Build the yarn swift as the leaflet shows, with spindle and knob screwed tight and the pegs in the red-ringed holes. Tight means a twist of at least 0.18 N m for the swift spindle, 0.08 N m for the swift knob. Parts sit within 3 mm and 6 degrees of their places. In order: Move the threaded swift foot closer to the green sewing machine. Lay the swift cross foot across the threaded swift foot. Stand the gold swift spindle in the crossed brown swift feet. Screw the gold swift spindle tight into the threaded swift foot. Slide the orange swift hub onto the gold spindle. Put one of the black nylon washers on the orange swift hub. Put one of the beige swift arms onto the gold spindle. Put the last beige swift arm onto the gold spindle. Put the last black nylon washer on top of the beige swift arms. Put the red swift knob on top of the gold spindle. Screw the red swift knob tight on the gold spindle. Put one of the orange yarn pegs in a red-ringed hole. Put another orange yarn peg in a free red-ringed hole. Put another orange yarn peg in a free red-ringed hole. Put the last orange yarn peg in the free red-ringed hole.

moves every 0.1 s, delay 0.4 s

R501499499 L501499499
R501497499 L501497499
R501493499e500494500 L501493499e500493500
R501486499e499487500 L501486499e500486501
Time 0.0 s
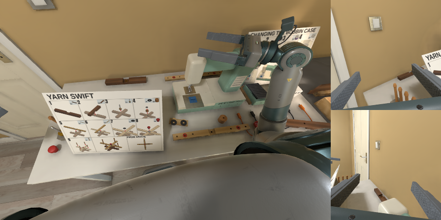C559 R534562360409507540540509591128e611630292 L353584310536507593593499464128e368615180

R501479499e499479499 L501478499e500479501
R501472499e500474501 L501472499e499474501
R501466499e502469505 L500466499e497470501
R500467499e502469504 L500466499e497470500
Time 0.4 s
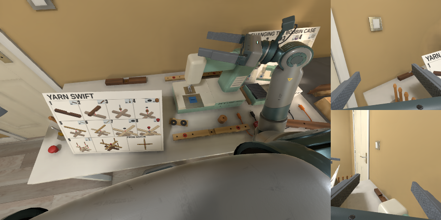C559 R534562360409507540540509591128e611630293 L353583310536507593593499464128e367614180

R500470499e501471502 L501469499e498471500
R501472499e500473500 L501472499e499473500
R501472499e500474500 L501472499e500473500
R501472499e500473500 L501472499e500473501
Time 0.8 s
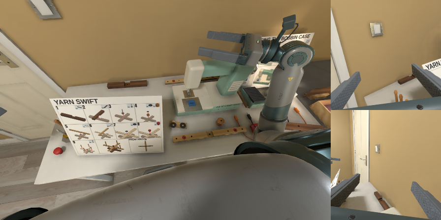C559 R534560360409507540540509591128e612629294 L353582310536507593593499464128e367614180

R501473499e499473500 L501472499e500473501
R501473499e499474499 L501472499e500473501
R501472499e499473500 L501472499e500473500
R501472499e500473500 L501472499e500472500
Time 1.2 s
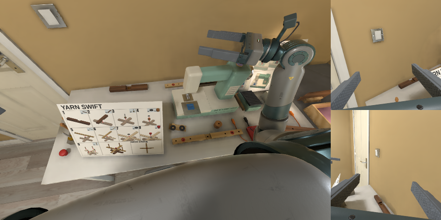C559 R534560360409507540540509591128e612629294 L353582310536507593593499464128e367614180

R501472499e500473500 L501472499e499472500
R501472499e500473500 L501472499e499473501
R501474499e499474499 L501473499e500474501
R501477499e497477496 L501477499e502476501
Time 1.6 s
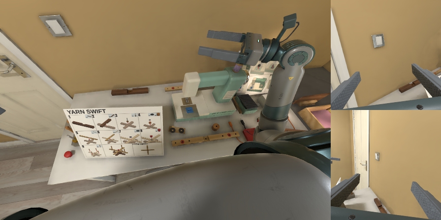C559 R534560360409507540540509591128e612629294 L353582310536507593593499464128e367614180

R501484499e497483495 L501484499e503482501
Le502490501
hold
hold
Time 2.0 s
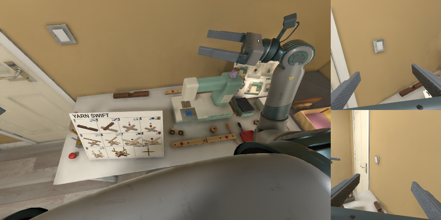C559 R534561360409507540540509591128e612629293 L353582310536507593593499464128e367614180

hold
hold
R499498498
R495498498500498500500
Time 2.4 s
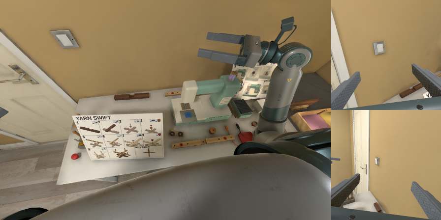C559 R534562360409507540540509591128e611630292 L353584310536507593593499464128e368615180

R491497499500497500500
R487496499500496500500
R483495499501495500500
R478494497501494500500
R474493496501493500500
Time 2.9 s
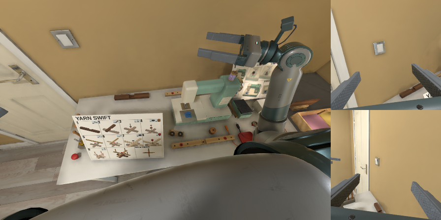C559 R533562360408507539539509591128e611630294 L353584310536507593593499464128e368615180

R471492496500492500500e492492522
R468492495500490500500e492489525
R464492493500489499500e492487528
R461492491501489498500e490486530
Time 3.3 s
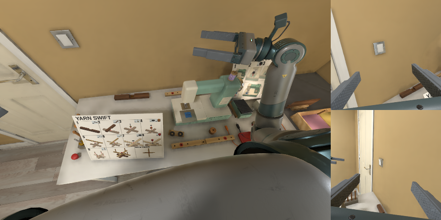C559 R527560359406507533534509594128e608628299 L353584310536507593593499464128e368615180

R459492490501489497500e488484532
R457493488501488497500e487482533
R455494486501487496500e487479534
R454496484501487495500e487476535
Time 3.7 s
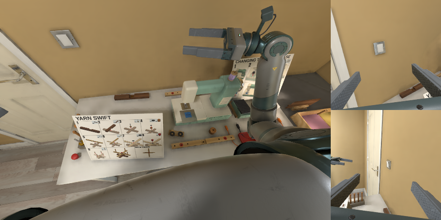C559 R515558358403508522523508597128e605624308 L353584310536507593593499464128e368615180

R454497482501487494500e487473535
R455500481501487493500e486471535
R456502479502487492500e487469534
R457506478502488491500e486466534
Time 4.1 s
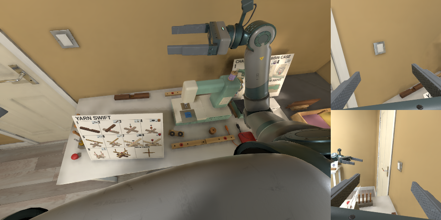C559 R500556354401512508509507599128e601617319 L353584310536507593593499464128e368615180

R459509478502488489500e487464533 L501498499
R461512478502489488500e487461532
R464515480502490487500e488458531
R468520481502491487500e489458528
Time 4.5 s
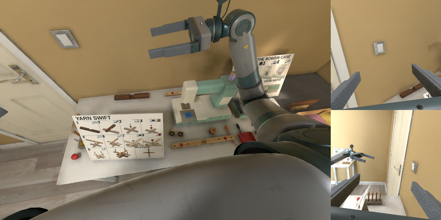C559 R484556348402520493494505600128e597607331 L353584309536507593593499464128e368615180

R473523483503492486500e490457526
R477526486503493485500e491456524
R482528489503494485500e491454521
R486531493503496484500e493453519
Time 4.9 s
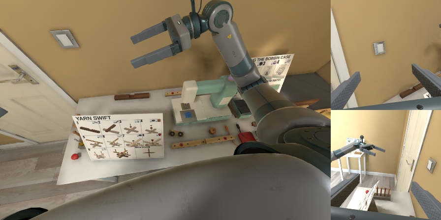C559 R470561341408534481482505598128e593594341 L353584309536507593593499464128e368615180

R491532497504497484500e495454516
R496533500504498484500e495454514
R500533505504499484500e495454512
R505533508504500484500e496454510
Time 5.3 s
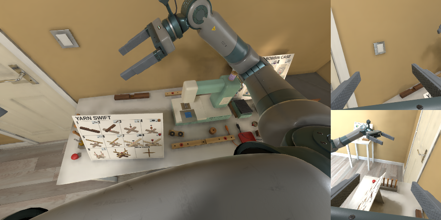C559 R462570337417550475475506597128e590579349 L353583309536507593593499464128e368615180

R509531512505501485500e497456507
R513530515505502485500e498456506
R516528518505503486500e499458503
R519526520504504486500e499461503
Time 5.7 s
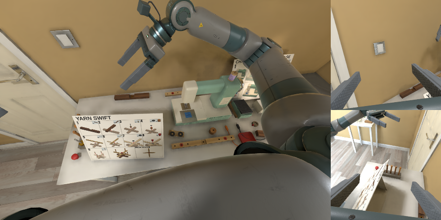C559 R460582337428565476474507596128e588564353 L353584309536507593593499464128e368615180

R520522521505504487500e498463501
R522522521505505488500e500465499
R523519522505505489500e501466498
R524516522504505490500e502470497
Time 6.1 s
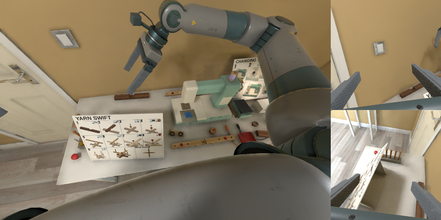C559 R463592343440577481477506597128e588549355 L353584309536507593593499464128e368614180

R523512521503505491500e501472497
R522511519503504492500e499477498
R521509517503504492500e498479498
R519507516503504493500e498482498
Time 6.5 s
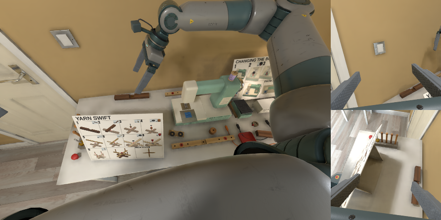C559 R470599350450586488483504598128e589537354 L353583309536507593593499464128e368614180

R516506513503503495500e500484497
R513504510502503496500e500488498
R511502508502502497500e501490498
R508501505
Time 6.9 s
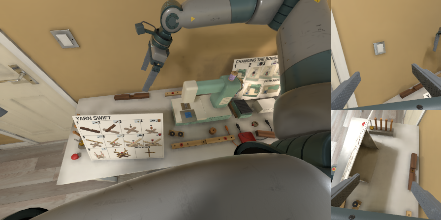C559 R477604357458591493488502599128e589531353 L353584309536507593593499464128e368615180

hold
hold
hold
hold
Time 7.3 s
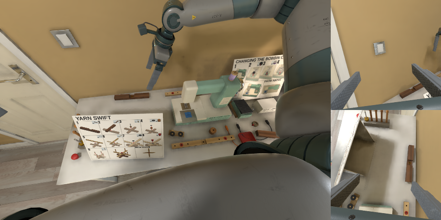C559 R481605360462592496491500600128e590527352 L353584309536507593593499464128e368615180

hold
R502499499
R503498498
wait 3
R496507502
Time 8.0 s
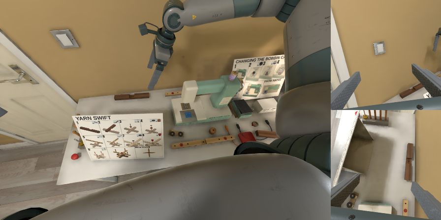C559 R482605361463593497491500600128e590527352 L353583309536507593593499464128e368615180

R491516506
R484528512
R478537518500500500497
R473546521
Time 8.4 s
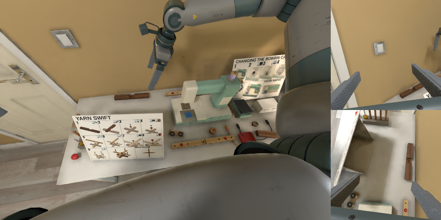C559 R482605361463593497491500600128e590527352 L353583309536507593593499464128e368615180

R470551523500500500490e460530512
R469553523e460532510
R468554524501501500490
R468554524
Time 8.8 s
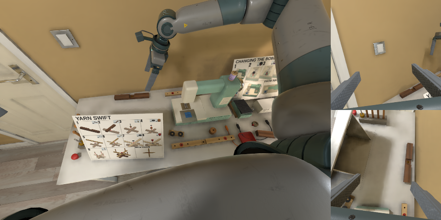C559 R475617366463593496491501600125e581534356 L353584309536507593593499464128e368615180

R468554524501501501490
R468554525501500501500
R468554525501500501493
R468554525
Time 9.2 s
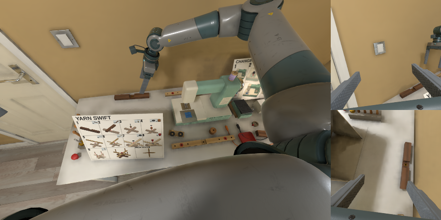C559 R464635374464593496491501600105e567546359 L354584309536507593593499464128e368615180

R469553523
R472548521
R478543517
R486535511
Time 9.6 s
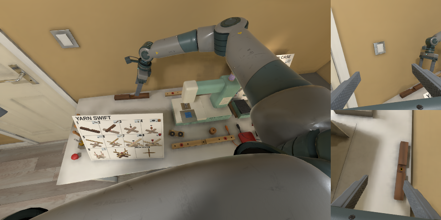C559 R453654383463593495491501600088e553561358 L354584309536507593593499464128e368615179

R493527506
R498515502
R500507500
hold
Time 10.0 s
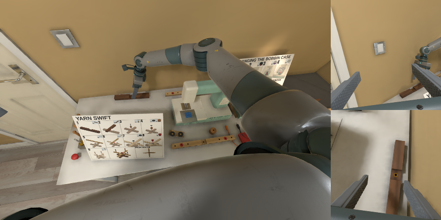C559 R445670389463593495491501600088e539574354 L354584309536507593593499464128e369615179

hold
hold
R500505504
R498512508
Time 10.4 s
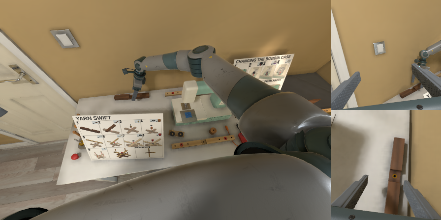C559 R444674390463593496491500600088e537577353 L354583309536507593593499464128e368615179

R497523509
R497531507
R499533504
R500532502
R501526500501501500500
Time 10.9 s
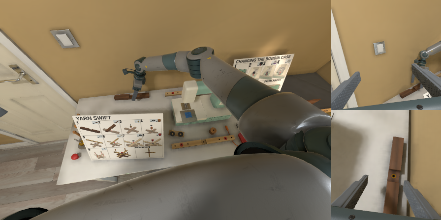C559 R443676392463593496491501600088e533581351 L354583309536507593593499464128e368615180

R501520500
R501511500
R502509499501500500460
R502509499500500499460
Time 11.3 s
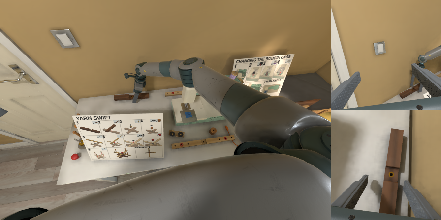C559 R442687393463593496491501600088e526589346 L354584309536507593593499464128e369615179

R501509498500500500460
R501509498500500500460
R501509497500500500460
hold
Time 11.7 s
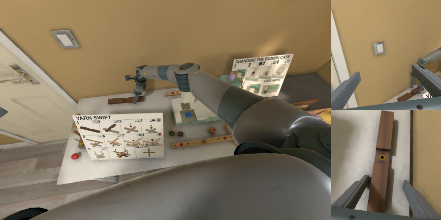C559 R442689394462593497492500600056e525590346 L354584310536507593593499464128e368615181

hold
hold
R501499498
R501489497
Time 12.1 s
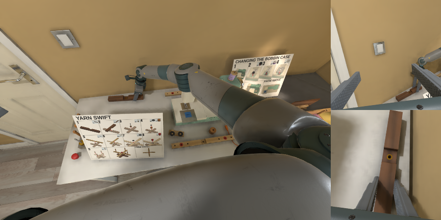C559 R442689395463593497492500600035e524590346 L354584310536507593593499464128e368615181

R503475491500504500500 L501499500
R506461484500509500500
R512458474500515500500e541453526
R515463465500519501500
R516469461499522501500
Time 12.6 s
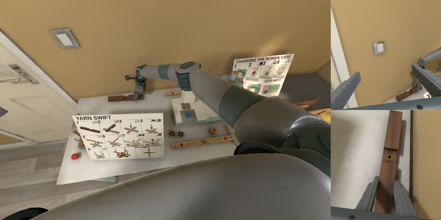C559 R442687393463593498493500600035e529587347 L354584309536507593593499464128e369614179

R516472461498523501500
R517473463498523500500
R517473466499523500500
R517474468499523500500
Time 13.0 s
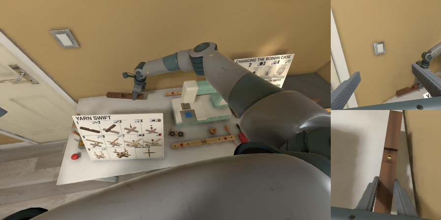C559 R445675384463593507514498599035e541571356 L354583309536507593593499464128e368615180

R518476471500524500500
R517477474500524500500
R517479476500524500500
R516480479500524500500
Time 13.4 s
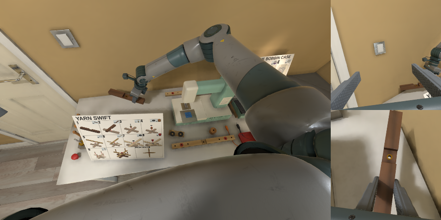C559 R451666372466593515540499592035e548560358 L354584309536507593593499464128e368615180

R516481480500523501500e502499500
R515482482500523501500e500499500
R515483484500523501500e498498500
R515485486500524500500
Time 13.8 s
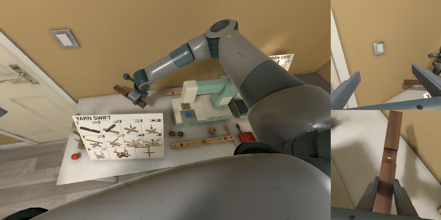C559 R456659364472593524564499577035e551559359 L354583309536507593593499464128e368615180

R514486488500524500500
R512488490500524500500
R511490492500523500500
R510493494500523500500e488502499
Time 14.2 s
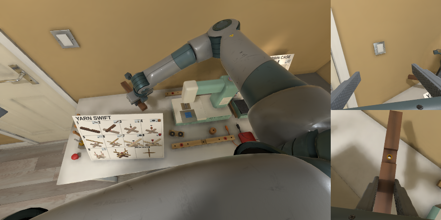C559 R461654358479593531582500557035e551558359 L354584309536507593593499464128e368615180

R509494496500523500500e485503498
R507496498500523499500
R506499500500523499500
R503502502500524500500
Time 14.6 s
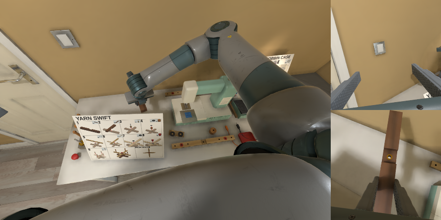C559 R465650356488593535595500532035e549560358 L354584309536507593593499464128e368615180

R502504504501524500500
R500508506501523500500
R498512508501523500500
R496518509501523500500
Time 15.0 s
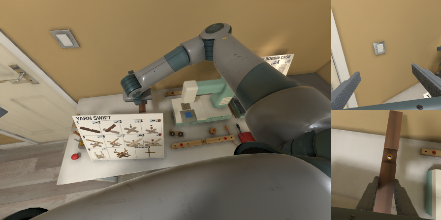C559 R466650356499593537600500505035e544562358 L354584309536507593593499464128e368615180

R494524509501523500500e477522491
R491532511501523500500e475524489
R489540510501523501500
R489550506501521501500
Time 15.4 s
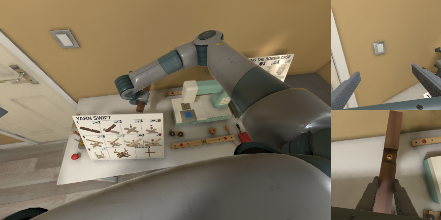C559 R466654358509593536597499477035e538568356 L354584309536507593593499464128e368615180

R492558500501518501500
R496557495501513501500
R499551492501509501500
R501540493
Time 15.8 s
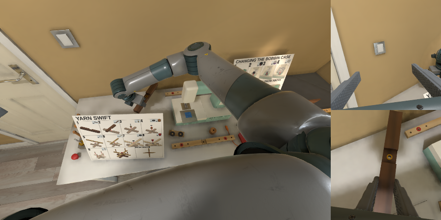C559 R462667362519593532588499452035e530577351 L354584309536507593593499464128e369615180

R501530495
R502518498
R501508499500500500500
R501502499
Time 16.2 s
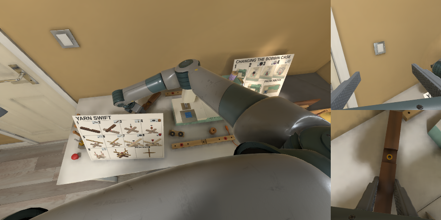C559 R461685360522593530580500441035e525590345 L354584309536507593593499464128e369615180

hold
hold
R501500499500500500514
R501498499
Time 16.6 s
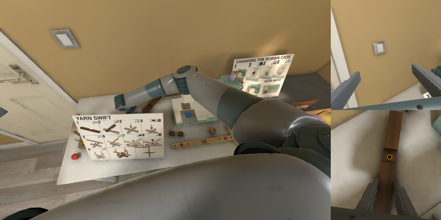C559 R461689360522593530580500440035e524592344 L354584309536507593593499464128e368615180

R502490499
R503478499
R505462501e506476513
R509451503
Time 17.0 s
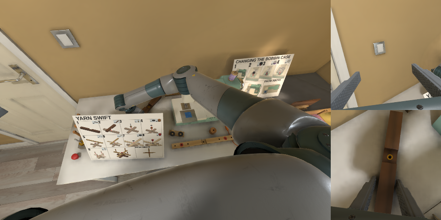C559 R461689360523593530580500440049e524592344 L354584310536507593593499464128e369615180

R516443507
R524440509
R531439511
R534438511
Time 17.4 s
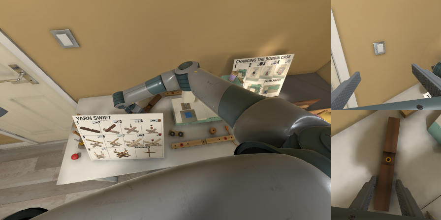C559 R462679360522593530580500440049e526586347 L354584309536507593593499464128e369615180

R538440509
R540441507e539461514
R544444505e541463511
R547445503e545462509
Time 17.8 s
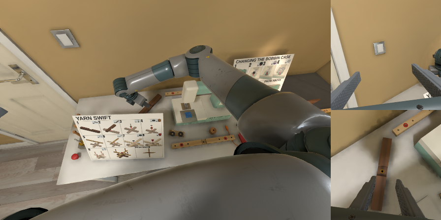C559 R470659363522593530580501440049e537574354 L354584309536507593593499464128e369615180

R550448501
R552450499
R555453498
R558457497
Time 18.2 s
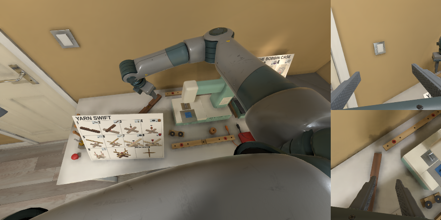C559 R484640366522593530580501441049e552561358 L354584309536507593593499464128e369615180

R560460496500501499500
R562463496e557466489
R563466495e558461484 Le500499501
R565469495500500499500e561464479
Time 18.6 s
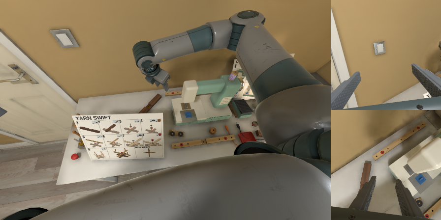C559 R502624365522593531580501441049e570550358 L354583309536507593593499464128e368614180

R567475493e564477474
R568476494500500499500
R569480494
R570484494
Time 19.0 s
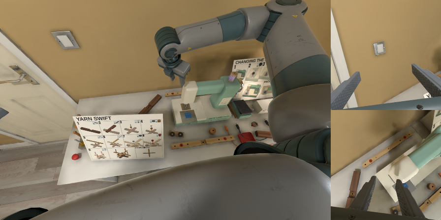C559 R522613364522592531580501440049e591539354 L353584309536507593593499464128e368615180

R570489493
R571492492e563503450
R571497492501501499500
R571501492
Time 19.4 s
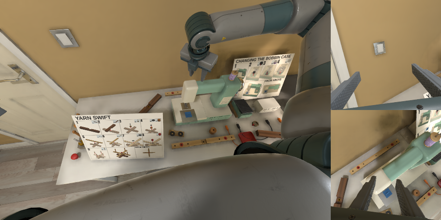C559 R545605362523592531580501441049e614535342 L353583309536507593593499464128e368614180

R570506490501500499500
R569510490
R568515488
R566520487501500499500
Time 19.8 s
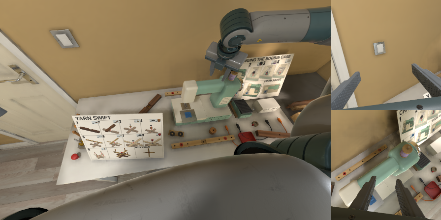C559 R568604360523592532580501440049e636538323 L353583309536507593593499464128e368615180

R563526484
R560531482
R554538479501500498500
R547543475
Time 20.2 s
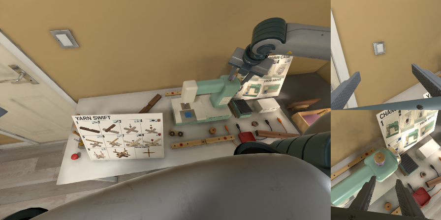C559 R591609356523592532580500440049e652545300 L353583310536507593593499464128e367615180

R536544473
R526542473
R517535477501500500500e503503474
R511526483
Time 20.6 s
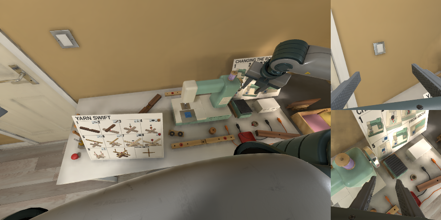C559 R609621350525591533580500440049e660549278 L353583310536507593593499464128e367615180

R505515490
hold
R501502497
hold
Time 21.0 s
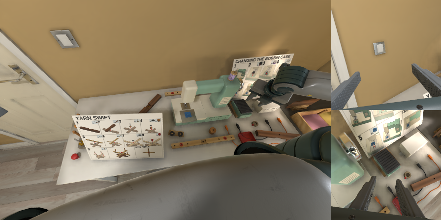C559 R617634343525591533580500440049e662550267 L353583310536507593593499464128e367615181

hold
R500499499
hold
hold
R499499500
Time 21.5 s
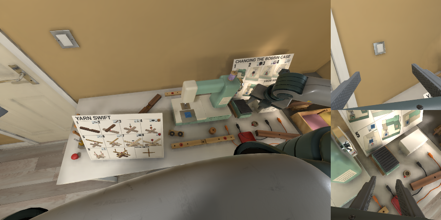C559 R617636341525591534580500440049e662550266 L353583310536507593593499464128e367615181

hold
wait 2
B500500499
B496504491
B490512476
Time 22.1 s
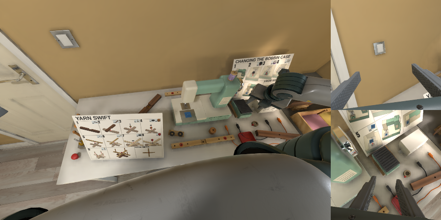C559 R617636342525591534580500440049e662550267 L353583310536507593593499464128e367615180

B484520460
B479526446
B475531437
B473533432
B474533433
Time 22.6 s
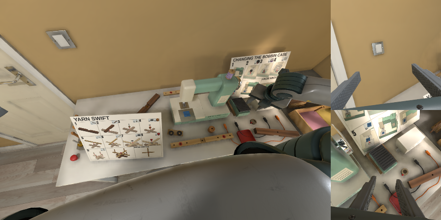C559 R617636341525591533580500440049e661550260 L353583309536508593593499464128e365615180

B477530438
B480525447
B485519460
B491511477
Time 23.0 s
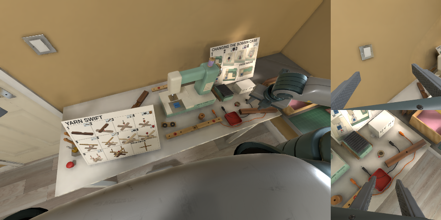C559 R617636342525591534580500440049e662550261 L353583310536507593593499464128e365615183

R501501501
hold
hold
hold
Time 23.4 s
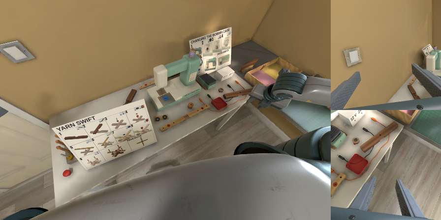C558 R617635342525591534580500441049e663550266 L353583310536507593593499464128e367615182

hold
hold
R502503506500502500500
R505508516500505500500
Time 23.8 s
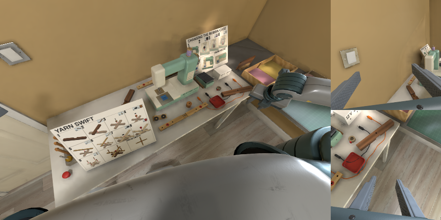C559 R617636341525591534580500441049e662550266 L353583310536507593593499464128e367615180

R508514528501508499500
R510518537501511499500
R512522545501514499500
R513525551501515499505
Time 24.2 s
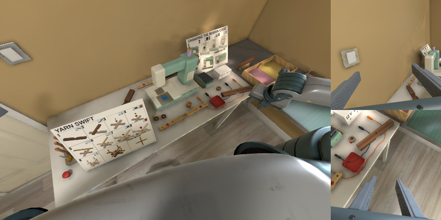C559 R617636343525591533580500440049e662550269 L353583310536507593593499464128e367615181

R514527553501516498500
R514527555501516498500
R514526555502517498500
R514526555502517499500e470506556
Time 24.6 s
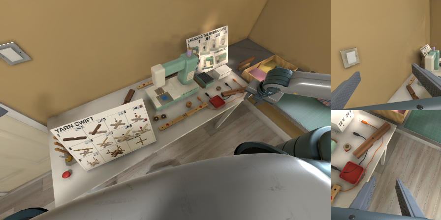C559 R621643356530590530571500429051e658550285 L353583310536507593593499464128e367615180

R514526554502517499500
R514526554502516499505
R514526554502516498500
R514526552502516498497
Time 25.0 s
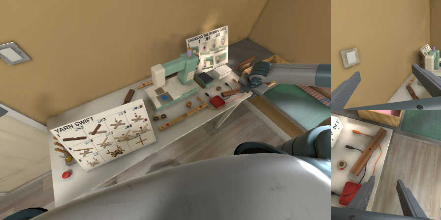C559 R626652374537590524556499417054e649553304 L353583310536507593593499464128e367615180

R512525546501514498500
R510524537501511499500
R506523524501507499500
R504520512e480513516
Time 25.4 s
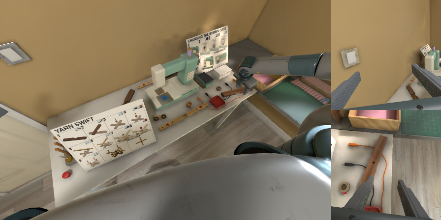C559 R631662393543589517539499408059e637557322 L353584310536507593593499464128e368615180

R502513504
R501506500501500500500
hold
hold
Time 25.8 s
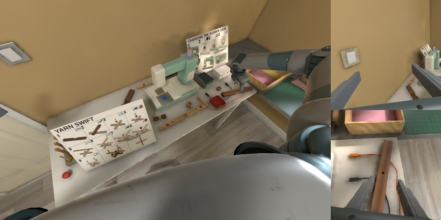C559 R634671404546588512526499404056e627563331 L353584309536507593593499464128e368615179

hold
hold
hold
hold
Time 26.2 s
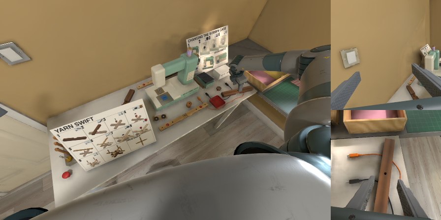C559 R634673405546588512526500403056e626564332 L353583309536507593593499464128e368615180

R501499499
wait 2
R500508499
R499518500
R499529500
R499534501
R499531500
R499525499
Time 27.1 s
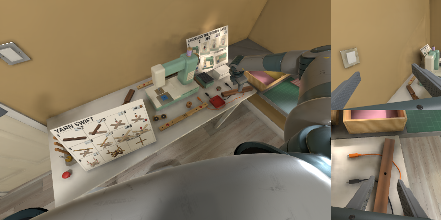C559 R634675405546588512526500403056e625565332 L353583309536507593593499464128e368615180

R500514499
R500506499
hold
R500499499501500500460
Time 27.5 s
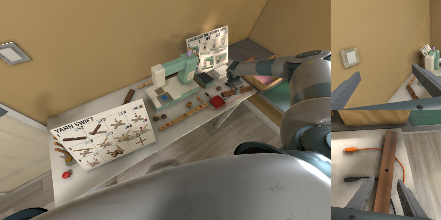C559 R634685405546588512526499403056e620572334 L353583309536507593593499464128e368615180

R500499499500500500460
R500499499500500500460
R500499499500500500490
R500499499500500500490
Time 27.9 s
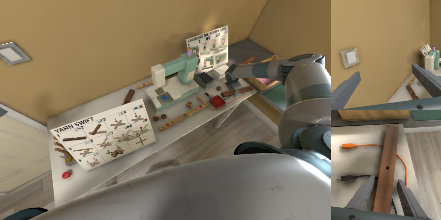C559 R634688405546588512526500403056e619573334 L353583309536507593593499464128e368615180

R500499499500500500490
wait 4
R500489499
R499478498
R493464495500497500500
R483457488500494500500e523469488
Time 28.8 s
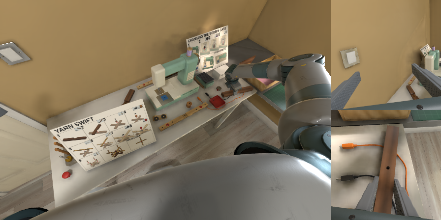C559 R634688405546588512526500403036e619573334 L353583309536507593593499464128e368615180

R470454481500489500500e525467486
R460455474500486500500e525471483
R453457470499484500500e523474482
R450458470499483500500e519479484
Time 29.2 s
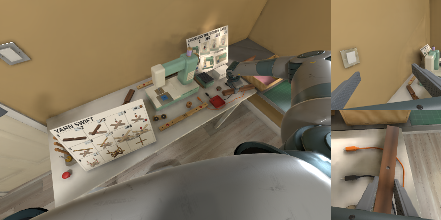C559 R631679404546588514529500404036e625567332 L353583309536507593593499464128e368615180

R449458471499482500500e515482487
R449458472500482500500e511484490
R448458473500481500500e508485493
R447458474499481500500e504486497
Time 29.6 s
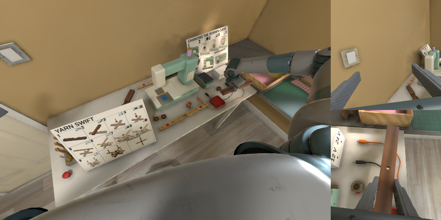C559 R617665396543588522545500411036e633558326 L353584309536507593593499464128e368615180

R447458475499481500500e500486501
R446458476499481500500e496486505
R444459477499480500500e494486508
R443459478500479500500e491487511
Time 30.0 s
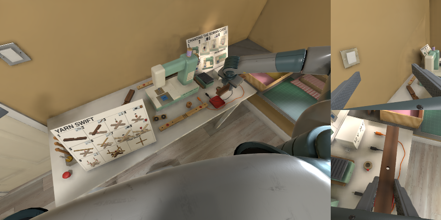C559 R599650387537588531564501423036e637552323 L353584310536507593593499464128e368615180

R442459480500478500500e486485514
R441460481500478500500e484483517
R439462483499478500500e477483522
R438463484499477500500e475481523
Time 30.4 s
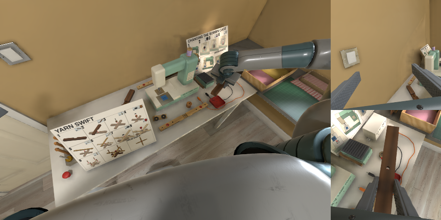C559 R581636379529588538580500439036e636548324 L353584310536507593593499464128e368615180

R438465486500477500500e472481524
R437467487500476500500e470481524
R437471488500476500500e466482525
R437474490500476500500e466482524
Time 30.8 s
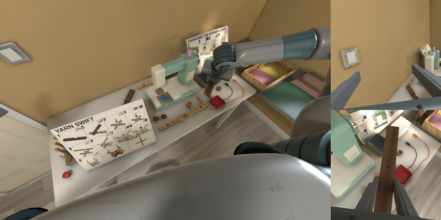C559 R560623374518588544592500462036e629542331 L353584310536507593593499464128e368615180

R437477492500477501500e463483523
R438481494500477501500e463485521
R438485496500477501500e463488520
R438489497500476500500e462490519
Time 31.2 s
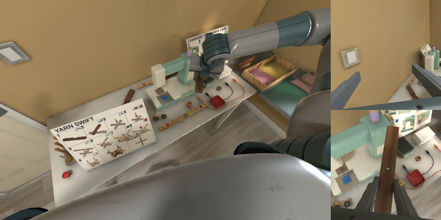C559 R539613370506588547599499489036e618536339 L353583310536507593593499464128e368615180

R438493498500476500500e462493518
R438498499500476501500e462499517
R439503501500476501500e463503516
R439509502500476501500e463505515
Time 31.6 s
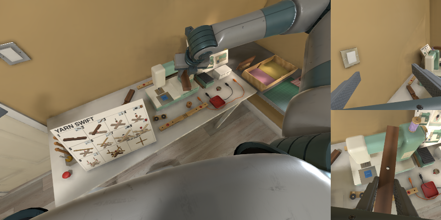C559 R518608369493588547599500516036e605531346 L353584309536507593593499464128e368615180

R440516503500476501500e461510514
R440521504500477501500e463516514
R441528505501477501500e460520513
R442535506501477501500e460524512
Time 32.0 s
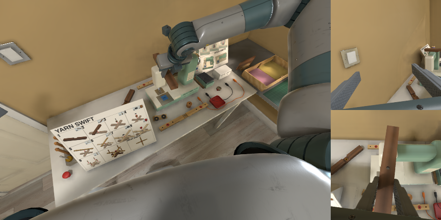C559 R497609369480588543590499543036e592531352 L353584309536507593593499464128e368615180

R444541507501477501500e460527510
R447545507500478501500e461531509
R450549507500479501500e462535507
R454552507500481502500e463537504
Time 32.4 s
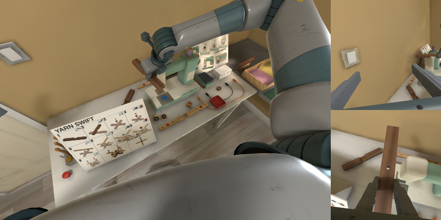C559 R476617371470588536575499566036e578535356 L353583309536507593593499464128e368614180

R458556506501482502500e461537502
R462558506501484501500
R465561505501485501500
R468561505501486501500
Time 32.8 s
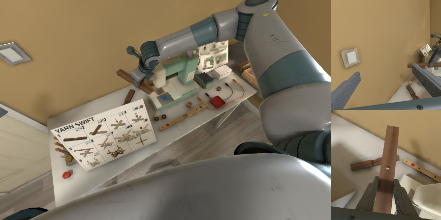C559 R458634374462589526557500582036e565547359 L354584309536507593593499464128e369615180

R471563505501487501500
R474562504501488501500e462541490
R478557503500490501500e466539488
R484549502501492500500e471534488
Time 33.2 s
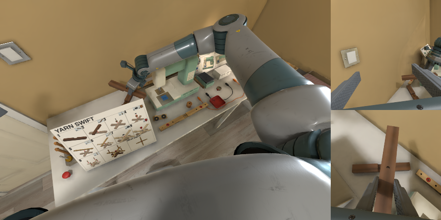C559 R445653376457588519540501592036e552559359 L354584309536507593593499464128e368615180

R491538501501495500500e481530489
R496529500501497500500e485522492
R500517500e492514495
R501508500
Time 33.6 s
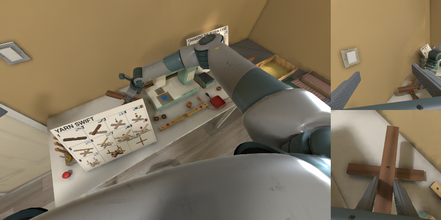C559 R436673377454588513528501596036e541572355 L354584309536507593593499464128e369615179

hold
hold
hold
hold
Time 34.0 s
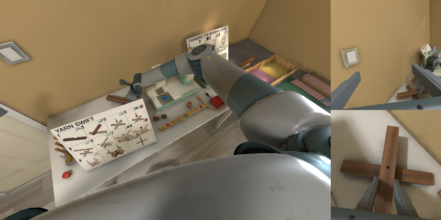C559 R435680377454588512525500597036e538577353 L354583309536507593593499464128e368614179

hold
hold
R503499500
hold
hold
R501498499
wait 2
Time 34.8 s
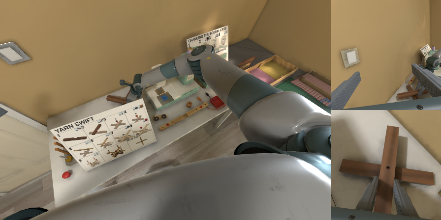C559 R435681378454588512525500597036e538577353 L354583309536507593593499464128e368614180

hold
R502499500500501501500
R503501500
R503503500
R502505499
R501506499
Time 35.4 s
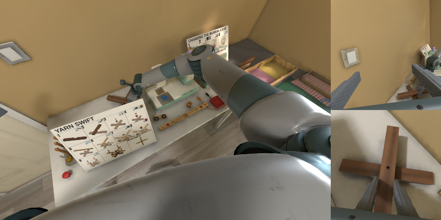C559 R435681378454588512526500597036e538577353 L354583309536507593593499464128e368615180

R501506499
R501506500
R501506500
R501506499
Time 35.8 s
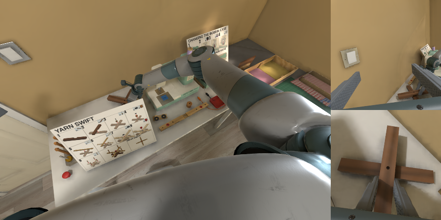C559 R436683378454588512526500596036e538579353 L354583309536507593593499464128e368615180

R501506499
R502506499
R502507499
R501506499
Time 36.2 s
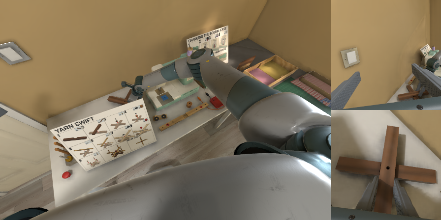C559 R436685378454588512526500597036e537581352 L354583309536507593593499464128e368614180

R501504499
R501502499
hold
hold
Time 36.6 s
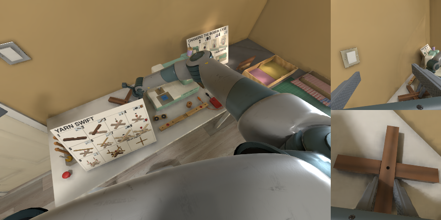C559 R436688378454588512526500597036e537582351 L354583309536507593593499464128e368615180

hold
hold
L502499501500500501500
L503500503500500503500
L504501507500501505500
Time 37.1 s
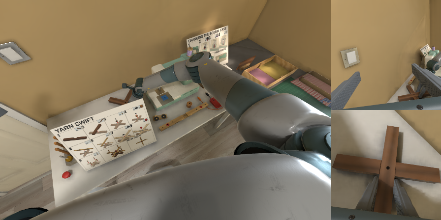C559 R436688378454588512526500597036e537583351 L354583309536507593593499464128e368615180

L505502510500501508500
L506503514500501511500
L507504517501501514500
L508505519501502516500
L509506522501502519500
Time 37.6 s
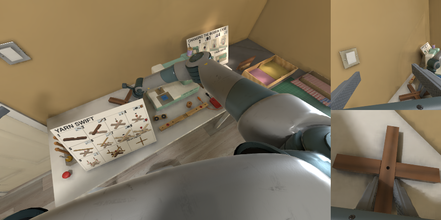C559 R436688378454588512526500597036e537583351 L354584312536509593593504464128e367614181

L509506524501503521500
L510507526502503524500e482486516
L510506527502504527500
L511507527503504530500
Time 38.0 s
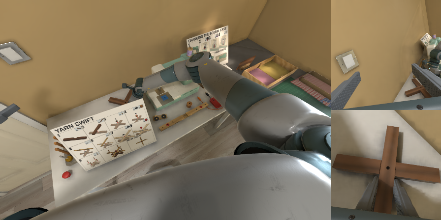C559 R436688378454588512526500597036e537583351 L357586318536514592590521462128e364612185

L511506528503505533500
L511507528504506536500e480479519
L510506528505507539500e478475519
L509506527505508541500e478472519
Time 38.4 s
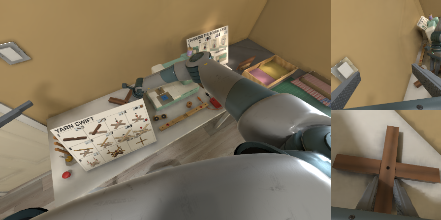C559 R436688378454588512526500597036e537583351 L360589327534522591578547459128e358607190

L508505525506508543500e479471519
L506504523506509545500e479468518
L505503521507511548500e480466517
L503502519507512550500e481464516
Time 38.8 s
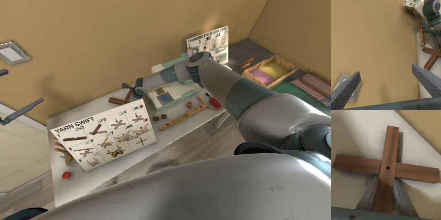C559 R436688378454588512526500597036e537583351 L363592337529531590547578458128e351600197

L501501516507513552500e482462514
L500500512507514553500e483460511
L498499508507516555500e484457507
L496498505507517556500e486456505
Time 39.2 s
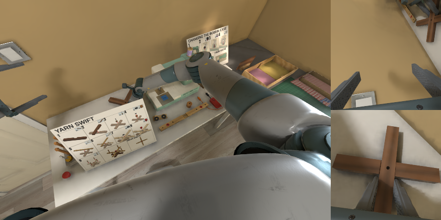C559 R436688378454588512526500597036e537583351 L364593345521538590493592463128e344589202

L494497501506518557500e489457504
L492495497506518557500e491457500
L491494493506519557500e493457495
L489493489506519557500e495457491
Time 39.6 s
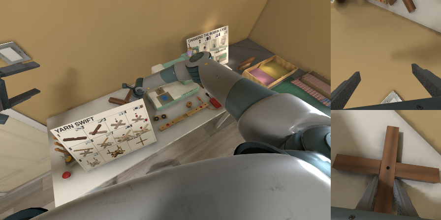C559 R436688378454588512526500597036e537583351 L363594349512540591433571477128e338574205

L488492485505520558500e497458489
L487492481505520558500
L486493476504521557500
L486496472503521556500e504464478
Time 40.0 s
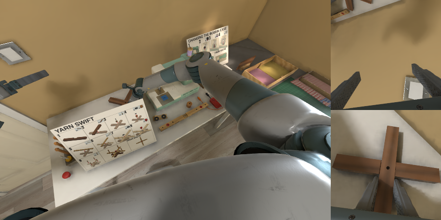C559 R436688378454588512526500597036e537583351 L360592348505539592401513500128e336559203

L486499467501521555500e507468475
L486502462500521554500e509471469
L486506456499521553500e512475468
L487511451497521551500e514477465
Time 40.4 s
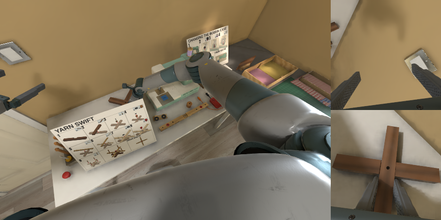C559 R436688378454588512526500597036e537583351 L355590341502536593417448522128e336544197

L488516447496521549500
L489519444495521546500
L491523441494521544500
L493527438493521541500
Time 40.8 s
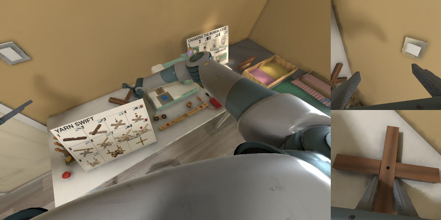C559 R436688378453588512526500597036e537583351 L350591328502537593471412536128e340535186

L496530437492521539500
L498532436491521536500
L502535436491520533500
L505537436491520530500
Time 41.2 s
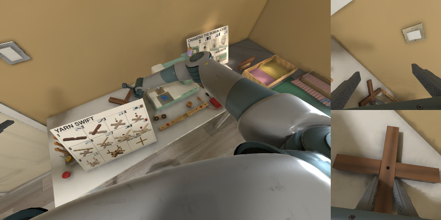C559 R436688378453588512526500597036e537583351 L346599309503544590529414542128e347530172

L509538438492520528500
L512539440492520526500
L516539443492520523500e524513469
L519539446492519521500e524514471
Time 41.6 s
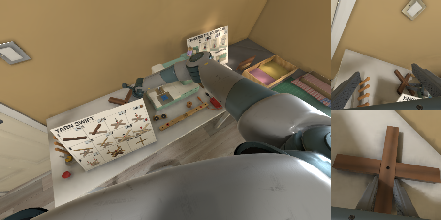C559 R436688378453588512526500597036e537583351 L345610287504554584570438537128e355529159

L522539449492518518500e523515474
L525538453493518516500e523516475
L526536458494517515500e522518478
L527534462495517513500e521519480
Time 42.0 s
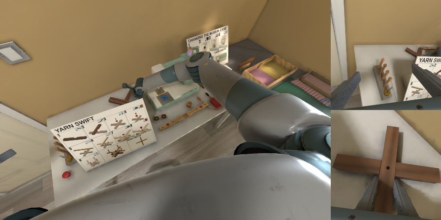C559 R436688378453588512526500597036e537583351 L350624268505562578591464522128e364534147

L528532466495516512500e519517483
L528530470495515510500e517518486
L527527474496514509500e515516488
Re499501499 L525525477497512507500e514516489
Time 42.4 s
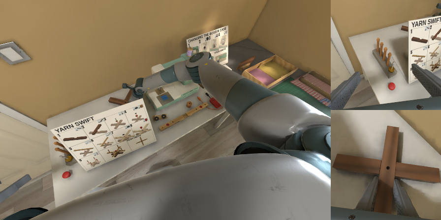C559 R436688378453588512526500597036e537583351 L358637253508569572598483504128e372541138

L523522481498511506500e512515492
L521519484498510505500e510514494
L519515487498509504500e510512493
L516512490499507504500e508511496
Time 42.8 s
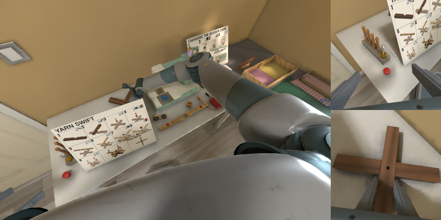C559 R436688378453588512526500597036e536583352 L366647244512573568599494488128e379547133

L513510492499505503500e506509497
L510507494499504502500
hold
hold
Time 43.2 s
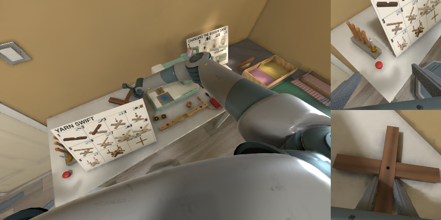C559 R436688378453588512526500597036e537583352 L373653239515575565598500478128e383551131

hold
hold
hold
hold
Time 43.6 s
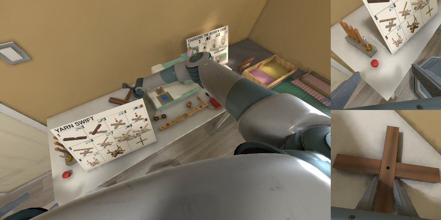C559 R436688378453588512526500597036e536583352 L375655238516575564597501475128e384552130

L502498500
hold
hold
L502499499
hold
hold
R501499499
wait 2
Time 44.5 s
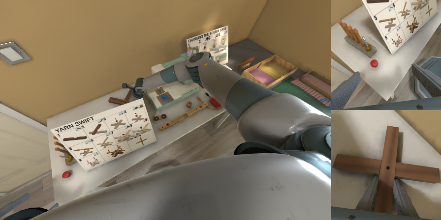C559 R436688379453588512526500597036e536583352 L375655238516575564597501475128e384552130

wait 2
R501499500500500500514 L501499501500503501500
R501498500 L501499503499507502500
R501491500 L502499506499512503500
R502483499 L502499508498516503500
R505470499 L502499509498519504500
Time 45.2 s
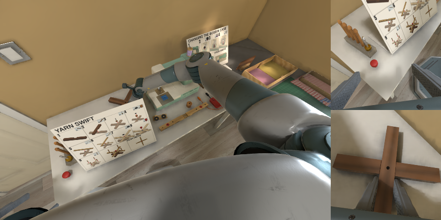C559 R436688378453588512526500596036e537583352 L375655238516575564597501475128e384552130

R511463497500500501500 L502499509497521505500
R525465494501500504500 L502498509497522505500e472501522
R540473489502500508504 L503499509497522505500
R552483485502500510500 L502498509497522505500
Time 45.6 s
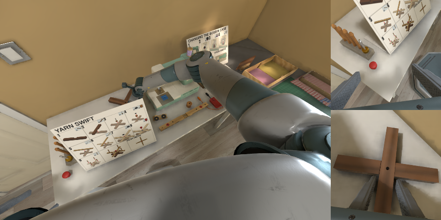C559 R436685378453588512526500596050e538580353 L375655240523577560592503461128e378552134

R556488484502499511500 L502499509497522505500
R553492484502499510500e572511491 L502499508497523505500
R545494486502499509500e561510489 L501499509497523505500
R530500490501500507500e541510490 L500499508497522505500
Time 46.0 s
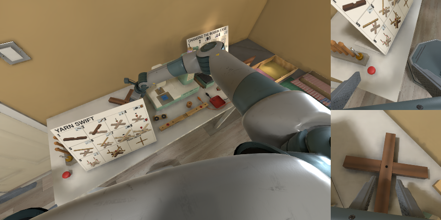C559 R445674376449585514527500596054e556575356 L376654243532580550579506439128e369552142

R516505495e521512492 L499500508497522505496
R506506498500500502500e507508496 L500500508497522505500
L500499509497523505493
L500499509498523505500
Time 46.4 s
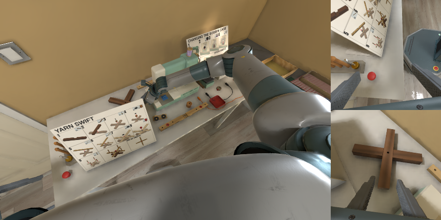C559 R461672372440578516526500597054e577579352 L376654246539584538559508420128e359551151

L500498509498523505492
L500498509499522505500
L500498509499522505493
L499499509499522505500
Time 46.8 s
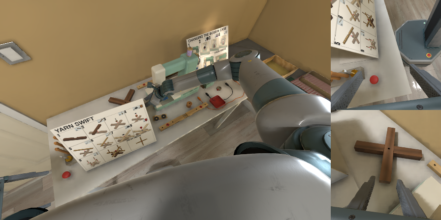C559 R464674371438577516526500597054e580581351 L375654249543587524536508407117e351551162

L499499509499523505492
L499499509500523505500
L499498510501523505493
L498498509501522506500
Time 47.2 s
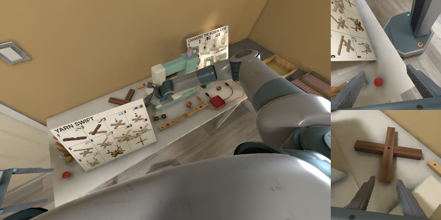C559 R464674371438577516526500597054e580581351 L375654252542590511510508401102e345550172

L498498509501522506492
L498498510502522505500
L498499510502523505493
L498499511502523505500
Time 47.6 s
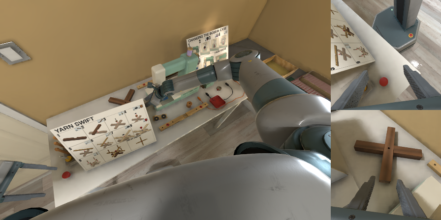C559 R464674371438577516526500597054e580581351 L374654256539592501483508402087e341550182

L498498511502523505493
L498498511503522505500
L498498511503522504492
L497498511504522504500
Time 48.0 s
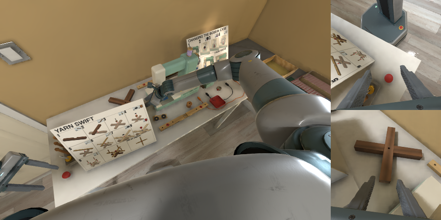C559 R464674371438577516526500597054e580581351 L373654259532594493457508410072e338551191

L497498512504522504493
L497499512505522504500
L498499512505522504494
L498498512505522504500
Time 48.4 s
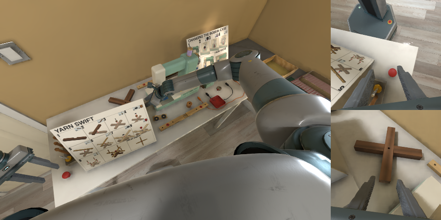C559 R464674371438577516526500597054e580581351 L372654263525596488435508424057e336551198

L498498512505523504500
L499498512505523504500
L498498512505522503500e497498516
L498498512505522503500
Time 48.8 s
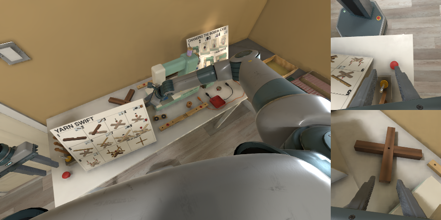C559 R464674371438577516526500597054e580581351 L371654267518598488417508444044e335551202

L498498513505522503500
L498498513505522504500
L498498512505522503500
L498498513505522503500
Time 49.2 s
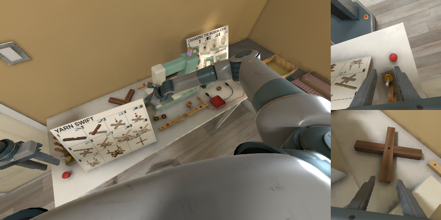C559 R464674371438577516526500597054e580581351 L370654271511599490405507468044e334551207

L499498513505522503500
L499498512505521503500
L499499511504519503500
L499501508503514502500
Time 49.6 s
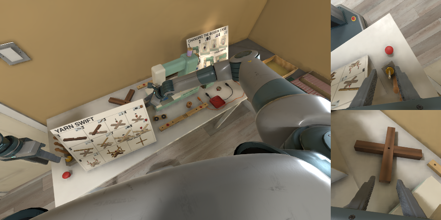C559 R464674371438577516526500597054e580581351 L369653276505600494400505494044e334551209

L500503505502510502500
L501503503
hold
L501500500
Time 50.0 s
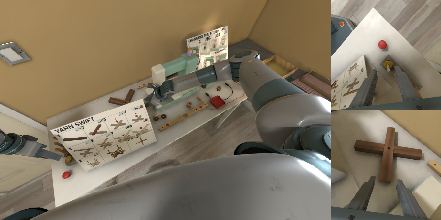C559 R464674371438577516526500597054e580581351 L368653280501600498402502518044e334551212

L501499499501500500500
hold
hold
hold
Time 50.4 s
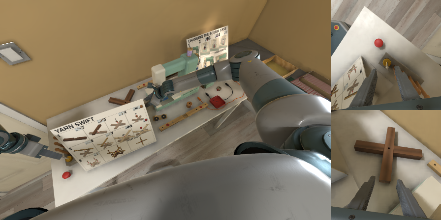C559 R464674370438577516526500597054e580581351 L368655281500600499403500525044e334551213

hold
hold
R500499499
hold
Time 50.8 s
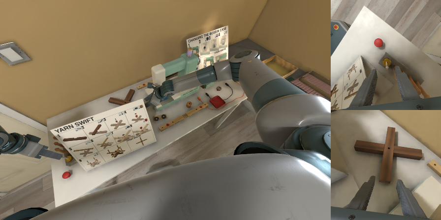C559 R464674371438577516526500597054e580581351 L368655281500600500403500525044e334551212

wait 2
L500507500
L498516501
L498527501e499503520
L499533501e499504521
L500537501
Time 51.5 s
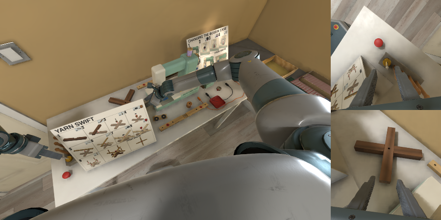C559 R463674370438577516526500597054e580581351 L368655281500600500403500525044e334552212

L501538500
R501499499 L501537499
L501534499
L501528499
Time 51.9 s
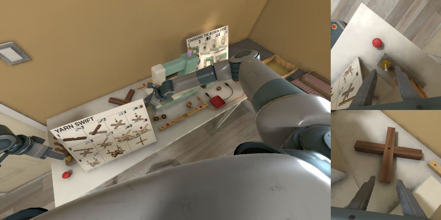C559 R463674370438577516526500597054e580581351 L367664282500600500403500525044e334553218

L501522499
L501513499
hold
hold
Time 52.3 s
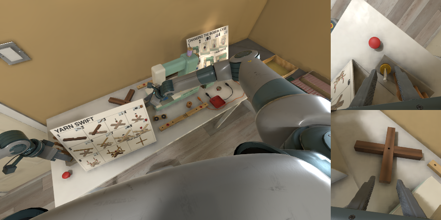C559 R463674370438577516526500597054e580581351 L367676282500600499403500525044e334557224

L501499500500500500479
hold
hold
hold
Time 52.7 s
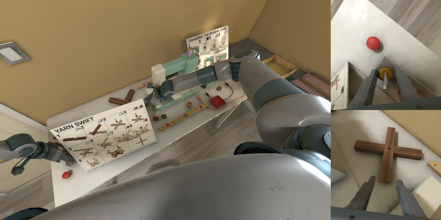C559 R463674370438577516526500597054e580581351 L367681282500600500403500525044e334558226

hold
L501498499500500500491
hold
hold
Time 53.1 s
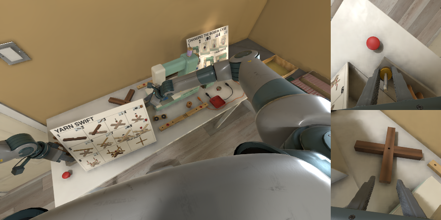C559 R463674370438577516526500597054e580581351 L367681282500600499403501525028e334558226

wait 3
L501498499
hold
hold
L501489499
L501478499
L501466499
L501458499
L496453499
L489452499500499500500
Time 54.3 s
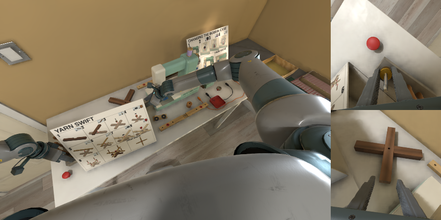C559 R463674370438577516526500597054e580581351 L367680282500600500403500525028e334557224

L478450499500497500500
L469449502500496501500
L469449514500495501500
L476453530500494500500
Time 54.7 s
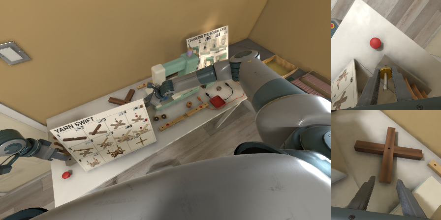C559 R463674370438577516526500597054e580581351 L366666282500600500403500525028e334553216

L490463547500494500500e496489539
L505474558499494500500e496489558
L518485562499494501500e500489570
L527494561500495501500e504492572
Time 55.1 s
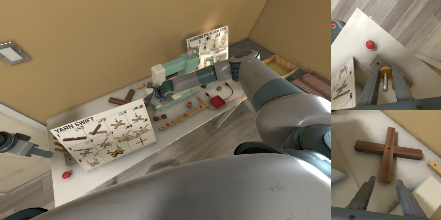C559 R463674371438577516526500597054e580581351 L356649284500600500402500520028e334550209

L534500559501495501500
L538505556501496500500
L542509553501496500500
L544512552501496500500
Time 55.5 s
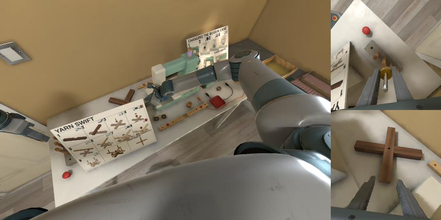C559 R464674370438577516526501597054e580581351 L358642303500600499401501513028e334546229

L546514550501496500500e523505568
L547516548501496500500
L548517546501496500500
L549519545501496500500
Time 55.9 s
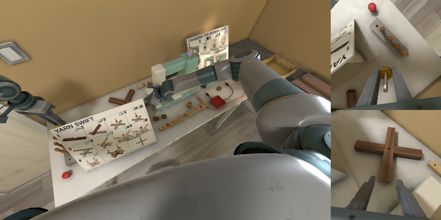C559 R463674370438577516526500597054e580581351 L370644322500600499400500508028e339546252

L550520544
L550521543501497500500
L550522543501497500500
L549522542501496500500
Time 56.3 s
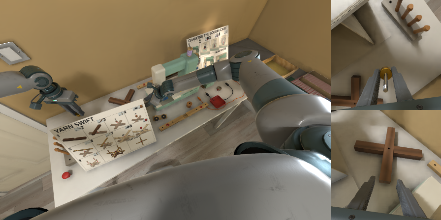C559 R463674370438577516526500597054e580581350 L386650338500600499400500503028e348549273

L548523542501496500500e547520548
L547523543501496500500
L546524544501497500500
L544524544501497500500
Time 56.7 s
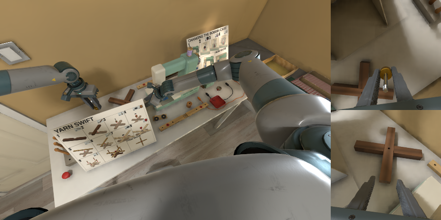C559 R463674370438577516526500597054e580581350 L402657353500600499400500499028e361556291

L537522540501497500500
L529521533
L519520521
L510519511501499500500
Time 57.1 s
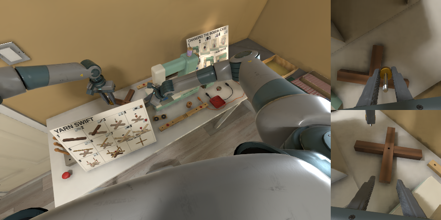C559 R463674370438577516526500597054e580581350 L418666368500600499400500495028e378563305

L503513504
hold
hold
hold
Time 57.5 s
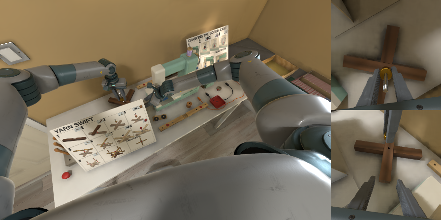C559 R463674370438577516526501597054e579581350 L427674378500600499400500492028e390570311

hold
hold
hold
L499499498
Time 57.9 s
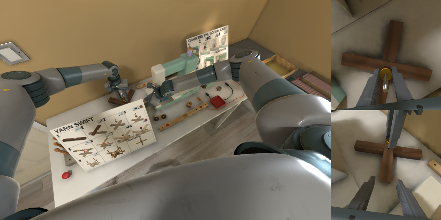C559 R463674370438577516526501597054e579581350 L428677379500600499400500492028e391572312

hold
L499499498
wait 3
L499499498
L498499498
L498500498
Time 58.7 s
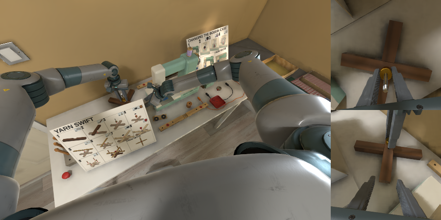C559 R463674370438577516526501597054e579581350 L427677379500600499400500492028e391572311

L499502499
L499504499
L500505499
L500505499
L500505499
L500498499
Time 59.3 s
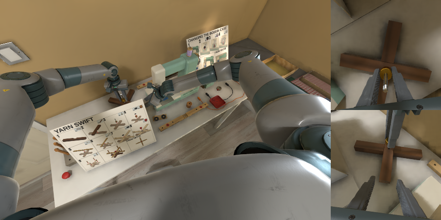C559 R463674370438577516526501597054e579581350 L427678379500600499400500492028e391572311

hold
hold
hold
hold
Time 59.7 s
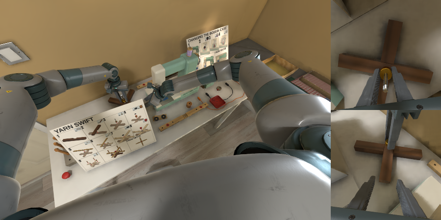C559 R463674370438577516526501597054e579581350 L427680379500600499400500492028e391574311

hold
hold
L500499499
L500500499
L500502498
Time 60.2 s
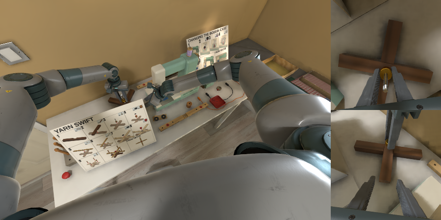C559 R463674370438577516526501597054e579581350 L427679379500600499400500492028e391573311

L500504498
L500505498
L500505499
L500505499
L500505499
hold
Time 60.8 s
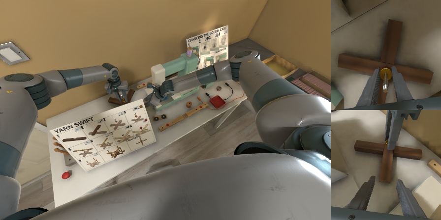C559 R463674370438577516526501597054e579581350 L427680379500600499400500492028e392574311

hold
hold
hold
R496504500 L500499498500500500514
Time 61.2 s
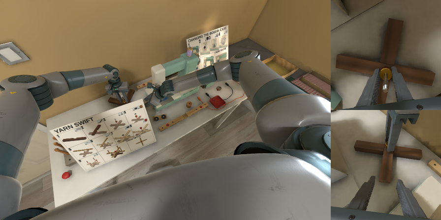C559 R463674370438577516526501597054e579581350 L427682379501600499400500492028e393576311

R491510501 L500499498500497500511
R484518502 L500499499500478500500
R480523504 L500499499500456501500
R479524505 L500499499500439501500
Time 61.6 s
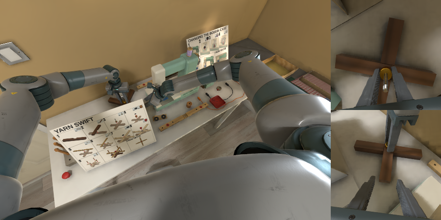C559 R463674370438577516526501597054e579581350 L427683379501600500400500492042e392576311

R481523504501500500500 L500499499500433500500
R485518503 L500499498500431500500
R489514502501500500477e481506499 L500499498500430500500
R493508501 L501499499500430500500
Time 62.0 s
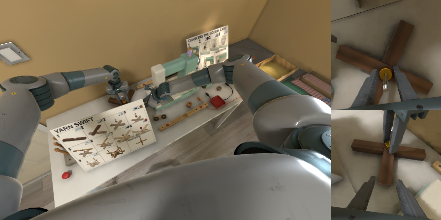C559 R457681372438577516526501597054e572586350 L427683379500600500411500454039e393576311

L501499499500430500500
L501499499500431500500
L500499499499431500500e504502501
R499501499500500500492 L500499499499431500500
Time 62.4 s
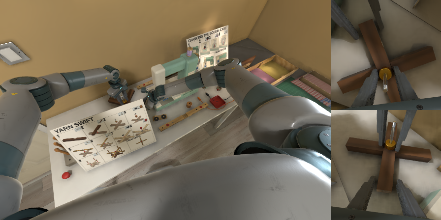C559 R453687373438577516526500597036e566589349 L427683379500600499472500404039e392577311

L500499499500430500500
L500499499500430501500
L499499499500430501500
L500499499500430500500
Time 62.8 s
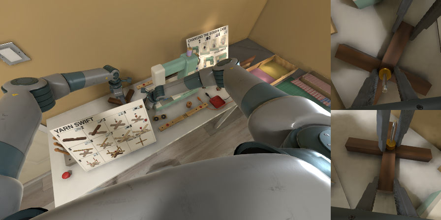C559 R452687373438577516526500597035e565589350 L427683379501600499551499414039e393577311

L500499499500431500500e503500502
L500499499500431500500
L500499499500431500500
L500499499500430500500
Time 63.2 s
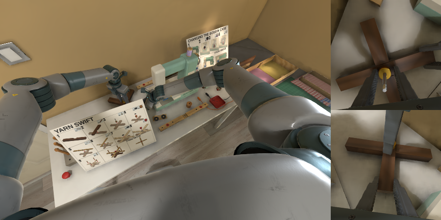C559 R452687373438577516526500597035e565589350 L427683379500600499598499478039e392577311

L500499499500430500500
L500499499499430500500
L500499499499430500500
L500499499499430500500
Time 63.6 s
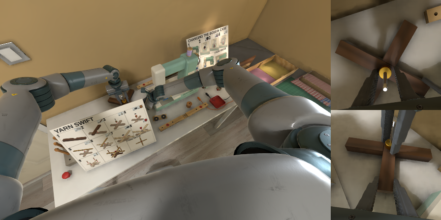C559 R452687373438577516526500597035e565589350 L427683379501600500583499555039e392577311

L500499499500431501500
L500499499500431501500
L500499499500434501500
L500499499500453500500
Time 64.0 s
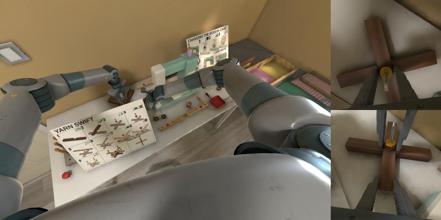C559 R452687373438577516526500597035e565589350 L427683379501600500516500599039e392578310

L500499499500474500500
hold
L500499499500498500485
hold
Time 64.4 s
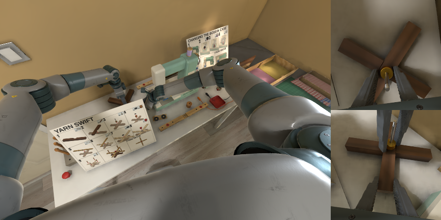C559 R452687373438577516526500597035e565589350 L427683379500600500445500584039e392578310

hold
hold
L502499498499504499500
L502499498500523499494
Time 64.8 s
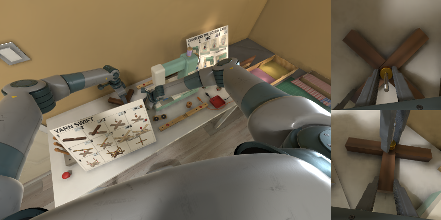C559 R452687373438577516525500597035e565589350 L426683379500600500439500579029e392578310

L502499498500545499500e504498503
L502499498500562500500
L502499498500569500500
L502499498500571500500
L502499498500571499500
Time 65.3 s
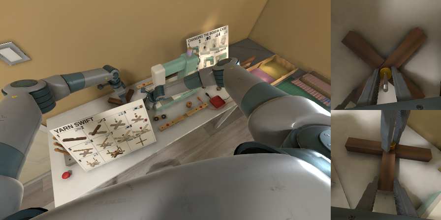C559 R452687373438577516525500597035e565589350 L426683379500600500450500586028e392578310

L502499498500571499500
L502499498501571499500
L502499498501571499500
L502499498501572499500
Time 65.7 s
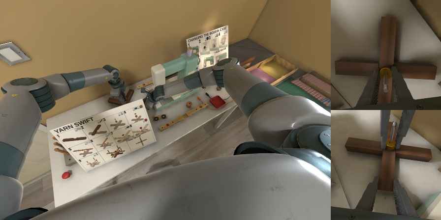C559 R452687373438577516525500597035e565589350 L426683379500600499525501597028e392577311

L502499499500572499500
L502499499500572499500
L502499499500571499500
L502499498500571499500
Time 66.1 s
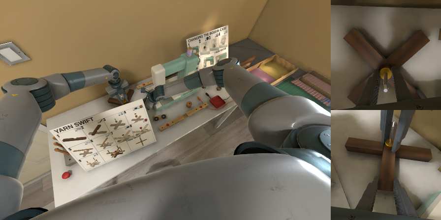C559 R452687373438577516525500597035e565589350 L426683379500600499587500548028e392577311

L502499498500571499500
L503499498500572499500
L503499498499572499500
L503499498499572499500
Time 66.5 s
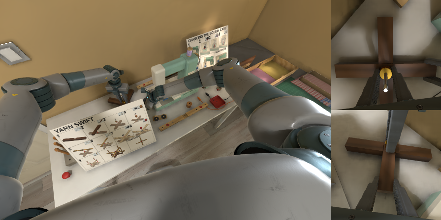C559 R452687373438577516526500597035e565589350 L426683379499600500595500469028e392577311

L503499498499571499500e505499502
L503499498499571499500
L503499498499571499500
L503499498499572499500
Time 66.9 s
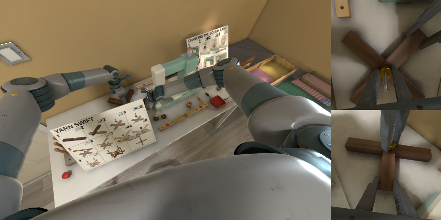C559 R452687373438577516526500597035e565589350 L426683379499600500542500409028e393577311

L503499498499572499500
L503500498499572499500
L503500498500571499500
L502500498500568499500
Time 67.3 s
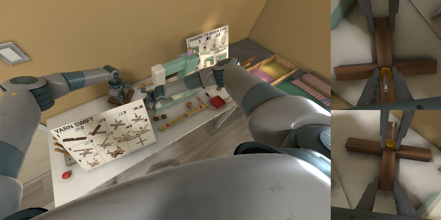C559 R452687373438577516526500597035e565589350 L426683379499600500462500407028e393576311

L502499497500549499500
hold
hold
hold
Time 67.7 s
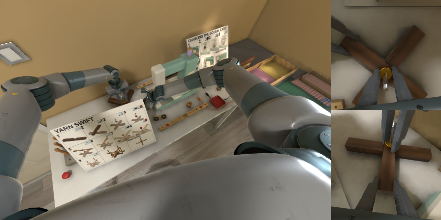C559 R452687373438577516526500597035e565589350 L426683380500600500406500465028e393576311

L502499498
hold
hold
L502499498500501500514
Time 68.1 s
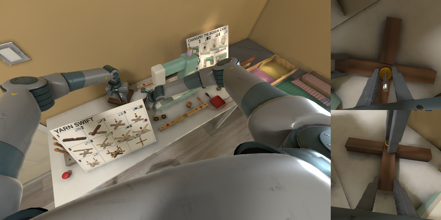C559 R452687373438577516525500597035e565589350 L426683379500600500400500496028e392576311

L502499498500501500510
hold
hold
L500499499500489500500
L500499499500468500500
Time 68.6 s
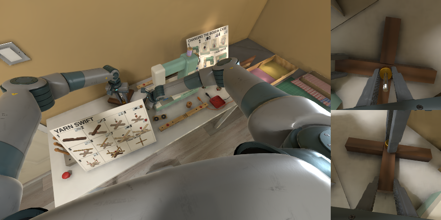C559 R452687373438577516525500597035e565589350 L427683379500600500400500496042e393576311

L500499499500449500500e504501502
L500499499500438500500
L500499499500434500500
L500499499500433500500
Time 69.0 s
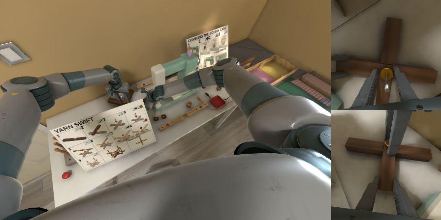C559 R452687373438577516525500597035e565589350 L427683379500600500400500490038e393576311

L500499499500433500500
L499499499500433500500
L499499499500433500500
L500500499500433500500e504501502
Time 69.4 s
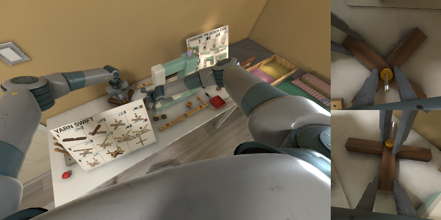C559 R452687373438577516525500597035e565589350 L427683379500600500430500428038e393576311

L500500499500434500500
L500499499500434500500
L500499499500433500500
L500499499500433500500
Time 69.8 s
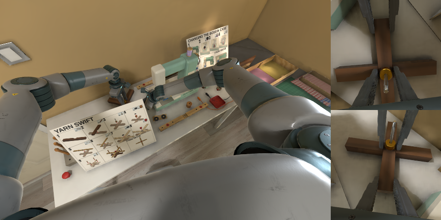C559 R452687373438577516525500597035e565589350 L426683379500600499501499400038e393577311

L500499499500433500500
L500499499500433500500
L500499499500433500500
L500499499500434500500
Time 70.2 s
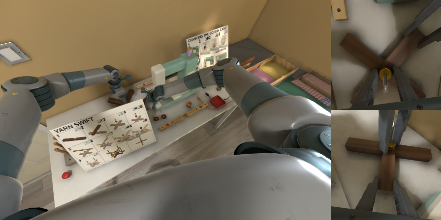C559 R452687373438577516525500597035e565589350 L427683379500600499571499430038e393577311

L500499499500434500500
L500499499499433500500e504501501
L500499499499433500500
L500499499499433500500
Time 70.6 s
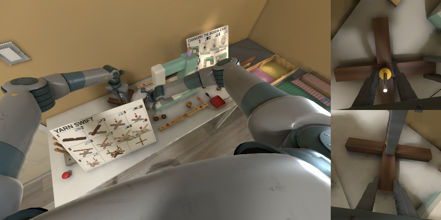C559 R452687373438577516526500597035e565589350 L427683379501600500600499501038e392577311

L500499499500433501500
L500499499500433501500
L500499499500433501500
L500499499500434500500
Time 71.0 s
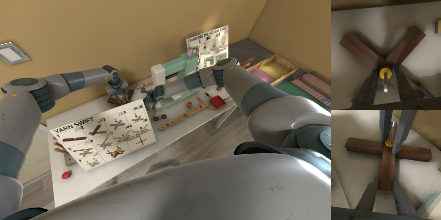C559 R452687373438577516526500597035e565589350 L426683379501600499571500571038e392577311

L500500499500434500500
L499499498500433500500
L500499499499445500500e505501502
L500499499499465500500
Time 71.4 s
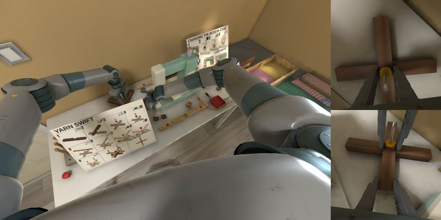C559 R452687373438577516526500597035e565589350 L426683379500600500500500600038e392578310

hold
L500499499
L500499499500499500486
hold
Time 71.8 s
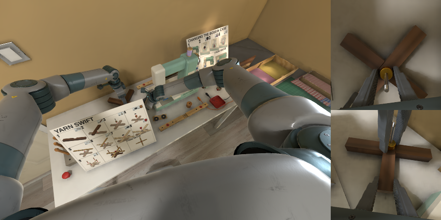C559 R452687373438577516526500597035e565589350 L426683379500600500435500576038e392578310

hold
hold
L500499498501513500500
L500499498501535500494
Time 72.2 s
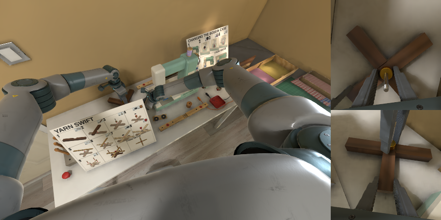C559 R452687373438577516525500597035e565589350 L426683379500600499429501570029e392578310

L500499498500555500500
L500499498500565500500
L501499498500569500500
L501499499501570500500
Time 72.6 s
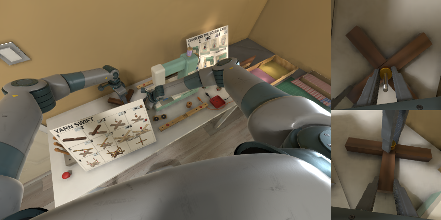C559 R452687373438577516525500597035e565589350 L426683379500600500434500575029e392578310

L501499499501570499500
L501499499501570499500
L501499499501570499500
L501499499501571499500
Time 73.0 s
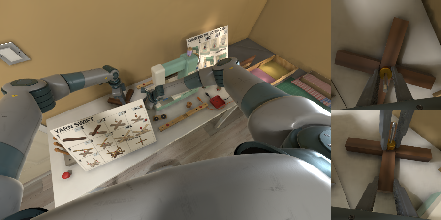C559 R452687373438577516525500597035e565589350 L426683379500600499502501600028e392578310

L501499499501571499500
L501499499501571499500
L501499499501570499500
L501499499500570499500
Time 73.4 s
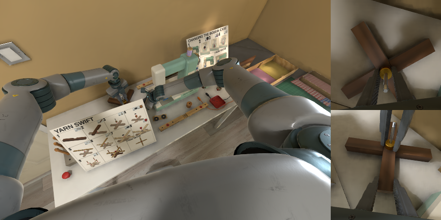C559 R452687373438577516525500597035e565589350 L426683379500600499575501566028e393578311

L501499499500570499500e504499502
L501499499500570499500
L501499499500570499500
L501499499500571499500
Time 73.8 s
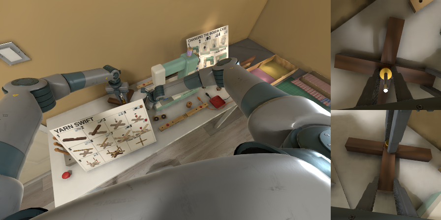C559 R452687373438577516525500597035e565589350 L426683379500600499600500490028e393577311

L501499499500571499500
L501499499499571499500
L501499499499570499500
L501499498499570499500
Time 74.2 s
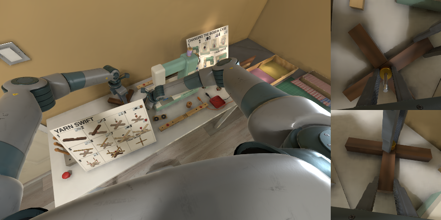C559 R452687373438577516525500597035e565589350 L426683379499600500561500421028e393577311

L501500498500570499500
L501500498500570499500
L501499498500570500500
L501500498500570500500
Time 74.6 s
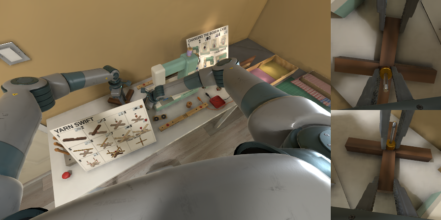C559 R452687373438577516525500597035e565589350 L426683379500600500483500401028e393577311

L501500498500558500500
L501499498500537500500
hold
hold
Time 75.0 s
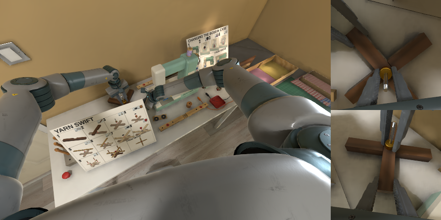C559 R452687373438577516525500597035e565589350 L426683379500600500417500445028e393577311

hold
hold
L501499498500500499515
L501499498500500499510
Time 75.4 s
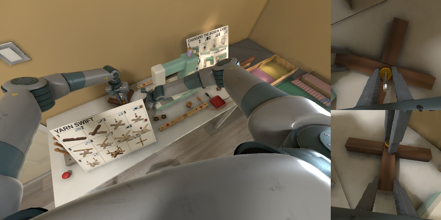C559 R452687373438577516525500597035e565589350 L426683379500600500401500484028e393577311

hold
hold
L499500499500496500500
L499500499499477500500
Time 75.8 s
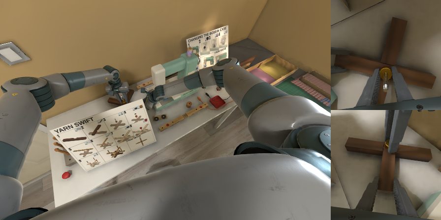C559 R452687373438577516525500597035e565589350 L427683379500600500401500485043e392577311

L500499499499455500500e506500504
L500499499499439501500
L500499499500433501500
L500499499500431501500
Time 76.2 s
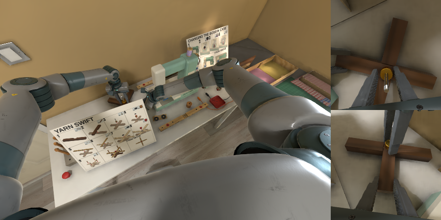C559 R452687373438577516525500597035e565589350 L426683379500600500402500482038e392577311

L500499499500430500500
L500499499500430500500
L500499499500430500500
L500499499500431500500
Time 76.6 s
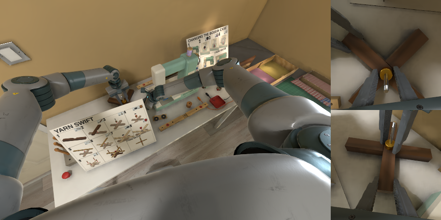C559 R452687373438577516525500597035e565589350 L426683379500600499435499424038e393576311

L500499499500431500500
L500499499500430500500
L500499499500430500500
L500499499500430500500e504501503
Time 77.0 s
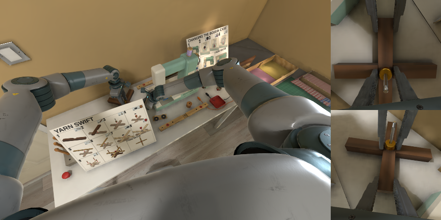C559 R452687373438577516525500597035e565589350 L426683379500600499510499401038e393577311

L500499499499431500500
L501499499499431501500
L500499499499430501500
L501499499500430501500
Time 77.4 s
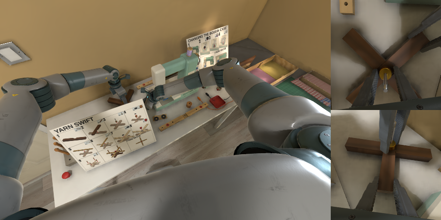C559 R452687373438577516525500597035e565589350 L426683379501600499579499439038e392577311

L500499499500430500500
L500499499500431500500
L500499499500431500500
L500499499500430501500
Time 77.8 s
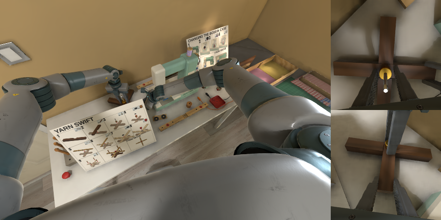C559 R452687373438577516525500597035e565589350 L426683379501600499599500516038e393577311

L500499499500430501500
L500499499499430500500
L500499499499431500500e504501501
L500499499499431500500
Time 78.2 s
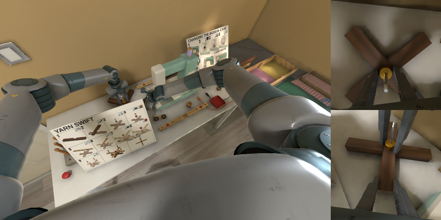C559 R452687373438577516525500597035e565589350 L426683379501600500556500583038e392578310

L500499499500434501500
L500499499500453501500
L500499499500474500500
L500499499
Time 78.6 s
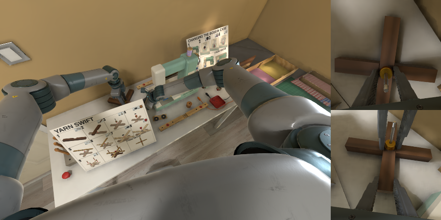C559 R452687373438577516525500597035e565589350 L426683379501600499479501598038e392578310

L500499499500498500486
hold
hold
hold
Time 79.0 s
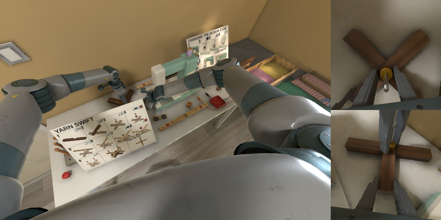C559 R452687373438577516526500597035e565589350 L426683379500600500433500575038e392578310

hold
hold
L501499498500504500500
L501499498500523500494
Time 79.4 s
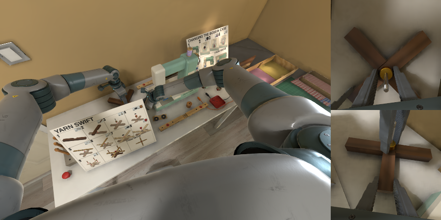C559 R452687373438577516525500597035e565589350 L426683379500600500433500574029e392578310

L501499498500544500500
L501499498500561499500
L501499499500568499500
L501499499500570499500
L501499499501571500500
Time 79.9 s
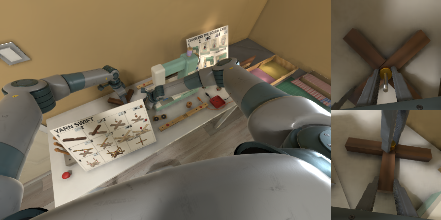C559 R452687373438577516525500597035e565589350 L426683379500600500444500583028e392578310

L501499499501570499500
L501499499501570499500
L501499498501570499500
L501499498501571499500
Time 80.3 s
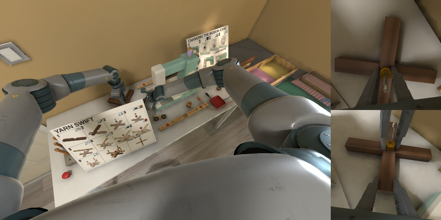C559 R452687373438577516525500597035e565589350 L426683379500600499517501598028e393578310

L501499499501571499500
L501499499500571499500e505499503
L501499499500570499500
L501499499500570499500
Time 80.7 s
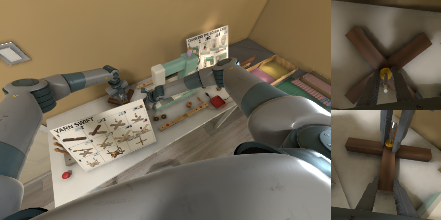C559 R452687373438577516525500597035e565589350 L426683379500600499584500554028e393578310

L501499499500570499500
L501499498500570499500
L501499498500570499500
L501499498500570499500
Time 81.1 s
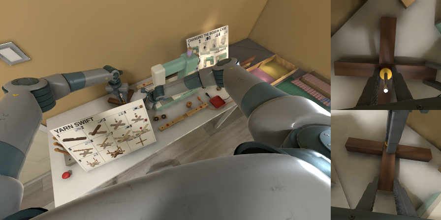C559 R452687373438577516525500597035e565589350 L426683379500600499597500475028e393577311

L501499498500571499500
L501499498500571499500
L501499498499571500500
L501500498500570500500
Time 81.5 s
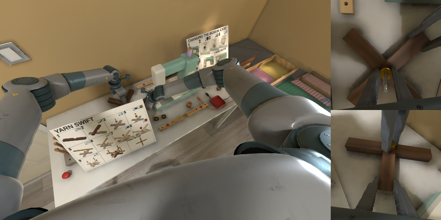C559 R452687373438577516525500597035e565589350 L426683379500600500548500412028e393577311

L501500498500570500500
L501500498499570500500
L501500498500570500500
L501500498500567500500
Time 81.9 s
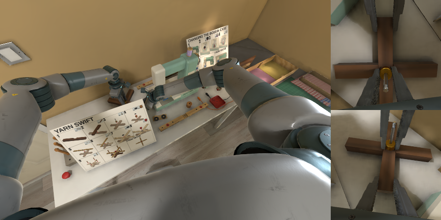C559 R452687373438577516525500597035e565589350 L426684379500600500468500405028e393577311

L501500498500548500500
hold
hold
hold
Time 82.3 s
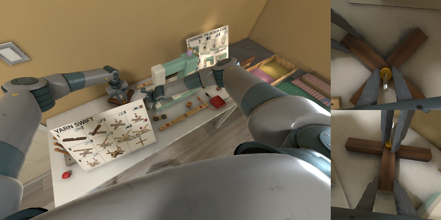C559 R452687373438577516525500597035e565589350 L426684379500600500409500458028e393577311

L501499498499501499500
hold
hold
hold
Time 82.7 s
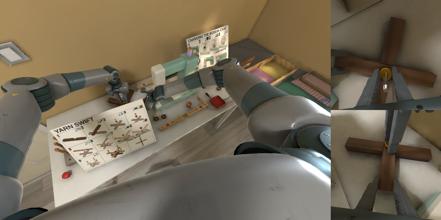C559 R452687373438577516525500597035e565589350 L426684379500600500401500489028e393577311

L501499498500499500500
hold
hold
hold
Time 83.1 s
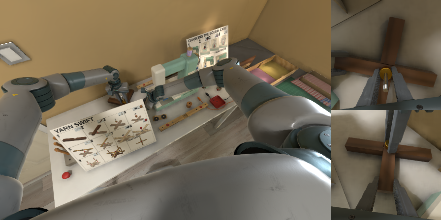C559 R452687373438577516525500597035e565589350 L426684379500600500401500490028e393577311

L501499498500499500514
L501499498500499500510
L500499499
hold
L499499499500488500500
L500500499500467500500e504500502
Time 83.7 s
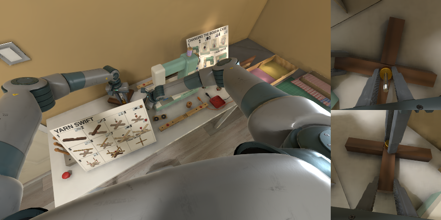C559 R452687373438577516525500597035e565589350 L427684379500600500401500489042e393577311

L500499499500447500500
L500499499500435500500
L500498499500431500500
L500499499500430500500
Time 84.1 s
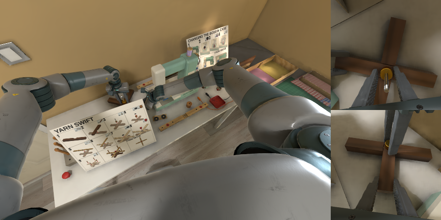C559 R452687373438577516525500597035e565589350 L426684379500600500402500482038e393577311

L500499499500430500500
L500499499500431500500
L500499499500431500500
L500499499500431500500e504501502
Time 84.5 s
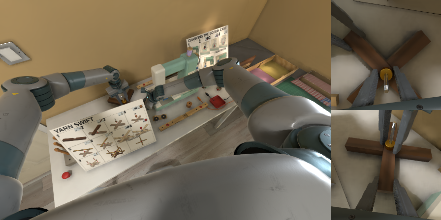C559 R452687373438577516525500597035e565589350 L426683379500600500439500421038e393577311

L500500499500430500500
L500499499500430500500
L500499499500430500500
L500499499500430500500
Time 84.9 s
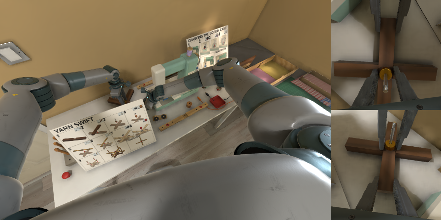C559 R452687373438577516525500597035e565589350 L426683379500600499515499401038e393577311

L500499499499431500500
L500499499499431500500
L500499499500430500500
L501499499500430501500
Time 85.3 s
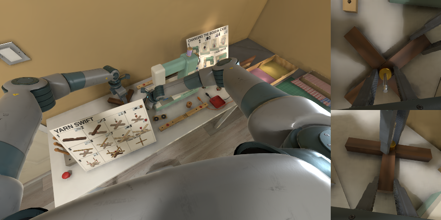C559 R452687373438577516525500597035e565589350 L426684379500600499583499444038e393577311

L500499499500430501500e503501501
L501499499500431500500
L500499499500431500500
L500499499500430500500
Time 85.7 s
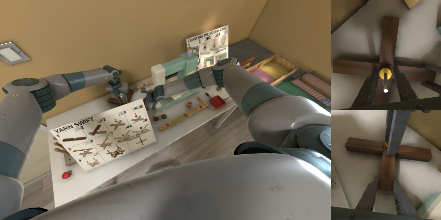C559 R452687373438577516525500597035e565589350 L426684379501600499598499521038e392578310

L500499499499430500500
L500499499499430500500
L500499499499431500500
L500499499500431501500e504501502
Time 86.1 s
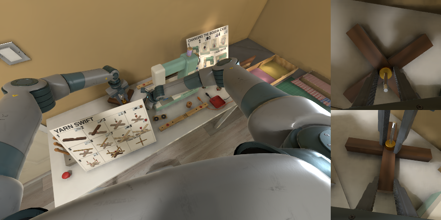C559 R452687373438577516526500597035e565589350 L426683379501600500552500585038e392578310

L500499499500443501500
L500499499500464500500
hold
L500499499500495500500
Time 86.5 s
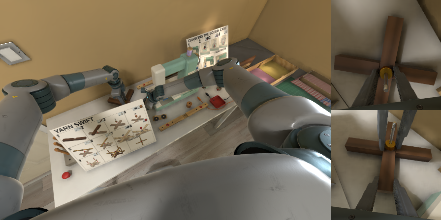C559 R452687373438577516526500597035e565589350 L426684379501600500473501596038e392579310

L500499499500499500486
hold
hold
hold
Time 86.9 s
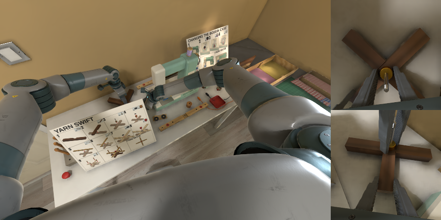C559 R452687373438577516526500597035e565589350 L426684379501600500437501577038e392578310

L501499498500512500500
L501499498500534500494
L501499499500554500500
L501499499500566500500
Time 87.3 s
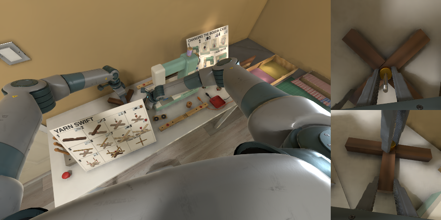C559 R452687373438577516525500597035e565589350 L426683379501600500436500577029e392578310

L501499499501570500500
L501499499501570499500
L501499499501570499500
L501499499501570499500
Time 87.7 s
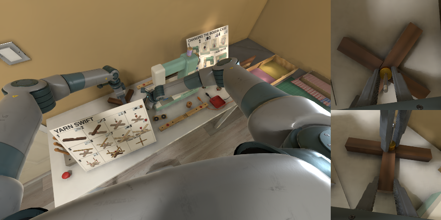C559 R452687373438577516525500597035e565589350 L426684379500600500471501596028e392578310

L501499499501571499500
L501499499501571499500
L501499499501570499500e503499502
L501499499501570499500
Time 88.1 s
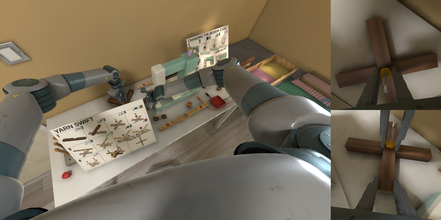C559 R452687373438577516525500597035e565589350 L426684379500600499550501586028e393578311

L501499499501570499500
L501499499500571499500
L501499499500570499500
L501499499500570499500
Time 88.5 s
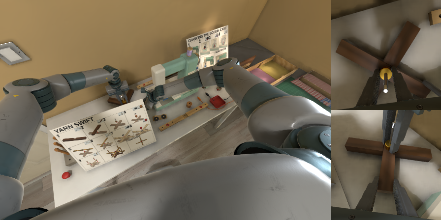C559 R452687373438577516525500597035e565589350 L426684379500600499598500522028e393577311

L501499499500570499500
L501499499500571499500
L501499498500571499500
L501500498499570499500
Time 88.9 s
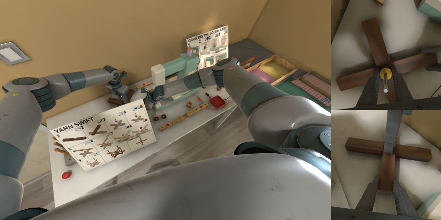C559 R452687373438577516525500597035e565589350 L426684379500600499582500443028e393577311

L501500498499570499500
L501500498499570499500
L501500498500571500500
L501500498500570500500
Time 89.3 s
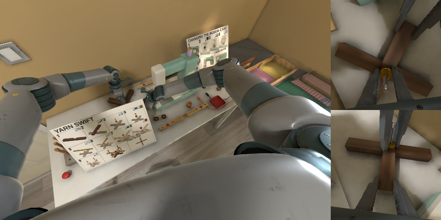C559 R452687373438577516525500597035e565589350 L426684379500600500514500401028e393577311

L501500498500570500500e505499503
L501500498500570500500
L501500498500558500500
L501499498500537500500
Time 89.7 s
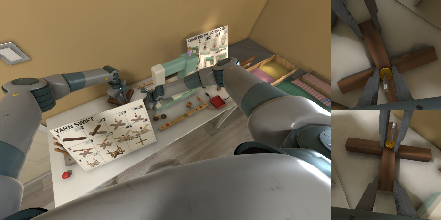C559 R452687373438577516525500597035e565589350 L426684379500600500437500422028e393577311

hold
hold
hold
hold
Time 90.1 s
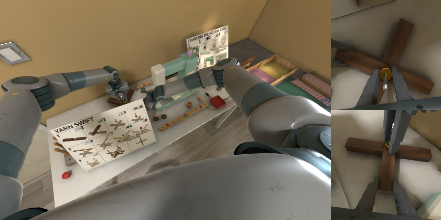C559 R452687373438577516525500597035e565589350 L426684379500600500401500485028e393576311

L500499499500500500500
hold
hold
hold
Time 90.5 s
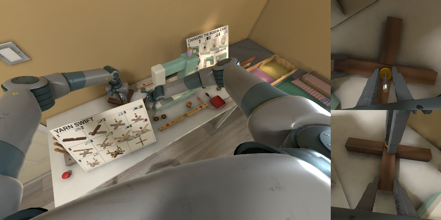C559 R452687373438577516525500597035e565589350 L426684379500600500400500494028e393576311

L500499499500500500515
L500499499500500500510
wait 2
L500499499500498500500
L500499499500481500500
L501499498500459500500
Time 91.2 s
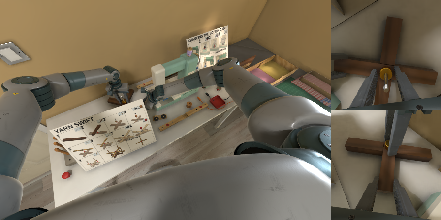C559 R452687373438577516525500597035e565589350 L426684379500600500400500495038e393576311

L500499498500441500500
L500499498500433500500
L500499499500431500500
L500499499500431500500
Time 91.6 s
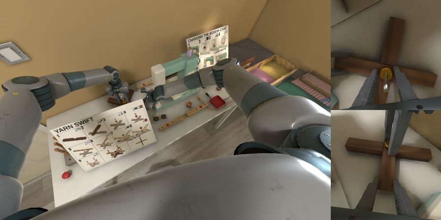C559 R452687373438577516525500597035e565589350 L426684379500600500403500476038e393576311

L500499499500431500500
L500500499500431500500
L500500499500430500500e504501502
L500500499500430500500
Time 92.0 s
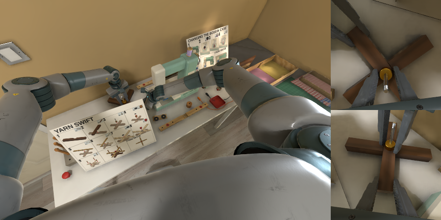C559 R452687373438577516525500597035e565589350 L426684379500600500449499414038e393577311

L501499499500430500500
L500498499500430500500
L500498499500430500500
L500499499500431500500
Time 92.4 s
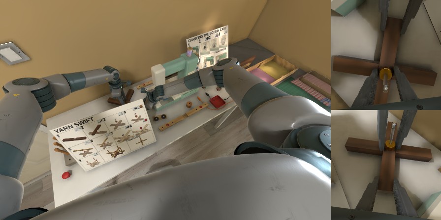C559 R452687373438577516525500597035e565589350 L426684379500600499527499404038e393577311

L500500499500431500500
L500500499500431500500
L500499499500430500500
L501499499499430500500
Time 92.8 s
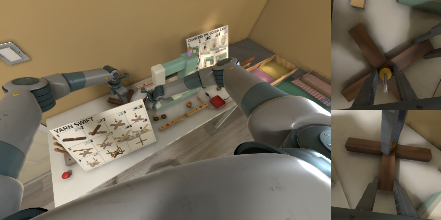C559 R452687373438577516525500597035e565589350 L426684379500600499589499454038e393577311

L501499499499430500500e505501502
L501499499499430500500
L500499499500431501500
L500499499500431501500
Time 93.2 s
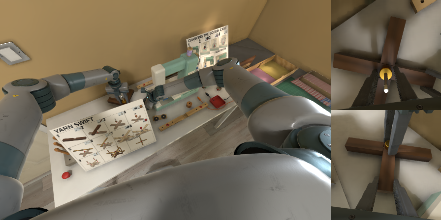C559 R452687373438577516525500597035e565589350 L426684379501600499595499532038e392578310

L500499499500431501500
L500499499500430500500
L500499499500430500500
L500499499499432500500
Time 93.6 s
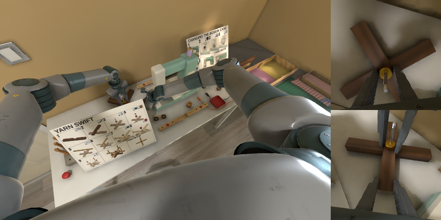C559 R452687373438577516525500597035e565589350 L426684379501600500542500591038e392578311

L500499499499449500500
L500499499500471500500
L500499499500488500500
L500499499500497500483
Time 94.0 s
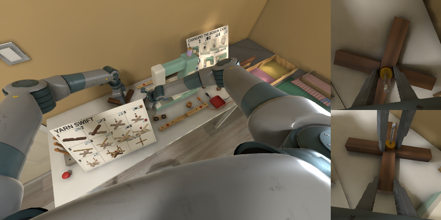C559 R452687373438577516525500597035e565589350 L426684379501600500463500593038e392579310

hold
hold
hold
L501499499500502500500
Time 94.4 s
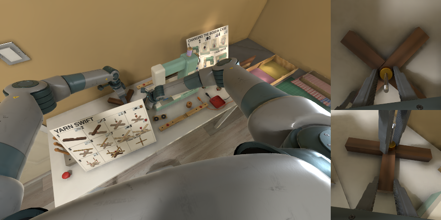C559 R452687373438577516525500597035e565589350 L426684379501600500440500580029e392579310

L501499499500518500490
L501499499500540500500
L501499498500559500500
L501499498501567500500
L501499498501570499500e503498503
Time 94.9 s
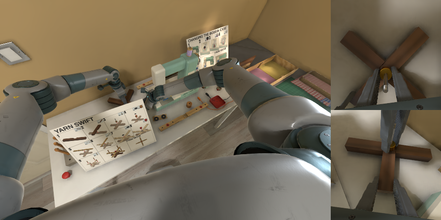C559 R452687373438577516525500597035e565589350 L426684379500600500444500583028e392579310

L501499499501570499500
L501499499501570499500
L501499499501570499500
L501499499501570499500
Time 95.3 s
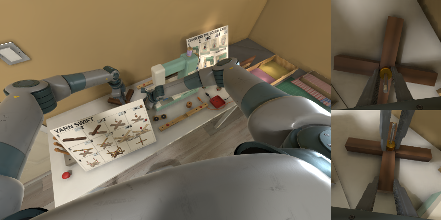C559 R452687373438577516525500597035e565589350 L426684379500600499513501599028e393579310

L501499499501571499500
L501499499501571499500
L501499499501571499500
L501499499500570499500
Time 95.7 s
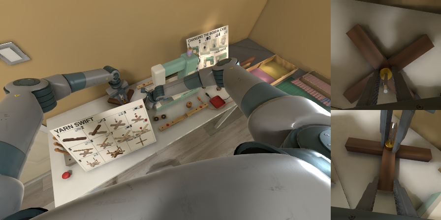C559 R452687373438577516525500597035e565589350 L426684379500600499581501558028e393578311

L501499499500570499500
L501499499500570499500
L501499499500570499500
L501499498500570499500
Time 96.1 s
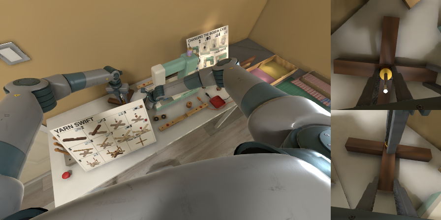C559 R452687373438577516525500597035e565589350 L426684379499600499598500480028e393578311

L501499498499570499500
L501499498499571499500
L501499498499571499500
L501499498499571499500
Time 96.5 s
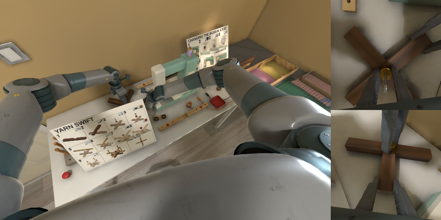C559 R452687373438577516526500597035e565589350 L426684379499600500552500415028e393578311

L501499498499570500500
L501499498499570500500
L501499498500570500500e505499504
L501499498500571500500
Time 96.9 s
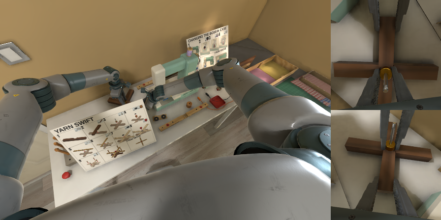C559 R452687373438577516526500597035e565589350 L426684379500600500473500404028e393578311

L501499498500570500500
L501499498500553500500
L501499498500530500500
hold
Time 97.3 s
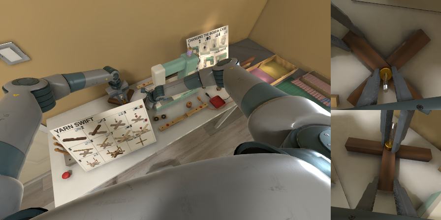C559 R452687373438577516526500597035e565589349 L426684379500600500412500453028e393577311

hold
hold
hold
R500499499 L500499499500500500500
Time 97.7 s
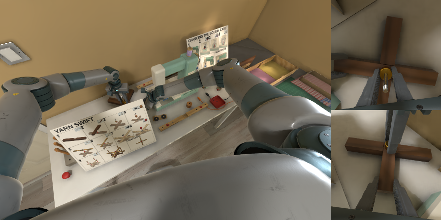C559 R452687373438577516526500597035e565589349 L426684379500600500400500497028e393577311

hold
hold
hold
hold
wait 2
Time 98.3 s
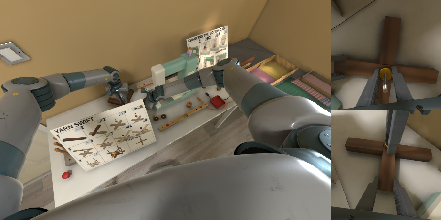C559 R452687373438577516526500597035e565589349 L426684379501600500400501498028e393577311

hold
R500499499500500500519 L500499499500500500514
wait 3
R501498498 L501497498
R507493497 L501489498500501500500
R514485495 L501479498
R524473493 L501463498
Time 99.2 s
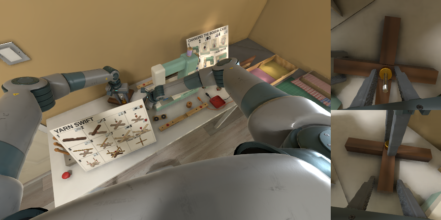C559 R452687373438577516526500597054e565589349 L426684379501600500400501498042e393577311

R531461491 L501450498
R534451492500501500500e541468504 L499441497499497500500
R535447494499503499504e539463504 L498441496499494500500
R545460499498507497500e542469499 L495456494498488499500
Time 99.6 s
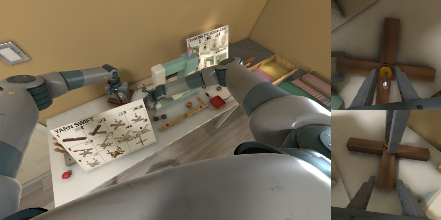C559 R456683372438577516526500597054e570587349 L427679379501600500400501499042e391573311

R558479503497511496500e546482491 L493474492498482498500
R568495506496514495500e550490485 L491488490497478497500
R573501507496516494500e550492482 L492493489498477497500
R574503507496516494500e549491480 L492494489498477497500
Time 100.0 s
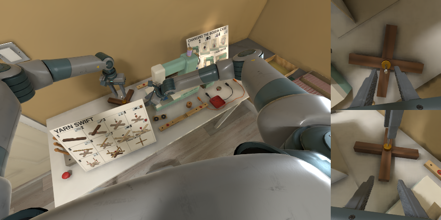C559 R468667371439577518529500596058e585577350 L426660379501600500400501493042e384561310

R575503507497516494504e546490479 L491494489498476497500
R575503507497516494500e544489478 L491494489498476497500
R574503507497516494497e542488477 L491494490498476497500
R574502507496516494500e539488476 L491494490498477498500
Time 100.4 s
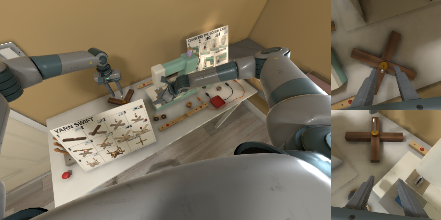C559 R492666373448582525545502589058e603574344 L423657375504600498406503467042e380560307

R574502507496516494500e536487476 L491494490498477497500
R569504506497515494500e531489478 L490495489498477497500
R561506505498513495500e525491481 L491495489498476497500
R542512503498510496500e514499488 L491495489498476497500
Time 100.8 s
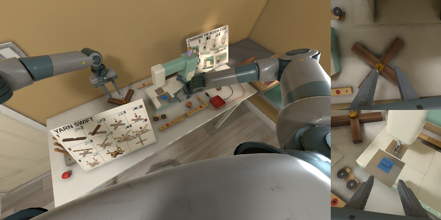C559 R517667376459586530561502579059e618570335 L420655372508600497419505442042e375559304

R525516502e504504495 L491494490498476497500
R510514500 L490494490498477497500
L490494490498477497500
L490495490498477497500
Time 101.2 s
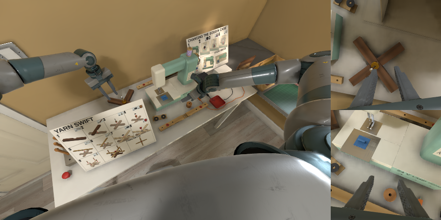C559 R538669378469589533573500568059e628567328 L417654369512599498438506422042e370558300

L491494490498477497500
L491494490499476498500
L491494490499476498500
L491495491499476498500
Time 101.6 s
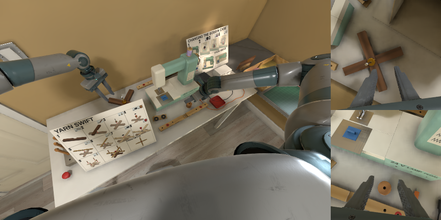C559 R541673378470590533574500567059e628569327 L414652366516599499462505408042e365557295

L491495491500477497500
L490494491500477497500e487495485
L490494491500477497500
L490494491500476497500
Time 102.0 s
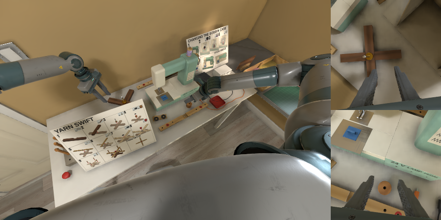C559 R541673378470590533574500567059e628569328 L411651364518598503489504401042e360556291

L490494491501476497500
L490494490501476497500
L490494491501477497500
L490495491501477497500
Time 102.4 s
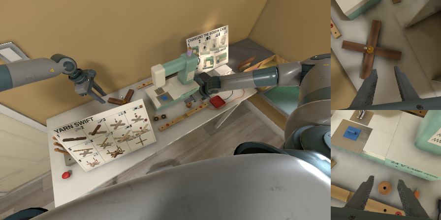C559 R541673378470590533574500567059e628569328 L407649361519598508517504402042e355554285

L490495491501477498500
L490494491502476498500
L489494491502476498500
L490494492502476497500e491495485
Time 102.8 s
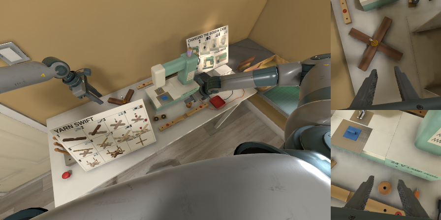C559 R541673378470590533574500567059e628569328 L404647358520597514544505410042e351554279

L490494492502477497500
L489494492502477498500
L489494492503477498500
L489494491503476498500
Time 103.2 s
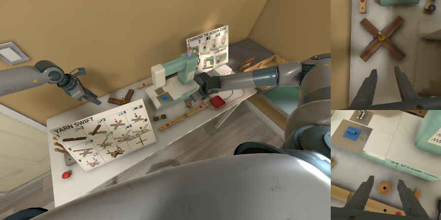C559 R541673378470590533574500567059e628569328 L400645356517596522567505426042e347553272

L489494491503476498500
L489494491503476499500
L488494491503477499500
L489494491503477499500
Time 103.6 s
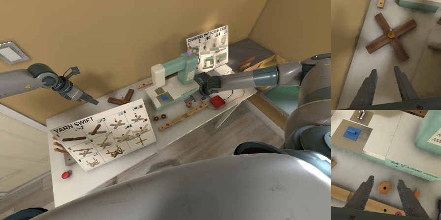C559 R541673378470590533574500567059e628568328 L397643354512595529585505447042e344551267

L488494491503476498500
L489494491503476498500
L488495491503476499500e497501493
L489494490503477499500e498499495
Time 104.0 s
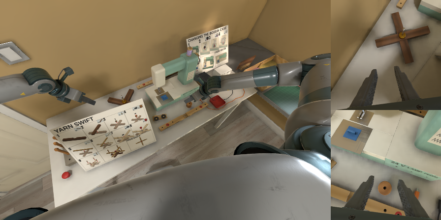C559 R541673378470590533574500567059e628568328 L393642351505594534596505472042e342552262

L488494490503477499500
L489494490503477499500
L488495490503476499500
L489495491503477499500
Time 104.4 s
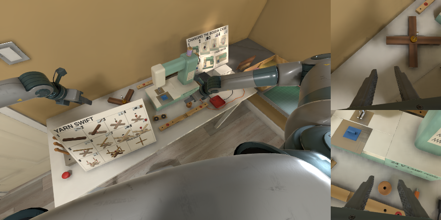C559 R541673378470590533574500567059e628568328 L389640348497593538600503500042e340553259

L489495491502479499500
L492496493502484499500
L494498494501489499500
L497500496501493500500
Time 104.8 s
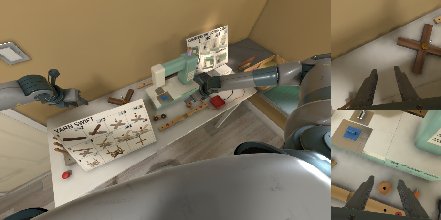C559 R541673378470590533574500567059e628569328 L385638345488591539596501527042e340554257

hold
hold
L500499499
hold
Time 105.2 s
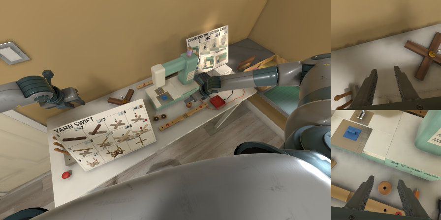C559 R541673378470590533574500567059e628569328 L383638343483591538591500542042e340555256

hold
hold
hold
R499499499
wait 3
R501508498
R502518498
R503529498
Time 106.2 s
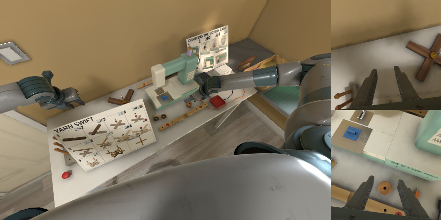C559 R541673378470590533574500567059e628569328 L382638343482591538590500543042e340555256

R503533499
R502531498e490516503
R501524498
R501514499
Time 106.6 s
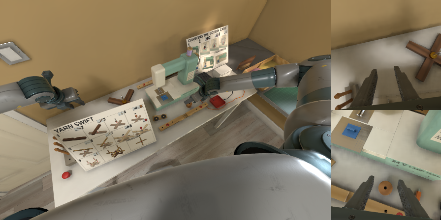C559 R541678378470590533574500567059e627571328 L382638343482591538590500543042e340555256

R501507499
hold
R500499499500500500460
R500499499500500500460
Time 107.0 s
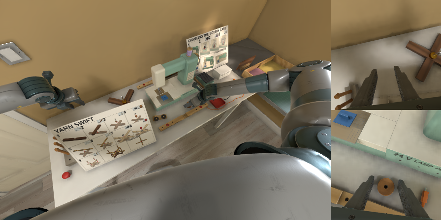C559 R541687378470590533574500567059e625576328 L382638343482591538590500543042e340555256

R500499499500500500460
R500499499500500500490
R500499499500500500490
R500499499500500500490
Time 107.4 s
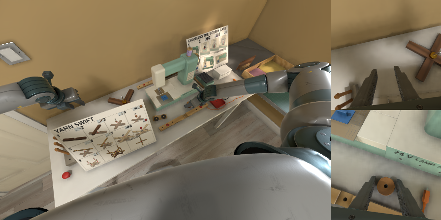C559 R542688378470590533574500567039e625577329 L382638343482591538590500543042e340555256

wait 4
R500489499
R498479499
R491465496501499500500
R482459492500497500500e501481506
R467456488500495500500e492482513
R455458484500492500500
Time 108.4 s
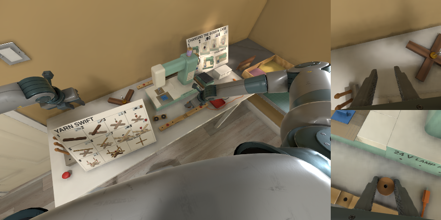C559 R541687378470590533574500567039e625576328 L382638343482591538590500543042e340555256

R446461483500491500500
R443463483500491500500
R441465485499491500500e463490529
R440466487500491500500e458490530
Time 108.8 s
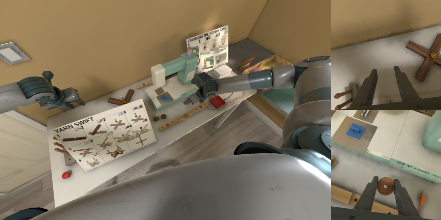C559 R534673376469589532572500569039e624570331 L382638343482591538590500543042e340555256

R438468490500491500500e453489531
R437470492500491500500e450489530
R436471495500491500500
R436473498500491500500
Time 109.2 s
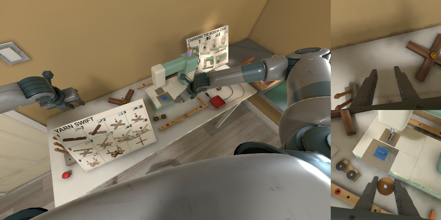C559 R515661371466590529564500577039e614567340 L382638343482591538590500543042e340555256

R435475501500491500500
R434478504500491501500e441488521
R434482508500491501500
R434487510500491501500
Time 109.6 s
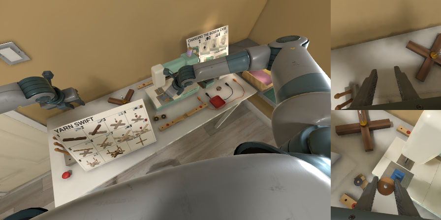C559 R494651368463590525556500583039e597564349 L382638343482591538590500543042e340555256

R433493512500491500500
R434499513501491500500e436502507
R434506514501491501500e435507503
R435512514501491501500e436512499
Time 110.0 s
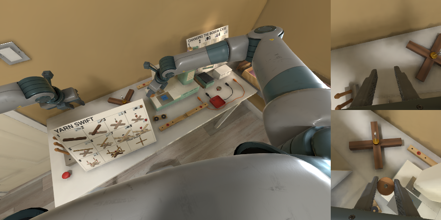C559 R472645371461590521547500588039e577560356 L383638343482591538590500543042e340555256

R438519513501491501500e436518495
R442524512501492501500e438523491
R451526510501493501500e444523489
R461526507501495501500
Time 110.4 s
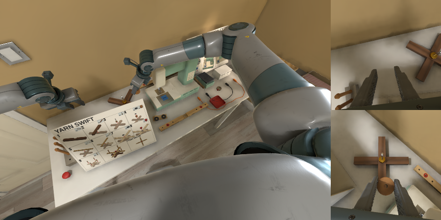C559 R449646375459590516537500593039e556562358 L383639343482591538590500543042e340555256

R476525505501497501500
R488522502
R497515501
hold
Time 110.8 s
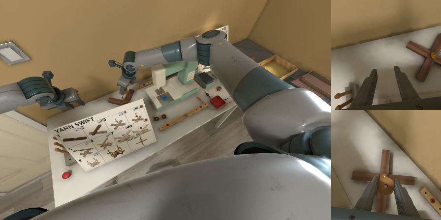C559 R430653379458590512528501596039e537568355 L383638343482591538590500543042e340555256

hold
hold
R501499499
hold
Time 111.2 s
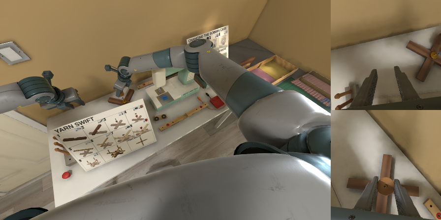C559 R425660381457589511526500597039e532572353 L383638343482591538590500543042e340555256

hold
hold
R502498499
R503498499
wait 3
R501499499
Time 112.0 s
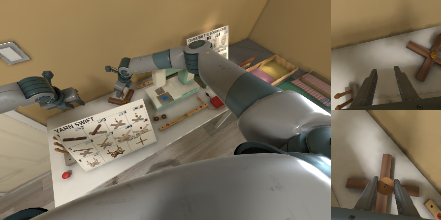C559 R425660381457589512526500597039e532572353 L383638343482591538590500543042e340555256

R501499499500499499500
R500500498
R500501498
R501503498
R502504498
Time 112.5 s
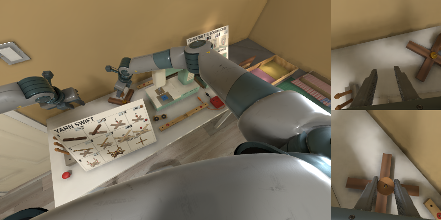C559 R425660381457590511526500597039e533572353 L383638343482591538590500543042e340555256

R502505499
R501505499
R501504499
R501503499
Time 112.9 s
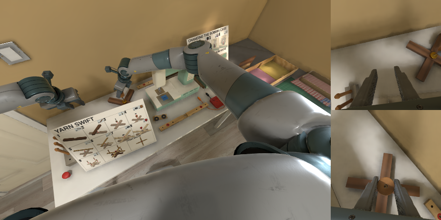C559 R425662380458590511525500597039e532573353 L383638343482591538590500543042e340555256

hold
hold
hold
R501506499
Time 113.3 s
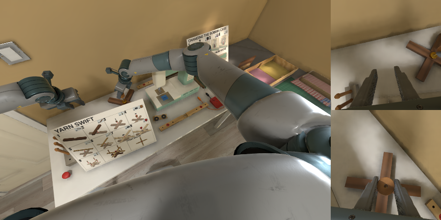C559 R425663380458590511525500597039e531574352 L383638343482591538590500543042e340555256

R501514499
R501524499
R502529499
R502527499
R502522499
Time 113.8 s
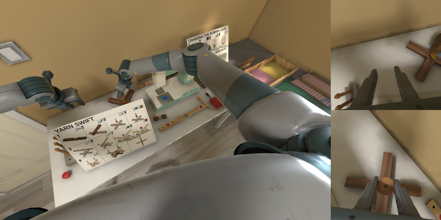C559 R425665380458590511525500597039e531576352 L383638343482591538590500543042e340555256

R501515499
R502511499
R501506499
hold
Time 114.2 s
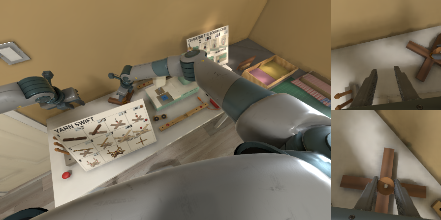C559 R425674380458590511525500597039e529582349 L383638343482591538590500543042e340555256

hold
hold
R501500499500500500514
hold
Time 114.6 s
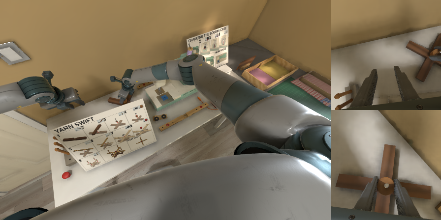C559 R425678380458590511525500597039e528584348 L383638343482591538590500543042e340555256

R501499499
hold
R502493499
R502484499
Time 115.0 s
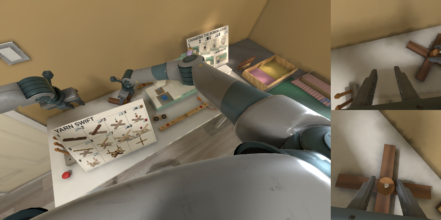C559 R425678380458590511525500597053e528584348 L383638343482591538590500543042e340555256

R502471499
R501457499
R506447498500502500500
R516443496500506500500
R530446493499511499500
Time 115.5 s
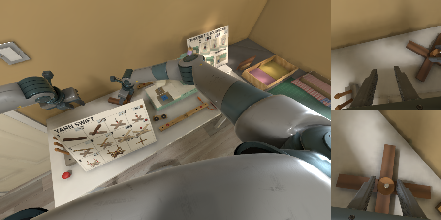C559 R425676380458590511525500597053e529581349 L383638343482591538590500543042e340555256

R544452491498515498500e539461515
R555459489498518497497
R561465489498519497507
R565473487498519497506
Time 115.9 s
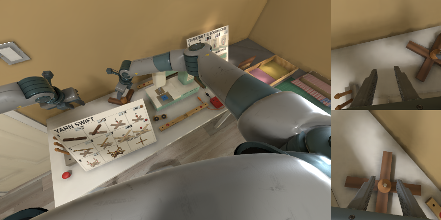C559 R427659380458590513529500596053e537570354 L383638343482591538590500543042e341555256

R567482486498518497500
R568493483498517497508
R568503480498517497500e548500497
R566513477498518497500e544506495
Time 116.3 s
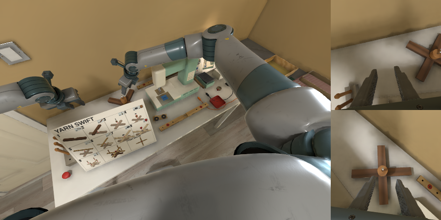C559 R445645376463591520548500588050e553559358 L383638343482591538590500543042e340555256

R563522475497519497500e540514493
R559531473497521497495e534521492
R553536473497522498500
R547540473497522498500
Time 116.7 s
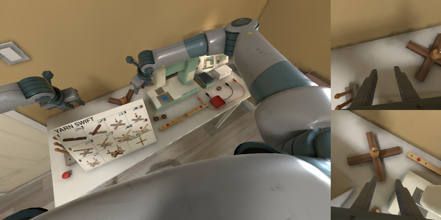C559 R467643371470592525565500576046e570558357 L383638343482591538590500543042e340555256

R540542474497522498500
R532543476497521498500
R524541479498518498500e501533491
R517537485498514498500e498527493
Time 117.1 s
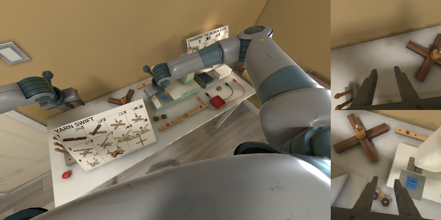C559 R485653362479594528581500559041e581566354 L383638343482591538590500543042e340555256

R510530491499508499500e497521494
R505521495e498514496
R502512498
hold
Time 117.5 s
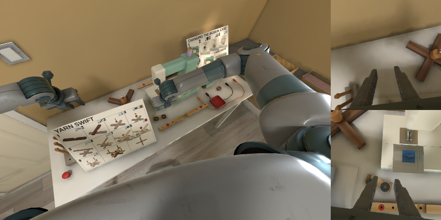C559 R496667355488595529592500538041e583578351 L382638343482591538590500543042e340555256

hold
hold
hold
hold
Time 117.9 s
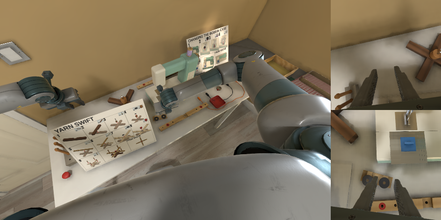C559 R497674353490595529594500534041e582581350 L383638343482591538590500543042e340555256

R500507499
R500515499
R500524499
R500527500
R500526500
R500521500e495511497
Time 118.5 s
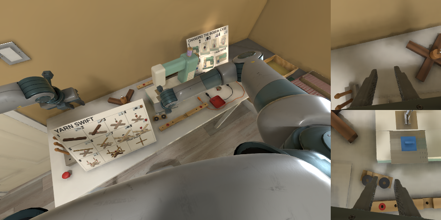C559 R497676353490595529594500534041e582583349 L383638343482591538590500543042e340555256

hold
R501505499
hold
R501500499500501500488
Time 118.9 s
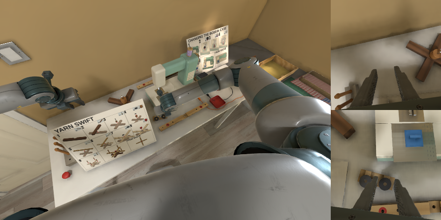C559 R497685353490595529594500534041e581588348 L383638343482591538590500543042e340555256

hold
hold
hold
hold
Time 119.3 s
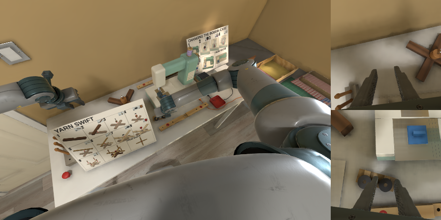C559 R497687353490595529594500534041e580589348 L383638343482591538590500543042e340555256

R501499499500500500494
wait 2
R501489500
R501478500
R499462503501498501500e504476508
R496451506500496501500
R491442512500493500500
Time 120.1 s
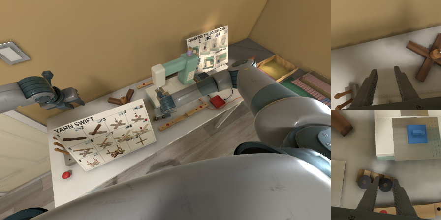C559 R497687353490595529594500533033e580588348 L383638343482591538590500543042e340555256

R485438516500490500500
R477439521500489499500e489455515
R469442524500489500500e481457514
R460450526500491500500e470461514
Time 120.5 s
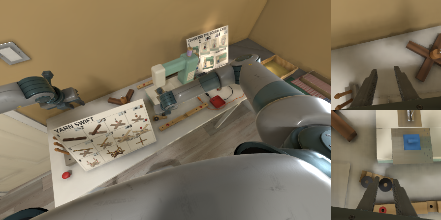C559 R496674355489595529594500535033e582579351 L383638343482591538590500543042e340555256

R453458527500492500500
R445469527500492500500
R440480526500492500500
R436493523500492501500
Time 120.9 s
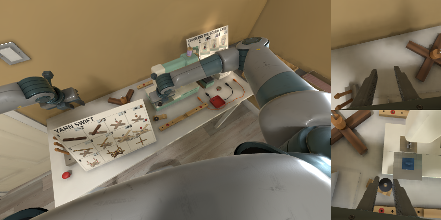C559 R488655362486595528588500547033e577565355 L382638343482591538590500543042e340555256

R435504519501492501500
R435514515501492501500e438511496
R435520512501491501500
R436523511501490501500
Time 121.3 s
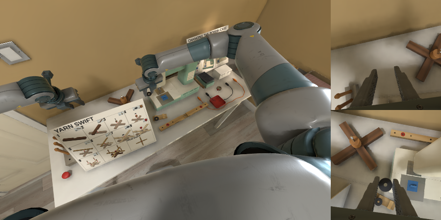C559 R469645372484595525584500555033e560560358 L383638343482591538590500543042e340555256

R438524510501490501500
R445523509501491501500
R454522507501493501500
R470521505
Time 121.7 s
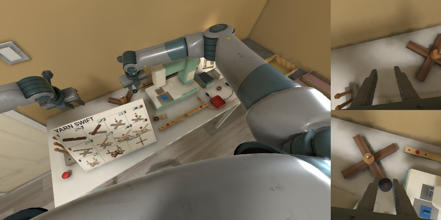C559 R447649377481595523578500563033e539564356 L383638343482591538590500543042e340555256

R484520502
R495515501
hold
hold
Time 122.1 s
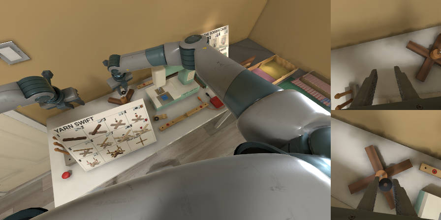C559 R429657380479595521571500570033e523570351 L383638343482591538590500543042e341555256

hold
hold
hold
R502499499500499500500
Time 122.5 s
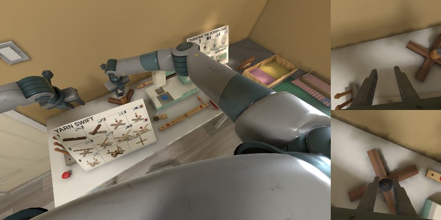C559 R426662381478595522571500571033e521573349 L383638343482591538590500543042e340555256

R502501499
R502503499
R502505499
R501505499
R501505499
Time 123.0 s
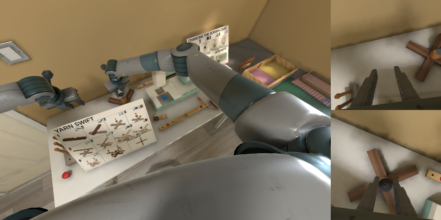C559 R426662381478595522570500571033e521573349 L383638343482591538590500543042e340555256

R501505499
R501499499
hold
R501497499
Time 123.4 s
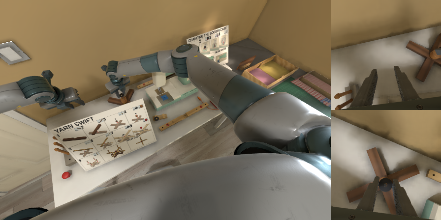C559 R426664381478595522570500571033e520574349 L383638343482591538590500543042e340555256

hold
hold
hold
hold
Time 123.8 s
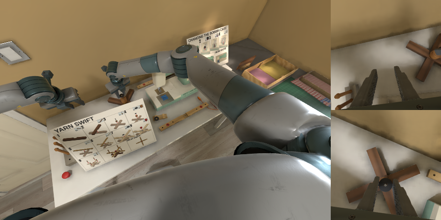C559 R426664381478595521570500571033e520574349 L383638343482591538590500543042e340555256

hold
R502498499
R502500499
R502502499
R502504499
R502505499
R501505499
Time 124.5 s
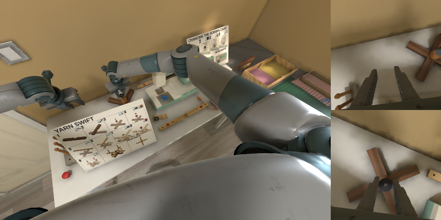C559 R426664381478595522570500571033e521574349 L383638343482591538590500543042e340555256

R501505499
R501505499
R502505499
R502505499
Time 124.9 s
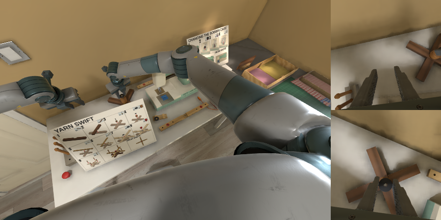C559 R426665381478595522570500571033e521575349 L383638343482591538590500543042e340555256

R502505499
R502505499
R501505499
R501505499
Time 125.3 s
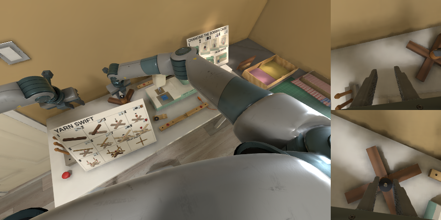C559 R426668381478595521570500571033e520576348 L383638343482591538590500543042e340555256

R501505499
R501504499
hold
hold
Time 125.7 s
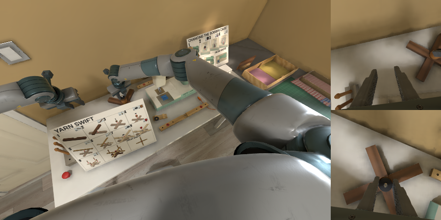C559 R426670381478595522570500571033e520578347 L383638343482591538590500543042e340555256

hold
R502499499500500500514 L494497497
R502497499 L485494495
R502488499 L472491491
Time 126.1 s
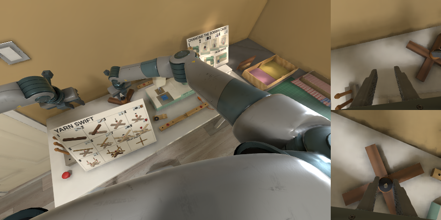C559 R426671381478595521570500571033e519578347 L383638343482591538590500543042e340555256

R502477499500501500500 L463489488
R505462498500503500500 L453487486
R511454497500506500500 L449485485
R522456496501512501500 L450485485e492491462
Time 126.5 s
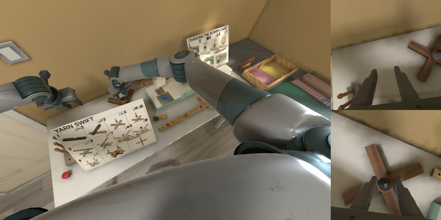C559 R426671381478595521570500571047e520578347 L379637342482591538590500543042e339554252

R532464494501518501500 L456487486e494490468
R540472493501522501500 L466491489
R543476492501523501500 L477494493
R546478492501524500500 L487496496
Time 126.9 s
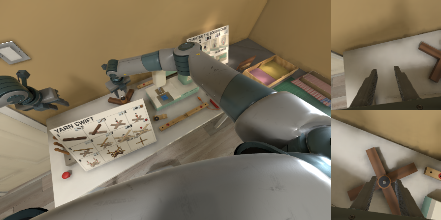C559 R429657380479595523574500567047e525570351 L362633337482591538590500543042e336552238

R548479491501524500500 L495498498
R551481491501524500500e530488507
R553483491501524500504e531489506
R555486490501524500500
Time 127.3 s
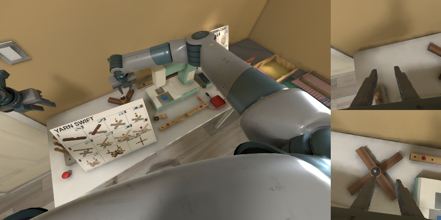C559 R442648378485594530589500545047e536564356 L352630335482591538590500543042e335549232

R557490489501524500500
R558495488502524499497
R559500488502524499500
R558506486501525499500
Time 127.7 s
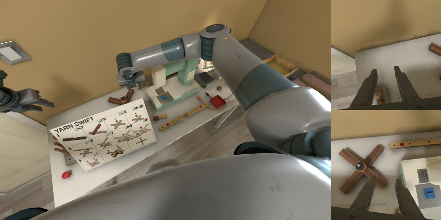C559 R459643375493594534598500519051e547561358 L352630335482591538590500543042e334549231

R557511485501525499500e528509498
R555516483501525499500
R553519482502524499500
R551521481501524499505
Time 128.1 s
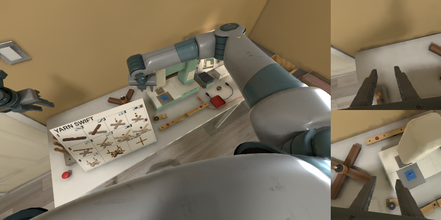C559 R478642371503593537600500491048e559562358 L351630335482591538590500543042e334549231

R548522481501524499500
R546523481501524498497
R544524481502524498500
R543524480502524498500
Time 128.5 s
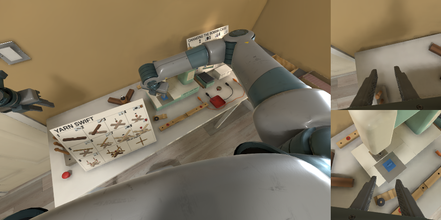C559 R496648365514592536593501464053e568567356 L351630335482591538590500543042e334550231

R542525480501524498500e517521491
R540524479501524499500e517521490
R538524480501523499500e517519490
R535524480501521499500
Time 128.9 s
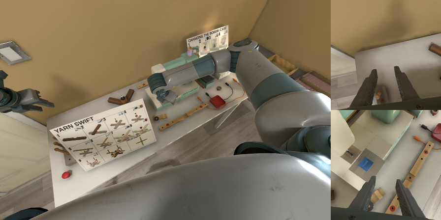C559 R511656359525591532579500439050e575575354 L351630335482591538590500543042e334550231

R530524483501519498500
R521524488500513499500
R512523493500508499500 L501499499
R505516497
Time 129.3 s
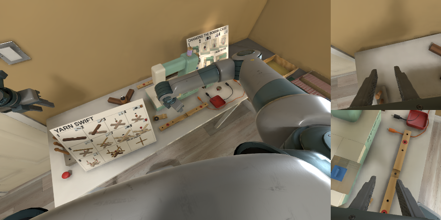C559 R523664352534591525560500420050e581582350 L351630335482591538590500543042e334550231

hold
hold
hold
hold
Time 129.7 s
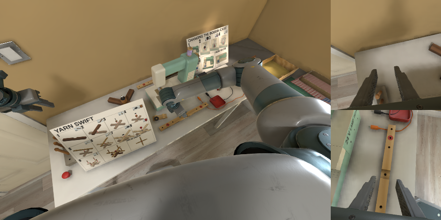C559 R528672349538590521550500413050e583587347 L351630335482591538590500543042e334550231

hold
hold
L502498500
L503498500
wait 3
R501508500
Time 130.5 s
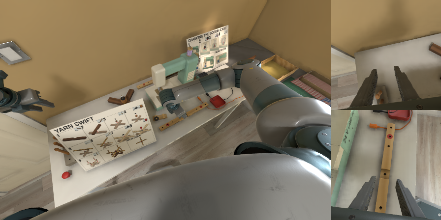C559 R528673349538590521550500413050e583588347 L351630335482591538590500543042e334550232

R500518501
R500530500500499500500
R500534501e494515495
R500532500501499501500e494514495
R501525500
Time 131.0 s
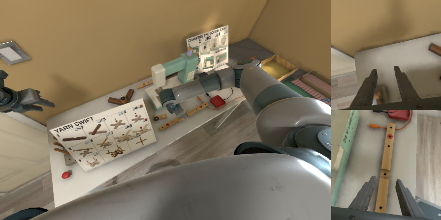C559 R528674350538590521550500413050e583589347 L352630335482591538590500543042e334550232

R501515499
hold
hold
R501500499500500500460
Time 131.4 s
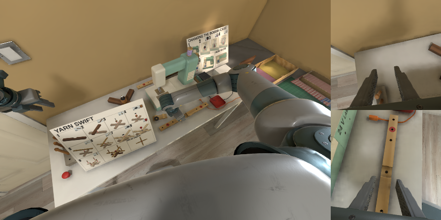C559 R528685350538590522550500414050e581594345 L352630335482591538590500543042e334550232

R501500499500500500460
R501500499500500500460
R501500499500500500490
R501500499500500500490
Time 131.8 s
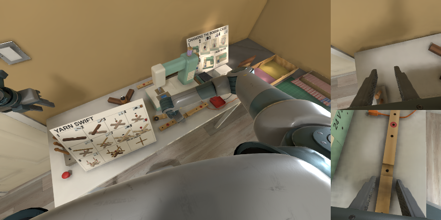C559 R528688350537590522550500414050e581595345 L352630335482591538590500543042e334550232

R501500499500500500490
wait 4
R501490500
R500479499
R499462500500499500500
R497450498500497500500e503475511
R493441497500494500500e500470513
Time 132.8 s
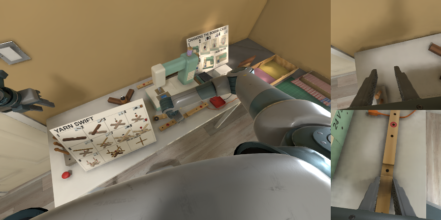C559 R528688350538590522550500414030e581595345 L352630335482591538590500543042e334550232

R490436495500492500500e496467514
R486433495500490500500e491467514
R484432495500490499500e487465515
R480434497500490499500e479456518
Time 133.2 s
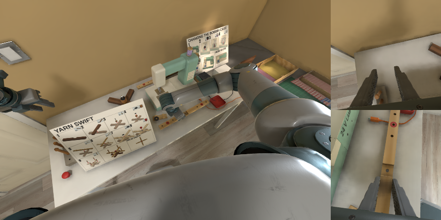C559 R527675349537590523552500415030e583588347 L352630335482591538590500543042e334549232

R476435500500490499500e472446519
R470437503500490500500e467434519
R466439506500491500500e463426516
R461443509500491500500e460429511 L501499499
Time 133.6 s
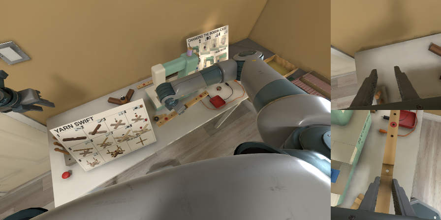C559 R522653348533590527562501421030e579576353 L352630335482591538590500543042e334550232

R458447512500492499500e459433506
R453451515500492500500e458440501
R450456518500493500500e458452498
R447461521500493501500
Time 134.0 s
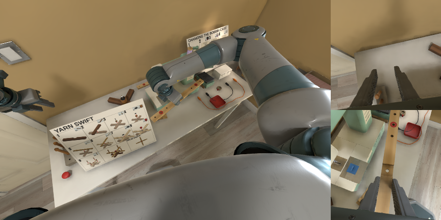C559 R512632350530590531570501429030e567552358 L352630335482591538590500543042e334550232

R445466523500493501500
R442472525501493501500
R440478525501493500500
R438486526501493500500
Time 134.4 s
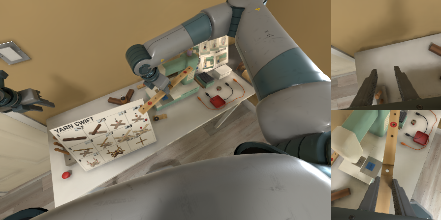C559 R495617355528590533576500435030e554535358 L352630335482591538590500543042e334550232

R437495526501492501500
R437506524501491501500
R439516522501491501500
R443527518502490501500
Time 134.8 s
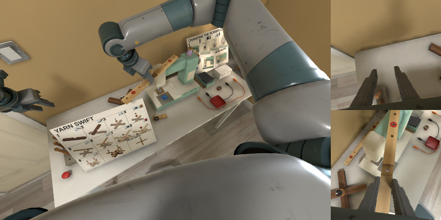C559 R476608364526590534581499441030e538531356 L352630335482591538590500543042e334549232

R446537514502490501500
R452546509502489501500
R457552505501489501500
R464557500501489501500
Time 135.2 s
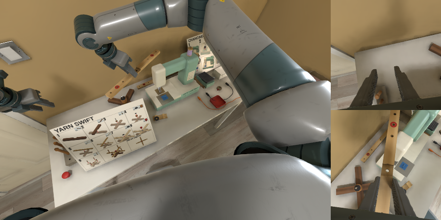C559 R454610372522590536586499449030e521536352 L352630335482591538590500543042e335549232

R469561496501490501500
R474563493501490501500
R478562491501491501500
R483556491501492501500
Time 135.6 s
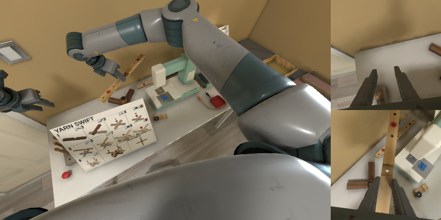C559 R438625375518590539592499460030e508547347 L352630335482591538590500543042e335549232

R487548492501494501500
R493538495501496501500
R497529496
R500517498
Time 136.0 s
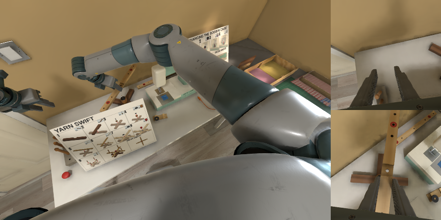C559 R428646374513590541595500470030e501561342 L352630335482591538590500543042e335549232

hold
hold
hold
R501499499
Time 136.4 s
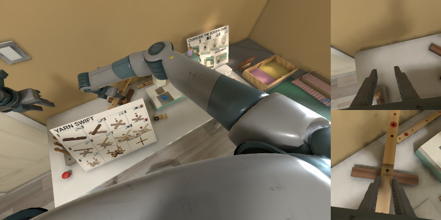C559 R425659372511590542597500475030e498568339 L352630335482591538590500543042e335549232

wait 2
R502499500
R503500501
R503503501
R502504500
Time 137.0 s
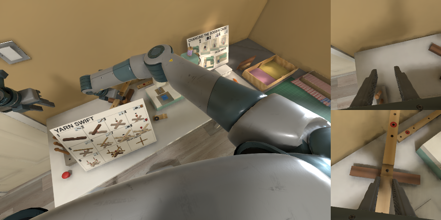C559 R425660372510590542597501475030e498569339 L352630335482591538590500543042e335549232

R501505499
R501505499
R501505499
R502505499
R502505499
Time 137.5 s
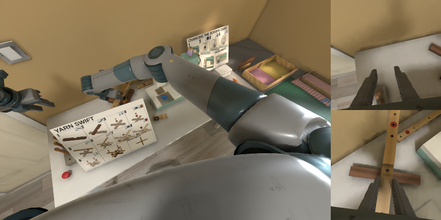C559 R426662373510590542597501475030e498570339 L352630335482591538590500543042e335549232

R502506499
R501506499
R501506499
R501505499
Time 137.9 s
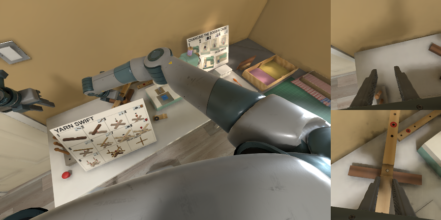C559 R426664373510590542597501475030e498571338 L352630335482591538590500543042e335549232

R502505500
R502505500
R502505499
R501505499
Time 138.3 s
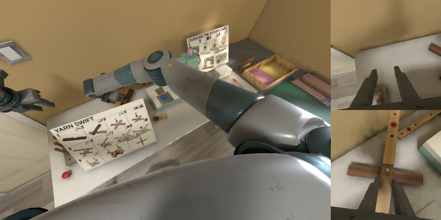C559 R426667373510590542597501475030e497573337 L352630335482591538590500543042e335549232

R501504499
hold
hold
hold
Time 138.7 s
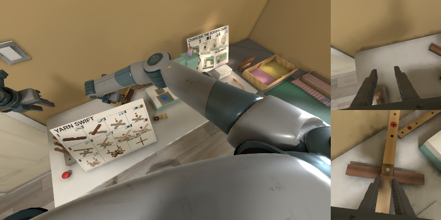C559 R426669373510590542597501475030e497574336 L352630335482591538590500543042e335549232

R502500499499500500514 L509499502
R502499499 L518500504
R502490499 L531501508
R503479499500500500500 L541502510
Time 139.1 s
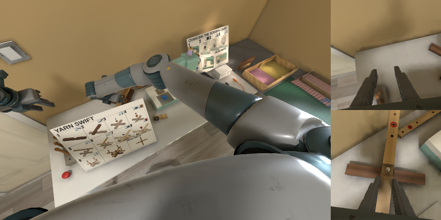C559 R425670373510590542597501475030e497575336 L352630335482591538590500543042e335549232

R507463501 L551502513
R516454502 L557503514e510505545
R532453504 L561503515e513506550
R548458506 L562504515e516504553
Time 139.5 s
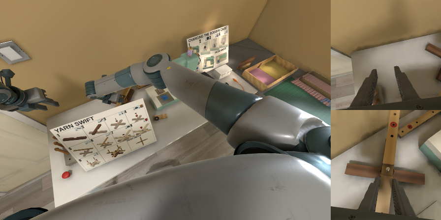C559 R426667373511590542597500475030e498573337 L360631337482591538590500543042e336550237

R560464507 L561504516
R566468505 L560503515
R568471502 L555503514
R569474499499500499500 L548503511
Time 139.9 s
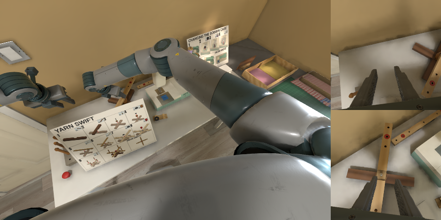C559 R434653374510590542597501475044e508563346 L379632342482591538590500543042e339552253

R570478498 L537503508
R571481497e566482514 L527503505e514505524
R572486496e566484510 L516501503e509501515
R573489497e566486506
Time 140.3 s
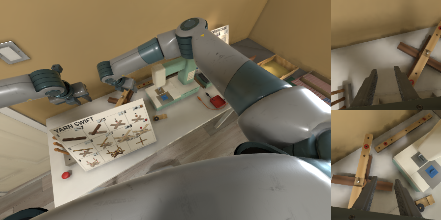C559 R455643375510590543597501475044e529554355 L398634347482591538590500543042e346555269

R573493499e568490503
R574495502e570492499
R574496506499501500500e571491494
R572496509
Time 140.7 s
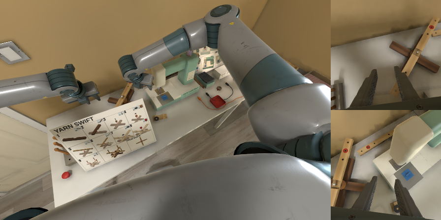C559 R479638374510590542597501476044e551548359 L404635349482591538590500543042e349556275

R567496512
R559495513499500499500
R546496511
R533497508
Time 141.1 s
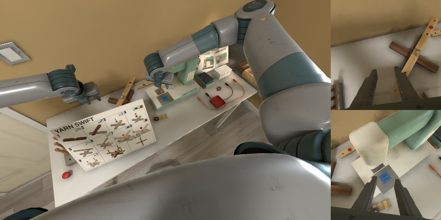C559 R503637376510590542597501475044e575545357 L404636349482591538590500543042e349556275

R519499504
hold
hold
hold
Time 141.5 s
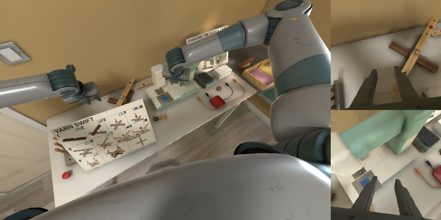C559 R520636380510591541597500475044e592544352 L404636349482591538590500543042e349556275

hold
R501499499
Re497496501
L500500499
hold
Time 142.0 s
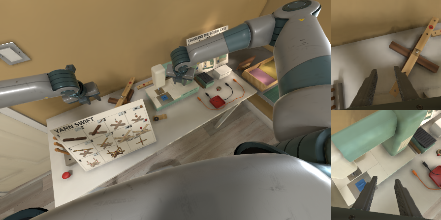C559 R522636381511591541597500475044e594544352 L404636349482591538590500543042e349556275

hold
L500499499
hold
hold
B503500496
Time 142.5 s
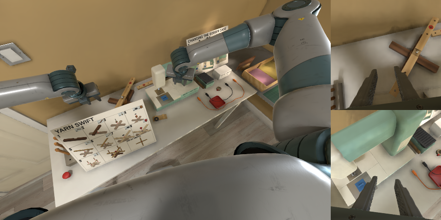C559 R522636381511591541597500475044e594544352 L404637349482591538590500543042e349557275

B512500486
B523499471
B534498458
B541497450
B544497446
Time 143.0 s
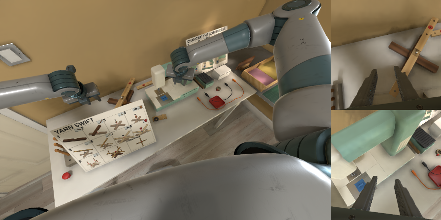C559 R522636381511590541597500475044e594544354 L404636349482590538590500543042e349557276

B542497447
B537497454
B527498466
B515499480
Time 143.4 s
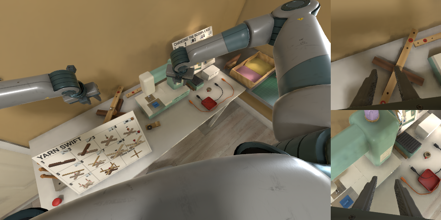C559 R522637381511591541597499475044e594544351 L404637349482591538590500543042e349557274

hold
hold
hold
hold
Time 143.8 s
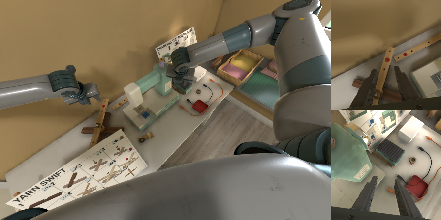C559 R522637379510591541597500475044e594543350 L404637348482591538590500543042e348556273

hold
hold
hold
hold
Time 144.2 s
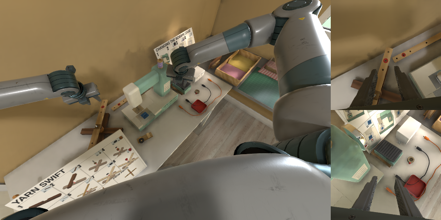C559 R522636381511591541597500475044e594544353 L404636349482591538590500543042e349557275

hold
hold
hold
L503502504500503500500
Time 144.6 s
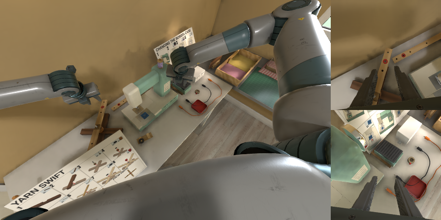C559 R522636380511591541597500475044e594544352 L404636349482591538590500543042e349557274

L507505508500507500500
L512510515500512500500
L516514521501516500500
L519518526501520500500
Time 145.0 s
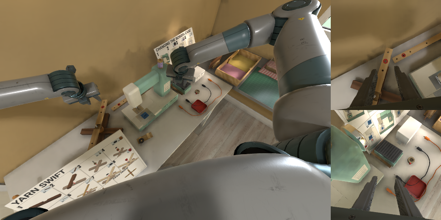C559 R522636381511591541597500475044e594544352 L404637349482591538590500543042e349557275

L521519528501522500504
L522520529501523500500e512505517
L523520529501523500506e514505519
L522520529501523500500
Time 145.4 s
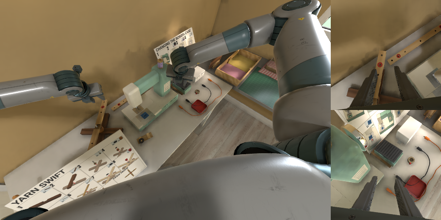C559 R522636381511591541597500475044e594544352 L409641356489591541596500527042e351559278

L522520530501523499505
L522520529501523499500
L522520529501523499506
L523520528501523500500
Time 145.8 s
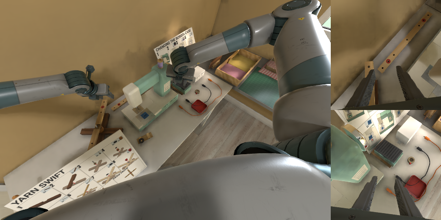C559 R522636381511591541597500475044e594544352 L416648366500591542600500500052e355561284

L522520528501523500505
L522520528501523500500
L522520529501523500500
L522519529501523500500
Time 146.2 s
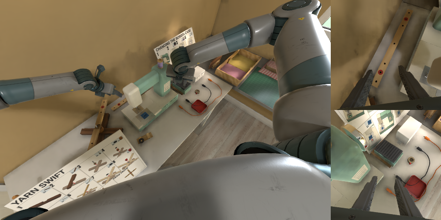C559 R522636381511591541597500475044e594544352 L423656376512590541596499474063e361563290

L521520527501523500500
L519520525502521499500
L516521521502518500504
L511521513501512500500
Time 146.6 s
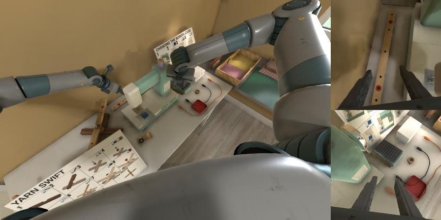C559 R522636380511591541597500475044e594544352 L431663386522590536586499449068e370567298

L507520507501507500500
L503514502
L501507500
hold
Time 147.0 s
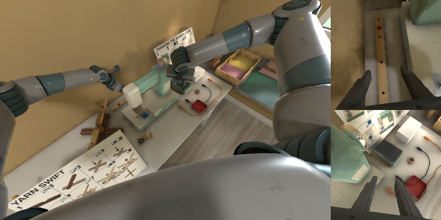C559 R522636380511591541597500475044e594544352 L436670393530590531573500431072e379574303

L500499499500500500503
hold
L500499499500500500494
hold
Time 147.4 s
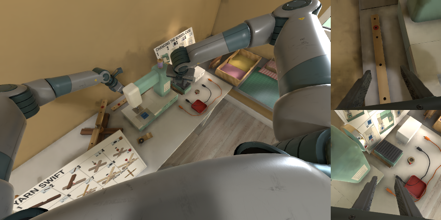C559 R522636380511591541597500475044e594544352 L437674394531590531571500429072e381577304

hold
hold
hold
L498507499
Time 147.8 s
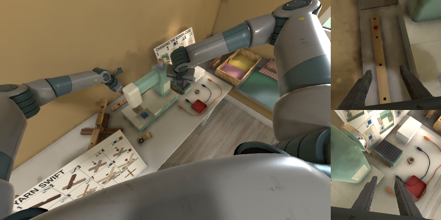C559 R522636380511591541597500475044e594544352 L437675394531590531571499429069e381577304

L497517501500499500500
L497528501e515518502
L497533501
L498531500
L499524499501500501500
L500514498
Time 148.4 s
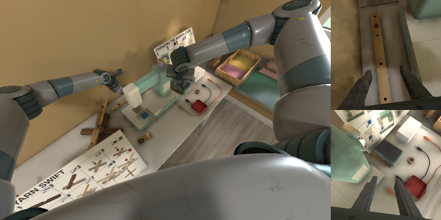C559 R522636380511591541597500475044e594544352 L436679395531590531571499430069e383581304

L500506498
hold
L500499499500500500460
L500499499500500500460
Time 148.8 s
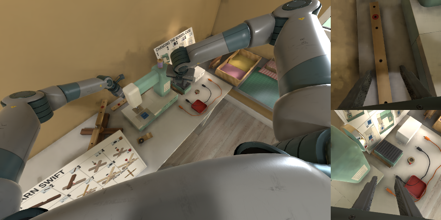C559 R522636380511591541597500475044e594544352 L436689395531590531571500430069e387586304

L500499499500500500460
L500499498500500500469
hold
hold
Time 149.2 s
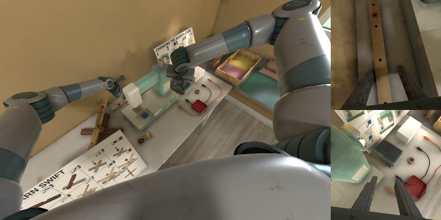C559 R522636380511591541597500475044e594544352 L436689395531590531571500430031e388587304

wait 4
L503490501
L507480503
L509464503501499500500
L509452499500498500500
L502442491500496500500
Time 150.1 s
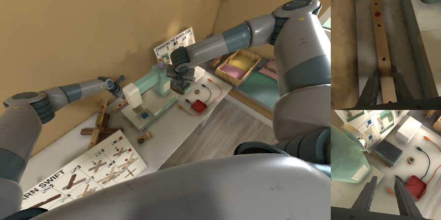C559 R522636380511591541597500475044e594544352 L436689395531590531571500430029e388586304

L495437482500494499500
L489436476500493499500
L487436472500493499500
L487436472499493499500e469456483
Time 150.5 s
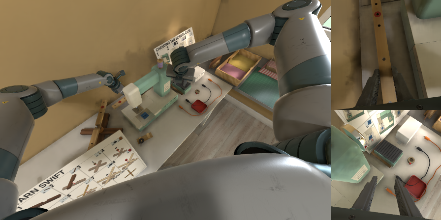C559 R522636380511591541597500475044e594544351 L438675395529590532573501432029e383577305

L488435472499492500500
L489436471499491500500
L491437469499490500500
L493438467500488500500
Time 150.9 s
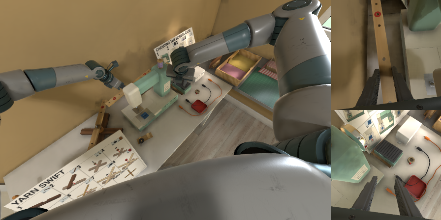C559 R522636380511591541597500475044e594544352 L435654388527590535578500438029e370561299

L496439464500486499500
L499441461500484499500e485466480
L502444460499482500500e490465484
L506451460499480500500e496469490
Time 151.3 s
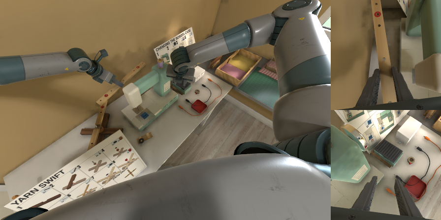C559 R522636380511591541597500475044e594544352 L431633378523590538585501448029e361547292

L509460460499478500500e501474496
L512470462500477500500
L514478464500477500500
L515487467499477500500
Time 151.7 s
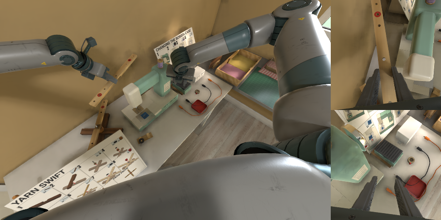C559 R522636381511591541597500475044e594544352 L431614365515590542594500466029e357535286

L515493469499477500500
L515498471500477500500
L514502472500477500500e523496524
L512505474500477500500
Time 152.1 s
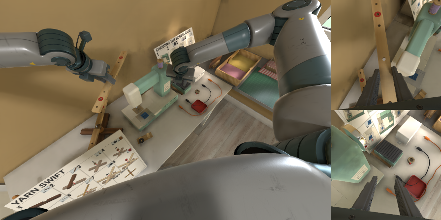C559 R522636381511591541597500475044e594544352 L435606353503590544600500493029e358530287

L510507475500477500500
L508509476500478500500
L506511476500478500500
L504512478500477500500
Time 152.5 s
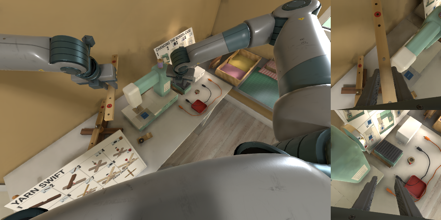C559 R522636381511591541597500475044e594544352 L440606344491590543598500520029e366528294

L502514478500477500500e523511520
L499515480500477500500e520511517
L496516481500477500500
L492518482500477500500
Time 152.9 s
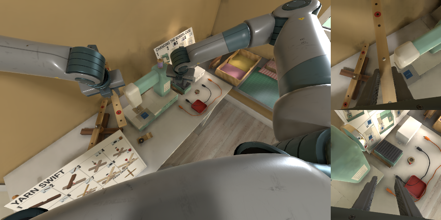C559 R522636381511591541597500475044e594544352 L442610337480590539589500545029e373531302

L488520483500477500500
L485522484500478501500
L482523486500478501500
L479525487500478500500e493522496
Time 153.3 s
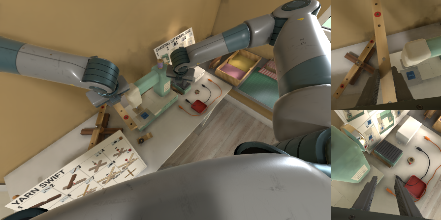C559 R522637381511591541597500475044e593544352 L441616330471590532574500568029e379535307

L476527489500477500500e489522494
L472531490500477500500e487525490
L468533492500477500500e483527486
L463540494500477500500e479529482
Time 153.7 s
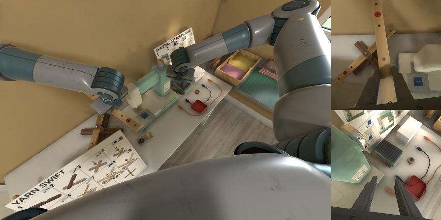C559 R522637381511591541597500475044e594544352 L435624326463590523553500585029e379543307

L459543497500478500500e477527479
L457547500501479500500
L458548502501481501500
L463544503501484501500
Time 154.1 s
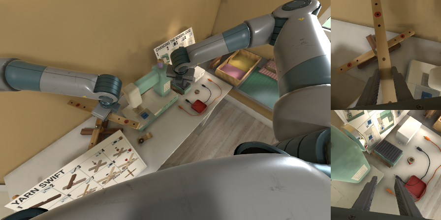C559 R522637381511591541597500475044e594544352 L425636323458590512529501596029e373551303

L470539503501488501500
L481531502501492500500
L490525500e500512497
L497515499e502507500
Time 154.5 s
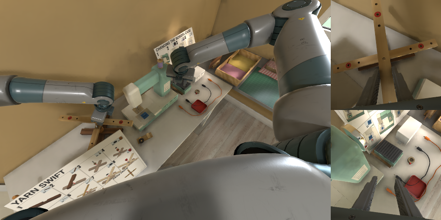C559 R522636381511591541597500475044e594544352 L411652324456590502505501600029e367561296

hold
hold
L500499499
hold
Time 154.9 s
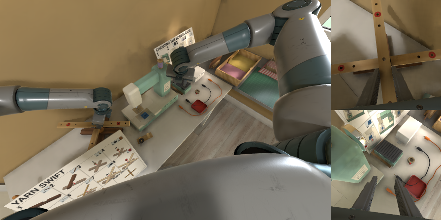C559 R522636381511591541597500475044e594544352 L406661325456590499498500600029e365566294

hold
hold
hold
L501499500
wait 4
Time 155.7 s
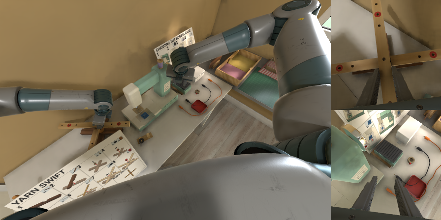C559 R522637381511591541597500475044e594544352 L406662325456590499498500600029e365566294

L499499499
L498499500
L498501500
L499503500
L500505500
L500505499500501500500
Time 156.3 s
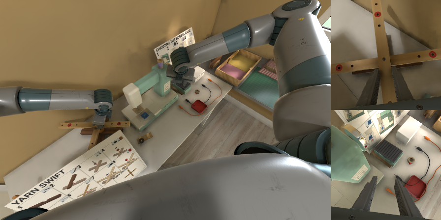C559 R522637381511591541597500475044e594544352 L406662325456590499498500600029e365566294

L500505499
L500505499
L500506499
L500506499
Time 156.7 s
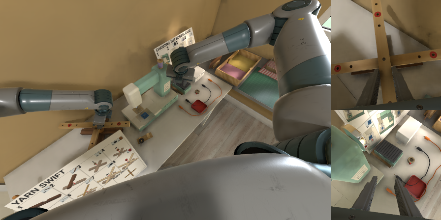C559 R522637381511591541597500475044e594544352 L406664326456590499499500600029e366567294

L500506499
L500505499
L500505499
L500505499
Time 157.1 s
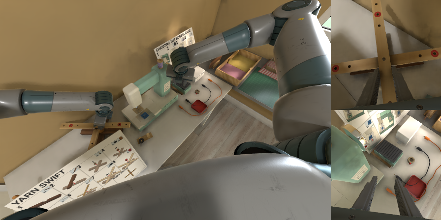C559 R522637381511591541597500475044e594544352 L406666326456590500499500600029e366569294

L501506499
L501506499
L500499499
hold
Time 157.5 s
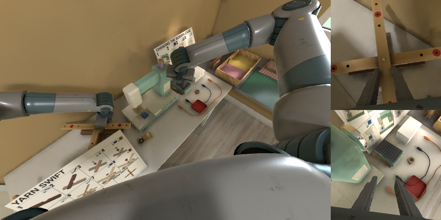C559 R522637381511591541597500475044e594544352 L406668325456590500499500600029e366570294

hold
L500498499
hold
hold
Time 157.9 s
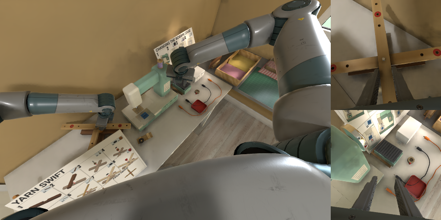C559 R522637381511591541597500475044e594544352 L406669326456590500499500600029e366571294

hold
hold
hold
L501500499
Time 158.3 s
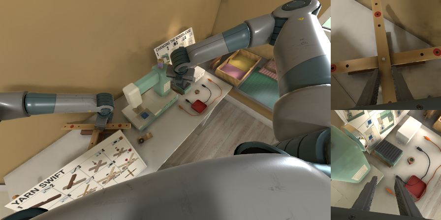C559 R522637381511591541597500475044e594544352 L406668325456590500499500600029e366570293

L501502499
L501505499
L500499499
hold
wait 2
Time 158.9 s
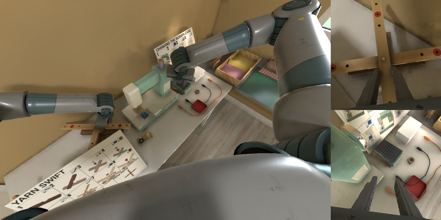C559 R522637381511591541597500475044e594544352 L406668326456590500499500600029e367571294

L500499499
hold
hold
L500494499
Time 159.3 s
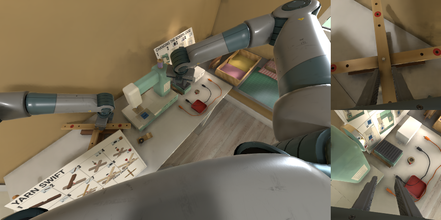C559 R522637381511591541597500475044e594544352 L406668325456590500499500600029e366571293

L500488499
L500482499
L500481499
L501486499
L501492499
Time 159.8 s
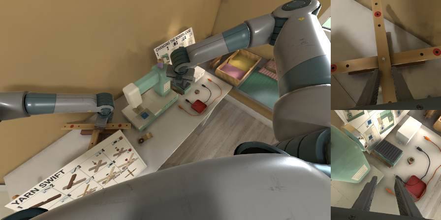C559 R522637381511591541597500475044e594544352 L406667325456590500499500600029e366570293

hold
L500498499
hold
hold
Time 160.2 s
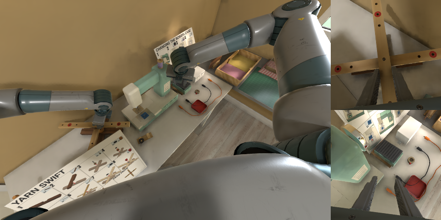C559 R522637381511591541597500475044e594544352 L406662325456590500499500600029e365567293

hold
L500500499
L500502499
L500504499500499500500
L501505499
L501505499
L501505499
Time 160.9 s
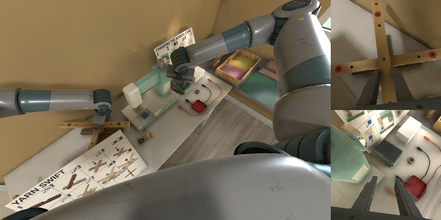C559 R522637381511591541597500475044e594544352 L406663325456590500499500600029e365567293

L500505499
L500505499
L500506499
L500506499
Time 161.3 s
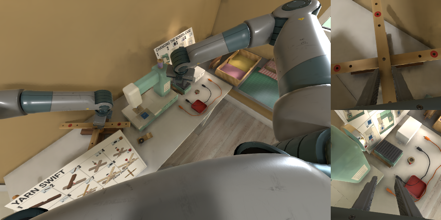C559 R522637381511591541597500475044e594544352 L406665325456590499498500600029e365569293

L500506499
L500505499
L500505499
L500505499
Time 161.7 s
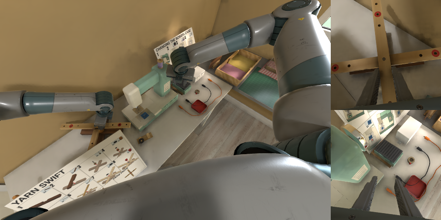C559 R522637381511591541597500475044e594544352 L406667325456590499498500600029e366570293

L500505499e503501503
L500506499
L500506499
L501505499
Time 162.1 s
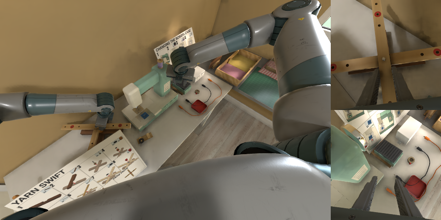C559 R522637381511591541597500475044e594544352 L406669325456590499498500600029e366572293

hold
L500499499
hold
hold
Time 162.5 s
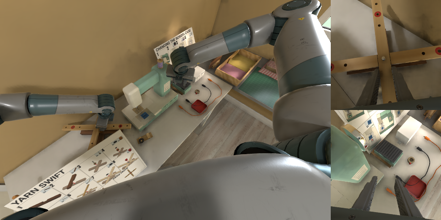C559 R522636381511591541597500475044e594544352 L406671325456590499498500600029e367572293

hold
hold
hold
R502496492 L501499499500500500515
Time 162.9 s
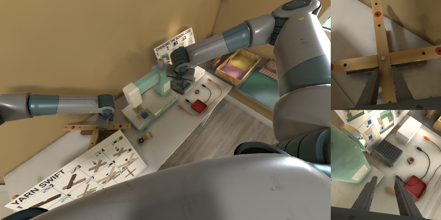C559 R522636381511591541597500475044e594544352 L406671325456590499498500600029e367572293

R504493484 L501498499500500500514
R507488473 L501491499
R510485465 L500482499
R511483462e509493496 L500470500
R511484462e505491497 L499461503
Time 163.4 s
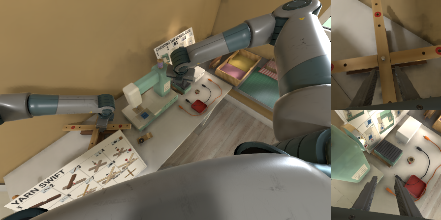C559 R522636379511591541597500475044e595543351 L406671325456590499498500600043e367572293

R508488469 L497455513
R506493477 L496453524
R504496487 L495453533500500500500
R502498493 L495455536500500499500
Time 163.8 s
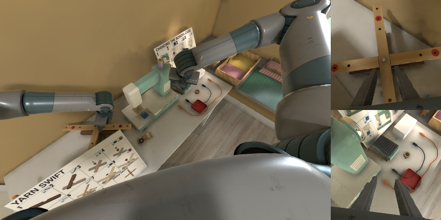C559 R525631367510590541597500475044e598541350 L406663326456590499498500600043e365568293

L495458535
R500499498 L495464530e505476508
L496473523
L497481516
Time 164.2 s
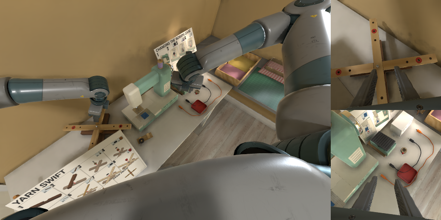C559 R527629362510591541597500475044e599541350 L404648336457590499498500600043e365558295

L498489509
hold
L500498500
hold
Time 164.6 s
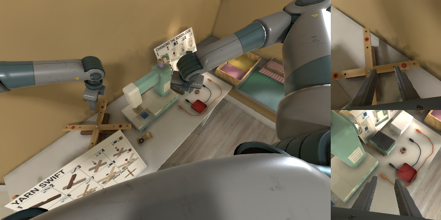C559 R527629361511591541597500475044e599541350 L403637345457590499498500600043e366551297

hold
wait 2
R499500499
L500500498
hold
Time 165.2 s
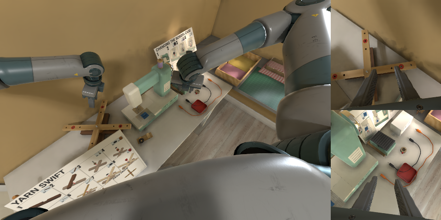C559 R527629361511591541597500475044e599541350 L403636346457590499498500600043e366550297

hold
R500499498
L500499499
hold
B498501505
B491503518
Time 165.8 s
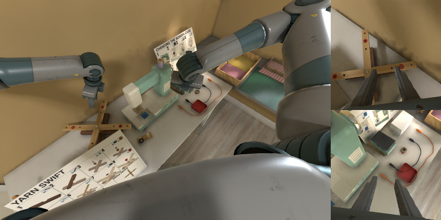C559 R527629361511591541597500475044e598541350 L403636346457590499498500600043e366550297

B481505535
B473507550
B469509559
B469509560
B473508553
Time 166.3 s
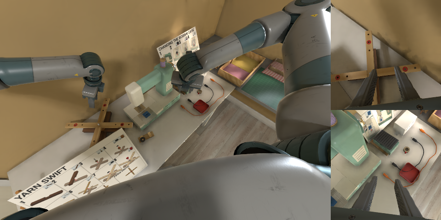C559 R527630360510591540597500475044e598541348 L403637345457590499498501600043e366550295

B480505540
B489503522
hold
hold
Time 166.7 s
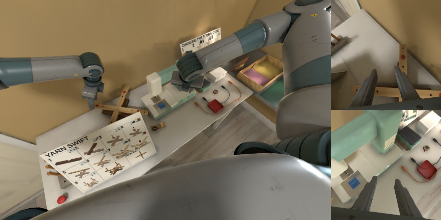C559 R527628361511590541597500475044e599541351 L403636346458591500498500600043e367550299

L500499500500500500500
hold
L499498496
hold
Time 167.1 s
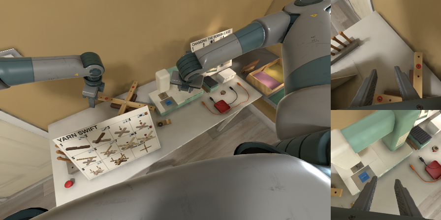C559 R527629362511591541597500475044e598541350 L403637346457590499499500600043e366551298

R500499499
hold
hold
hold
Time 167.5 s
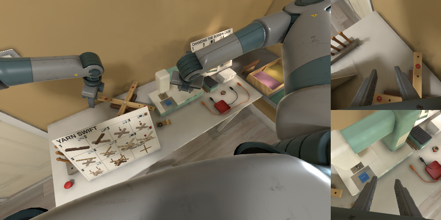C559 R527629361511591541597500475044e599541350 L403636346458591500499500600043e366550297

hold
R497502496500497500500 L494498492500500499500
R494507494500494500500 L487498485500500497500
R489513491500489500500 L476498476500500494500
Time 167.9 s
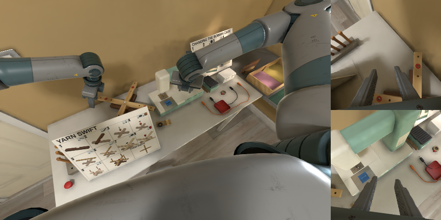C559 R527629361511591541597500475044e598541350 L403637346458591500499500600043e366550297

R484518488499485500500 L468498468500501492500
R481522485499482500500 L461498460500501491500
R478524483499480500500e488516504 L458497455500501491500
R478526482499479500500e488514505 L457498452500500491500
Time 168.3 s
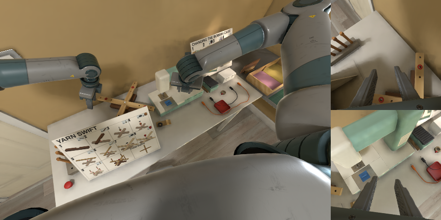C559 R525631360508591541598500481044e597542350 L399636342460592500499500600043e361550292

R478526482499478500500 L457498450500500491505e462496425
R479527482499478500500 L460500447500500491500e468496424
R478526482499478500504 L465500444500501492504
R479526482499478500500 L471502441500501492500
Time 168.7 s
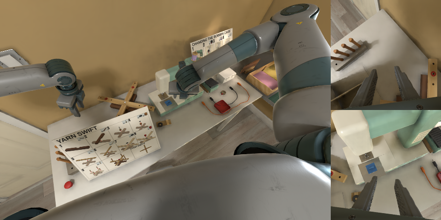C559 R518639355499591541600499503044e594547352 L386636328470595500500500600043e347549271

R479526482499478500497 L478503438500501493500
R479526482499478500500e487515503 L484505435499500492500
R479527482499478501500 L491507434499500492503
R479527481499478501500e493522500 L496510434499500492500
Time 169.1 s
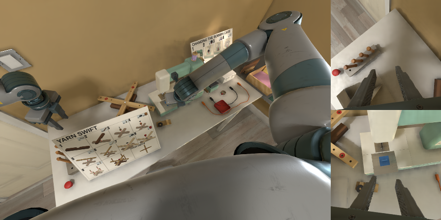C559 R511648350490592538596499529048e590553353 L373636310480598501501499600048e336549245

R479527481499478500500e496529498 L501514435500501492500
R480526481499478500500e496531496 L505519436500501492500
R480526482499479500504e496530496 L508524438500500493504
R482526484499481501500 L509531442499500494500
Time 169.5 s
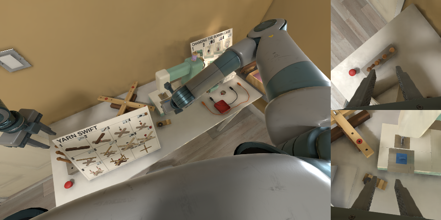C559 R504658344480592533585499552045e586559354 L368639289489599501501500600050e334550218

R485526486500484501497 L511537447499500495500
R491524490500489501500 L511545454
R496521495500494500500e498518496 L512549462500500498500
R499514497 L511549472
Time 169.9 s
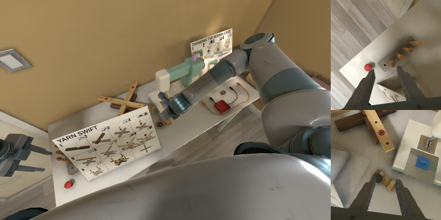C559 R496667338473593526570500571049e584569354 L370647268497600501502499600054e336550196

R500507499 L509544481
L506536489
L504527494
L502516497
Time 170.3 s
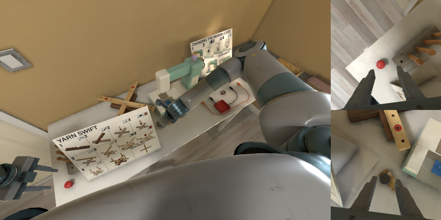C559 R494674336471593524563500578046e583575352 L373663255500600500502500600054e337551192

hold
hold
hold
hold
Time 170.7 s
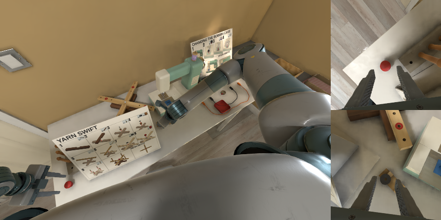C559 R494675336471593523563500578046e583576352 L374673252501600500502500600054e336553197

hold
R502499500 L501499500
L502499501
R502499500
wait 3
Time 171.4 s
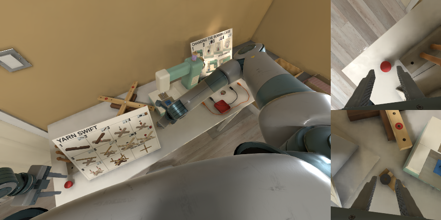C559 R494675336471593524563500578046e583575352 L374674252501600500502500600054e336553197

R495504504
R490511508
R489521508
R493529505
R498530502e494519495
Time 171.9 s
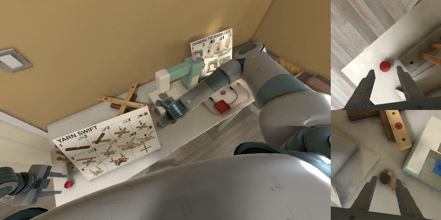C559 R494675336471593524563500578046e583576352 L375674252501600500502500600054e336553198

R500524501e496514496
R501515499e497508498
L501499499
hold
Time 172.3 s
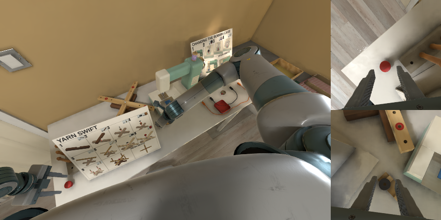C559 R491682339471593523563500578046e580581351 L375674252501600500502500600054e336553198

R501500499500500500483
hold
hold
R502499500
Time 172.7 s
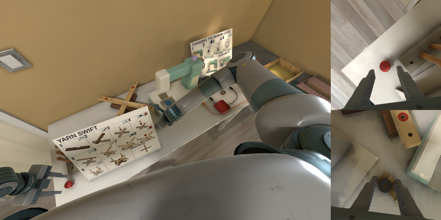C559 R490688339471593523563500578046e578583351 L375674252500600500502500600054e336554198

R502499500500500500495
hold
R501499499
hold
hold
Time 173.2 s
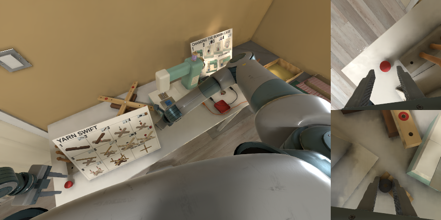C559 R490688339471593523563500578032e579583351 L375674252501600500502500600054e336553198

R501490499
R501479500
R501464505e505475507
R502453510e506463510
R502445518500501500500e508453511
R501442525e509449510
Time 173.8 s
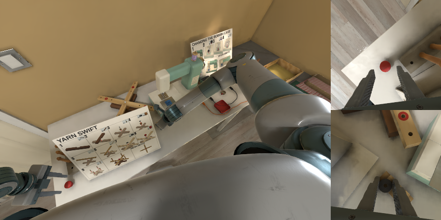C559 R491686339471593523563500578032e579582351 L375674252501600500502500600054e336553198

R495442531500502500500e502448509
R487444534e495448509
R476448534500502500500e482453509
R466453533e474458509
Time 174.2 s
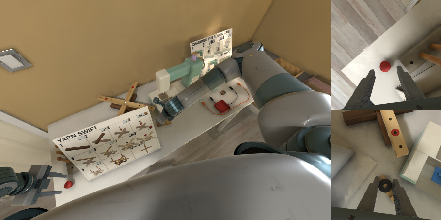C559 R491671343471593524563500578032e582568354 L375674252501600500502500600054e336553198

R455463530e461468509
R447474527500501500500e453481507
R441489521500502500500e444494506
R437502516e437507503
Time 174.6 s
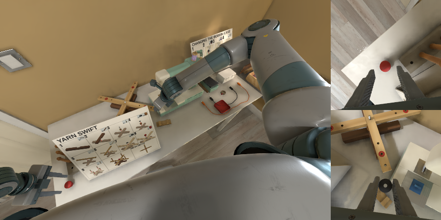C559 R485653354471593524564500577032e578552357 L374674252500600500502500600054e336554198

R437514512501503501500e436517500
R438521510e438521497
R439524510501503501500 Le500501502
R442525511
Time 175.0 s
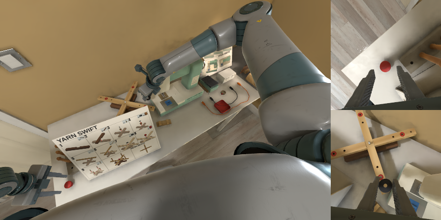C559 R468645363472593524566500575032e560548359 L375674252500600500502500600054e336553198

R449523511501502501500
R459524509
R474523506501501501500
R487520504
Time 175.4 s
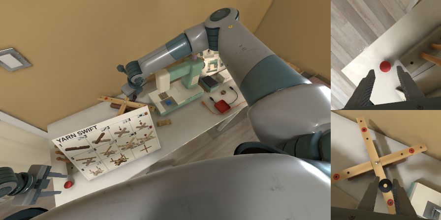C559 R447652367473593525568500574032e539554358 L375674252500600500502500600054e336553197

R496514501
hold
R501502499
hold
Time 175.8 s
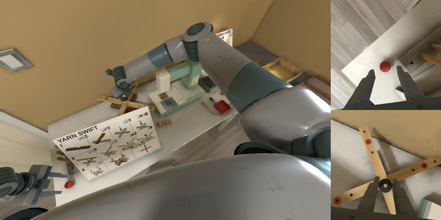C559 R433660370473593525569500573032e528562354 L375674252501600500502500600054e337554198

hold
hold
hold
R501500499
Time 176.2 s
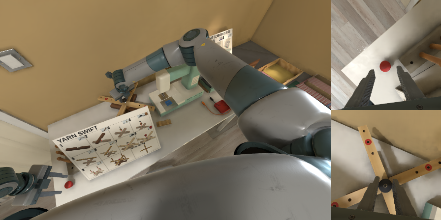C559 R432663371473593526569500573032e528564354 L375674252500600500502500600054e336554198

R501502499
R501504499
R502506500
R502506500
R502506500
R501506499
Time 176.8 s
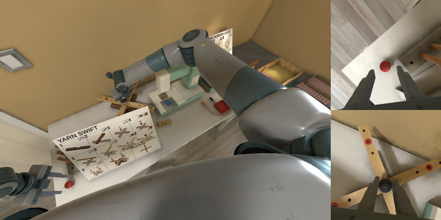C559 R432664371473593526569500573032e527564354 L375674252501600500502500600054e336554198

R501506499
R501507499
R501505499
hold
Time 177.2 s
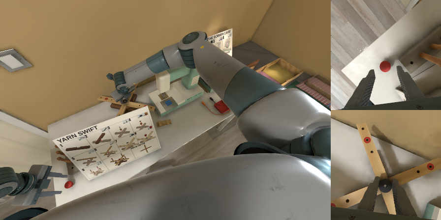C559 R432666371473593526569500573032e527566353 L375674252500600500502500600054e336554198

hold
R501499499
hold
hold
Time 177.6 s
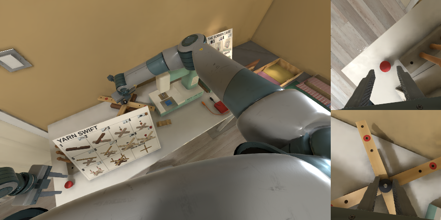C559 R432668371473593526569500573032e527568353 L375674252500600500502500600054e336554198

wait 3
R501499500500500500515 L501507499
R501498500 L501517498
R501490499 L501526498
R503482499 L501530498
R511474497500497501500 L501528499
R523473493501493502500 L502523499
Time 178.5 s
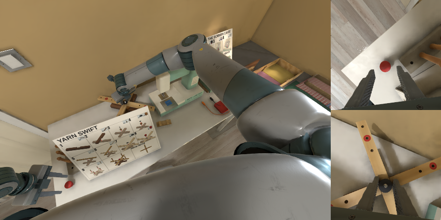C559 R432668371473593526569500573047e527568353 L375676252501600500502500600054e336554199

R539480490502488504505 L502513500
R551490486503484506504e563491512
R559497484503482507500e571495509
R560499483503481507500e575495505 L501499499
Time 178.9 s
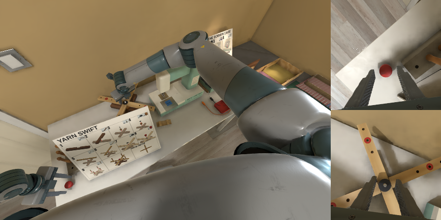C559 R434663370472593526568500574047e532563355 L375685252501600500502500600054e336559206

R561500483503480506500
R560501482503480506500 L500500499500500500474
R556501483502482506505
R548501485502484505500e555493492
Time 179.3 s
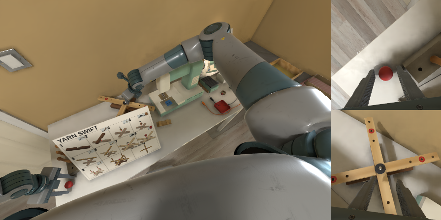C559 R450659366462589523553501585051e555560358 L375688252500600500502500600054e335559207

R533505490501489504500 L501499500500500501493
R517508494501493502500
R507509497500496501500
hold
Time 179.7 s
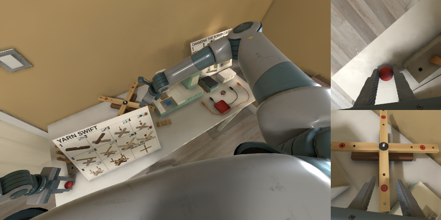C559 R469659361451586517533500594056e578560356 L374688252501600500502500600032e335559207

R501501500500499500503 L501499499
R501499499500500500500
hold
R501499499500500500494
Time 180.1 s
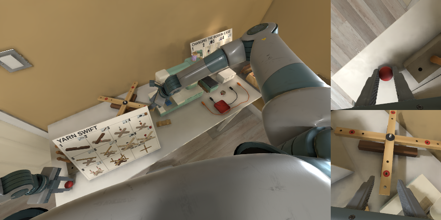C559 R475662359447584513525500597056e582560355 L374688252500600500502500600032e335560208

hold
hold
L501489499
L501478500
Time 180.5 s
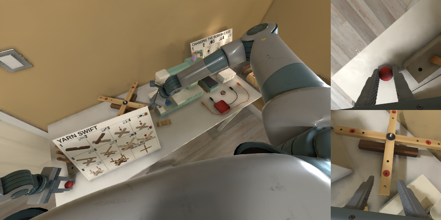C559 R475662359447584513525500597057e582560355 L374688252500600500502500600032e335560208

L498463502
L494452506
L489444511
L485440517
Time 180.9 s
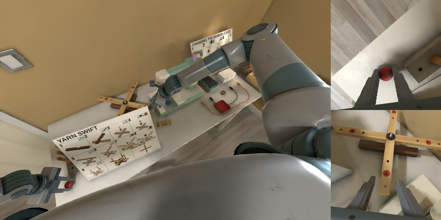C559 R475662359448584513524500597053e582560355 L375687251500600500502500600032e335558206

L482441524500499500500
L482443531
L484448541
L487454548500499500500
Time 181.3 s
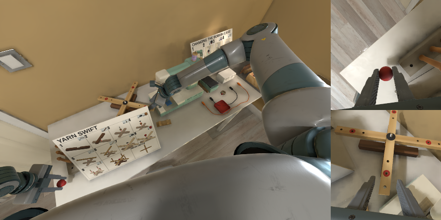C559 R475662359447584513524500597053e582560355 L372671254500600500502500600032e337552195

L492462556
L499469561
L507478564
L515485565500499500500
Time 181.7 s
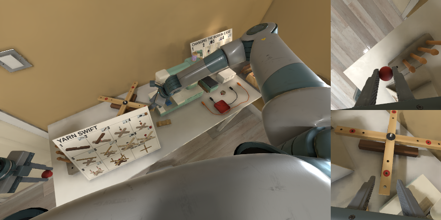C559 R475662359448584513524500597053e582560356 L366652266500600500501500600032e337550195

L524491563e497506572
L531496561e501504574
L536499559
L540503556
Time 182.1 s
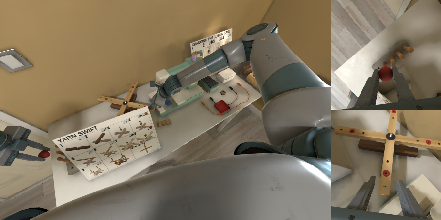C559 R475662359448584513524500597053e582560355 L365643286500600500500500600032e334552213

L543505554501499500500
L546506551
L548507549
L549508548e526510567
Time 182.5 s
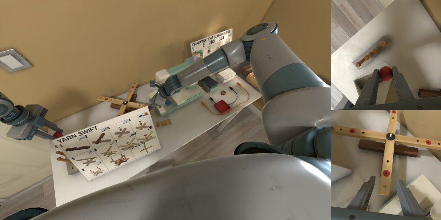C559 R475662359448584513524500597053e582560355 L375642306500600499499501600032e335554238

L549509548e530510566
L550510548501499500500e533511563
L550510547e536512560
L550511546e540513558
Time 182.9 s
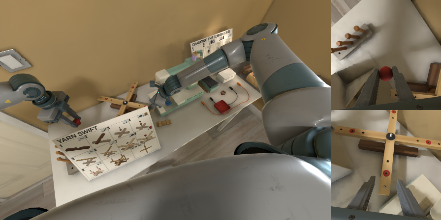C559 R475662359448584513524500597053e582560355 L390645324500600500498500600032e342558260

L549511547501499500500e543512556
L548511548
L546511549501499500500
L544512548501499500500
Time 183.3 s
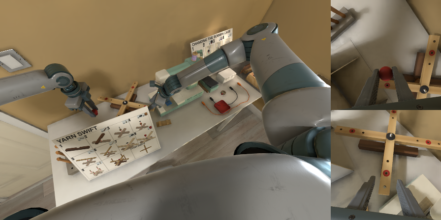C559 R475662359448584513524500597053e582560355 L407648340500600500497500600032e353561281

L539512543
L532514536
L520516523
L511517512
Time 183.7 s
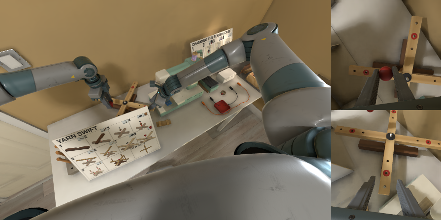C559 R475662358448584513524500597053e582560355 L423652356500600499496501600032e369565297

R500499498 L504512504
hold
hold
L500500499
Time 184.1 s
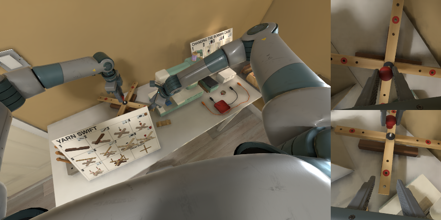C559 R475662358447584513524500597053e582560354 L433658368500600499496501600032e379569305

hold
hold
hold
hold
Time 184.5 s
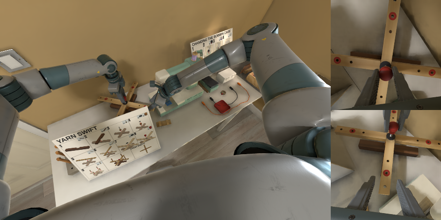C559 R475662358447584513524500597053e582560355 L433660369500600500496500600032e380570305

L499498498
hold
hold
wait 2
L500499499500499501500
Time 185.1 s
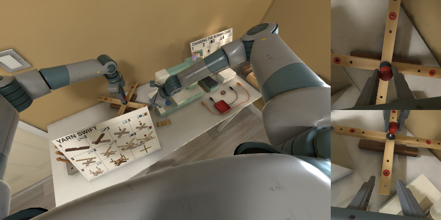C559 R475662358447584513524500597053e582560354 L433660369500600500496500600032e380570305

L499500499
L499501499
L499503499
L500505499
L500506499
L500506499
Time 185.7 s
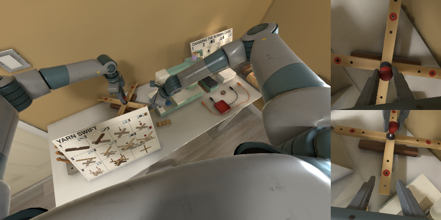C559 R475662358447584513524500597053e582560354 L433660369500600500495500600032e380570305

L500506499
L500505499
hold
hold
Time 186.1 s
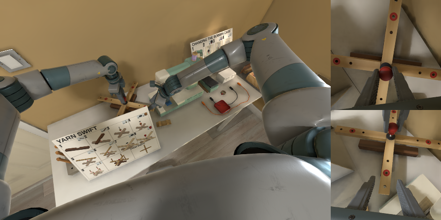C559 R475662358447584513524500597053e582560354 L433662369500600500495500600032e381571305

hold
R495506500 L500499499500500500506
R490515501
R482526502500500501500e478523501
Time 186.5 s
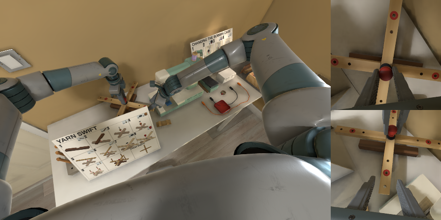C559 R475662358447584513524500597053e582560354 L433664369500600500495500600032e381572305

R477533504e472526501
R474539505e466530500
R474541505 L500500498500504500500
R475538505 L500500498500522500500
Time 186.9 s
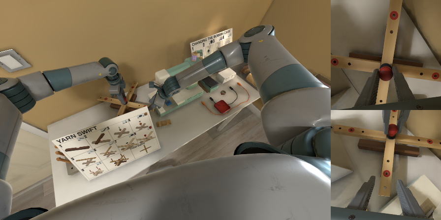C559 R472666359447584513524500597053e579564355 L433664369499600500495500600032e381572305

R478534504 L500500499500542500500
R482526503 L500500499500558500500
R487520502501501500477 L500500499500564500500e503493504
R493511501 L500500499500566500500
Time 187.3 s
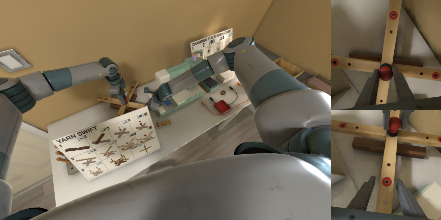C559 R464680361447584512524501597053e569574354 L433664369500600500502500600032e381572305

R497506500 L500500499500566500500
L501500499500567500500
R499506500500500500492 L501500499500567500500
L501500499500567500500
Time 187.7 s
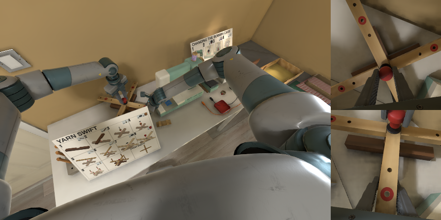C559 R459687362447584513525500597036e563580353 L432664369500600500566500575032e381570306

L501500498500566500500
R499505499500500499504 L501500498499566500500
L501500499499567500500
L501500499499567500500e504494504
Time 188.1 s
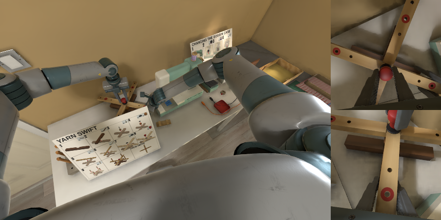C559 R458687363447583514525500597035e563580354 L432664369499600501600500507032e381569307

L501500499500567500500
L501500498500567500500
L501500498500567500500
L501500499500567500500
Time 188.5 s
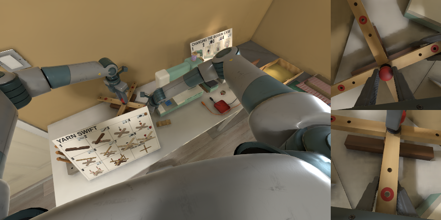C559 R458687363447583513525500597035e563580354 L432664369500600500576500435032e381567308

L501500499500566500500
L501500499500566500500
L501500499500566500500
L501500499500567500500
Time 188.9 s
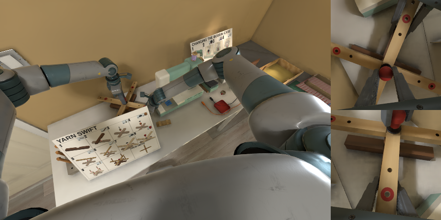C559 R458687363447583514525500597035e563580354 L432664369500600500508500400032e381565308

L501500499500567500500e504495504
L501500499500567500500
L501500499500567500500
L501500499500567500500
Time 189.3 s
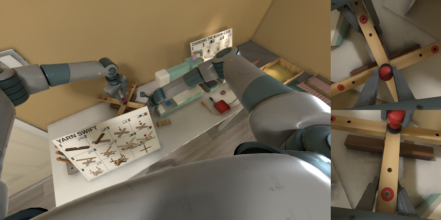C559 R458687363447583514525500597035e563580354 L432664369500600500436500423032e382564308

L501500499500563500500
L501500499500545500500
L501500499500524500500
hold
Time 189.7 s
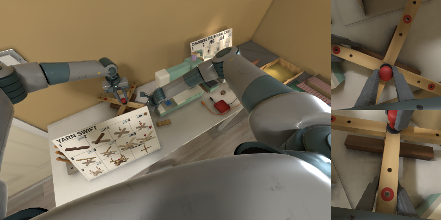C559 R458687363447584514525500597035e563580354 L432664369500600500400500490032e382562309

hold
hold
hold
L501500499500500500514
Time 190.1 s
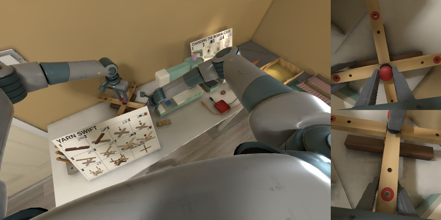C559 R458687363447584514525500597035e563580354 L432664369500600500404500529032e382562309

L501500499500500500511
hold
hold
L500499499500488500500
L500499499500467500500
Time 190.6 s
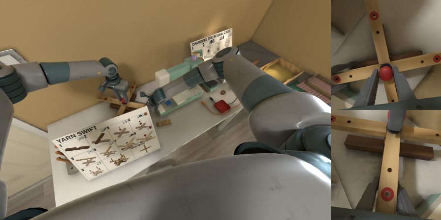C559 R458687363447584513525500597035e563580354 L433664369500600500405500530046e382562309

L500499499500449500500
L499500499500438500500
L499499500500435499500
L500499500500433499500e501502500
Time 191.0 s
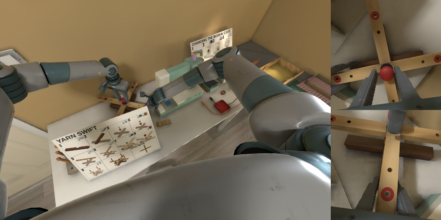C559 R458687363447584513525500597035e562580354 L433664369500600500403500523043e382563309

L500499500500433499500
L500500499500433500500
L500500499500433500500
L499500499500433500500
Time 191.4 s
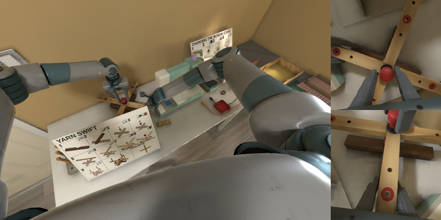C559 R458687363447584513525500597035e562580354 L432664369500600500411500455043e382564309

L499500499500433500500
L500500499500434500500
L500499500500434500500
L500499500501433500500e501503500
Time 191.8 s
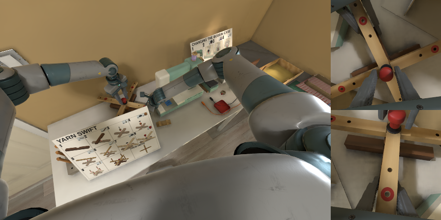C559 R458687363447584513525500597035e562580354 L433664369500600500469500405043e382565308

L499499500501433500500
L500500499501433500500
L500500499500433500500
L500500499500433500500
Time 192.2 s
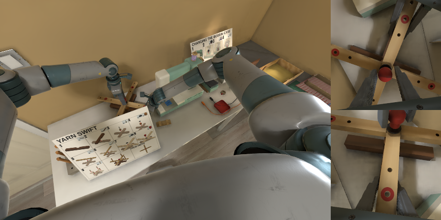C559 R458687363447584513525500597035e562580354 L433664369500600500544500410043e382566308

L499500499500433500500e501503500
L499499500501434500500
L499499500501434500500
L500499500500433500500
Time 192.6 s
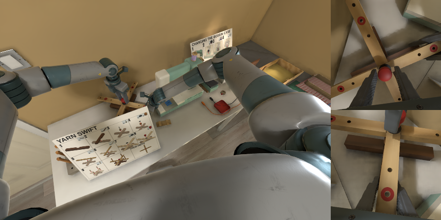C559 R458687363447584514525500597035e562580354 L433665369500600500595500468043e381568307

L500500499500433499500
L500500499500433500500
L500500499500433500500
L500500499500433500500
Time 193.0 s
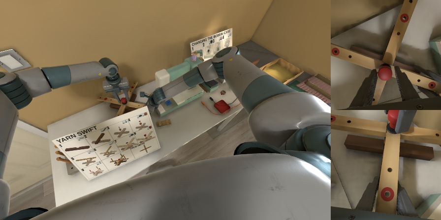C559 R458687363447584514525500597035e562580354 L432664369499600500590500543043e381569307

L500499499500433500500
L499499499500434500500e501505499
L500500499500445500500
L500500500500466500500
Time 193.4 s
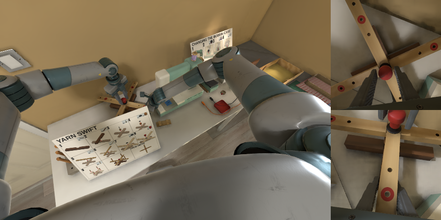C559 R458687363447584514525500597035e562580354 L433664369500600500533500594043e381572306

L500500499
hold
L499499499500499500486
hold
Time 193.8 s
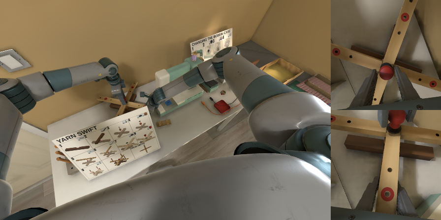C559 R458687363447584514525500597035e562580354 L433664369500600500463500593043e381573306

hold
hold
L501499499500512500500
L501500499500533500496
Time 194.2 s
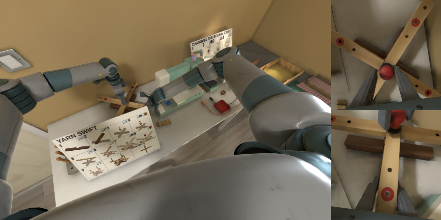C559 R458687363447583513524500597036e562580354 L432664369500600500456500590033e381573305

L501500499500553500500
L501500499500563500500
L501500499500567500500
L501500499500568500500
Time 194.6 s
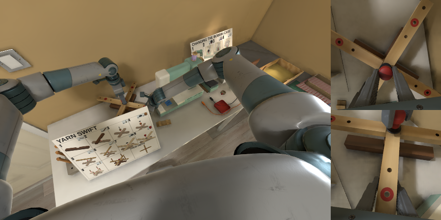C559 R458687363447584513524500597035e562580354 L432664369500600500462500593032e381573306

L501500499500568500500e502492503
L501500500500568499500
L501500500500568499500
L501500500500568499500
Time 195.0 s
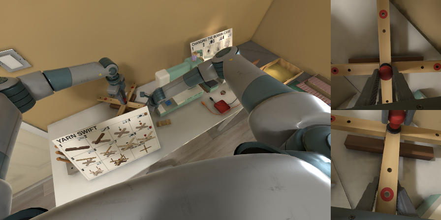C559 R458687363447584513524500597035e562580354 L432664369499600500532501595032e381571306

L501500500500568499500
L502500500500568499500
L502500500500568499500
L502500500500568499500e502496502
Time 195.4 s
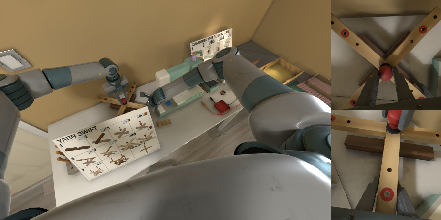C559 R458687363447584513525500597035e562580354 L432665369499600500590501543032e381569307

L502500500500568499500
L503500500500568499500
L503500500500568499500
L503500499500568499500
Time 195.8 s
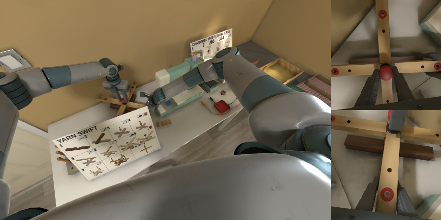C559 R458687363447584513525500597035e563580354 L432665369499600500594501466032e382568308

L503500499500568499500
L503500499500568499500e503496503
L503500499499568500500
L503500499499568500500
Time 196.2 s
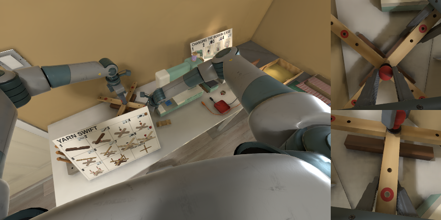C559 R458687363447583514525500597035e563580354 L432665369499600500542500409032e382566308

L503500498499568500500
L503500498499568499500
L503500498499568499500
L503500498499568500500
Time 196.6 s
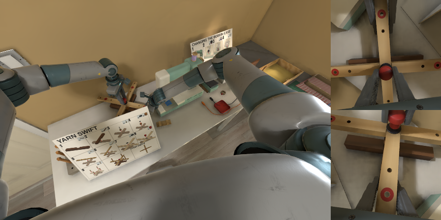C559 R458687363447583514525500597035e563580353 L432665369499600500465500406032e382564308

L503500498500556500500
L503500498500535500500
hold
hold
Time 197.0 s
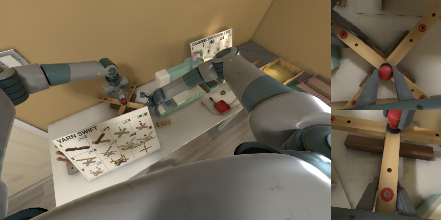C559 R458687363447584514525500597035e563580353 L432665369500600500408500460032e382564309

hold
hold
L500499499500500500500
hold
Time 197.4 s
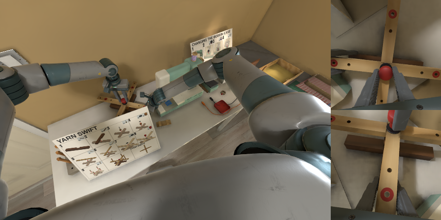C559 R458687363447583514525500597035e563580353 L432665369499600501400499499032e382564309

hold
hold
R500505499 L500499499500500500500
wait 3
L500499499500500500515
L500499499500500500511
hold
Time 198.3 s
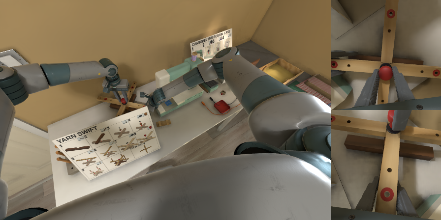C559 R458687363447584513524500597035e562580353 L432665369500600501400500500032e382564308

L500500499499485500500
L501500499499463500500
L502500498499444500500
L501500498500434500500
L500500499500431500500
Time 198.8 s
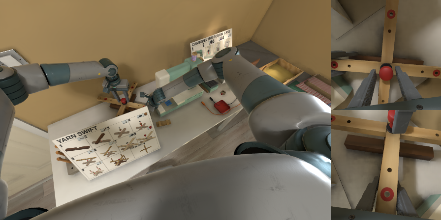C559 R458687363447584513524500597035e562580354 L432665369500600501400500500047e382564309

L500500499501431500500
L500499500501431500500e500503499
L500500500501431500500
L499499500500430499500
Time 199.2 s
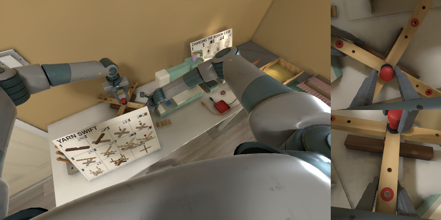C559 R458687363447584513524500597035e562580354 L432665369500600500419499441043e382565308

L499500499500430499500
L499499499500430499500
L500500499500430500500
L500500499500430500500e502503501
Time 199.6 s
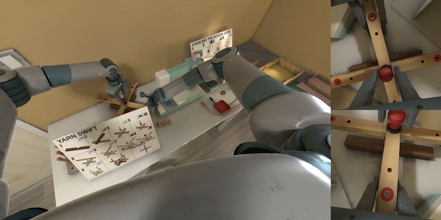C559 R458687363447584513524500597035e562580354 L433665369499600500487500401043e382567308

L500500500500431500500
L500499500500431500500
L499499500500431500500
L499499499500430500500
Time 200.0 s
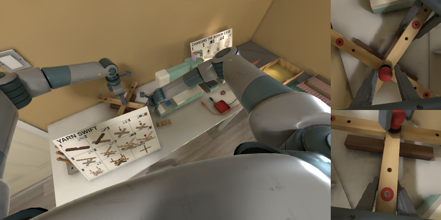C559 R458687363447584513524500597035e562580354 L432665369500600500563500423043e381568307

L499500499500430500500
L500500499500430500500
L500500499500430500500
L500499500500431500500
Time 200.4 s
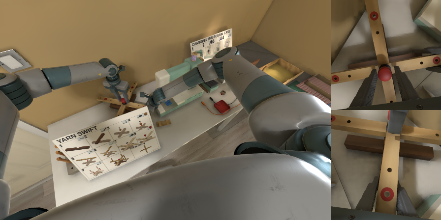C559 R458687363447584513524500597035e562580354 L432665369500600500600500492043e381570307

L500499500500431500500
L500500499500431500500e503505501
L499500499500430500500
L499499499500430500500
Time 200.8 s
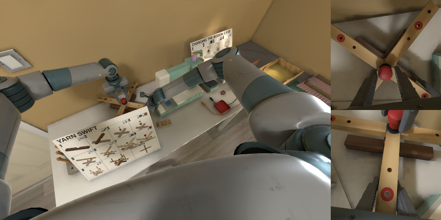C559 R458687363447583513525500597035e562580354 L432665369500600500574500568043e381572306

L500499499500430500500
L500500500500445500500
L500500500500466500500
hold
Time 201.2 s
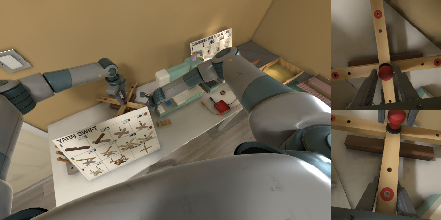C559 R458687363447583514525500597035e562580354 L432665369500600500502500600043e380574305

L500499499500496500486
hold
hold
L500500499500514500500
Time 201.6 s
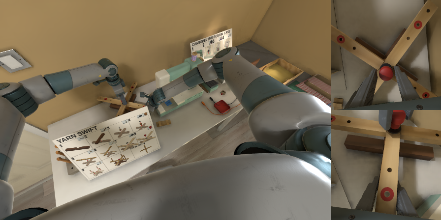C559 R458687363447583514525500597035e562580354 L432665369500600500446500584043e381576304

L500500499500535500496
L500500499500554500500
L500500499500564501500
L500500499500567501500
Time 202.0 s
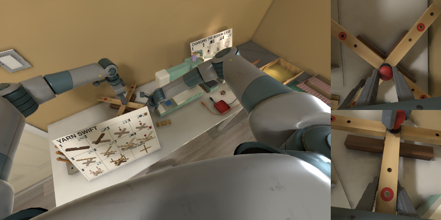C559 R458687363447583513524500597035e562580353 L432665369500600500445500584032e381576304

L500500499500568501500
L500500499500568500500
L500500499500568500500e502491504
L500500499500568500500
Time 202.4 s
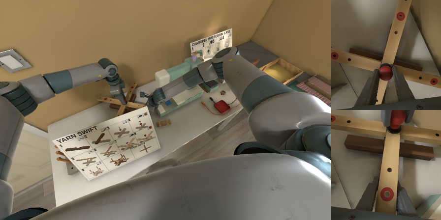C559 R458687363447583513524500597035e562580354 L432665369500600500502500600032e381574305

L500500500500568500500
L500500500500568500500
L501500500500568500500
L501500500500568500500
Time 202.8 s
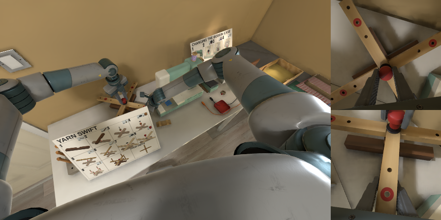C559 R458687363447583513524500597035e562580354 L432665369500600500573500569032e381571306

L501500500500568500500
L501500500500568500500
L501500499500568500500
L501500499500568500500
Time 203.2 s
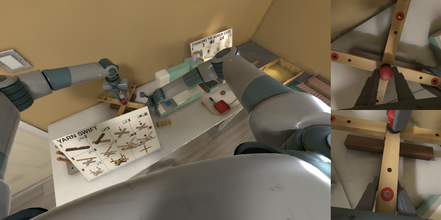C559 R458687363447583513525500597035e562580354 L432665369500600500600500496032e381570307

L501500499500568500500e503493504
L501500499500568500500
L502500499500568500500
L502500499500568500500
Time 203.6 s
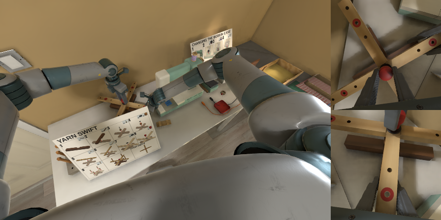C559 R458687363447583514525500597035e562580354 L432665369500600500567500426032e381568307

L502500499500568500500
L502500499500568500500
L502500499500568500500
L502500499499568500500
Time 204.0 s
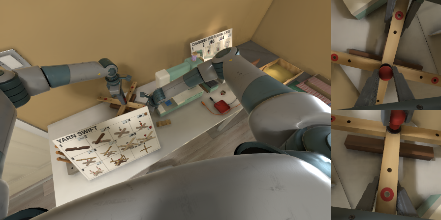C559 R458687363447583514525500597035e563580353 L432665369500600500495500400032e382566308

L502500498499568500500
L501500498499554500500
L501500498500533500500
hold
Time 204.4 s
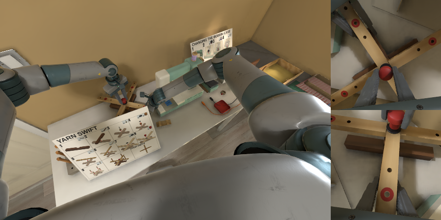C559 R458687363447583514525500597035e563580353 L432665369499600500425500434032e382565308

hold
hold
hold
L500499499500500500500
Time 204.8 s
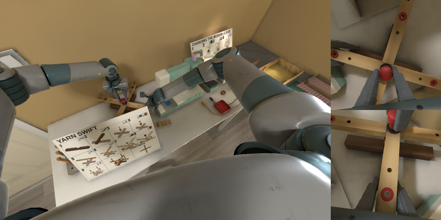C559 R458687363447583514525500597035e563580353 L432665369499600500401500485032e382564308

hold
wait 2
L500499499500500500500
hold
hold
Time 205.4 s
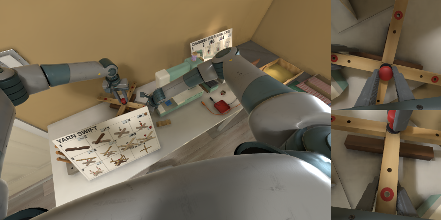C559 R458687363447583513524500597035e562580353 L432665369500600501401500487032e382564308

hold
L500499499500500500514
L500499499500500500511
L500499499500499500500
L500500499499483500500
L501500499499462500500
L501500499500445500500
L501500499500436500500
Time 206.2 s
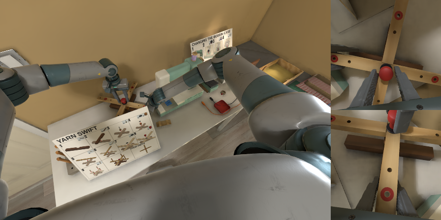C559 R458687363447583513524500597035e562580354 L432665369500600501401500487043e382564308

L500500500501434500500
L500500500500433499500
L499499500500433499500
L499499499500432500500e501503500
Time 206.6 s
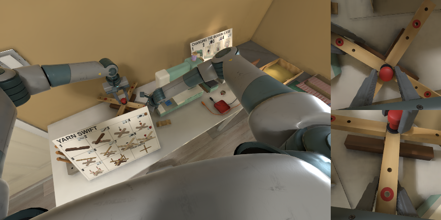C559 R458687363447583513524500597035e562580354 L432665369499600500421499439043e382566308

L499499499500432500500
L500500499500433500500
L500500499500433500500
L500500499500433500500
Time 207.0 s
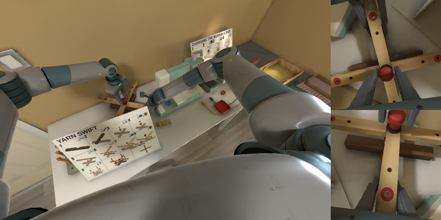C559 R458687363447583513524500597035e562580354 L432665369500600500488500401043e381568307

L500499500501433500500
L500499500501433500500
L500500500500432500500e502505500
L500500500500432500500
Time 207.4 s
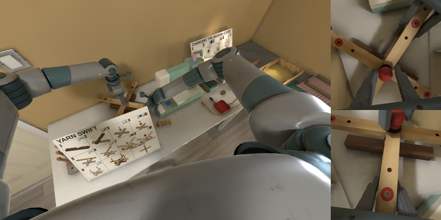C559 R458687363447583513524500597035e562580354 L432665369500600500561500421043e381569307

L500500500500433500500
L500499499500433500500
L500499499500433500500
L500499499500433500500
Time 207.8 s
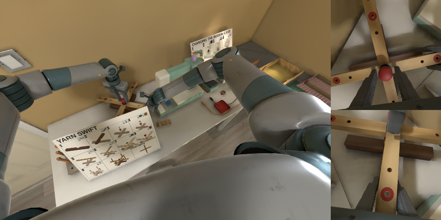C559 R458687363447583513524500597035e562580354 L432665369500600500599500488043e381570306

L500500499500433500500
L500500500500432500500e502506499
L500499500500432500500
L500499500500433500500
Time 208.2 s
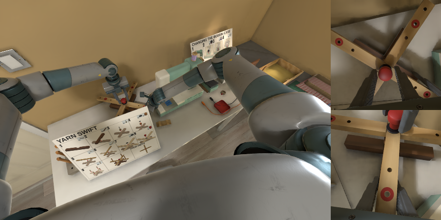C559 R458687363447583513525500597035e562580354 L432665369500600500579500562043e381573305

L500499499500433500500
L499500499500434500500
L500500499500448500500
L500500499500469500500
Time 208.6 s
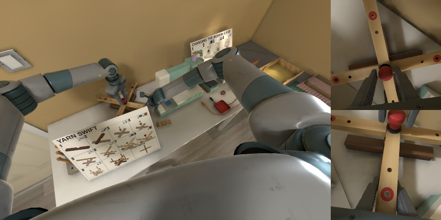C559 R458687363447583513525500597035e562580354 L432665369500600500512500599043e381575305

hold
L500499500500497500486
hold
hold
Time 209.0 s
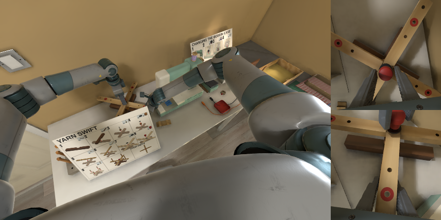C559 R458687363447583513525500597035e562580354 L432665369500600500451500587043e381578304

hold
hold
L500499500500516500496
L500499500500537500500
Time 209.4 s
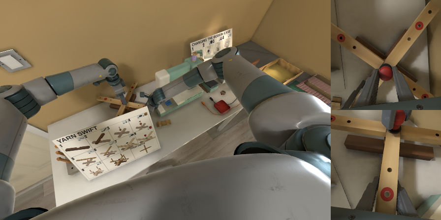C559 R458687363447583513525500597035e562580354 L432665369500600500448500586032e381578304

L500499500500556500500
L500499500501564500500e501490505
L500499500501567500500
L500500500501568500500
L500500500500568500500
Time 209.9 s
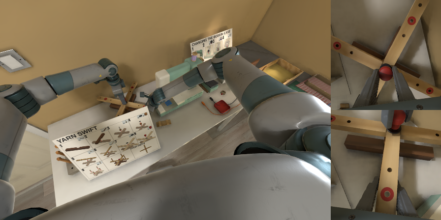C559 R458687363447583513525500597035e562580354 L432665369500600500480500598032e381577304

L500500500500568500500
L500500500501568500500
L500500500501568500500
L500500500501568500500
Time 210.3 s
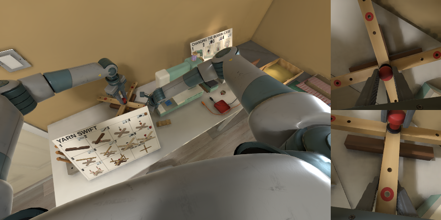C559 R458687363447583514525500597035e562580354 L432665369500600500555500584032e381573305

L500500500500568500500
R501505499 L501500500500568500500e503492504
L501500500500568500500
L501500500500568500500
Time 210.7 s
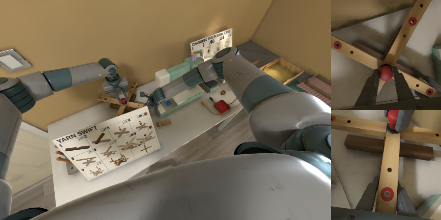C559 R458687363447583514525500597035e562580354 L432665369500600500598500519032e381572306

L501500500500567500500
L501500500500567500500
L501500499500568500500
L501500499500568500500
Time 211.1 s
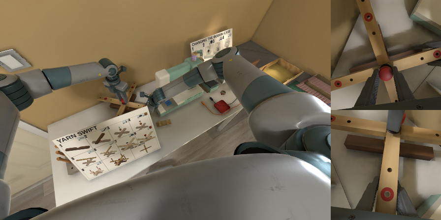C559 R458687363447583514525500597035e562580354 L432665369500600500583500444032e381569307

L501500499500568500500
L501500499500568500500
L501500499500568500500
L501500499500568500500
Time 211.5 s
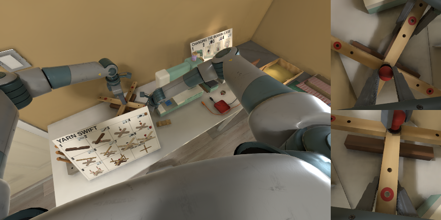C559 R458687363447583514525500597035e563580354 L432665369500600500518500402032e382568307

L501500499500568500500e503495503
L501500499500568500500
L501500499500567500500
L501500499500552500500
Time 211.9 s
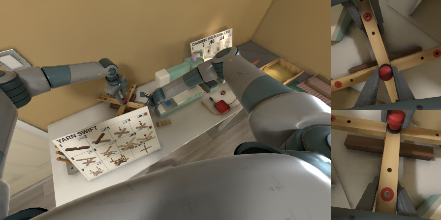C559 R458687363447583514525500597035e562580354 L432665369500600500443500418032e382567308

L501500499500531500500
hold
hold
hold
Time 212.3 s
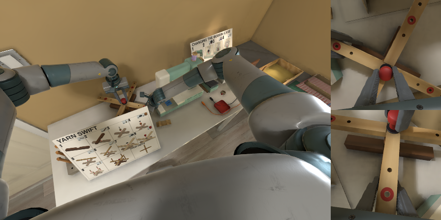C559 R458687363447583514525500597035e562580353 L432665369500600500402500479032e382565308

hold
L501500499500500500514
L501500499500500500511
hold
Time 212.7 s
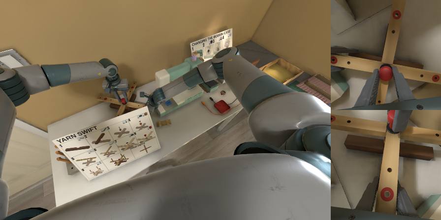C559 R458687363447583514525500597035e562580353 L432665369500600500400500491032e382565308

hold
hold
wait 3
L499499499500493500500
L499499499500473500500
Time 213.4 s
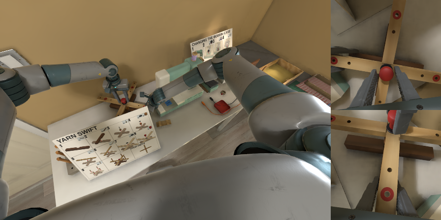C559 R458687363447583514525500597035e562580354 L432666369500600500400500491043e382565308

L500499499500453500500
L500500500500440500500
L500499500500435500500
L500499500500433499500e501503500
L500499500500433499500
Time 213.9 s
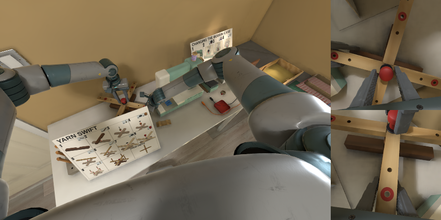C559 R458687363447583514525500597035e562580354 L432666369500600500406500467043e382565308

L500500500500432500500
L499500499500433500500
L500500499500433500500
L500499499501433500500
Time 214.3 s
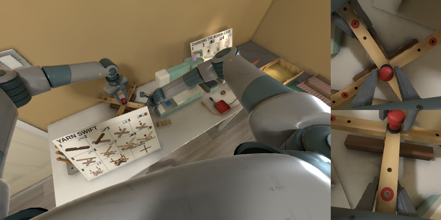C559 R458687363447583514525500597035e562580353 L432666369500600500455500411043e382566308

L500499499500432500500
L499499500500432500500
L500499500500433500500
L500500500500433500500e501505499
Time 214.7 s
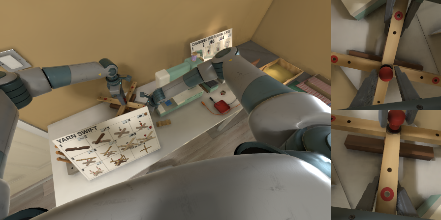C559 R458687363447583514525500597035e562580353 L432666369500600500532500405043e382568307

L500500499501433500500
L500500500501433500500
L500500499500433500500
L500499499500433500500
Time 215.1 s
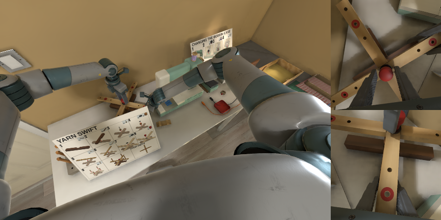C559 R458687363447583514525500597035e562580353 L432666369500600500590500456043e381570307

L500499500500432500500e502505500
L500499500500432500500
L500500499500433500500
L500500499500433500500
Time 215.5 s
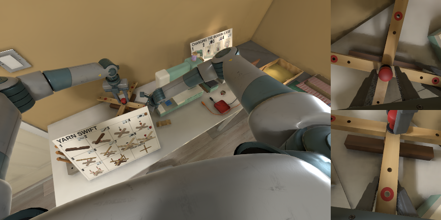C559 R458687363447583514525500597035e562580354 L432666369500600500595500532043e381572306

L500500499500433500500
L500499500500433500500
L500499500500433500500
L500500500500439500500e502505499
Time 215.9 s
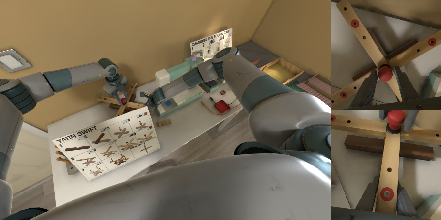C559 R458687363447583514525500597035e562580354 L432665369500600500544500590043e381574305

L500500499500458500500
hold
L500499499
L500499500500499500485
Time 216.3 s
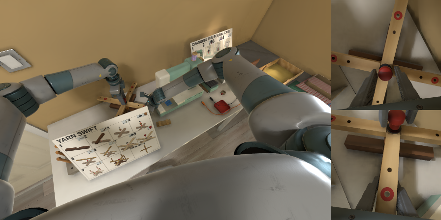C559 R458687363447583514525500597035e562580354 L432665369500600500469500595043e381577304

L500499500
hold
hold
L500499500500506500500
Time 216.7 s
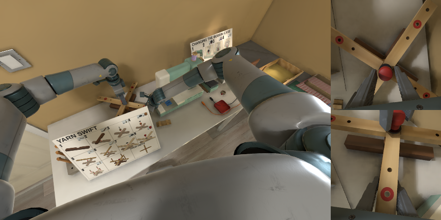C559 R458687363446583514525500597035e562580354 L432666369500600500452500588038e381577304

L500499500500526500494
L500500500500547500500
L500500500500561500500
L500500500500566500500
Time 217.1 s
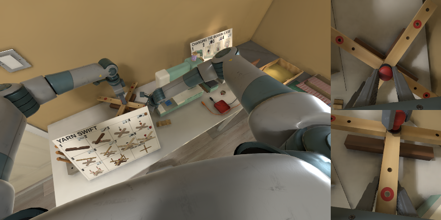C559 R458687363446583514525500597035e562580354 L432666369500600500453500589032e381577304

L500500500500567500500
L500500500500568500500
L500500500500568500500
L500500500500568500500
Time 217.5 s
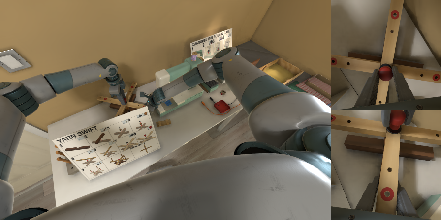C559 R458687363446583514525500597035e562580354 L432666369500600500513500599032e381575305

L500500500501568500500e502492504
L500500500501568500500
L500500500501568500500
L500500500500568500500
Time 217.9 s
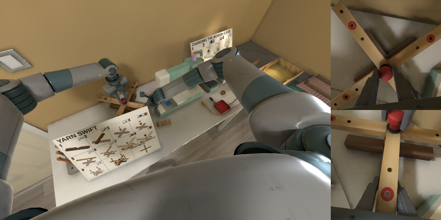C559 R458687363446583514525500597035e562580354 L432666369500600500580500561032e381573306

L500500500500568500500
L500500500500568500500
L500500500501568500500
L500500500501568500500
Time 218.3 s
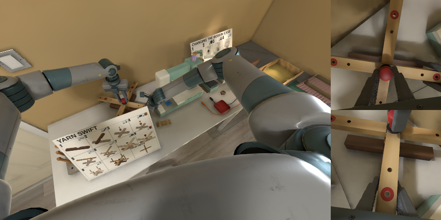C559 R458687363446583514525500597035e562580354 L432666369500600500599500486032e381571307

L501500500501568500500
L501500500500568500500
L501500500500568501500e504494504
L501500500501568500500
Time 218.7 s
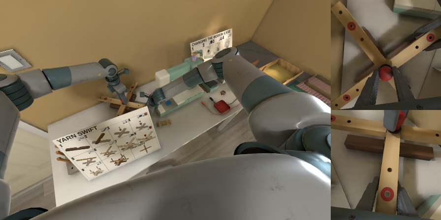C559 R458687363446583514525500597035e562580354 L432666369500600500559500419032e381569307

L501500500501568500500
L501500500500568500500
L501500500500568500500
L501500500500568500500
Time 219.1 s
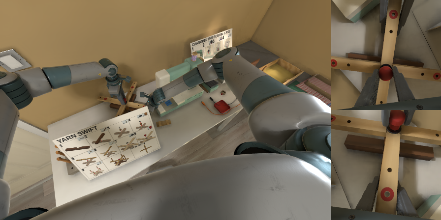C559 R458687363446583514525500597035e562580354 L432666369500600500484500401032e382567308

L501500499500568500500
L500500499500562500500
L500500500500542500500
L500500500500522500500
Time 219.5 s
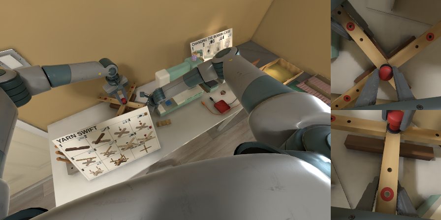C559 R458687363447583514525500597035e562580354 L432666369500600500419499442032e382566308

hold
hold
hold
R500499499500500500500
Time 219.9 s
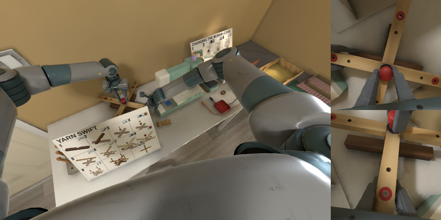C559 R458687363447583514525500597035e563580353 L432666369500600500400500492032e382565308

hold
hold
hold
hold
hold
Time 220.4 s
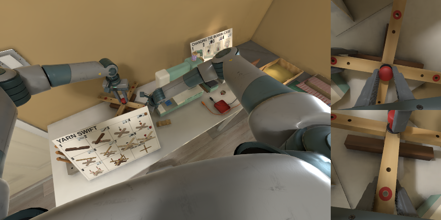C559 R458687363447583514525500597035e563580353 L432666369500600500400500494032e382565308

hold
hold
hold
R500499499500500500519 L500499499500500500515
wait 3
R503497498 L501496499
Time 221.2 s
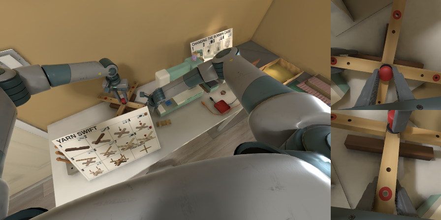C559 R458687362447583514525500597041e563580353 L432666369500600500400500494034e382565308

R508493497 L501487499
R515484496 L499476497500499500500
R522471494 L495466493500496500500
R528458492e529466506 L490465487499491499500
R533449490e534459505 L483472481498485499500
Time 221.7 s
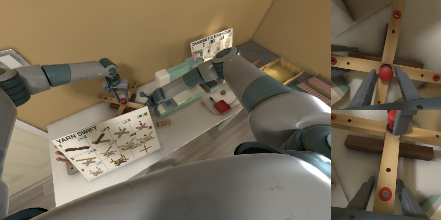C559 R458686362447583514525500597054e564580353 L432665369500600499400500494047e382565308

R537446489499499499500e537454503 L479482476497481499500
R542450488499499498500e541456499 L476488473496478499500
R550460487498499496500e540457496 L475491472496477499500
R559476486498500493500e542466492 L474491472496477498500
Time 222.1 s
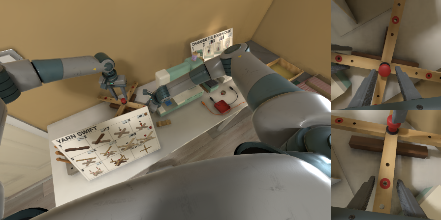C559 R465676361446583514525500597054e574571354 L430655367500600499401500488047e376558305

R564488485497500492500e543479487 L474491473496477498500
R563496485497500491500e543486485 L474491472497477498500
R555498487497500492500e540493484 L474492472497477498500
R542500490498499493500e529498487 L474493472497478498500
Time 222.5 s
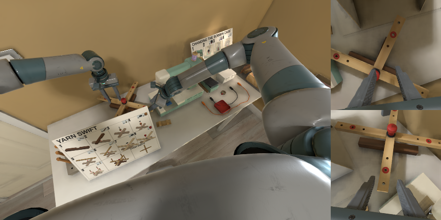C559 R480661357449585513525500597054e589558353 L422651358502600496407500464047e368556298

R528501493e519499491 L472495472497478498503
R515501496 L472496472497477498500
L471496472497477497494
R502500498500500499500 L471496472497477497500
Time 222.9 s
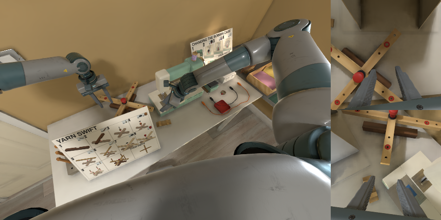C559 R500658353456589511525500597054e604555347 L413648349506600493420501440047e358554288

L471497471497478497500
L471498471498478497500
R500499499 L471498470498477497496
L470499470498477497500e481496459
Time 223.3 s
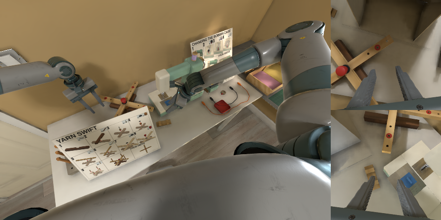C559 R505659352459591510524500597054e606555346 L403647341511599492439500421042e349554276

L471499469499477496500
L471499469499477496500
L472499468499477496496
L473499468499478497500
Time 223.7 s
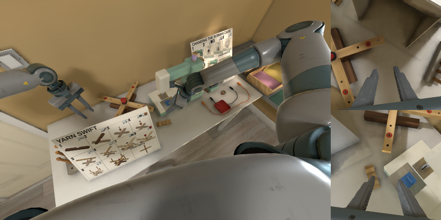C559 R506659352459591510525500597054e606555346 L393646331516599494462500408038e342554262

L474499467499478497500
L476499466500478497500
L478499465500477496496
L480498465501477496500
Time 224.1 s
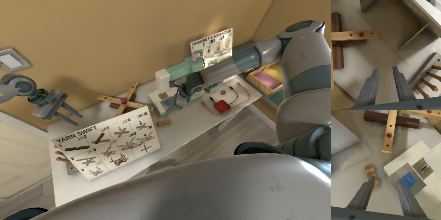C559 R505659352459591510525500597054e606554346 L383646321522598498488500401034e337553246

L482498465501477496500
L484498465501477497500
L487499465501477497496
L489500465501477497500
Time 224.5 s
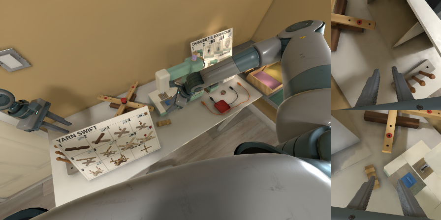C559 R505659352459591510525500597054e606554346 L375646310525597504514500401030e334552228

L492501465501478497500
L493501466502478497500
L495502467502478497500
L496504468502477497500
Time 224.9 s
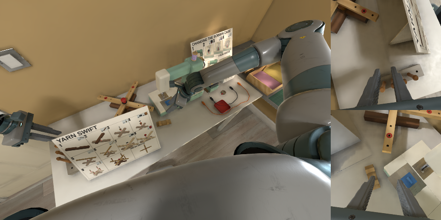C559 R506659352460591510525500597054e606554347 L369646299527596512540500409026e334551210

L498506469502477497500
L499508470503477497500
L500510472503477498500
L501513473503477498500
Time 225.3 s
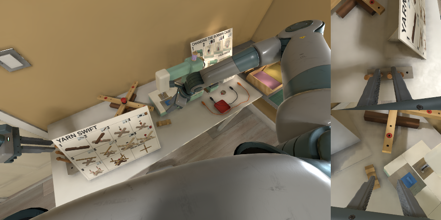C559 R505659352460591510525500597054e606554347 L366647287526594521563500422026e337549194

Re499500500 L502515476503478498500e510497475
L502517479503480498500
L504518485502484498500
L504520493501490499500
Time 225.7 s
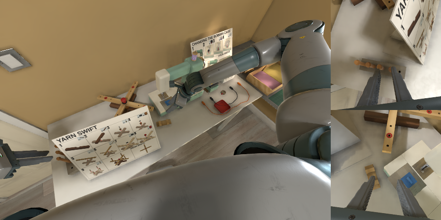C559 R505659352460591510525500597054e606554347 L365650278521593531582500442026e341547182

L504518500501495500500
L503511502
hold
hold
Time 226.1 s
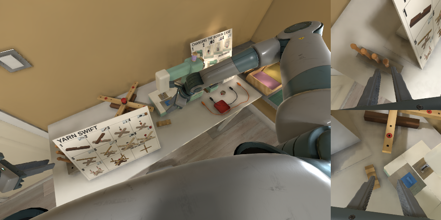C559 R505659353460591510525500597054e606555347 L366657272516591537592500462026e342548177

hold
L501499499
hold
hold
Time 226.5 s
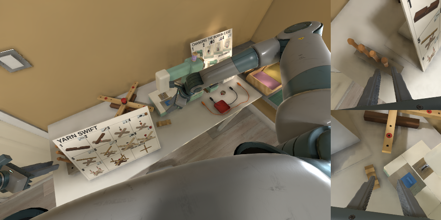C559 R505660352460591510525500597054e606555347 L367661272515591538593500464026e342548179

L501499500
L501499500
hold
L501499500
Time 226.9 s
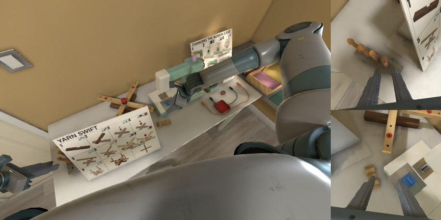C559 R505659353460591510525500597054e606555347 L367661272515591538593500464026e341548180

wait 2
L502506502
L504513505
L505522509
L506527511
L506529512
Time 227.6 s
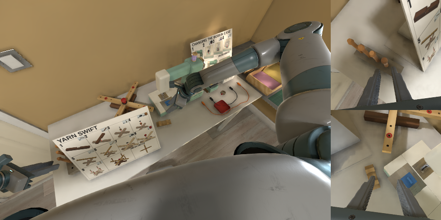C559 R505659352460591510525500597054e606555347 L367661272515591538593500464026e341549180

L506527511
L505522509
L504516507500500500500
L503510503
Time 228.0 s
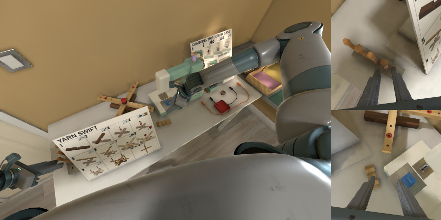C559 R505660353460591510525500597054e606555347 L368669275515591538593500464026e338551190

hold
hold
L501499500500500500483
hold
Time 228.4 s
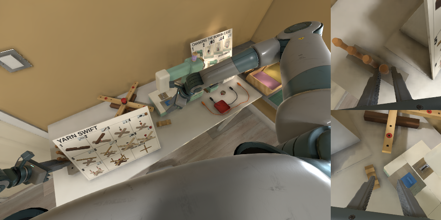C559 R505659352460591510525500597054e606555347 L369676278515591538593500464026e336554199

hold
L501498500500500500497
hold
hold
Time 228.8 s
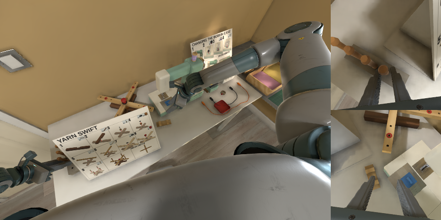C559 R505659352460591510525500597054e606555347 L369677279515591538593500464012e336554199

L502499499
hold
hold
hold
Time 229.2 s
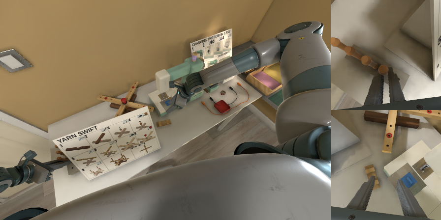C559 R505659352460591510525500597054e606555347 L369677279515591538593499464011e336554199

hold
hold
hold
hold
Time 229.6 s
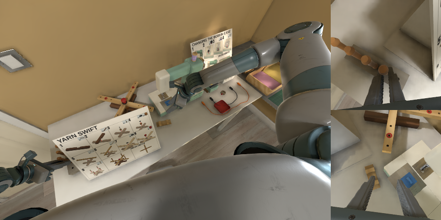C559 R505659352460591510525500597054e606555347 L369677279515591538593499464011e336554199

L501489499
L501478499
L501466499
L501459499
L501453499500499500500
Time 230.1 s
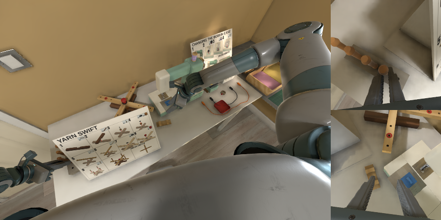C559 R505659352460591510525500597054e606555347 L370677279515591538593499464011e336554199

L501449500500498500500
L500444503500495500500
L500440510500493500500
L500444525500492500500
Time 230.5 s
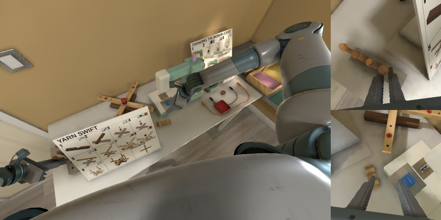C559 R505659352460591510525500597054e606555347 L369666279515591538593500464011e338551189

L501454542500491500500
L503469557500492500500
L507482565500492500500
L512492567500493500500
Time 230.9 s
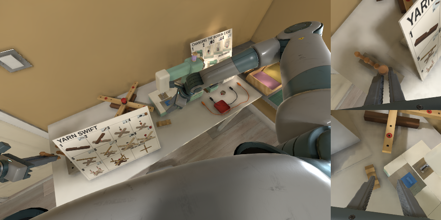C559 R505659353460591510525500597054e606555347 L369647281513591539595500470011e341548181

L518497567501493500500
L522500566501493501500
L527503565501493501500
L530504563501494501500
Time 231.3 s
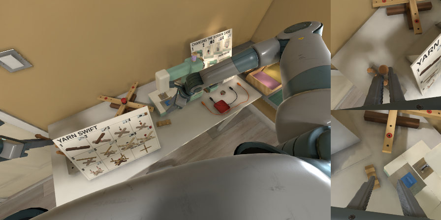C559 R505660353460591510525500597054e606555347 L370638299509591539598499479011e335550200

L533505562501494500500
L536505560501494500500
L539505558500493500500e517511578
L542506555500493500500e522510577
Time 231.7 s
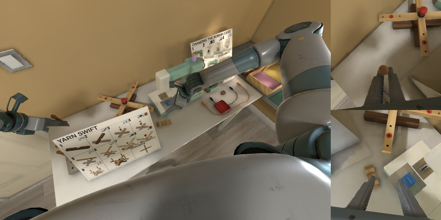C559 R505659352460591510525500597054e606555347 L377638322505591540599500487011e334553227

L544505554501493500500e527510575
L545505553501493501500e531510572
L546505552501493501500
L547506551501493500500
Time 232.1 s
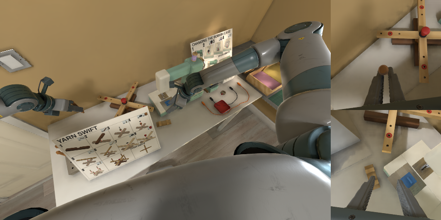C559 R505659352460591510525500597054e606555346 L389640342503591540600499495011e339557252

L548507550501493500500
L548508549501492500500e546513560
L548508549501492500500e550511558
L547509550501492500500
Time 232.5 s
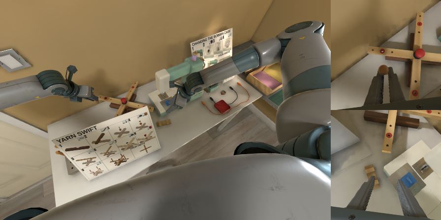C559 R505659352460591510525500597054e606555346 L404642360499591541600500503011e350560275

L546511550501492500500
L543514551500492500500
L540516550501492500500
L533517546501493500500
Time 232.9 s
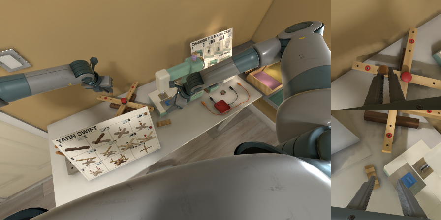C559 R505659352460591510525500597054e606555346 L420646377496591540599500512011e366564295

L525518538501494500500
L515519525501496500500
L508519513
L502513505
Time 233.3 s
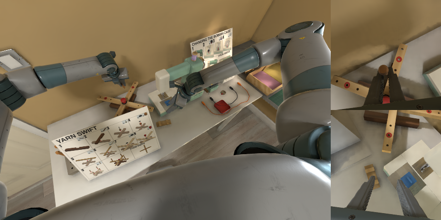C559 R505659352460591510525500597054e606555346 L435651394492592539598500521011e385569309

L499507501501499500500
hold
hold
hold
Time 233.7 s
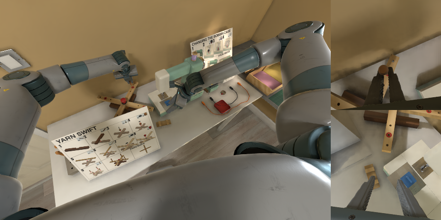C559 R505659352459591510525500597054e606555346 L440657403490592539597500526011e394574313

hold
hold
L498499498
hold
L498498498
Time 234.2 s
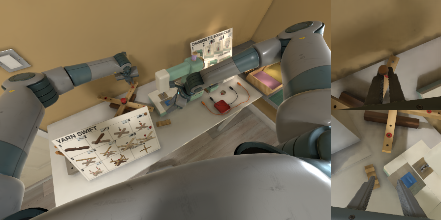C559 R505659352459591510525500597054e606555346 L440659403490591539596500527011e395574313

hold
hold
hold
L500499498
L501500497
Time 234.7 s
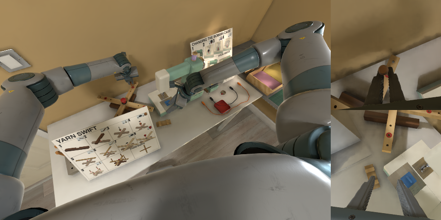C559 R505659352459591510525500597054e606555346 L440659403490591539596500527011e395574313

L503500496
L504500495500501500500
L504500496
hold
L500501498
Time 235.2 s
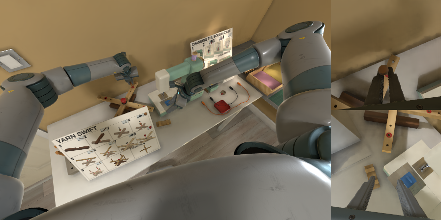C559 R505659352459591510525500597054e606555346 L440659403490591539596500527011e394574313

L500503498
L500505498
L500505498
L499505499
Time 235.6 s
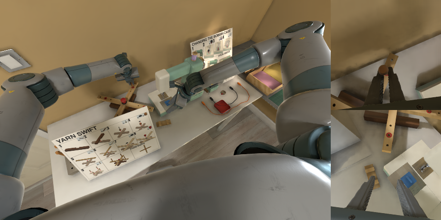C559 R505659352459591510525500597054e606555346 L441659402490591539597500526011e395575313

L499505499
L499506499e505502502
L500506498
hold
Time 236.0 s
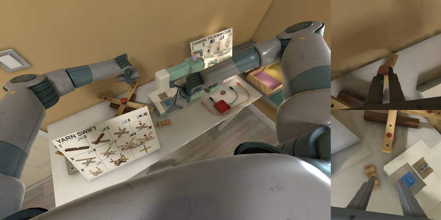C559 R505659352459591510525500597054e606555346 L441661402490591539597500526011e395576313

hold
L499499499
L499499499
hold
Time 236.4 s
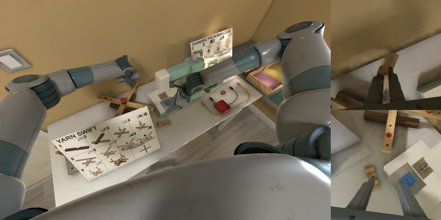C559 R505659352459591510525500597054e606555346 L441663402490591539597500526011e396576313

hold
L497499499
L495499500
hold
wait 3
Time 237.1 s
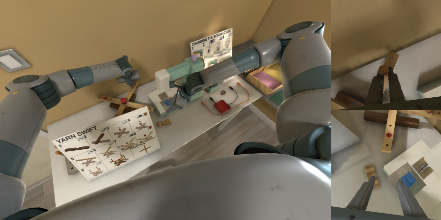C559 R505659352459591510525500597054e606555346 L441663402490591539597500526011e395576313

L499499498500500500514
hold
hold
hold
L500494497
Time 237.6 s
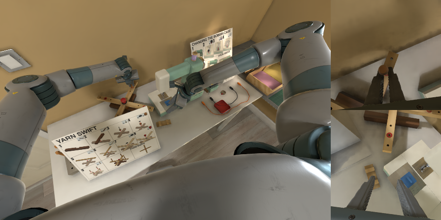C559 R505659352459591510525500597054e606555346 L440663402490591539597500526017e395576312

L501485493
L503471487
L504458481
L498453472
L488456462500502500500
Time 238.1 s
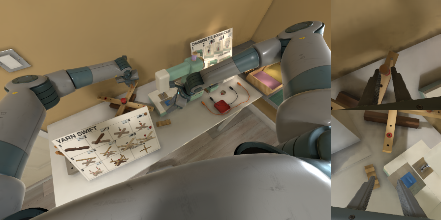C559 R505659352459591510525500597054e606555346 L440663402490591539597500526025e394575312

L475466453500504500500
L464478448500506500500e447482466
L457489446499506500500
L453495445499506500500
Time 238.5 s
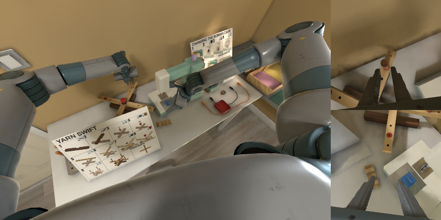C559 R505659352459591510525500597054e606555346 L441650395490591540597500526025e386568310

L452498445499507500500
L452499445499507500500
L451501445499507500500e454493442
L451501445499507500500e457491439
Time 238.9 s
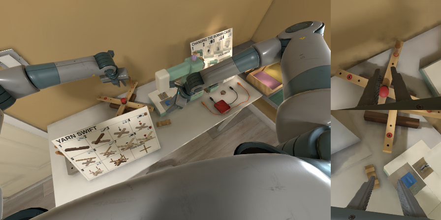C559 R505659352459591510525500597054e606555346 L429642379492591541598500519025e368563297

L451500446500506500500e461489437
L452498446500506500500e465491434
L453496447500506500500e468491430
L453494446499506500500e473489429
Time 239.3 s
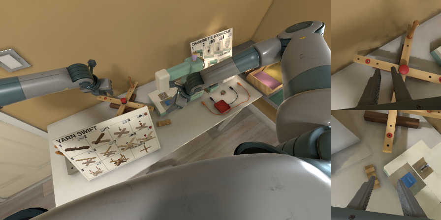C559 R505659352459591510525500597054e606555346 L413642361496591541599500511025e351561277

L454492445499506500500e477488426
L456491445499506500500e482487426
L458492443500506500500e487487423
L460493441500506500500
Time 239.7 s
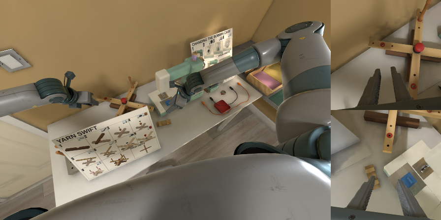C559 R505659352459591510525500597054e606555346 L397642344499591542600500504025e339558253

L463496439500506500500
L466500438500506500500
L470507437500506500500
L474513436500506500500
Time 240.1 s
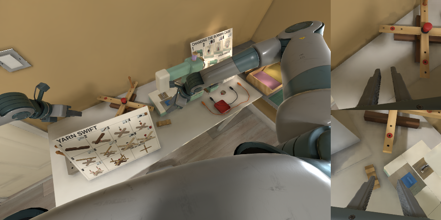C559 R505659352459591510525500597054e606555346 L382639325501591542600500497025e334553227

L479521436500505501500
L484528438499505500500
L488533443499505500500e513494459
L491535452500505500500e510496471
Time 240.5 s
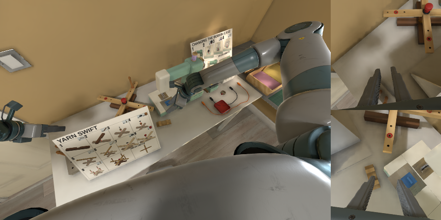C559 R505659352459591510525500597054e606555347 L370641305504591542599500490025e335550200

Re499501500 L495533466e505500485
L499528482
L501521494
hold
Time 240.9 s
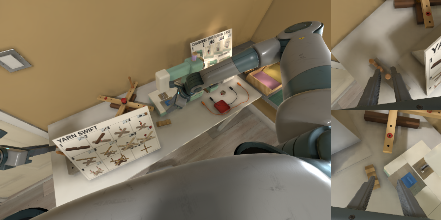C559 R505659353460591510525500597054e606555347 L364650285507591541599500484025e340547184

hold
hold
L501499499
hold
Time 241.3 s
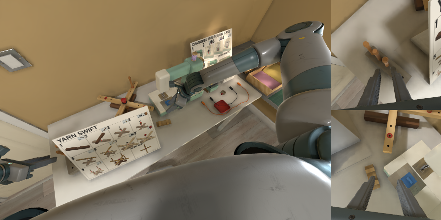C559 R505659353460591510525500597054e606555347 L363660279508591541598500482025e339548185

hold
hold
L502499501
hold
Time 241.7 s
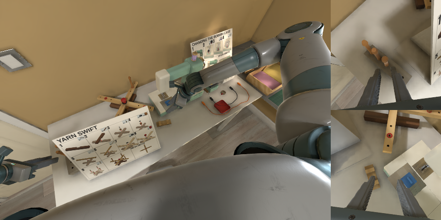C559 R505659352460591510525500597054e606555347 L363660279508591541598500482025e339548185

hold
L502499500
hold
hold
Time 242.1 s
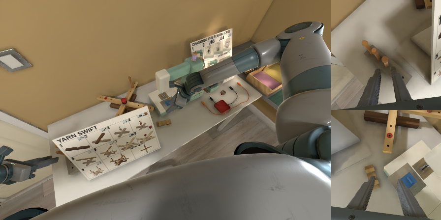C559 R505659352460591510525500597054e606555347 L363660279508591541598500482025e339549185

hold
L502505502
L502512506
L503522510
L504528513
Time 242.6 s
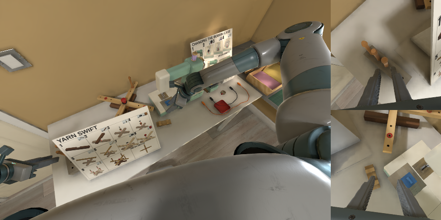C559 R505659352460591510525500597054e606555347 L363660279508591541598500482025e339549186

L504530513
L504527512
L503522509
L503516507
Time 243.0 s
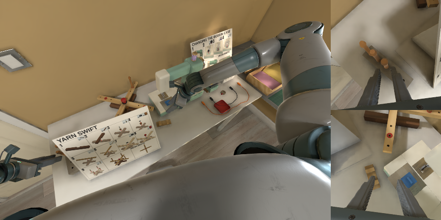C559 R505659353460591510525500597054e606555347 L364667282508591541598500482025e337551193

L503510504
hold
hold
L501499500499501500484
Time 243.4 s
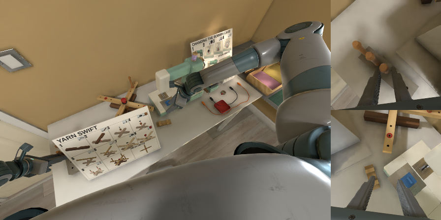C559 R505659352460591510525500597054e606555346 L365675286508591541598500482025e335555202

hold
hold
L501499499
hold
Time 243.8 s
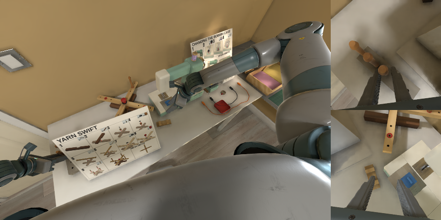C559 R505659352460591510525500597054e606555346 L365677286508591541598500482014e335556203

L501499499500500500497
hold
L501499499501500500497
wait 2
L501499500500500501500
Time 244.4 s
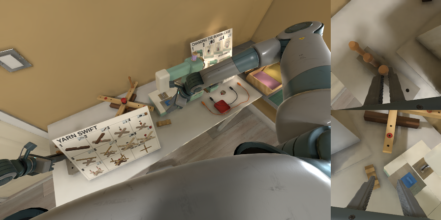C559 R505659352460591510525500597054e606555346 L365677286508591540598500481012e335556204

hold
hold
L501499499
hold
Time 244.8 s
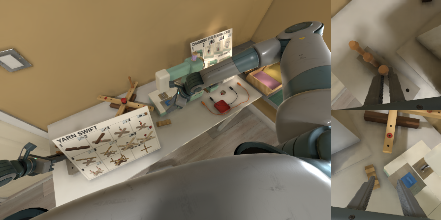C559 R505659352460591510525500597054e606555347 L365677286508591541598500481012e335555203

L501493499
L501484499
L501472500
L501463499
L503456501
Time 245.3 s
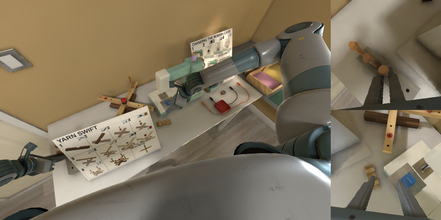C559 R505659352460591510525500597054e606555346 L365676286508591541598500481012e335555203

L507453504
L511450512
L515448523500499500500
L515451536500498500500
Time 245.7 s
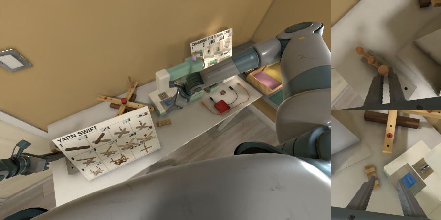C559 R505659352460591510525500597054e606555346 L365666287507591541598501481012e336552196

L512460549500497500500
L509473559500497500500
L508485566500496500500e490504569
L512493568500496500500
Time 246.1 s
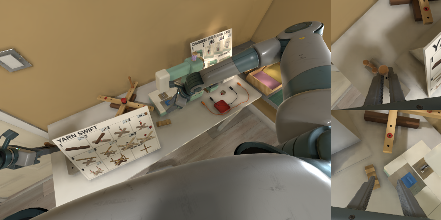C559 R505659353460591510525500597054e606555347 L369649293507591541598501482012e336550195

L517498568500496500500
L522501566500496500500
L527504564501496500500
L530506563501496500500e513509577
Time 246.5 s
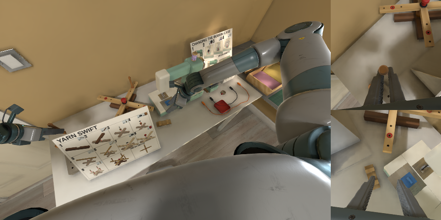C559 R505659352460591510525500597054e606555346 L372642314506591540599500486012e334552215

L532507562501496501500e517508576
L533508562501496501500e522510575
L533509562501496501500e526511572
L532511561501496500500e530512569
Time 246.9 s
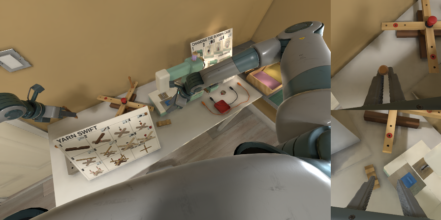C559 R505659352460591510525500597054e607555346 L380644336504591540600500491012e335554240

L530514561501495500500
L525516556
L518519549501496500500
L511520536
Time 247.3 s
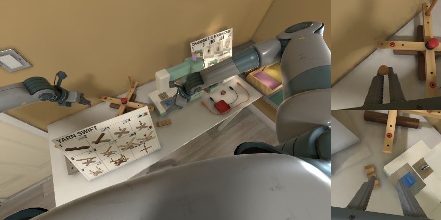C559 R505659352460591510525500597054e606555346 L391647358502591541600500495012e343557264

L505521521
L502517510
hold
hold
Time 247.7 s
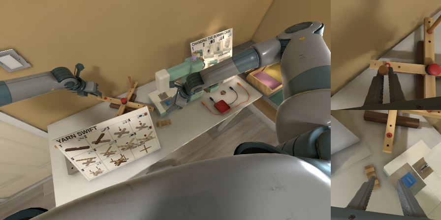C559 R505659352460591510525500597054e606555346 L398654375500591541600500500012e353562280

hold
L500499499
hold
hold
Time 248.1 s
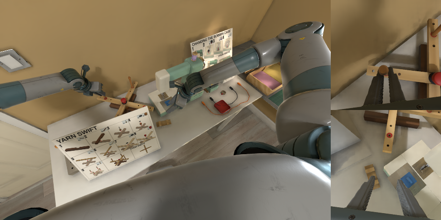C559 R505659352460591510525500597054e607555346 L398658378500591541600500500012e356565283

hold
L500499498
hold
L500499498
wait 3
L499499499
L499501499
L500503499500499501500
L500505499
L501506499
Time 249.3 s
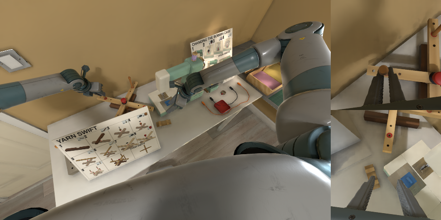C559 R505659352459591510525500597054e606555346 L398659377500591541600500500012e355565282

L500506499500500500500
L501506499e503501504
L500505499
L501505499
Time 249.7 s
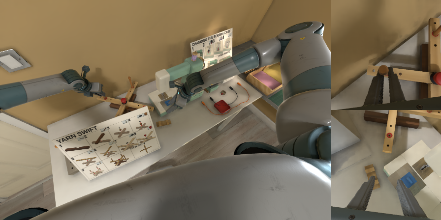C559 R505659352460591510525500597054e606555346 L398660378499591541600501501012e356566283

L500505499
hold
hold
hold
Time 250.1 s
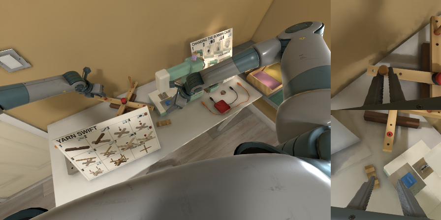C559 R505659352460591510525500597054e607555346 L398662378499591541600501501012e356566283

hold
L500499499500500500514
hold
hold
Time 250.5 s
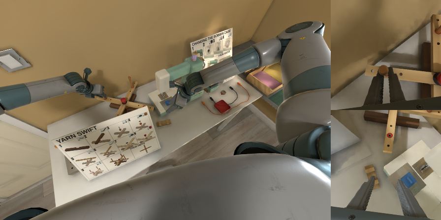C559 R505659352460591510525500597054e607555346 L398663378499591541600501501012e357567284

hold
L501494496
L501486493
L500474488
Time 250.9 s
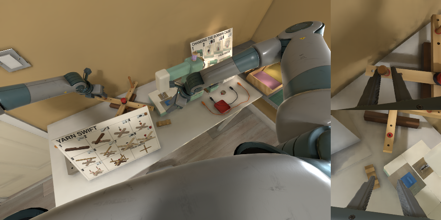C559 R505659352459591510525500597054e607555346 L398663378499591541600500501026e357567284

L501462482
L498455473
L494454463e478475471
L486463453e475477462
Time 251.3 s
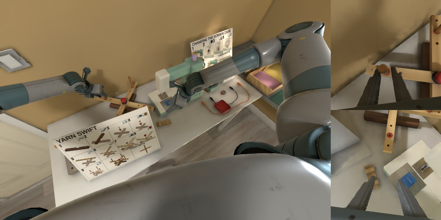C559 R505659352459591510525500597054e607555346 L398660376499591541600501501026e355565282

L480475445
L476487439
L474492437
L473495436
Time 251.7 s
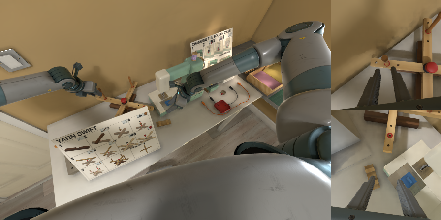C559 R505659352459591510525500597054e606555346 L396645365499591542600501501026e347557272

L473497436e481493436
L473500436
L474504437
L474508438
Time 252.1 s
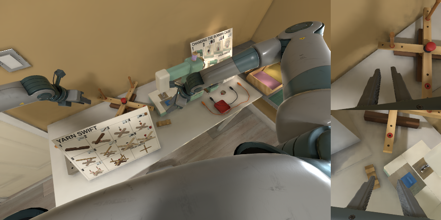C559 R505659352459591510525500597054e607555346 L387641345499591542600501501026e339555252

L474511438
L474514439500501500500
L475516439
L475519440
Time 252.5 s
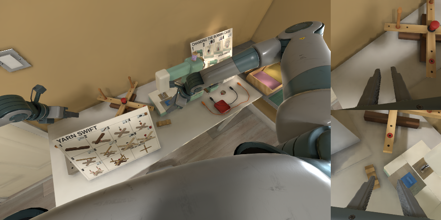C559 R505659352459591510525500597054e607555346 L378643324499591542600501501026e334553229

L475520440
L477521444
L479520450
L484520464
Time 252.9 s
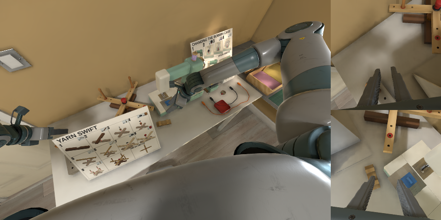C559 R505659352459591510525500597054e607555346 L369648304500591542600500500026e334552206

L490521482
L496517495
hold
L501504500
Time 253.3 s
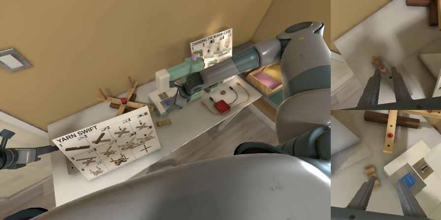C559 R505659353460591510525500597054e606555347 L361655288500591542600500500026e338550191

hold
hold
hold
hold
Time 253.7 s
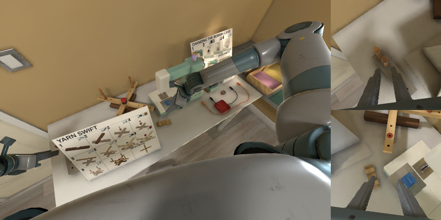C559 R505659352460591510525500597054e606555346 L360660286500591541600500500026e337550192

hold
L501498501
hold
hold
hold
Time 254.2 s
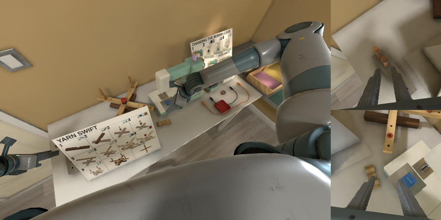C559 R505659352460591510525500597054e606555347 L360660286500591541600500500026e337550192

L501506503
L501513506
L501523510500500499500
L501528513
L501530513
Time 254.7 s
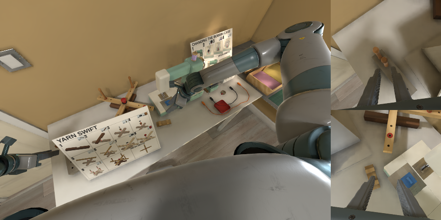C559 R505659352460591510525500597054e606555347 L360660287500591542600500500026e337550193

L501528513
L502522510e496509527
L502517507
L501509505
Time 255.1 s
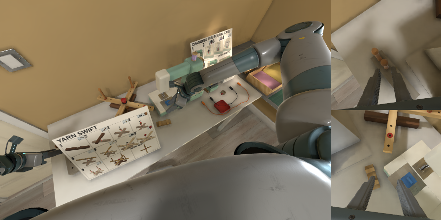C559 R505659352460591510525500597054e606555347 L360668290501591541600499500026e335554202

hold
hold
L501499499501501500484
hold
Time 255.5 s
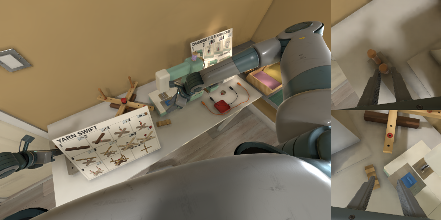C559 R505659352460591510525500597054e607555346 L360676294501591542600499500026e334557209

hold
L501499499500500500500
hold
hold
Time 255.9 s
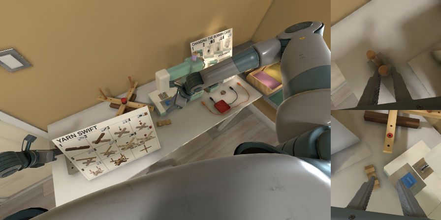C559 R505659352460591510525500597054e607555346 L360676294501591542600499499026e334557209

hold
L502499500500500500497
L502499500500500500497
hold
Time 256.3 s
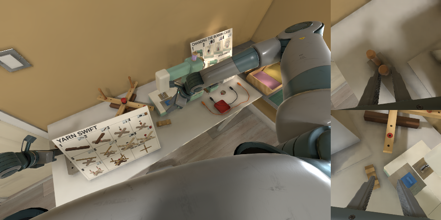C559 R505659352460591510525500597054e607555346 L360676294501591542600499499012e334557209

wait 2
L501489499
L501478499
L500465499
L501458499
L506453503500503500500
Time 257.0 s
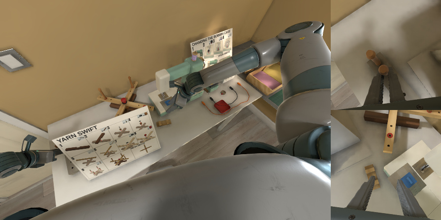C559 R505659352460591510525500597054e607555346 L360676294501591542600499499012e335557209

L513451507500507500500
L521449517500512500500
L527449527500515500500
L532456539500516500500
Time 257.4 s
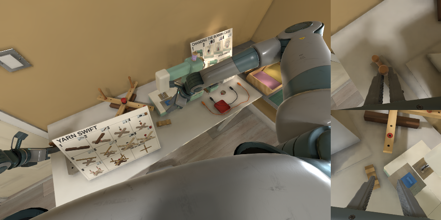C559 R505659352460591510525500597054e606555347 L360663294501591542600499499012e335553201

L536465548500515500500
L541475553500514500500e493500562
L545483553500513500500e496501569
L551490550500513500500e500500574
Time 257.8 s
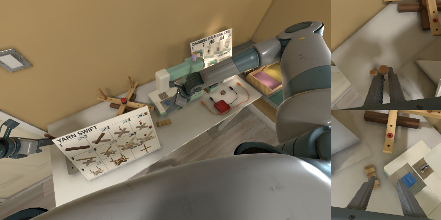C559 R505659353460591510525500597054e606555347 L368647303507591541599499484012e335551202

L555495546500513500500e504502574
L559498543501513500500e508502573
L561501540501513500500
L563503537501513500500
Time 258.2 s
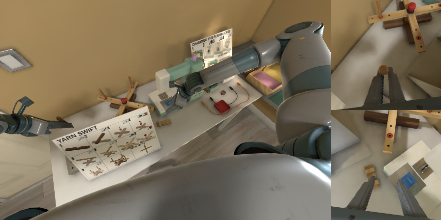C559 R505659352460591510525500597054e606555346 L382641320514591539595499468012e334552223

L564505534500514500500
L565506532500514500500e524508568
L566507530501514500500e529506568
L567509528501514500500
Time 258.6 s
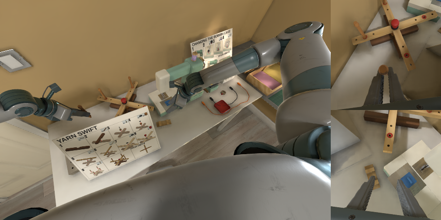C559 R505659352460591510525500597054e606555346 L402641334520591537589499454012e337553248

L567510527501515500500
L567512526500515500500
L567513525500514499500e542511557
L567514524500514499500
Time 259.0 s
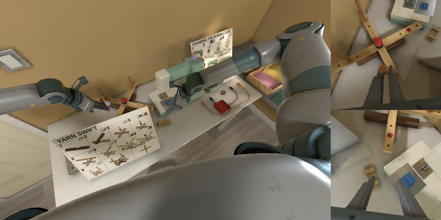C559 R505659352460591510525500597054e606555346 L424643345525591533580500440012e346555270

L564516522501514500500
L558517519501513500500
L548518515501511500500
L532518510
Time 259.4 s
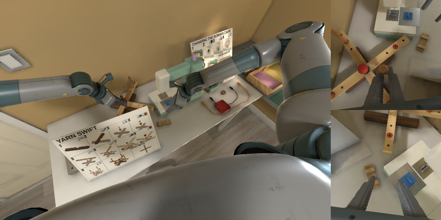C559 R505659352460591510525500597054e606555346 L447648354531591528569499427012e360559289

L517519505501504499500e518513512
L507514501
hold
hold
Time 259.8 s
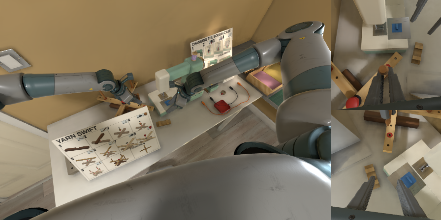C559 R505659352459591510525500597054e606555346 L464655359534591524558499419012e373564301

hold
hold
L499499499
hold
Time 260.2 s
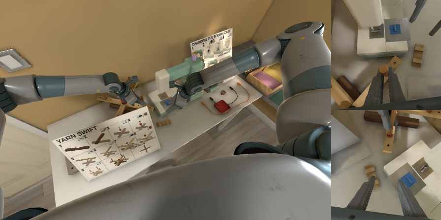C559 R505659352459591510525500597054e606555346 L466659360535591524557499418012e375567302

hold
L499500499499500501500
L500502500
L500504499
L500505499
L499506499
L499506499
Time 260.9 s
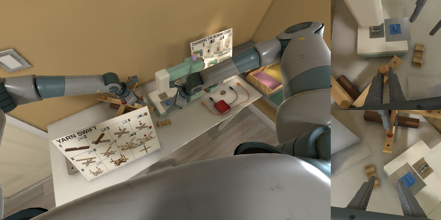C559 R505659352459591510525500597054e606555346 L466659360534591523557499418012e375566303

L500506499
L500506499
L500505499
L500504498
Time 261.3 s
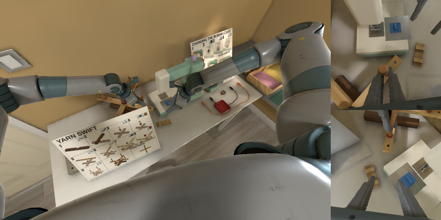C559 R505659352459591510525500597054e606555346 L465661360534591523557499418012e376568303

hold
hold
L500499499
hold
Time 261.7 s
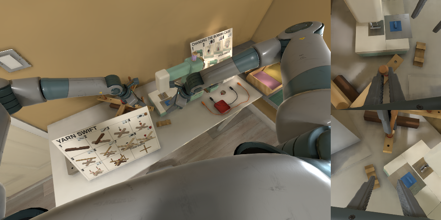C559 R505659352459591510525500597054e606555346 L466663360534591523557499418012e376569303

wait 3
L499499498
hold
hold
L499499498
L499499498500500500514
hold
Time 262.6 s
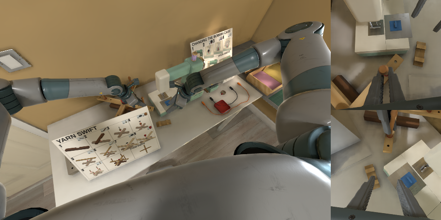C559 R505659352459591510525500597054e606555346 L465663360534591523557499418012e376569303

hold
L500499499
L498494498
L495485495
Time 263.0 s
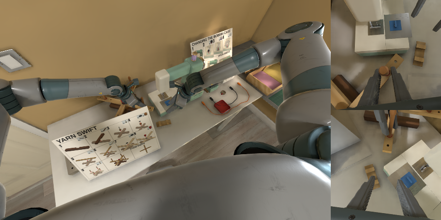C559 R505659352459591510525500597054e606555346 L465663360534591523557499418026e376569302

L489472492
L484459488
L475453483500498500500e471468481
L464454478500495500500e464467472
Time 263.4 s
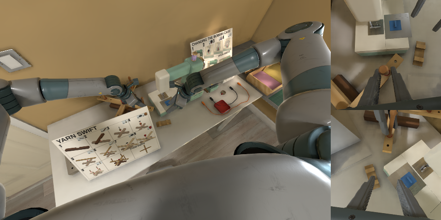C559 R505659352459591510525500597054e606555346 L465662360534591523557499418026e375568302

L452464473500492500500e458473461
L443475469500489500500e456483452
L438485468500487500500e456491445
L435490468500486500500e458492441
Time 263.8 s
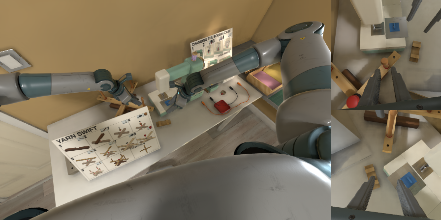C559 R505659352459591510525500597054e606555346 L457648355534591524559500419026e366559296

L435493468500485500500e462493439
L435494468500485500500
L435495467499485500500
L435496466499485500500
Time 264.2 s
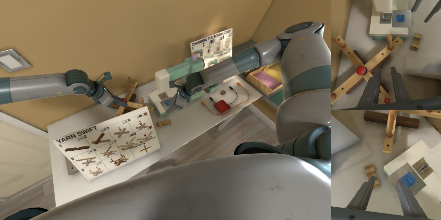C559 R505659352459591510525500597054e606555346 L437641345530591529570500428026e351554278

L435496465499485500500e478496432
L437497464500485500500e482493432
L438497463500485500500
L439498460500485500500
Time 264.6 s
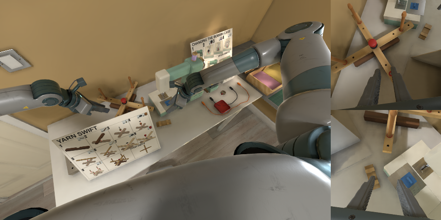C559 R505659352459591510525500597054e606555346 L415639335525591534581500442026e340553256

L440499459500485501500
L442501456500485501500
L444505455500484501500
L446511453500484500500
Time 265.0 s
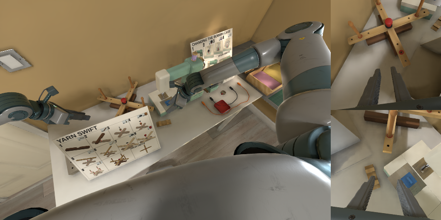C559 R505659352459591510525500597054e607555346 L393639323519591538590499457026e334551231

L448519454500484500500
L451527455500484500500
L457534461500485501500
L466538469499486501500
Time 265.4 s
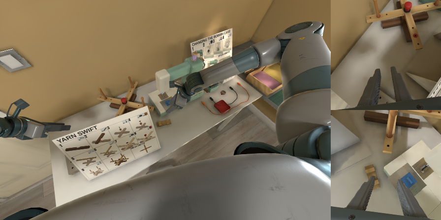C559 R505659352459591510525500597054e607555346 L374640308511591541597500474026e334551207

L477537480500489501500
L487531493
L494522500500497500500
L499512502
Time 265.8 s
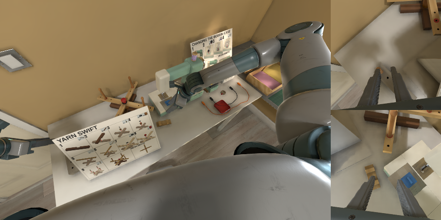C559 R505659353460591510525500597054e606555347 L358651295504591542600500491026e337550194

hold
hold
hold
hold
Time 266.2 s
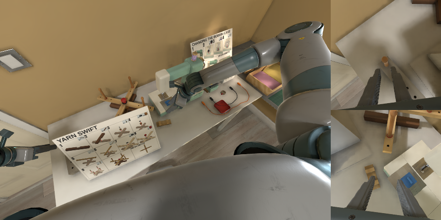C559 R505659352460591510525500597054e606555346 L355660294502591542600500497026e336551197

hold
L502498500
hold
L502498500
hold
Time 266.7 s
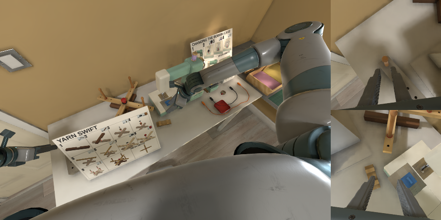C559 R505659352460591510525500597054e606555347 L355660294501591542600500497026e336552197

hold
L502505503
L502513506
L503522511
L502528514
L502530514e495510536
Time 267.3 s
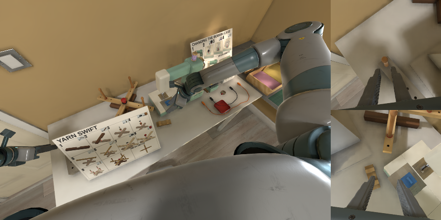C559 R505659352460591510525500597054e606555347 L355660294501591542600500497026e336552198

L502528512
L501522510
L501516507
L501509504
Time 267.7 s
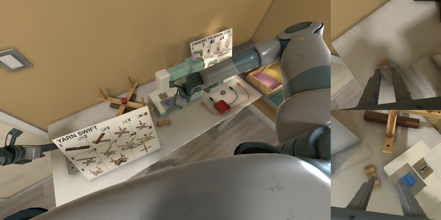C559 R505659352460591510525500597054e606555347 L355668298502591542600499497026e335555207

L501504502
hold
L501499500500500501484
hold
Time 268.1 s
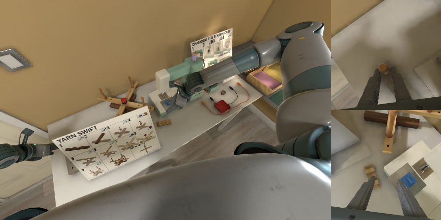C559 R505659352460591510525500597054e607555346 L356676301502591542600500497026e334557214

hold
L501499499500500500497
hold
hold
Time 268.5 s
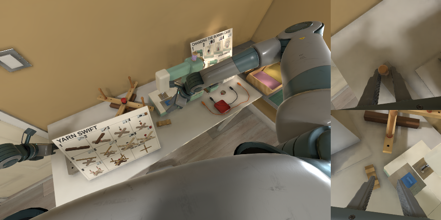C559 R505659352460591510525500597054e607555346 L356676302501591542600500497012e334557215

hold
hold
hold
hold
L500498499
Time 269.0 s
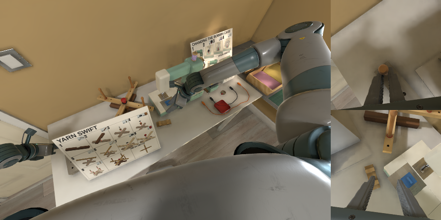C559 R505659352460591510525500597054e607555346 L356677302501591542600500497011e334557214

hold
hold
hold
L501489499
L501479499
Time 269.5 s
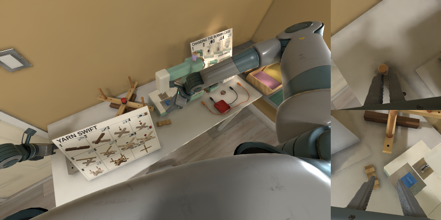C559 R505659352460591510525500597054e607555346 L356676302501591542600500497011e334557214

L501466500
L503460500
L505461506500504500500
L509467513500509500500
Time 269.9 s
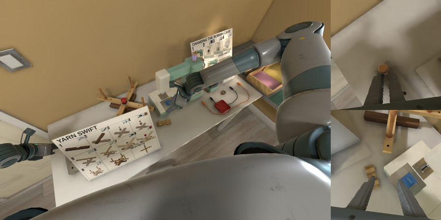C559 R505659352460591510525500597054e607555346 L355674301501591542600500497011e334556212

L515476523500515500500
L519483530500519500500
L525487535500522500500
L531488537500523500500e498499544
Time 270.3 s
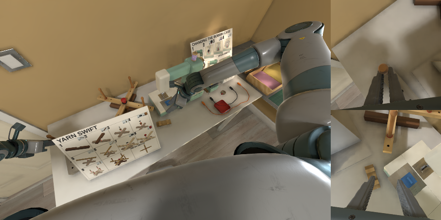C559 R505659352460591510525500597054e606555347 L356661304502591542600500494011e334553207

L540488536500523500500e499497548
L547487534501523500500e501496550
L552487530501523500500
L556488527500524500500
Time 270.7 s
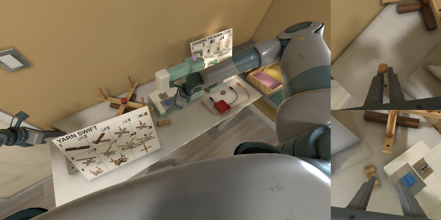C559 R505659352460591510525500597054e607555346 L364657314512591540595500470011e334553217

L558490523500524500500
L559492519500524500500
L559494516500523500500e510499549
L560497514500523500500e513499552
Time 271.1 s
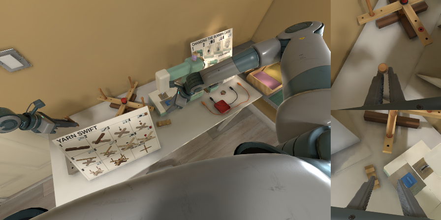C559 R505659352460591510525500597054e606555346 L380653325523591535584500446011e334552232

L560500512500523500500e515501552
L560504510500523500500e519504554
L555507508500520499500
L547511506500517499500
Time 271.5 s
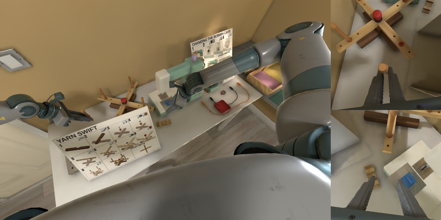C559 R505659352460591510525500597054e607555346 L400651331531591528566500425011e337552249

L532515503500511499500
L519517501501507500500
L508513500
hold
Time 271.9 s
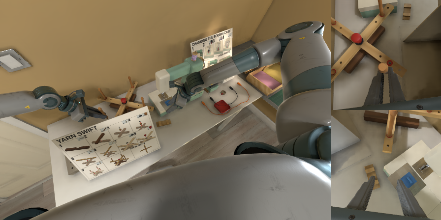C559 R505659352460591510525500597054e606555346 L418654335537591519546500411011e343553265

L501501498500500500500
hold
hold
L500499499
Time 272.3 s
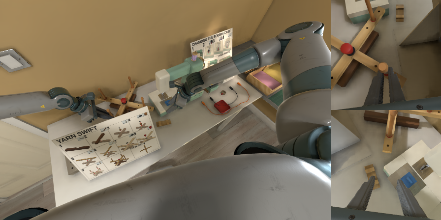C559 R505659352460591510525500597054e606555346 L423658335538591517540500408011e346557269

L500500499
L499502499
L498505499
L498505499
hold
L500500499
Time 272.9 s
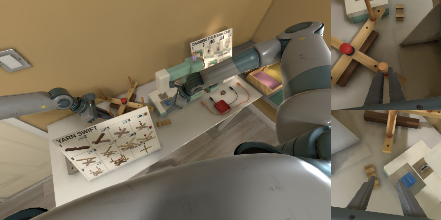C559 R505659352460591510525500597054e606555346 L423659335538591517540500408011e346557269

hold
hold
L500499499
L500500498
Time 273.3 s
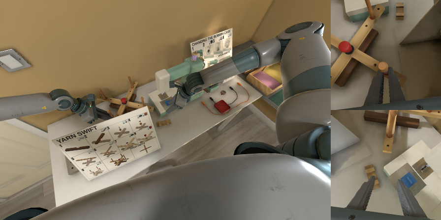C559 R505659352460591510525500597054e606555346 L422660335538591517540500408011e346558269

L499501498
L500503498
L500505499
L500506499
L500506500
L501505499
L501505499
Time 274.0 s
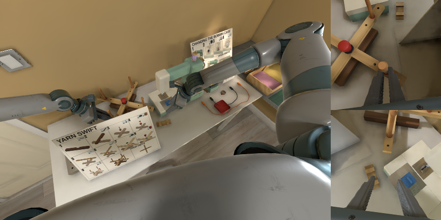C559 R505659352460591510525500597054e606555346 L422661335538591517540500408011e346558269

L501506499
hold
L500503499
hold
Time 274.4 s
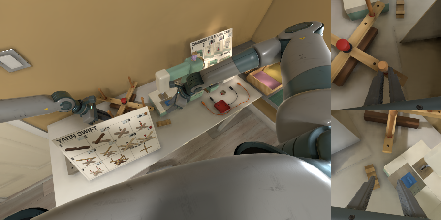C559 R505659352460591510525500597054e606555346 L422663335538591517540500408011e346559269

hold
hold
L501499499500500500514
hold
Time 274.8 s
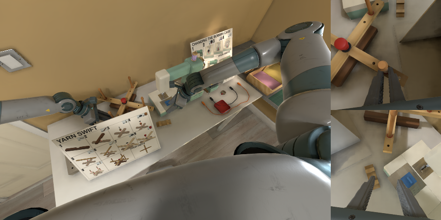C559 R505659352460591510525500597054e606555346 L422665335538591517540500408011e346560269

hold
hold
L500497499
L497491498e499493500
L493483496
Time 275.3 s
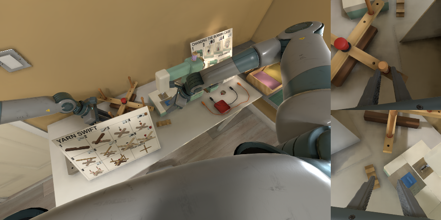C559 R505659352460591510525500597054e606555346 L422665335539591517540500408025e346560269

L489471493
L485461490
L483452486
L484449481e486474469
L490452475
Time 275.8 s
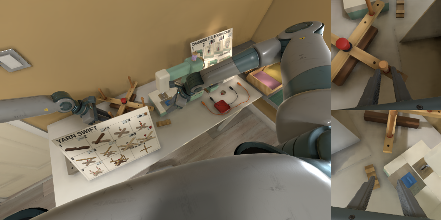C559 R505659352460591510525500597054e606555346 L421662334538591517540500408025e345557267

L496459473
L500470475
L501479480
L501488488
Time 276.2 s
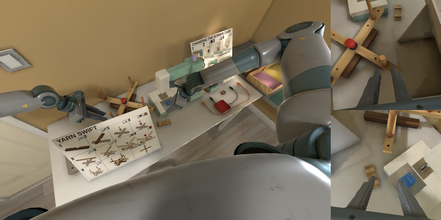C559 R505659352459591510525500597054e606555346 L415647330538591517540500409025e340549256

L501494494
hold
hold
hold
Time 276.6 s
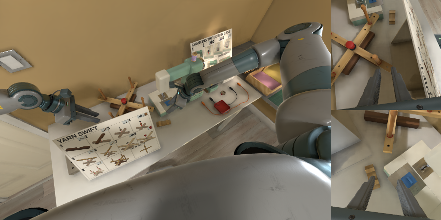C559 R505660352459591510525500597054e606556346 L414637322538591517540500409025e337546249

hold
hold
hold
hold
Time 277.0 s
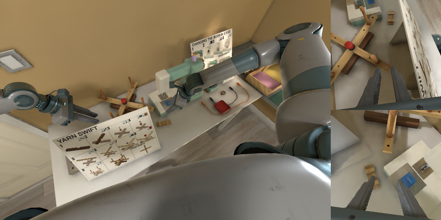C559 R505660352460591510525500597054e606556346 L414636321539591517540500408025e337546249

hold
hold
hold
hold
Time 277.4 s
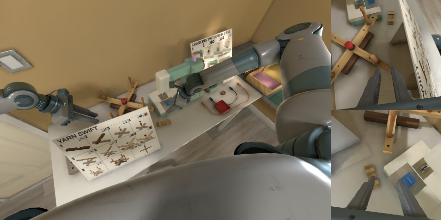C559 R505660352460591510525500597054e606556346 L414636322539591517540500408025e337546249

hold
hold
hold
hold
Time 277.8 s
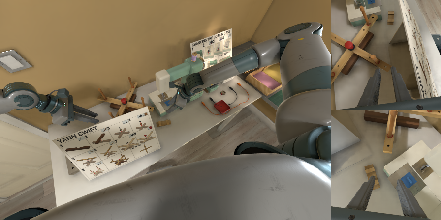C559 R505660352460591510525500597054e606556346 L414636322539591517540500408025e337546249

done
